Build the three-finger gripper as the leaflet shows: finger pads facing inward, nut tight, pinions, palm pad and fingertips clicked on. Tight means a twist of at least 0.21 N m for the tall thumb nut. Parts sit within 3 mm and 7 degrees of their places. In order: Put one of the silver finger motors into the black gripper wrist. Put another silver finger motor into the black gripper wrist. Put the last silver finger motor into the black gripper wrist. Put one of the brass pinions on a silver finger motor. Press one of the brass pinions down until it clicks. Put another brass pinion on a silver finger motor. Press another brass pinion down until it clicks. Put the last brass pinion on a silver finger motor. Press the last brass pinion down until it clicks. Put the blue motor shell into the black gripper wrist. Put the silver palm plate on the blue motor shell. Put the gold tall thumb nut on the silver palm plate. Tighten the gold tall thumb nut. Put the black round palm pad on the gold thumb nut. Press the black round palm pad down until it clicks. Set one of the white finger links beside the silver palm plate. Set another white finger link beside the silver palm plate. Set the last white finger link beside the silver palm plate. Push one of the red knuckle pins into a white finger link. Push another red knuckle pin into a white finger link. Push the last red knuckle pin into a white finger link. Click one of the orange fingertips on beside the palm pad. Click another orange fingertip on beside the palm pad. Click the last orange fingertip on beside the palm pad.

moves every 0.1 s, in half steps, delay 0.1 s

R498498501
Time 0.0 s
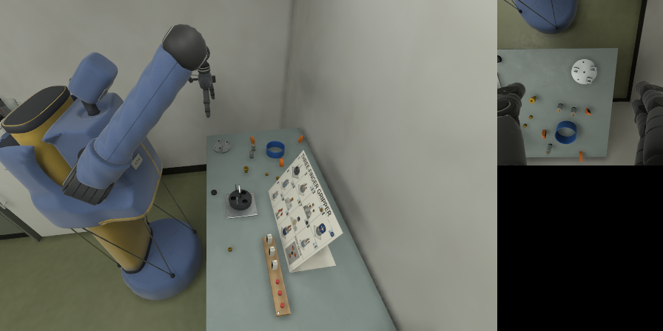C544 R443661535500600500495500600152t500408677i515590678m485590678e453555425

R498496501
R498490501e502494499
R496482501e502486499
R496474501e503476501
R497468499e504470501
R498460501e504462499
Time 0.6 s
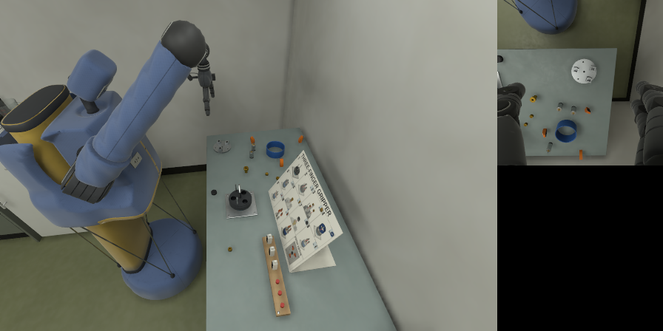C544 R443658535500600500495500600152t500408677i515590678m485590678e453552425

R498454501e502458499
R498446501e497454499
R498444501e497456499
R496452501e500460500
R496458501e502460499
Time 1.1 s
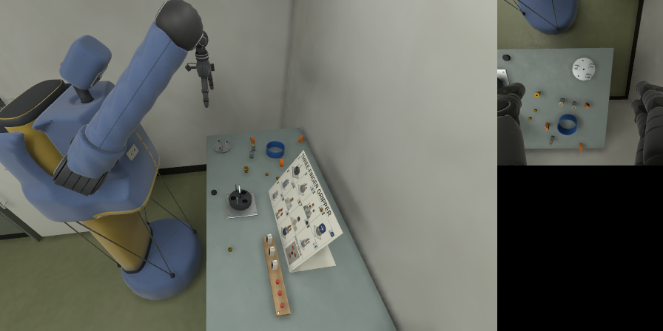C544 R443645535500600500495500600152t500408677i515590678m485590678e453540425

R498458501e503460501
R498456501e504460499
R498454501e502458499
R497458499e502460499
R497460499e504462501
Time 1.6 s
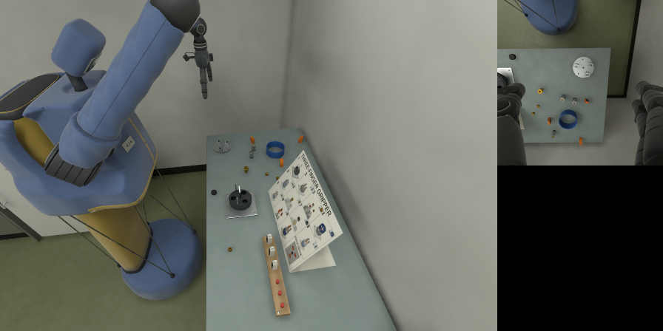C544 R443633535500600500495500600152t500408677i515590678m485590678e452526425

R496456501e504460501
R496452501e503458501
R498454501e502458499
R498454501e502458499
R498452501e500458500
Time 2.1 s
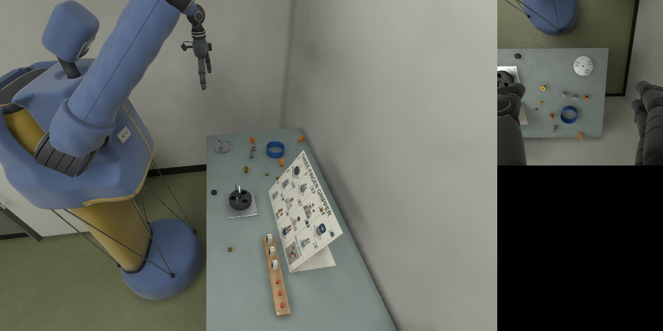C544 R443622535500600500495500600152t500408677i515590678m485590678e453517425

R496454501e500458500
R496458501e503462501
R498460501e504462501
R498458501e504460499
R498454501e502458499
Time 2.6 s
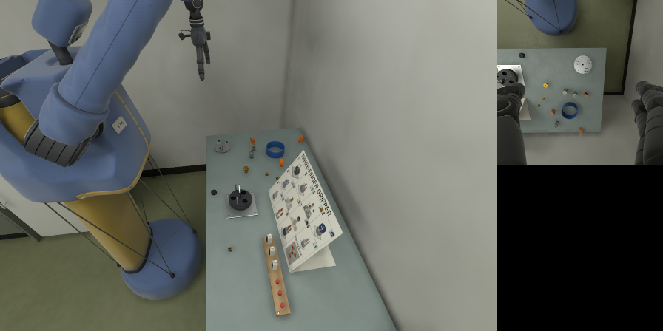C544 R443611535500600500495500600152t500408677i515590678m485590678e453506425

R496454501e502460499
R496456499e502460499
R496458501e502460499
R498460501e503462501
R498458501e503462501
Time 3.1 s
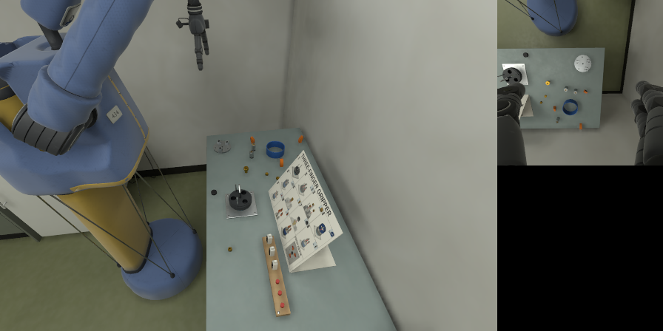C544 R443600535500600500495500600152t500408677i515590678m485590678e453495425

R498456501e504460499
R496454501e502458499
R496456501e502458499
R496458499e504460501
R497462499e506462500
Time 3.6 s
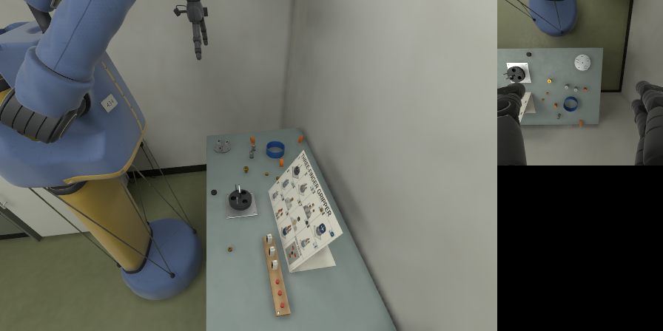C544 R443589535500600500495500600152t500408677i515590678m485590678e452483425

R498470501e507468502
R498478501e504478501
R498486501e503490501
hold
hold
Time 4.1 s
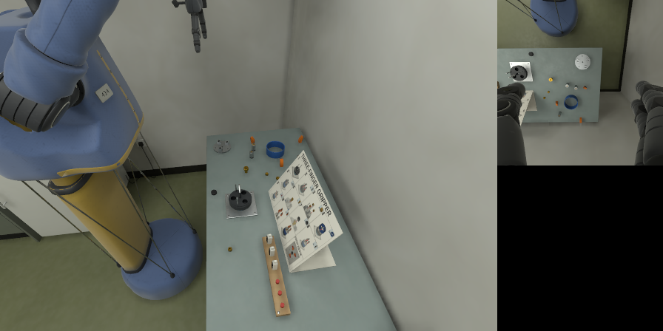C544 R443582535500600500495500600152t500408677i515590678m485590678e453476425

R496496501
B500503500
B500510500
B501519500
B502528500
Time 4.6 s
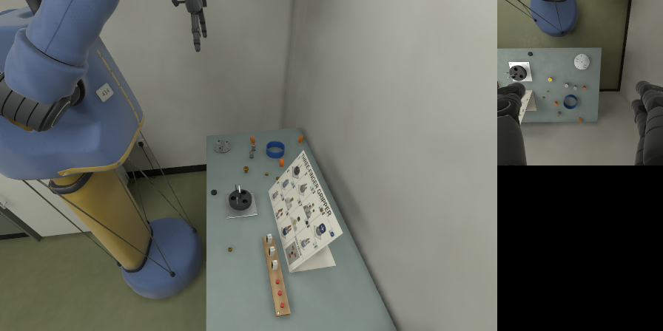C544 R443581537500600501495499600152t500408677i515590678m485590678e453476427

B502537500
B502544500
B502552500
B502557500
B503561500
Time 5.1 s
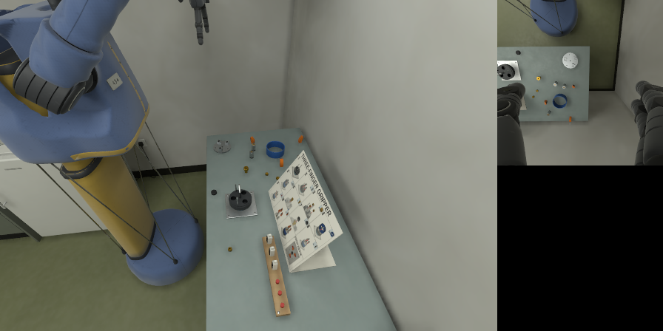C544 R443582560500600500495500600152t500408677i515590678m485590678e453476448

B503564500
B503566500
B503566500
B503565500
B503563500
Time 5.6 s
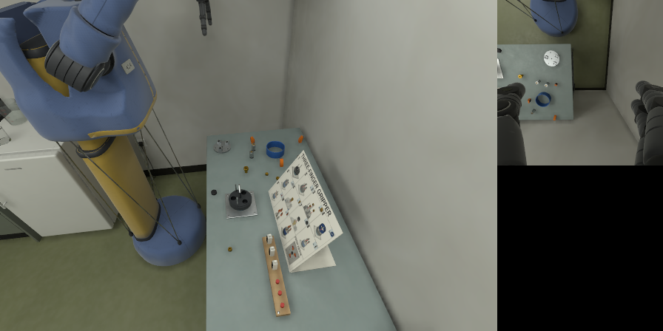C544 R443582598500600500495500600152t500408677i515590678m485590678e453476488

B502558500
B502553500
B502547500
B502540500
B502531500
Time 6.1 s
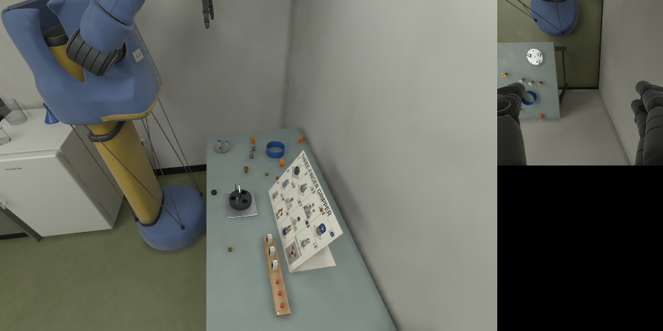C544 R443582625500600500495500600152t500408677i515590678m485590678e452476515

B501522500
B500514500
hold
hold
hold
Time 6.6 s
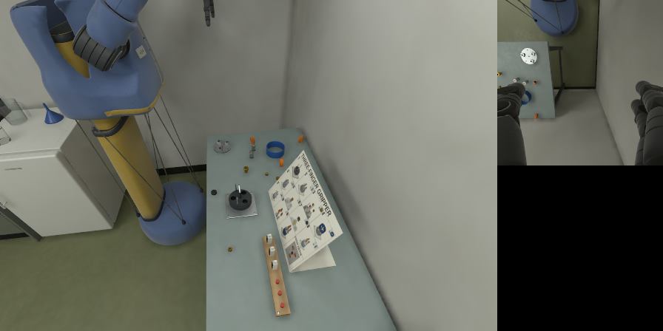C544 R442582632500600500495500600152t500408677i515590678m485590678e452476521

hold
hold
R513510488t500502500i500498500m500498500
R530522468t500511500i500489500m500489500
R550532447t500512500i500488500m500488500
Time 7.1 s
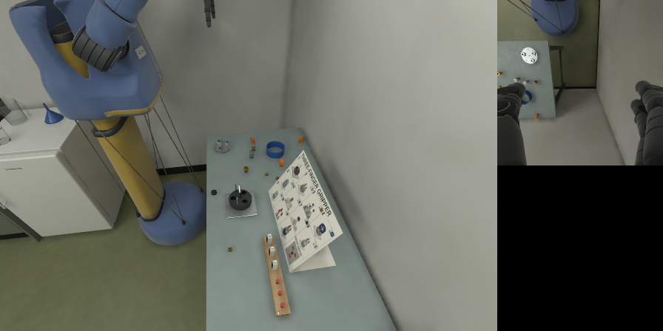C544 R445583629500600500495500600152t500410677i515589678m485589678e453476520

R563538432t500511499i500489499m500489499
R567544427t500508499i500490499m500490499e538524434
R567546427t500506500i500489500m500489500e532522436
R565548427t500506500i500488500m500488500e532526436
R564546430499502498500t500506500i500488500m500488500e533528437
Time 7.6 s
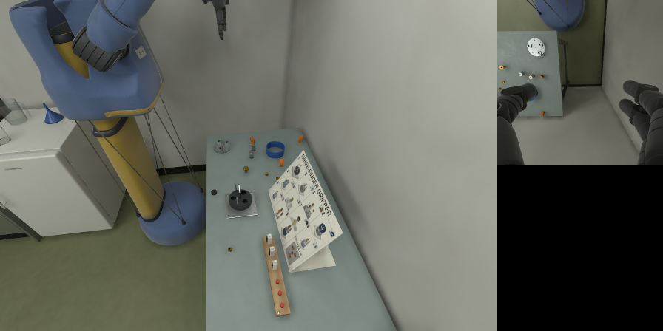C544 R464596609499600500495499600118t500426677i515568678m485568678e464483501

R567548431t500507500i500488500m500488500e532530440
R569550431t500508500i500488500m500488500e528530443
R567550431t500508500i500488500m500488500e525532444
R565550432t500509500i500488500m500488500e523532445
R565552434t500509500i500488500m500488500e523534447
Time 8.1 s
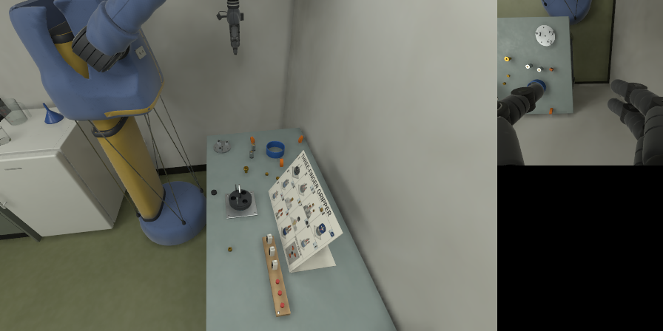C544 R481609592499600501496499600092t500437677i515551678m485551678e471490488

R565552434t500510500i500488500m500488500e522534449
R565556434497502499500t500510500i500488500m500488500e523536451
R565556432t500510500i500489500m500489500e521538452
R565558434499502498500t500512500i500495500m500495500e519540454
R563560434t500512500i500496500m500496500e517540455
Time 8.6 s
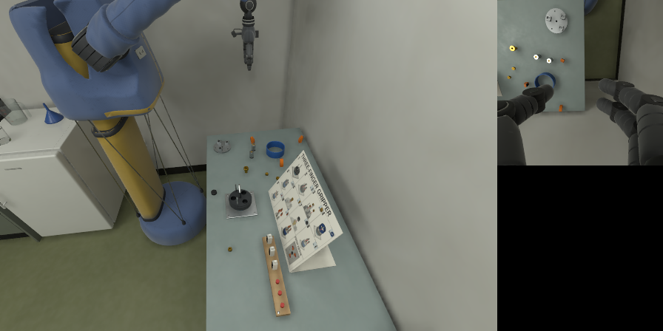C544 R501625572499600500497500600058t500453677i515534678m485534678e477501472

R561560435t500512500e519542459
R560562437t500501500i500498500m500498500e519544461
R560564437t500505499i500494499m500494499e518544465
R560568437t500502500i500499500m500499500e517546467
R561566439499502498500t500508498i500496499m500496499e517550467
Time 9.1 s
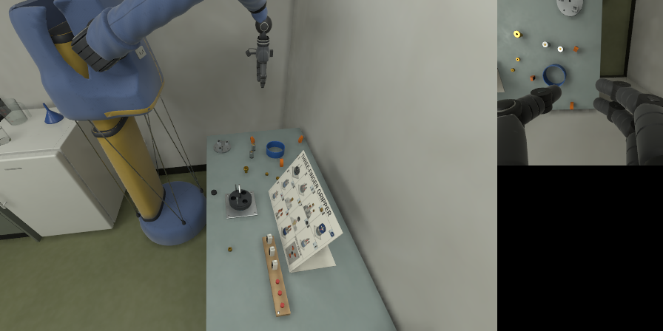C544 R518643555499600500497500600043t500464676i515529678m485529678e481511461

R557568440t500502500i500502500m500502500e516550472
R557570440t500502500e517550474
R555570441t500500501e516552476
R556572443e517554480
R556574443e519572473
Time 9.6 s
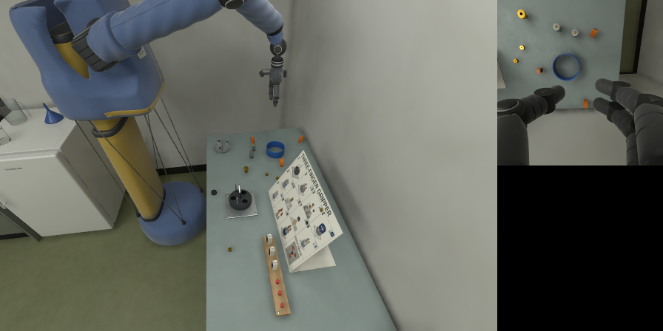C544 R534663538499600500498500600041t500467676i515531678m485531678e485524455

R554574445499502498500e521588466
R552576444e517580474
R554578444e516584476
R552578446e513588475
R550580447
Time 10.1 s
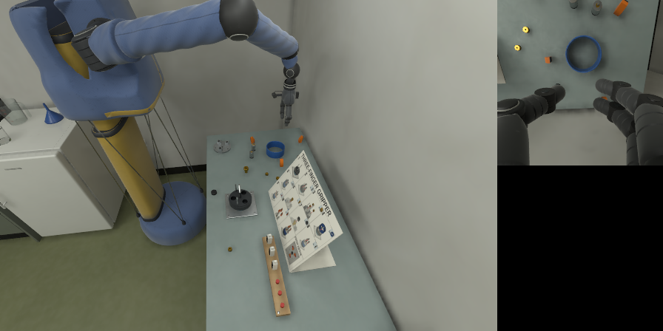C544 R548682525499600500499500600041t500467677i515531678m485531678e489541449

R549578449
R550580451e509580495
R548584452e508596491
R543586455499502498500e508588500
R538584461e510574514
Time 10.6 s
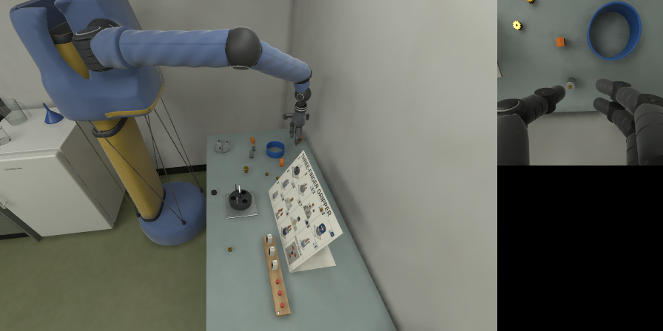C544 R563706509499600500499500600041t500467677i515531678m485531678e492566446

R524574476e508560520
R514556490e505546515
R504528499e502530512
hold
hold
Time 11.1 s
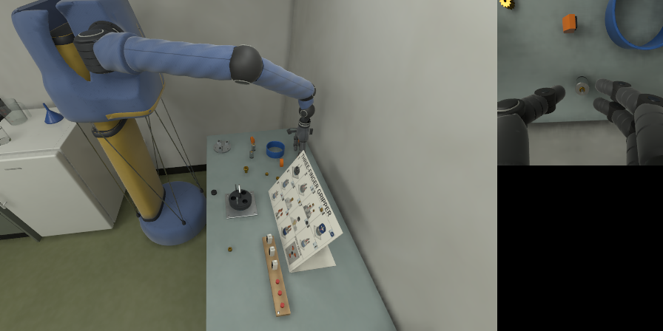C544 R567719505499600500500500600041t500467677i515531678m485531678e493574449

R494504502499500498500
hold
hold
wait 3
R497496503
R495494506
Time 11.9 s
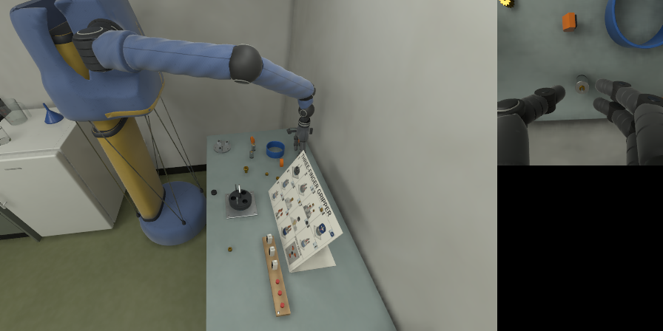C544 R567720505500600500499500600041t500467677i515531678m485531678e493574448

hold
R497494503
hold
hold
R498516501t500504500i500497501m500497501
R500534500t500505500i500496501m500496501
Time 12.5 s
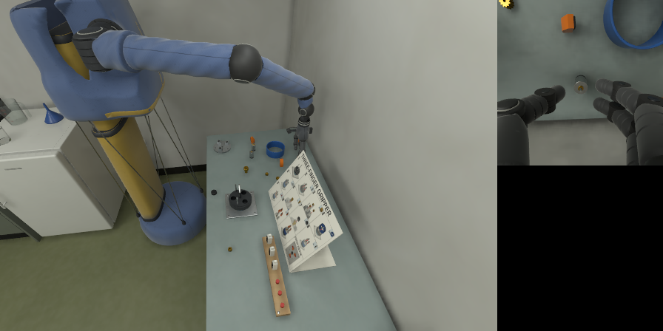C544 R567719506500600500499500600041t500467677i515531678m485531678e493574448

R502544499t500505500i500496500m500496500
R504536501t500505500i500494500m500494500
R500522500t500505500i500494500m500494500
R498504501502500499500t500505500e498520501
Rt500505500i500495500m500495500e500516500
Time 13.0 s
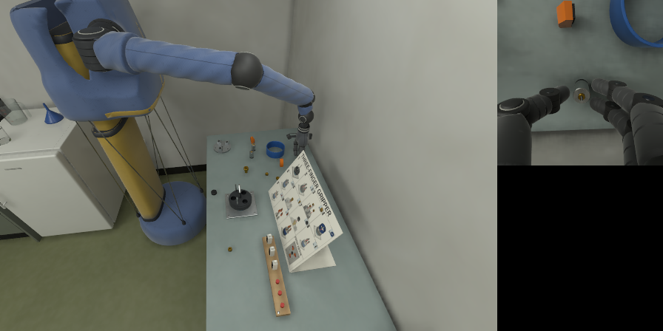C544 R568729506500600500499500600026t500475677i515524678m485524678e493582450

Rt500505500i500494500m500494500
Rt500505500i500494500m500494500
Rt500505500i500494500m500499500
Rt500499500i500494500
Rt500502499i500499499m500497499
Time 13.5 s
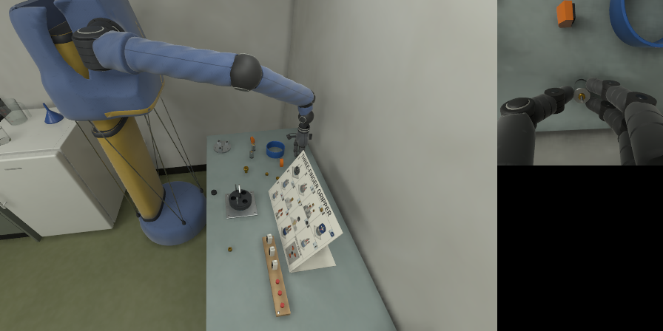C544 R567728506500600501500499600015t500480677i515517679m485520679e493582450

Rt500507497i500496497m500492497
Rt500512496i500494497m500489497
Rt500512496i500493498m500490497
hold
R499494503i500493498m500489496
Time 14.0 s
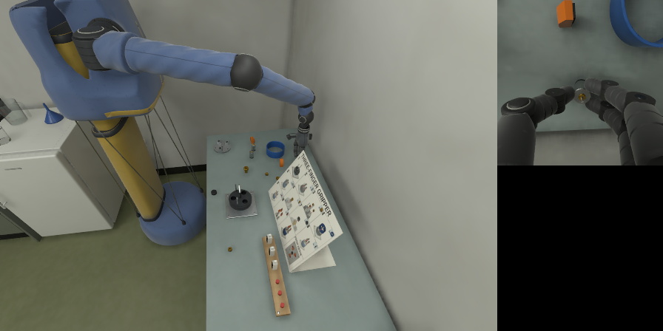C544 R567728506500600501500499600013t500481676i515515678m485519679e493582450

R499476503t500511496
R496456499
R479438486500494500500t500512495i500493497m500488496
R461432470500488500500t500513495i500492497m500487496
R442436453500484500500t500514494i500491496m500486495
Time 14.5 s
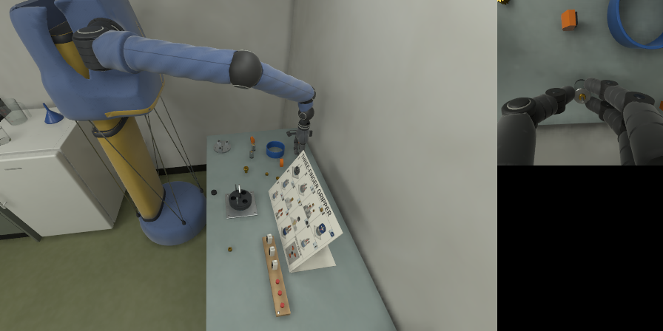C544 R565719503500600501497499600012t500482676i515515678m485519679e491574442

R428448443500480500500e469452420
R420458437499476503500e464450417
R417462436499476503500i500492497e461458420
R417464436501476502500e453480410
R415468434501476504500e448502405
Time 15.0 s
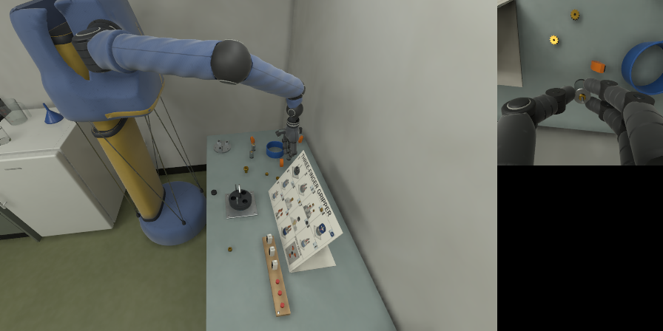C544 R546707487501600500477500597012t500482676i515514677m485519679e480561417

R417470434501476502500
R417470434501474502500
R417468436499476503500
R417470436499476503500e432506416
R415468434499476503500
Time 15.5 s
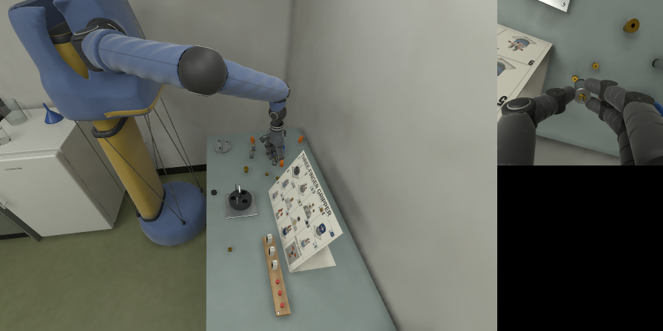C544 R524700469501600500456500590012t500482676i515514677m485519679e462559393

R415472434501476502500
R417470436501476502500e413516416
R417472434499476503500e414524424
R419472433499476503500e411510429
R419472435501476502500e406502433
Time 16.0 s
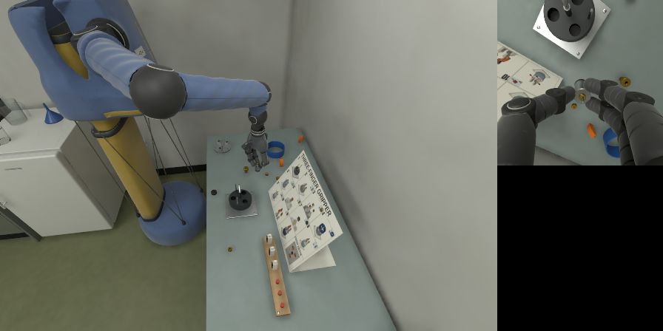C544 R502693451500600501437500578012t500482676i515514677m485519679e439561371

R417472436501476502500e403500438
R415478434499474503500
R419490433498474501500
R425504435498478501500
R447522451499484503500
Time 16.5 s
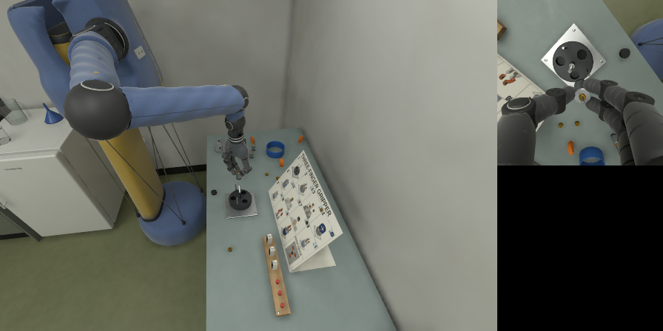C544 R483688435500600501422500563012t500482676i515514677m485519679e417563358

R471532473501490502500
R489524491
hold
hold
hold
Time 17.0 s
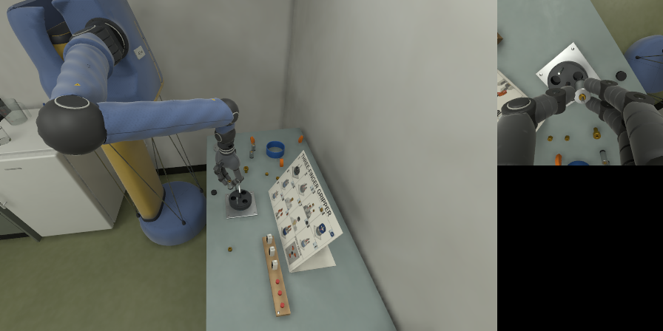C544 R476694427499600501417499556012t500482676i515514677m485519679e408567354

hold
hold
hold
hold
hold
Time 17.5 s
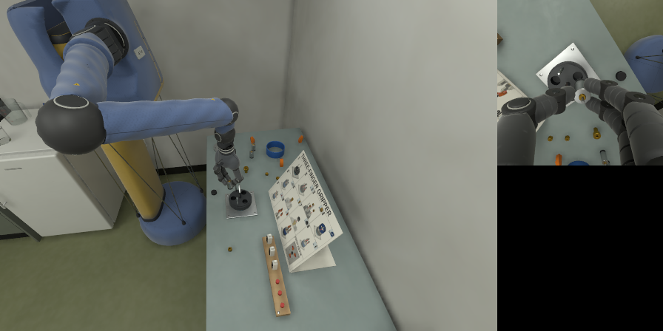C544 R476694427499600501417499556012t500482676i515514677m485519679e408567354

R499496503i500493497m500485494
hold
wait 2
R507504502501500502500
R515516502503500501500
R511532503503500501500
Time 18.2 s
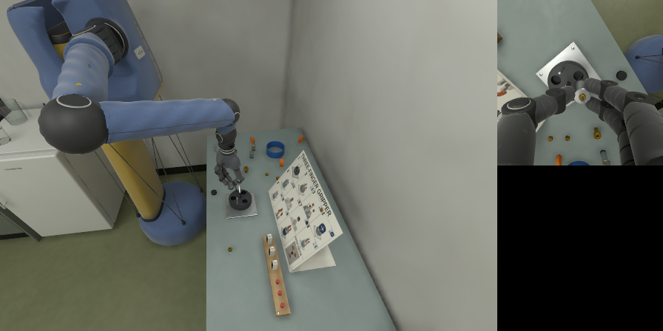C544 R477695427498600502417498556012t500482676i515514677m485519678e409567355

R503548501e517510507
R498554501e517518507
R498552501e506534500
R494546502
R496538501
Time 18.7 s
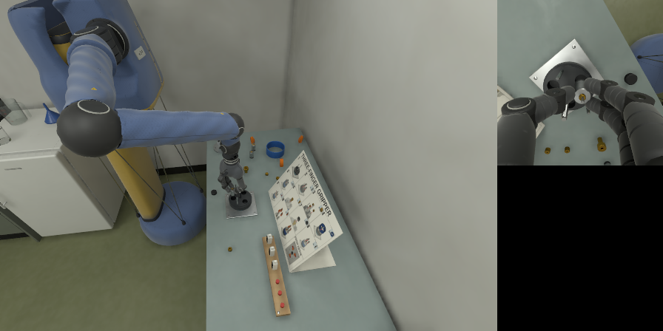C544 R478710427497600502417497556012t500482676i515514677m485519678e414572357

R499518503
hold
hold
hold
hold
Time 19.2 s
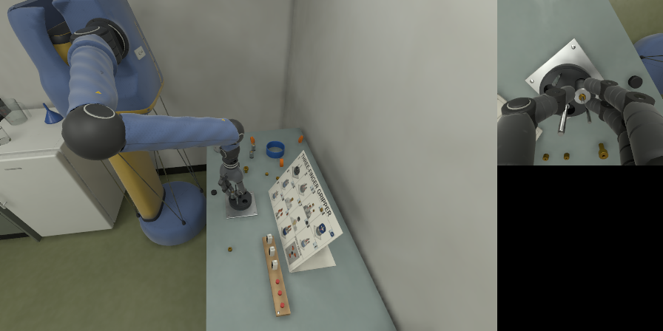C544 R478713427498600502417497556012t500482676i515514677m485519678e414573357

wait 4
R497498503
R497500505
R499502503
R499504503
R499506503
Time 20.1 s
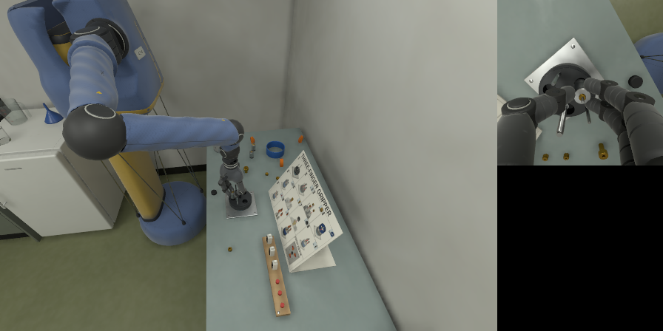C544 R478713427498600502417497556012t500482676i515514677m485519678e415574357

R496506501i500494498e496514499
R496502501
hold
hold
R499506503
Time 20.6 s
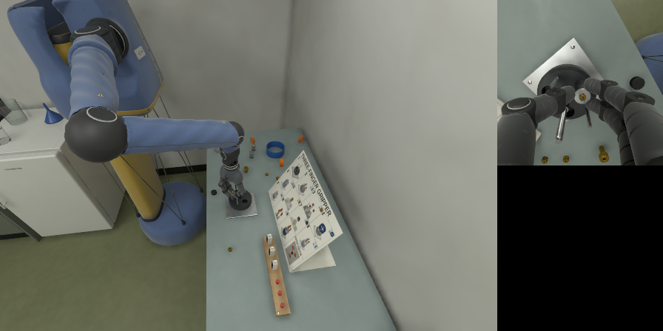C544 R478715427498600502417497556012t500482676i515514677m485519678e415575357

R499514503
R498518501
R498516501
R499510503
R497500503
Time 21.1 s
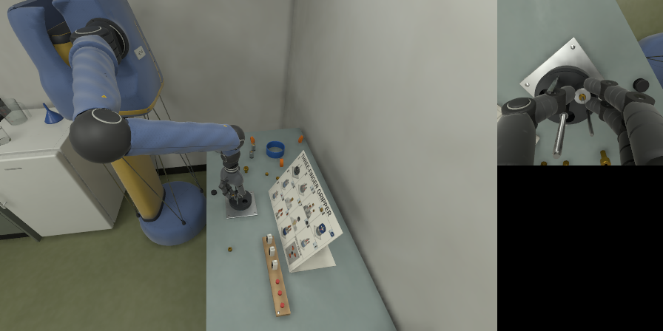C544 R478719427498600502417497556012t500482676i515514677m485519678e416577358

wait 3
Rt500507497i500497499m500492497
Rt500499500i500499500m500499500
Rt500499500i500502500m500501500
Rt500498500i500503500m500503500
Rt500497500i500505500m500504500
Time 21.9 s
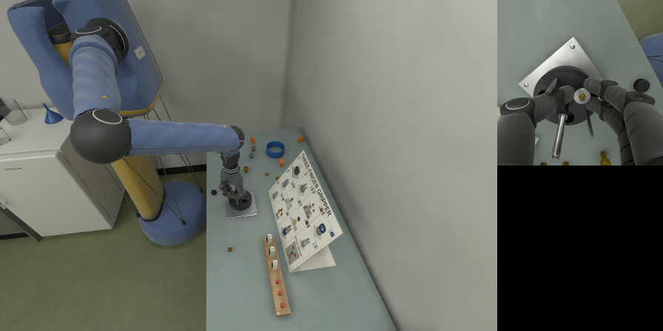C544 R478719427498600503417497556014t500480676i515515678m485520679e416577358

Rt500494500i500508500m500505499
R499498503i500508500
Rt500497500i500505500m500502499
hold
hold
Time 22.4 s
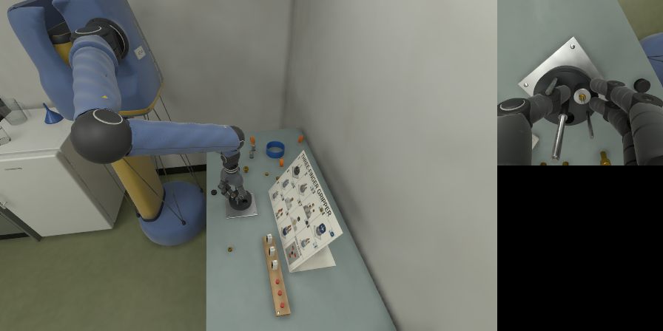C544 R478720428498600502417497556028t500474676i515524678m485525678e416577358

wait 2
R498476501t500493500i500507500m500507500
R498454501
R497432503
R497420503
R491418505500504500500
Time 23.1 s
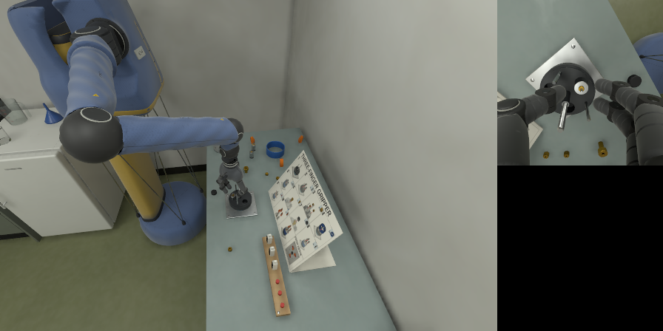C544 R478709427498600503417497556041t500468676i515531678m485531678e413575356

R488424510498506501500
R488434521498508501500
R494446533498508501500
R501464550498506501500
R508478567498506501500e558478526
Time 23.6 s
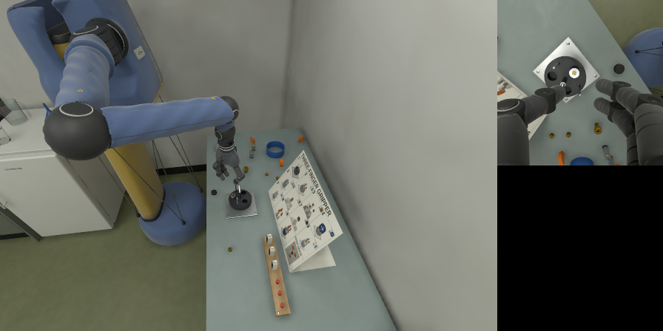C544 R476692434500600502421499561041t500467676i515531678m485532678e411570355

R516494585e583482539
R524504599498504501500e600490551
R527514607e607498561
R527518609500504500500e601504563
R527520607e597510568
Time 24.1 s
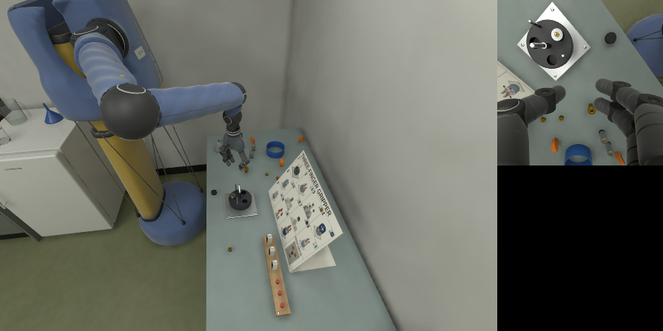C544 R483694459499600500423499564041t500467676i515531678m485532678e438567370

R527522607499502498500e593516572
R529520606499502498500e591514578
R529522606e586516582
R529524606502502499500e578522583
R528526604501504497500e572524582
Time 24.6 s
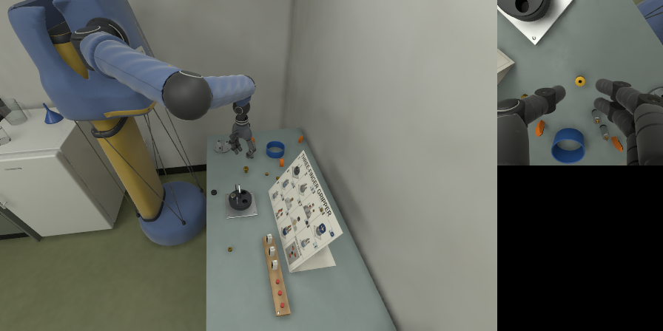C544 R491701487499600500425499566041t500467676i515531678m485532678e463571393

R526528605
R528530604499502498500
R526542599500502500500
R523548587e546538580
R515552560501502497500e530534556
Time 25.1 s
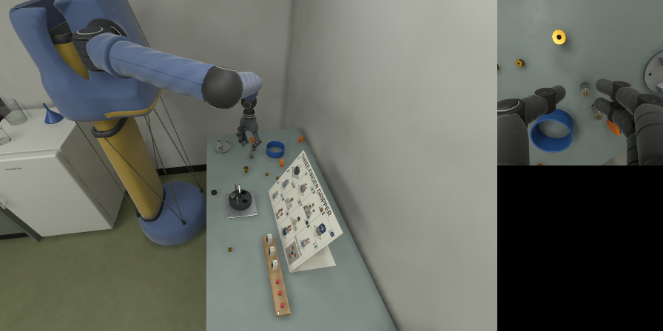C544 R497710511499600499426500567041t500467676i515531678m485532678e478577414

R508546531e513532527
R499530511
hold
hold
hold
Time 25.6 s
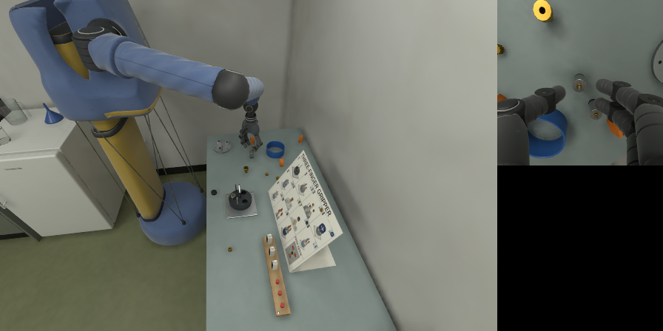C544 R499719517500600500427500568041t500467676i515531678m485532678e482584423

hold
hold
R498498501
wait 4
R500516500t500504500i500497500m500497500
R502534499t500505500i500496500m500496500
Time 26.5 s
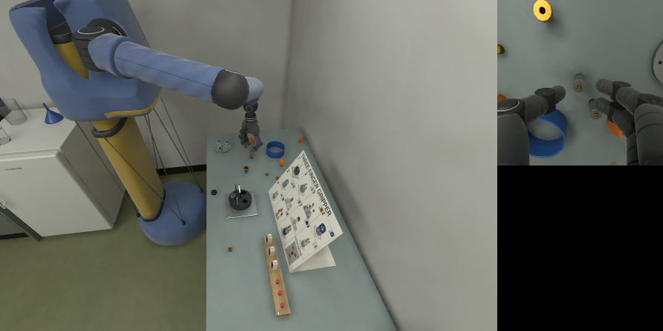C544 R499719517500600500427500568041t500467676i515531678m485532678e482584423

R502544499
R502540499t500505500i500496500m500496500
R498524501t500504500i500496500m500496500
Rt500504500m500496500
Rt500504500i500496500m500496500
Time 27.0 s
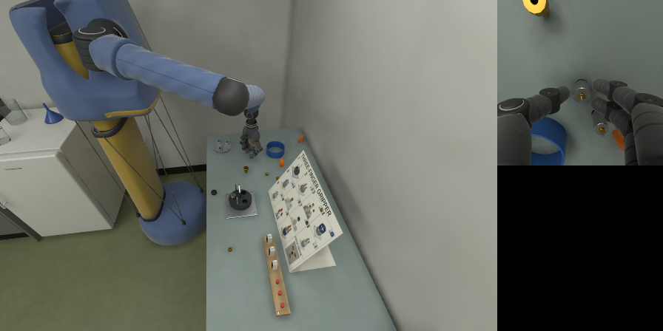C544 R500728517500600500427500568029t500474676i515526678m485527678e482590424

Rt500504500i500496500m500496500
Rt500504500m500496500
Rt500504500i500496500m500496500
Rt500504500i500496500m500496500
Rt500499500m500496500
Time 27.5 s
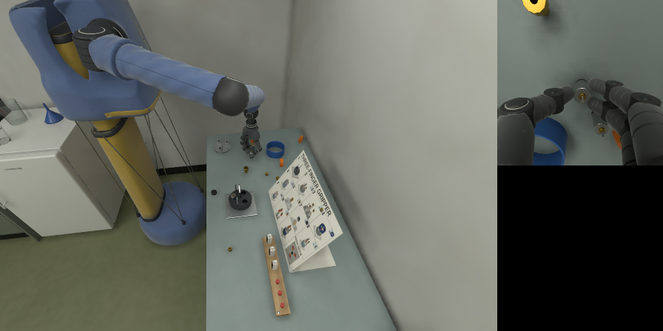C544 R500728517500600500427500568018t500480676i515520678m485521678e482590424

Rt500499500i500496500m500501500
Ri500496500
Ri500496500
Rt500503499i500499500m500497500
R498494501t500507498i500497499m500494499
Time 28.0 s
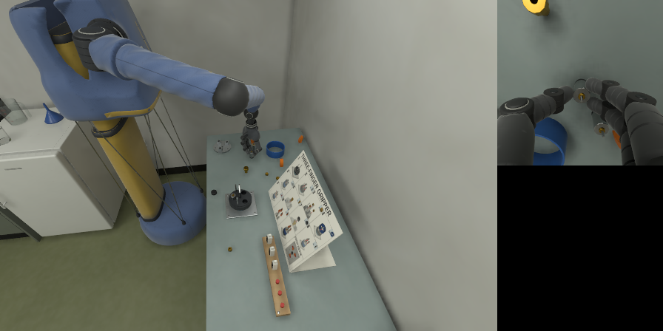C544 R500728517500600500427500568017t500479677i515516678m485521678e482590424

R498476501t500508497i500497498
R499454498500502500500i500496498m500495498
R497436478500510500500t500508497i500494497m500494498e488458468
R493430452500522500500t500508497i500493497m500493497
R494436426500532500500t500510496i500492497m500492497
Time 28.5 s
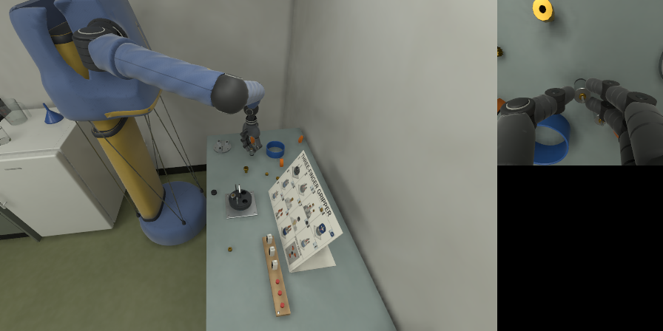C544 R500720515500600500429500570014t500481676i515517678m485519678e481585420

R493448410499536503500t500511496i500491497m500491497
R494456408499538503500t500513495i500490497m500490497
R493462410498540501500e445478423
R493466410498540501500i500490496e441478424
R492466408498540501500e437482425
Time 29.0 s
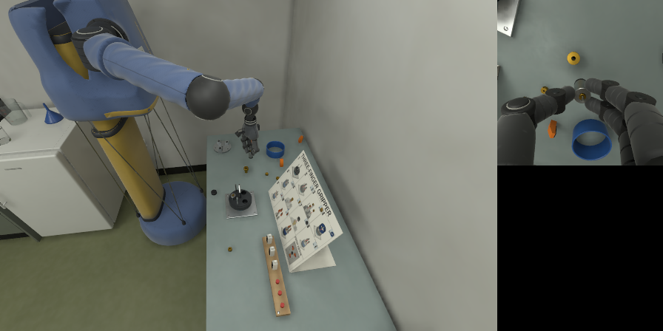C544 R499707492500600500455500589013t500482676i515516678m485518678e468577399

R491468409500540500500e431486425
R491470409500538500500e430488430
R494468408498538501500
R492472406499540503500
R492470408500540500500
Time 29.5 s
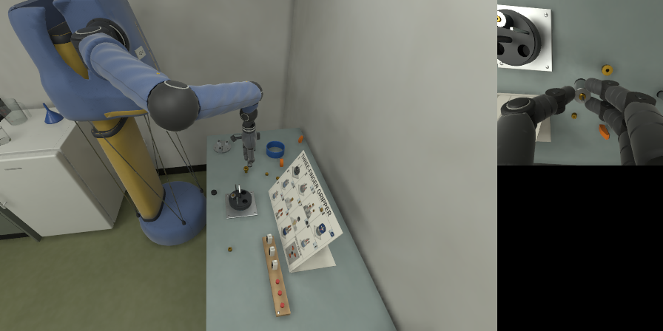C544 R497699467500600500490500600012t500482676i515516677m485518678e450572380

R492470408500540500500
R491472409498538501500e428490451
R491476409498538501500e433490458
R488480407498540501500e428494457
R483490411498538501500
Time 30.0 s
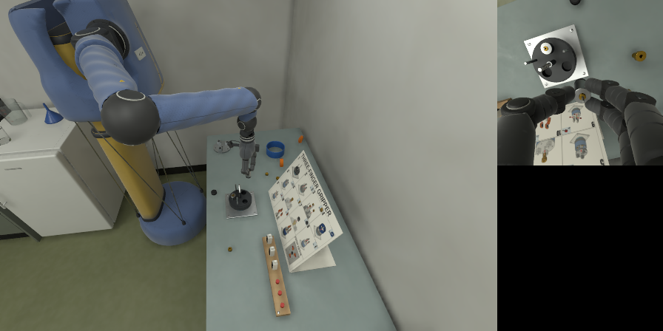C544 R496693442500600500526500596012t500482676i515516677m485518678e429570365

R478518421498534501500
R478546436500528500500
R484568463500516500500
R493574490
R499566503497500499500
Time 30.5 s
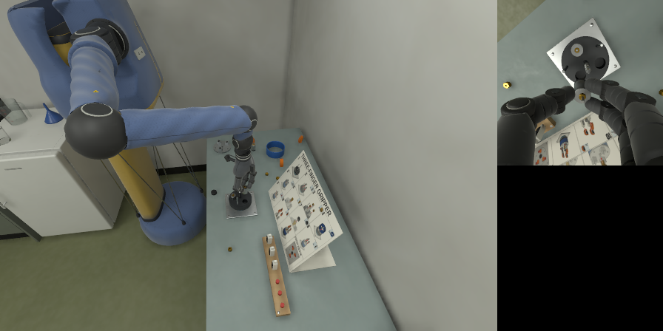C544 R491703422499600501552500586012t500482676i515516677m485518678e417575358

R497550503e515514508
R497526503
hold
hold
hold
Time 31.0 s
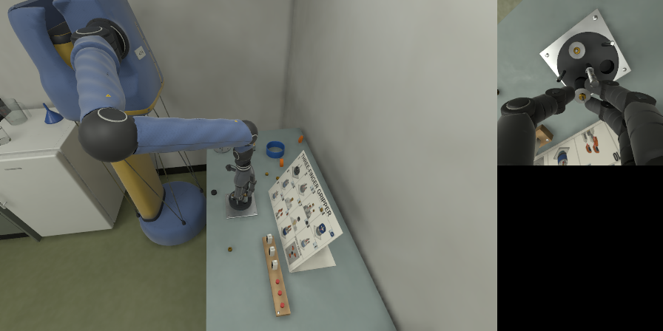C544 R491713423499600500552500586012t500482676i515516677m485518678e419577359

hold
hold
hold
hold
hold
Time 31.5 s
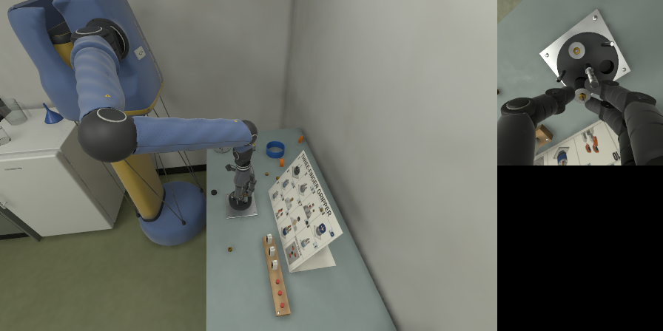C544 R491713423499600500552500586012t500482676i515516677m485518678e419577359

R494500502503500495500
R492504502505500490500
hold
hold
hold
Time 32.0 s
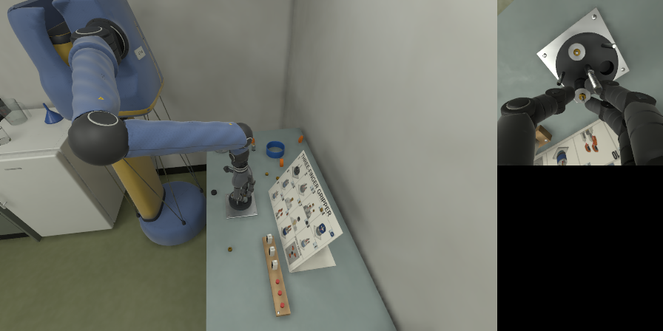C544 R491713423504600502552496586012t500482676i515516677m485518678e415578357

hold
hold
hold
hold
hold
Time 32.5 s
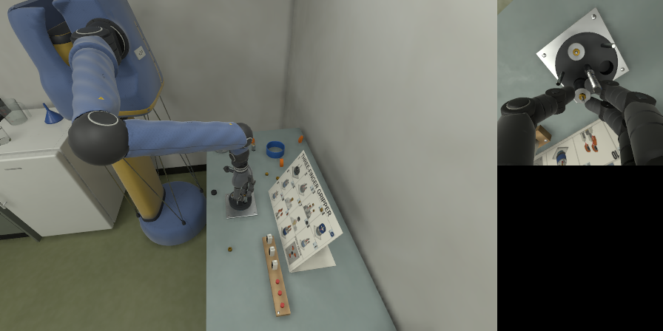C544 R491713423504600502552496586012t500482676i515516677m485518678e415578357

R498496501499500498500
R498498501499500496500
R497502503
R497506503
R498504501t500512496i500490496m500489496
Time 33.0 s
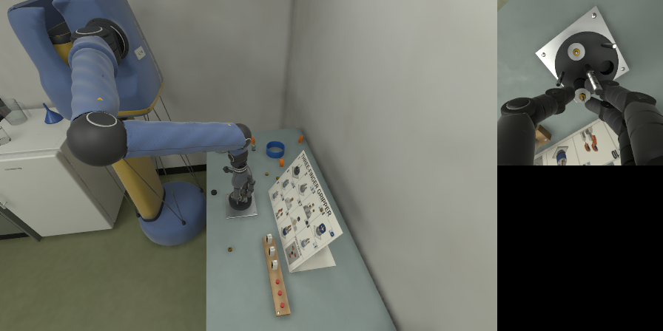C544 R491715423505600502552496586012t500482676i515516677m485518678e414578357

hold
hold
hold
R499504503
R499514503
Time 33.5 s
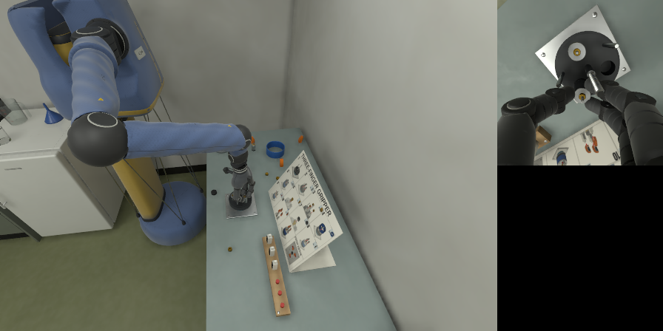C544 R491715423505600502552495586012t500482676i515516677m485518678e414578357

R499518503
R499516503
R498510501
R496502501499500498500
R496498501
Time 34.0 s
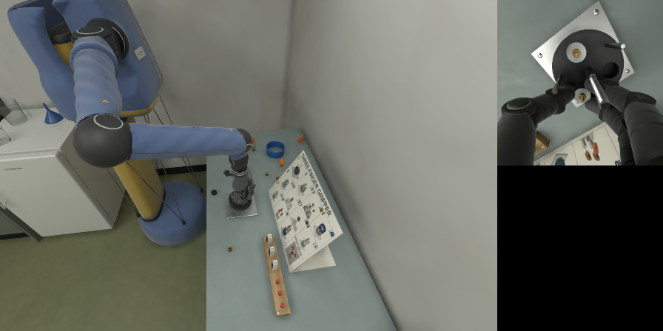C544 R491719423506600502551496586012t500482676i515516677m485518678e416580358

hold
hold
Rt500506498i500495498m500495498
Rt500499500i500499500m500499500
Rt500498500i500501500m500501500
Rt500497500i500503500m500503500
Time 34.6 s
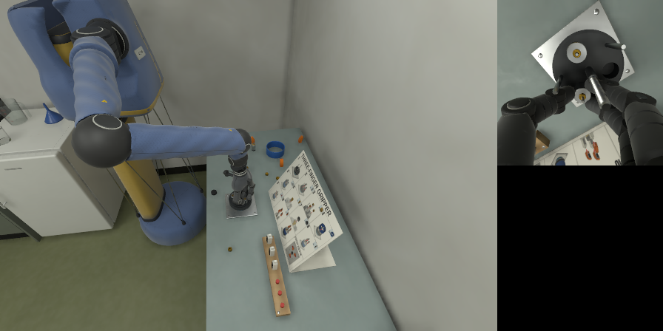C544 R491719423506600502551495586014t500480676i515516678m485519678e415580358

Rt500497500i500504500m500504500
Rt500495500i500507500m500506500
hold
Rm500502500
hold
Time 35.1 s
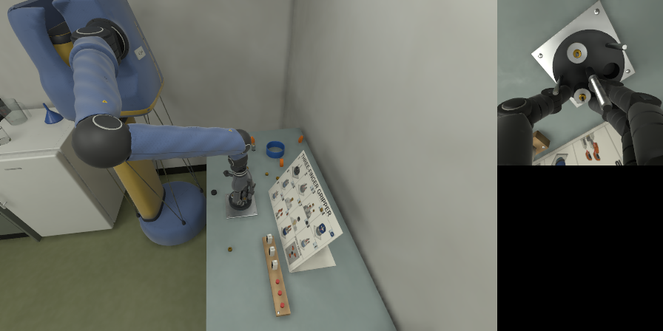C544 R491720423506600502552495586027t500475677i515523678m485525678e415580358

hold
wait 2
R499478503t500493500i500507500m500507500
R499458503
R497442503
R497430503e486478494
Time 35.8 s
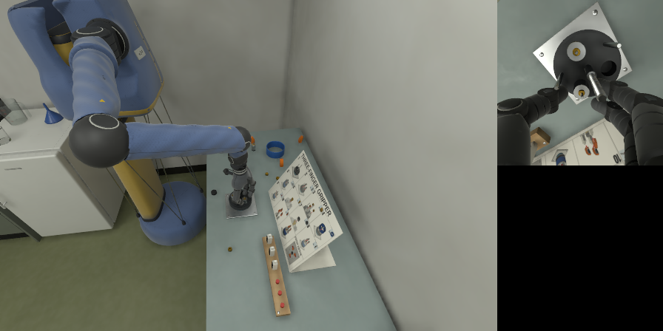C544 R491716423506600502552495586037t500469677i515529678m485529678e414579357

R499412503e482470491
R499406511
R503418543499502503500
R509438577
R510468600499504504500
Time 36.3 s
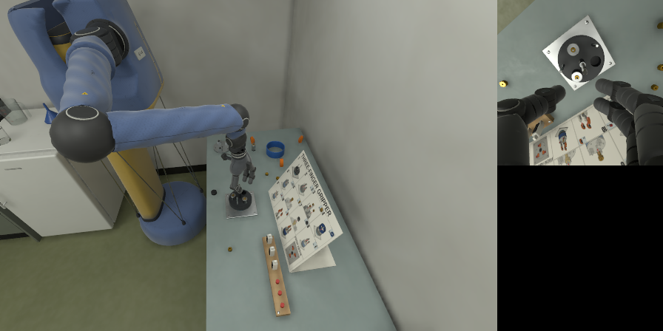C544 R491693428506600502552495585041t500467677i515531678m485532678e415572357

R511488610499504504500e589494546
R509504610499504503500e594498553
R509510610499504503500e592504555
R508514606501504502500e587510559
R508514606501504502500e586510561
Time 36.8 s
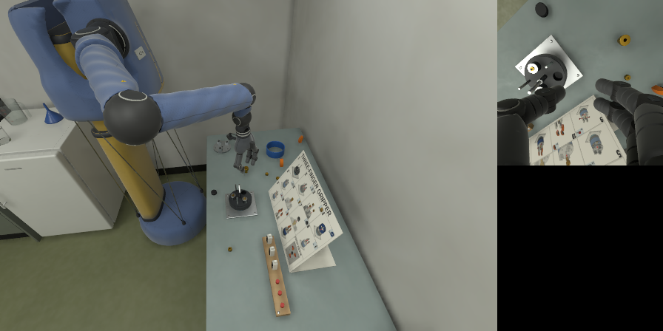C544 R494693456504600500556498583041t500467677i515531678m485532678e440572372

R508516606e581514565
R508516608500504500500e581518571
R508516608500504500500e577516574
R508518608501504502500e574518577
R510518606e568520577
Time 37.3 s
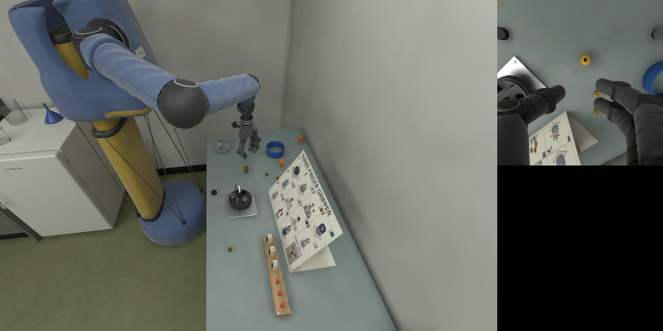C544 R497698482503600500558499581041t500467677i515531678m485532678e458574388

R508520606500502500500e565524580
R508520606500504500500e562522585
R508520606e556526587
R508524606501504502500e553528588
R509528604e549528590
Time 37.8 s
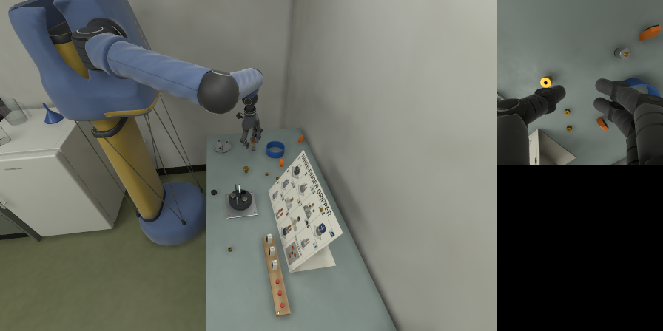C544 R499704512501600500561500579041t500467677i515531678m485532678e480581417

R509538598500504500500e541534586
R508542586e531540578
R501548558e518538551
R499546530
R499528509
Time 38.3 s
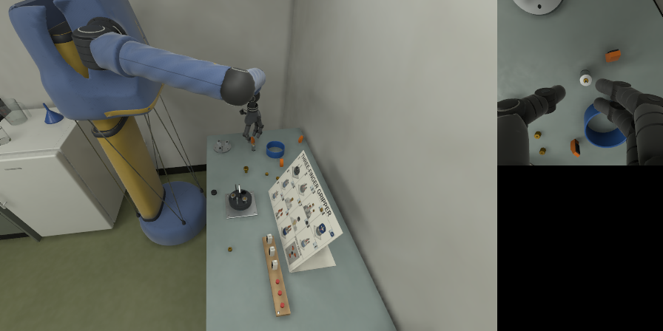C544 R501716534500600499563501578041t500467677i515531678m485532678e487590436

hold
hold
hold
R499498503500502500500
hold
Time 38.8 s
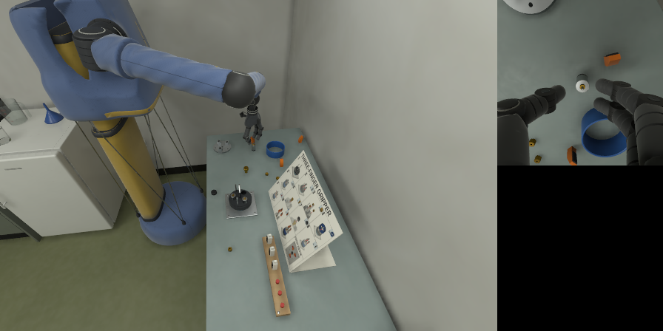C544 R502718534500600500563500578041t500467677i515531678m485532678e487591436

R498498501500500500500
hold
hold
hold
hold
R499510503t500504500i500497500m500496500
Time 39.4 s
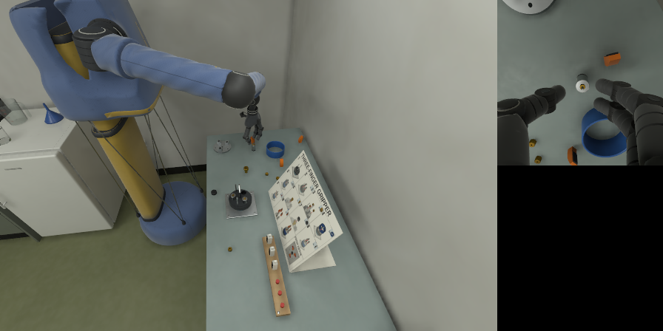C544 R502718534500600500563500578041t500467677i515531678m485532678e487591436

R501522502t500505500i500496500m500495500
R501532502t500505500
R501532502t500505500i500496500m500495500
R498530501t500505500i500496500m500495500
R500526500t500505500i500496500m500495500
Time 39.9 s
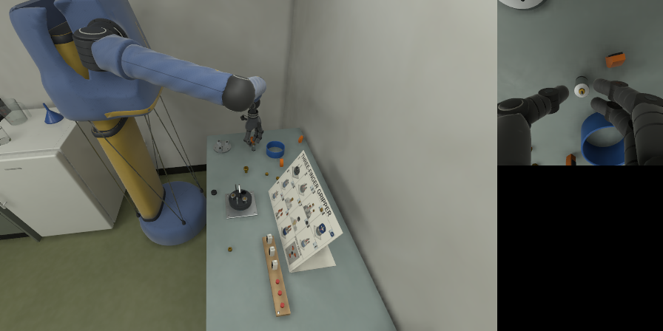C544 R502725534500600500563500578031t500473677i515527678m485527678e487595437

R498516501t500505500i500496500m500495500
Rt500505500i500496500m500495500
Rt500505500i500496500m500495500
Rt500505500i500496500m500495500
Rt500499500i500496500m500501500
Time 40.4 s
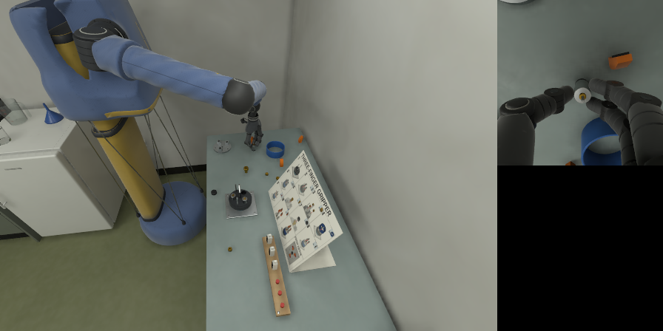C544 R502729534500600500563500578018t500480677i515521678m485520678e487598437

Rt500499500i500500501m500501500
R499498503t500507497i500497499m500495498
Rt500513495i500494497m500491497
Rt500510497i500495498m500493498
Rt500509497i500494498m500492498
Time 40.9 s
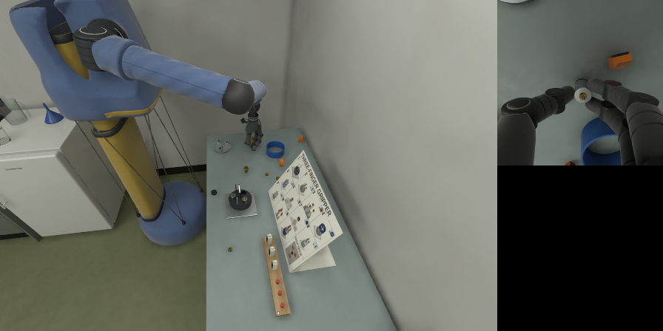C544 R502729534500600500563500578014t500482676i515519678m485519678e487598437

Rt500509497i500493498
Rm500492497
R498494501
R498476501e501484496
R497454499e501470489
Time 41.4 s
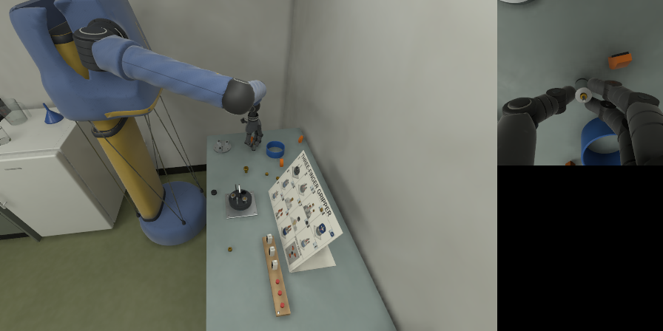C544 R502728534500600500563500578013t500483676i515519678m485518678e487598437

R495438478500504500500t500510496i500492497m500492497e494460466
R491432450500510500500t500511496m500491497
R486438423500514500500t500512495i500490496m500490496
R483448405500516500500t500513494i500489496m500489496
R483458397500518500500e447472397
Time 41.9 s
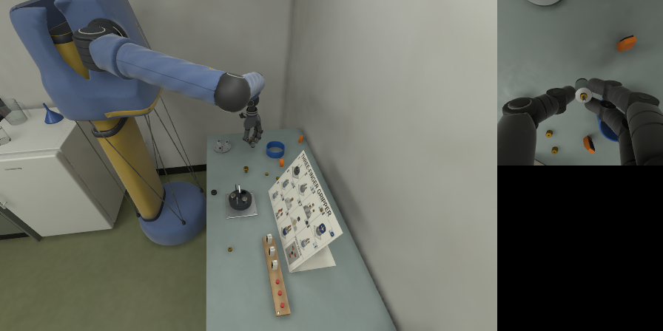C544 R501713521501600500569499573013t500483676i515519677m485518678e483588425

R482464395500518500500e442474401
R482468395500520500500t500513495e436478401
R482468395500520500500e430482402
R482468395500518500500e428478409
R482470395500518500500
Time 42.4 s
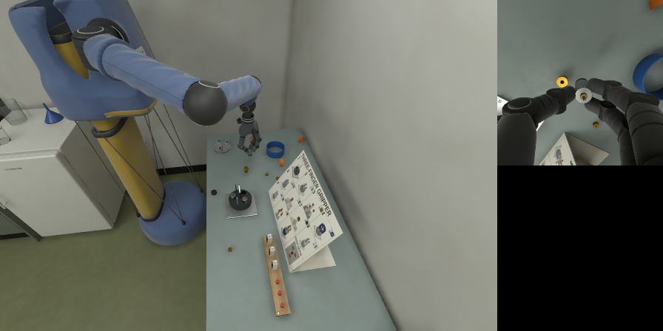C544 R497704493502600501580498560013t500483676i515519677m485518678e467581398

R482470395500518500500
R481472393498520501500
R482472395498520501500e414482424
R484474396500518500500e412484431
R484476394499518498500e406488433
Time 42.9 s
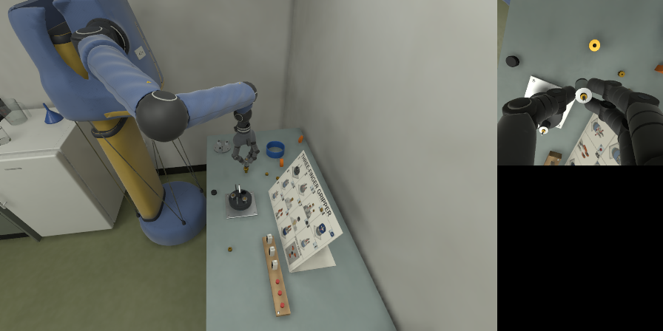C544 R492697461502600501590497543013t500483676i515519677m485518678e440575372

R481484393499518498500e406494439
R483502397497518499500
R485526410498516501500
R490554447500510500500
R495570483
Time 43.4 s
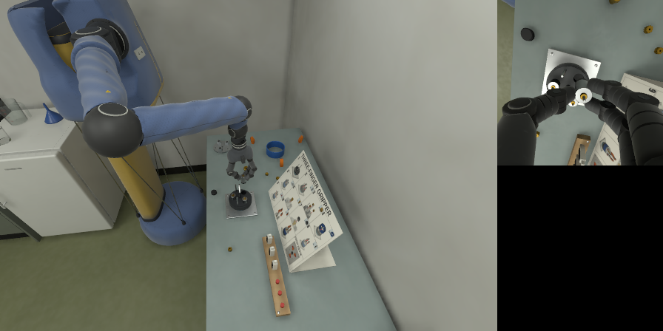C544 R489701437503600501595497530013t500483676i515519677m485518678e421577360

R498568501
R499552504497500499500e513516507
R497526503
hold
hold
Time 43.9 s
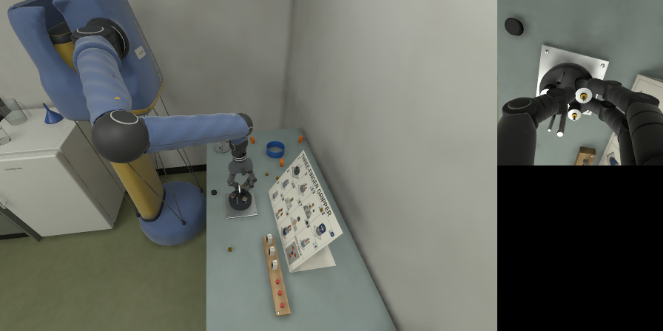C544 R489713436503600500595497530013t500483676i515519677m485518678e423580362

hold
hold
hold
hold
hold
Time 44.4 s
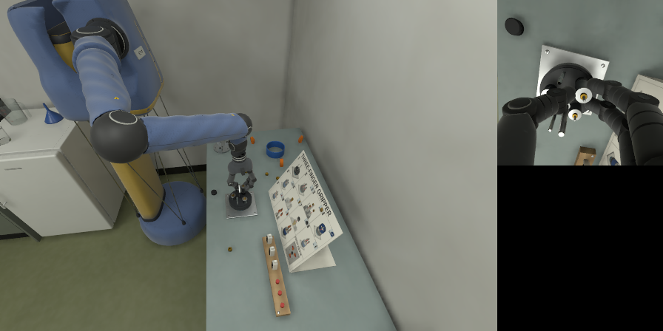C544 R489713436503600500595497530013t500483676i515519677m485518678e423580361

hold
R498498501
R498500501502500499500
R498502501
R498504501
R499506503
R499508503
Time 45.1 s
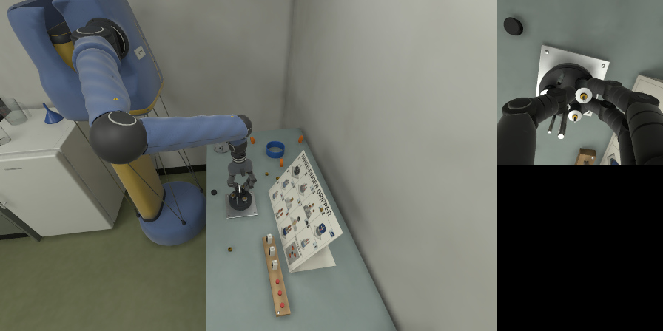C544 R489714436503600501595496530013t500483676i515519677m485518678e423581361

hold
hold
hold
hold
hold
R497506503
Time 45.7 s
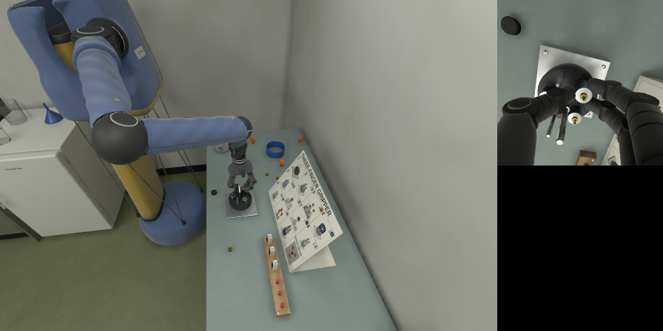C544 R489716436504600501595496530013t500483676i515519677m485518678e423581361

R497514503
R498518501
R498516501
hold
R497500503
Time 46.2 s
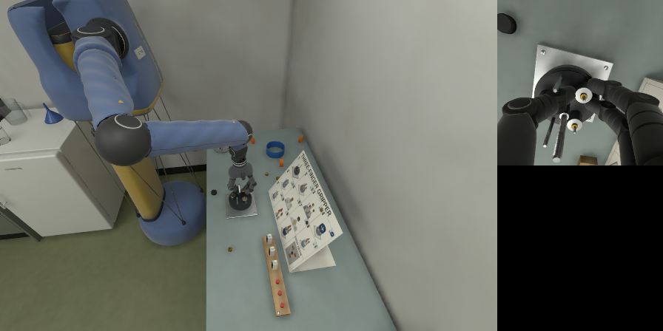C544 R489720436503600501595497530012t500483676i515519677m485518678e424583362

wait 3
Rt500506498i500494498m500495498
Rt500499500i500499500m500499500
Rt500498500i500502500m500502500
Rt500497500i500503500m500503500
Rt500497500i500504500m500504500
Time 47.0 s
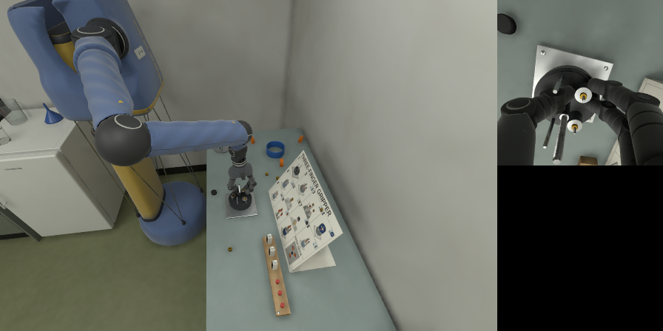C544 R489720436504600501595496530016t500481676i515521678m485519678e424583362

Rt500494500i500505500m500505500
Rm500504500
Ri500501500
hold
Rt500499500
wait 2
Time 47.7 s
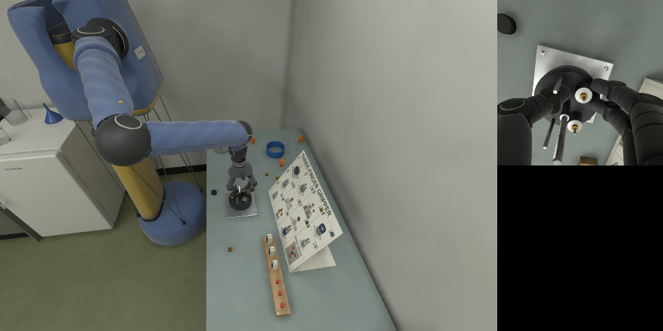C544 R489720436504600501595496530028t500474676i515525678m485524678e424583362

R498480501
R498460501
R499444503
R499434503e489474493
R499418504e487468491
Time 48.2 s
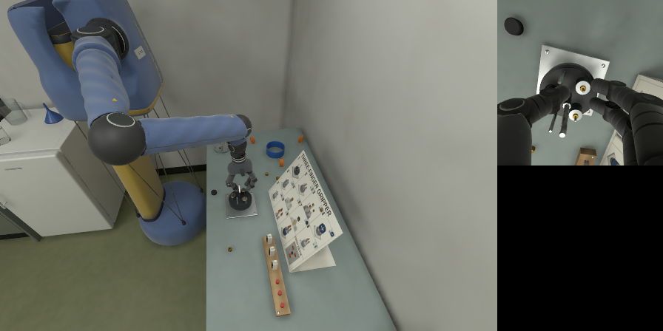C544 R489712436504600501595496530028t500474676i515525678m485524678e422581361

R502410508499496503500e489468491
R517436528499476503500e522476510
R537472551499454503500
R550506568497440503500
R552528572497436503500
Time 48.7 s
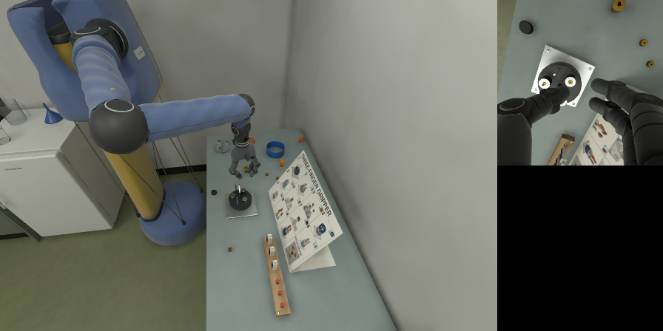C544 R494697443503600502586497551028t500474676i515525678m485524678e426574363

R549540571499436503500
R547540569499436503500e582512561
R545542572498436501500e581514565
R548544573497436499500e578516568
R547550571497436499500e575522573
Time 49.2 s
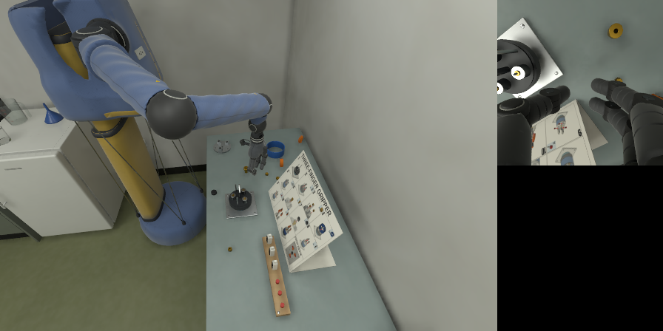C544 R508710464499600500538500593028t500474676i515525678m485524678e453578383

R549552571497436499500e572524576
R543560564498440501500e562532573
R539562557499448498500e552530566
R524558538499466498500
R510548518499484498500
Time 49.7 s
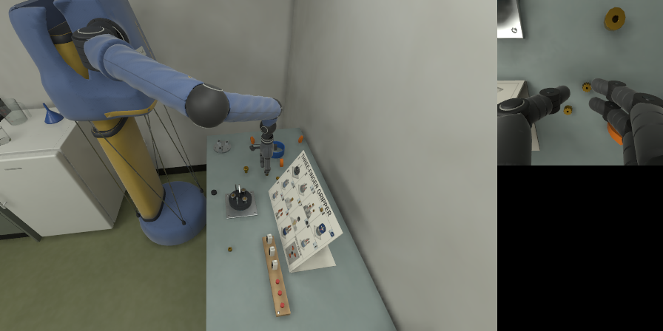C544 R520727479499600498489502599028t500474676i515525678m485524678e470585402

R500526506501494497500
hold
hold
hold
hold
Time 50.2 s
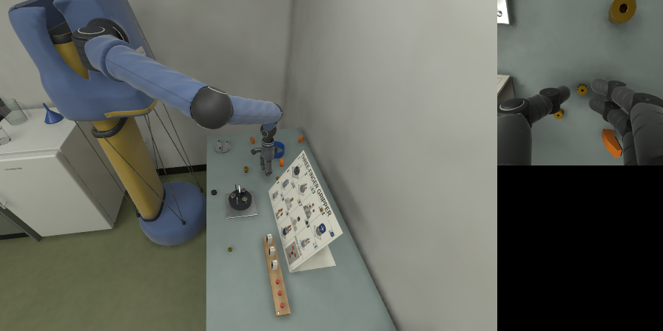C544 R520730480500600498487502599028t500474676i515525678m485524678e470587403

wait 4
R498496501
hold
R498498501
hold
hold
R499506503t500504500i500497500m500496500
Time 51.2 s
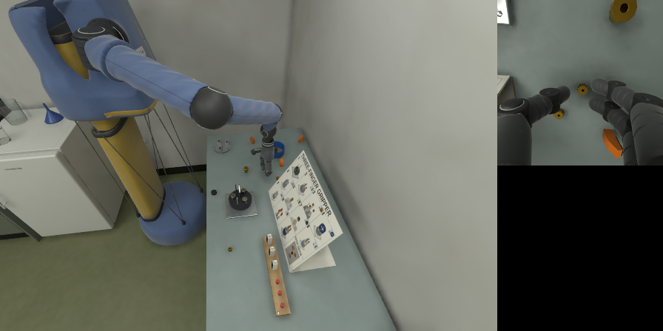C544 R520730479500600498487502599028t500474676i515525678m485524678e470587403

R501516502i500496500
R501522502t500504500i500496500m500496500
R501520502t500504500i500496500m500496500
R501510502t500504500i500496500m500496500
R499502503t500504500i500496500m500496500
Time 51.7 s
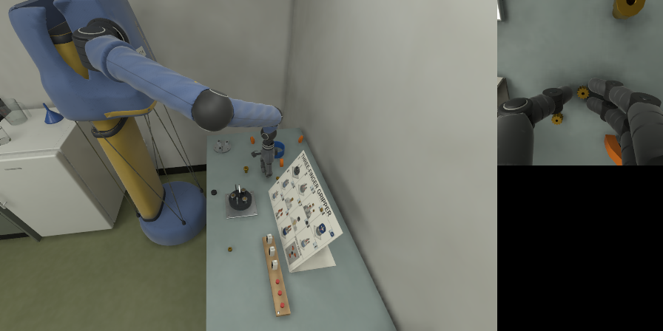C544 R520735480500600498487502599019t500479676i515521678m485520678e470590404

Rt500504500i500496500m500496500
Rt500504500i500496500m500496500
Rt500504500i500496500m500496500
Rt500504500i500496500m500496500
Rt500499500i500496500m500501500
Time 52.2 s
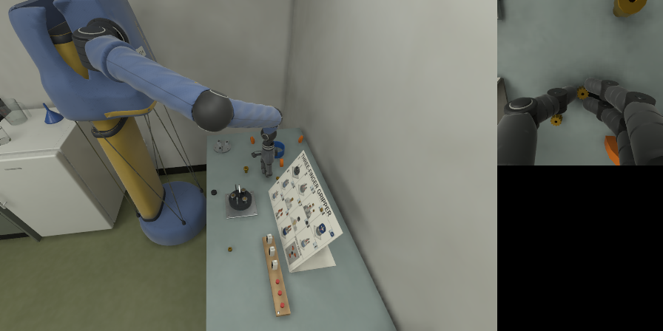C544 R521735480500600499487501599008t500484676i515515678m485515678e470591404

Rt500501500i500501500m500501500
Rt500503498i500499499m500498499
Rt500507498i500497499m500495499
Rt500508497i500495498m500494498
hold
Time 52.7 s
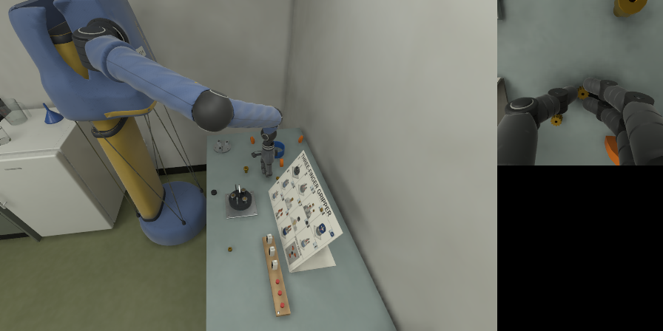C544 R521735480500600499487501599005t500486676i515514678m485514678e470591404

Ri500495498m500494498
hold
R498494501
R498476501
R496454499
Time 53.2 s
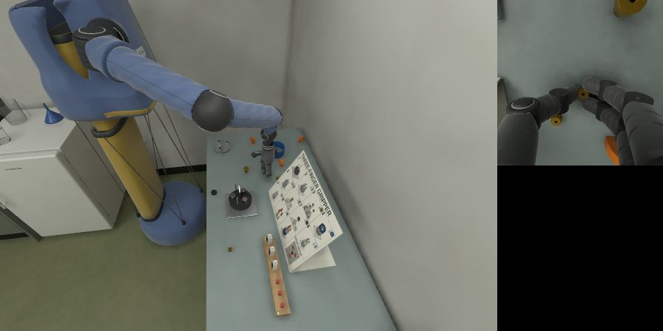C544 R521735479500600498487502599004t500487676i515513677m485513677e470590404

R486432488500494500500e485458473
R472420471500486500500
R456418453498480501500
R446424439498474501500
R441430430501470502500
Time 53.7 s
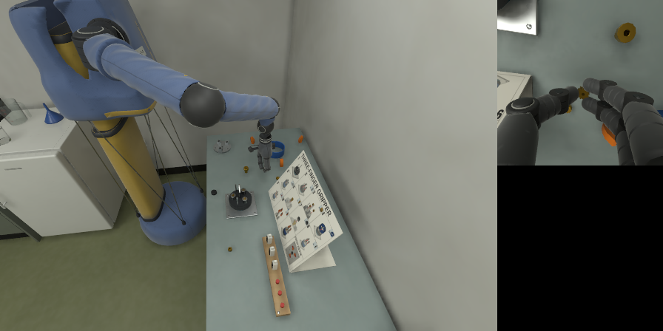C544 R514717472501600498476502597004t500487676i515513677m485513677e460577390

R438436429501470502500e429460426
R436438428499470503500
R435440426499468503500
R435442426499468503500
R435446424499468503500
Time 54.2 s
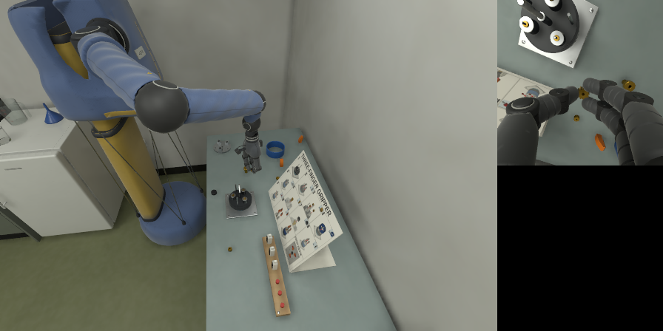C544 R499702454501600499452502588004t500487676i515513677m485513677e443570374

R438454429500470500500e401484438
R442466434500472500500
R448480439499472503500
R452498446499474503500
R464522457499480503500
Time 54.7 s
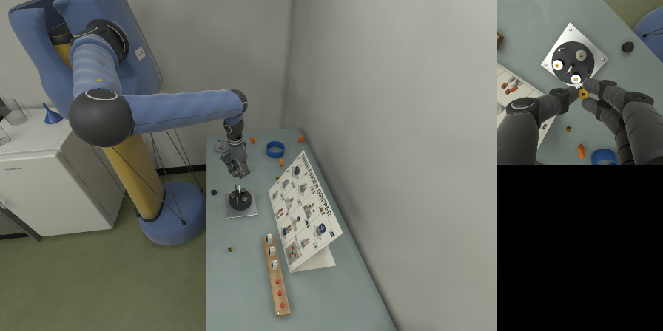C544 R483692434502600499428502569004t500487676i515513677m485513677e415567357

R473540468498484501500
R486554483498490501500
R492560494e509514503
R496556499500498500500
R496546501
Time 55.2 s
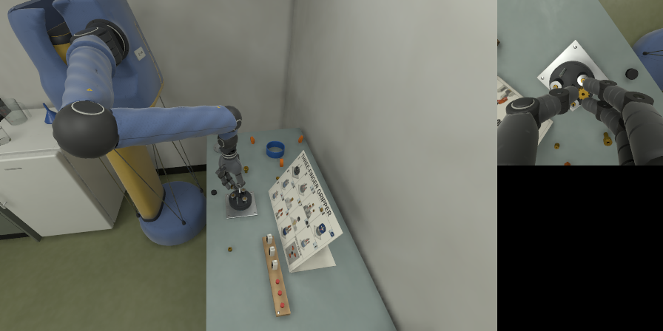C544 R478705427501600499421501562004t500487676i515513677m485513677e414571357

R496526501499500498500
R499506503
hold
hold
hold
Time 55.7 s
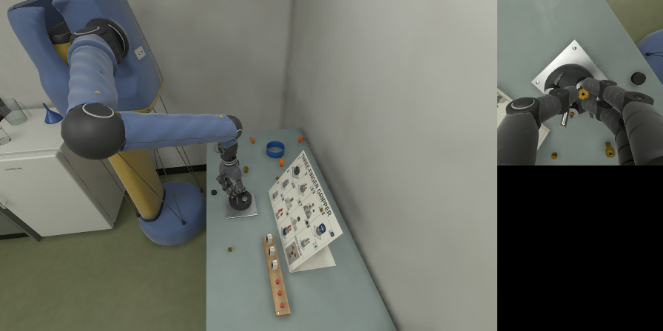C544 R478710427501600499421502562004t500487676i515513677m485513677e414573357

hold
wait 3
R497498503499500498500
R497500505499500496500
R497500503
hold
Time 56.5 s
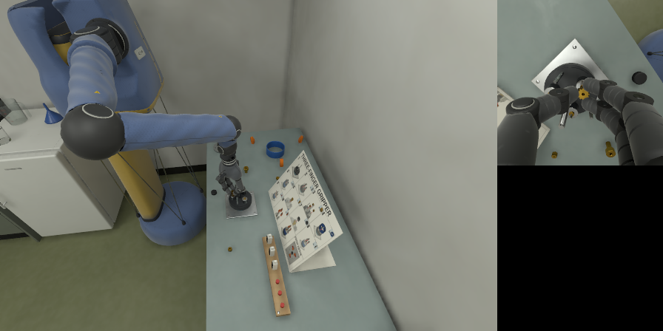C544 R478711428503600498421503562004t500487676i515513677m485513677e414573357

hold
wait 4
R499500503
R498506501
R498512501
R499514503
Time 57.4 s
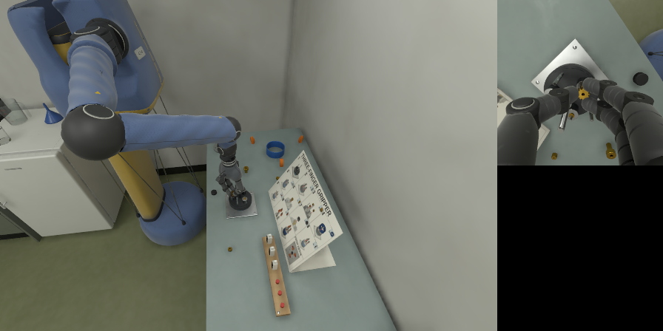C544 R478712427503600498421503562004t500487676i515513677m485513677e414574357

hold
R496500501497500499500
hold
hold
hold
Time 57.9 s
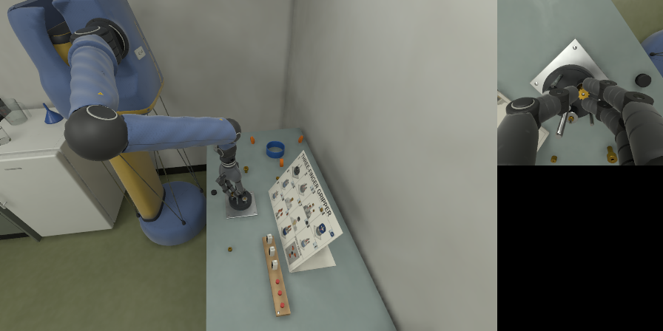C544 R478714427503600497421504561004t500487676i515513677m485513677e415574357

R499498503t500503499i500498499m500497499
Rt500500501i500499500m500499500
Rt500498500i500502500m500502500
Rt500497500i500503500m500503500
Rt500496499i500504500m500504500
Rt500494500i500506500m500506500
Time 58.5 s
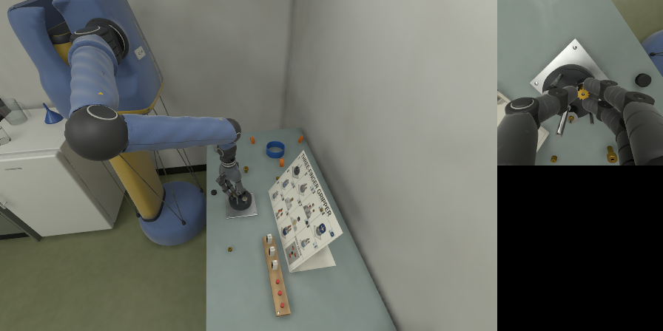C544 R478714427503600497421504561007t500485676i515514677m485515678e415574357

hold
Rm500503500
hold
Rt500499500i500501500
R497488503i500500501
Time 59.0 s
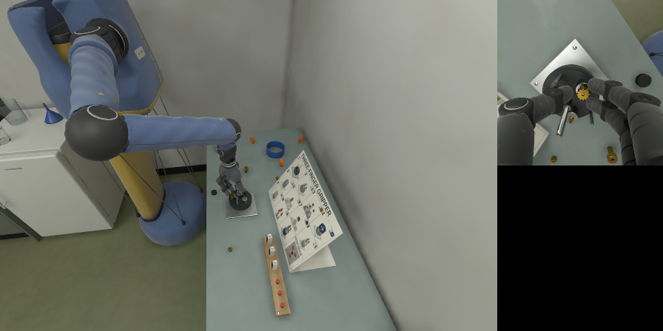C544 R478714427503600497421504561019t500479676i515520677m485520678e415574357

R494472506501500502500
R485468513503500503500
R472480523504500505500
R470496524504500505500
R480508517
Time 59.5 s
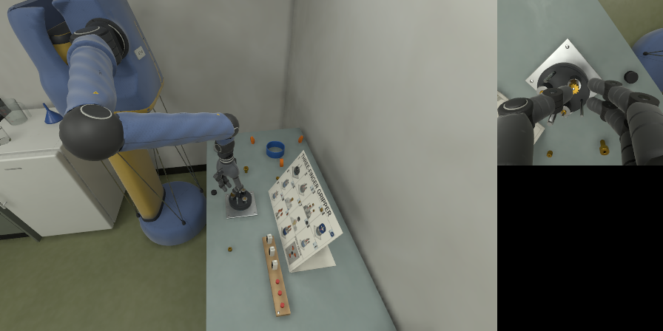C544 R474710431501600499421501561020t500478676i515520678m485520678e413573356

R492514507e507498502
R496514501e504498501
R496510501e500504500
hold
R496498501t500498502
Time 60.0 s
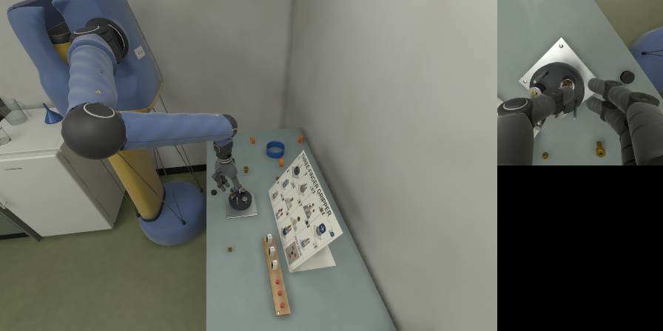C544 R473711432501600499421501562018t500479675i515520678m485520678e414573357

R496480501
R498462501t500498502
R499446503t500499500
R497454503t500500499
R497476503t500501499
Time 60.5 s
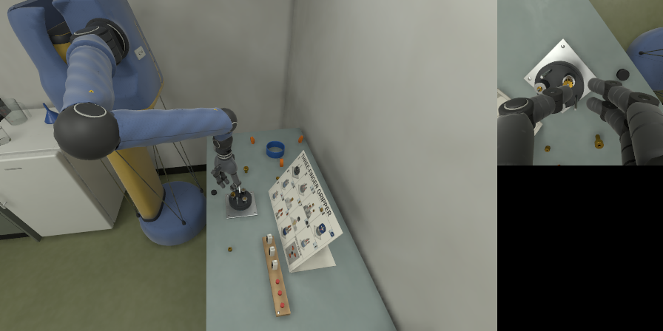C544 R473703432501600500421500561021t500477677i515520678m485520678e411571355

hold
hold
hold
hold
R497496503
hold
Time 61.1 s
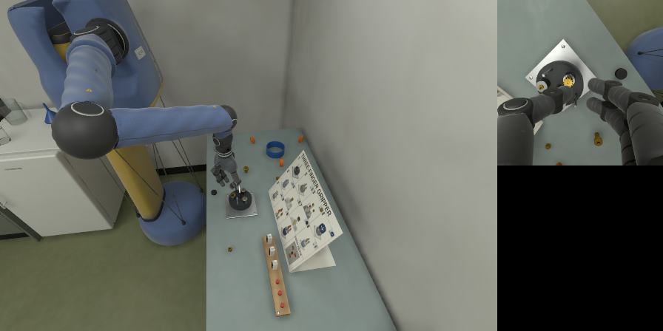C544 R473703432500600500421500561020t500478676i515520678m485520678e411571356

hold
R499496504
hold
hold
hold
R498484488500496500500t500496500i500504500m500504500
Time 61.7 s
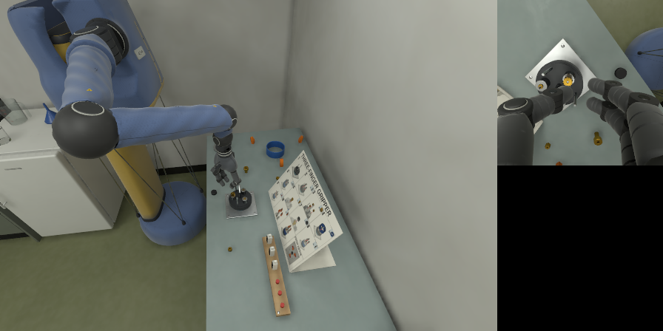C544 R473702432500600500421500561020t500478676i515520678m485520678e412571356

R499476469500490500500
R501486441500482500500
R500506420500476500500
R501520408499474498500e443510480
R502528405499472498500e447506483
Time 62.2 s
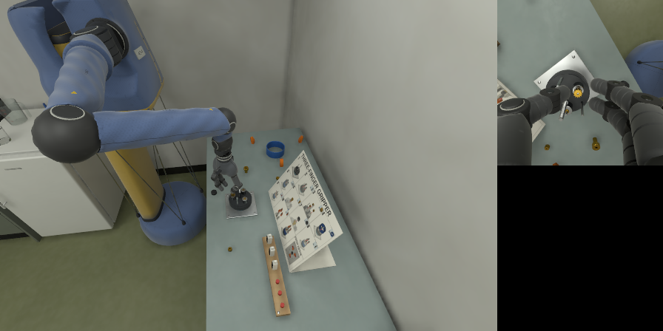C544 R474701418500600500413500549027t500474677i515524678m485524678e399572351

R503532409499472498500
R501536408497472499500
R501536408497474499500
R501538408499474498500
R502540411499474496500
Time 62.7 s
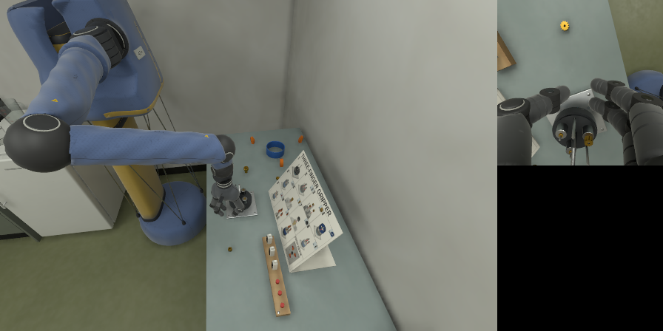C544 R475711392500600500403500526028t500474677i515524678m485524678e388575348

R501544414499474496500
R502550420497476499500
R502554432497480499500
R502552458499488498500
R498544480499494498500
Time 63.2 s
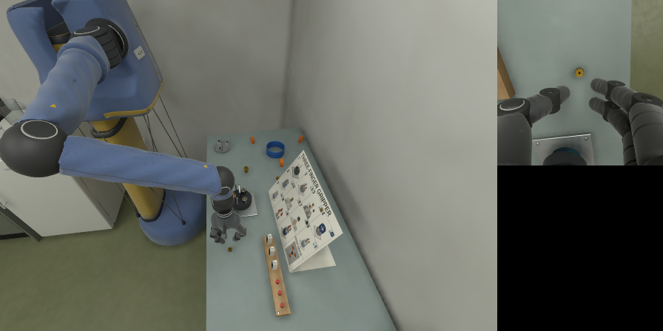C544 R476725371501600500400501505028t500474677i515524678m485524678e389577348

R496524495
hold
hold
hold
hold
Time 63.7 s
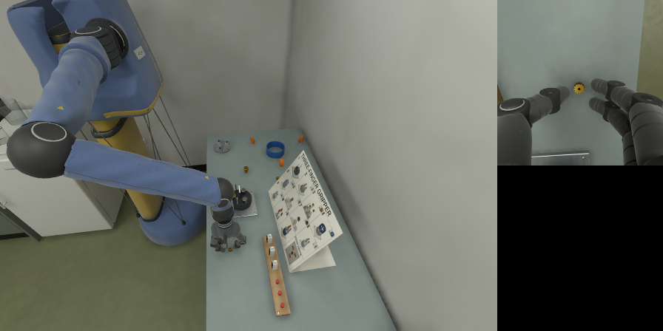C544 R476730370501600500400501504028t500474677i515524678m485524678e389578349

hold
hold
hold
R501506502t500505500i500494500m500496500
R503516503
R503520503t500505500m500496500e516516505
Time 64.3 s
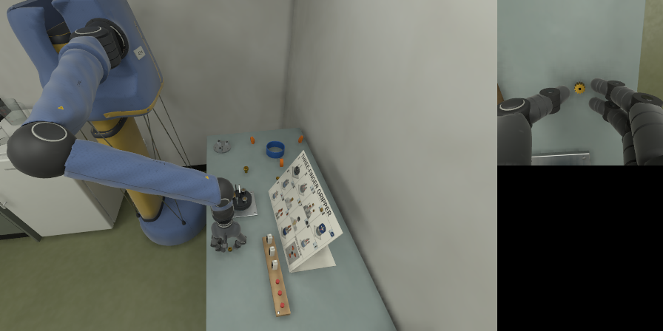C544 R476732370501600500400501504024t500476677i515522678m485523678e391578349

R503518501t500505500i500494500m500496500
R498512501t500505500i500494500m500496500
Rt500505500i500494500m500496500
Rt500505500i500495500m500496500
Rt500505500i500495500m500496500
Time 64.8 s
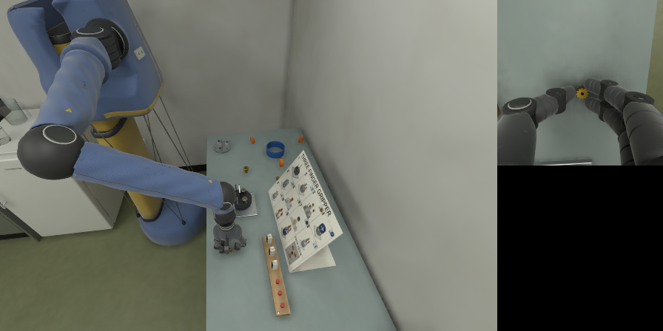C544 R477735370501600500400501504010t500483677i515514678m485517678e393580349

Rt500499500i500499500m500496500
Rt500499500m500496501
Rt500502499i500498499m500501500
Rt500507498i500496498m500500499
Rt500509497i500494498m500498498
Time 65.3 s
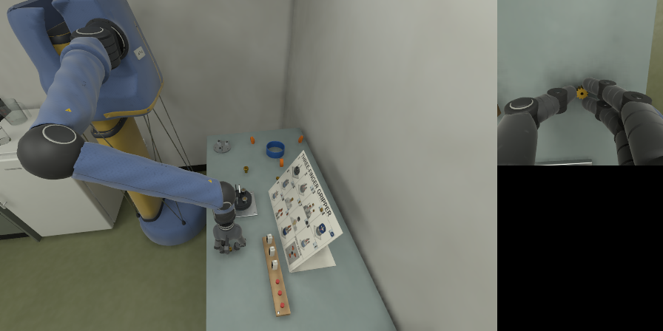C544 R477735370501600500400501504007t500484677i515513678m485513678e393580349

Rt500509497i500493498m500495498
Rm500494498
hold
hold
R499476503
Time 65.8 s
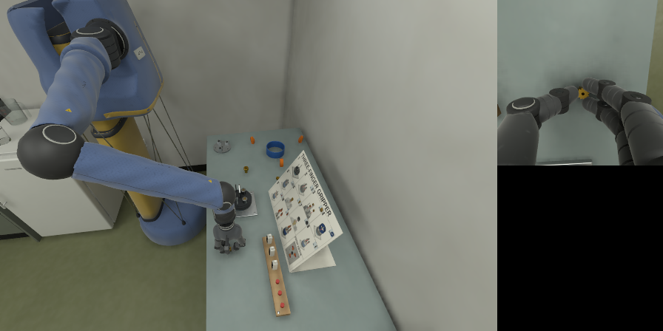C544 R477735370501600500400501504004t500486676i515512678m485514677e393580349

R500454506499496498500
R503432524499480498500
R510424547500462500500
R516428566501446502500
R520438580499436503500
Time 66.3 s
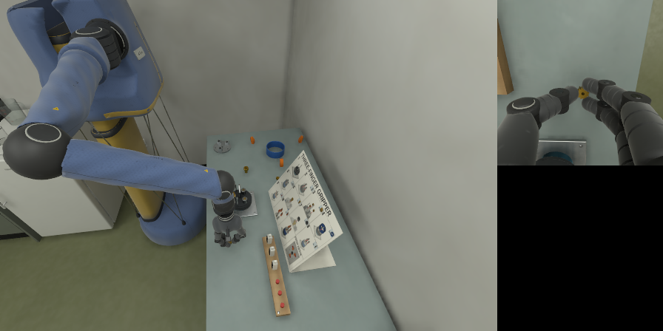C544 R478723375503600500401503489004t500486677i515512679m485513677e388578348

R522446585498430501500
R524450585500428500500
R520454584501430502500e545488511
R520454584501430502500e553486515
R522456583500430500500e555486516
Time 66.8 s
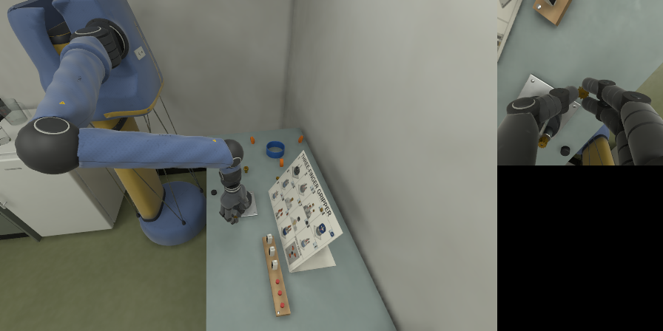C544 R484709396502600500426502433004t500486677i515512679m485513677e396576350

R520462584500430500500
R520464584500432500500
R519474580501434502500
R517502568501442502500
R512530551500458500500
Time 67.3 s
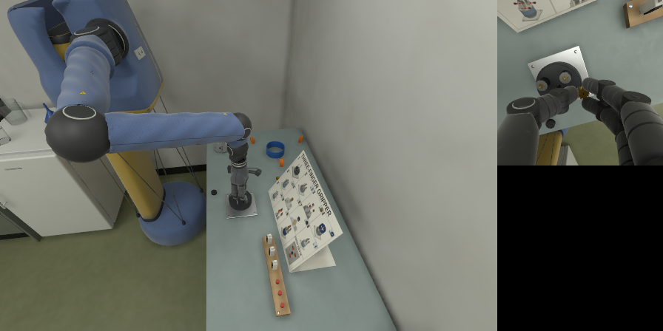C544 R490700419501600501486501401004t500486677i515512679m485513677e413572356

R505546530502478499500e534508515
R499544511
R498526501
hold
Ri500492497
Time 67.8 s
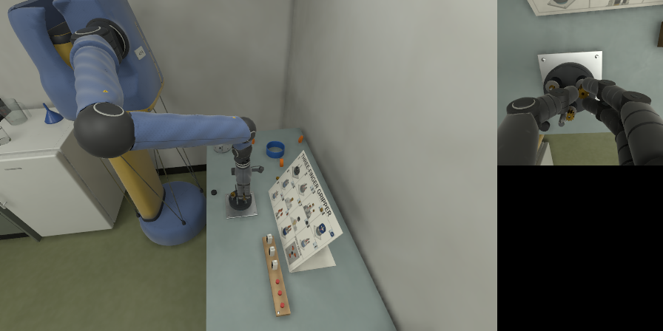C544 R491710424501600502500502400004t500486677i515512679m485513677e419574359

hold
hold
hold
hold
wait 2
R496498501
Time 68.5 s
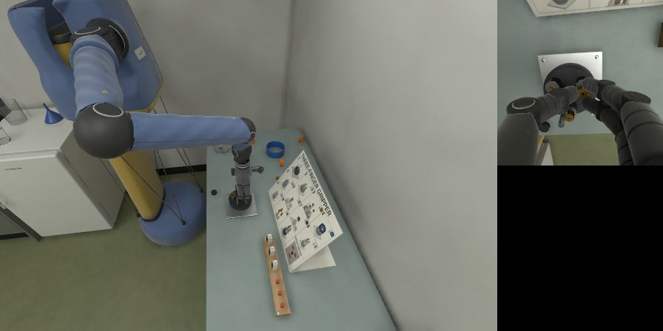C544 R492710424501600502500502400003t500486677i515512678m485513677e419574359

R496498501501500497500
R498498501503500497500
R498498501505500496500
R498502501
R496506501
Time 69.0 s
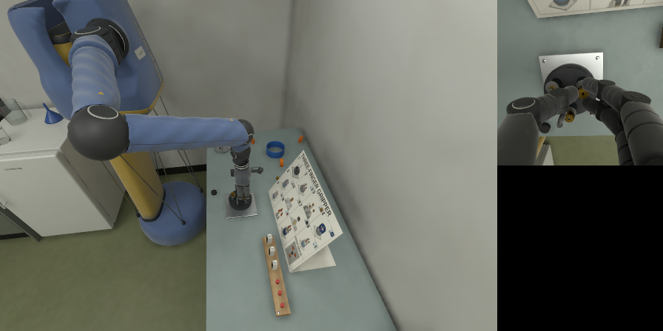C544 R491711424503600504500504400003t500486677i515512678m485513677e416575358

R499512503
R499514503
hold
R496500501
hold
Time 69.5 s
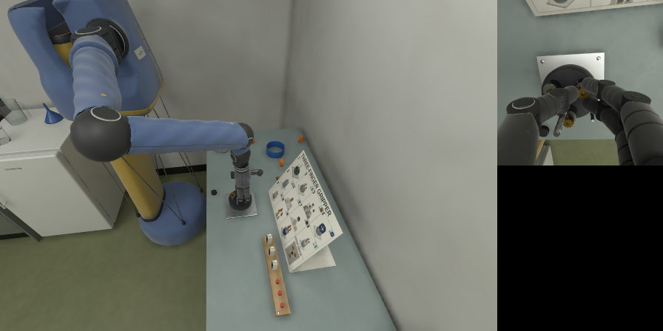C544 R491714424503600505500505400003t500486677i515512678m485513677e417576358

hold
hold
Rt500506498i500494498m500497499
R499498503t500502499i500498499m500499499
Rt500499500i500501500m500501500
Rt500498500i500502500m500502500
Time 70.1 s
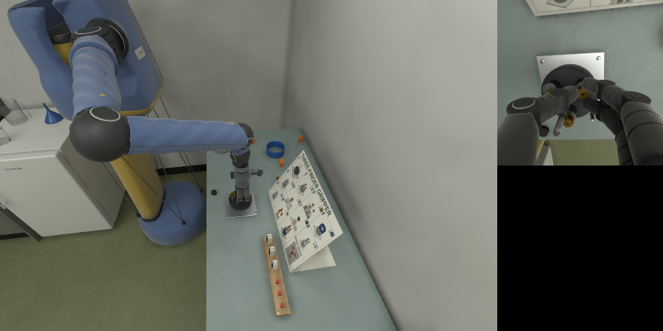C544 R491714424503600505500505400004t500486677i515512678m485514677e416576358

Rt500497500i500503500m500503500
Rt500496500i500504500m500505500
Rt500494500i500509500m500507501
Ri500506500m500504501
hold
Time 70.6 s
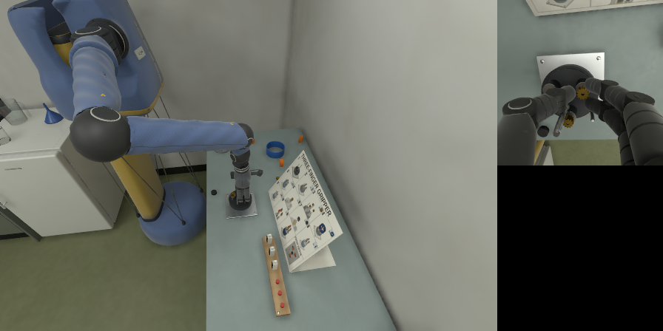C544 R491714424503600505500505400017t500480677i515519679m485520678e417576358

hold
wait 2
R498494501
R499480496
R499468490496500501500
R497474478495500504500
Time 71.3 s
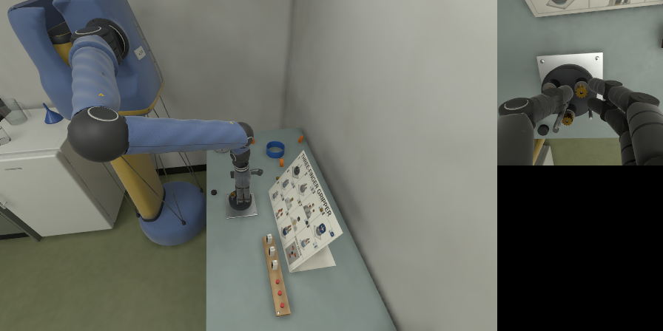C544 R491711423503600504500504400020t500478677i515521679m485521678e415575357

R498490467494500506500
R500504473493500504500
R499512490
R498514501
R496512501
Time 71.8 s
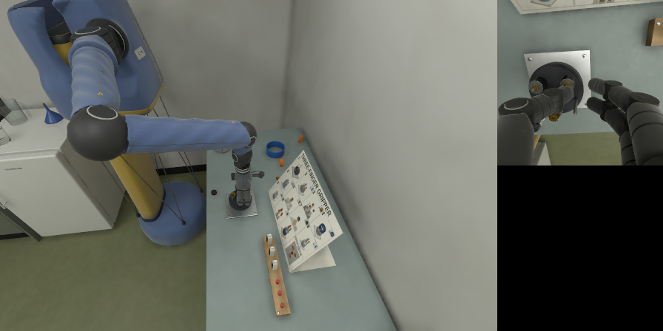C544 R492711418500600500500500400019t500479676i515521679m485521678e416575358

hold
R497506499498500501500
R497490499t500497502
R496472499
R497454503t500499500
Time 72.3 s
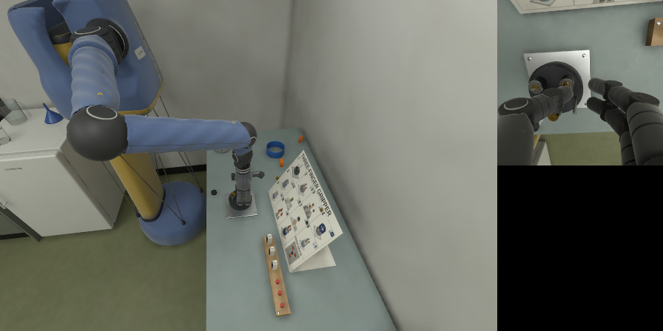C544 R492709417500600500500500400021t500477677i515521679m485521678e415575357

R497446505e492482494
R497464505t500501499e496486501
hold
R498498501
hold
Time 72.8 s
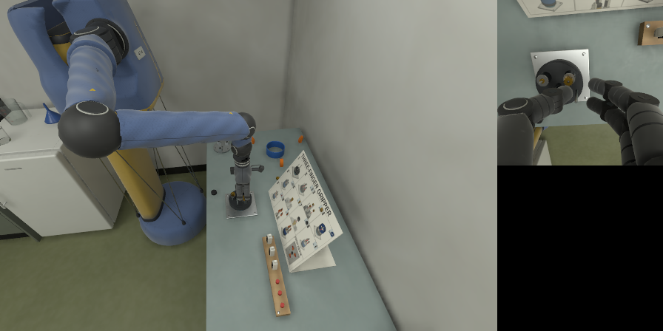C544 R491702417500600500500500400020t500478676i515521679m485521678e414572357

hold
hold
R507480515500510500500t500496500i500504500m500504500
R518470530500522500500
R533478553500540500500
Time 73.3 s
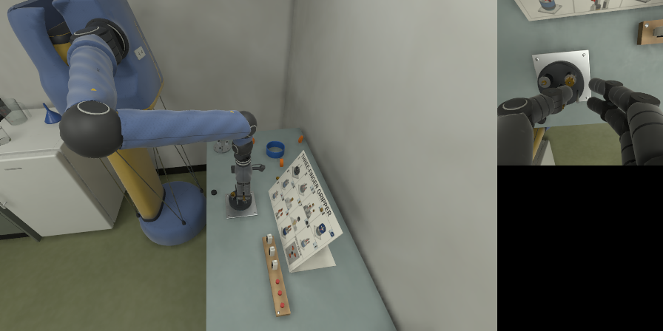C544 R493700419500600500495500400024t500476676i515522679m485522678e414572357

R545496570500556500500
R551512578500564500500e581508544
R552520580500564500500e584510547
R550522579499564498500e576516550
R549524577499564498500e575522552
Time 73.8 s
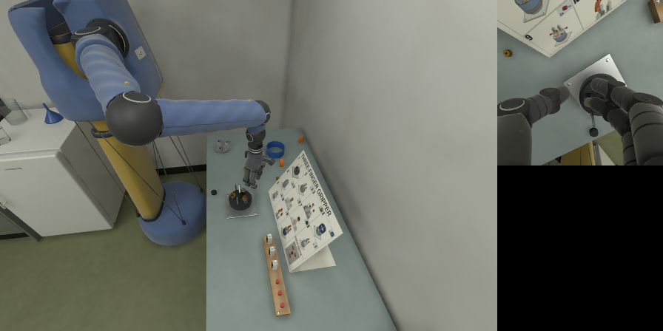C544 R505702438500600500445500416028t500474677i515525679m485525678e433572367

R549526577501564497500e571524553
R553530578501566497500
R554532573499566498500
R553534569499564498500
R556536564501564496500
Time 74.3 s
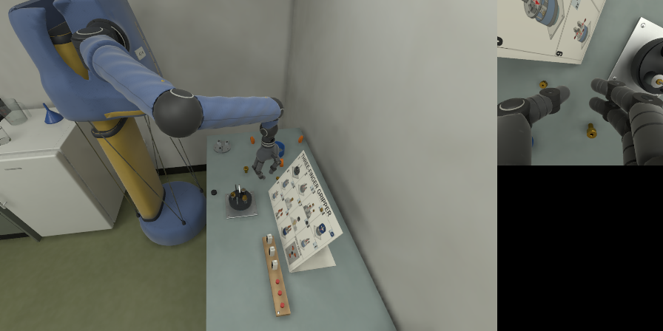C544 R521712459500600500405500467028t500474677i515525679m485525678e456580386

R556542560501564496500
R555550554499562498500e552548566
R550558545499554498500e544548562
R532556530499536496500e528542544
R515550514499518496500
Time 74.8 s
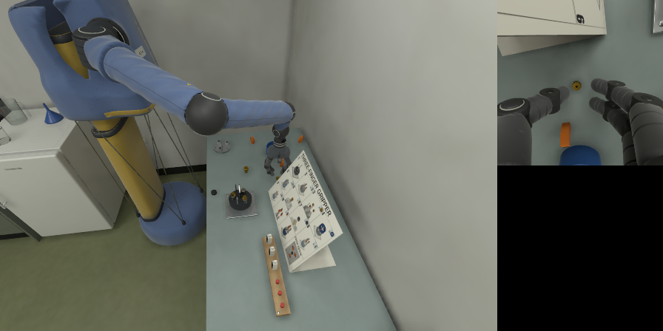C544 R534725471500600500401501515028t500474677i515525679m485525678e466590399

R503526503499506498500
hold
R499496503501500497500
hold
hold
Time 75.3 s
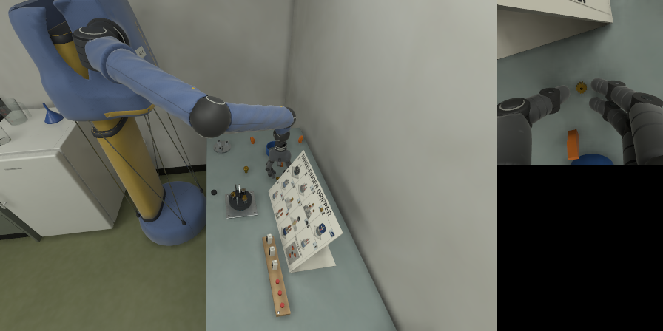C544 R535730472502600500402502520028t500474677i515525679m485525678e468594402

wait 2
R496496501
R496498501t500504500i500494500m500495500
R498506501t500505500i500494499m500494499
R501516502t500505500i500494499
R501522502t500505500i500494500m500495500
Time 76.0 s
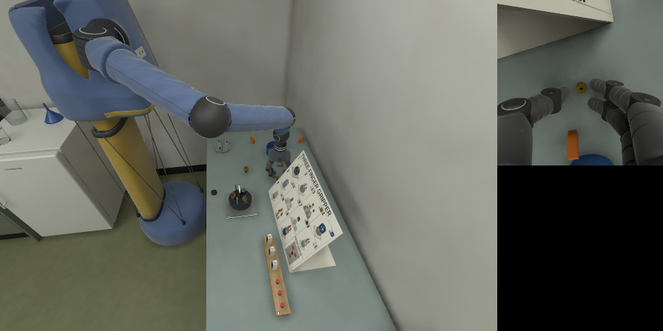C544 R536732472502600500402502520020t500478677i515520678m485521678e468595402

R498522501t500505500i500495500m500496500
R498512501t500505500i500495500m500496500
Rt500505500i500494500m500495500
R498500501t500505500
Rt500501500i500495500m500496500
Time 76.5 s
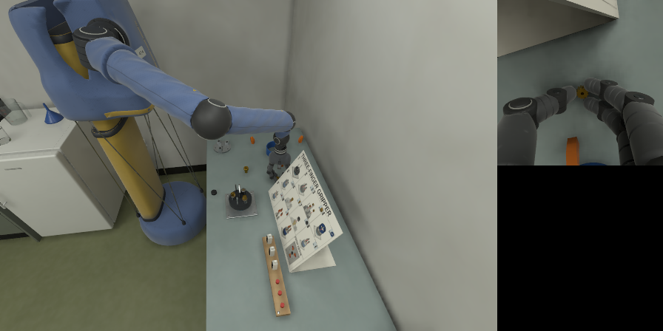C544 R536735472502600500402502520007t500484677i515513678m485515678e468597403

Rt500502499i500499499m500499499
Rt500504498i500497499m500497499
Rt500508497i500495498m500496498
Rt500508497m500495498
Ri500494498
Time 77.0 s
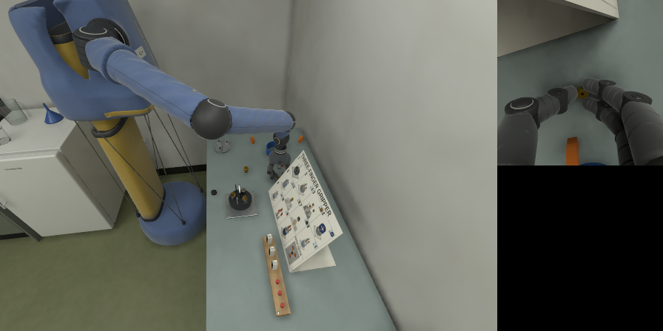C544 R536735472502600500402502520005t500486676i515512678m485514678e468597403

Rm500495498
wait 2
R498478501
R494454502500502500500
R479430500500510500500
R455422497500520500500e479466465
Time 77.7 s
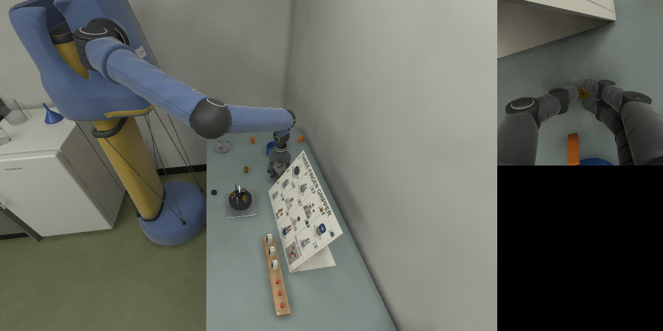C544 R535729472502600500402502521004t500486676i515512678m485513677e467593400

R435418487500532500500e463466449
R421424476501542502500e452470440
R418432458501550502500
R422438445499554503500
R424444436499556503500
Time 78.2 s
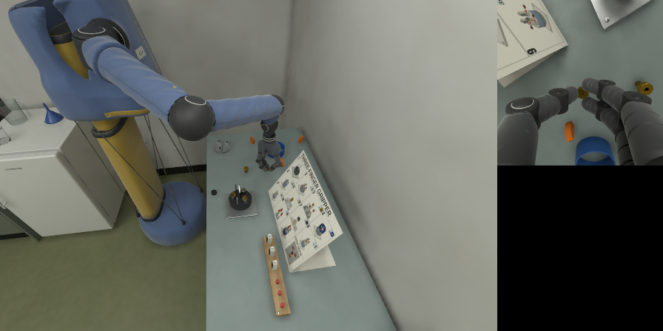C544 R519712467503600500413503549004t500486676i515512678m485513677e456586387

R424446431501556502500
R425448427501558502500
R426454424501560502500e413478437
R426466423501560504500
R431484427501556504500
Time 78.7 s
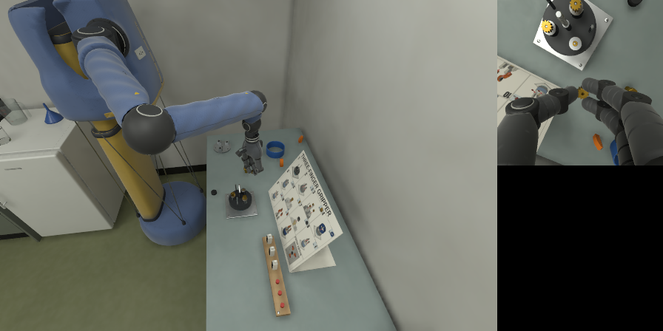C544 R500699447502600499450502586004t500486676i515512678m485513677e434581368

R451524450499538503500
R476558476498520501500
R492566494
R498552501
R499526503
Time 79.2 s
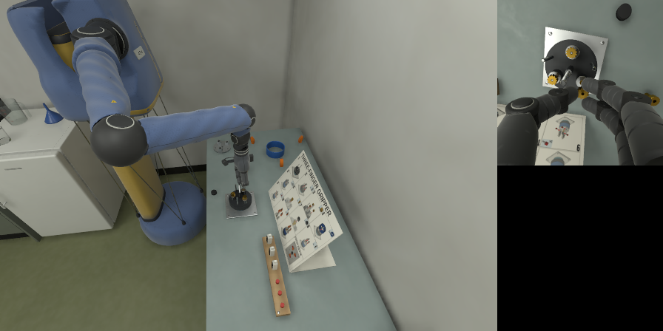C544 R490706436500600499478501597004t500486676i515512678m485513677e423583362

R496506501
hold
hold
hold
hold
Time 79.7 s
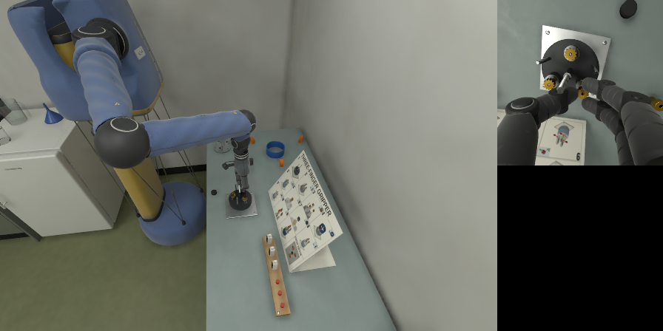C544 R490710436501600499477502597004t500486676i515512678m485513677e423585362

hold
hold
hold
R497498503499500503500
R499498503497500503500
R499502503496500501500
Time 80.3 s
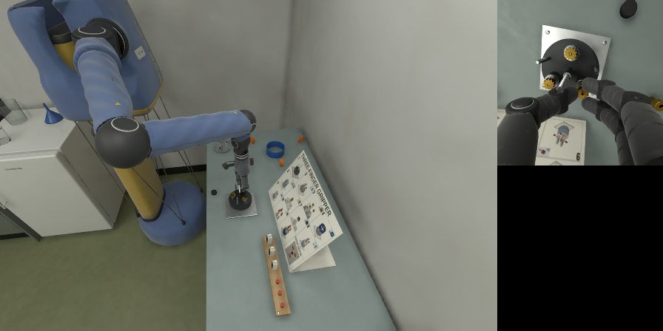C544 R490710436500600498477502597004t500486676i515512678m485513677e425585363

R497506503496500501500
R496510501e510498505
R498514501e508498504
R499508503e500504500
hold
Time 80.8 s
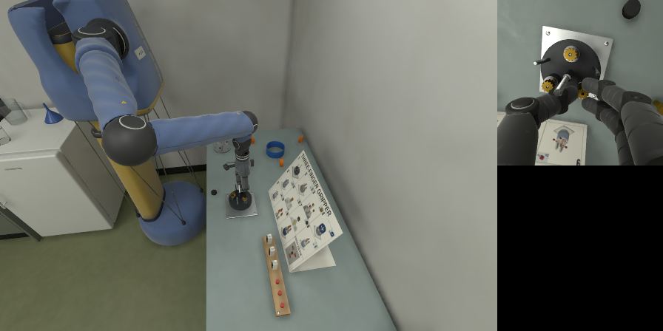C544 R490713436499600496477504597004t500486676i515512678m485513677e427585364

hold
hold
hold
Rt500503499i500497499m500498500
Rt500501500i500499500m500499500
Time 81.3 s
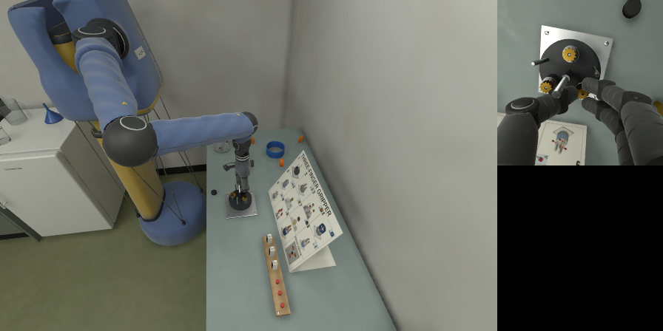C544 R490714436499600496477503597004t500486676i515512678m485513677e427586364

Rt500498500i500502500m500501500
Rt500497500i500503500m500503500
Rt500496500i500504500m500504500
Rt500495500i500508500m500507500
Ri500506500m500505500
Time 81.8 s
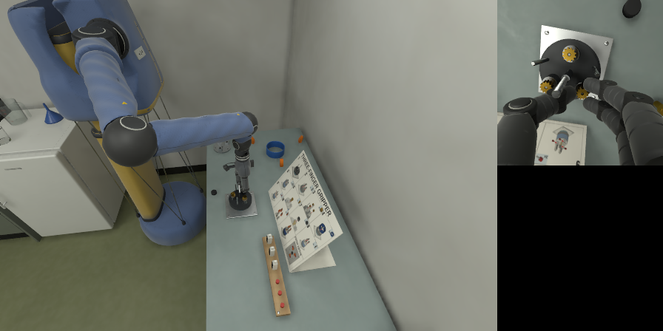C544 R490714436499600496477503597010t500482677i515514678m485516678e426586364

Rm500503500
hold
Rt500499500
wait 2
R497490505
R497474509502500499500
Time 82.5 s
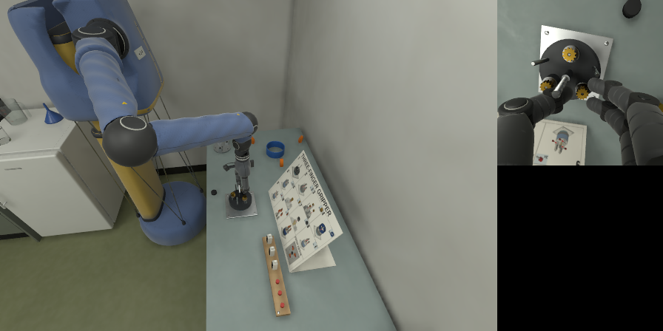C544 R490713436499600496477503597020t500478677i515520678m485520678e427585364

R494468521504500499500
R490480535506500498500
R490498535
R492510521502500499500
R497514509502500499500
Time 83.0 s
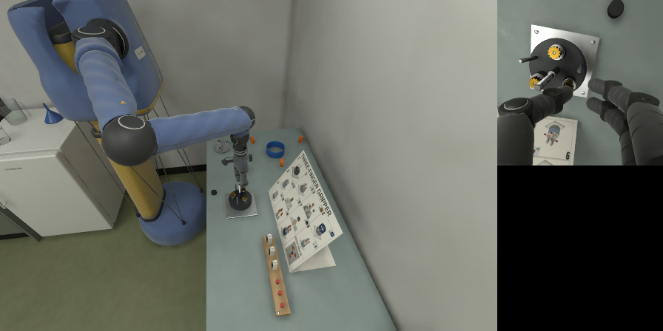C544 R488711442500600499477501597020t500478677i515520678m485520678e427586364

R499512503
R496512501
R497510503
R497498503
R497480503
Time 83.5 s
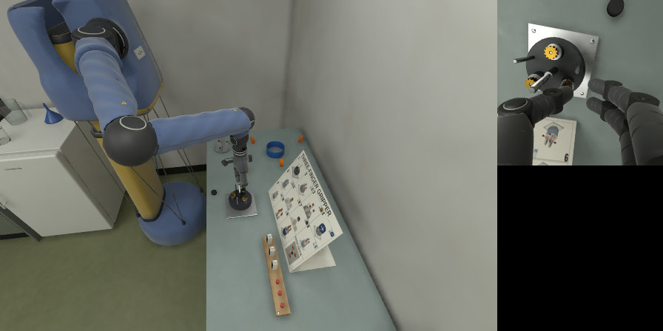C544 R488711443500600499477501597020t500478676i515520678m485520678e427586364

R498462501t500499501
R498446501
R497454503t500501500
R497476503t500501500
hold
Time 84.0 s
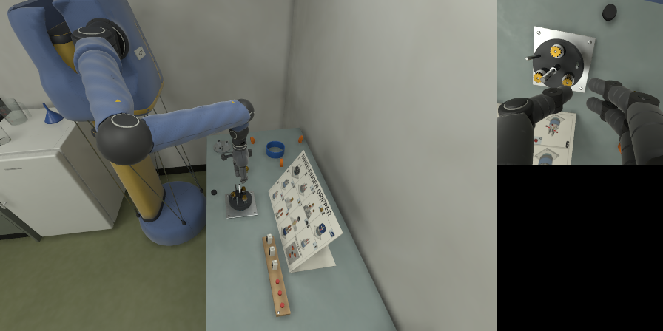C544 R488702443500600500477500597020t500478677i515520678m485520678e425583363

hold
hold
hold
hold
R505480517500504500500t500492500i500508500m500508500e513492507
R515466535500506500500t500483500i500517500m500516500e528486515
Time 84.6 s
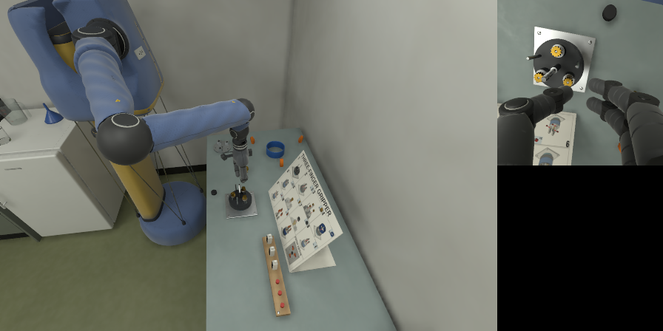C544 R488702442500600500477500597019t500478677i515520678m485520678e425583363

R532470563500512500500t500476500i500524500m500524500e562482537
R546486586500516500500t500474500i500527500m500527500e586482555
R553500597498520501500t500473500i500528500m500528500e595486565
R552506599500520500500t500473500i500528500m500528500e596484575
R552510599500520500500t500477499i500524499m500524499e591488577
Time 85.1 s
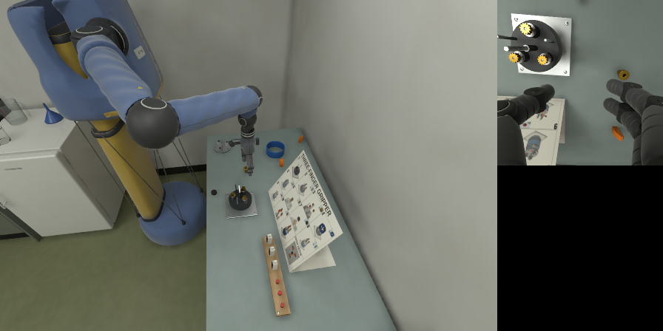C544 R498698459500600500489500599082t500447677i515551679m485551678e443578374

R551512597499520498500t500485499i500515499m500515499e583502577
R549516598499520498500e577514579
R551512597499520498500
R551514597500520500500m500501500
R552518599502520499500
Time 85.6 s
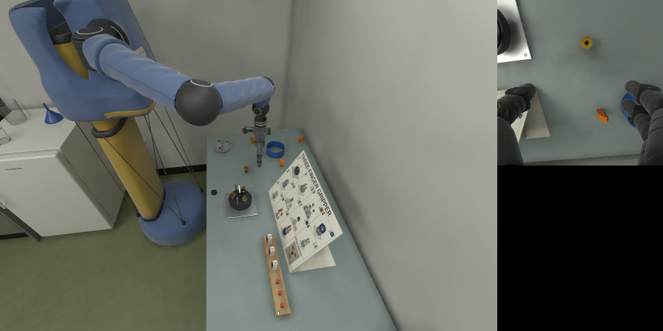C544 R512702485500600499508501600128t500424677i515574678m485574678e466578396

R551520597501520497500
R551518597499518498500e553524588
R549522598499518498500e553520597
R551524597501520497500
R547536590501518497500
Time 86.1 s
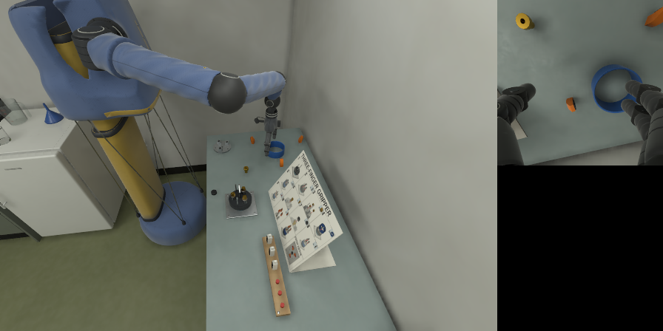C544 R527709514499600500528501596129t500423677i515575678m485575678e484586426

R542542581501516497500
R528550556499512498500
R513546529
R503530510
R499508503501500496500
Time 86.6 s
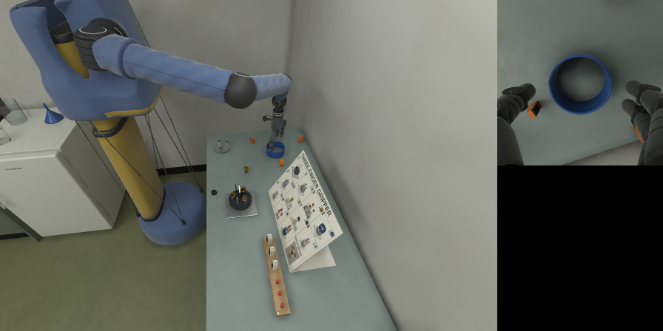C544 R535720528498600499538501592129t500423677i515575678m485575678e488594440

hold
hold
hold
hold
hold
hold
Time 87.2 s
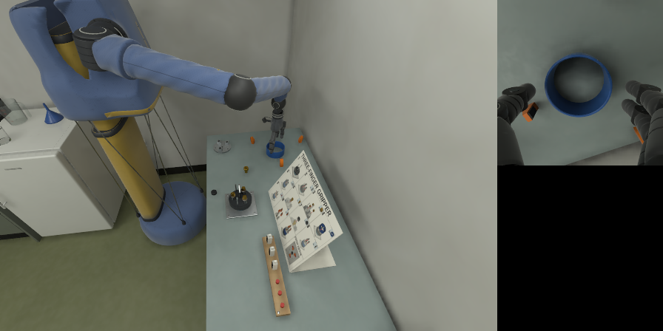C544 R536722529500600500538500593129t500423677i515575678m485575678e488595440

hold
R498496501
R497496499
hold
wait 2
R499514503t500506500i500495500m500494500
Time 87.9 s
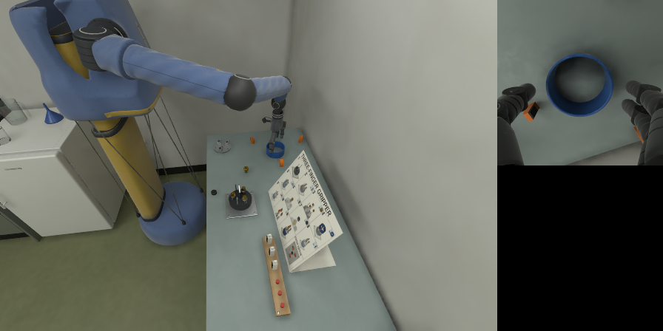C544 R535721528500600500538500593129t500423677i515575678m485575678e488595440

R499532503e502516514
R499540503i500495500m500494500
R501532502i500495500m500494500
R498520501t500501500i500494500m500494500
Rt500502500i500494500m500494500
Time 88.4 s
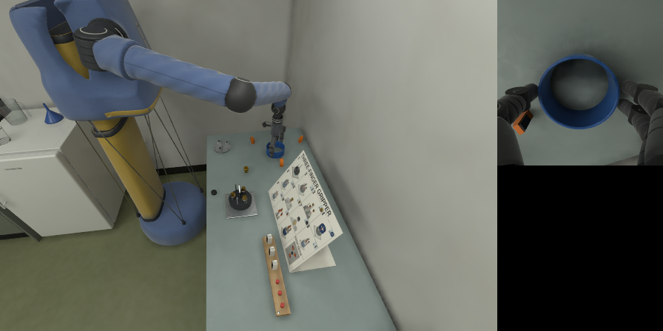C544 R536730528500600500538500592116t500429677i515568678m485567678e488599442

Rt500503500i500494500m500494500
Rt500504500i500494500m500494500
R498498501t500504500i500494500m500494500
Rt500499500i500494500m500499500
Rt500503501i500497501m500496501
Rt500511501i500493501m500492501
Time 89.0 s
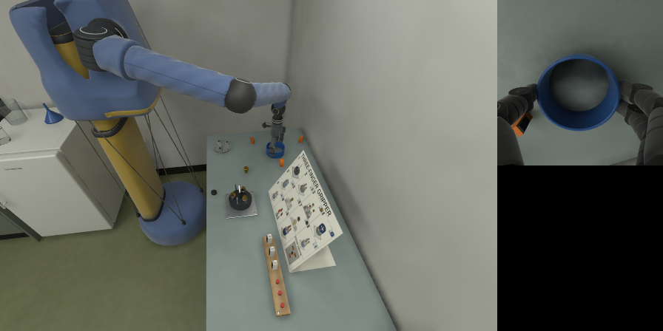C544 R536730528500600500538500593107t500431676i515560678m485561677e488599442

Rt500519501i500490501m500487501
Rt500519500i500488500m500487500
Rt500520500i500486500m500485500
Rm500484500
R499494503i500485499
R499476503
R497456499500502500500
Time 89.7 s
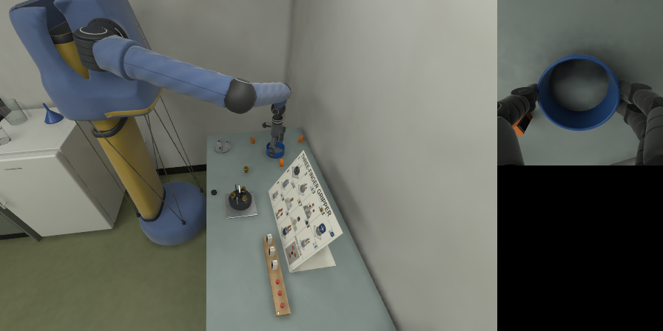C544 R536730528500600500538500592103t500433677i515559678m485560678e488598441

R488436481500508500500
R474428458500518500500
R463432434500526500500e474468424
R456442419499532503500e468464418
R456450411501536502500e466450418
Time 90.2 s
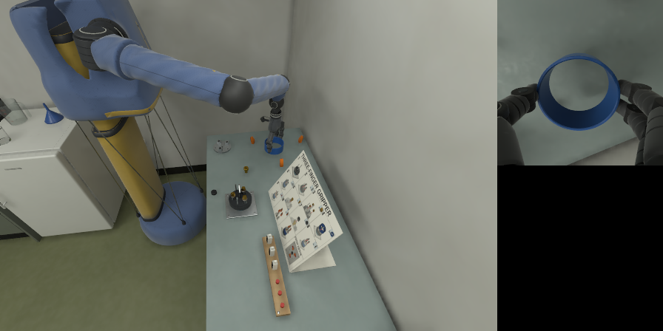C544 R530714518501600500551499586103t500433677i515559678m485560678e483589425

R453456408501538502500e458452412
R450458407499538503500e452466412
R448460407499538503500e442482409
R451460408501538502500e442468415
R452460406499538503500e442454422
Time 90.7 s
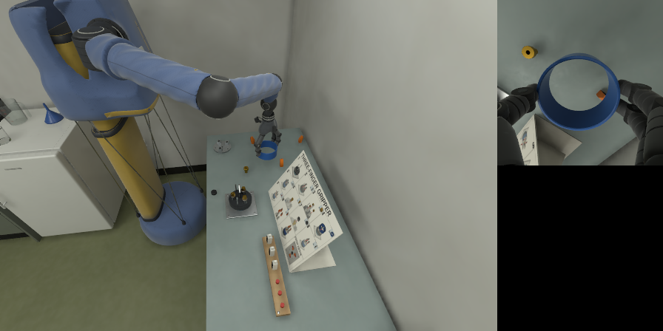C544 R518703493501600500577499563103t500433677i515559678m485560678e469579401

R453460408498538501500e435460420
R451462408498538501500e431478421
R450464407501538502500e422490417
R452460406501538502500
R450466407499538503500
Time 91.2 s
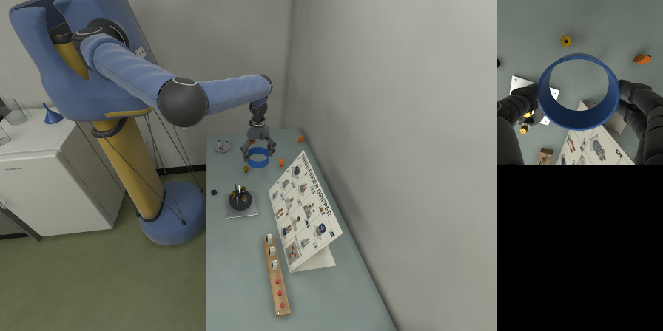C544 R507694470501600500593499536103t500433677i515559678m485560678e453572383

R451468408499538503500
R451472408498538501500e408492434
R451482410498538501500e411496442
R453500416499538503500e418506450
R457522421501538502500e420516458
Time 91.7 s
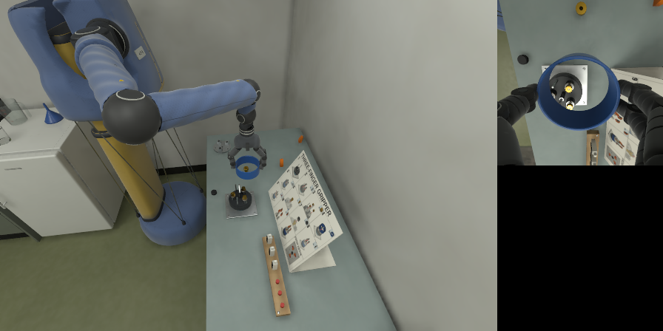C544 R494688445501600500600500502103t500433677i515559678m485560678e430571365

R461554437500532500500e438526469
R470578451498526501500e463528482
R481586472498516501500e491528497
R494580494
R497566503
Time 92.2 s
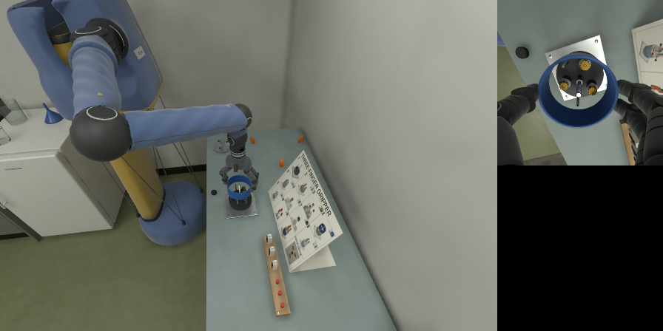C544 R486705429499600500597501475103t500433677i515559678m485559678e418578359

R497548503
R496524501
hold
hold
hold
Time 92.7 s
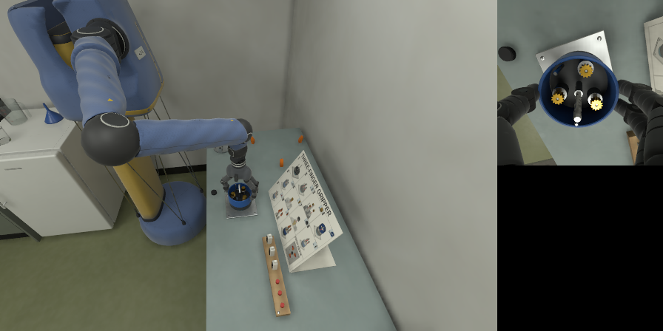C544 R486715429500600500597500475103t500434677i515560678m485560678e419580359

hold
hold
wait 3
R497494505496500499500
R497490505491500497500
hold
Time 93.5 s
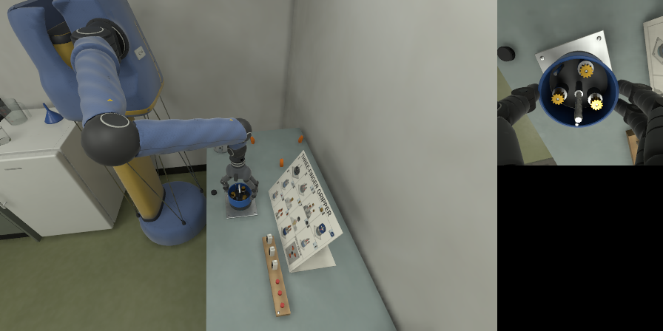C544 R486714429501600498597499475103t500434677i515559678m485560678e419580359

hold
hold
hold
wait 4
R496496501502500499500
hold
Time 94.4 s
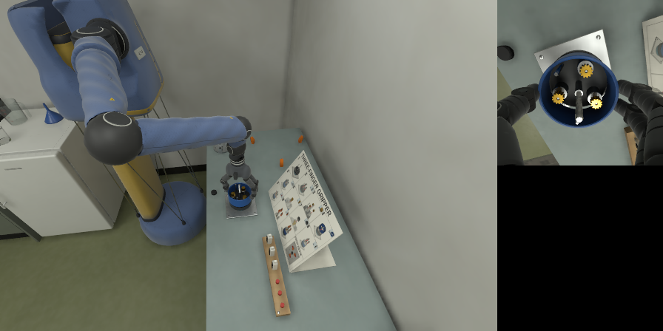C544 R486714429501600496597498475103t500434677i515559678m485560678e420580360

hold
hold
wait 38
Ri500485500m500485499
hold
hold
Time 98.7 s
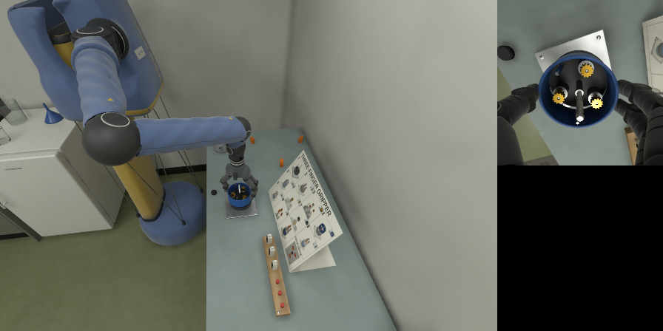C544 R486714429502600497597498475103t500434677i515559678m485560678e420580360

hold
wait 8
R499498503502500499500
R499498503504500499500
hold
hold
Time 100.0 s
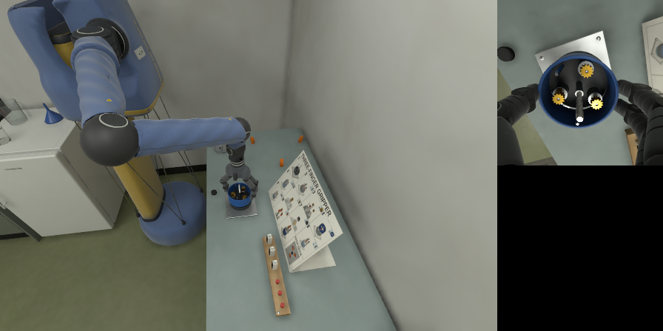C544 R486714429502600499597498475103t500434677i515559678m485560678e418580359

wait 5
R498498501
R499500503
R499504503
R499506503
hold
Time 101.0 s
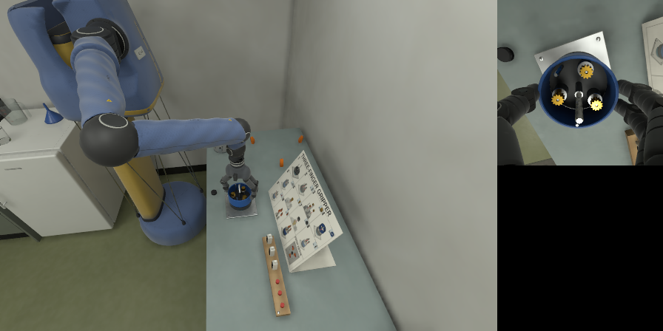C544 R486715429502600499597498475103t500434677i515559678m485560678e419581359

hold
R496498501
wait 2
Rt500510501i500492501m500493500
Rt500501500i500500501m500500501
Rt500498500i500501500m500501500
Rt500497500i500502500m500502500
Rt500496500i500503500m500503500
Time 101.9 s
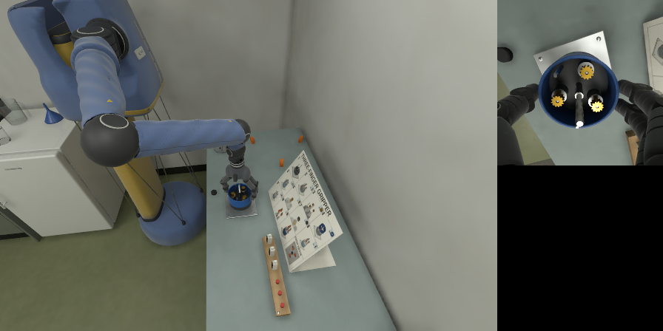C544 R486716429502600499597498475107t500432677i515561678m485562678e419581359

R499498503t500494500i500508500m500508500
Rt500498500m500507500
hold
Rt500502500m500501500
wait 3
R499476503t500504500i500496500m500497500
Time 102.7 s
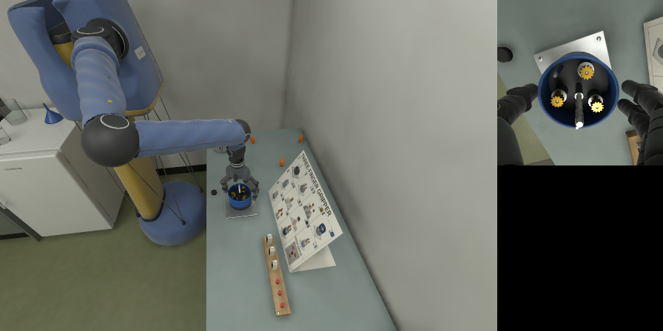C544 R486716429502600499597498475117t500429677i515569678m485569678e419581359

R497454505t500506501m500496501
R493438519500492500500t500503500i500497500m500497500
R487436538500484500500t500505500i500496500m500496500
R480454563498474501500t500511500i500491501m500491500
R475478583498466501500t500499500i500498500m500499500
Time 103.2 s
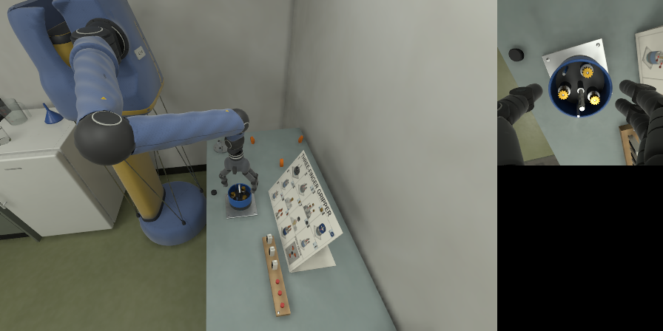C544 R485705433503600499598497480109t500434677i515566678m485565678e417578358

R474496592501462502500i500502500m500503500
R472502592501462502500e556504531
R470506593501462502500e561502535
R472506590501462502500
R470508591501460502500i500501500
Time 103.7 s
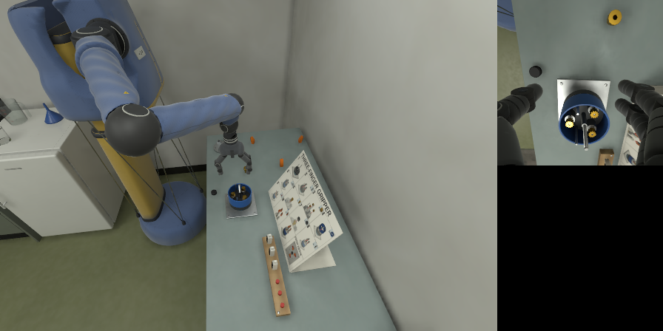C544 R478703456502600499599498514109t500433677i515565678m485565678e432579366

R470510593501460502500
R470510593501462502500
R473510590500462500500e565514553
R472510590500462500500e568514563
R472510590501462502500e564520566
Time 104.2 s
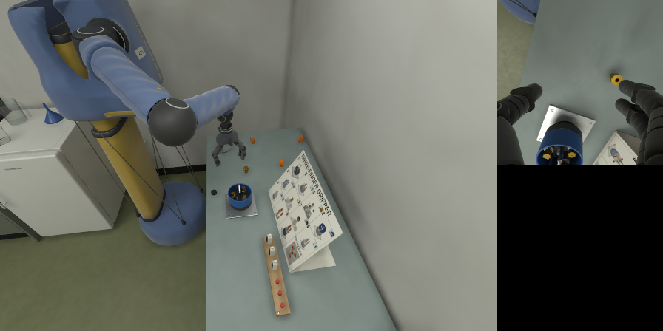C544 R470707482502600500586499551109t500433677i515565678m485565678e455584385

R472510590501462502500e561524569
R470512593500462500500e562522573
R470512591500462500500e563516583
R472512590501462502500e569490594
R472512590501462502500e566488597
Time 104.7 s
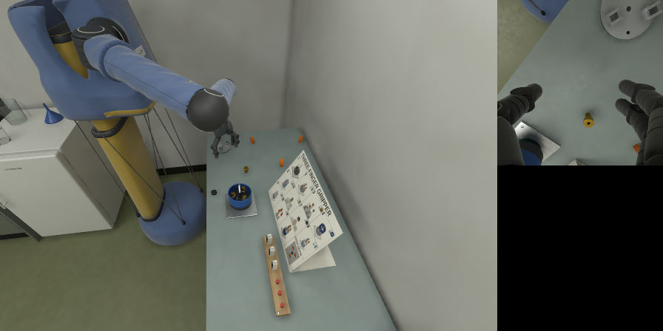C544 R464710503501600500566499575109t500433677i515565678m485565678e470588403

R474512592500462500500e557504597
R470516591500462500500e548522594
R471520589500462500500e542526594
R472530586501462502500
R473540582501464502500
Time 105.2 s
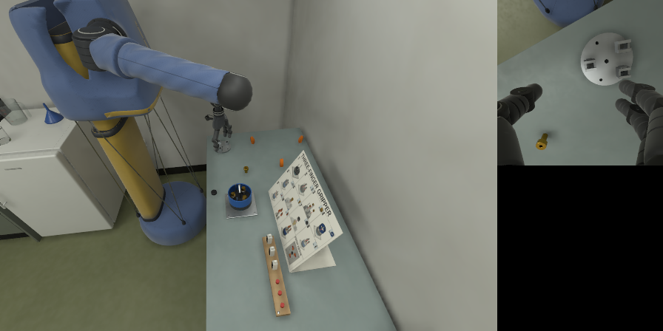C544 R456715527500600500535500594109t500433677i515565678m485565678e486590432

R480544558500476500500
R489544533502488499500
R495528512502496499500
hold
hold
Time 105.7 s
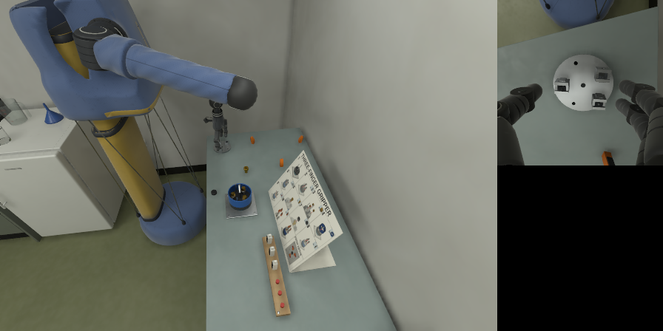C544 R452726540499600500516500599110t500433677i515565678m485566678e489600447

hold
hold
R499498503
hold
hold
R499510503t500505500i500495500m500496500
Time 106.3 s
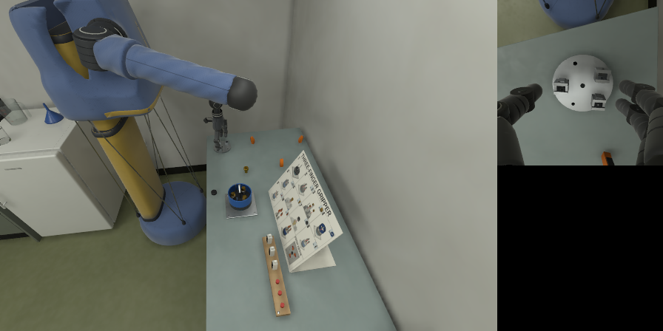C544 R452726540500600500516500599110t500433677i515565678m485566678e489600447

R499522503
R501528502m500496500e495516497
R501526502t500502500i500495500m500496500
R499514503i500495500m500496500
Rt500502500i500495500m500495500
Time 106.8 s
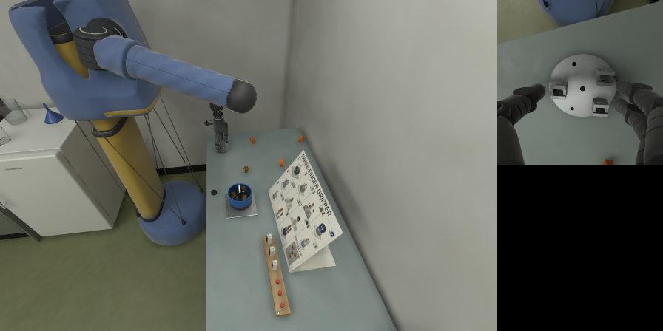C544 R453732540499600500517500599099t500438677i515559678m485561678e489604448

Rt500503500i500495500m500495500
Rt500504500i500495500m500495500
Ri500495500m500495500
Rt500503500i500501500m500495500
Rt500503500i500501500m500495500
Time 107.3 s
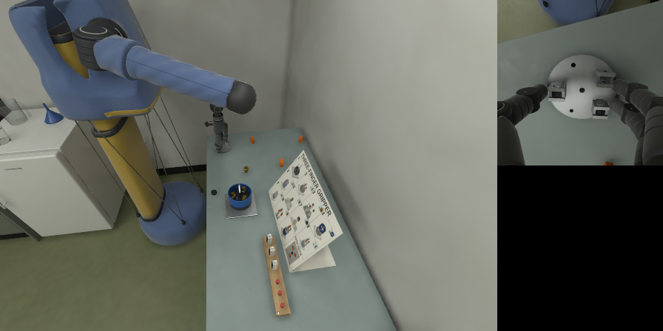C544 R453732540500600500517500599090t500442677i515554678m485554678e489604448

Rt500504500m500500499
Rt500502500i500497500m500497500
Rt500510499i500490499m500491499
Rt500518498i500485499m500484499
Rt500520498i500484499m500483499
Rt500522497i500482498m500481498
hold
R498496501m500482498
R499478503
R499456498
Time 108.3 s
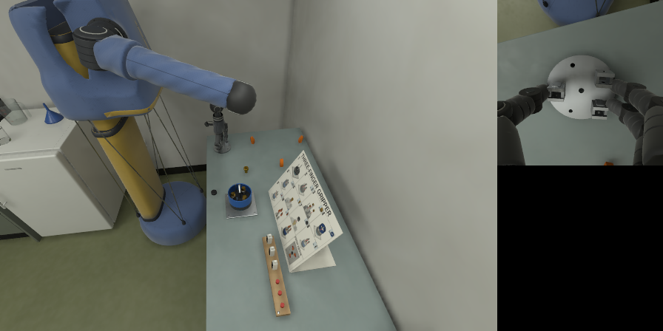C544 R453732540500600500516500599084t500445676i515551678m485551678e489604448

R505438482499506498500
R508430460500514500500e492444442
R517434434500522500500e480442414
R523442418500528500500e467446393
R524452409500532500500e454456386
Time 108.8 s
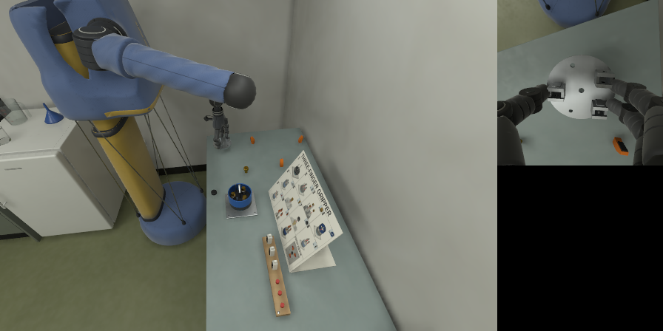C544 R455718532500600500526500597083t500445676i515551678m485551678e487593437

R525456404498532501500e448456380
R525460406498532501500e441462384
R525462406498532501500e434466389
R525464406498534501500e428468388
R527462404500534500500e418466391
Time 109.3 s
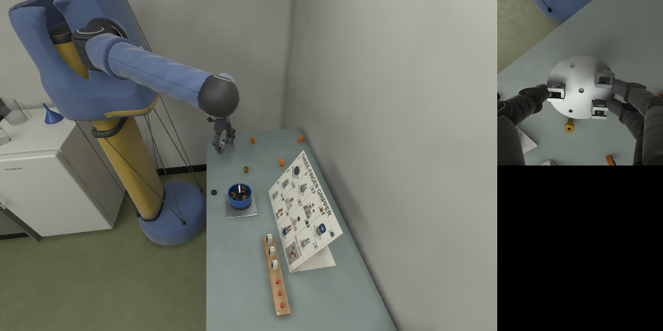C544 R463706504500600500555500583083t500445676i515551678m485551678e470580402

R526462402500532500500e414466397
R524464402498532501500
R527462404498534501500
R527462404498534501500e412476420
R527464404500532500500e411478429
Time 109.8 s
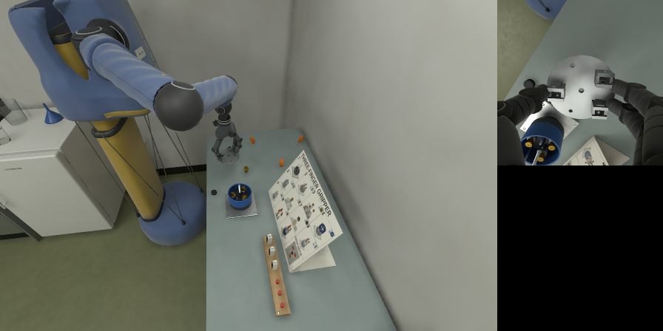C544 R471697477500600501578500562083t500445676i515551678m485551678e447572377

R527464404499532498500e411482435
R526466402497532499500e412488439
R527466404498534501500e416492446
R527470404500534500500e419494454
R528472401500534500500e422494459
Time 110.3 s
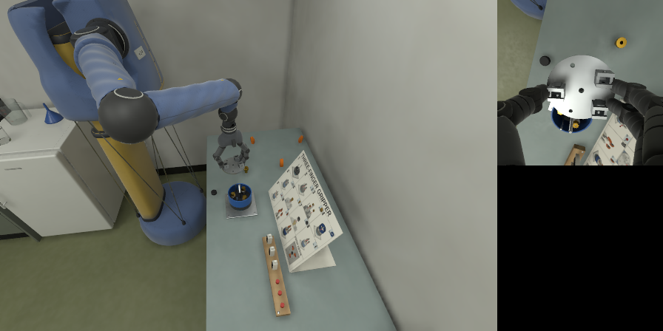C544 R478689451499600501593500536083t500445676i515551678m485551678e424569362

R525484404497532499500
R521502414497528499500
R514522443497518499500
R507532477498508501500
R501524496
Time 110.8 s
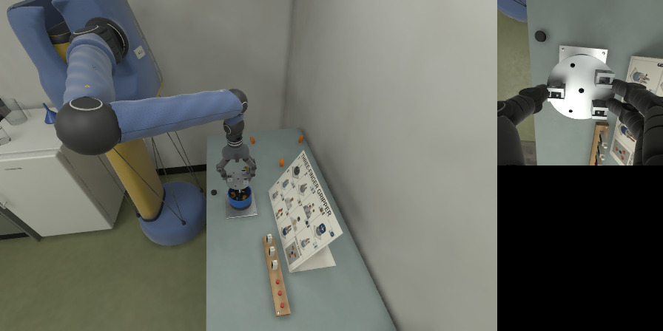C544 R484689430500600501599500514083t500445676i515551678m485551678e413570357

R499506503499502498500
hold
R497494503499500498500
hold
hold
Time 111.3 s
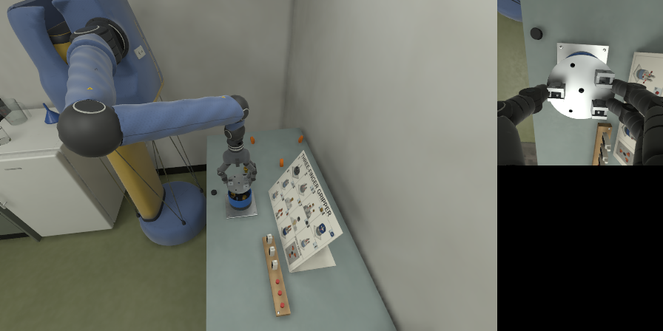C544 R485693429500600501599500512083t500445676i515551678m485551678e414571357

hold
hold
hold
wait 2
R497498503
R497500503
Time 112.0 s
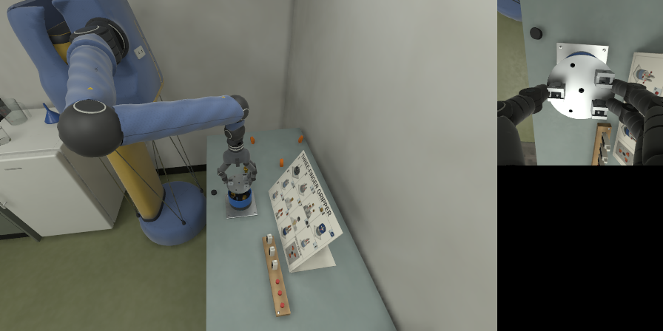C544 R485693430500600501599500512083t500445676i515551678m485551678e414571357

R499504503
R499506503
hold
hold
hold
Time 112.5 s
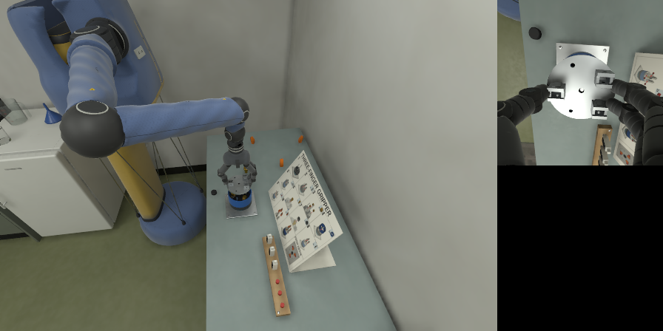C544 R485695430500600500599500512083t500445676i515551678m485551678e414572357

R498506501
R498518501
R497524503
R497524503
R498522501e508506504
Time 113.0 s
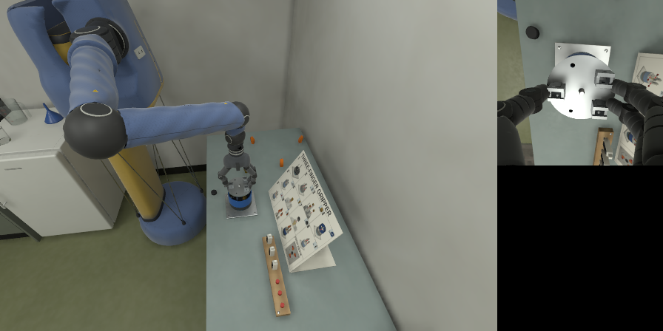C544 R485700430500600500599500512083t500445676i515552678m485551678e416574357

R496520501e508500504
R497510503e503500501
Re500504500
hold
hold
hold
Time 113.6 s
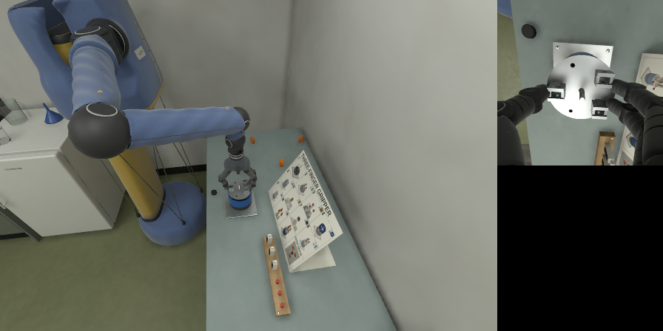C544 R485704430500600500599500512083t500445676i515552678m485551678e417573358

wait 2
R498496501
R499500503498498501500
R499502503
R499506503
R498510501
R496514501
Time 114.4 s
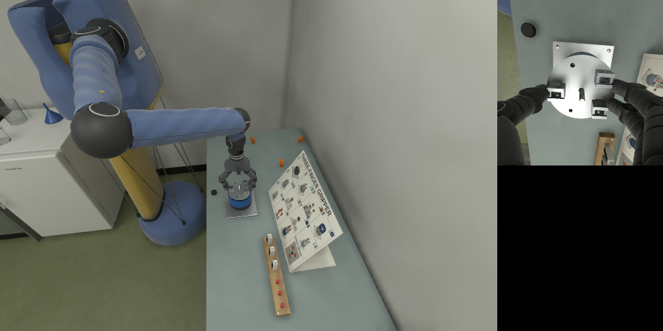C544 R485705430500600500599500513083t500445676i515552678m485551678e418574359

hold
R496500501
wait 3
Rt500511500i500491500m500491500
Rt500500501i500499500m500499500
Rt500498500i500501500m500501500
Rt500497500i500503500m500502500
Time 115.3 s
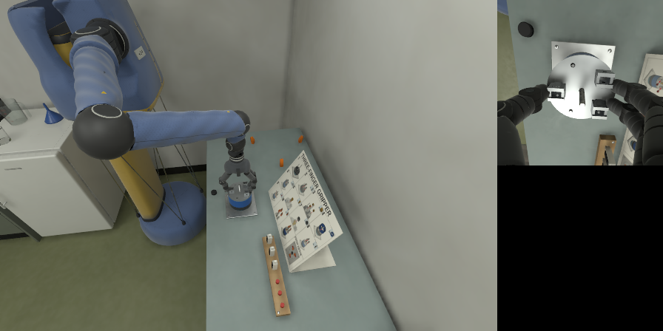C544 R485707430500600500599500513088t500443677i515554678m485553678e418575359

Rt500497499i500503500m500503500
Rt500493500i500508500m500509500
R499498503i500508500m500511500
Rm500507500
hold
Ri500501500
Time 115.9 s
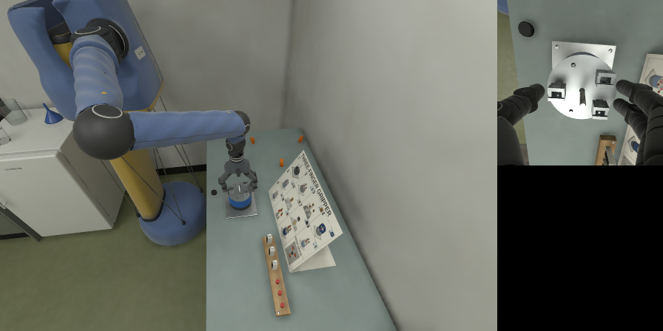C544 R485707430500600500599500513103t500436677i515562678m485563678e418575359

hold
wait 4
R499476503t500504500i500496500m500496500
R497456503500498500500t500512500i500488500m500488500
R498442513500488500500i500488500
R499442525500472500500i500488500m500488500
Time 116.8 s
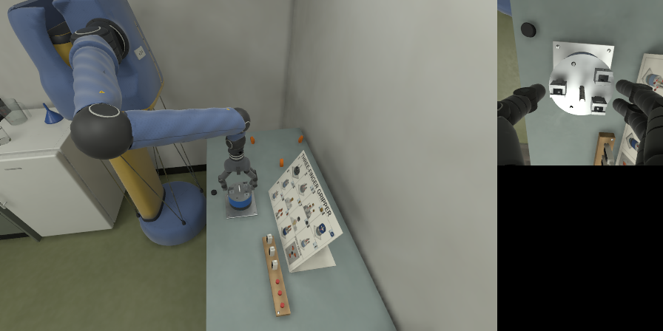C544 R485702430500600500599500515090t500443677i515556678m485556678e417573358

R500460540500452500500t500504500i500488500m500488500
R501480550500438500500t500503500i500488500m500488500e533488517
R500494554500434500500t500508500i500488500m500488500e540492521
R500500554500432500500t500511500i500488500m500488500e543494524
R498504553500432500500t500512500i500495500m500495500
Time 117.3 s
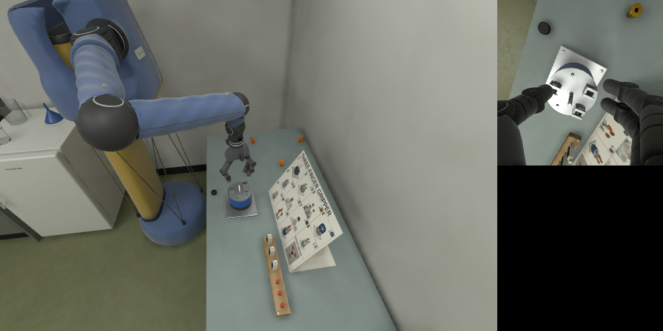C544 R485695440500600500584500555067t500450677i515540678m485541678e423570361

R500506552500432500500t500512500i500495500m500495500
R500508552500432500500t500502500
R500510552500432500500t500503499i500493499m500493499
R501510552500432500500t500502500i500499500m500499500e542502529
R503512549500434500500t500506499i500498499m500498499
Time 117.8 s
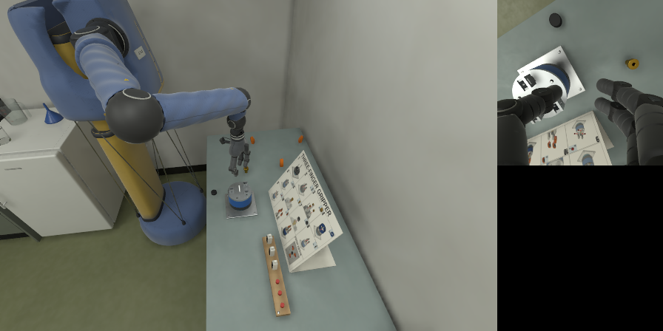C544 R485698453500600500535500594047t500462677i515532678m485532678e435571368

R504514547500434500500t500502500i500502500m500501500e540502529
R503516545500432500500t500501500i500499500m500498500e538500528
R505518544500432500500i500501501m500501501
R505520542500432500500t500501500m500501500
R504520541502432499500t500501500i500501500m500501500
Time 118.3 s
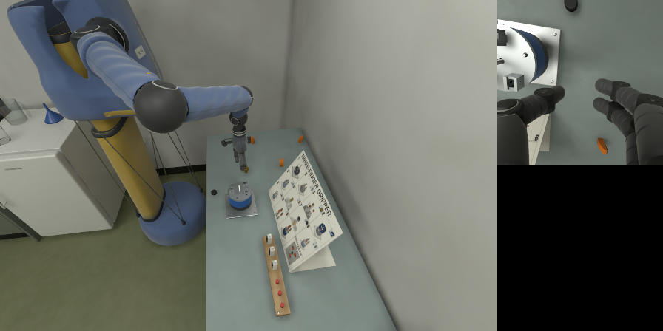C544 R487703465500600499474501596041t500466676i515530678m485530678e447570377

R506520540502434499500e534506529
R508522539500434500500
R509524541500432500500
R508526539500432500500
R508530539500432500500
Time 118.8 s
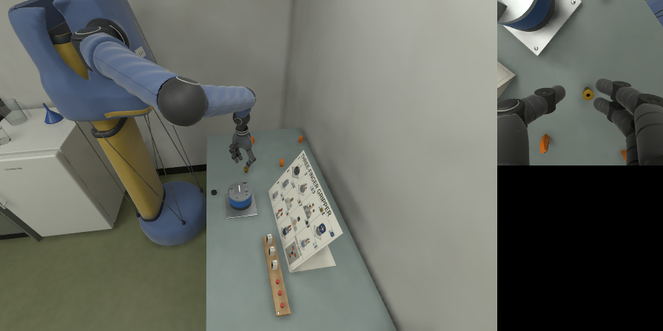C544 R490710477500600500418500557042t500467676i515531678m485531678e459573389

R508534539502434499500e533510538
R507542536502436499500
R504546528499452498500
R501546516499472498500
R499528509502488499500
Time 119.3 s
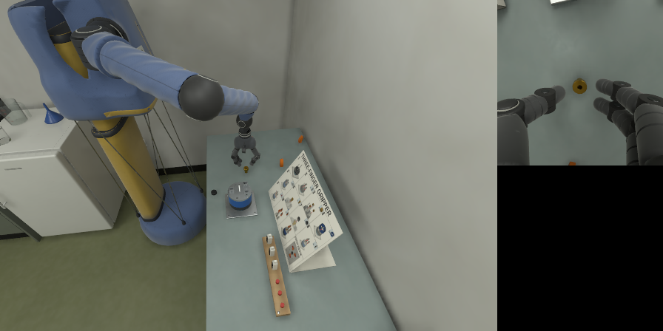C544 R492720485500600499401500510042t500467676i515531678m485531678e466577397

R499508503502496499500
hold
hold
hold
hold
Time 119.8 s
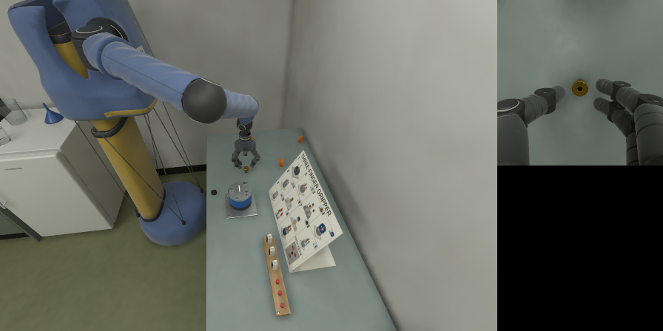C544 R492724486500600500400500504042t500467676i515531678m485531678e467579398

hold
R498508501t500504500i500495500m500495500
R498520501
R499526503t500504500m500495500
R499522503t500504500i500495500m500495500
R501512502t500504500i500495500m500495500
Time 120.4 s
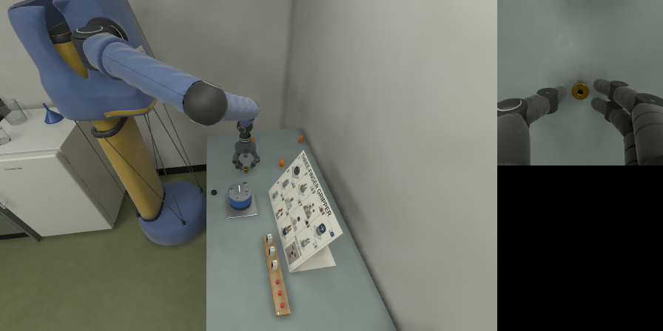C544 R492728486500600500400500505033t500471676i515527678m485527678e467582399

Rt500504500m500495500
Rt500504500i500495500m500495500
Rt500504500i500495500m500495500
Rt500504500m500495500
Rt500499500i500495500m500499500
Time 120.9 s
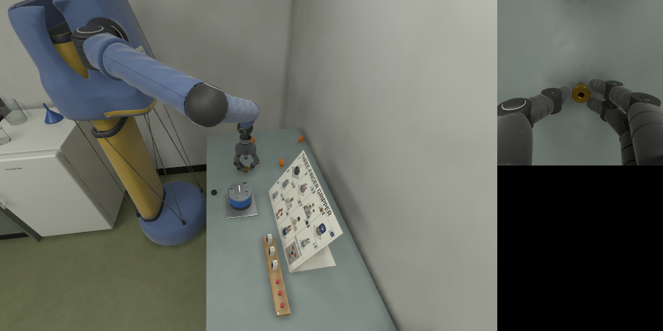C544 R492730486500600500400500505020t500477676i515520678m485520678e468583399

Rt500499500i500495500
Rt500503499i500498499m500497499
Rt500508498i500498499m500495499
Rt500507498i500500499m500496499
Rt500505499i500499499
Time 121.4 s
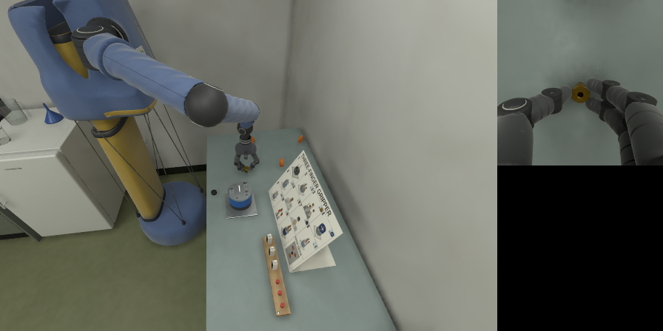C544 R492730486500600500400500505018t500478676i515518678m485519678e468583399

Ri500497498m500495498
R496494501t500505498i500496498
R496478501t500506498i500496499e500486500
R498456501500498500500m500495498
R498436488500482500500t500507498i500496499m500494498
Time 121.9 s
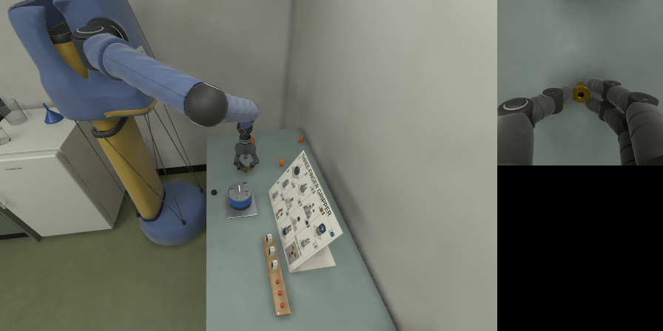C544 R492727486500600500400500504018t500478676i515518677m485519678e467580399

R495426470498464501500i500495499
R492430454498450501500t500508497m500493497
R490438447501440502500i500494498e449476443
R490446442501434502500e441488439
R490450442498432501500e445478446
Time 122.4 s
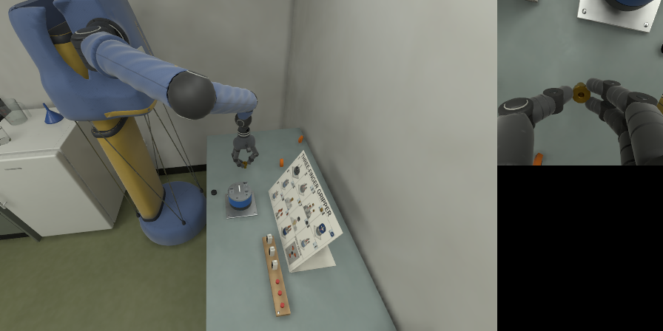C544 R491711475500600500407500464017t500479676i515518678m485519678e456570386

R493452444498434501500e453470458
R491454444499434503500e452470458
R491458444499434503500e450474459
R490458442498432501500e445478456
R490458442498432501500e446480460
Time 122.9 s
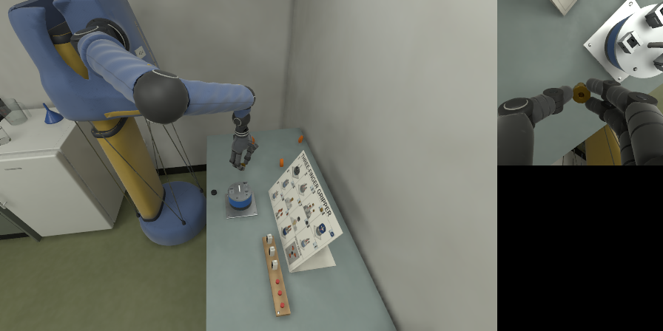C544 R489699459500600500445499417017t500479676i515518678m485519678e442563374

R490458442498434501500e447480464
R491460444498434501500e444482463
R490460442498432501500e440488462
R490466442498434501500e441494466
R490468442498434501500e442496468
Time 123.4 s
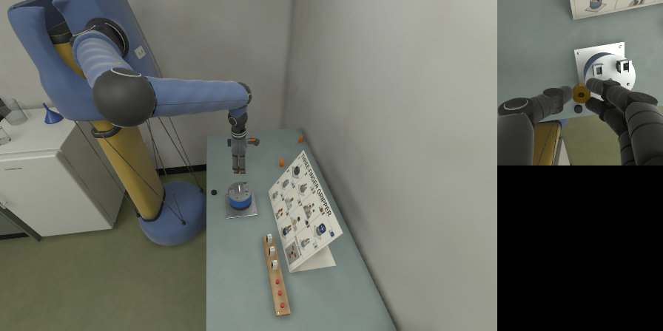C544 R487690445500600499497499400017t500479676i515518678m485519678e430559366

R490476442498434501500e442500468
R490488447498436501500e450506474
R493514464498456501500
R497530482498478501500
R499524496500492500500
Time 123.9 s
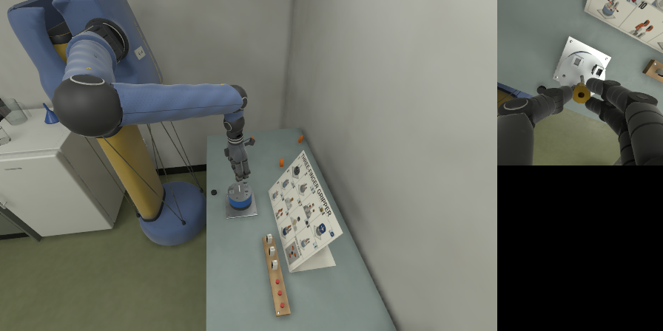C544 R485688430501600498551498414017t500479676i515518678m485519678e418560359

R498506501500498500500
hold
hold
R497496503
hold
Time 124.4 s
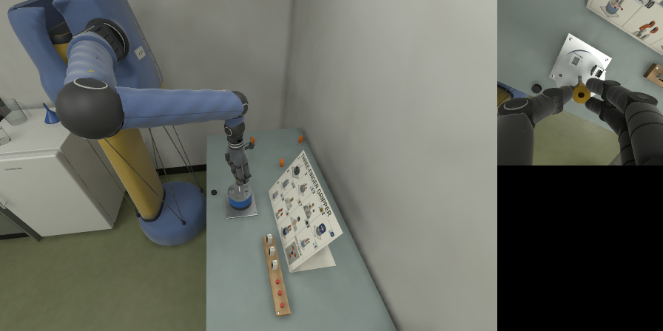C544 R485690429501600498553498415017t500479676i515518678m485519678e417560359

hold
hold
hold
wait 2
R499498503501500497500
R499500503503500497500e482518491
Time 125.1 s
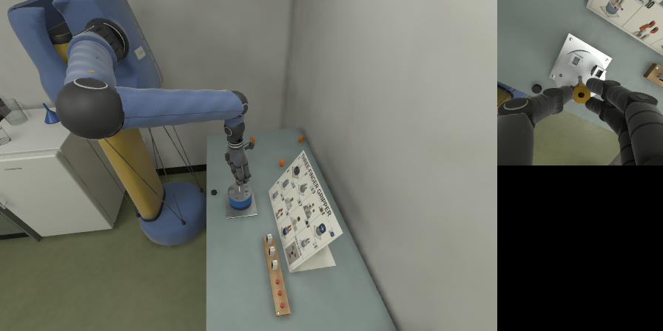C544 R485690430501600498553498415017t500479676i515518678m485519678e417560359

hold
hold
hold
hold
hold
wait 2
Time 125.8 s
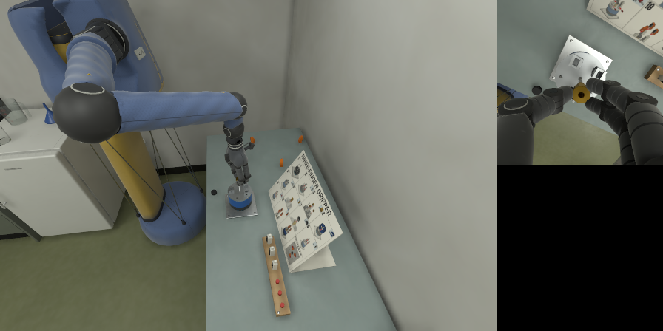C544 R486691430502600500553499415017t500479676i515518678m485519678e416562358

R498500501
R498502501
R499504503
R499504503
hold
hold
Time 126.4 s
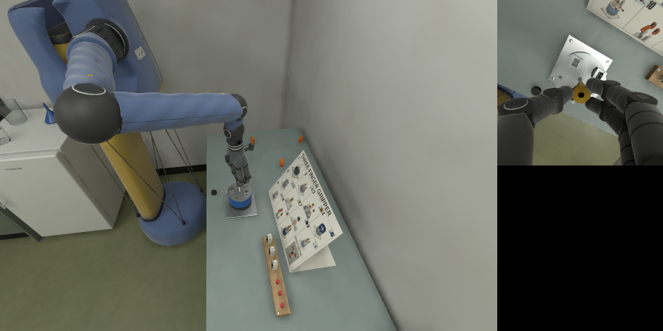C544 R486693430502600500553499415017t500479676i515518678m485519678e416563358

hold
R497508503
R497520503e499522498
R498526501e499530498
R498526501
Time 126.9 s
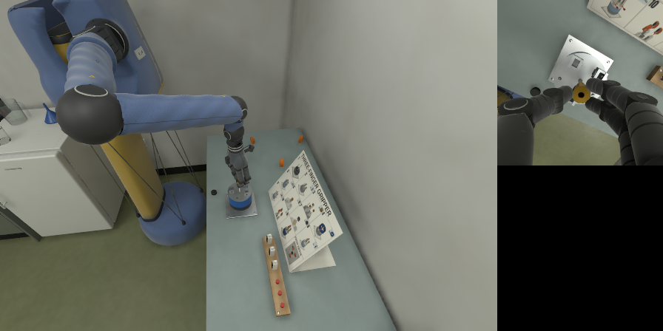C544 R486696430502600500553499415017t500479676i515518678m485519678e417566358

R499524503
R496524501
R496512501
R496502501
Rt500509497m500494499
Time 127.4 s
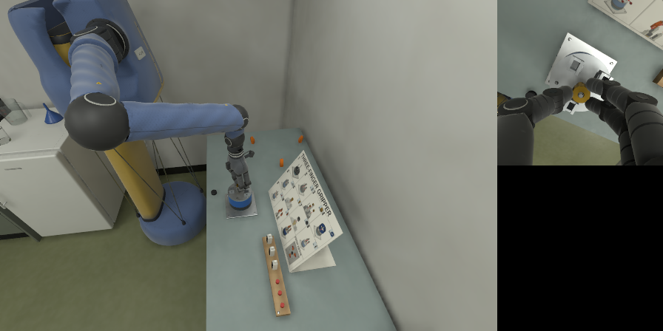C544 R486702430502600500553499415017t500478676i515517678m485518677e418568359

hold
hold
R498498501500540500500
R498498501499580498500
R500498500499596498500e500506500
R500498500500598500500
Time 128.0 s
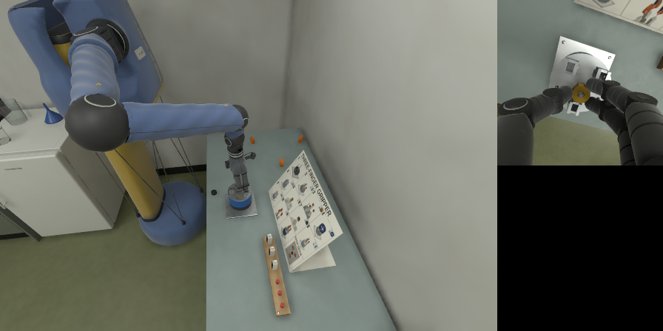C544 R486702430503600499519499402017t500478676i515517678m485518678e418569359

R500496500500598500500
R500498500500600500500e503506501
R499498498499598498500
R497496499499598498500
R497498499500598500500e501506502
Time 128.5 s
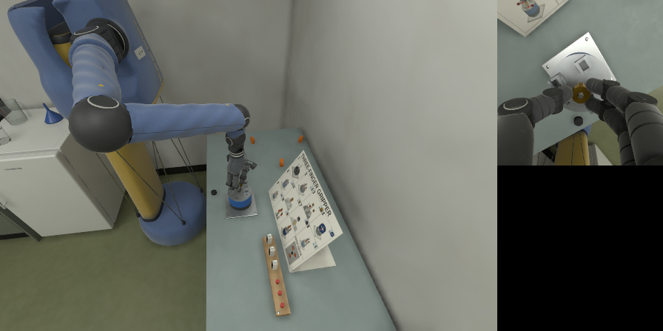C544 R486702429501600498442499418017t500478676i515517677m485518678e418570359

R499498498500598500500
R497496499498600501500
R497496499498598501500
R497498499500598500500e499504498
R497498499499598498500
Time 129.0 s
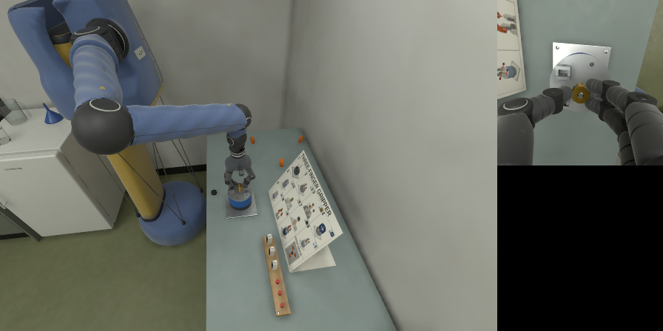C544 R486702429499600498400499504017t500478676i515517677m485518678e419572359

R496498499500598500500
R496498499500598500500e497506497
R496498499500600500500
R496496499498598501500
R494498500500598500500e492506496
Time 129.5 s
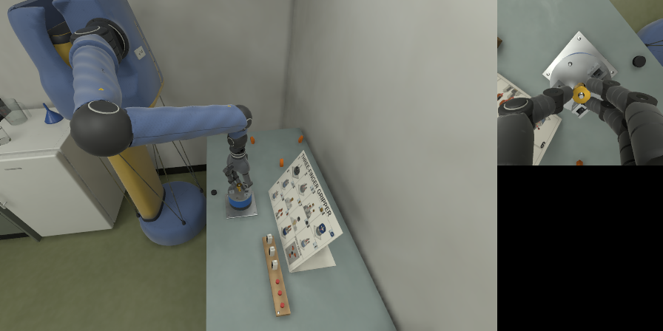C544 R486702429498600500441499580017t500479676i515517677m485519678e417573358

R494498502500598500500
R494496502500598500500
R494498502500598500500e492504496
R496498501500600500500
R497496503500598500500m500492497
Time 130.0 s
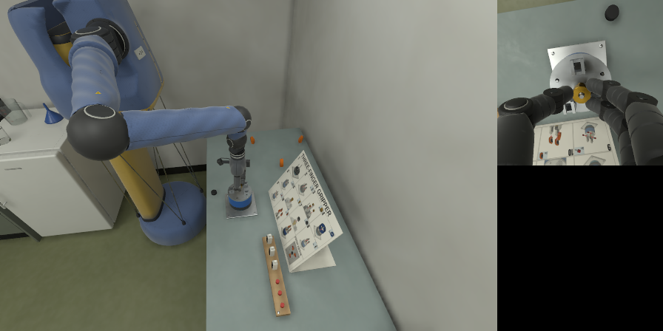C544 R485702429499600501517499598017t500479676i515518678m485519678e416574358

R497498503500598500500
R497498503500598500500e492504496
R497496503500598500500
R497496503500596500500
R497498503500596500500
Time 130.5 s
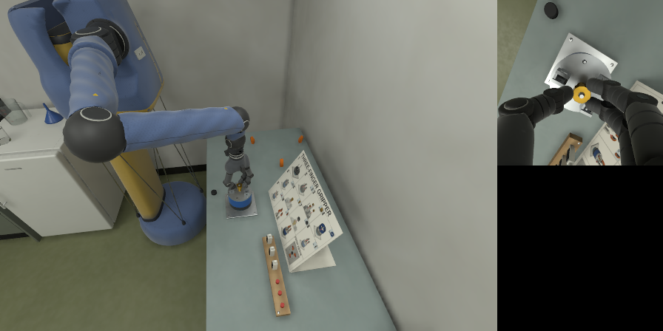C544 R485702429500600502588499547017t500479676i515518678m485519678e414576357

R499498503500598500500e497500499
R499496503500598500500
R499496503500596500500
R499498503500564500500
R498498501500526500500
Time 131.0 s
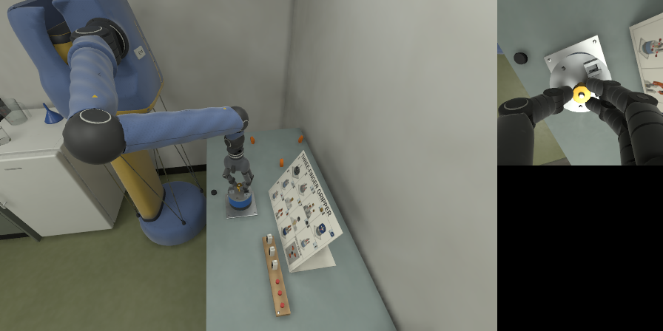C544 R485702430502600502592499461017t500479676i515518678m485519678e413577357

hold
hold
R500492500498500501500t500505498i500497499m500496499
R500488500497500503500t500501500i500499500m500499500
R500488500t500499500i500501500m500501500
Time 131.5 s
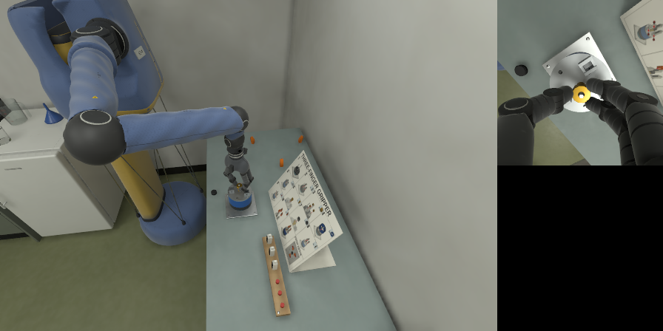C544 R485702430501600501587499450018t500478676i515518678m485519678e414577357

R500490500498492501500t500498500i500503500m500503500
R498494501500458500500t500497499i500504500m500505500
R497496503500424500500t500496499i500506500m500507500e503494501
R499498503500406500500t500496500i500505500m500505500
R499498504500402500500t500499500i500504500
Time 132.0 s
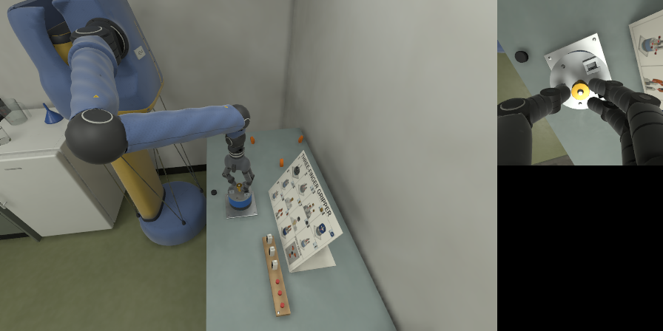C544 R485701429500600500597500477026t500474676i515522678m485523678e415576357

R497498503500402500500
R496496501500402500500e503494501
R498496501498402501500
R499496503500402500500
R499496503500402500500e500496500
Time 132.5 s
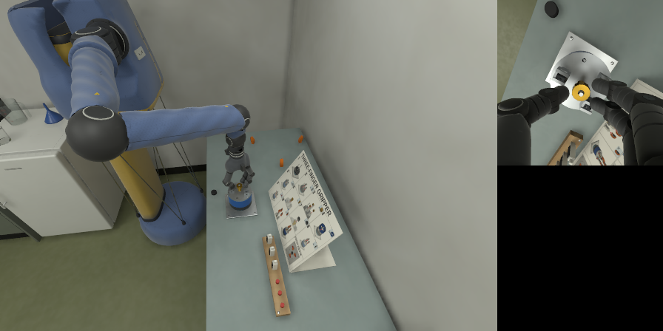C544 R486701429500600500578500562030t500473676i515526678m485526678e416575357

R498496501500402500500
R499496503500402500500
R497498503500402500500e503498501
R497498503500402500500
R499496503499402498500
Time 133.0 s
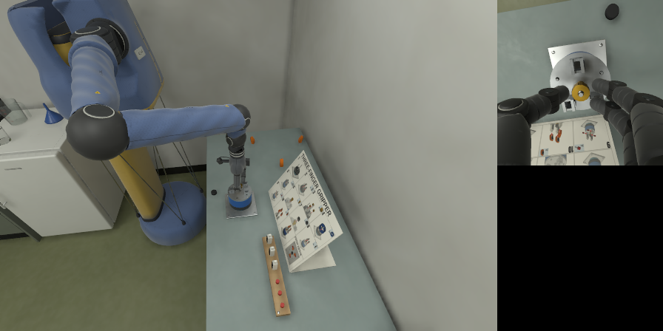C544 R486701429500600500490500600030t500473676i515526678m485526678e416574358

R499496503499402498500e500496500
R499496503500404500500
R497498503500404500500
R496498501500404500500e499498498
R498496501500402500500
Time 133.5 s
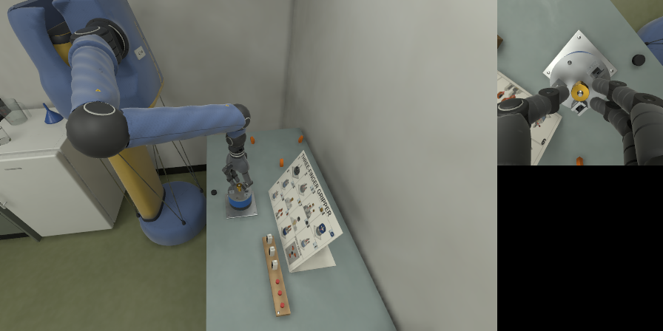C544 R486701429500600500416500554030t500473676i515526678m485526678e416573358

R499496503500402500500
R497498503500402500500e501492502
R499496503499402498500
R498496501499402498500
R496496501500402500500
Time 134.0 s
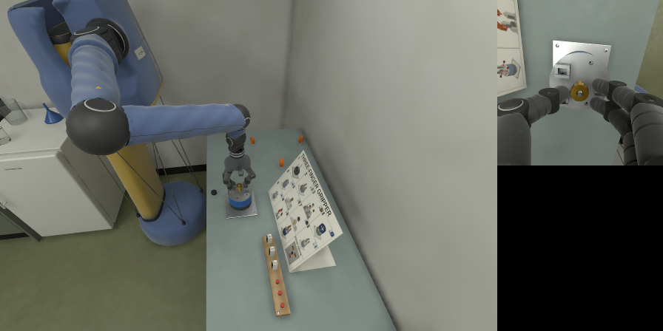C544 R486701429500600500403500476030t500473676i515526678m485526678e417571358

R498496501500404500500e503496503
R499498503500404500500
R499498503500402500500
R497496503500402500500e500496500
R498496501500402500500
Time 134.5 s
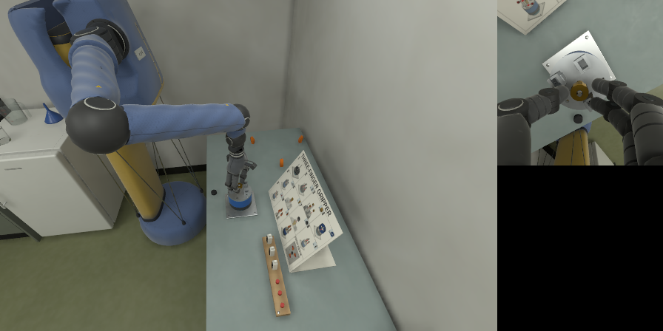C544 R486701429500600500467500406030t500473676i515526678m485526678e417570358

R499496503500404500500
R497498503500402500500e503494501
R499496503500404500500
R498496501500434500500
R496498501500474500500
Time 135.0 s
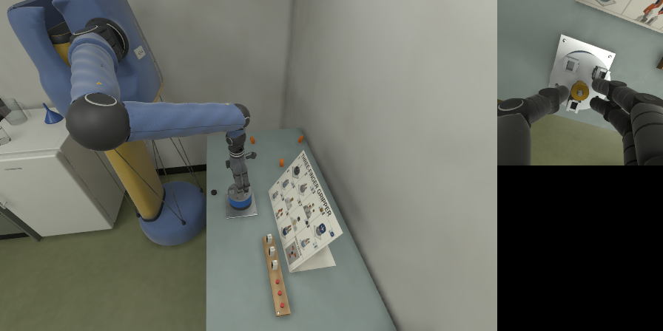C544 R486701429500600500545500411030t500473676i515526678m485526678e418568359

hold
hold
R499500503t500504500i500495500m500495500
R499502503
Rt500504500m500495500
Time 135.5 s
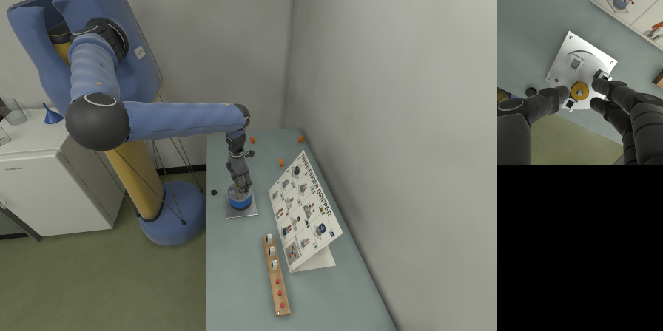C544 R486701429500600500555500417029t500474676i515525678m485525678e418568359

Rt500499500i500495500m500495500
Ri500495500m500495500
R498498501500506500500i500495500m500495500
R497498503500540500500i500495500m500495500
R497498503500576500500i500501500m500495500e495504497
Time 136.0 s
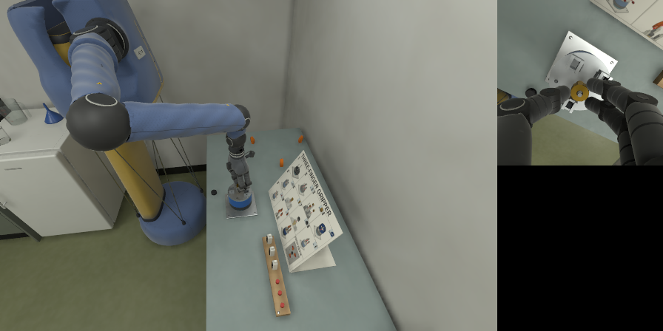C544 R486702429500600500551500414020t500474676i515517678m485517678e418569359

R497498503499594498500t500501499i500499499m500498499
R499496503499598498500t500505499i500497498m500497498
R497496503500598500500t500508498i500493498m500494497e496504499
R497496503500598500500t500508498m500492497
R499496503500598500500
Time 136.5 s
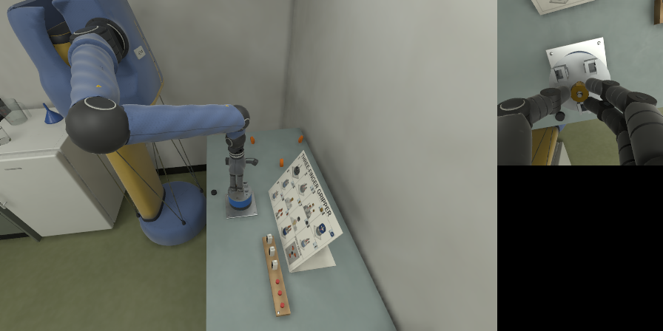C544 R486702429500600500476500403018t500476676i515516677m485516678e417570358

R498496501500598500500i500494498
R498496501500598500500e498506501
R498496501500598500500m500494498
R499496503500598500500
R498496501500598500500e499506498
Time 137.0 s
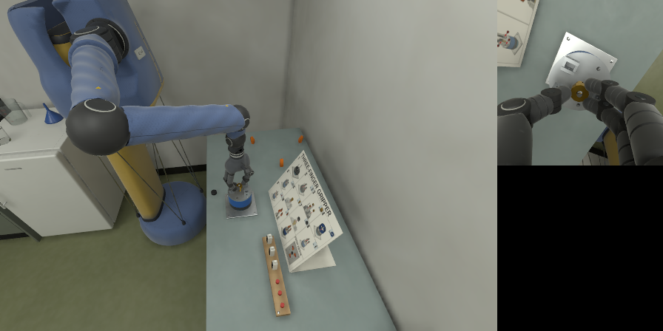C544 R485702429500600500406500467017t500476676i515515678m485515678e417572358

R498496501500598500500
R498496501500600500500
R498496501498598501500e499506498
R498496501498596501500
R498496501500598500500e500504500
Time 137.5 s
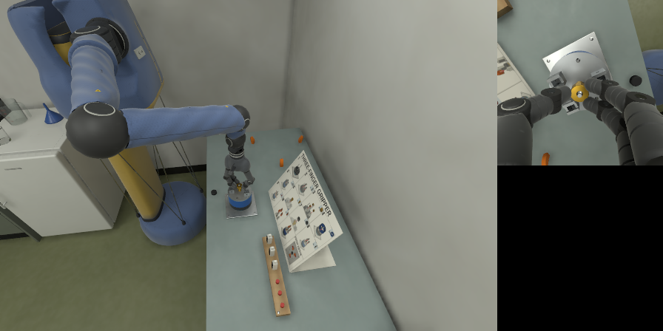C544 R486702429500600500411500546017t500476676i515516678m485515678e416573358

R497496499500598500500
R497496499500598500500
R496496501500598500500e497504499
R496496501500598500500
R496496501500598500500
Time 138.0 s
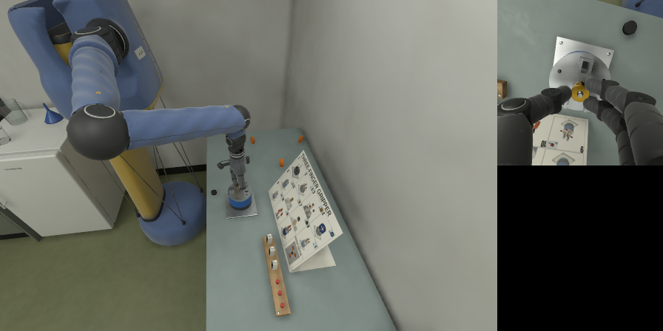C544 R486702429500600500490500599017t500476676i515516678m485515678e416574358

R496496501500598500500e497504499
R496496501500598500500
R496496501500598500500
R496496501500598500500
R496496501500598500500e500502500
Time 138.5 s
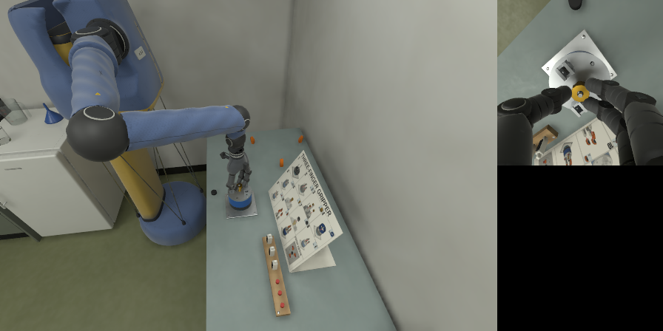C544 R486702429501600500566499575017t500477676i515516678m485516678e415575357

R496496501500598500500
R496496501500596500500
R496496501500598500500
R496496501500598500500e501504502
R496496501500596500500
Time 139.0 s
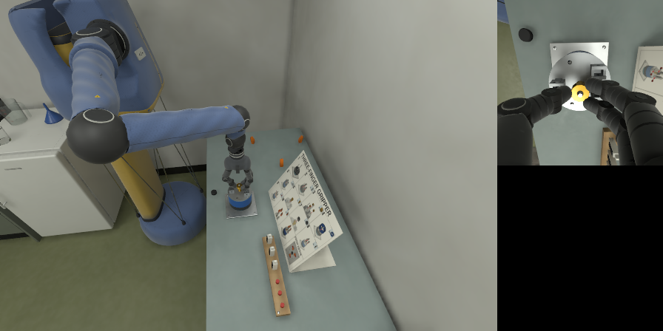C544 R486702429501600500600499495017t500477676i515516678m485515678e415577357

R497496503500566500500
R497496503500526500500
hold
R498496501500500500500
hold
hold
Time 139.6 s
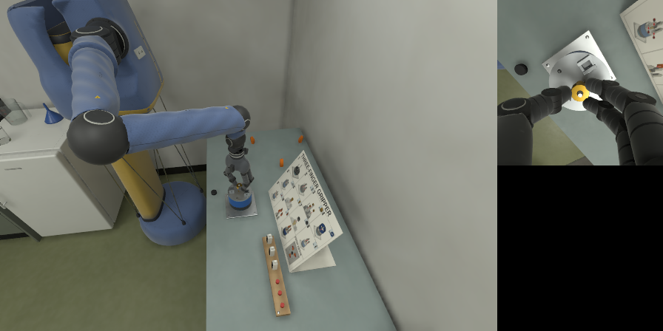C544 R486702429500600500586500450016t500476676i515516678m485515678e415577357

R497494503m500496498
R497492503t500502499i500498499m500498499
Rt500499500i500501500m500501500
R499492503500494500500t500498500i500502500m500501500
R499494503500460500500t500497500i500503500m500503500
R499496503500424500500t500496500i500504500m500504500
R497498503500406500500t500496500i500507500m500510500e505492503
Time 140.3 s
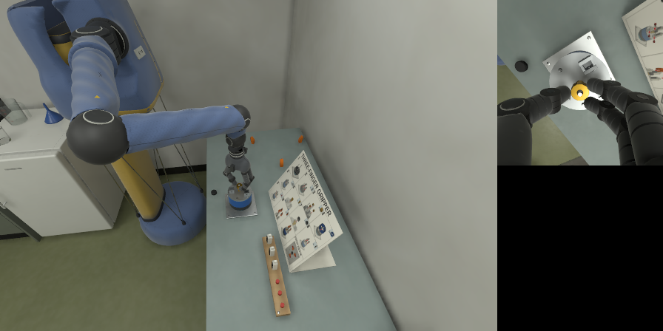C544 R486701429500600500595500468022t500474676i515519678m485518678e415577357

R498496501500402500500t500499500
R499496503500400500500m500506500
R496498501500400500500m500502500
R497498503500402500500e505494503
R498496501500402500500
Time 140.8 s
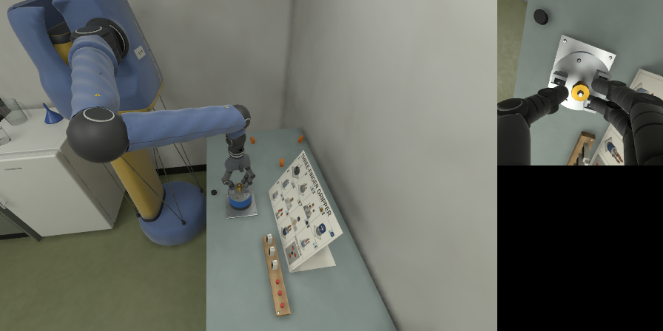C544 R486701429500600500588500547031t500472676i515525678m485526678e415576357

R499494503500402500500
R499496503500402500500
R499496503499402498500e503494501
R496498501499402498500
R499496503500404500500
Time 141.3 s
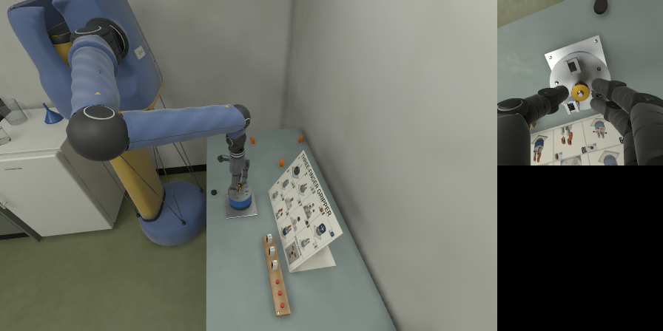C544 R486701429500600500509500600031t500472676i515526678m485526678e416574357

R499496503500402500500
R499496503500402500500e503496501
R497498503500402500500
R499496503500402500500
R496498501500402500500e499496498
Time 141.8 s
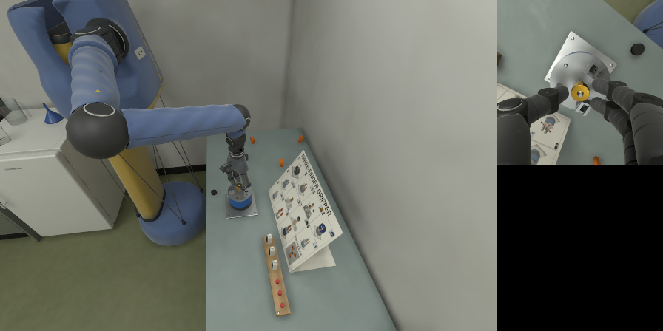C544 R486701429500600500427500569031t500472676i515526678m485526678e416573358

R498496501499402498500
R499496503499402498500
R497496503500402500500e501494502
R497498503500402500500
R498498501500402500500
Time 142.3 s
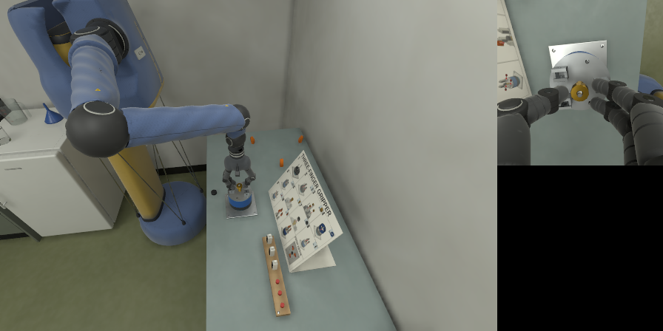C544 R486701429500600500401500485031t500472676i515526678m485526678e417571358

R498498501500402500500e500498500
R499496503500402500500
R499496503499402498500e497492499
R496496501499402498500
R499496503500404500500
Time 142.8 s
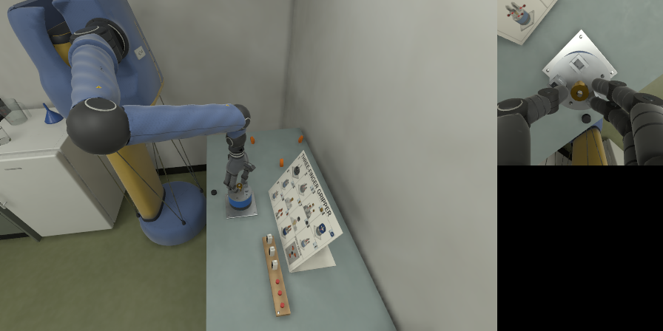C544 R486701429501600500451500413031t500472676i515526678m485526678e417570358

R497496503500404500500e500496500
R499498503500402500500
R498496501500402500500
R498496501500404500500e503498503
R499496503500434500500
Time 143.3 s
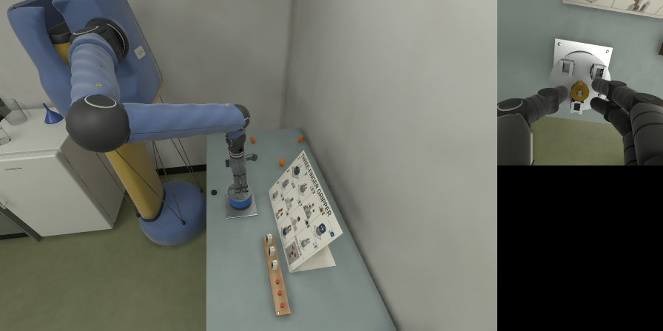C544 R486701429500600500537500407031t500472676i515526678m485526678e418569359

R497496503500472500500
hold
hold
R499500503t500501501i500497500m500497500
R499502503t500504501i500495500m500494500
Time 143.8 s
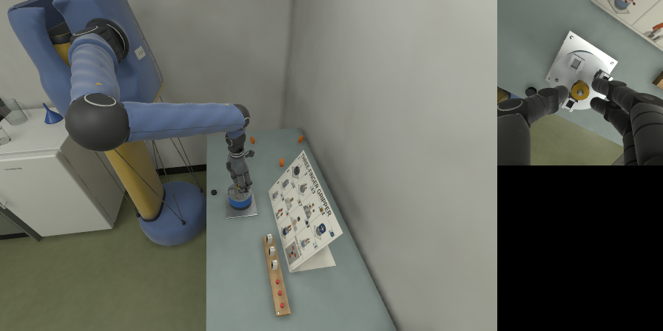C544 R485701429500600500556500417031t500472676i515526678m485526678e418569359

R499502503t500504500i500495500
Rt500506500i500495500m500494500
Rt500506500i500495500m500494500
R498496501500506500500t500501500i500495500m500494500
R498496501500540500500i500495500m500494500
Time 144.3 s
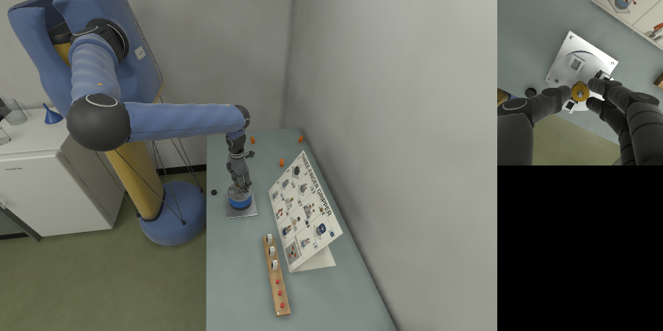C544 R485702429500600500556500417019t500477677i515519678m485518678e418569359

R498498501500576500500t500505498i500498499m500498499
R499498503500594500500t500509497i500497498m500498498
R499498503497598499500t500513496i500495498m500496498
R498498501497598499500i500494498m500495498
R498496501500600500500
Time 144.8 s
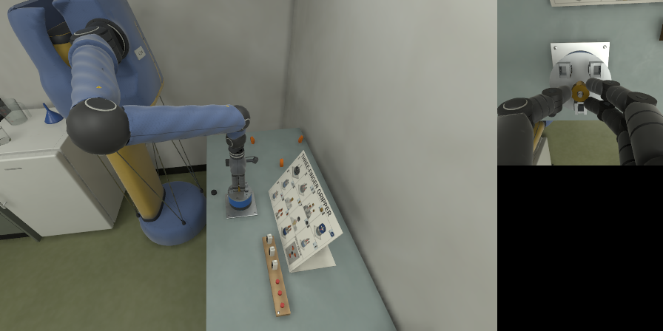C544 R486702429500600500495500400017t500477677i515517678m485516678e417571358

R497496499500598500500
R497496499500598500500
R497496499500598500500
R497496499500598500500
R497496499498598501500
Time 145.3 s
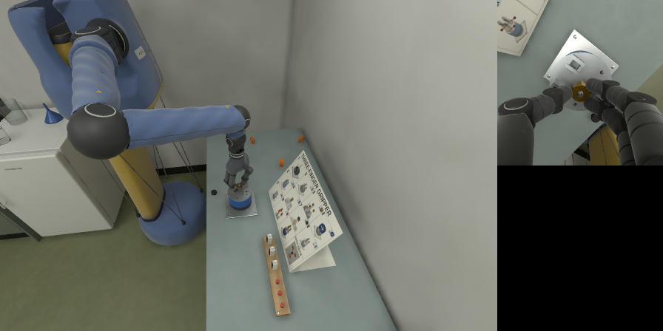C544 R486702429500600501418501443017t500477677i515517678m485516678e416574358

R496496499498598501500e509482501
R496496501500598500500
R496496501500598500500
R494496500500598500500e497506499
R494496500498600501500
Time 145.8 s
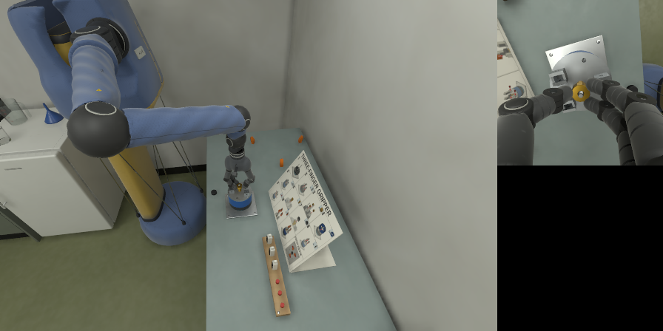C544 R486702429500600500404500528016t500478677i515517678m485516678e416573358

R494496502500600500500
R494496502500598500500e497504499
R494496502500598500500
R496496501500596500500
R494496502500596500500e497504499
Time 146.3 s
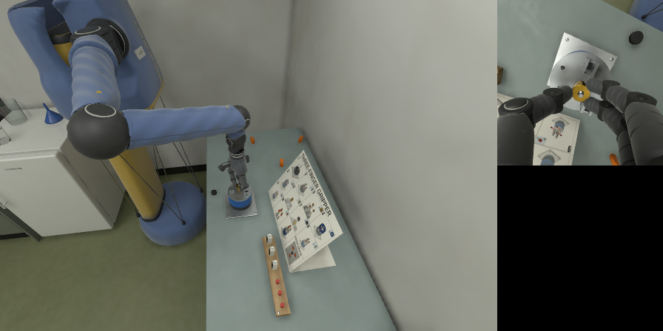C544 R486702429501600500473500596016t500478677i515517678m485517678e416574358

R495496504500598500500
R497496503500598500500
R497496503500598500500
R497496503500598500500e500502500
R497496503500598500500
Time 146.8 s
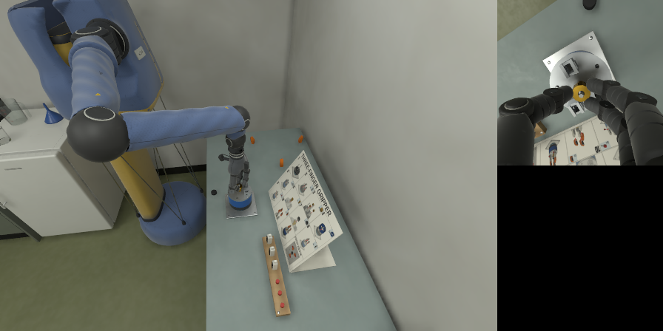C544 R486702429501600500551500586016t500478677i515518678m485517678e415576357

R497496503500598500500
R499496503500598500500
R499496503500598500500e500502500
R499496503500598500500
R499494503500598500500
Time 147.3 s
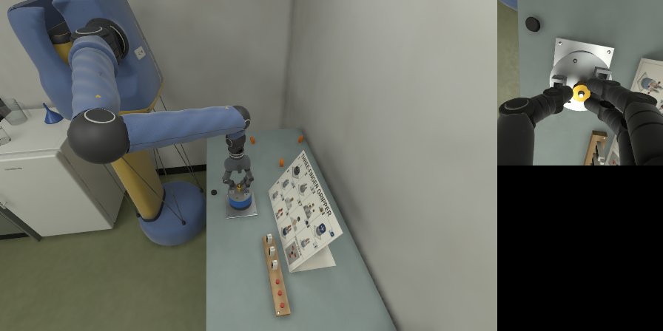C544 R485702429500600500599500513016t500478677i515518678m485517678e415576357

R499496503500596500500
R501496502500566500500e500500500
R500494500499528498500
hold
R498496501500500500500
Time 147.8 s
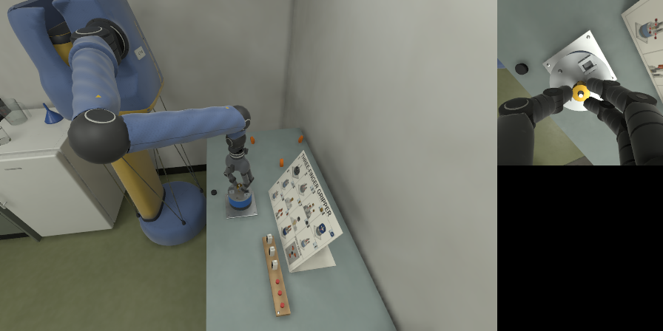C544 R485702429500600500586500450016t500478677i515518678m485516678e415577357

hold
hold
R501492502t500506498i500496498m500497499
Rt500501500i500499500m500499500
R498492501t500499500i500501500m500501500
R498492501500492500500t500498500i500503500m500503500
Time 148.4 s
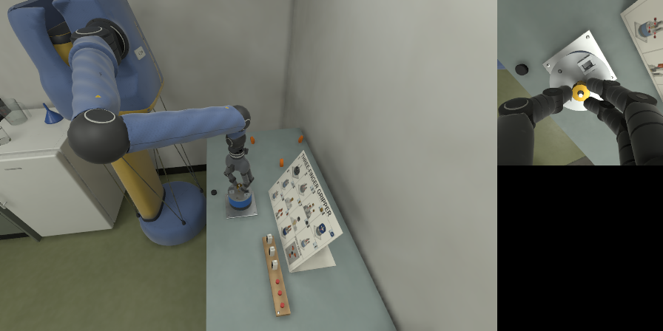C544 R486702429500600500586500450018t500477678i515518678m485517678e415577357

R499494503500458500500t500497499i500504500m500504500
R499496503500422500500t500495499i500507500m500509500
R499498503500406500500i500506500
R497498503500402500500t500499500e503494501
R497496503500402500500m500502500
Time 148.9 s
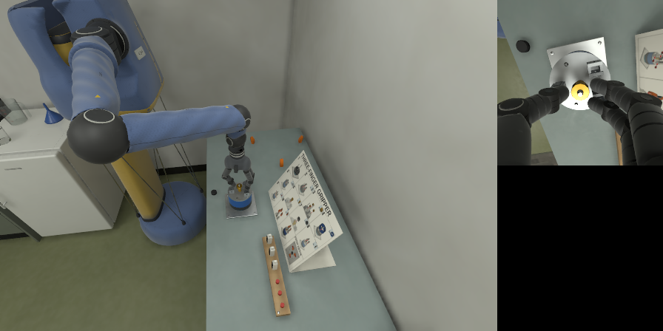C544 R486701429500600500600500503031t500471677i515525678m485525678e415576357

R499496503499402498500
R498498501500402500500
R498496501500402500500
R498496501500402500500e503492501
R497498503500402500500
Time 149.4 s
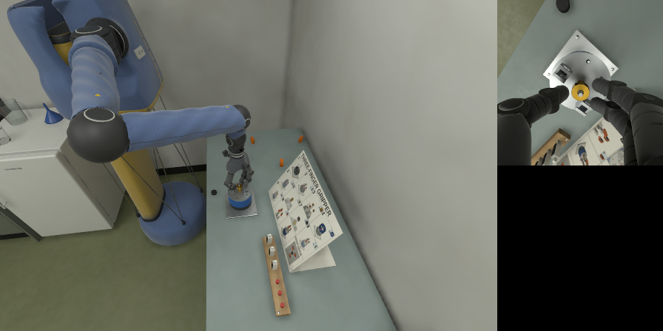C544 R486701429500600500559500581031t500472677i515526678m485526678e415575357

R499496503500402500500
R497496503500402500500e503496501
R496496501500402500500
R499496503499402498500
R499498503500402500500e499494498
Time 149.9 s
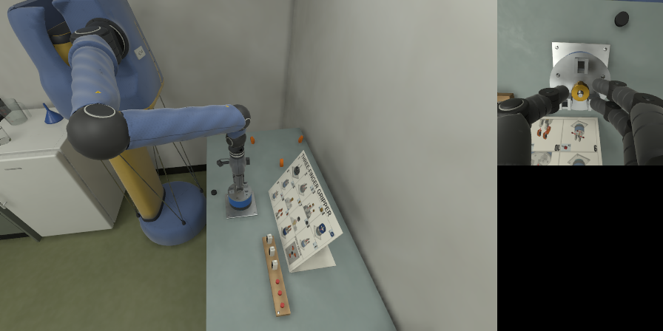C544 R486701429500600500481500598031t500472677i515526678m485526678e416574358

R497498503500402500500
R499496503500402500500
R496496501500404500500
R498496501500402500500e502496499
R498498501500402500500
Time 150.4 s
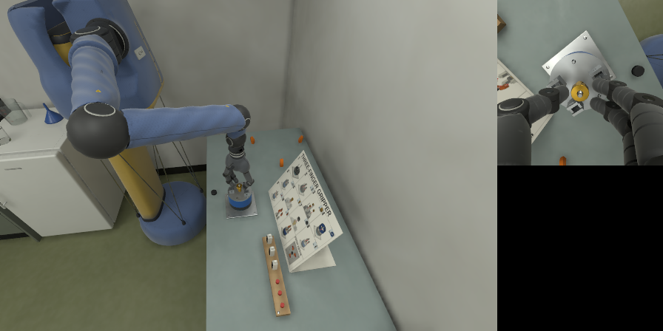C544 R486701429500600500407500538031t500472677i515526678m485526678e416573358

R499496503499402498500e500494500
R497496503499402498500
R497496503500402500500
R497498503500402500500e503496503
R499496503500400500500
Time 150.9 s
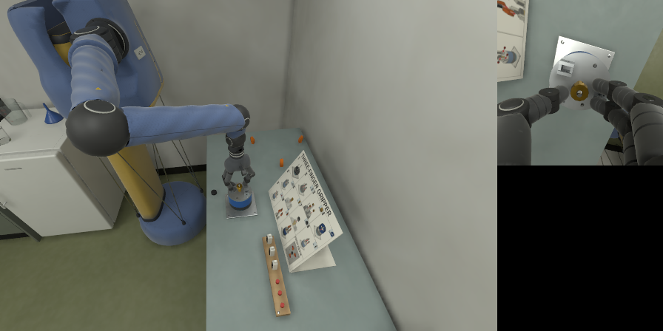C544 R485701429500600500409500459031t500472677i515526678m485526678e417572358

R499496503500402500500
R498496501500402500500e500494500
R498498501500402500500
R499496503500402500500
R497498503500402500500
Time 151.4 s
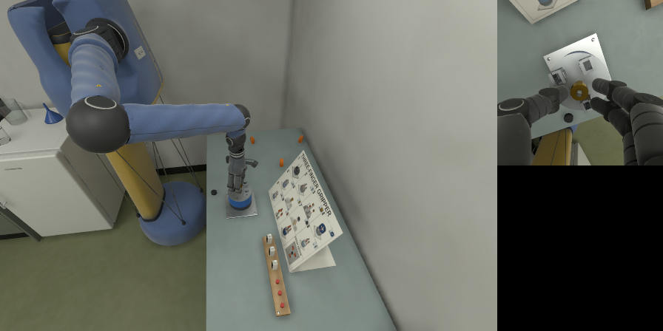C544 R486701429500600500485500401031t500472677i515526678m485526678e418570359

R499496503500402500500e500496500
R498498501500406500500
R498496501500434500500
hold
hold
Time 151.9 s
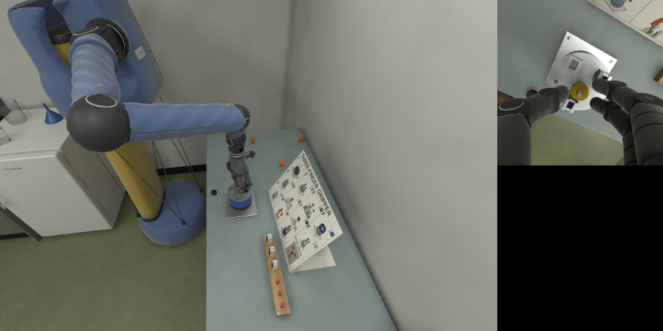C544 R486701429500600500555500416031t500472677i515526678m485526678e418569359

R497496503500500500500
hold
R499498503t500503500i500497500m500497500
R499500503t500505500i500494500m500495500
R499502503t500505500m500495500
Rt500505500i500494500m500495500
Rt500500499i500494500m500495500
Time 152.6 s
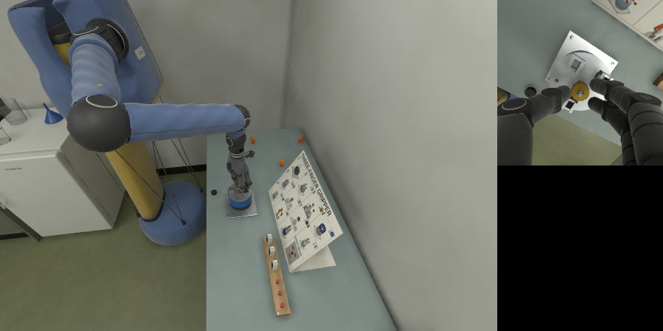C544 R486702429500600500557500418023t500476677i515522678m485522678e418569359

R498498501i500494500m500495500
R498498501499502498500i500498500m500495500
R498498501500532500500m500494500e497498499
R497496503500572500500i500498499m500499499
R499496503500594500500t500504499i500495498m500498499
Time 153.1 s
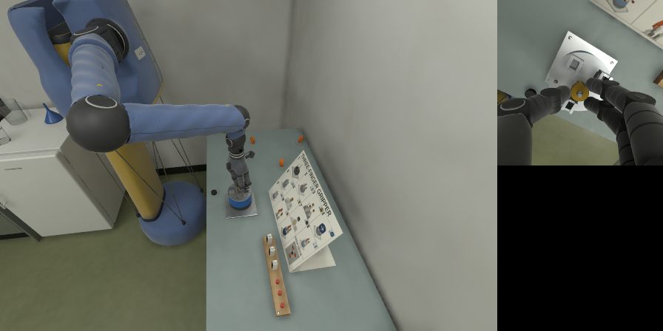C544 R486702429500600500549500413019t500475676i515517679m485516679e418569359

R497498503500598500500t500507498i500492497m500496498
R497498503500598500500t500509497i500492497m500494497
R496496501500598500500
R496496501498598501500
R497496503498598501500m500494498
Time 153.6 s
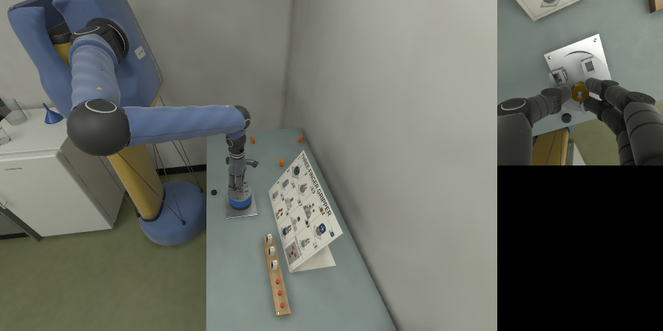C544 R486702429500600501464501407017t500476676i515515678m485516678e417572358

R499496503499598498500i500494498
R499496503499598498500
R496496501500598500500
R499496503500600500500e507486502
R499496503500600500500
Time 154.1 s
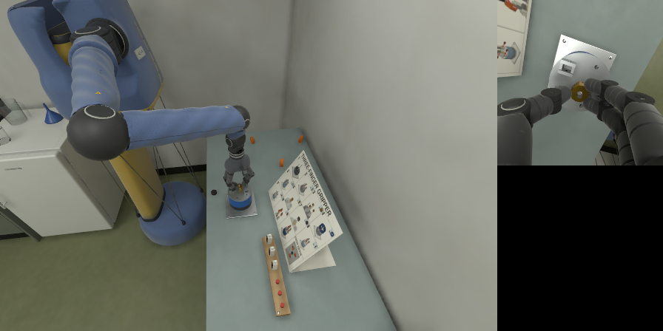C544 R486702429500600500404500471017t500476676i515515678m485516678e416575358

R499496503500598500500
R498496501500598500500e497504497
R498496501500598500500
R498496501500598500500
R498496501500598500500
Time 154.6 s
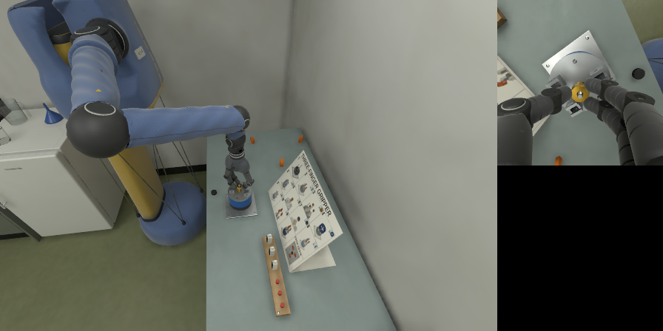C544 R486702429501600500424500565016t500477676i515515678m485516678e416574358

R498496501498598501500e502502499
R498496501500598500500
R499496503500598500500
R498496501500598500500e497504499
R498496501500598500500
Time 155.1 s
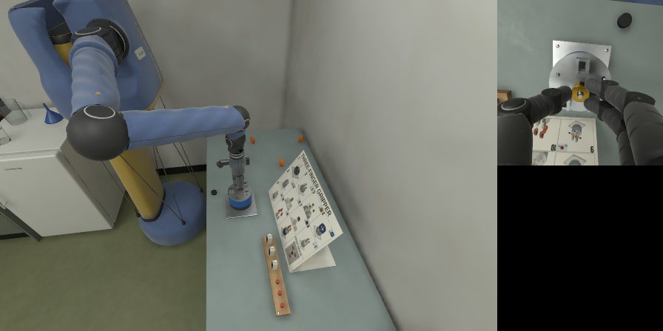C544 R486702429500600500504500600016t500477676i515516678m485516678e416575358

R498496501500598500500
R498496501500600500500
R498496501500598500500e497502499
R498496501500598500500
R498496501500598500500
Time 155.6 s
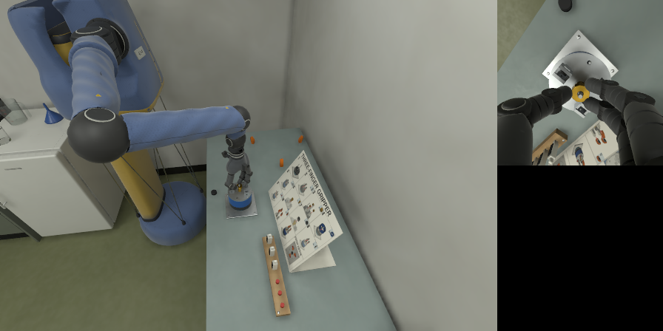C544 R486702429500600500576500566016t500477676i515516678m485517678e415576357

R498496501500598500500
R498496501500598500500e497502499
R498496501498600501500
R498496501498598501500
R496496501500572500500
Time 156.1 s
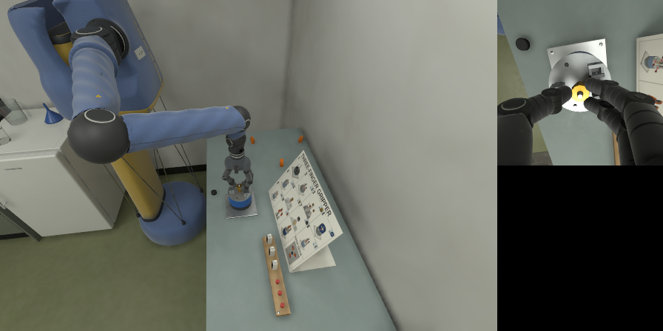C544 R486702429500600500598500481016t500477676i515516678m485516678e416577357

R496496501499534498500
hold
R498496501500500500500
hold
hold
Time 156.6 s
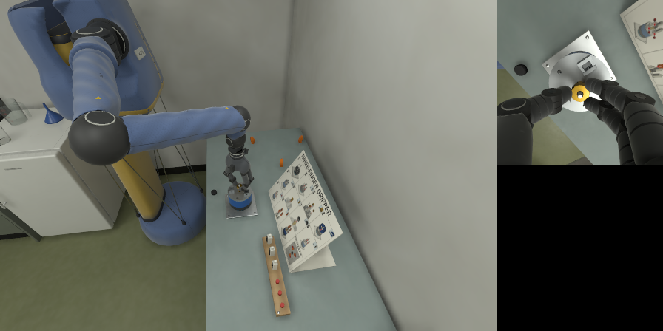C544 R486702429500600500586500450016t500477676i515516678m485516678e415578357

R496492501t500505499i500495498m500495498
R496490501t500501500i500498500m500498500
Rt500499500i500501500m500501500
R496492501500492500500t500498500i500502500m500502500
R496494501500460500500t500496499i500503499m500504499e500494500
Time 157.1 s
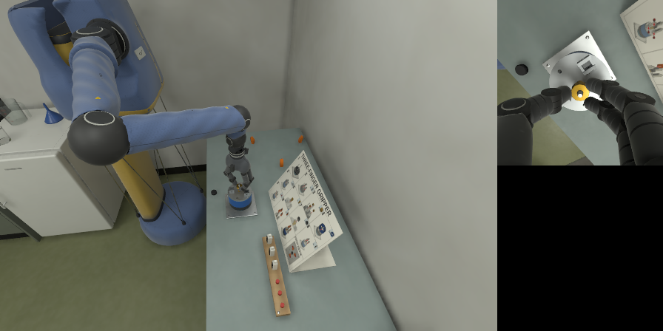C544 R486701429500600500587500450019t500476676i515518679m485517678e415578357

R498496501500424500500t500495500i500505499m500506500
R499498503500404500500t500497500i500509499m500508500
R499498503500400500500t500500501i500507500e503498501
R499496503499402498500i500504500
R499496503499402498500
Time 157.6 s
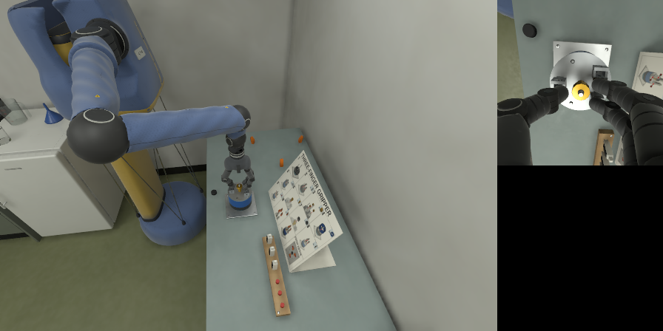C544 R486701429500600500595500530031t500472676i515526678m485526678e415576357

R496496501500402500500e503492501
R496496501498402501500
R499496503500404500500
R499498503500402500500
R499496503500402500500e500498500
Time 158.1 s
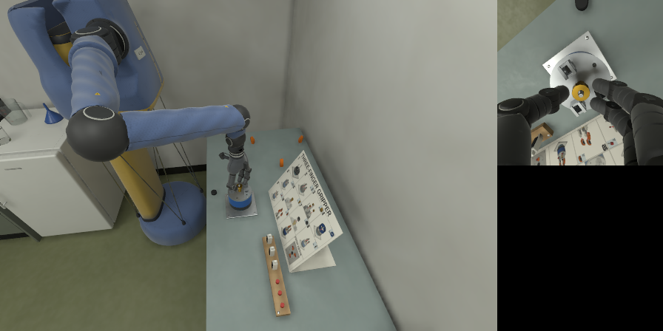C544 R486701429500600500536500593031t500473676i515526678m485526678e415575357

R497496503500402500500
R499496503500402500500e503494501
R499498503500402500500
R499496503500402500500
R496498501500400500500e500498500
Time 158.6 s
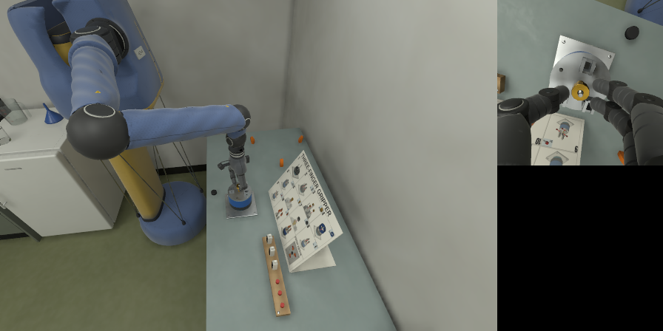C544 R486701429500600500448500586031t500473676i515526678m485526678e416574358

R496498501499402498500
R499496503499402498500
R497496503500402500500e502494499
R499496503500402500500
R499496503500402500500
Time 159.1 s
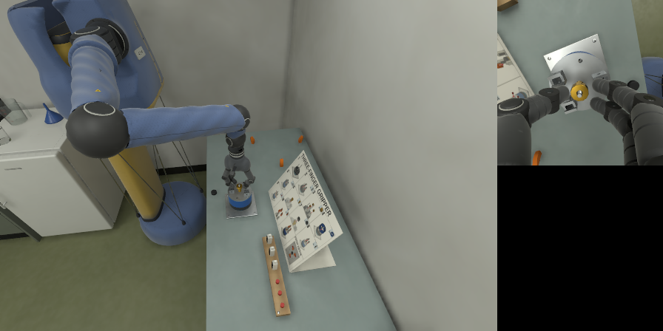C544 R485701429500600500402500521031t500473676i515526678m485526678e416573358

R498496501500402500500e501496502
R498496501500402500500
R498496501499404498500
R497498503500404500500e500496500
R497498503500402500500
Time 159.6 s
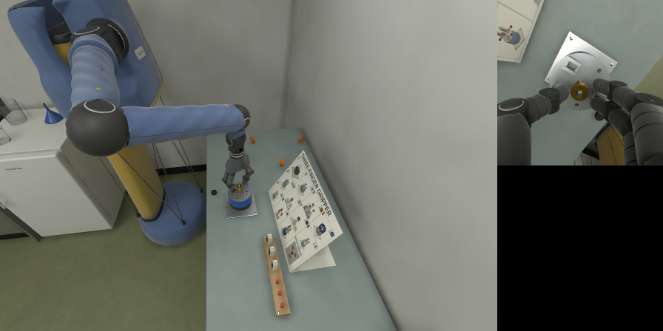C544 R485701429500600500429500430031t500473676i515526678m485526678e417571358

R499496503500402500500
R498496501500402500500e500492500
R499496503500400500500
R499496503500400500500
R496498501500402500500
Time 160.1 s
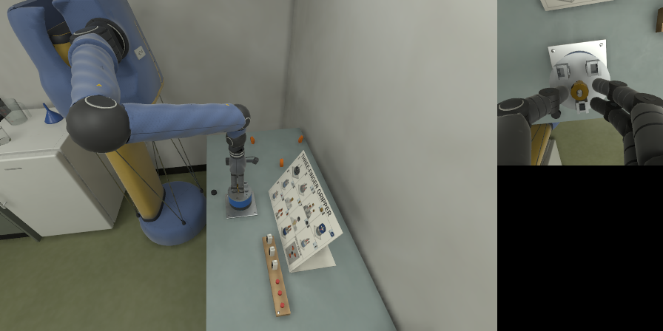C544 R486701429500600500513500401031t500473676i515526678m485526678e418570359

R498498501500406500500e500496500
R499498503500436500500
R499496503500472500500
hold
hold
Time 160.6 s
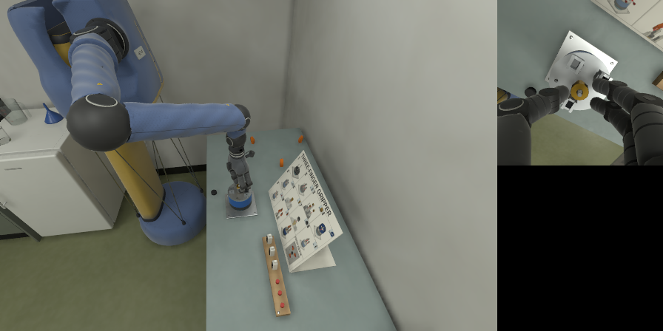C544 R486701429500600500557500418031t500473676i515526678m485526678e418569359

R497500503t500502500i500497500m500497500
R497502503t500505500i500495500m500495500
Ri500495500m500495500
Rt500505500i500495500m500495500
Rt500499500i500495500m500495500
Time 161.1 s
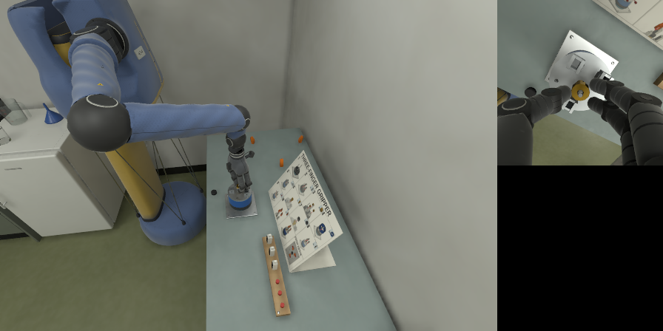C544 R485702429500600500556500417023t500476677i515522678m485522678e418569359

R500498500499506498500i500495500m500495500
R500498500499540498500i500498500m500495500
R499498503500576500500i500501500m500495500
R497496503500594500500m500495500e498502501
R497496503500596500500t500503499i500497499m500498499
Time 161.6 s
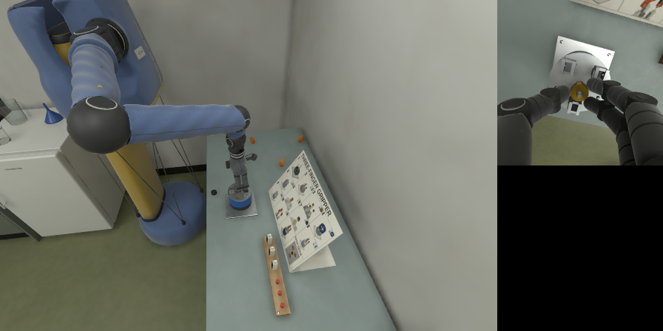C544 R486702429500600500523500403021t500474677i515519678m485516679e418570359

R499496503500598500500t500507498i500494498m500497498
R499496503500598500500t500510497i500492498m500494497
R498498501500596500500i500494498m500492497e496506499
R498498501499596498500
R498498501499598498500
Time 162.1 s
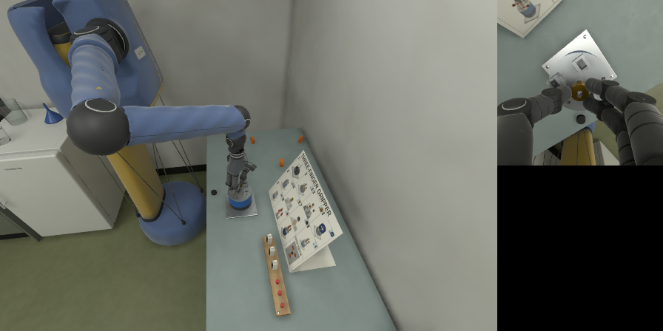C544 R486702429500600500431500428016t500476676i515516677m485515678e417571358

R498498501500598500500e499506498
R498498501500598500500
R498496501498596501500
R498496501500598500500
R498498501500598500500e499502498
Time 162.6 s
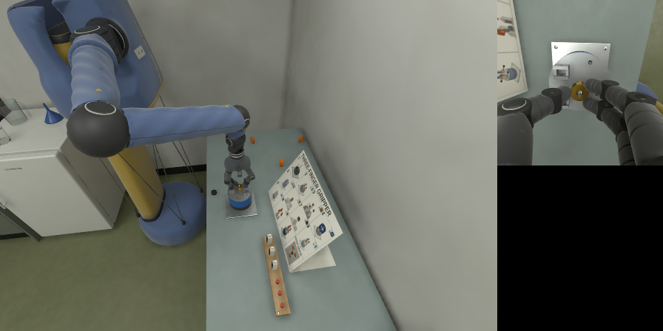C544 R486702429500600500400500509016t500477676i515516677m485515678e416573358

R497498499500598500500
R498496501498598501500
R498496501500596500500
R497498499500598500500e497504499
R496496499500598500500
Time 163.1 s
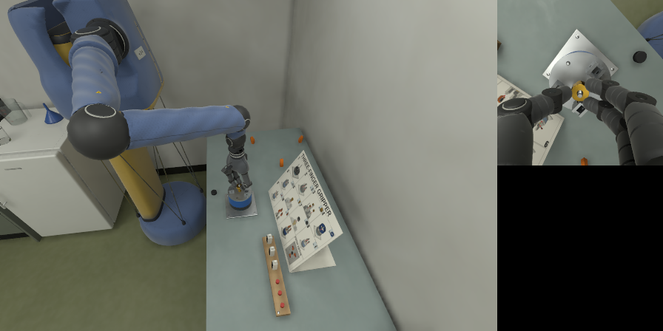C544 R486702429501600500438500578016t500477676i515516677m485516678e416574358

R496496501500598500500
R496498501500596500500e497504499
R496498501500596500500
R496496501500596500500
R496498501500598500500
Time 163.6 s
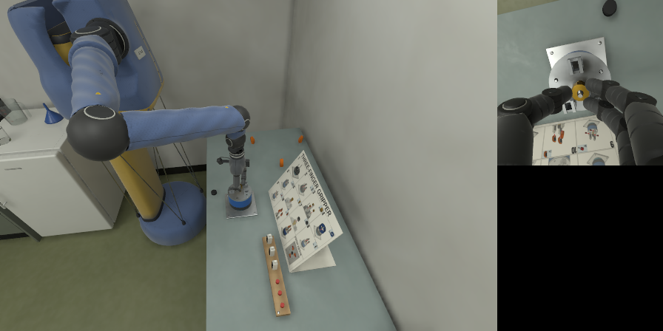C544 R486702429501600500531500595016t500477676i515516678m485516678e415575357

R496498501501598502500e500504500
R496496501501596502500
R496496501500596500500
R496498501500598500500e495504497
R496496501500598500500
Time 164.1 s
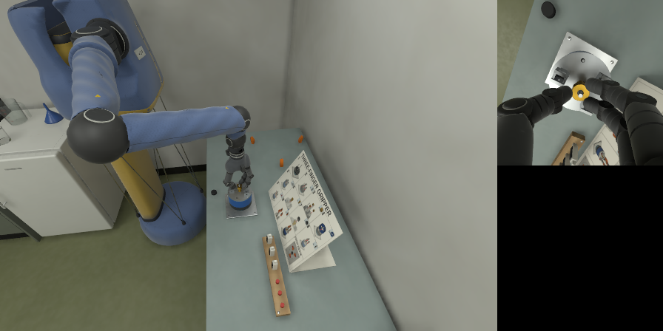C544 R486702429500600500594499535016t500478676i515517678m485516678e415576357

R497496503498598501500
R499498503498586501500
R498500501500550500500m500490496
Rt500503499i500497500m500492497
Rt500501500i500499501m500496499
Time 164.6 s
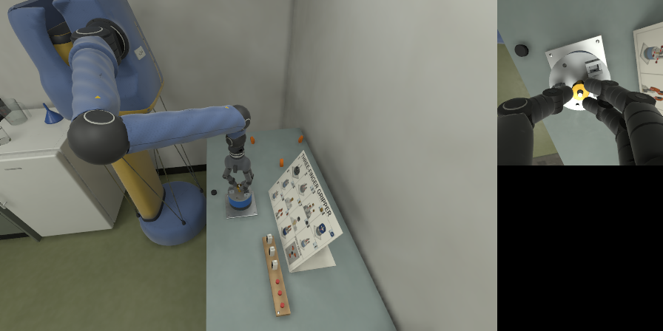C544 R486701429500600500598500478013t500478676i515515677m485514677e415578357

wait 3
R496500501m500498499
Rt500501500i500499500m500499500
R497500503t500499500i500501500m500501500
R497498503500494500500t500497500i500503500m500503500e503494501
R497500503500460500500t500496500i500504500m500504500e503494501
R497500503500424500500t500495500i500505500m500505500
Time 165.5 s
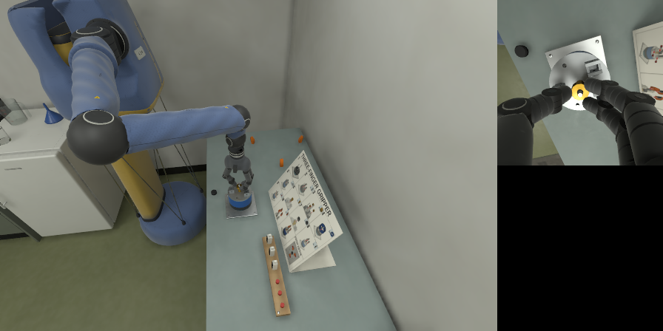C544 R486701429500600500598500479016t500476676i515516677m485515678e415577357

R496498501498406501500t500498500i500504500
R498496501500402500500t500502500m500503500e500496500
R499496503500402500500m500501500
R499496503500404500500t500502500i500503500m500503500
R497496503500402500500m500504500e500498500
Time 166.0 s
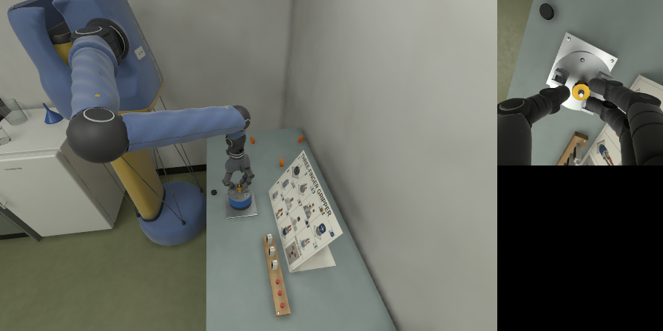C544 R486702429500600500583500556023t500475676i515521678m485520678e415576357

R499496503500402500500t500499500i500503500
R499496503500416500500
R499498503500450500500
hold
hold
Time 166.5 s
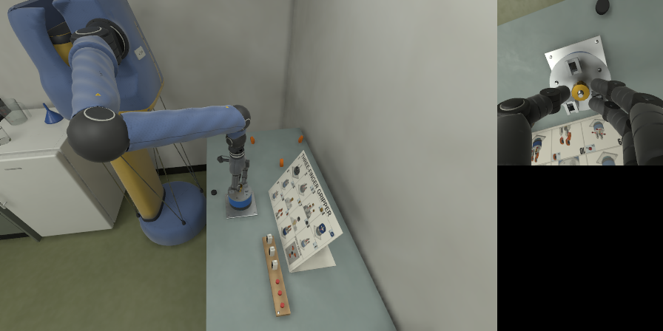C544 R486702429500600500521500598027t500474676i515524678m485524678e416576358

R496502501t500501500i500499500m500499500e500498500
R496508501t500504500i500496500m500496500e503498501
hold
Rt500504500i500496500m500496500
Rt500499500i500496500m500496500
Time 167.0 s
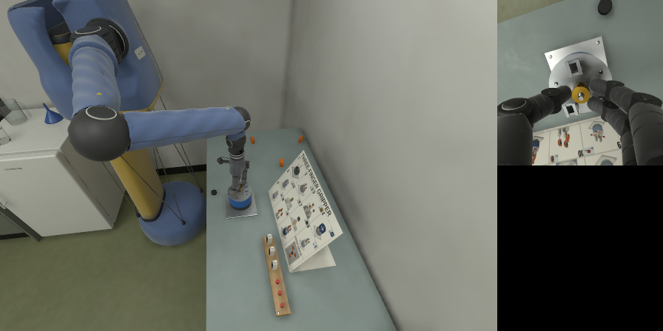C544 R485703429500600500522500598022t500477676i515522678m485521678e416575358

Ri500496500m500495500
Ri500496500m500501500
Ri500496500m500501500
Rt500504499i500498499m500496499
Rt500512496i500493497m500489497
R499498503499508498500t500513496i500492497
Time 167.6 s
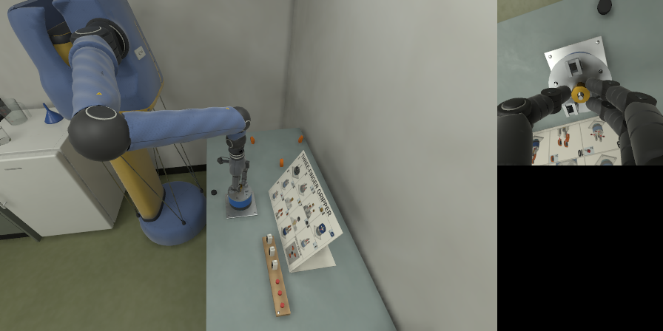C544 R486703429500600500522500598019t500476676i515517678m485519678e416575358

R499498503499516498500t500514495i500490496m500489496
R499496503500518500500t500516494i500488496m500488496
R499496503500520500500t500517493i500488495m500487495
R499496503500520500500t500519492i500486494m500485494
R499496503500520500500t500521491i500485494m500483493
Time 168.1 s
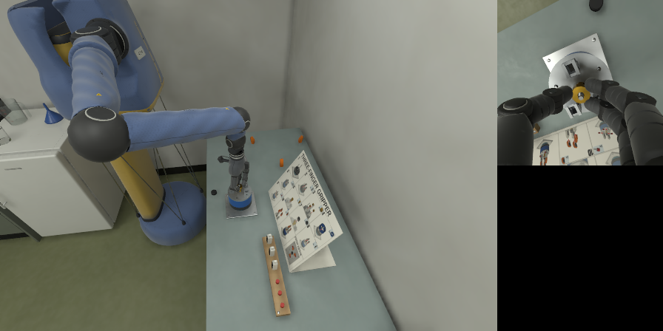C544 R485703429500600500536500593015t500478676i515516677m485517678e416576358

R499496503500520500500t500523489i500483493m500481492
R499496503500520500500
R501496502500520500500
R501496502498520501500t500523490i500485494
R501496502498520501500
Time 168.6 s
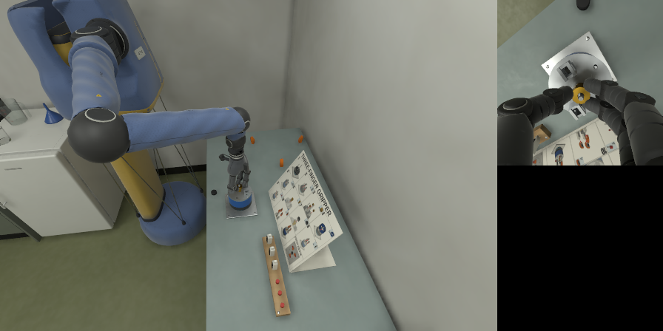C544 R485703429500600501552500586014t500479675i515514677m485517678e416576358

R500496500499520498500
R500496500499520498500
R500496500500522500500
R501496502500522500500e503496501
R500496500500520500500
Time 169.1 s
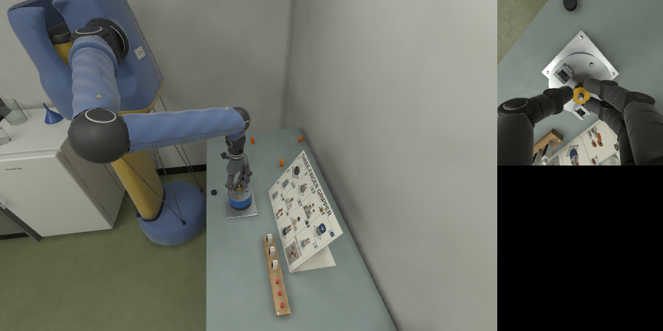C544 R485703429500600500566500575014t500479675i515514677m485518678e416577358

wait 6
Ri500486494m500479491
hold
hold
Rt500512495i500493497m500489496
R500494500t500501500i500499500m500499500
Rt500498500i500501500m500501500
Rt500497500i500503500m500502500
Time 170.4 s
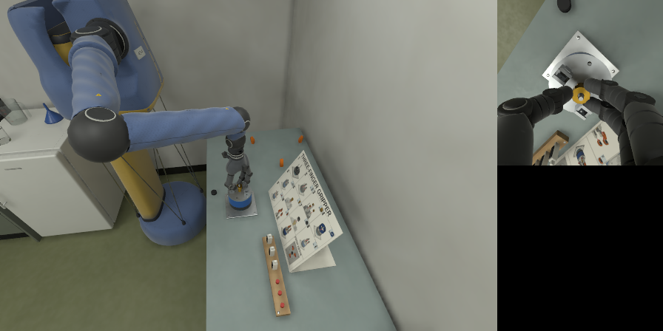C544 R485703429500600501571500571016t500478676i515515677m485519678e416576358

Rt500497500i500504500m500503500
R500496500t500497500
hold
Rt500500499i500500499
Rt500502500
hold
Ri500499499
Rt500501500
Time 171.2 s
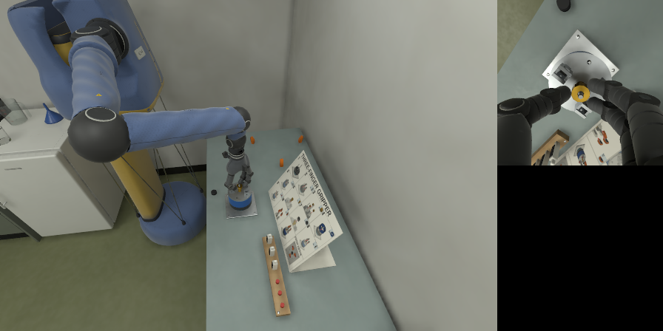C544 R486703429500600500571500570022t500476676i515519677m485522678e416576358

R497496503500484500500
R497496503500454500500i500498500
R498498501500432500500t500501500
R498498501499424498500i500499500
R499496503499440498500e500494500
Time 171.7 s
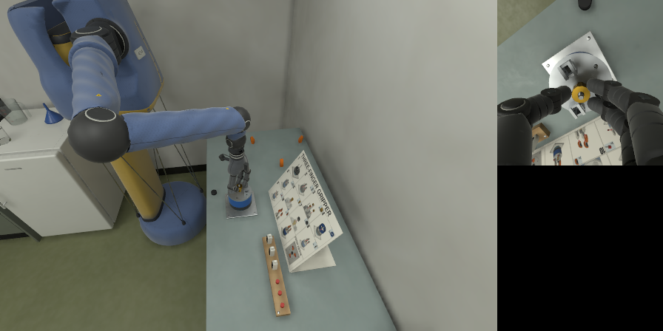C544 R486703429500600500542500591021t500476676i515519677m485522678e416576358

R499496503500470500500t500501499
Ri500499500
hold
hold
Rt500498501i500503501m500495500
Rt500497501
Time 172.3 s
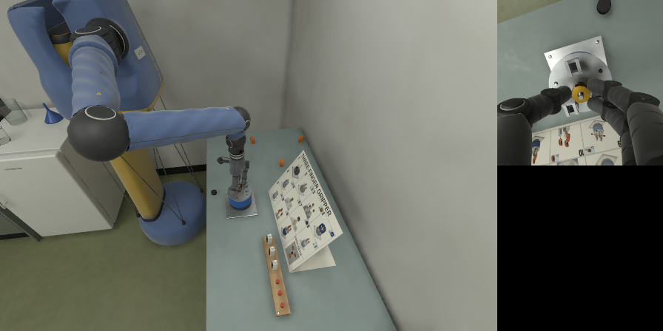C544 R486703429500600500523500597021t500476675i515519677m485521678e416575358

R499498503m500494500
Rm500499500
Rt500509497i500493498m500493497
Rt500519493i500486495m500486494
Rt500525490i500481493m500481492
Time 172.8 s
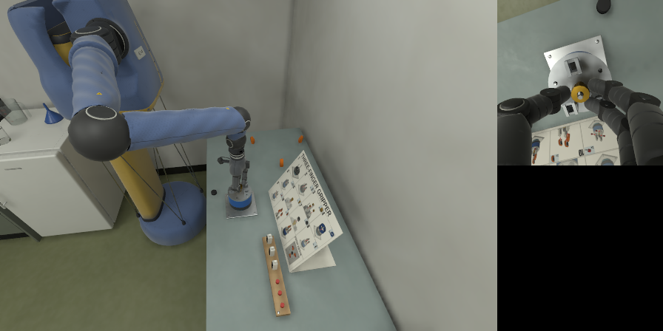C544 R486703429500600500523500597018t500477675i515519677m485517678e416575358

Rt500517494i500488496m500485494
Rt500514495i500490497m500486495
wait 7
R497496503498504501500
R497496503498512501500
R497496503500518500500
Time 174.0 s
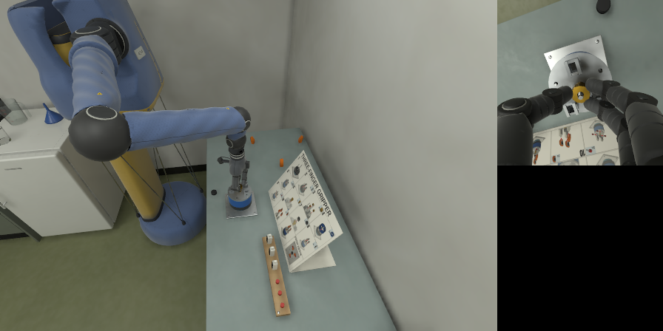C544 R486703429500600500526500596016t500478675i515517677m485516678e417575358

R496496501499520498500t500518493i500488495m500484493
R496496501499520498500t500520492i500487495m500482493
R498496501500520500500t500522490i500485493m500480491
R499496503500520500500i500485494
R497496503500520500500
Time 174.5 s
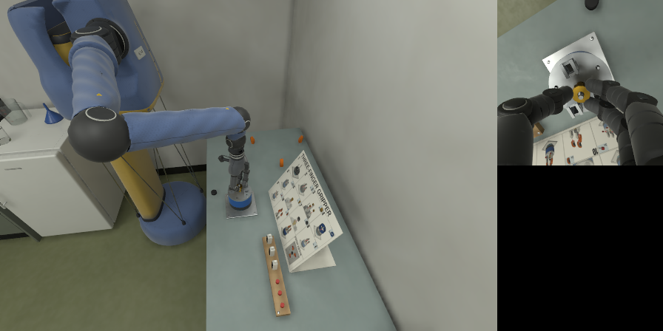C544 R486703429500600500541500591015t500479675i515516677m485516678e416576358

R497496503500520500500
R497496503500520500500
R497496503500520500500
R497496503500520500500
R497496503500520500500
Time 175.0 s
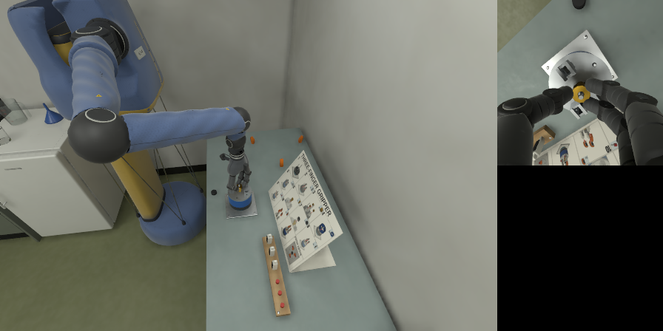C544 R486703429500600500558500582014t500479675i515516677m485516677e415576357

R497496503500520500500
R497496503500520500500
R497496503498522501500
R497496503498518501500
hold
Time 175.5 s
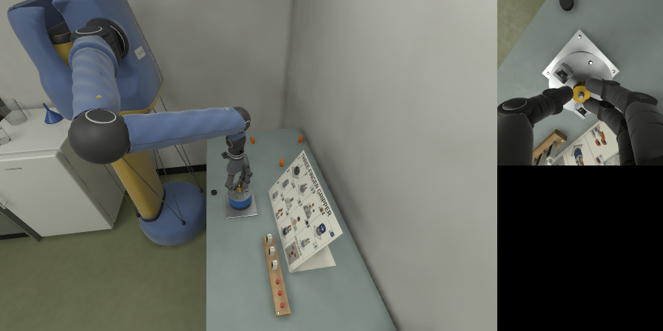C544 R486703429500600500570500572014t500479675i515516677m485516677e416577357

R499496503
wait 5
Rt500511496i500493498m500490497
Rt500501500i500499500m500499500
Rt500499500i500501500m500501500
Rt500498500i500503500m500503500
Rt500497499i500504499m500504499
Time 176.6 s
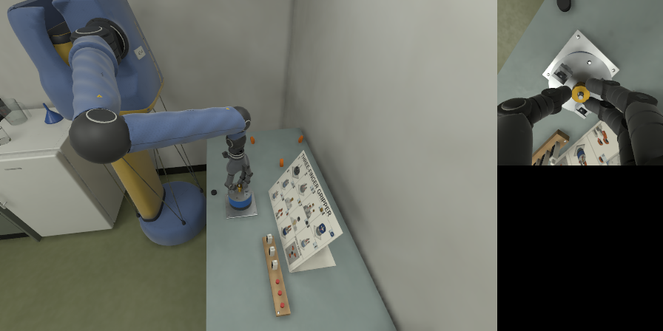C544 R486703429500600500571500570018t500476676i515517677m485518678e416577358

Ri500503500
Ri500503500
Rt500501500m500502500
Rt500500501i500504501m500505501
Ri500504501
Rt500499501
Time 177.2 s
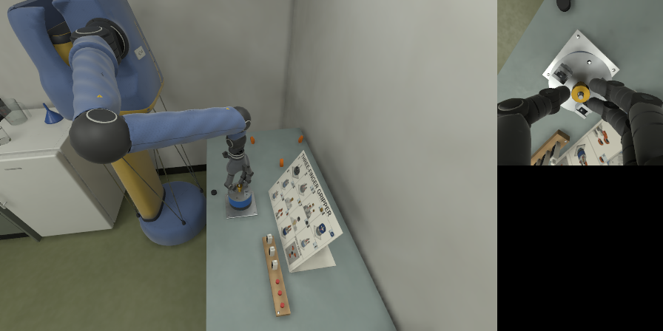C544 R486703429500600500571500570026t500474676i515523677m485523678e416577358

Rt500499501i500502501
Ri500502500
R497488503t500494500i500507500m500506500
R497468503t500494500
R494456506e489480493
R486454515500498500500
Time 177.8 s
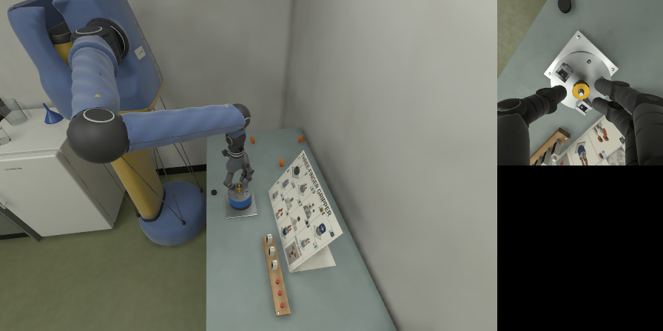C544 R485699429500600500571500570039t500468677i515530678m485530678e415576357

R474468525500496500500
R462488533500494500500
R448514535499492503500
R437534539499490503500
R428548539498490501500
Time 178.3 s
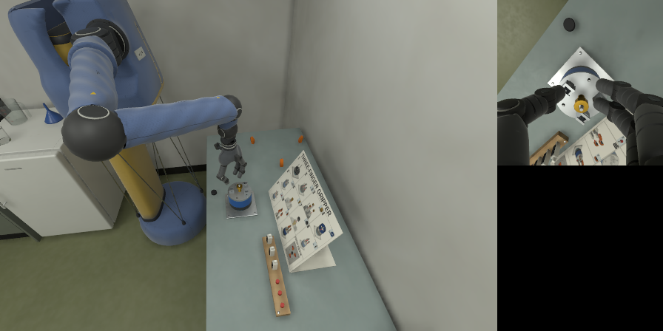C544 R474698437500600499567501574041t500467677i515532678m485531678e414575357

R425558536500490500500
R427564533501490502500e497526499
R428568531501490502500e503526503
R434572529500492500500e506528505
R441576525500494500500e506536506
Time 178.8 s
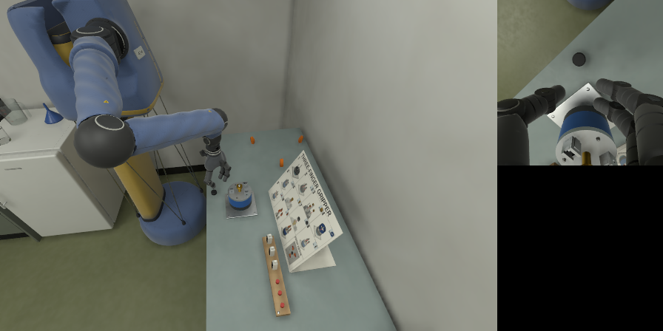C544 R456716445499600498560502580042t500467677i515532678m485531678e417583359

R455570518500494500500e503536503
R474558510e504528505
R487538504
R494514502
hold
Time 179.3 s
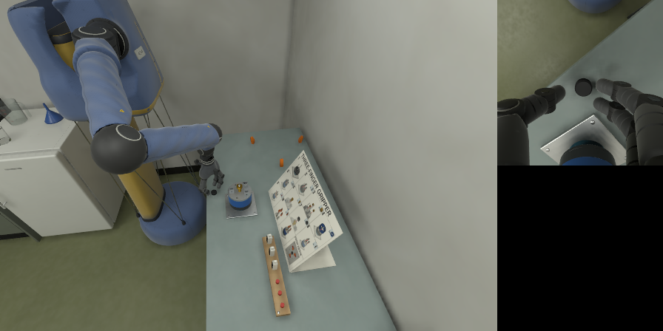C544 R449730448499600498558502581042t500467677i515532678m485531678e420589361

hold
hold
hold
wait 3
R499508503t500504500i500496500m500496500
R501518502t500505500i500495500m500495500
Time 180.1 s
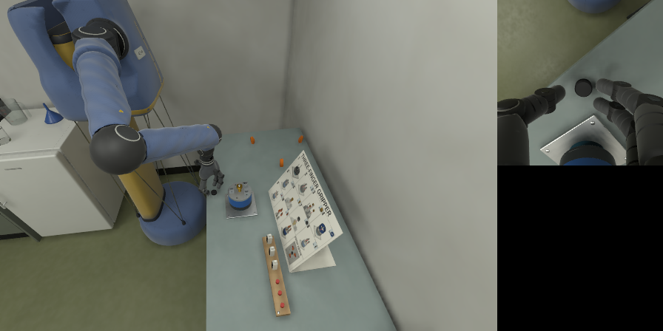C544 R449730448499600498558502581042t500467677i515532678m485531678e419589360

R501524502t500505500m500495500
R501522502t500505500i500495500m500495500
R499512504t500505500i500495500m500495500
Rt500505500m500495500
Rt500505500i500496500m500495500
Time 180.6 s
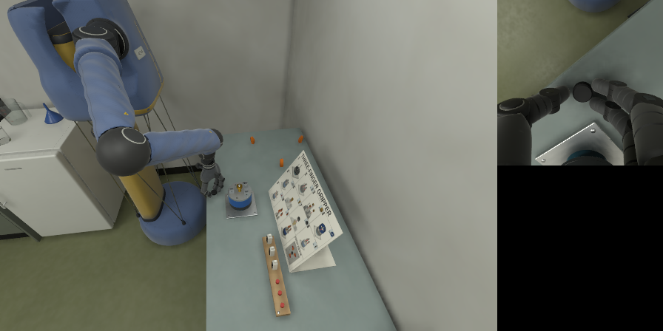C544 R450735448499600498558502581027t500474676i515525678m485524678e421592362

Rt500505500i500495500m500495500
R498498501t500499500m500501500
Rt500501500i500499500m500499500
Rt500505498i500498499m500497499
Rt500509497i500497498m500494498
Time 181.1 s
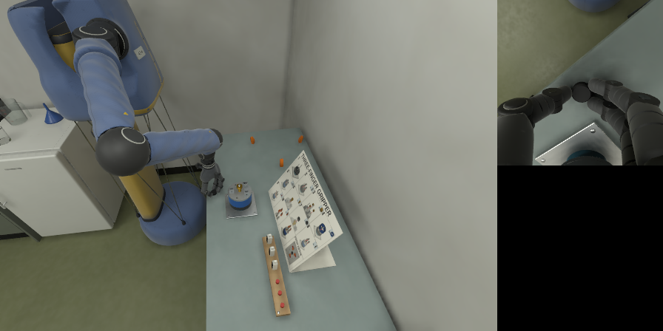C544 R450735448499600498558502581022t500477677i515521678m485522678e421592362

Rt500507498
hold
Ri500496499m500495499
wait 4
R499498503
Rt500507498
hold
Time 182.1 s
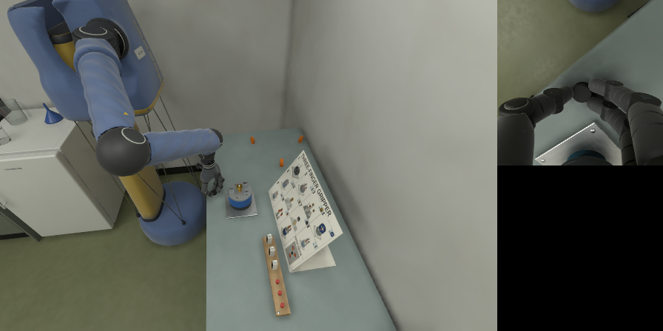C544 R450735448499600498558502581020t500479677i515521678m485521678e421592362

hold
R499478503i500495498m500494498
R501454502
R511430496t500507497i500495499e478468484
R526416490500502500500t500508497e478458484
R542410481500504500500e477456486
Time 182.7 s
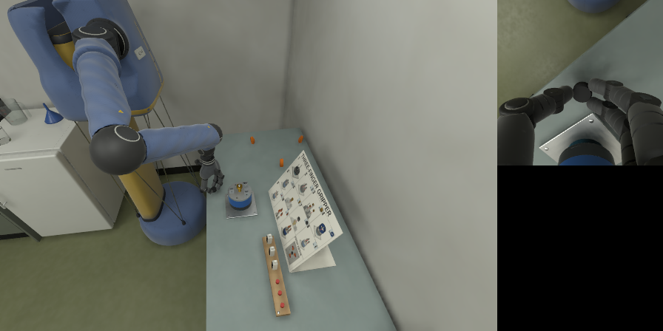C544 R452725447499600499558501581019t500479677i515521678m485521678e417586359

R555410475500506500500
R563414468501506502500
R567418467499506503500
R572420463498506501500
R575426460498508501500
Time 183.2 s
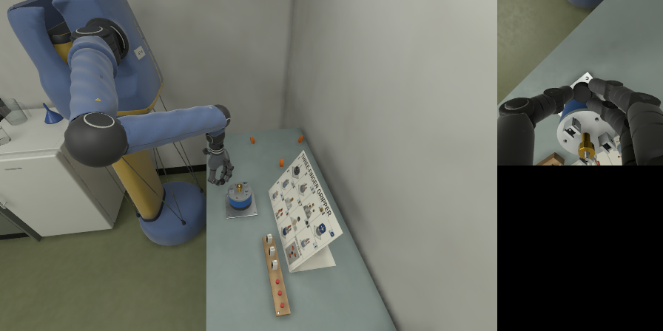C544 R467702439499600499562501578019t500479676i515521678m485521678e413576356

R577440457500508500500e502474499
R575456458500506500500
R551492469500504500500
R523522487
R503524497498502501500
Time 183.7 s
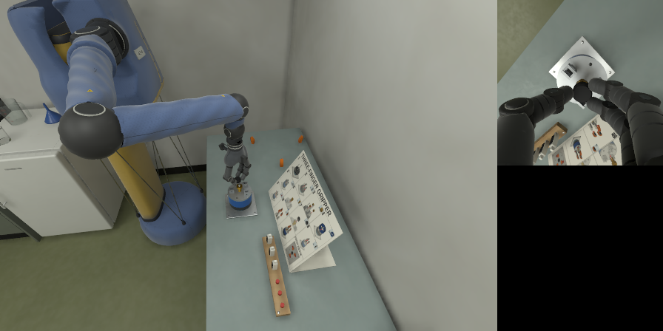C544 R484692429498600500566501575019t500479676i515521678m485521678e414573357

R500508500
hold
R497496503499500498500
hold
R497498503
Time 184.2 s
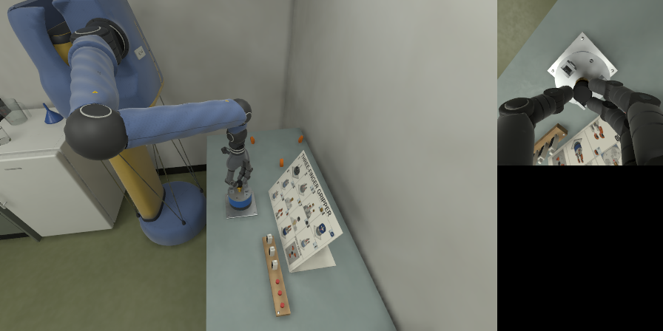C544 R485696428498600500567502574019t500479676i515521678m485521678e415574357

hold
hold
hold
R499498503497500503500
R501498504494500508500
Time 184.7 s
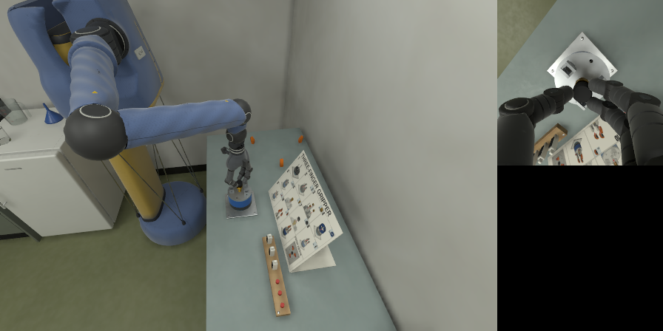C544 R485696429498600500567502574019t500479676i515521678m485521678e415574357

hold
hold
R496498501
hold
hold
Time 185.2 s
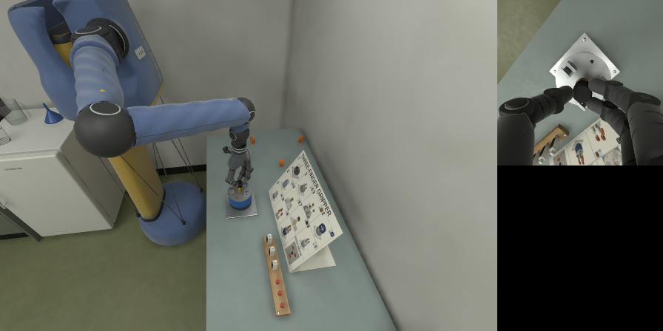C544 R485696429495600497567506574019t500479676i515521678m485521678e419574359

hold
hold
R499500503
R498504501
R498508501
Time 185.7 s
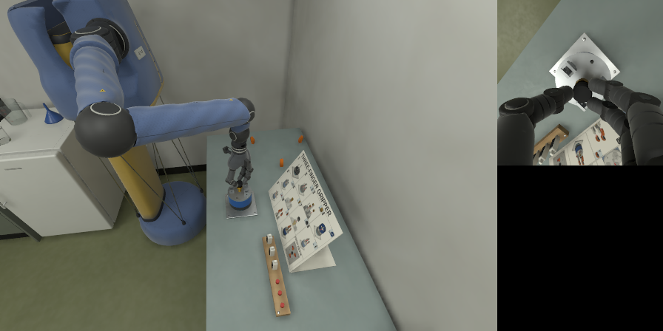C544 R485697429495600497567506574019t500479676i515521678m485521678e419574359

R499510503
R499506503
hold
hold
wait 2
Rt500504499i500497499m500497499
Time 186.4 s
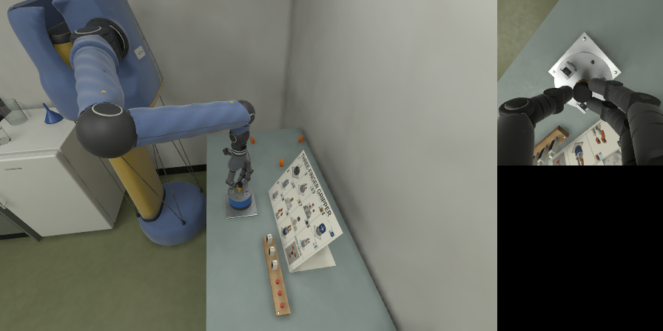C544 R485699429495600497567506574019t500479677i515521678m485521678e420575359

Rt500500501i500499500m500499500
Rt500498500i500502500m500502500
Rt500497500i500503500m500503500
Rt500497499i500504500m500504500
Rt500496500i500504500m500504500
R497496503
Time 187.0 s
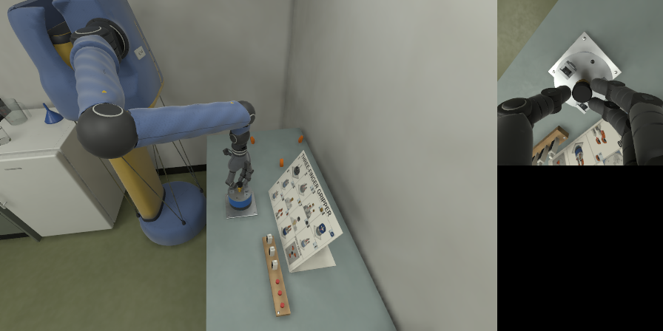C544 R486699429495600497567506574026t500475677i515524678m485524678e420575359

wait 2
Rt500499500
R499488503
R499470504
R509464514501500497500
R519478528502500493500
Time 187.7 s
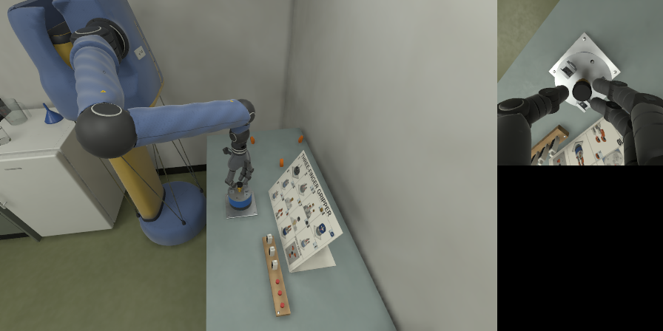C544 R486695429495600498567505574032t500472677i515527678m485526678e419574359

R522496531504500492500
R517506526503500495500e512498505
R509510516
R502512506501500497500
R499514503
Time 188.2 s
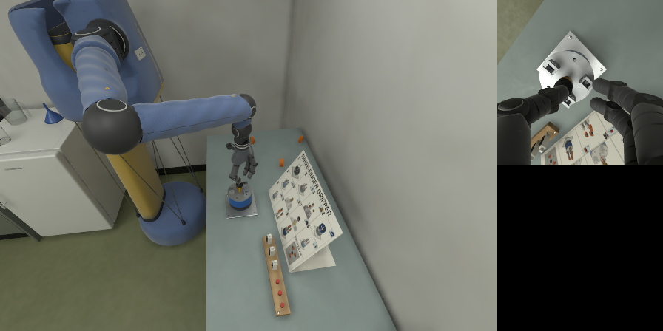C544 R491695435499600499567501574033t500471677i515527678m485526678e423573361

R498516501t500501500
hold
R499508503
R499494503t500501501
R499476503
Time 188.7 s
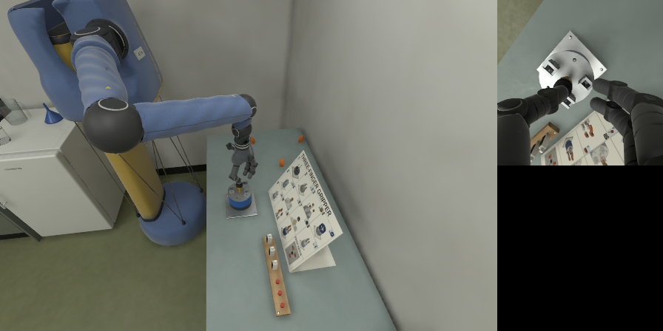C544 R490696435499600499567502574033t500471676i515527678m485526678e423573361

R498468501
R494474502
R495490504
hold
hold
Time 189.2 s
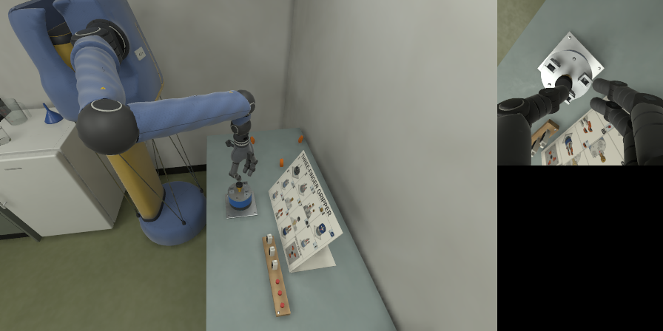C544 R490692435500600500567500574031t500472677i515527678m485526678e421572360

hold
hold
R503482489500504500500t500495500i500504500m500504500
R510470472500510500500
R521476447499518498500m500504500
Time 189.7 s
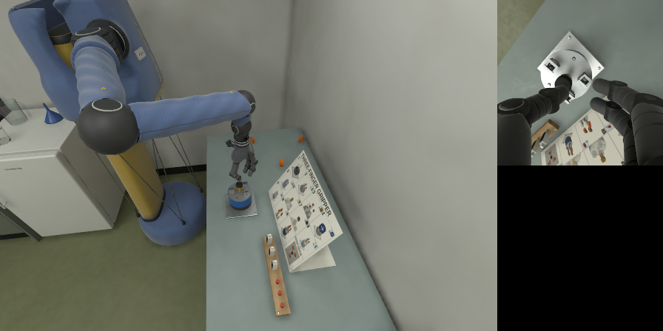C544 R491691434500600500567500574033t500472677i515527678m485527678e420572360

R530492428501526497500e468498485
R536508413501530497500
R539516410499532498500
R537522411499532498500
R538520413499530498500
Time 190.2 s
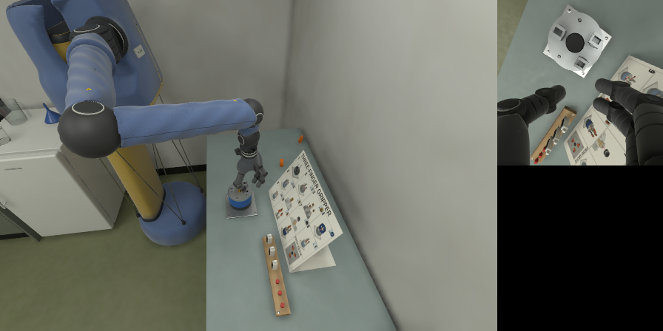C544 R500690415501600501583499556040t500468677i515531678m485531678e413572357

R535524412499530496500
R538526413499532496500e497506499
R536530413499532496500e505506503
R537532417499530496500e510508505
R533540423499526496500e513516507
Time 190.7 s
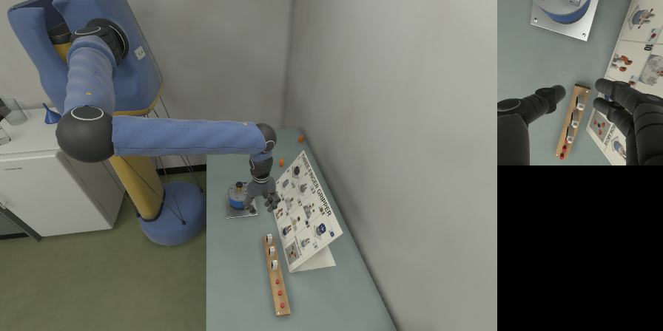C544 R511699388502600501596497528040t500468677i515531678m485531678e413574356

R528548435499522496500e518518509
R518548457499516496500e519522509
R506542479
R499526496497502499500
hold
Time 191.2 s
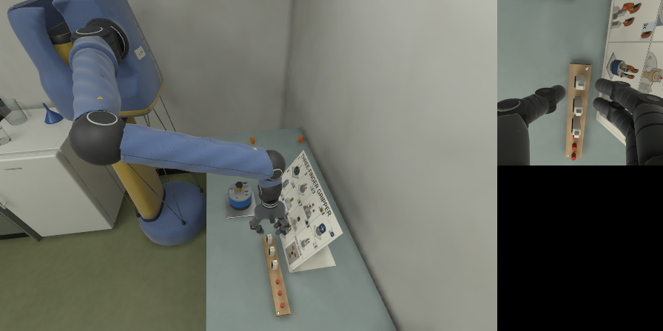C544 R517710376504600501599496514040t500468677i515531678m485531678e416578358

hold
hold
R499496503
hold
hold
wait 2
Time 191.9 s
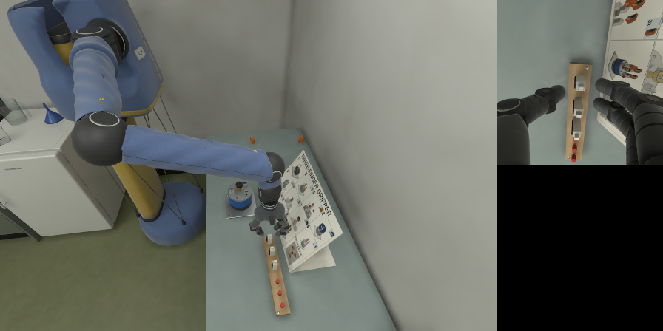C544 R517712376504600500599496513040t500468677i515531678m485531678e416578358

hold
hold
R499494503
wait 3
R496516501t500506500i500495500m500495500
R496534501
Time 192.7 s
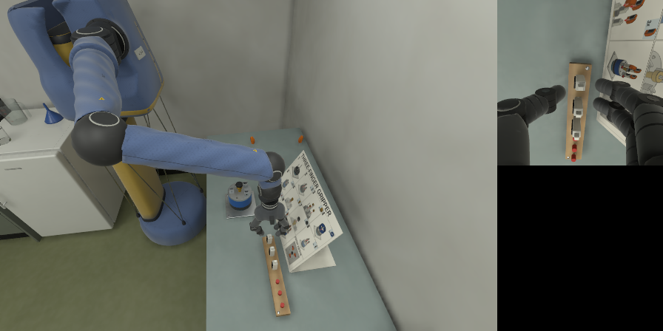C544 R517713376504600500599496513039t500469677i515530678m485530678e416579358

R498544501t500506500i500495500
R500540500501500497500t500506500i500495500m500495500
R498522501t500506500i500495500m500495500
R497504503t500506500i500495500m500495500
Rt500506500i500495500m500495500
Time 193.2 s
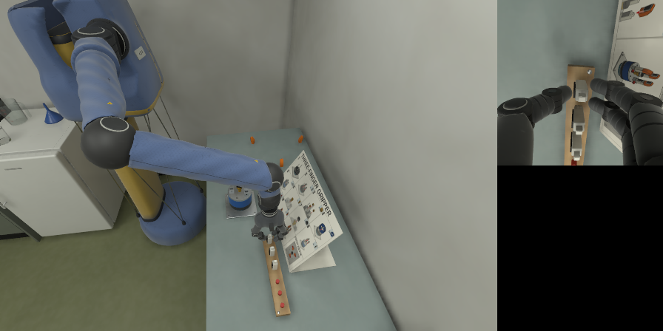C544 R517721375505600501599495513021t500479677i515522678m485522678e418582359

Rt500506500i500495500m500495500
Rt500506500i500495500m500495500
Rt500503499i500498500m500498500
Rt500507497i500496498m500495498
Rt500511495i500492497m500492497
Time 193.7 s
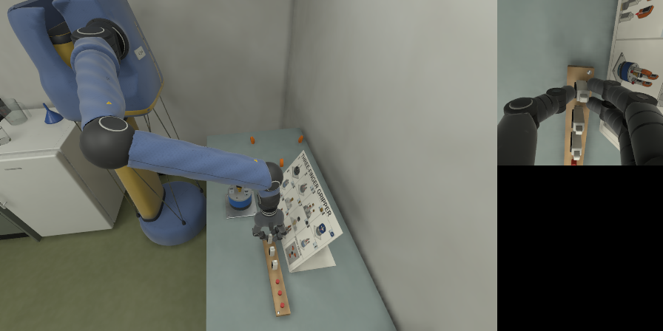C544 R517721376505600501599495513015t500482678i515519679m485520679e418582359

Rt500512494i500491496m500491496
Rt500513495i500491497m500490496
Rt500512495m500489496
Rt500511496
R496492501
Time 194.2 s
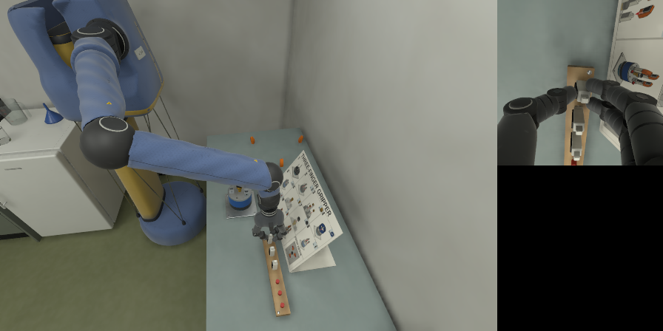C544 R517721376505600501599495513012t500484676i515517677m485520678e418582359

R498476501
R497458505
R494440514e490480495
R487430527504500501500e485478492
R479426548508498500500i500495498e477482488
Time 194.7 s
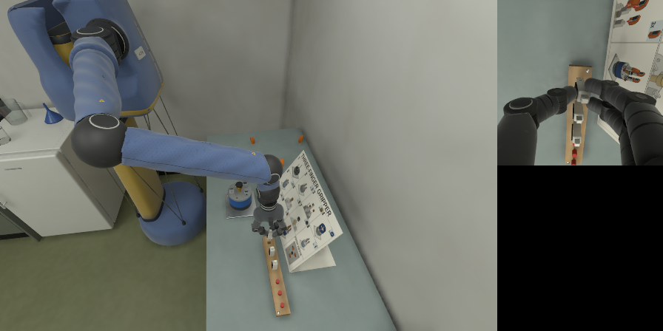C544 R516710378505600502599494513011t500484676i515515677m485520678e414578357

R471432568511498501500e476486489
R466440580513498500500e474488489
R466446586513498500500e474494491
R464452587513498500500e479494492
R463454589515498500500
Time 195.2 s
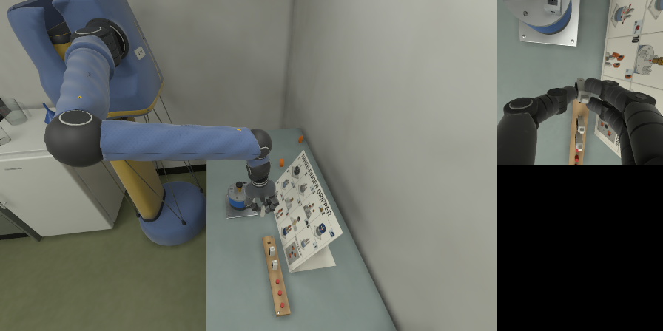C544 R509696396506599511599492514011t500484676i515515677m485520678e407575354

R463454589515498500500
R459458590515498502500
R459460592515498502500
R457466591515498500500
R455480585515498500500
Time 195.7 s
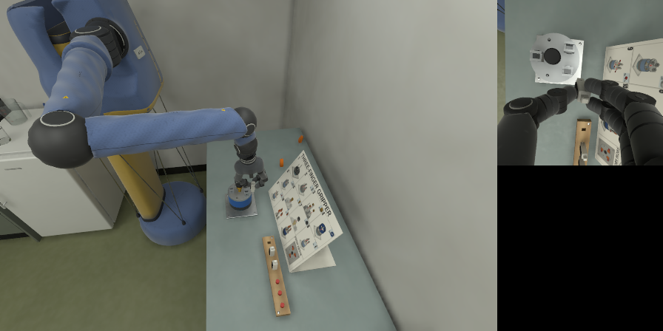C544 R499685419507597522598490515011t500484676i515515677m485520678e401574352

R454500575513498500500i500496499m500488496
R469522549
R484534522504500501500
R494526506504500501500
Re499498498
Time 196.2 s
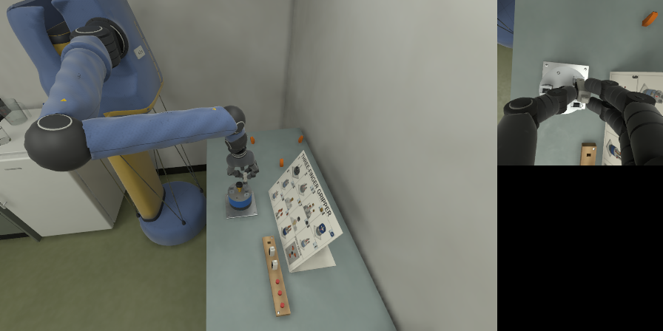C544 R491689432506596529598489515011t500484676i515515677m485520678e398576351

hold
hold
hold
R499498503
hold
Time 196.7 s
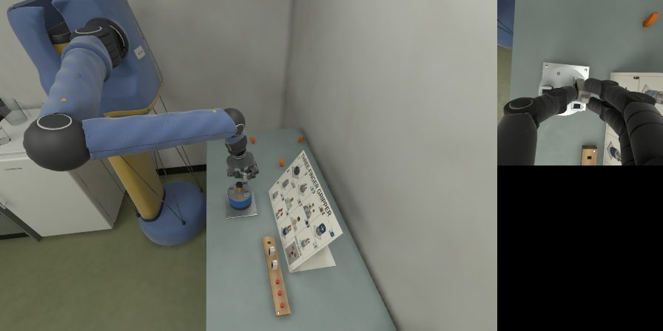C544 R491689432506595530598489515011t500484676i515515677m485520678e398575351

hold
hold
R497498503497496499500
R496502501497494499500
R498504501
R498502501
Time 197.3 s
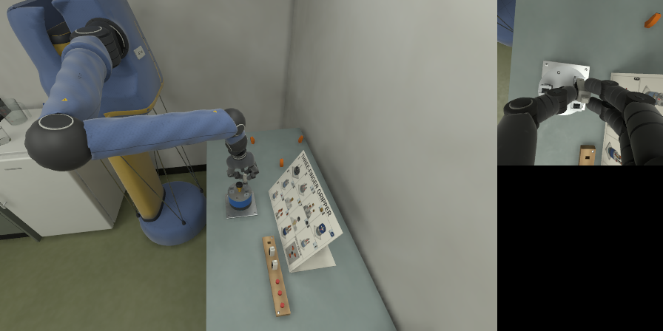C544 R491690432506596529598488518011t500484676i515515677m485520678e399575351

R498500501
R499498498
R499498496497500499500
R497498499494500500500
R496498508489500499500
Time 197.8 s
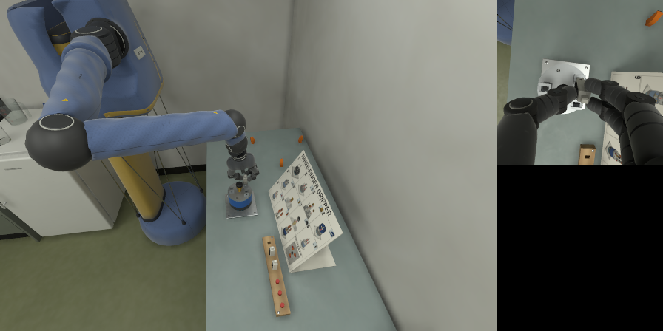C544 R491691431506596527598489518011t500484676i515515677m485520678e399576351

R498496513485500498500i500497499m500487495
R497496516480500498500
R497496516478500496500
R497496518478498496500
R495496518479500498500
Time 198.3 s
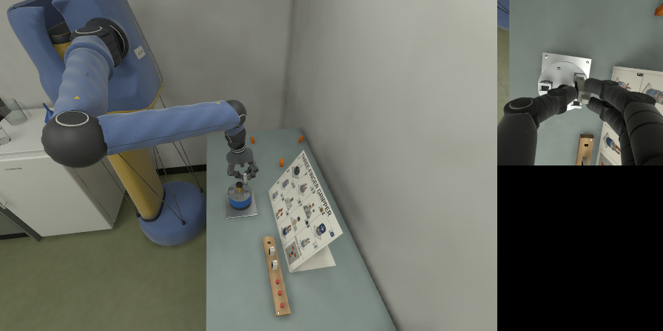C544 R491691434508599513597489520011t500484676i515515677m485520678e405575353

R495496518479500498500e550490518
R497498516482500497500
R497500511489500499500
R495502506
R497502503498500501500
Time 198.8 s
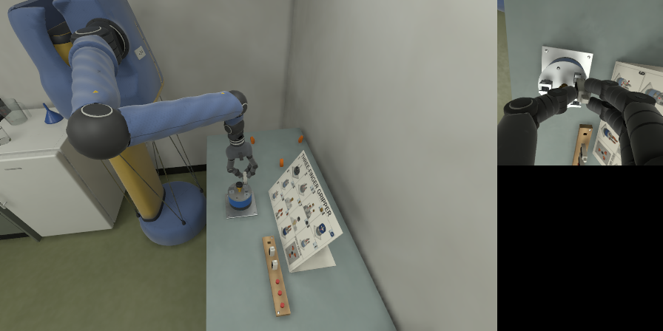C544 R491692437510600500597491521011t500484676i515515677m485520678e416574358

hold
hold
hold
R499504503
R499510503
R497514503
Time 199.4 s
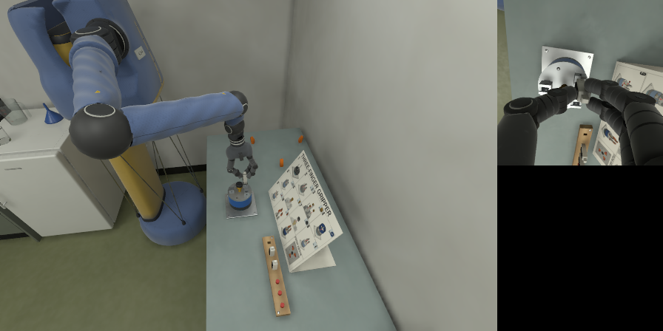C544 R491693437510600499597491521011t500484676i515515677m485520678e417574358

R496512501
R498508501
hold
hold
hold
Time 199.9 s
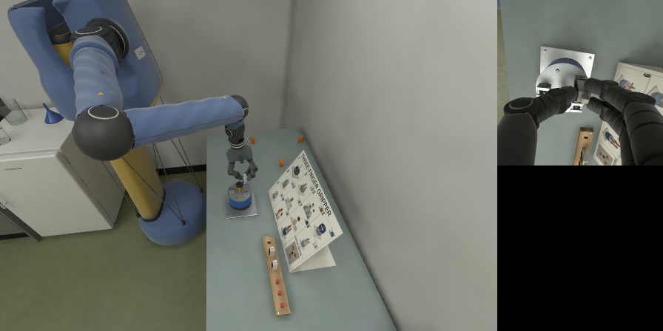C544 R491696437510600499597491521011t500484676i515515677m485520678e418575359

hold
Rt500505498i500499500m500493498
Rt500501500i500499500m500499500
Rt500498500i500502500m500501500
Rt500497500i500503500m500503500
Rt500496500i500505500m500503500
Rt500493499i500508500m500506499
Rt500494500i500509501
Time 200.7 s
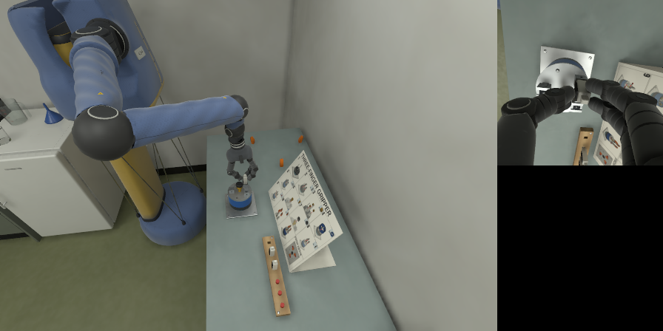C544 R491696437510600499597491521017t500481677i515517677m485523679e418575358

Ri500505501m500501500
Rm500498500
Rt500499500
hold
hold
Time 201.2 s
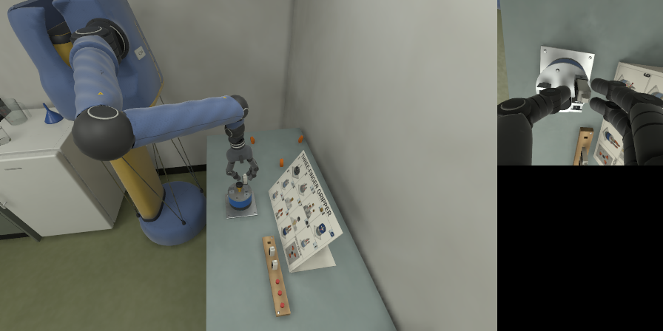C544 R491696437510600499597491521028t500475676i515525678m485525678e418575358

R497478503t500493500i500506500m500506500
R497458499
R505448482t500495500
R515450460m500502500
R525470433501502502500
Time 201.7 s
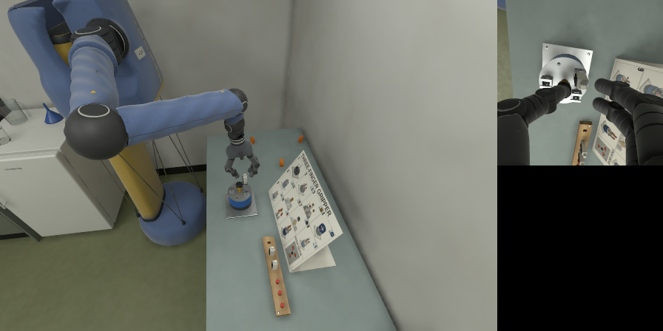C544 R492688434510600499597490521039t500468676i515530678m485530678e415574357

R532492413501504504500
R534508406e472498485
R534514406500502500500
R534516408500504500500
R532518408
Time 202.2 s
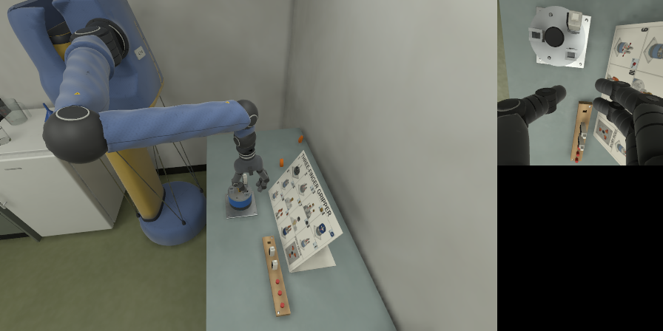C544 R502689408507600501598493518040t500468676i515531678m485530678e406573354

R532520408498502501500
R532522406498502501500
R532522408498504501500e511502503
R533522410500504500500e518500505
R533524410
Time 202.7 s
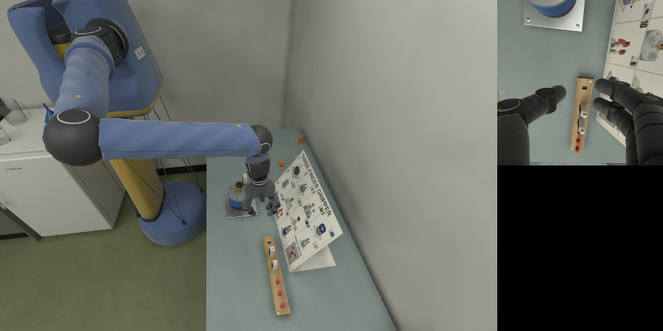C544 R510695385505600501599494516040t500468676i515531678m485530678e406574354

R532532413498502501500
R530540420498504501500
R527546431
R515548454
R506544479
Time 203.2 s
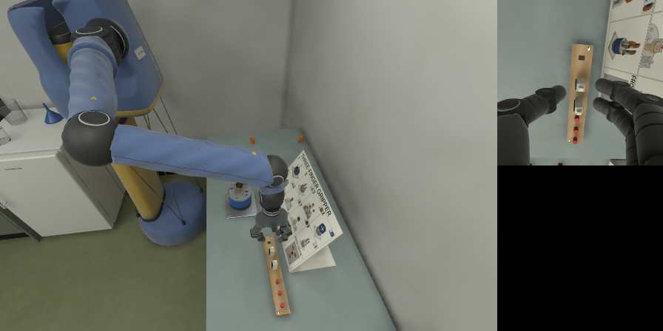C544 R518706364504600502599496514040t500468676i515531678m485530678e413577356

R501524496
hold
hold
hold
R499498503
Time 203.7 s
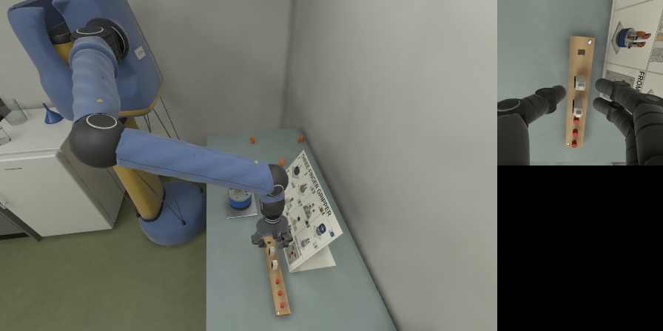C544 R519711362505600501599495514040t500468676i515531678m485530678e415579357

hold
hold
hold
R496514501t500504500i500495500m500496500e517502507
R496534501t500505500m500495500e520510511
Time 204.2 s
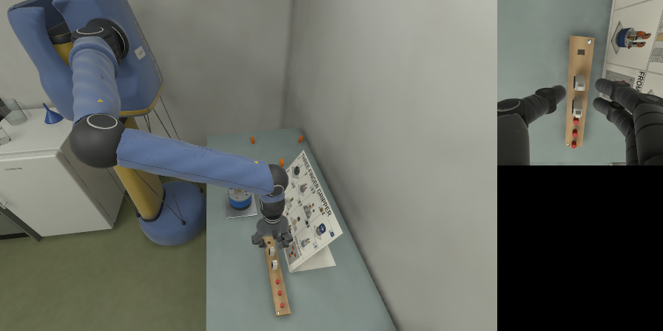C544 R519713362505600501599495514038t500469676i515530678m485530678e415579358

R499542503i500495500
R496540501t500505500i500494500m500495500
R496522501t500505500i500495500m500495500
R496506501i500495500m500495500
Rt500505500i500494500m500495500
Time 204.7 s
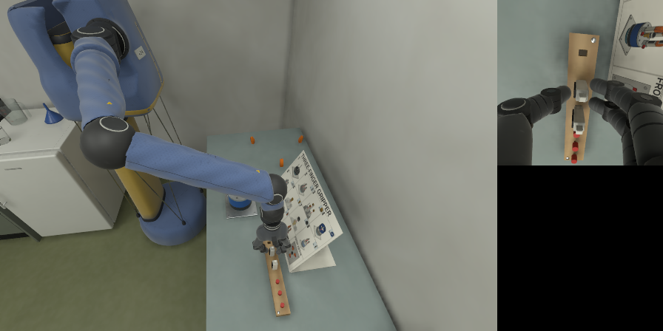C544 R519721362505600501599495514023t500477676i515522678m485522678e418582359

Rt500504500i500495500m500495500
Rt500505500i500494500m500495500
R499496503t500499500i500499500m500495500
Rt500502499i500498499m500499499
Rt500507497i500495497m500496498
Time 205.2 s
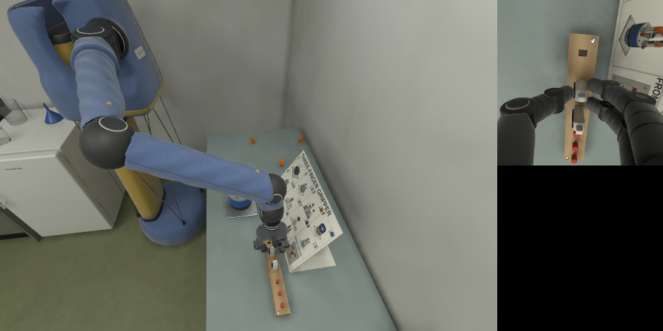C544 R519721362505600501599495514016t500479677i515518679m485518678e418582359

Rt500512496i500492497m500494497
Rt500509497i500494498m500495498
hold
Ri500494498m500494498
R499492503i500493498
R499476503t500508497
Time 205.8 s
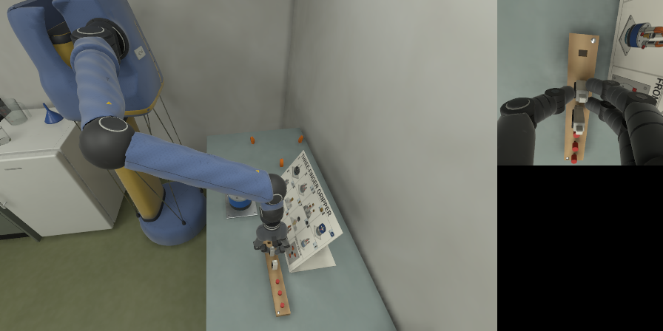C544 R519721362505600501599495514014t500481676i515517678m485518678e418582359

R497458503m500493498
R491440513503500501500
R487430527t500509497
R477428549507500502500i500492497
R471434568509500501500t500510496m500492497
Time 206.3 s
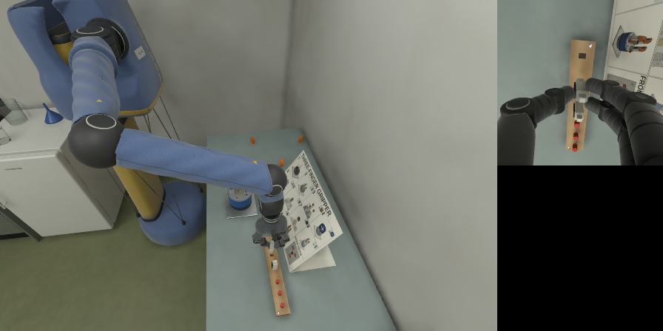C544 R517708366505600502599495514013t500481676i515517678m485518678e411578356

R464442578511500503500e478482490
R462446585513500502500
R460452588514500504500
R461454590514500504500
R461456590514500504500
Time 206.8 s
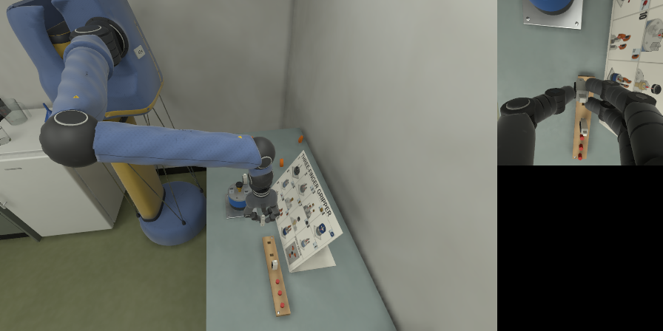C544 R508694387504599512599495513013t500481676i515516678m485518678e403574352

R461458590515498502500
R459460590515498502500
R459464590516500503500
R461480590514500504500
R465496582513500502500
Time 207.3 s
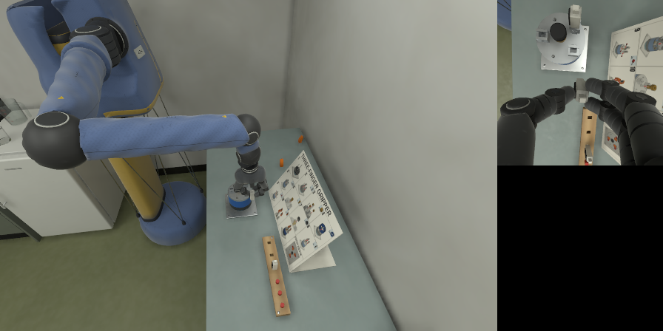C544 R498685408502597522599495513013t500481676i515516678m485518678e398574351

R475518554
R487532525505500503500e509504501
R496526508
hold
hold
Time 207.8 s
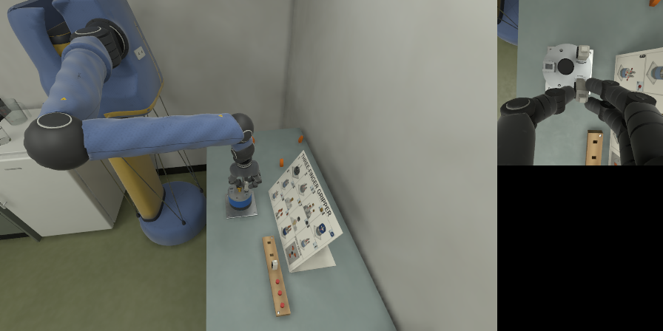C544 R494689419501596528599496513013t500481676i515516678m485518678e399575351

hold
hold
hold
hold
hold
R497500503501498497500
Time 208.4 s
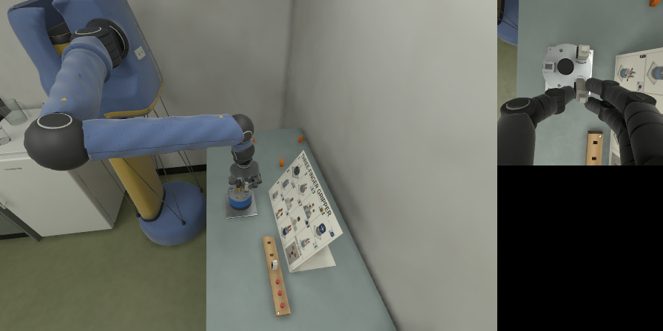C544 R494689419501596528599496513013t500481676i515516678m485518678e398575351

R496504501501496496500
R498504501
R498502501
R497500499
R497500497
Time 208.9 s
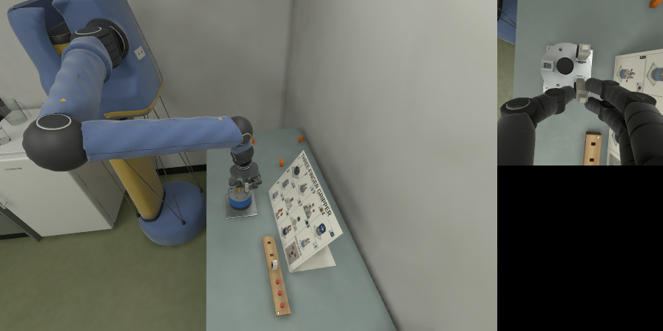C544 R494691419502596529599494514013t500481676i515516678m485518678e398575351

R497498497498500501500
R498498501496500499500
R498496507491500499500
R497496511485500498500
R497496516480500498500
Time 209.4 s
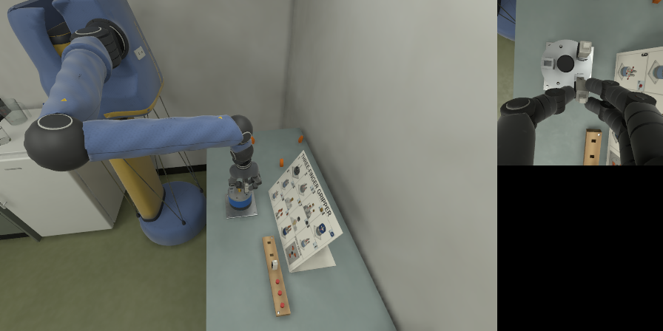C544 R493691419502597525599494515013t500481676i515516678m485518678e398575351

R497496518478500496500
R497496518478500496500
R496496520479500498500
R496496520479500498500
R497496516483500499500
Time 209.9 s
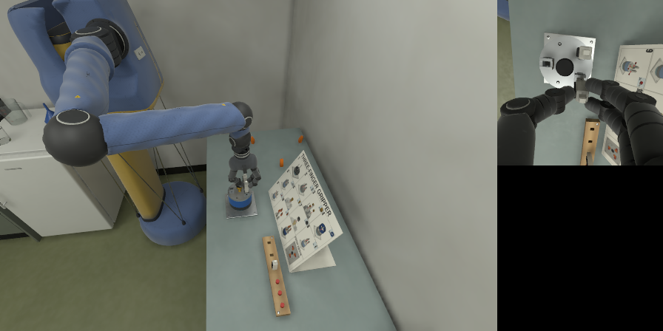C544 R493691422505600506599494516013t500481676i515516678m485518678e406575354

R497500511489500499500
R495502506
R497502503
hold
hold
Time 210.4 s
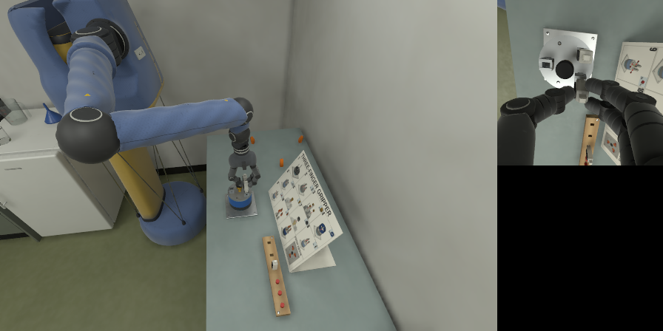C544 R493692424505600500599495516013t500481676i515516678m485518678e411575356

hold
R499504503i500493498m500491497
R499510503
R496514501
R496514501
hold
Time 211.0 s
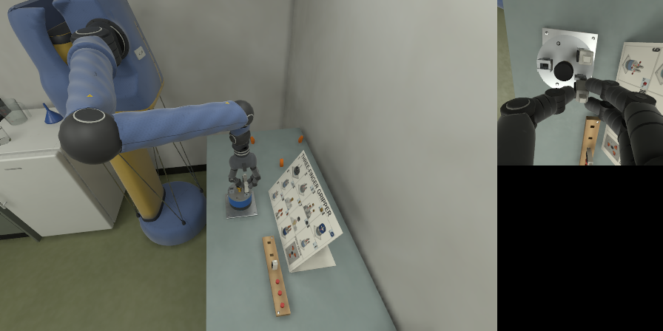C544 R493695424505600500599495516013t500481676i515516678m485518678e412576356

R499500503
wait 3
Rt500505498i500496499m500495498
Rt500499500i500499500m500499500
Rt500498500i500502500m500502500
Rt500498500i500503500m500503500
Rt500497500i500505500m500504500
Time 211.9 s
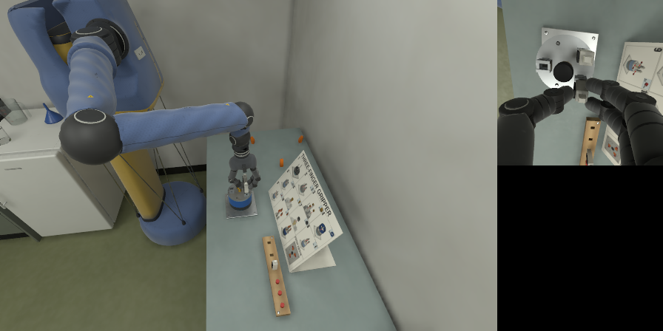C544 R493696424505600500599495516017t500479676i515518678m485520678e412576356

Rt500495500i500507500m500505500
Rt500496500
hold
hold
hold
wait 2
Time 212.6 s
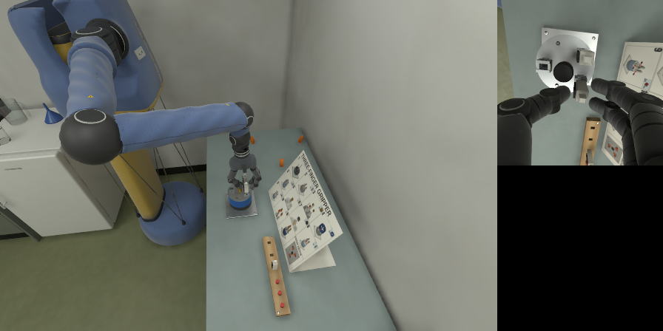C544 R493696424505600500599495516027t500474676i515525678m485524678e412576356

R497478503t500494500i500506500m500506500e495490497
R497458499500498500500e490484495
R506448479500486500500e479484492
R514452456500472500500e471490488
R524470430500458500500e469492489
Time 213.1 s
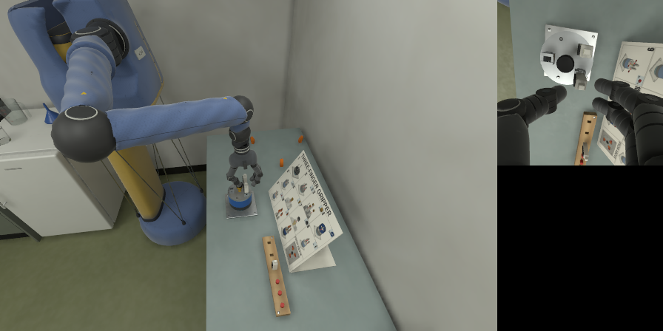C544 R494688421506600500597495523038t500469676i515530678m485530678e410573355

R530494413500450500500
R534508406500444500500
R535514403500444500500
R534516406500444500500
R534518406497442499500
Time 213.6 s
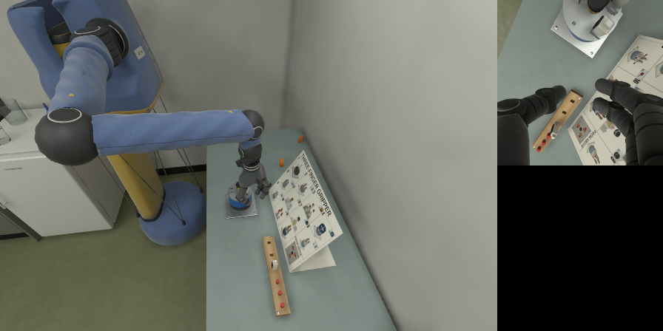C544 R504689394504600504572495569039t500469676i515530678m485530678e404573353

R532518406497444499500e514498504
R532520406497444499500
R534520406499444498500
R532524408497444499500
R532528408497446499500
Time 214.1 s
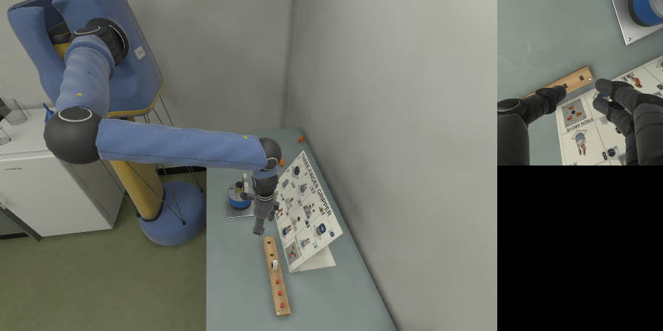C544 R512695371502600506533494594039t500469676i515531678m485530678e407573354

R531532411497446499500e555506521
R528540416497450499500e562508525
R526544429497456499500
R515546455497472499500
R506544479497486499500
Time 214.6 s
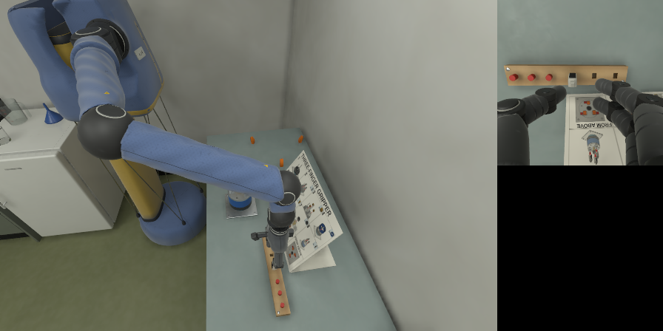C544 R520706349499600506490494599039t500469676i515531678m485530678e420575360

R501524496
hold
R497496503
hold
hold
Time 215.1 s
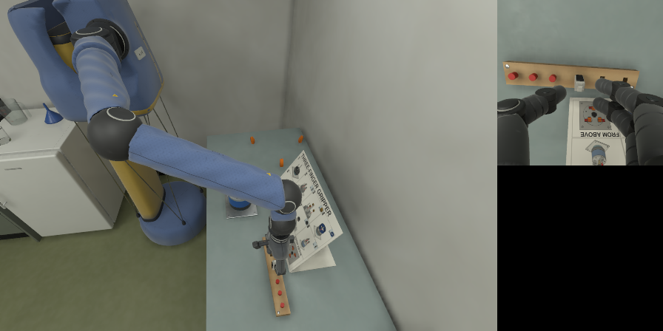C544 R521711348499600505486494599039t500469676i515531678m485530678e423578361

hold
hold
hold
R499514503t500503500i500496500m500496500
R499532503497500499500t500504500i500495500m500495500
R497542503497502499500i500495500m500495500
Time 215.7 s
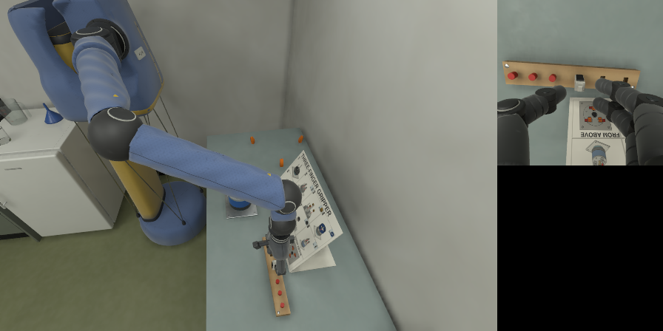C544 R521714348499600505486495599036t500470676i515529678m485529678e424579362

R496538501t500504500i500495500m500495500
R496524501t500504500i500495500m500495500
Rt500504500i500495500m500495500
Rt500504501i500495500m500495500
Rt500504501i500495500m500495500
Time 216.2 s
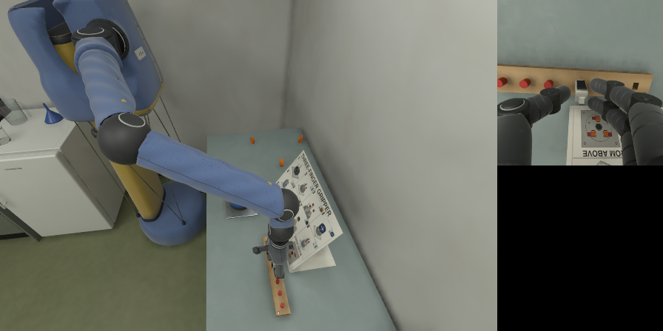C544 R521721348500600504487496599023t500476676i515522678m485521678e425582363

Rt500504500i500495500m500495500
Rt500506500i500495500m500495500
Rt500506500i500495500m500495500
Rt500500499i500495500m500499500
Rt500503499i500498499m500497499
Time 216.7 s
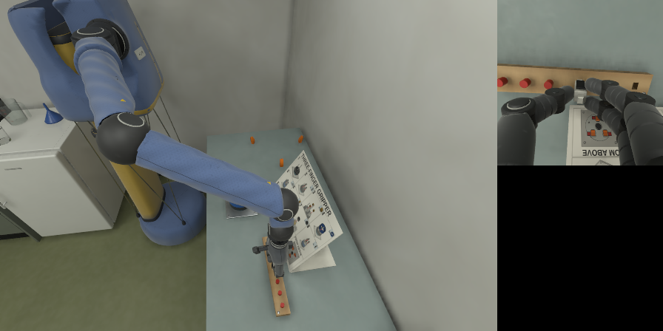C544 R521721348500600504487496599012t500481677i515516679m485517679e425582363

Rt500507496i500495497m500494497
Rt500512496i500494497m500492497
Rt500510497i500495498m500493498
R497492503t500509497
R497474503
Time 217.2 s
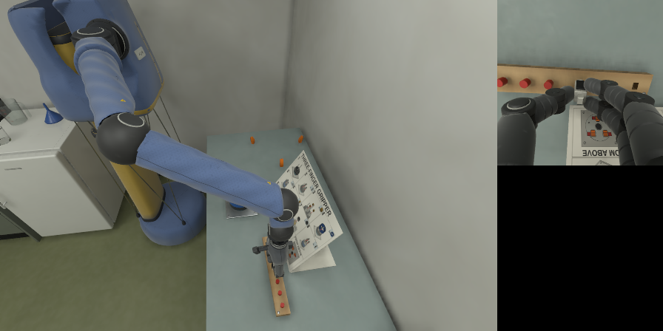C544 R521721348500600504487496599011t500482677i515515678m485516678e425582363

R497454503500498500500t500508497m500493497
R490436516498484501500
R480430529496468499500e479466488
R472436544496450499500i500494498m500492497
R468450552496440499500t500510496i500493497
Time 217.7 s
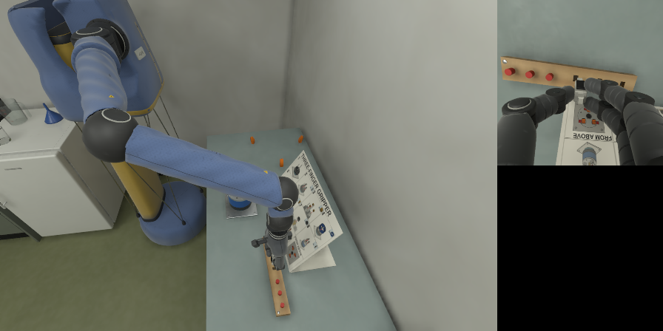C544 R518708351500600502471498596011t500482677i515515678m485516678e417574358

R463462557494434500500t500511496i500492497m500491497
R464468559495432497500m500490496
R464470559497432497500
R463472557497432497500e464490486
R463472557496434495500e462490487
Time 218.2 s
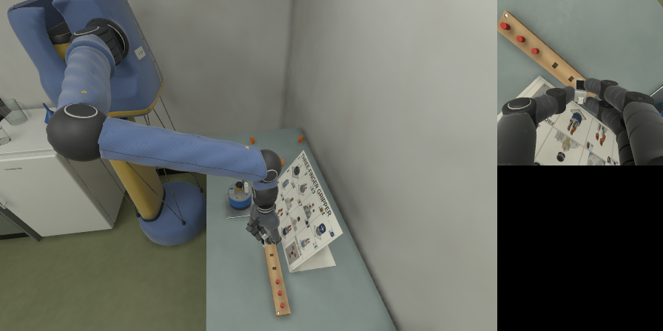C544 R511700365503600498425503566010t500482677i515515678m485516678e408571354

R463472557498434494500
R463474557498434494500
R463476556498432494500
R463476557501432496500
R463476556503434495500
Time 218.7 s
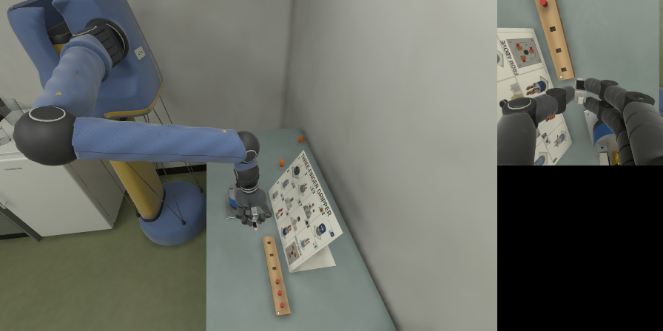C544 R500693381510599498401511503010t500482677i515515678m485516678e393571349

R465476557502434493500
R465476555504432492500
R465476557505432494500
R463478556505432496500
R465478557505432496500
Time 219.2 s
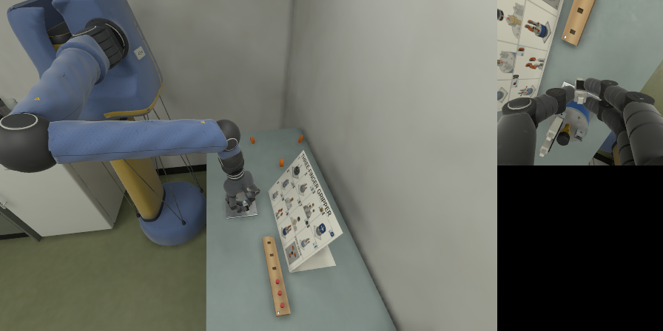C544 R492688394514599507415516450010t500482677i515515678m485516678e384572347

R467478556507434496500
R467480556507434496500
R465480557508432498500
R467484556508432498500
R470490558508432500500e518492503
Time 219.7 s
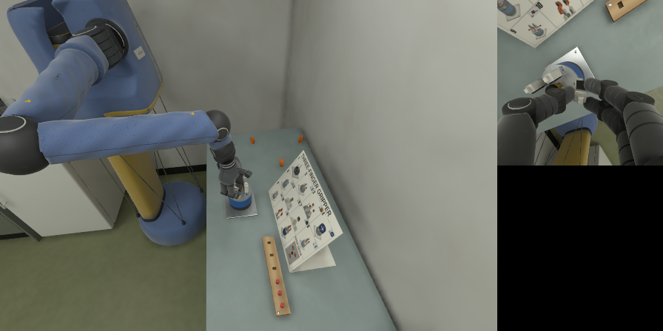C544 R483683409510598519461521411010t500482677i515515678m485516678e380573347

R474502558508434500500
R480514557507438502500
R486532542505458503500e545492509
R494538523504478501500e530496508
R496524508e509502503
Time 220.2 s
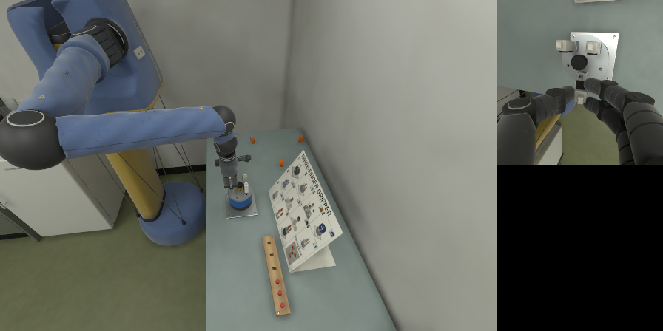C544 R477686423497596527513527405010t500482677i515515678m485516678e390571348

R496506501e501500502
Re498500501
R499496503
hold
hold
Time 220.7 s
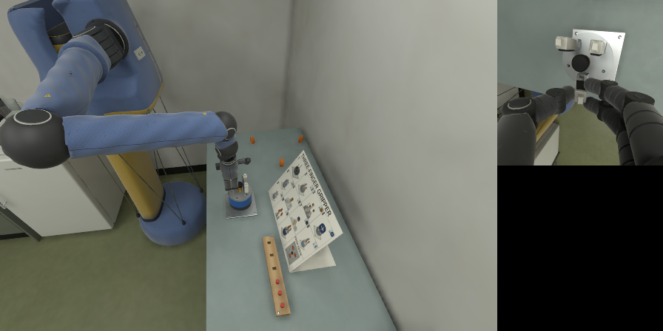C544 R477690424496596528516528405010t500482677i515515678m485516678e391571349

hold
hold
hold
R497500503
R499504503497500499500
R498506501
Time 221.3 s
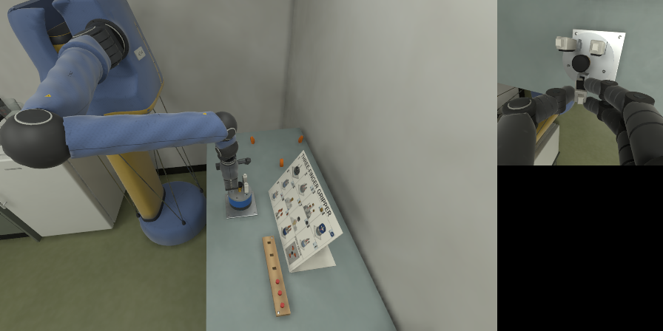C544 R477690424497596527516528405010t500482677i515515678m485516678e391571349

R498504501
R497500499
R499498496
R497498497497500499500
R498498501496500499500
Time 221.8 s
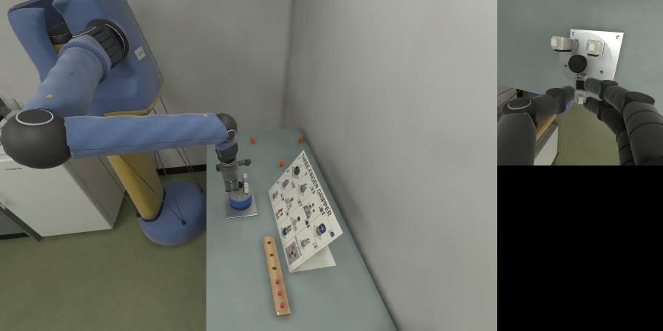C544 R477691423497596527516527405010t500482676i515515678m485516678e391571349

R498498507491500499500
R497498511485500498500
R496496514480500498500
R497494518479500498500
R495496518476500497500
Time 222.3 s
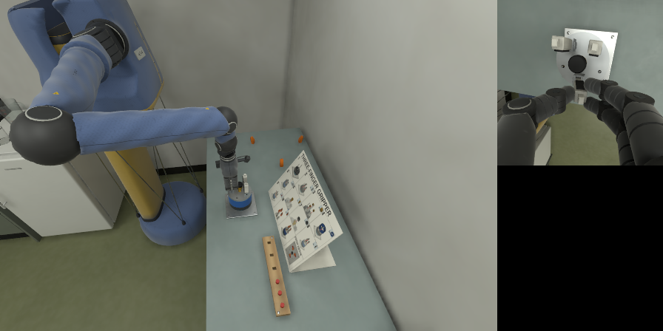C544 R477691425499599514516514402010t500482676i515515678m485516678e398570351

R495496518476500497500
R495496518480500498500
R497498518483500499500
R495502512489500499500
R497502505
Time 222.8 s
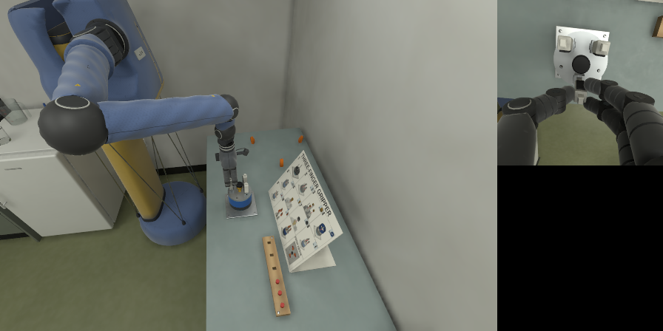C544 R476692428500600498516498401010t500482676i515515678m485516678e409567355

R498500501
hold
hold
R499504503
R497512503
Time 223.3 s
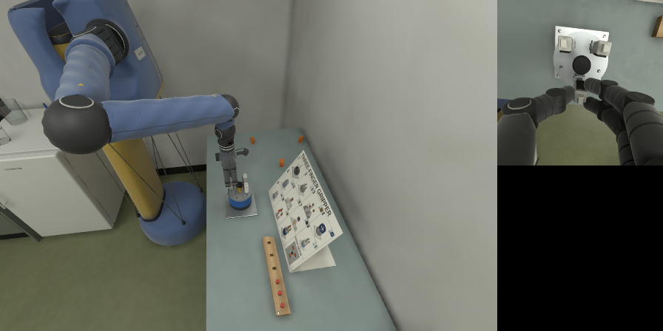C544 R477692428501600498516498401010t500482676i515515678m485516678e410567355

R497516503
R499514503
R498506501
hold
hold
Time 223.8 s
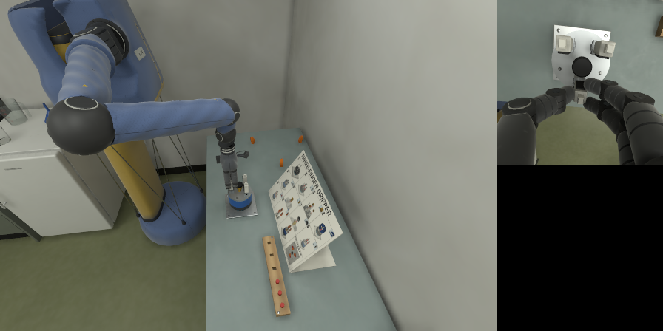C544 R477696428500600498516498401010t500482676i515515678m485516678e411568355

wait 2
Rt500506498i500496499m500495499
Rt500500501i500499500m500499500
Rt500498500i500502500m500501500
R497500503t500497500i500503500m500503500
Rt500497499i500504500m500504500
Rt500494500i500508500m500507500
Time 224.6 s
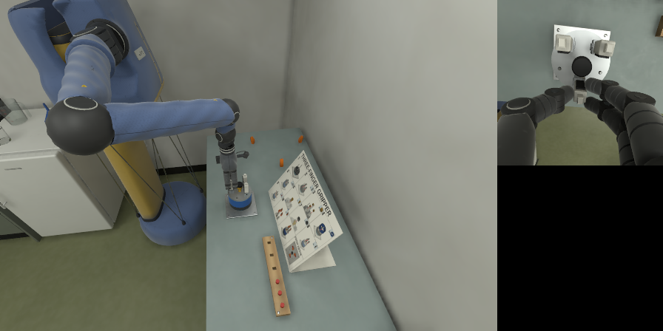C544 R476696428500600498516498401015t500480677i515516678m485517678e411568355

Rt500495500
hold
hold
hold
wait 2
R499476503t500506500i500495500m500495500
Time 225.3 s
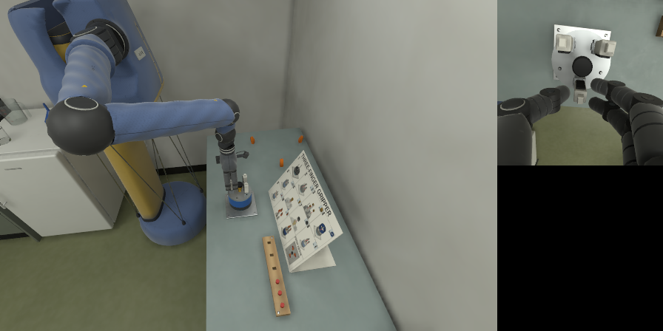C544 R476696428500600498516498401028t500474677i515524678m485524678e411569355

R498454501
R501444496499502498500t500501500i500499500m500499500e479482492
R504446486499504498500t500504499i500497499m500496499e477486493
R515456466498508494500t500501500i500499500m500499500
R521474447495512491500i500498500
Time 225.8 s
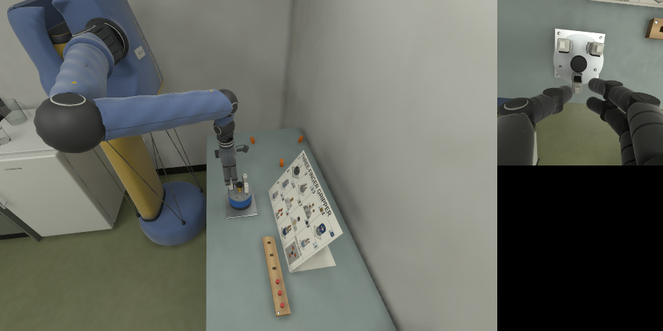C544 R477686426502600498515498401020t500478677i515521678m485521678e407565354

R529490430495518489500
R536504420493520485500
R537516409491522484500
R537520405491524484500
R539524402490524482500e468512491
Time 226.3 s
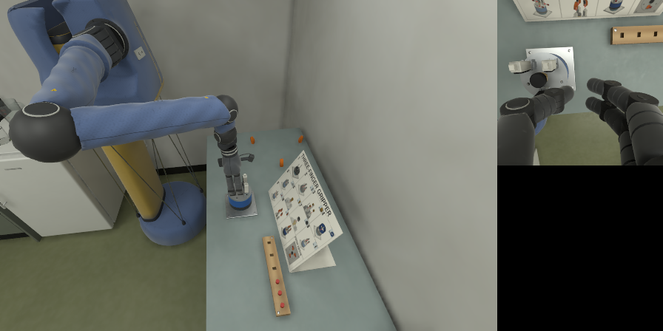C544 R487686404512599491496492400017t500480677i515519678m485519678e393570349

R539524404488524483500
R539526404486524483500
R539528404486524483500
R539528404486524483500
R539528404485524484500
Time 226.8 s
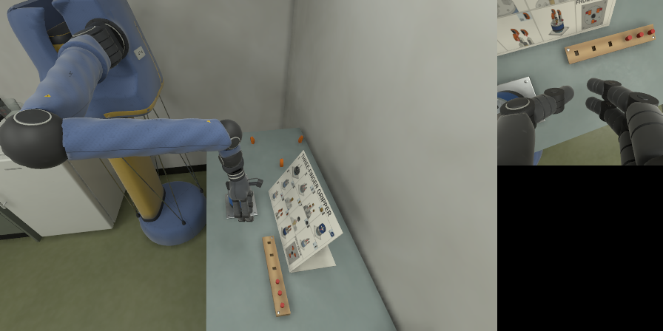C544 R499693378522595478473485405017t500480677i515519678m485519678e390572349

R539528404483524484500e521504506
R540528406483524484500e530500508
R540528406483524486500e536504510
R540528406483524486500e546504513
R539530404483524486500
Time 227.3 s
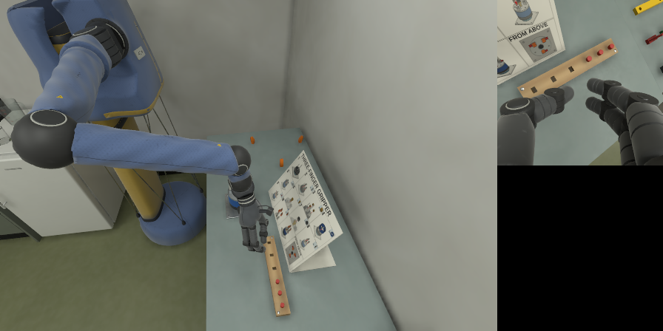C544 R510701352526588461451477416017t500480677i515519678m485519678e399572351

R542530405482524489500
R540534406482524489500
R541536410482522489500
R537542415482520491500
R534548427483518493500
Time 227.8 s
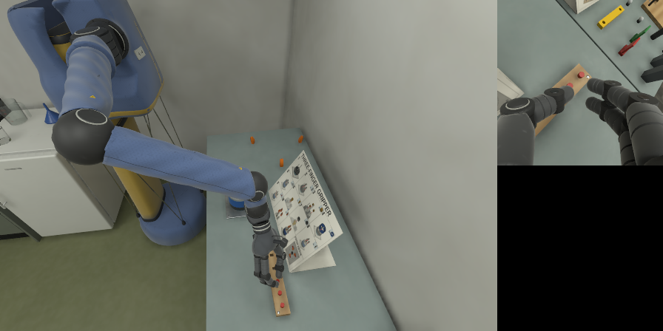C544 R521712326523579444432472432017t500480677i515519678m485519678e415577357

R524552449488514495500
R511548476492508496500e544548526
R502528493
R496510501
hold
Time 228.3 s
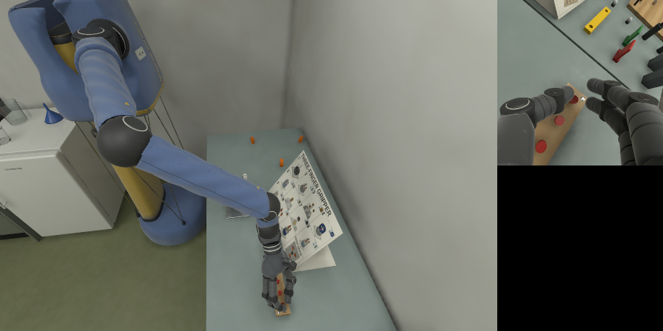C544 R526723315520575436425469441017t500480677i515519678m485519678e424584362

hold
R499496503
hold
hold
R499506503
R501518504
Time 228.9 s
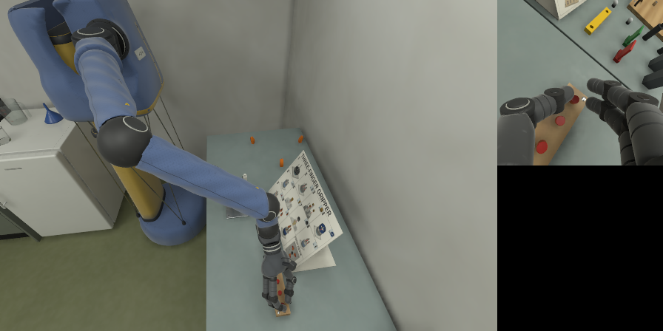C544 R526723316520574436425469441017t500480677i515519678m485519678e425585363

R499520504
R497514503e506522506
R491506497e496524501
R487500493e493518498
R491498497e498514501
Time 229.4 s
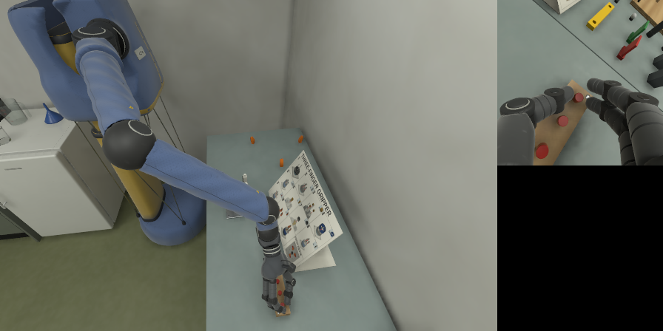C544 R526728315520574436425469441017t500480677i515519678m485519678e425588363

Re506512505
hold
hold
hold
Ri500505500m500494500
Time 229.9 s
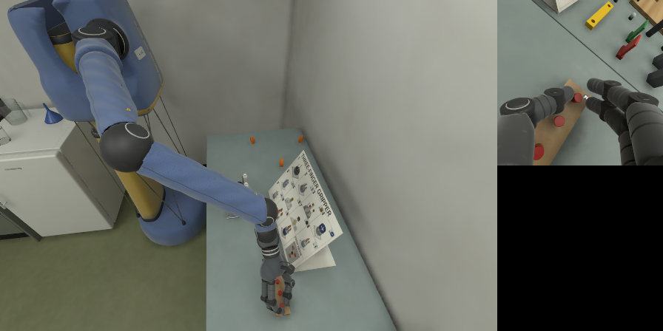C544 R525728315520574436425469441017t500480677i515519678m485519678e424589363

Ri500508502m500491497
Ri500510503m500491497
Ri500510502m500491496
Ri500510502m500491496
Ri500510502m500491496
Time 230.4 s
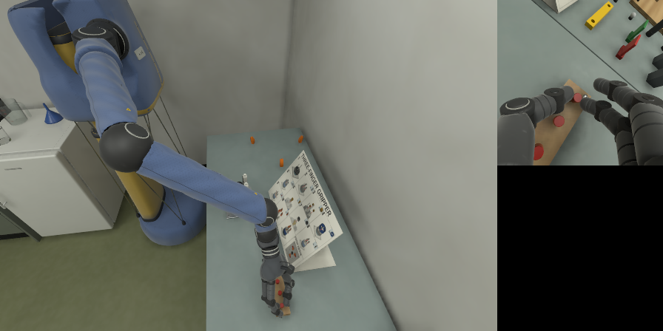C544 R525728315520574436425469441018t500479677i515531681m485509675e424589363

Ri500510502m500491496
Ri500510501m500491495
Ri500510501m500491496
Ri500510500m500491495
Ri500510500
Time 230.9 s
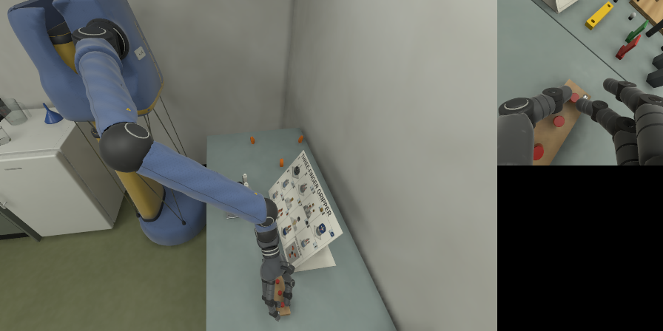C544 R525728315520574436425469441025t500477678i515545683m485504673e424589363

hold
R497492503
R497476503
R497456505501500502500
R488438516509500501500
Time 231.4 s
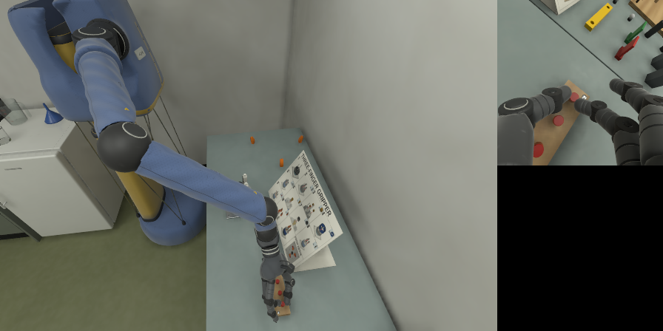C544 R525726315520574436426469441029t500476678i515553683m485502671e423588362

R479432534520500502500
R465442557532500503500
R455458579544502505500
R449474587550502505500
R451482591554502504500
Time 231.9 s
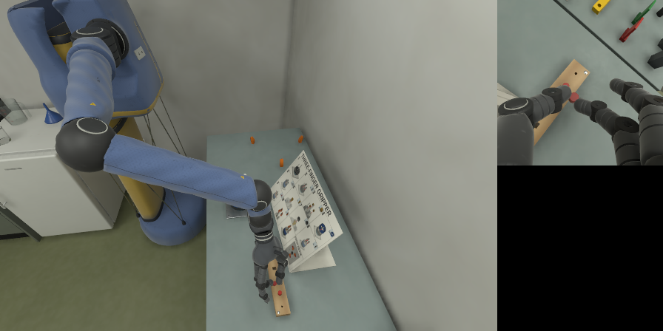C544 R516712331518590461426486434029t500476678i515553683m485502671e405579353

R449490591554500506500
R449492593554500506500
R449494593556500504500
R447494594556500504500
R447496594556500504500
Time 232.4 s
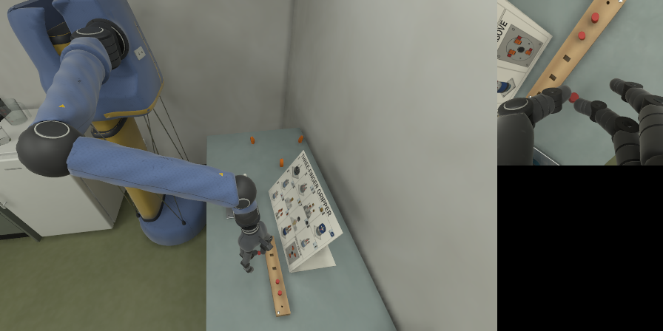C544 R502711356514599506426515435029t500476678i515553683m485502671e391578349

R449496591555502502500
R447498592555500502500
R447498592555500502500
R451498593554500500500
R449500593552500500500
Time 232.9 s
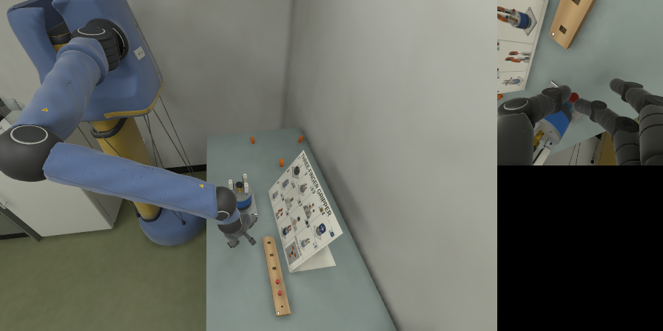C544 R489711381513586550425541449029t500476678i515553683m485502671e381579347

R450500595550500499500
R452502596548500500500
R458502595539500498500
R467502590529500499500
R477502574516502499500
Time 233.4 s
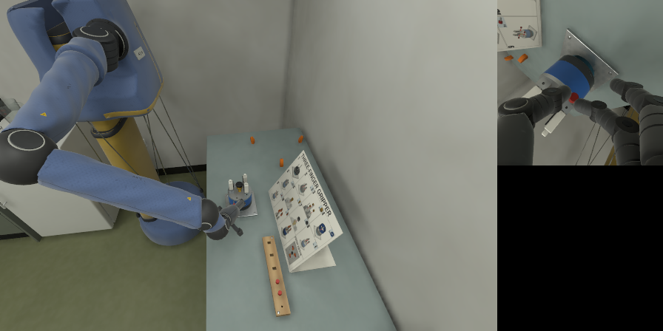C544 R479711406512563577425557466029t500476678i515553683m485502671e378581346

R486500557
R493498531504500499500
hold
hold
hold
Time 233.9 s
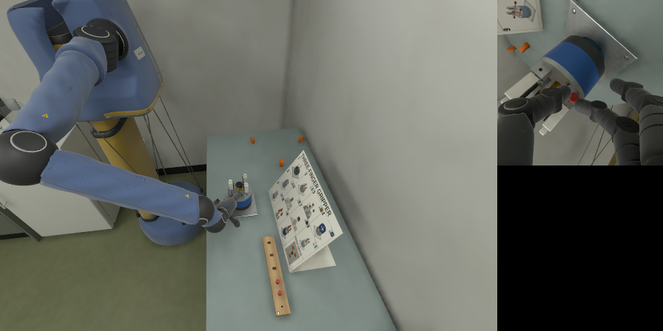C544 R477711413513560579425558468029t500476678i515553683m485502671e378581346

hold
hold
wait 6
R498498501e511496501
hold
hold
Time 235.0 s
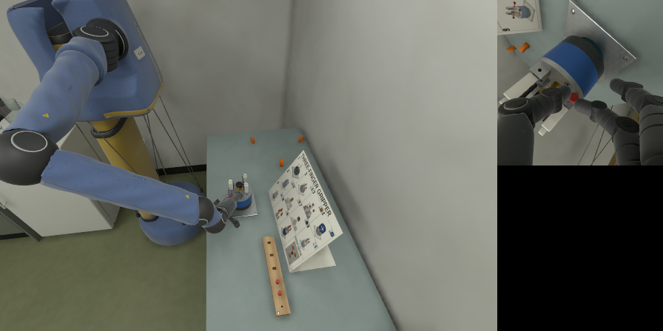C544 R477712413513560579425558469029t500476678i515553683m485502671e378581347

hold
R495496506498506501500
R495496506497510499500
R495496506
hold
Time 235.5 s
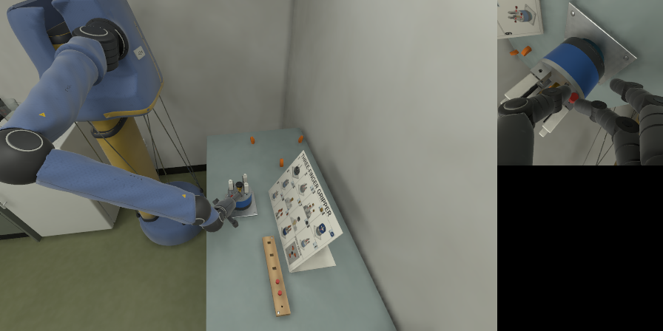C544 R477712414516560578424558471029t500476678i515553683m485502671e376580346

R499496503
hold
hold
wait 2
R497496505
R498496507
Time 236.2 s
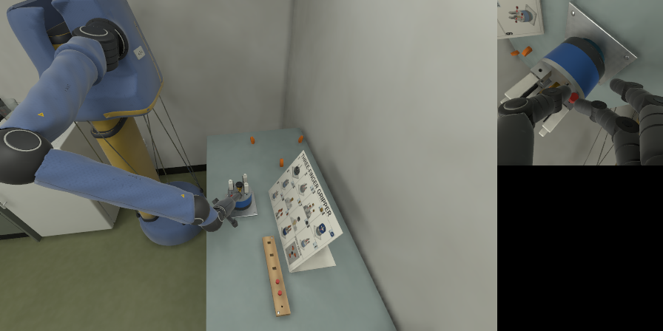C544 R477712414517560578424558471029t500476678i515553683m485502671e376580346

R497496511
R498496513
hold
hold
hold
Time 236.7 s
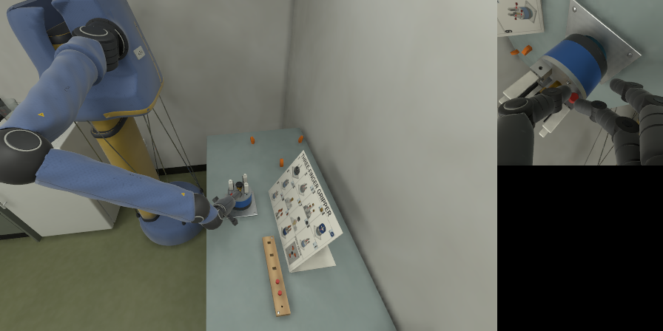C544 R477711416517560578424558471029t500476678i515553683m485502671e376580346

R497496509
R495496518
R496496520498502501500
R495496518
R495496512500500500500
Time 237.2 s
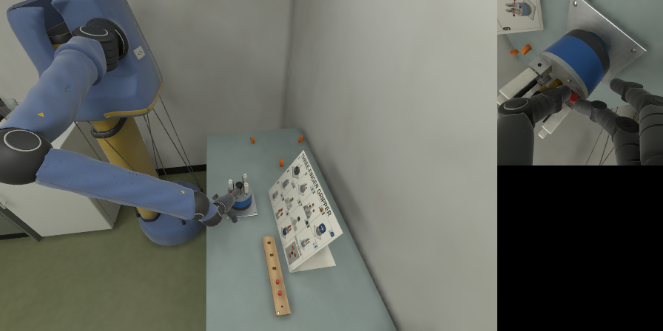C544 R476711419517561577423558471029t500476678i515553683m485502671e376580346

R498496507
hold
hold
hold
Rt500494499i500510499m500509504
Rt500495498
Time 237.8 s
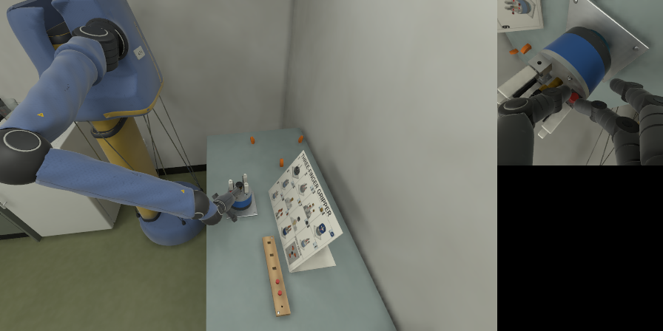C544 R476711419517561578423558471029t500476678i515553683m485502671e375580346

Ri500510499m500509504
Rt500494500i500510499m500509504
Rt500497501i500510499m500509504
Ri500510498m500509503
Ri500510498m500509504
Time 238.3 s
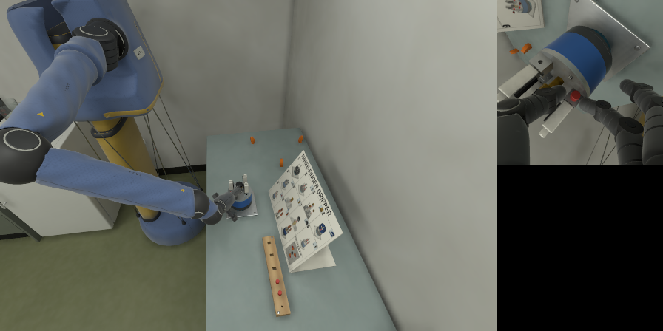C544 R476711420517561578423558471049t500468677i515571681m485510675e376580346

Rt500500501i500509498m500509503
Rm500509504
Ri500505499m500509503
hold
Rt500499500i500503500
R497500499t500507499i500498499m500508503
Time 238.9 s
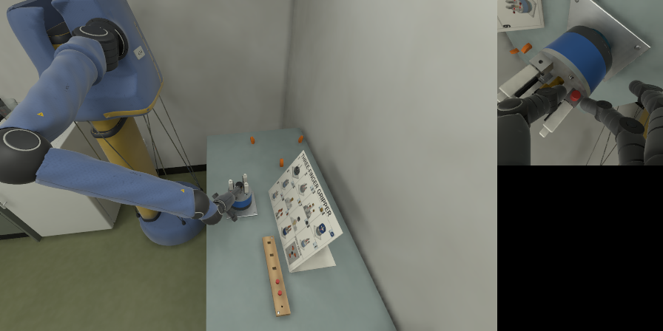C544 R476711420517560578423558472054t500469678i515581679m485511675e375580346

R503498482t500508499i500490499
R507496460
R516494438494500500500t500506500i500489500
R524490423485500500500t500504500i500488500
R534490414471502503500i500488500
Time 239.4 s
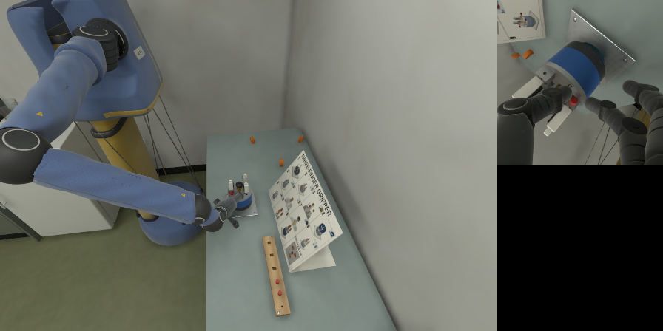C544 R480710407517564575423556469042t500479677i515567678m485518678e375579346

R546490411457504503500i500488500
R552492413447504504500i500488500
R554494412440502504500i500488500
R556496411437502505500i500488500
R559498413435504506500i500488500e564498511
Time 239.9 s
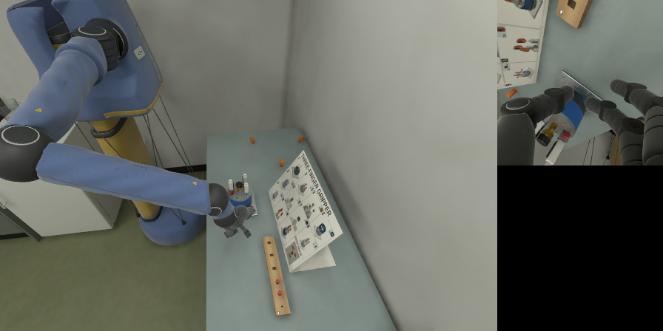C544 R493710382516591539421536450032t500480677i515549678m485519678e381578347

R559498415433504506500i500488500e576498516
R559498415432504504500i500488500e584500520
R559500413430506505500i500488500e596508527
R557502413430506505500i500488500e607510534
R557506415430504505500i500488500e616514542
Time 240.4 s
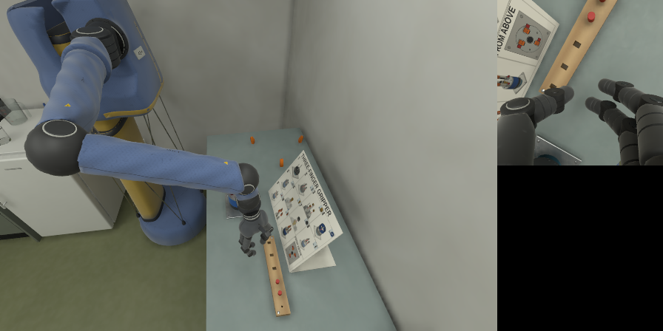C544 R509712357513598483418501443023t500480677i515531678m485519678e402579352

R559510415432504504500i500488500e625516551
R557522420434504504500t500502499i500500499m500499500e630528562
R553532427438504502500t500505498i500500499m500496499
R533542452456502501500t500499500i500496500m500501500
R516542476475502499500m500501500
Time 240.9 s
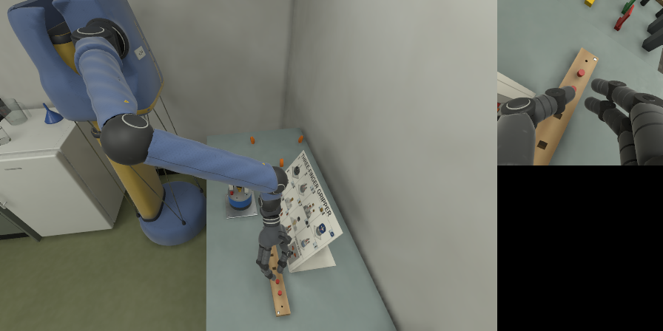C544 R523720337508578438417471453015t500482676i515524677m485517678e430586366

R501526491t500497501
hold
R496496501
hold
hold
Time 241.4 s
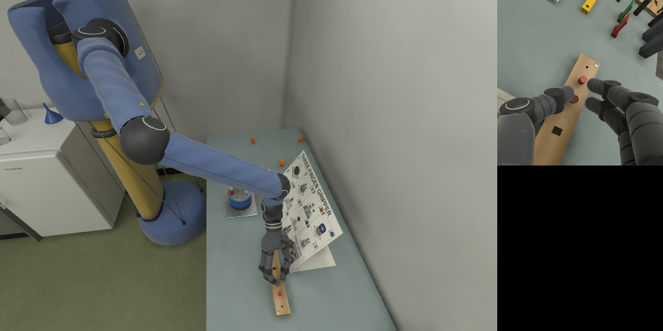C544 R523723335508575434416469455016t500480677i515519678m485519678e433588368

hold
hold
hold
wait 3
R497494503
hold
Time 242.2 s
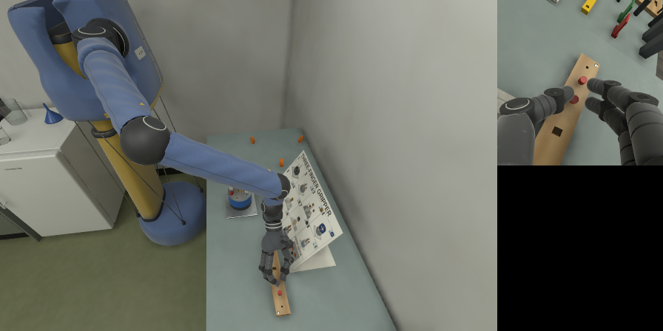C544 R523723335508574434416469455016t500480677i515519678m485519678e433588368

hold
hold
R501508502
R503518503
R499520503498498501500
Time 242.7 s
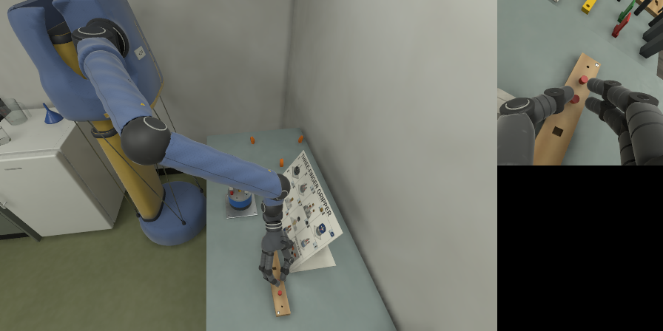C544 R524726336508575434416469455016t500480677i515519678m485519678e435590369

R494514500
R489506499500500500500
R489500497
hold
hold
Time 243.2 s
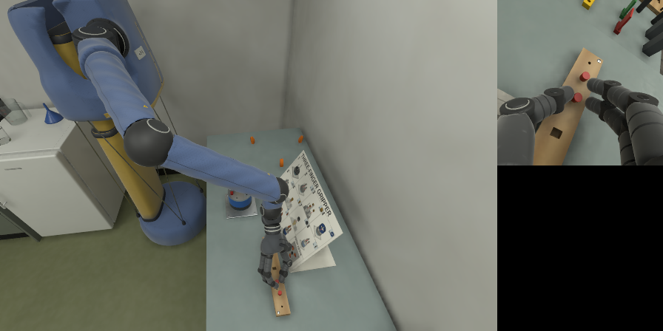C544 R522728335508574434417469455017t500480677i515519678m485519678e434591369

hold
Rm500491497
hold
Rm500491496
Rm500491496
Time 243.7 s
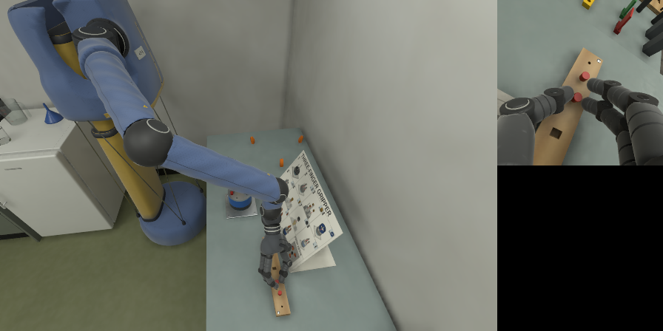C544 R522728335508574434417469455013t500479677i515519678m485511675e434591369

Rm500491496
Rm500491496
Rm500491496
Rm500491495
Rm500491495
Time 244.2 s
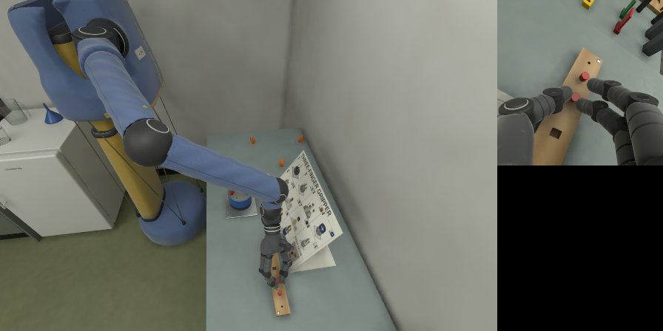C544 R522728335508574434417469455012t500477677i515519678m485504672e434591369

hold
hold
R497474503
R495452506502500499500
R489436520515500502500
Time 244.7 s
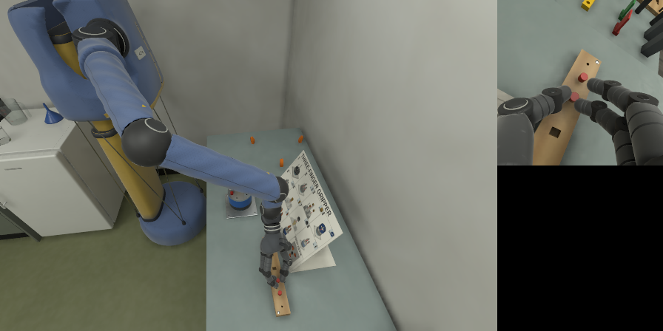C544 R522725335508574434417469455012t500476678i515519678m485502671e434590369

R481432541530502503500
R470442566548504506500
R463462585563504508500
R461476592570504510500
R459484592572504509500e454488479
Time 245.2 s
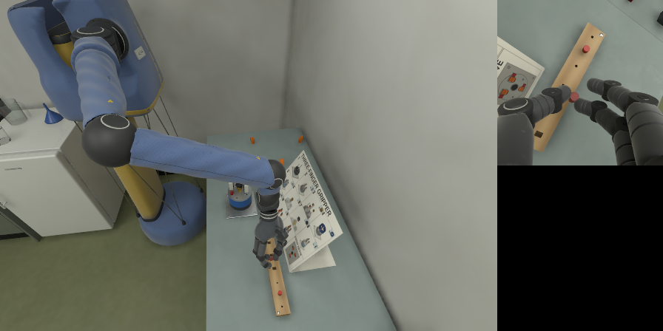C544 R515713350504594466417484447012t500476678i515519678m485502671e419581359

R460490594574502509500
R460492594573502507500
R457494597575504506500
R459492598575504506500
R459496598573504507500
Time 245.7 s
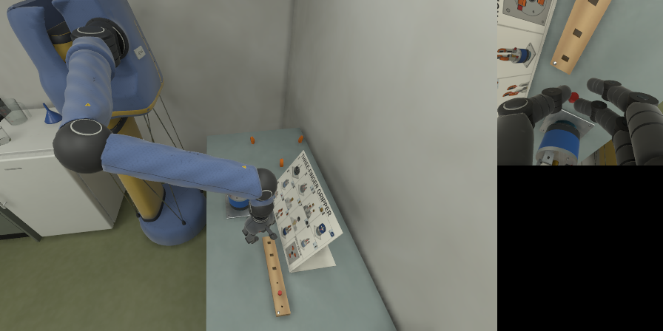C544 R504711379497594534415516449012t500476678i515519678m485502671e406582354

R460498600571502505500
R462498600562502504500
R467498596551502503500
R474498585532502503500
R484498564515502500500
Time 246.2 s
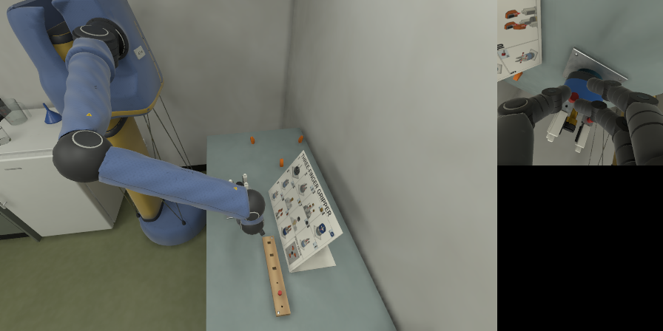C544 R496711403494570572414533462012t500476678i515519678m485502671e404587354

R492496536
R495496512504500499500
hold
hold
hold
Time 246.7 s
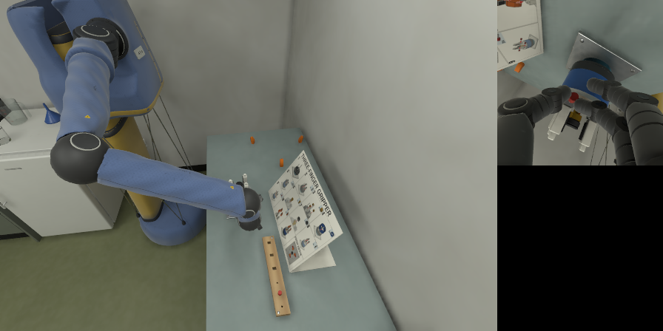C544 R494711409495566575414535463012t500476678i515519678m485502671e402588353

hold
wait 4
R499498503
R499500503
hold
hold
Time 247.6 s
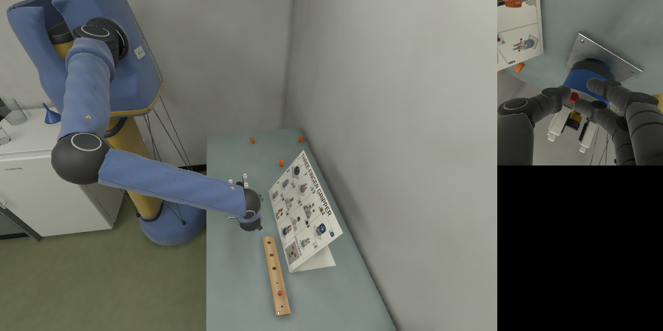C544 R495711409495566575414535463012t500476678i515519678m485502671e402589353

hold
R495496506494502500500
R494494506489504499500
hold
hold
hold
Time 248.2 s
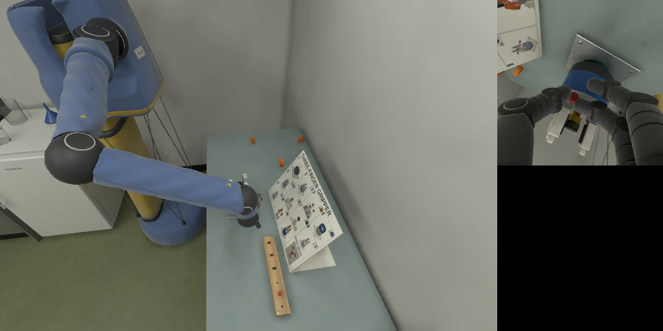C544 R494711410496570572413533463012t500476678i515519678m485502671e400587352

hold
hold
hold
hold
R497496505
R498498507
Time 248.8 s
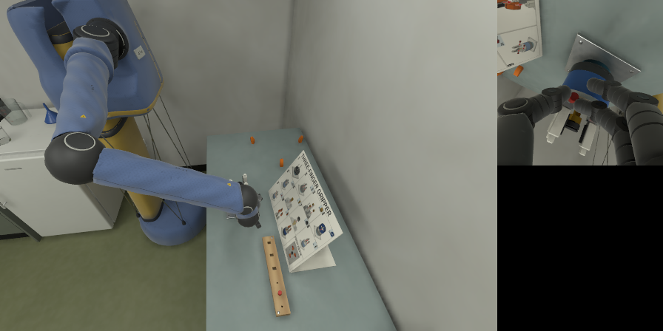C544 R494711409496570572413533463012t500476678i515519678m485502671e400587352

R497498511
R497496511
hold
hold
hold
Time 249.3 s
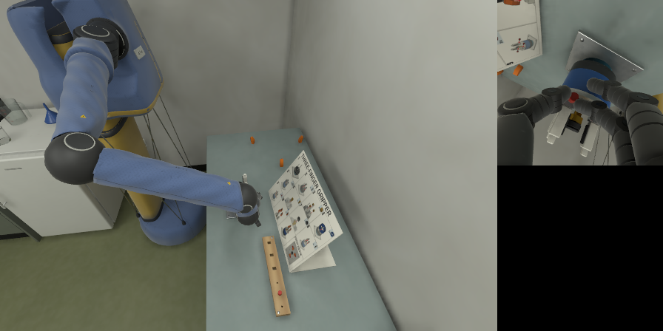C544 R494711411496570572413533463012t500476678i515519678m485502671e400588352

R497496511
R495496518
R496496520
R495496518
R496496514
hold
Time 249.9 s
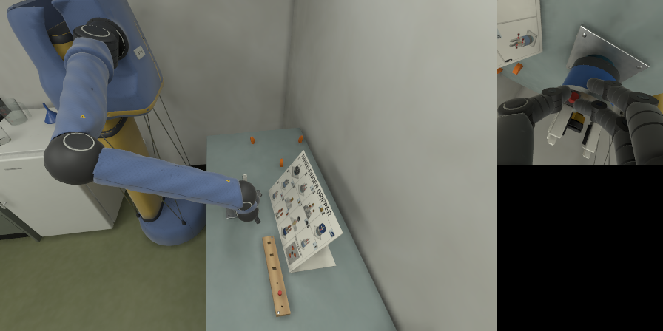C544 R494711415496570572413533463012t500476678i515519678m485502671e399588352

hold
hold
hold
Rt500494499m500509504
Rt500495499
Rt500495498
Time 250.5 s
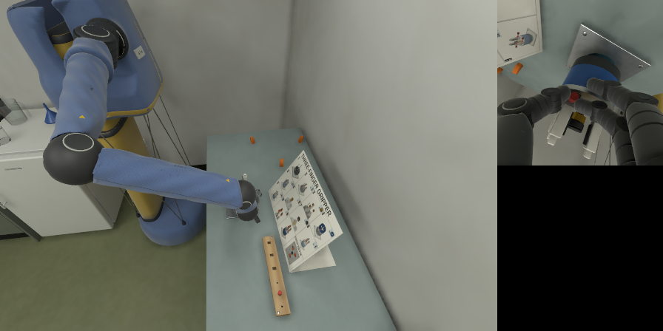C544 R493710415497570572413533463018t500472677i515519678m485507673e399588352

Rt500494500m500508504
Rt500497501
hold
hold
hold
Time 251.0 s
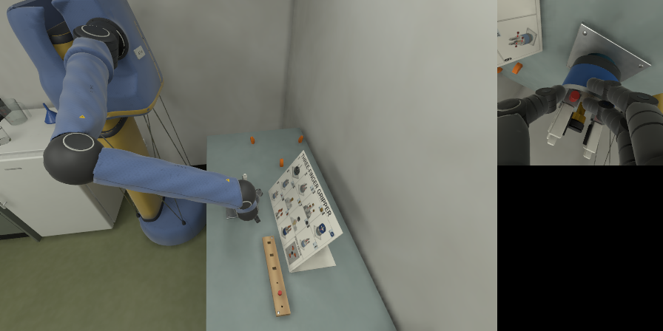C544 R493710415496570572413533463026t500468677i515519678m485514677e399588352

hold
R503494482t500507499m500505501
R507492460498502501500e513496502
R511490442492514500500t500507499m500504501e492490494
R514490437485530500500t500506499e458488486
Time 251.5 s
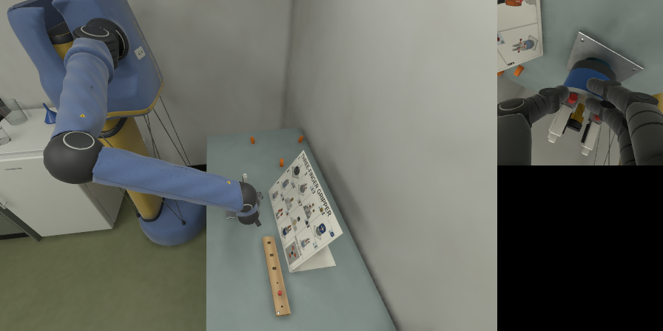C544 R495710410497570571412533464022t500474677i515519678m485518678e400587352

R508492439480548502500t500502500e433478479
R509494449478558503500t500503499i500498499m500497499
R510492457476562505500t500503500i500501500m500500499
R511496461475564508500t500503499i500498499m500497499
R512496465476564512500t500506498i500495499m500496499
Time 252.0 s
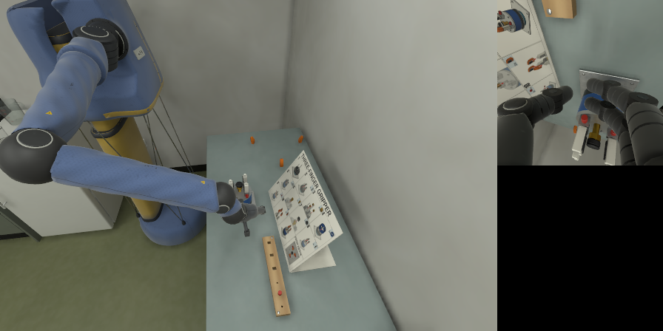C544 R499709393525584548403524507016t500479676i515518678m485518677e381580347

R513496467478566515500t500508497i500493498m500493498
R511496467478566517500t500500501i500501501m500501501
R511496467481564519500t500496502i500505501m500505501
R511496469483564520500m500506502
R513496469486564523500
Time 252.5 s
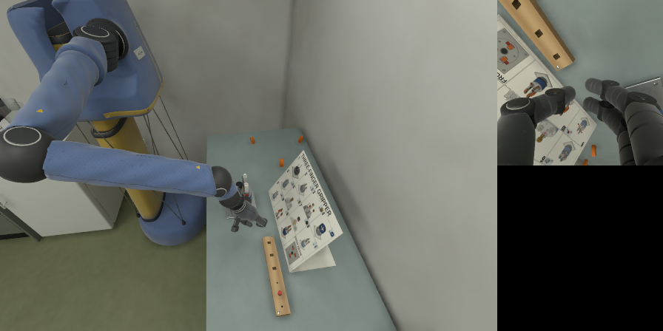C544 R502710384530593519417516553014t500481676i515517678m485517677e380579347

R515496468489564524500
R517498467491564526500
R516498470494562527500e587516523
R515498468498564528500
R515496466500564527500
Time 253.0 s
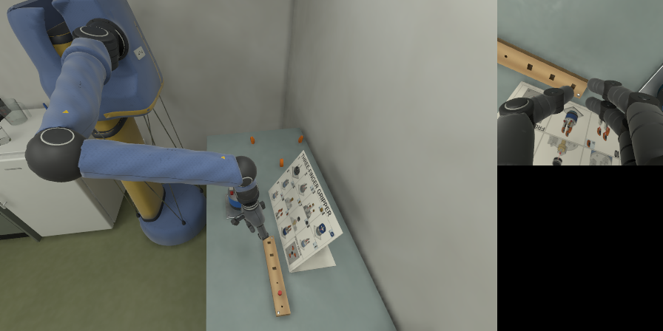C544 R506710374513599500457505590017t500479676i515519678m485519678e394583350

R513498467504562528500
R515498466506562527500
R514498464510564524500
R512500465512564524500e578512536
R510500465515564521500e576500535
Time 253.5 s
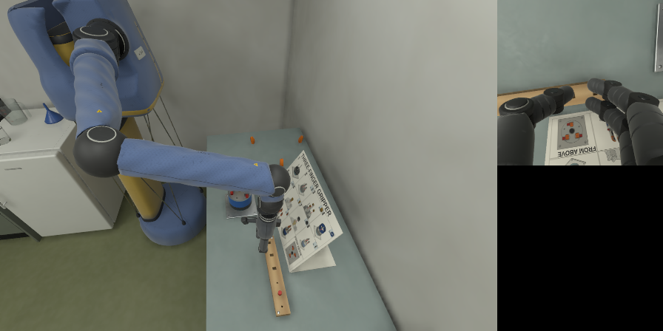C544 R510711364491599507514494599017t500479676i515519678m485519678e413587357

R513496467516562518500e576490537
R510498464517562516500e572490536
R511498461521562512500e564498537
R509498462522564510500e552508532
R509498462523562506500e537522524
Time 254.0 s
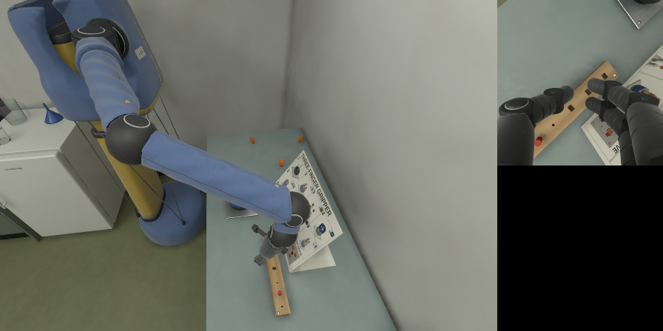C544 R513712354488593535571484568017t500479676i515519678m485519678e430585366

R507498462524562503500e520540519
R503502463525562501500e500548508
R502504466524562497500e474552489
R503504468524562495500e442542476
R499506469522560491500e414534460
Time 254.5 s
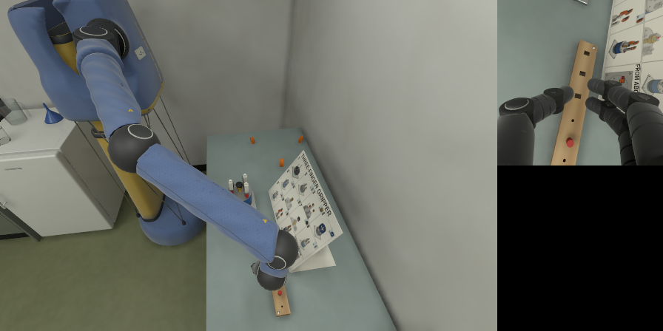C544 R517712345510584553595476521017t500479676i515519678m485519678e427591365

R500502473520554490500e403522459
R499500477515546489500e405514464
R503500482513542488500e411510469
R503500482512542486500e415508470
R503500482510540486500e426506477
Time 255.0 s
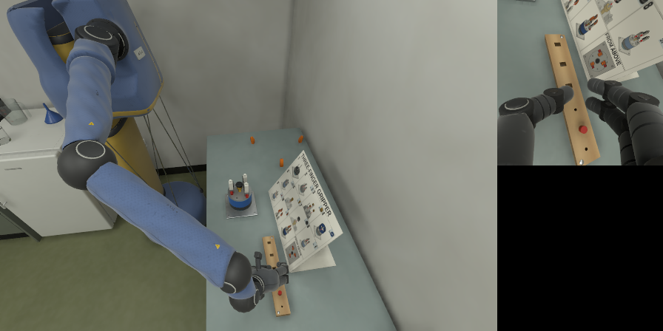C544 R519714337542572554591470470017t500479676i515519678m485519678e398594352

R501500483510538484500e436504482
R502500485510538484500e446502487
R502502487508538485500
R505502488505536484500
R504502486505536484500
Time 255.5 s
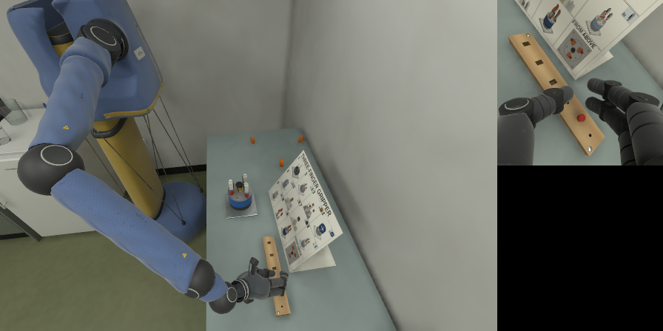C544 R520715332563564544574465443017t500479676i515519678m485519678e385592349

R503508484507544481500
R505518482507552477500
R505526482506550477500
R504536486503538482500
R502532493500526487500
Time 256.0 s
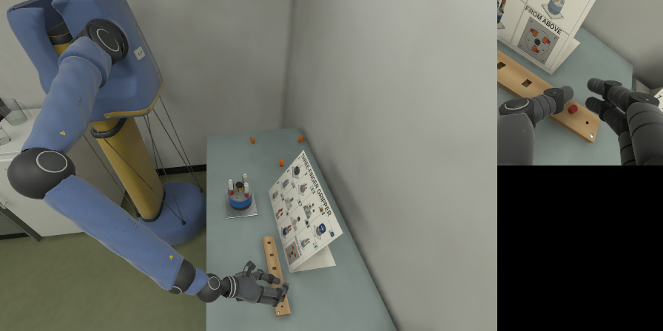C544 R522720326584551518541461418017t500479676i515519678m485519678e379595348

R500516500
R499500503
hold
hold
hold
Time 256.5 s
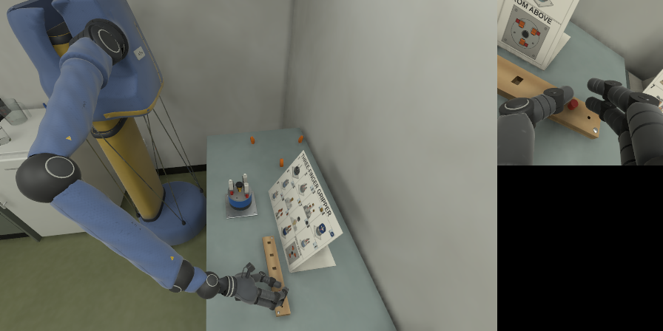C544 R523724325587547511533459415017t500479676i515519678m485519678e379599349

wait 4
R499494503
hold
R499494503
hold
hold
R496510501
R496524499
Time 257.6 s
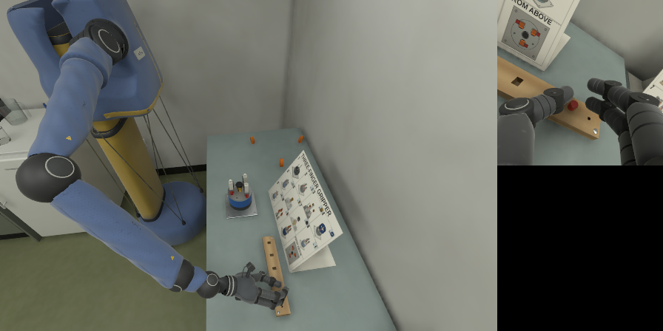C544 R523725325587547511533459415017t500479676i515519678m485519678e379600349

R497522497
R501508489
R500498492
hold
hold
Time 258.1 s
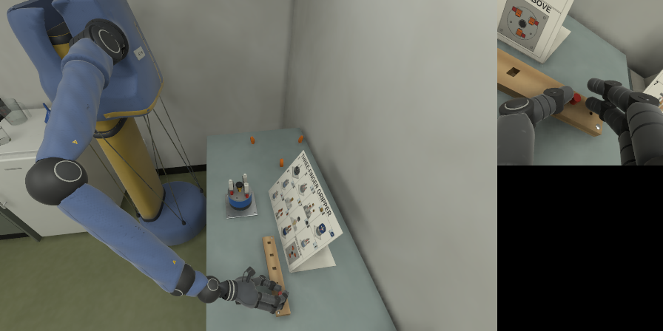C544 R523728324587547511533459415018t500479676i515519678m485519678e381603350

hold
Ri500495500m500494499
Rm500491496
Ri500495500m500491496
Ri500494499m500491496
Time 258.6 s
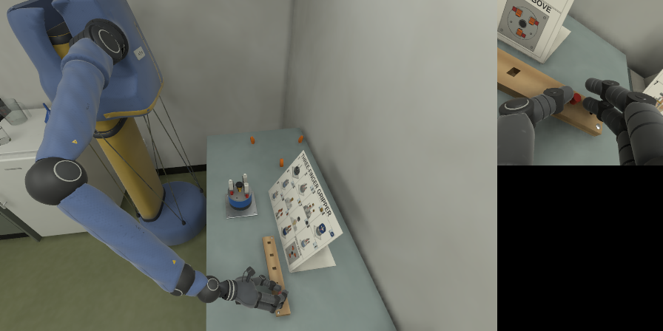C544 R523728324587547511533459415012t500479676i515515678m485512675e381603350

Ri500494499m500491496
Ri500494499m500492496
Rt500501500m500491496
Rm500491496
Rm500492496
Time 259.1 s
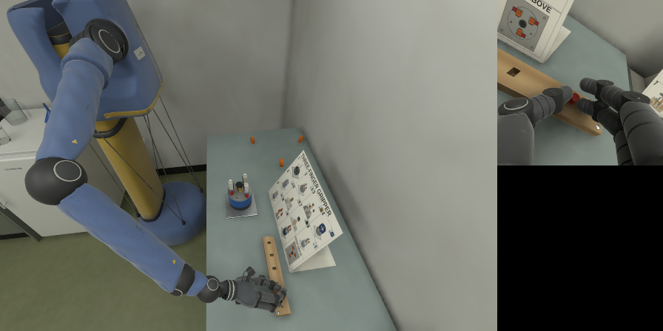C544 R523728324587547511533459415006t500477677i515508677m485504672e381603350

Rm500492496
Rm500492496
hold
R499494503
R499478503
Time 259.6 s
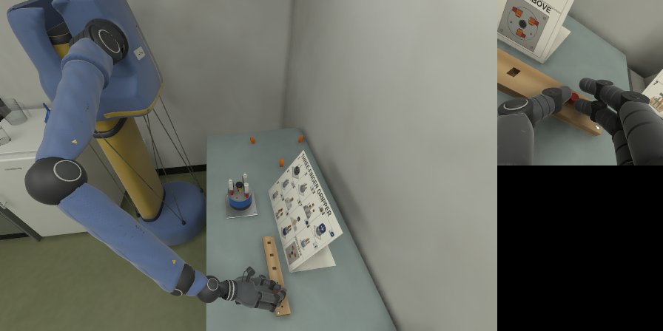C544 R523728324587547511533459415006t500476678i515508677m485502671e381603350

R497456505
R493434517499494504500
R488426535499488511500
R480428558498480520500
R475436581498472528500
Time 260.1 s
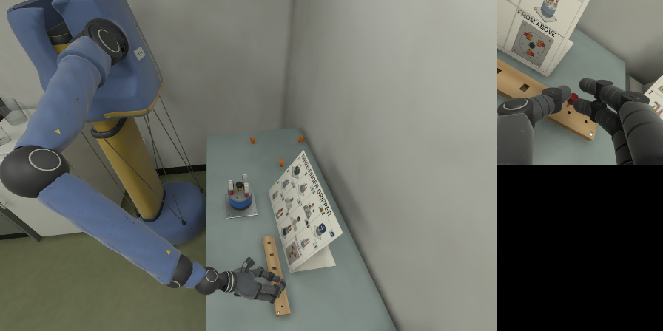C544 R521716329584552515539460417007t500476678i515508677m485502671e376592347

R470444593495468531500
R469452595493466531500
R469456597492466534500
R470458599491466532500
R470458599489464531500
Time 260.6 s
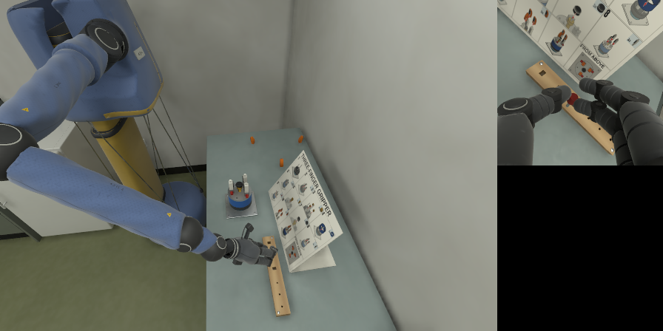C544 R513704353561573531569470434007t500476678i515508677m485502671e370576345

R469460602487464531500
R469460604485464532500
R469462604482466531500
R471462603480466529500
R470462606480464529500e569546512
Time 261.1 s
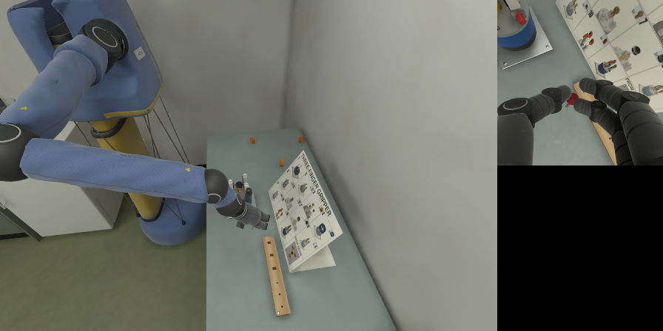C544 R504695379530590532591483462006t500476678i515508677m485502671e373577346

R470462606479464527500e581546517
R470462606477464526500e588548521
R478474578481474520500e573538519
R488486543489486512500e550524514
R491490526494492508500e535516510
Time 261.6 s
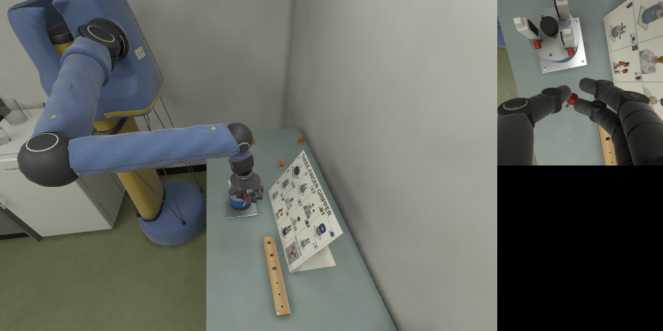C544 R497688402506598520599497490006t500476678i515508677m485502671e391586349

R491490524494492506500e530516509
R493490525494492506500e528518510
R493490525494492506500
R493492525494494506500
R491492526495494504500e525496507
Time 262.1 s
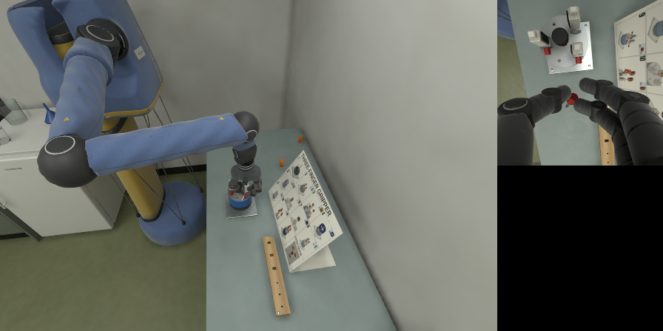C544 R495686407500599515600501496007t500476678i515508677m485502671e396589351

R491492526495492504500e527482506
R491490526493492504500e527478506
R491492526493492504500e530476508
R491492524493492504500e530474508
R491492526493492504500e528476508
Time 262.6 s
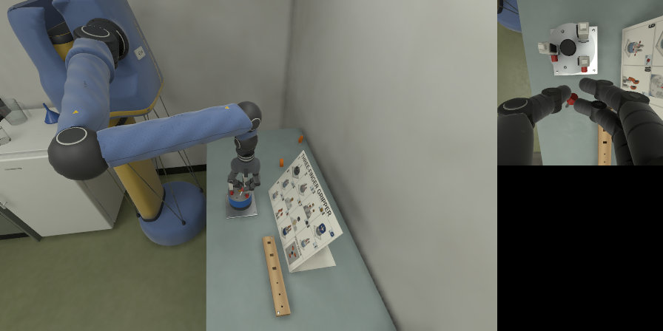C544 R493685413495599509600504503007t500476678i515508677m485502671e404583353

R491492526493492504500e530474509
R491494526495494504500e530472509
R491492526495494504500e533474511
R489492524493492504500e531474511
R491492524493492504500e531476513
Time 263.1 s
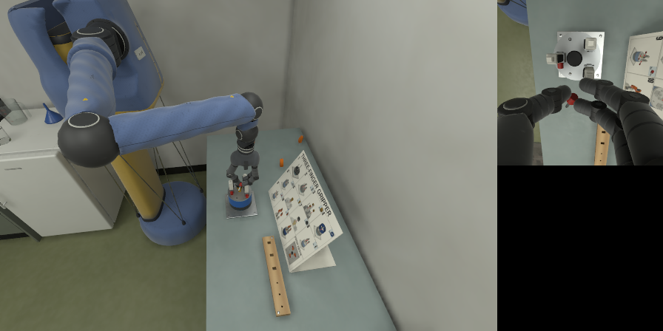C544 R491684419492600503599508510007t500476678i515508677m485502671e412576356

R490494535491490505500
R486498548485484507500e566460530
R482502558481480508500e588442546
R482496564480478508500e600430559
R483502568477478507500e605444568
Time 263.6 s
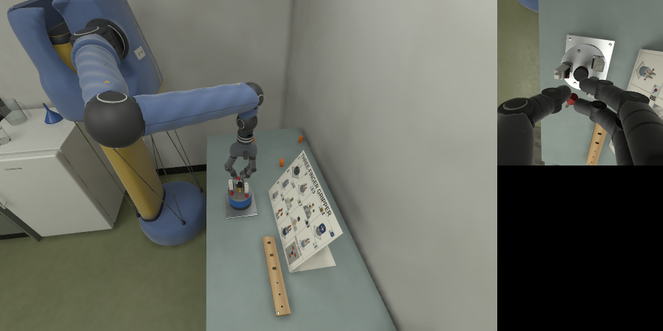C544 R488684429487599491597514521007t500476678i515508677m485502671e425569362

R480518565477478507500e605464576
R480522565477476507500e612466591
R485532561476474505500e613478601
R492544555476476503500e612494610
R495554550476476503500e604512614
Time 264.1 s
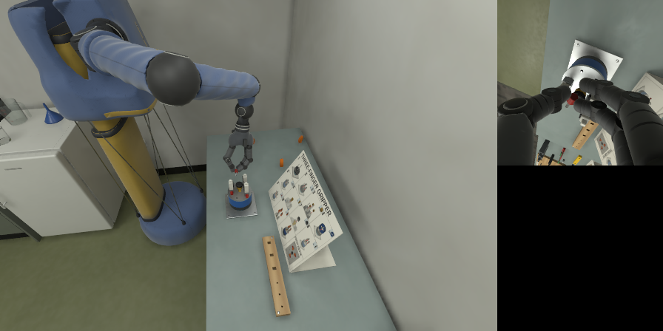C544 R484691445487594467589525537007t500476678i515508677m485502671e454557385

R507562544478476503500e594526615
R519572536477478501500e587542618
R529562520483484499500e566528599
R533546504491490499500e539506565
R526520496e515490527
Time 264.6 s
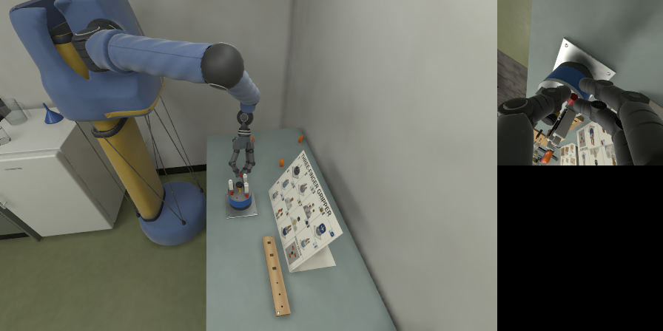C544 R490708452493585448581535547007t500476678i515508677m485502671e480562419

Re505492509
hold
hold
hold
hold
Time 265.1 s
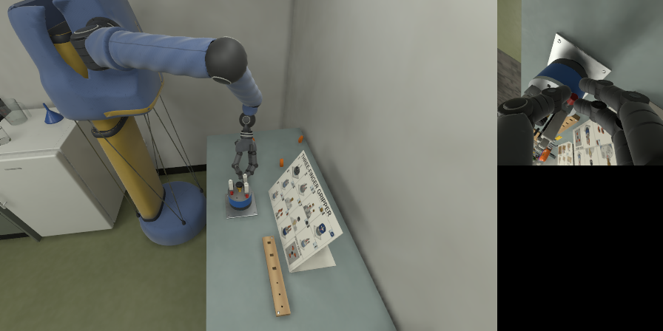C544 R491710452494586449581534547007t500476678i515508677m485502671e481561421

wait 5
R498498501
hold
R496498501
hold
hold
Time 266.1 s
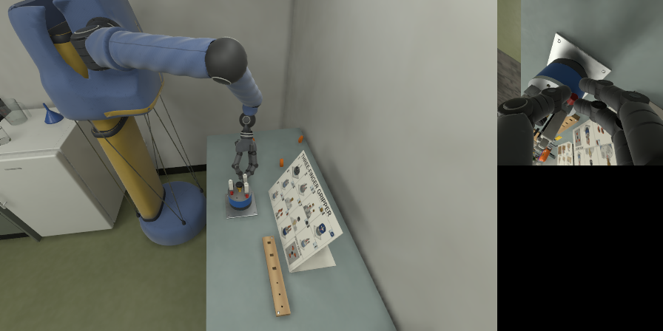C544 R491710452494586449581534547007t500476678i515508677m485502671e481561421

R498496501504502501500
R500496500509502501500
R500498500511502501500
R498498501511502501500
hold
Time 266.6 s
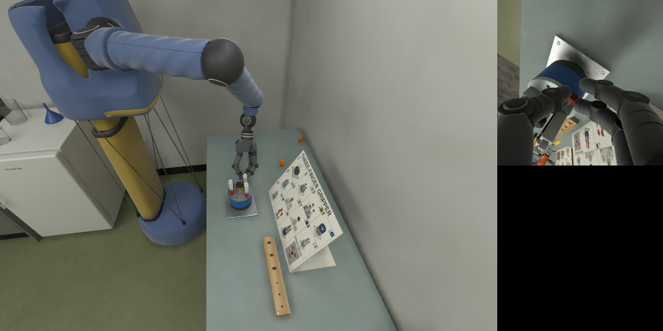C544 R492710452493588454581532548007t500476678i515508677m485502671e478561414

R499496503
hold
hold
hold
hold
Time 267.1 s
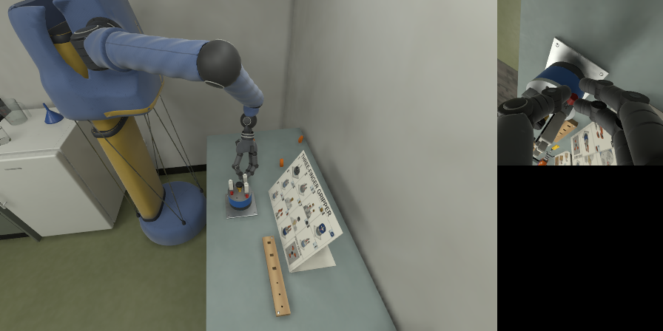C544 R492710452492589456582531548007t500476678i515508677m485502671e477560413

hold
R497498499
R499498496
R498498494
R498496492
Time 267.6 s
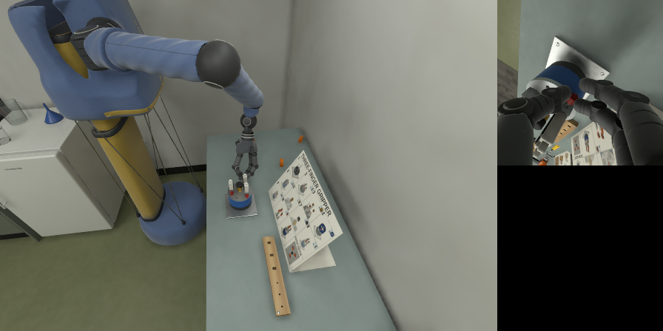C544 R492710451492589456582531549007t500476678i515508677m485502671e477560413

hold
hold
hold
R500496494
R500496485
R500496481
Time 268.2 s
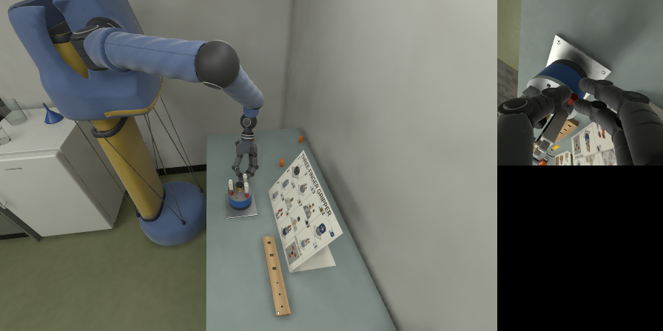C544 R492710449492589456582531549007t500476678i515508677m485502671e476560411

R499496484
R500496492
hold
R498496501500500500500
hold
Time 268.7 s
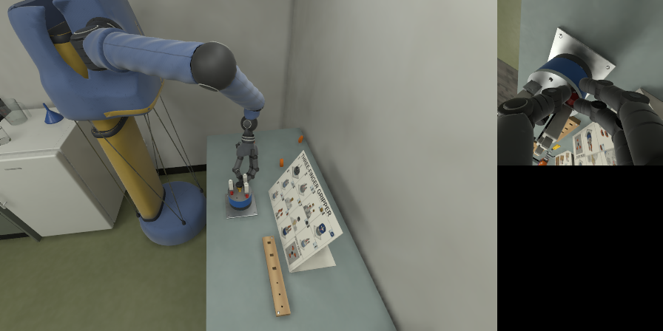C544 R492710446492589456582531549006t500476678i515508677m485502671e474560409

hold
Rt500493500m500509504
Rt500494499
Rt500495498m500509504
Rt500495499m500508503
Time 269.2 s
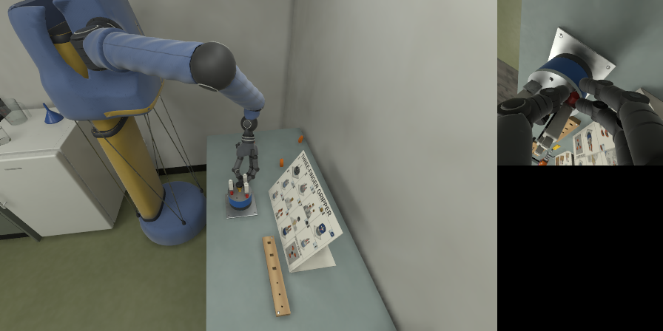C544 R492710446492589456582531549013t500472677i515508677m485507673e474560408

Rt500498500m500505503
Rt500500501m500503502
Rm500501502
hold
Rt500501500
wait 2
R494494523i500521502m500514500
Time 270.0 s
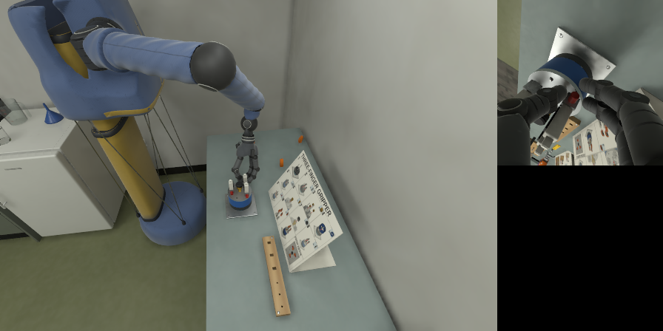C544 R492710446492589456582531549019t500470677i515508677m485514678e474560408

R493492546502502499500t500497500i500524502m500517500
R511492570505506496500e521504535
R534494582509510495500e522506537
R555496583513516494500e518508530
R570500577516520491500e513512521
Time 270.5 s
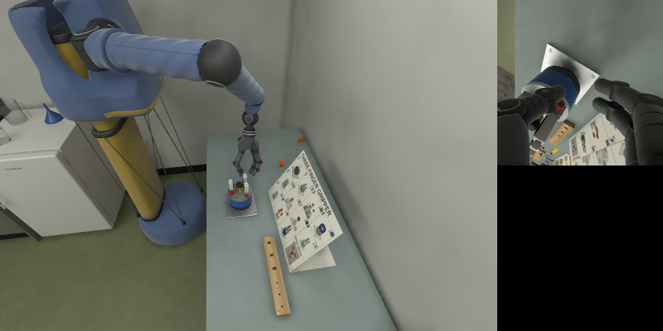C544 R495709459492591460584528546041t500467677i515531679m485530678e478560415

R579502572517520488500e512512519
R583502571517520488500
R585502570519520486500
R585506570519522486500
R586506568518522484500e510524518
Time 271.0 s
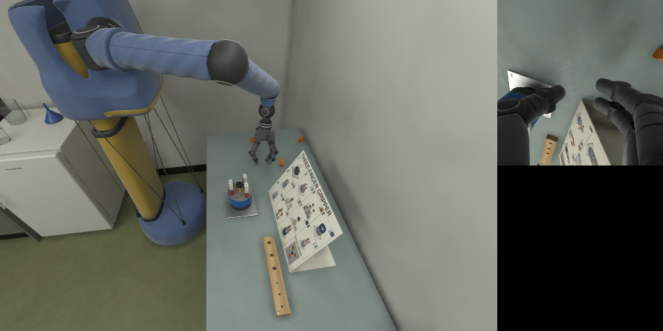C544 R518710480495597476594513531042t500467677i515532679m485531678e483565423

R586512568516520485500e513522523
R580520563514520483500e513534527
R575532559514518483500e510556520
R548544542509512489500e502574508
R527542519506506492500e497562499
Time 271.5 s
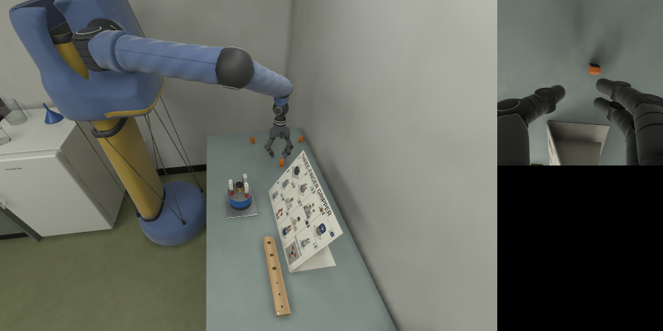C544 R540717498503599489599499514042t500467677i515532679m485531678e486575430

R506530505
R498510501
hold
hold
hold
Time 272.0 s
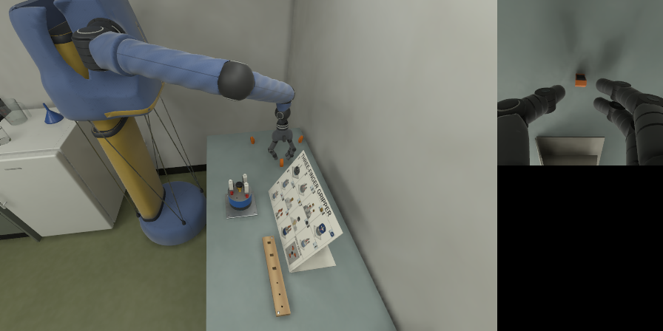C544 R542722499505599490599496513042t500467677i515532679m485531678e486580430

hold
hold
hold
R498510501t500506500i500494500m500495500
R498524501
R498532501t500506500i500494500m500495500
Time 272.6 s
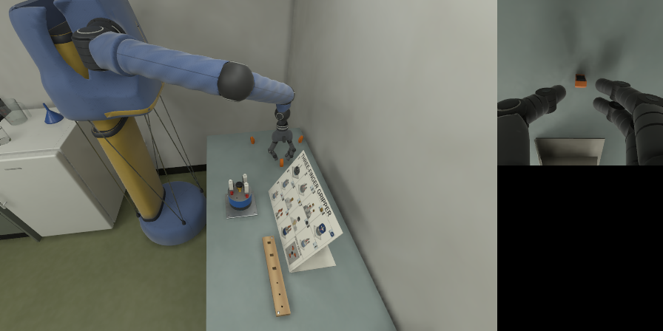C544 R542725499505599490599496513035t500471677i515528679m485528678e486582430

R498532501t500506500i500494500m500495500
R499530503t500506500i500494500m500495500
R497528503t500506500i500494500m500495500
R499516503501500497500t500506500i500494500m500495500
Rt500506500i500494500m500495500
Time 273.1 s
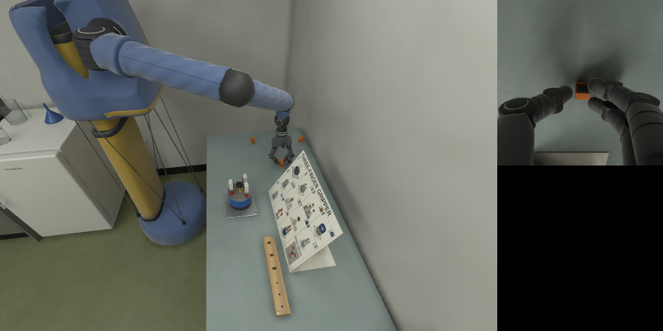C544 R542733499505599490599496513020t500479677i515521679m485522678e486587432

Rt500506500i500494500m500495500
Rt500503500i500497500m500495500
Rt500501499i500499499m500494500
Rt500505498i500495498m500498499
Rt500509496i500492497m500496498
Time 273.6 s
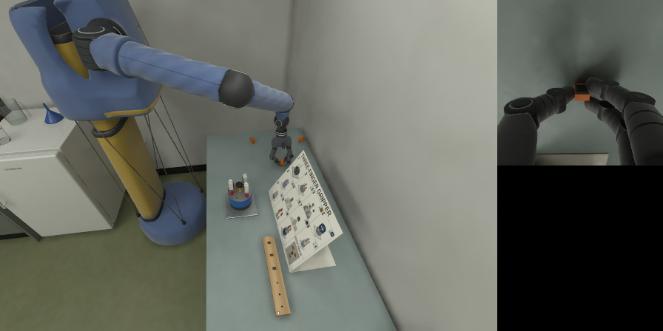C544 R542733499506599491599495513012t500482678i515517679m485517679e486587431

Rt500511496i500492497m500496497
Rm500495498
Rt500509497i500492497
hold
hold
R496476501e503486501
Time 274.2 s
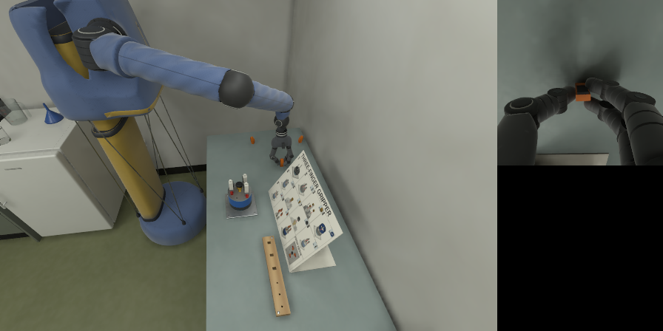C544 R542733499506599491599495513010t500484677i515517679m485517678e486587431

R496452499500498500500e500470492
R485428486500488500500t500510496i500491497m500494498e491452469
R469420468500478500500
R454420447500466500500i500490497m500493498
R444424436500456500500t500511495i500489496m500493497
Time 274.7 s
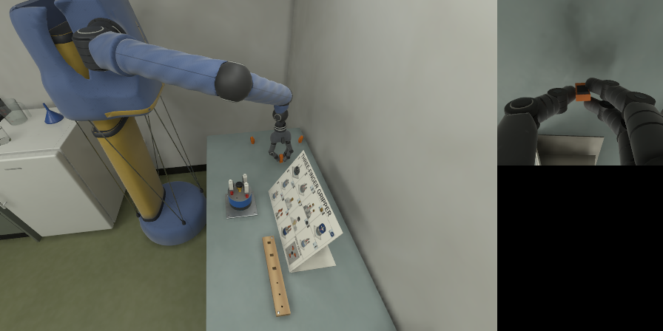C544 R539720495508599491598494521010t500484677i515517679m485517678e483577424

R441432430500450500500e444446408
R440436427500448500500e439444412
R437438425499448503500t500511496e429450407
R435440426499448503500e420462403
R435440424501446502500e412468404
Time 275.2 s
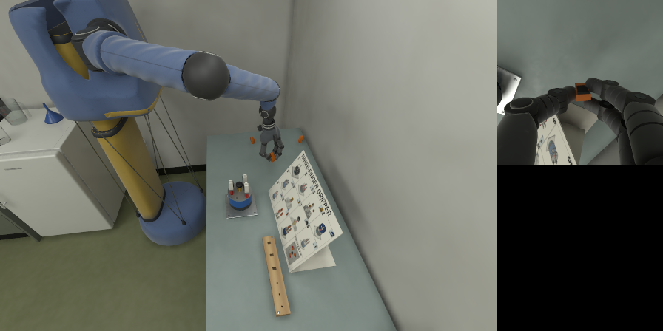C544 R522701475512599496576493565009t500484676i515517679m485516677e463560394

R436442423500446500500e403474404
R436442423500446500500e396480407
R435442424501446502500e392482414
R434446422501446502500e384490417
R436450421500446500500e380498422
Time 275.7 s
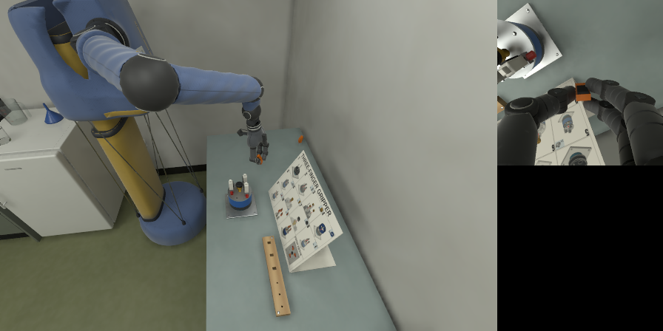C544 R506686454513599503535492593009t500484677i515517679m485516677e434554369

R436462421501446502500
R438478427501450502500
R458508452501466502500e427536460
R480532477498484501500e474538485
R494528494498494501500e494524495
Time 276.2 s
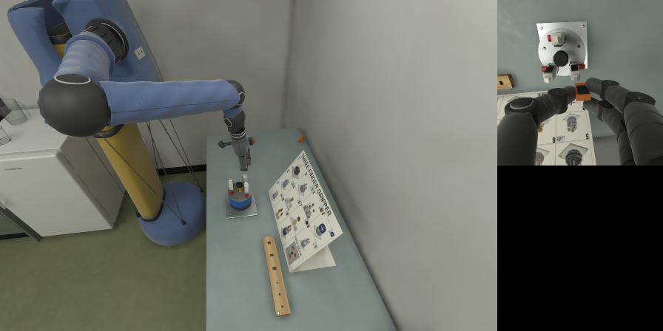C544 R492682436511599509495491599009t500484677i515517679m485516677e412560356

Re495510497
hold
hold
hold
hold
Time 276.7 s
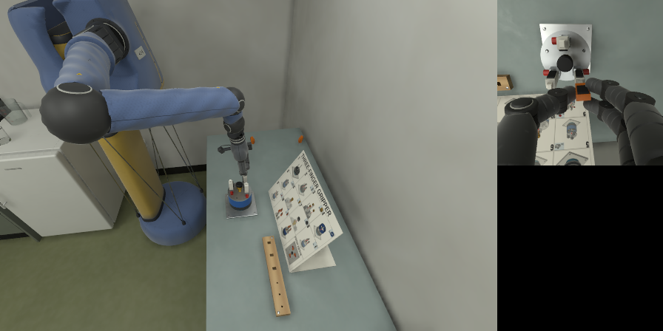C544 R492685436511599509494492599009t500484677i515517679m485516677e411561356

hold
hold
hold
hold
R499498503500502500500t500513495i500487495m500493498e497512499
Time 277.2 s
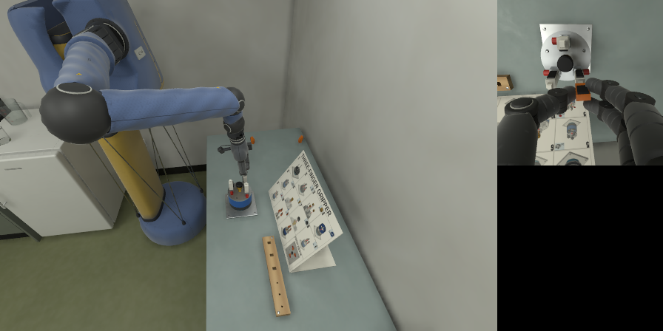C544 R492685436511599509494492599009t500484677i515517679m485516677e411561356

R499498503499504503500t500514494i500486494m500491497e502516499
R499500503499504503500i500485494e504514501
R499500504500504500500t500514494e500514500
R497506503
R494510502
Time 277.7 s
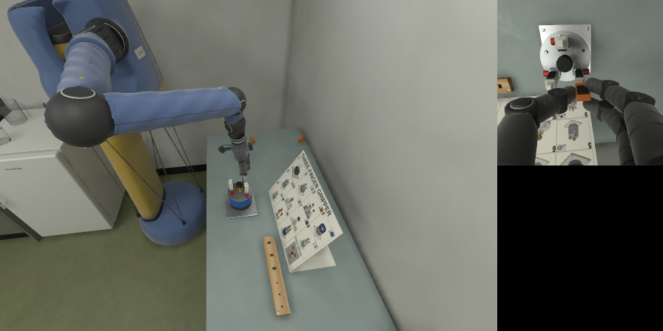C544 R492686436510599508497492600008t500485677i515516678m485515677e412564356

R498510501500500500500
R499512503
R499514503
R498514501
R498514501
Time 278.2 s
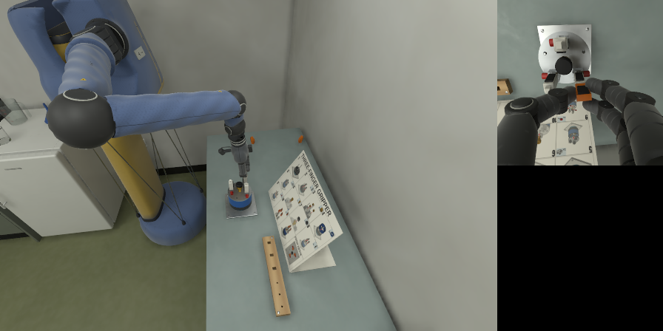C544 R492688436510599508497492600008t500485676i515517678m485515677e413565356

hold
R499502503
R496498501
R497496503
hold
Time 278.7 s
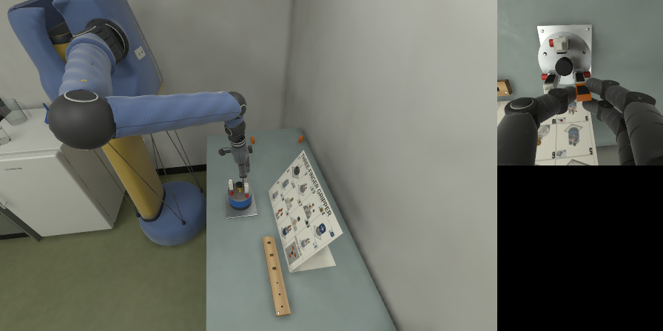C544 R492689436510599509497492600008t500485676i515517678m485514677e413565356

hold
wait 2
Rt500507497i500492497m500497499
R498498501t500499500i500499500m500501500
Rt500498500i500501500m500502500
Rt500497500i500503500m500503500
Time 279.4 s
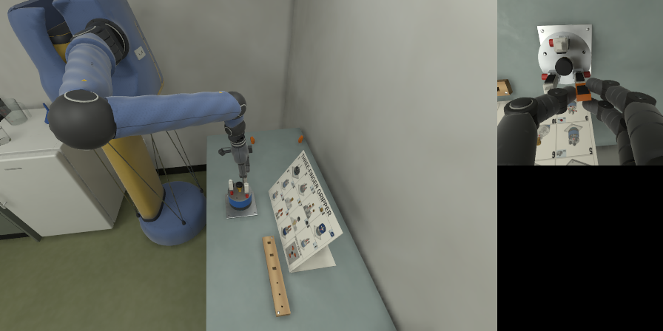C544 R492689436510599508497492600010t500483676i515518679m485515677e412565356

Rt500497500i500504500m500504500
Rt500491500i500507500m500510501
Rt500491500i500507499m500510501
Ri500505499m500507501
hold
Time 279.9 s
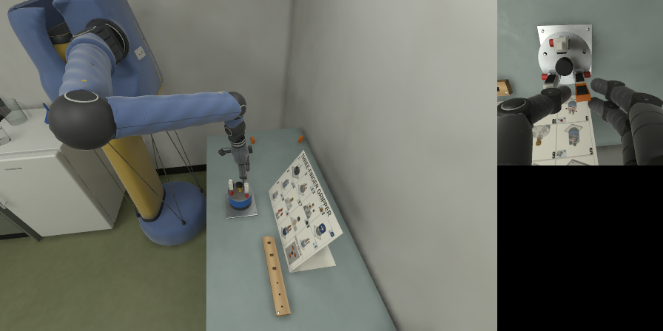C544 R492689436510599508497492600028t500474676i515525678m485524678e412565356

hold
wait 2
R495478504t500494500i500505500m500506500
R493456504
R493440511498498501500
R492436521498494501500e501478502
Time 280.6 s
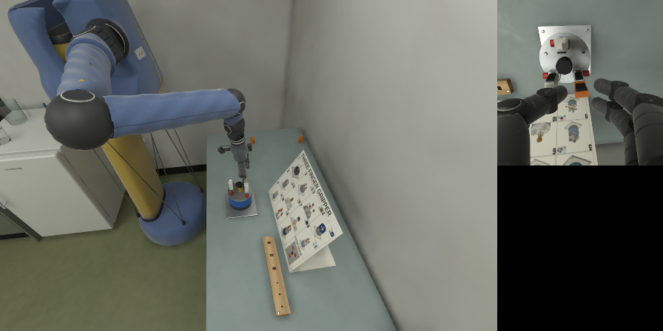C544 R491685436510599508497492600038t500469676i515530678m485529678e411565356

R498446547499486503500e530472516
R504462574497480503500e559472528
R508488594495474504500e590476547
R511508603494472502500e602480558
R510520606494470502500e603486562
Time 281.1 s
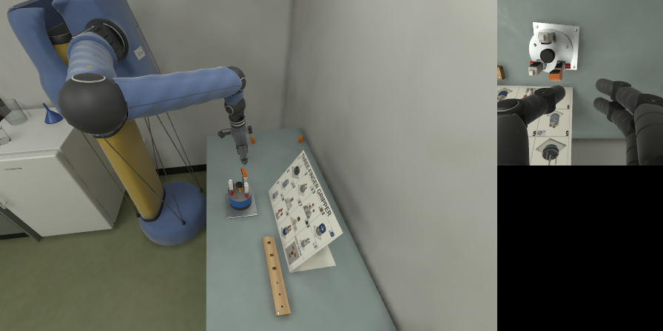C544 R492675453507600507481495598042t500467676i515531678m485531678e429556366

R507526603496470501500e599496568
R507530603496470499500e595502571
R507532603496472499500e596506579
R507534603496472499500e589510579
R507534603496472499500e587512586
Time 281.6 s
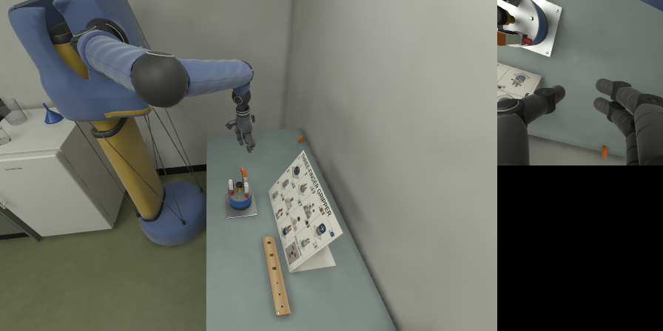C544 R494683480505600503456499590042t500467676i515531678m485531678e456556387

R508536600496472499500e582518588
R509536602497472499500e573518588
R507538603497472499500e572522597
R507536598496472499500e566524597
R508532600495472497500e562520598
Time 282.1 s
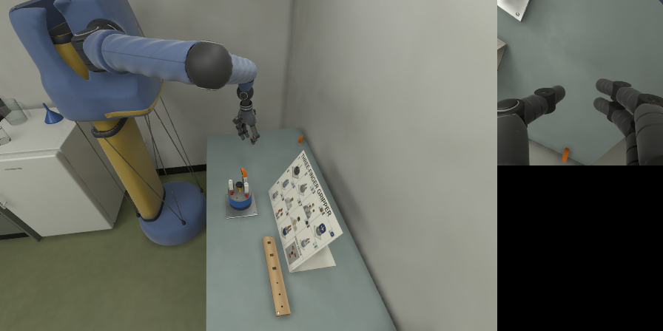C544 R497693504504600501436502577042t500467676i515531678m485531678e474559409

R506540601497470497500e555530604
R510536600497472497500e548528602
R505542599497472497500e543536600
R509538598497472497500e538530603
R506546594497474497500e533536601
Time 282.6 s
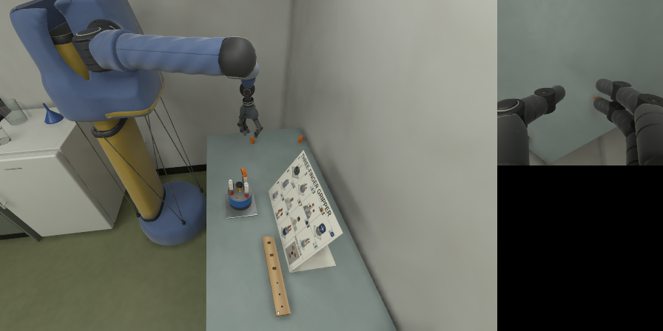C544 R499703530506600498418506557042t500467676i515531678m485531678e489565438

R504554589497476497500e528544596
R508552579499478496500
R501560552499484496500
R499546525
R499526509501498497500
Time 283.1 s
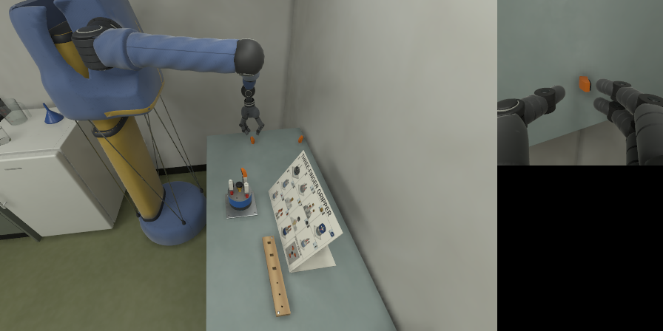C544 R501718551508600496408509539042t500467676i515531678m485531678e495575462

hold
R498498501
R498498501
hold
hold
hold
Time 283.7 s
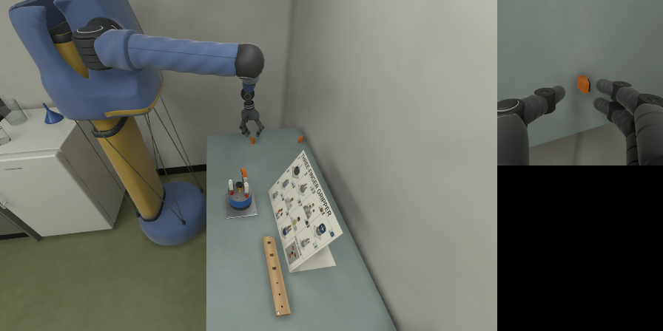C544 R501722552509600497408510538042t500467676i515531678m485531678e496578463

hold
R498510501t500504500i500496500m500496500
R496524501m500495500e500518506
R496534501t500504500i500496500m500495500e500524506
R499534503500498500500t500504500i500496500m500495500e499526504
R499534503t500504500i500496500m500495500e499524504
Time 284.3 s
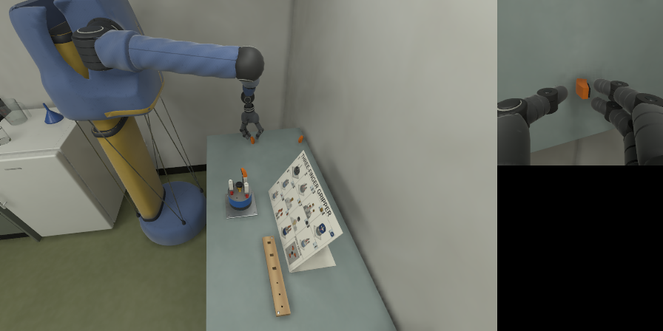C544 R501728552509600497408509538032t500472676i515527678m485526678e496582464

R496530501t500504500i500496500m500495500e499524503
R496516501t500504500i500496500m500495500
Rt500504500i500496500m500495500
Rt500504500i500496500m500495500
Rt500504500i500496500m500495500
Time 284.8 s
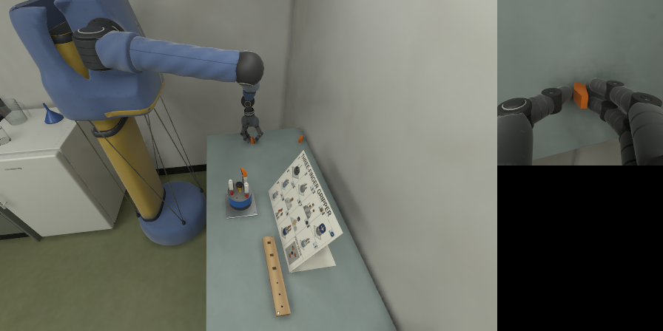C544 R501733552509600497408509537020t500478676i515521678m485519678e495585465

Rt500504500i500496500m500495500
Rt500504500i500496500m500495500
Rt500499500i500496500m500500499
Ri500495500
Rt500504498i500498499m500496498
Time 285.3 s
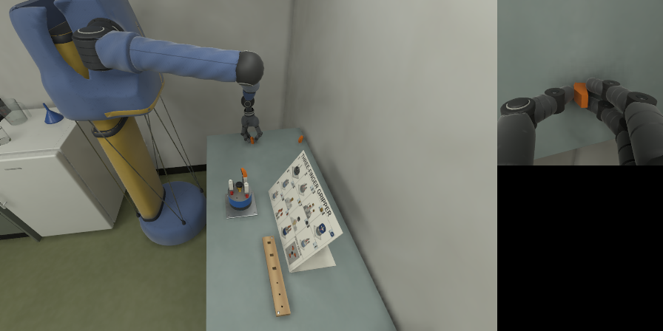C544 R501733552509600497408509537014t500480677i515517678m485516678e495585465

Rt500509497i500497498m500493498
Rt500508498i500499499m500494499
Rt500507498i500497499
R498494501t500507498i500496499m500494498
R498478501
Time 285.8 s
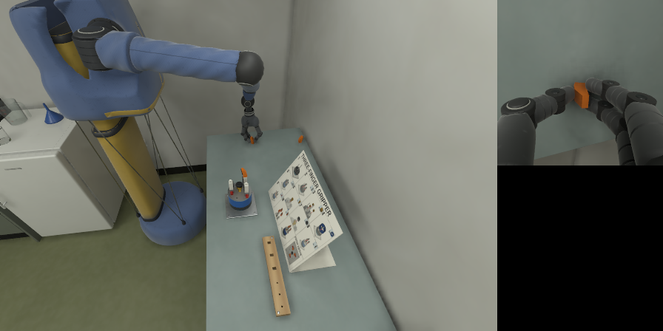C544 R501732552509600497408509537011t500482676i515516678m485515678e495585465

R499458498m500493498
R498438482500498500500
R495428458500496500500
R496430432500494500500t500507497e485444425
R495438416500492500500t500508497i500495498m500492497e480442414
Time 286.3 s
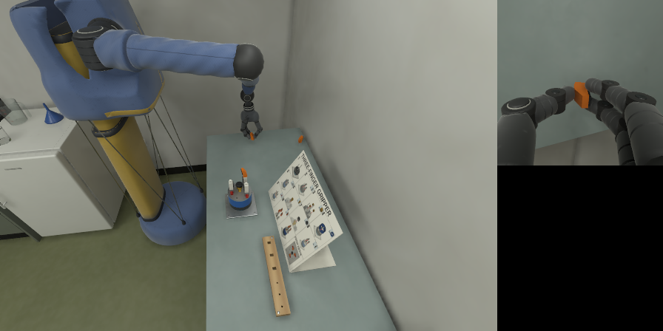C544 R501718543510600497407510535011t500482676i515516678m485514678e494574454

R494444408498490501500t500509497i500494498m500491497
R496448405499490503500
R495452403501490502500t500510497i500494498
R493452404500490500500t500510496m500491496e455462395
R493452402498490501500e450460400
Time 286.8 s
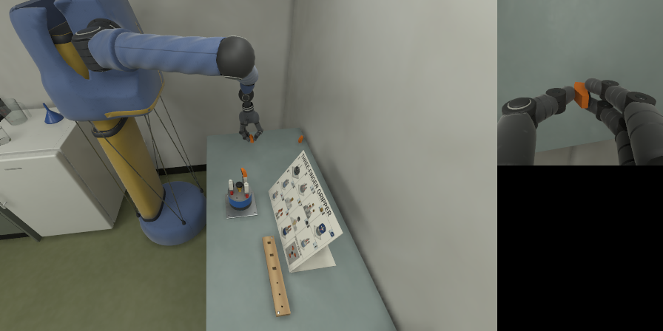C544 R500706520510600499404510527010t500482676i515516677m485514678e487564432

R495454403498490501500e445462402
R493458402499490503500e438470400
R495452401500490500500e432468402
R495454403500490500500
R495454401498490501500
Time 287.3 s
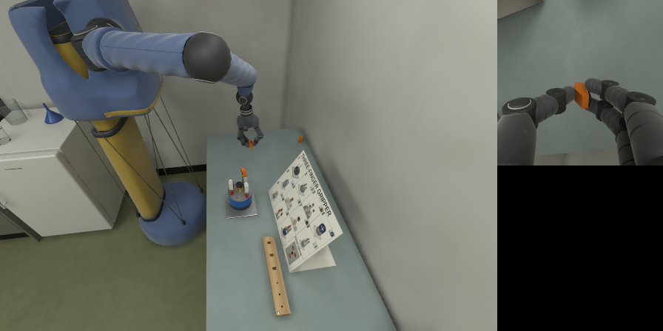C544 R499694493510599500402510518010t500483676i515516677m485514678e471553406

R495456401498490501500
R495456401498490501500e415482413
R493456404500490500500e413486422
R493454404500490500500e407490422
R492456400498490501500e402502421
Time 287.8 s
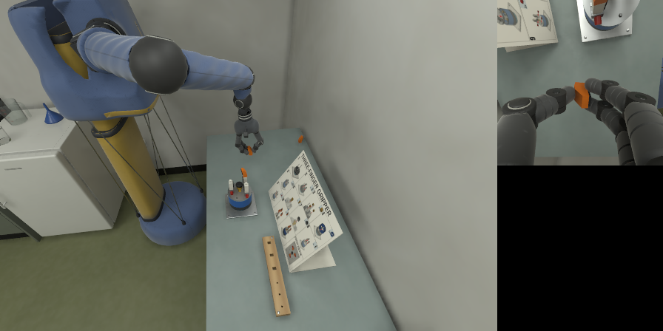C544 R498683466510599501401510508010t500483676i515516677m485514678e449548382

R493460402498490501500e404530425
R492466400498490501500
R489472399498490501500
R488484407498490501500
R485496419500492500500
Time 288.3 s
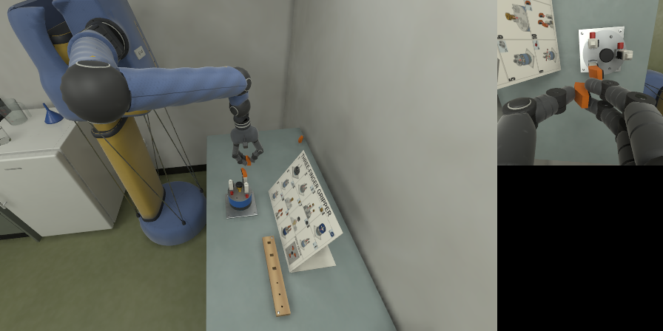C544 R496674439510599502401510498010t500483676i515516677m485514678e422553362

R483518432498494501500
R483536445498494501500e452542475
R489546466
R493546483
R497526499m500490496
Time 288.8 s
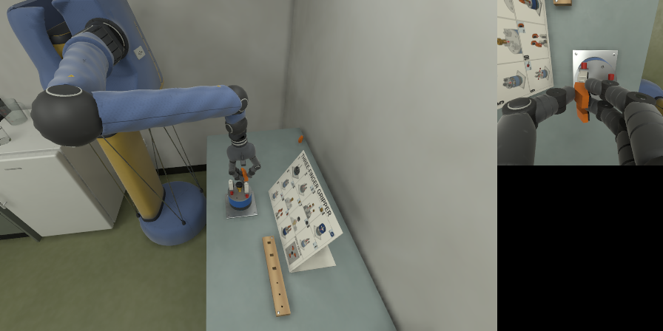C544 R493682424509600503401509493010t500483676i515516677m485514678e408562355

hold
hold
hold
hold
hold
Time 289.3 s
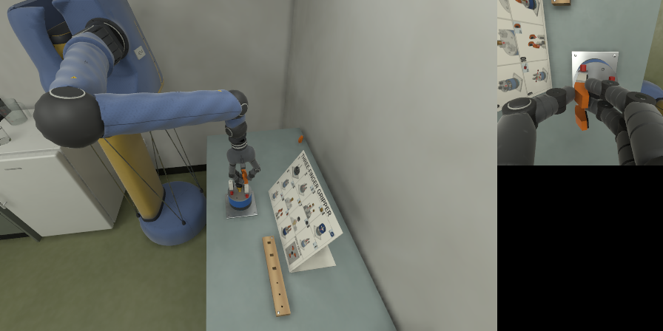C544 R493684424509600502401509493010t500483676i515516677m485514678e408563355

hold
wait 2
R497498503499498498500t500512495i500493497m500487495
R497500505499496498500i500492497
R497506505t500513495m500486495
R499510503
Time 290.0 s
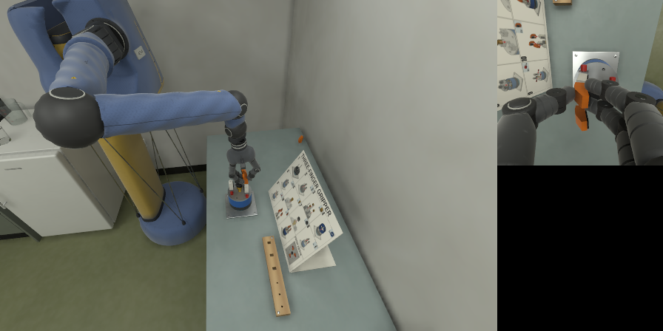C544 R493685424510599502401510492009t500483676i515515677m485514678e408563355

R498512501
R496512501e500514500
R497514503e497518497
R496514501e500520500
R498514501
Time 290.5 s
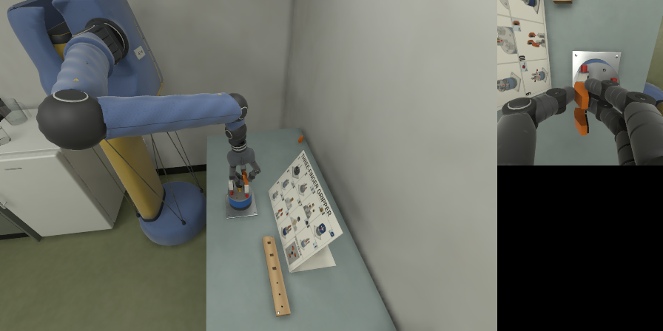C544 R493687424510599502401510491009t500483676i515515677m485513678e409565355

R498512501
R496502501
R496498501
hold
R496498501
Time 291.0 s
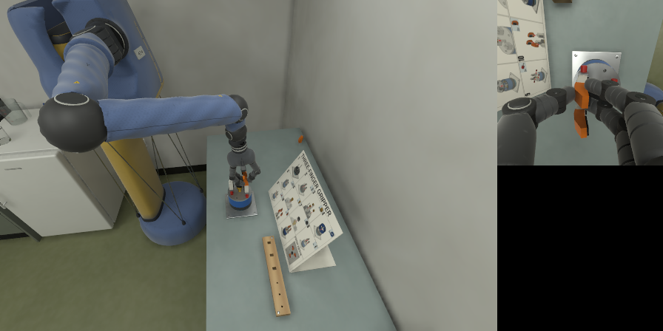C544 R493688424510599502401510492009t500483676i515515677m485513678e409566355

hold
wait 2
Rt500506498i500496499m500493497
R499498503t500501500i500499500m500499500
Rt500499500i500501500m500502500
Rt500497500i500503500m500503500
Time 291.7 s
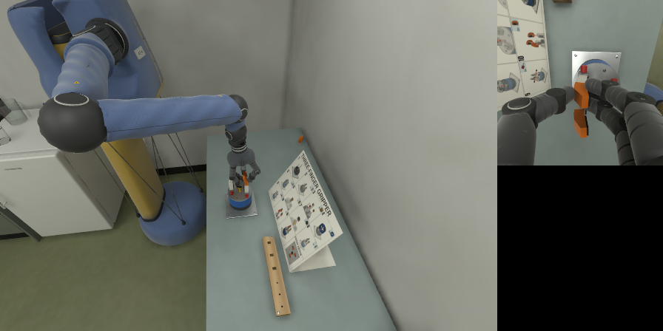C544 R493688424510599502401510492011t500482676i515516678m485514678e409566355

Rt500496500i500504500m500504500
Rt500492500i500509500m500511500
Rt500492500i500510500m500512500
Rt500495500i500506500m500508500
Rm500503500
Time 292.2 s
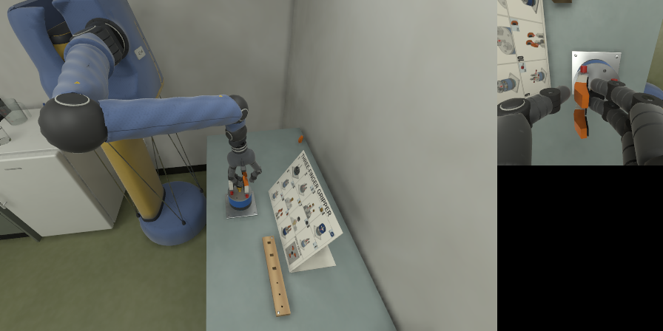C544 R493688424510599502401510492029t500473676i515525678m485525678e409566355

hold
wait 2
R494478502t500495500i500505500m500505500
R492456502
R494438508500502500500
R497434518500504500500t500498500
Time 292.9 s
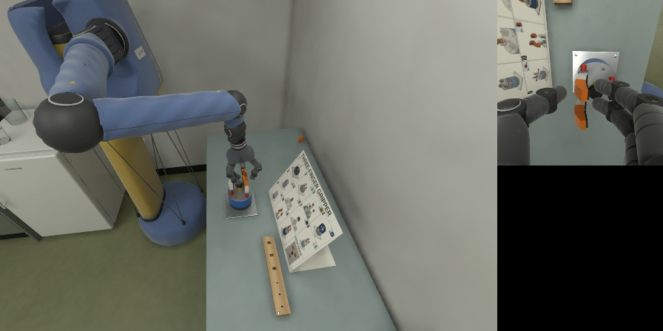C544 R493683424510599502401510492039t500468677i515530678m485530678e407565354

R516446539501512502500
R533468559499518503500
R549488577499524504500e596472546
R556502587501528504500e603474554
R559510589503530501500e602488560
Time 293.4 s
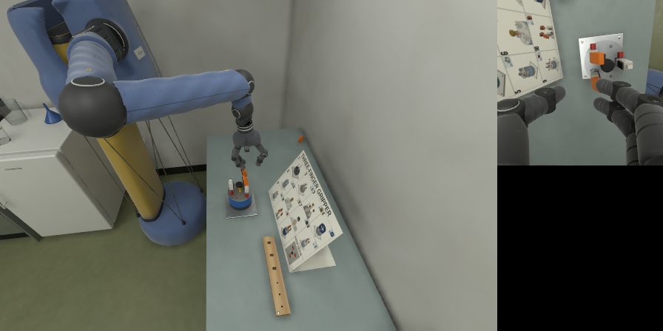C544 R502674440508600501401508510041t500467677i515531678m485531678e425558363

R556516587503530501500e596496560
R554522588503528501500e593502563
R554524588503528501500e590506568
R556526587503528501500
R557526589504530499500
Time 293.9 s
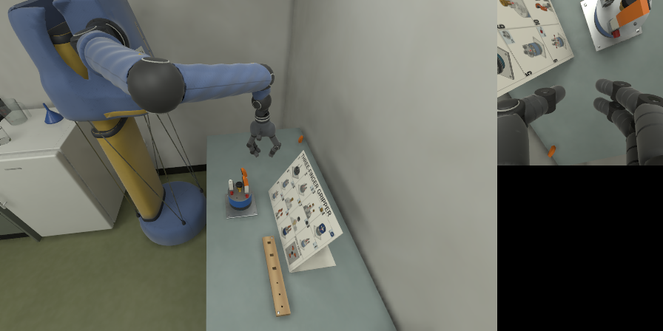C544 R518681463506600501407505536041t500467677i515531678m485531678e451558382

R554526588504530499500
R554526588504528499500
R556526587504528499500e568520577
R556526587504528501500
R557526589504530499500
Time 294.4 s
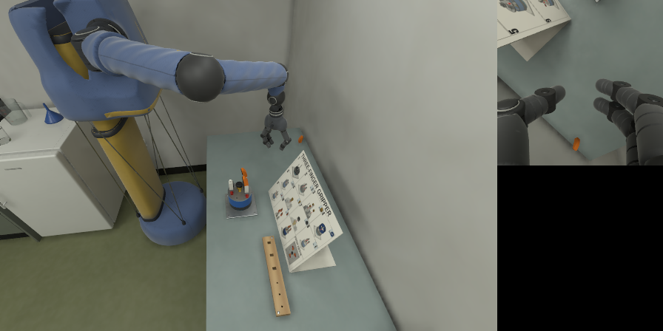C544 R532688484506600502419503558041t500467677i515531678m485531678e467562398

R557528589502530499500
R556526587502528499500
R556526587504528499500
R554528586503530497500e544534583
R554526586503530497500e541536586
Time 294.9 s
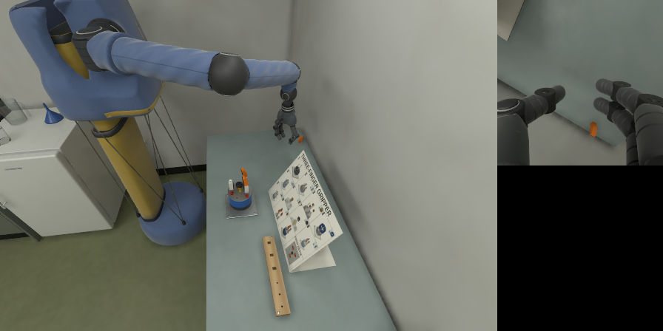C544 R549697509505600503440500580041t500467677i515531678m485531678e484572425

R554526588503528497500e535536587
R556528585503528497500e535542592
R556528585503530497500e528542592
R556532587503530497500e526546599
R556532585503528495500e523544602
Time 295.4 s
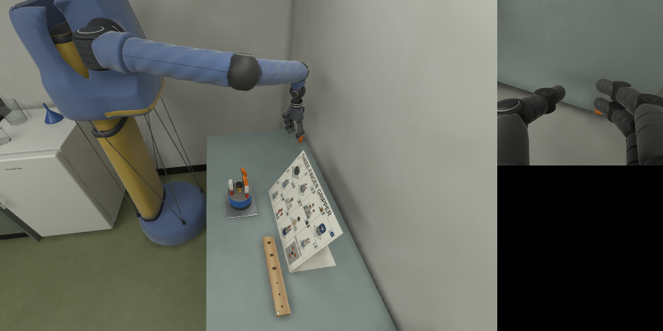C544 R564706532506600505463498593041t500467677i515531678m485531678e493581450

R556534585503528495500e518546605
R552542580503526495500e512550605
R545548570503524495500
R529550547501516496500
R516544524501508497500
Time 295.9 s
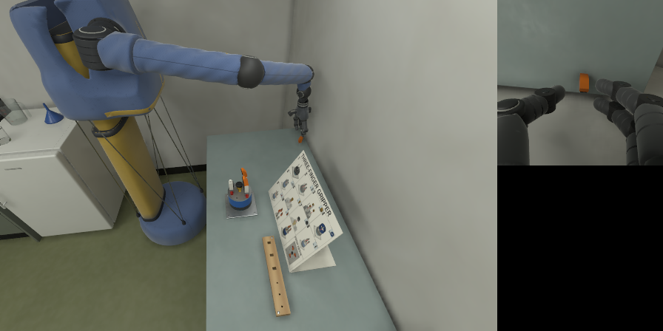C544 R577718551509600505484496599041t500467677i515531678m485531678e496593476

R504528507501504497500
hold
hold
hold
hold
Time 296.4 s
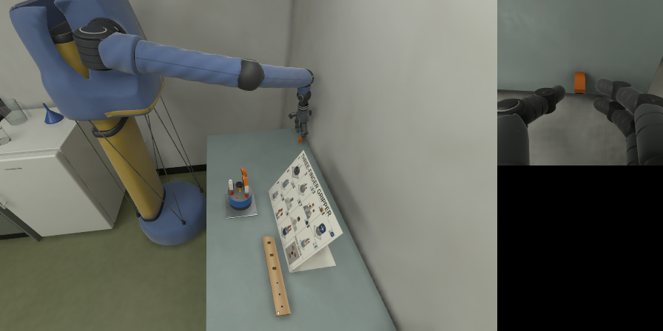C544 R577722552510599506486496599041t500467677i515531678m485531678e495596477

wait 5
R498498501
hold
hold
hold
R496510501t500505500i500496500m500495500
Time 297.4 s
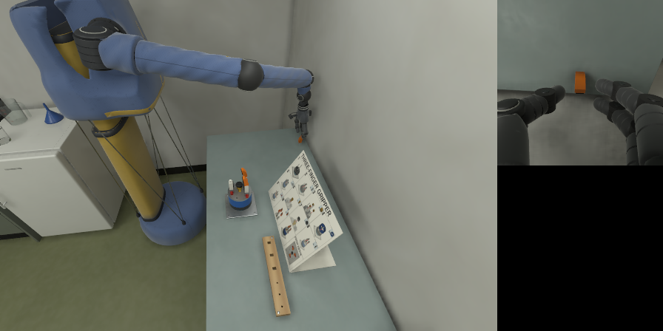C544 R577722552510599506486496599041t500467677i515531678m485531678e495596477

R496524501
R496534501t500505500m500495500
R498532501t500505500i500496500m500495500
R496530501t500505500i500496500m500495500
R496528501501502497500t500505500m500495500
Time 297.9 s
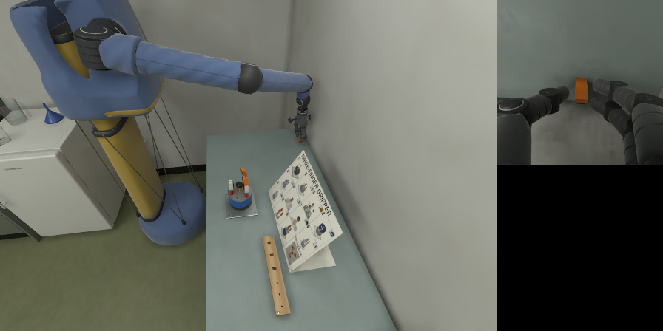C544 R577730552509599506486496599027t500475677i515526678m485524678e494602480

R496518501t500505500i500496500m500495500
Rt500505500i500496500m500495500
Rt500505500i500496500m500495500
Rt500505500i500496500m500495500
Rt500505500i500496500m500495500
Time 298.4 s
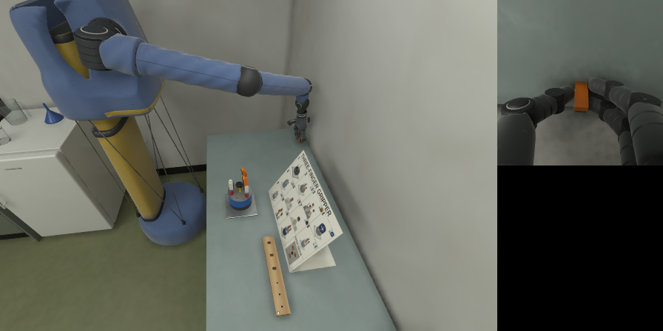C544 R577733552510599506487495599016t500481677i515521678m485518678e494603479

Rt500499500i500496501m500500499
Ri500496500m500500499
Rt500502499i500501500m500497499
Rt500508498i500499499m500494499
Rt500511496i500497498m500492498
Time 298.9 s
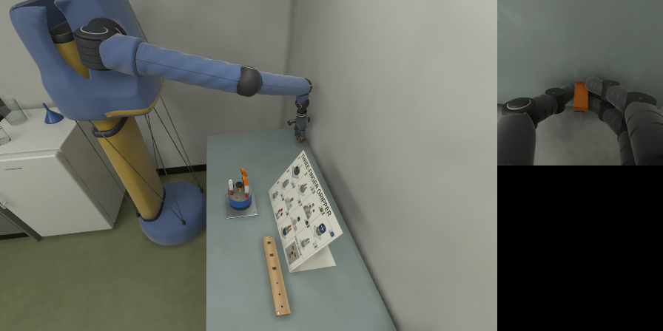C544 R577733552510599506487495599013t500482677i515518678m485517678e494603479

Ri500495498
Rt500508497
R497494503
R497476503m500492497
R495456497
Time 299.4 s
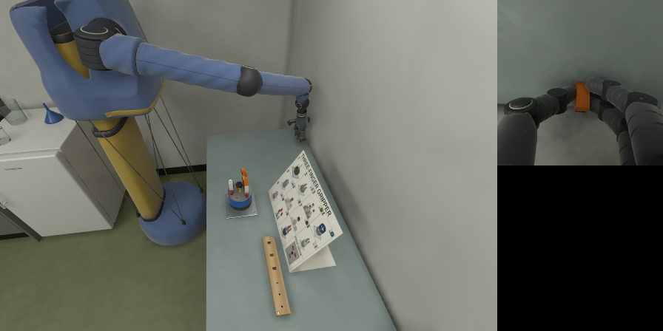C544 R577733552510599506487495599011t500484676i515517677m485517678e494603479

R484438482t500508497m500491497e506460465
R465434463498498501500i500495498
R449436445t500509497
R439444431501498502500t500510496i500494498m500490497
R433452425
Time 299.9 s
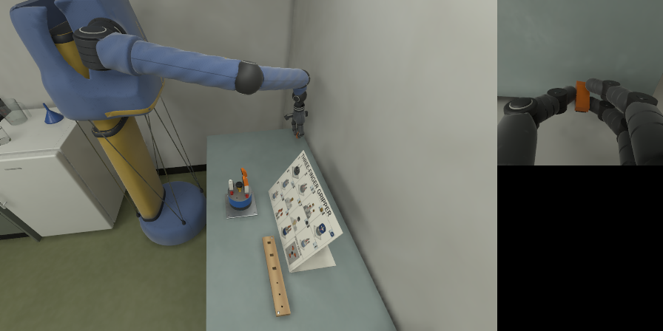C544 R569717543511599506486496599010t500484676i515517677m485517678e494593464

R431458425501498504500t500510496m500489496
R430460423501496502500
R432460423e467474401
R430462421501498504500e464474404
R430462421501498504500e461476407
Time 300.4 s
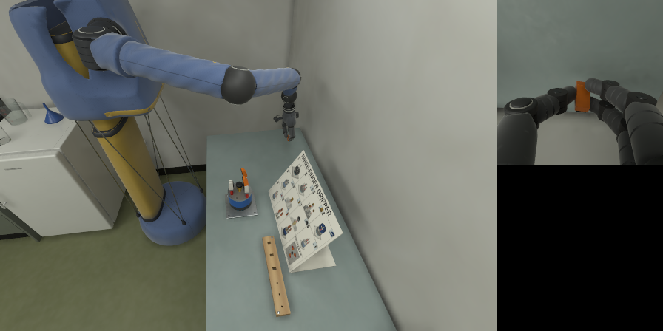C544 R552706523511599507484495599009t500484676i515516677m485517678e487585434

R430464421e458478411
R430462421499498503500
R430464423
R430462423501496504500
R430464421
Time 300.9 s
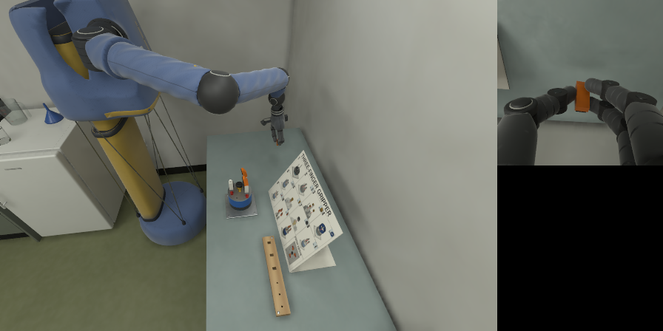C544 R532696499510599508481494598009t500484676i515516677m485517678e471577404

R430464421
R430462423499498503500e434480422
R430462423
R430464423501496502500
R430466421
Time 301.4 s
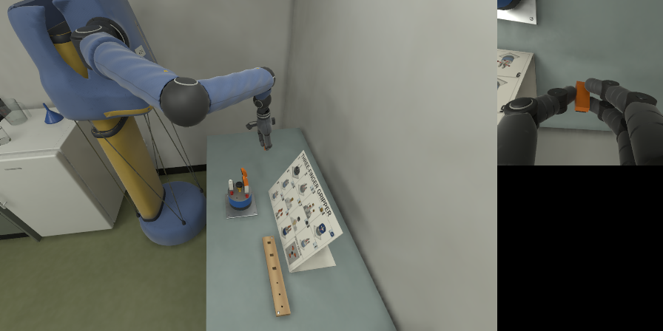C544 R516688480510599508480494598009t500484676i515516677m485517678e457573387

R430462421501498502500
R430462423e410484432
R430464423499498503500e406486433
R430466421499496503500e401488437
R431468421
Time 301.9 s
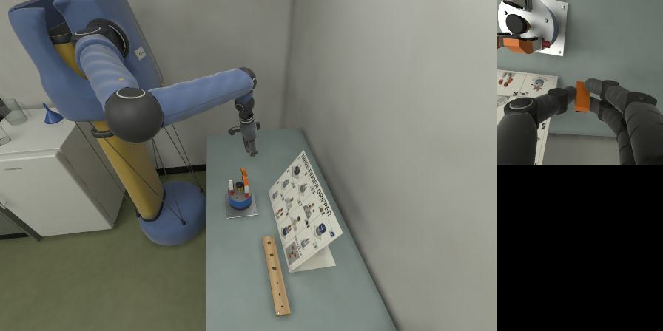C544 R498679459510599509477493597009t500484676i515516677m485517678e433570367

R430474417501498502500
R434486416501498502500
R438498415501498502500
R445518419499498503500
R455534428499498503500
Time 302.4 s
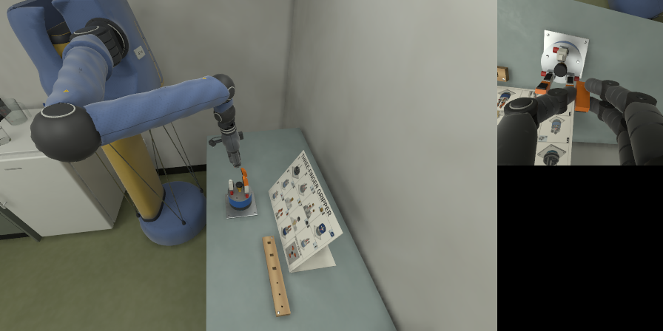C544 R481675436509599510475493597009t500484676i515516677m485517678e404570353

R471542454
R487542479
R496526495
hold
R497496503
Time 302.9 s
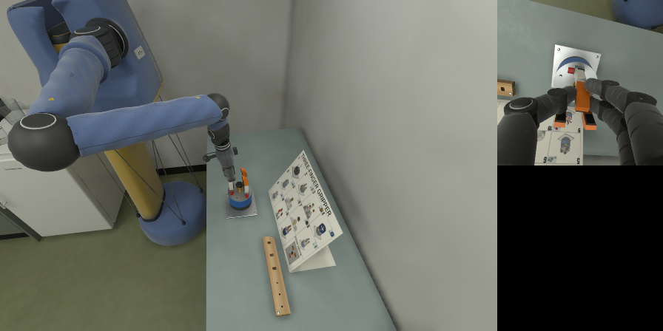C544 R477685427508599509475493596009t500484676i515516677m485517678e393574349

hold
hold
hold
hold
hold
hold
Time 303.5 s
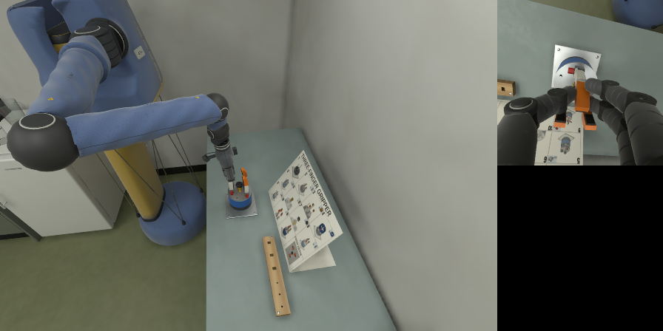C544 R477685427508599509475493597009t500484676i515516677m485517678e392574349

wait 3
R499496504
Ri500497499m500489496
hold
hold
R498498501501494502500
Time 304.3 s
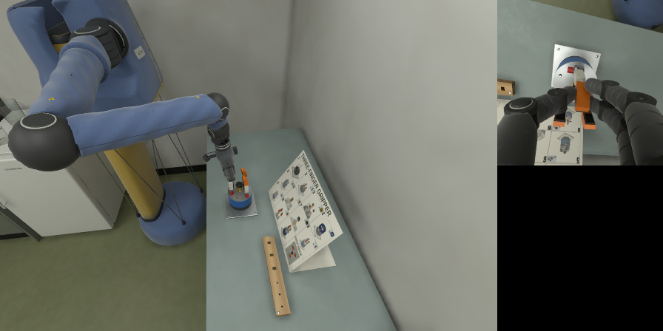C544 R477685427508599509475493596009t500484676i515516677m485517678e393574349

R498500501501490504500
hold
R499498503501498502500
hold
hold
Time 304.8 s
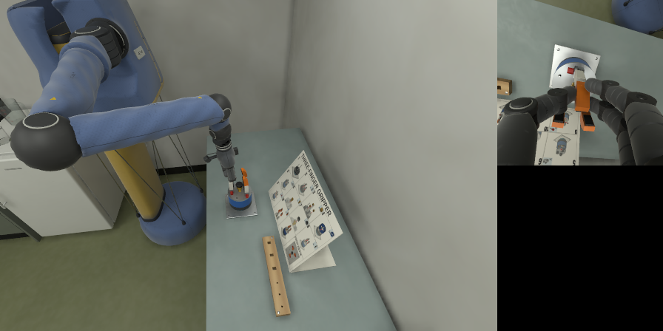C544 R477685427505599511471491595009t500484676i515516677m485517678e394574350

hold
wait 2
R497502503t500513495i500495499m500486495
R497508503i500494498m500485494
R496512501t500514494
R498512501
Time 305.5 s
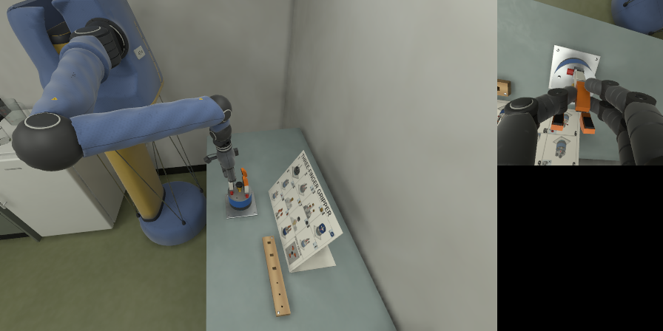C544 R477687427505599510471491595009t500485676i515515677m485517678e394574350

R499514503
R499514503
R496514501
R496512501
R496502501
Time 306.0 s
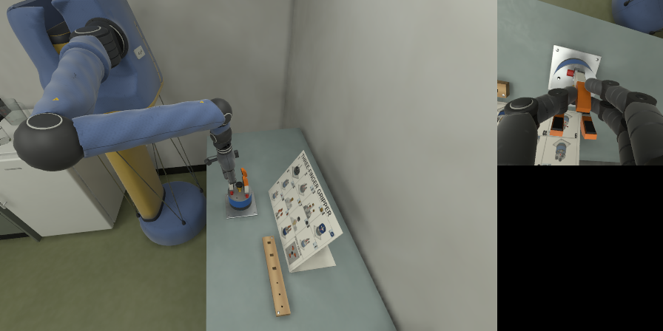C544 R477689427505599511471491595008t500486676i515516677m485517678e395575350

R497498503t500512496i500493498m500484494
R497496503
hold
hold
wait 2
Rt500506498i500497499m500492498
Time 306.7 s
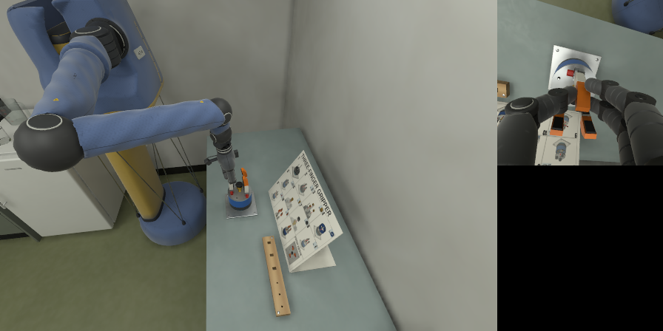C544 R477689427505599511471491595009t500485676i515515677m485517678e394575350

Rt500500499i500500499m500499500
Rt500498500i500502500m500501500
Rt500497500i500503500m500503500
Rt500497500i500505500m500504499
Rt500491500i500509500m500508499
Rt500491500i500509501
Ri500505501m500504500
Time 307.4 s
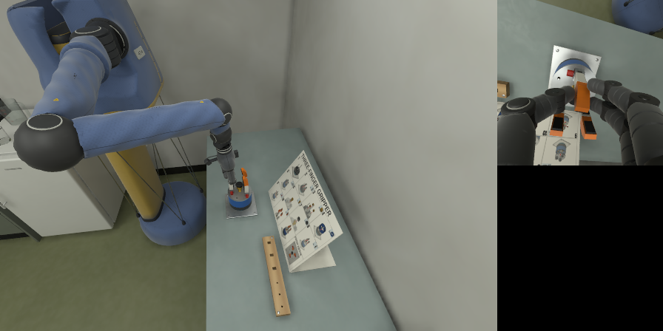C544 R477689427505599511471491595019t500480676i515520677m485522678e394575350

Ri500502501
hold
hold
hold
R501478502t500491500i500509500m500508500
R503456503t500483500i500517500m500517500
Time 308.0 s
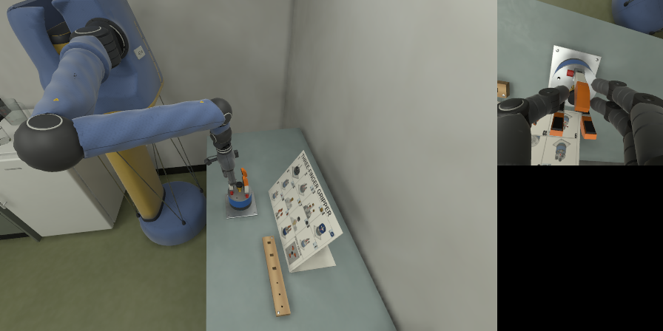C544 R477687427505599510471491595033t500471677i515527678m485527678e394574350

R506444505t500479500i500521500m500521500
R506442500m500515500
R510442478
R510446453
R512452425
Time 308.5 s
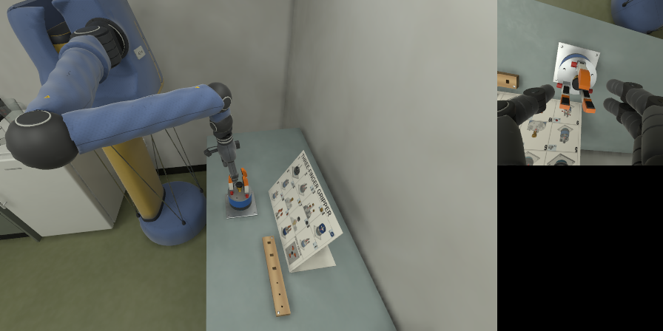C544 R479674424506599511470492595074t500451677i515547678m485547678e392572349

R513458408
R513460402
R513462408
R512468425
R509476447
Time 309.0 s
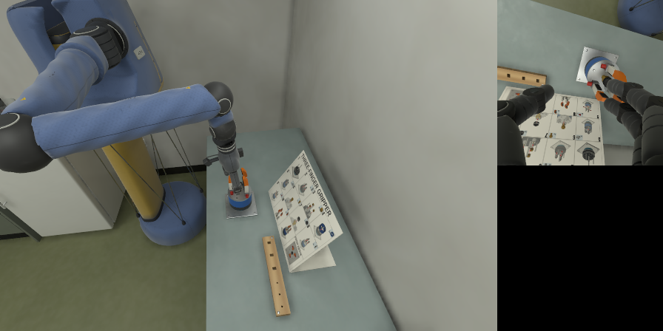C544 R483664400505599511471491595074t500451677i515548678m485547678e381572347

R504484472
hold
hold
hold
hold
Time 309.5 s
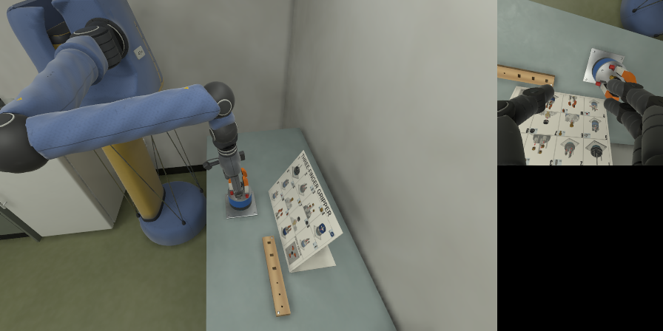C544 R484662394505599511471491595074t500451677i515548678m485547678e380572346

hold
hold
hold
hold
hold
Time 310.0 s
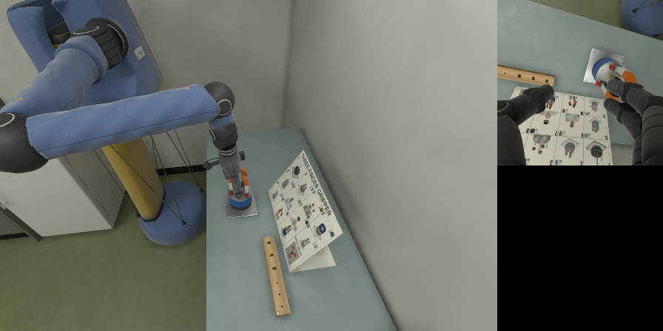C544 R484662394505599510471492595074t500451677i515548678m485547678e380572346

hold
hold
hold
hold
hold
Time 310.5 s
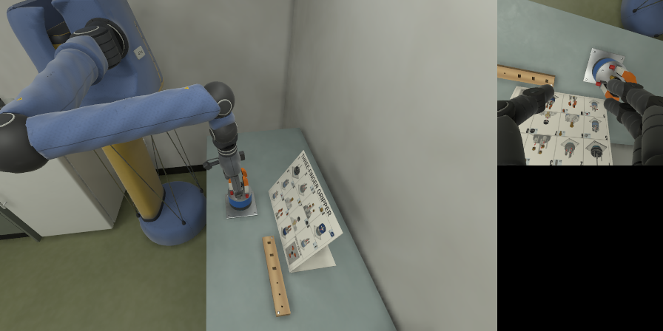C544 R484662394505599510471492595074t500451677i515548678m485547678e380572346

done
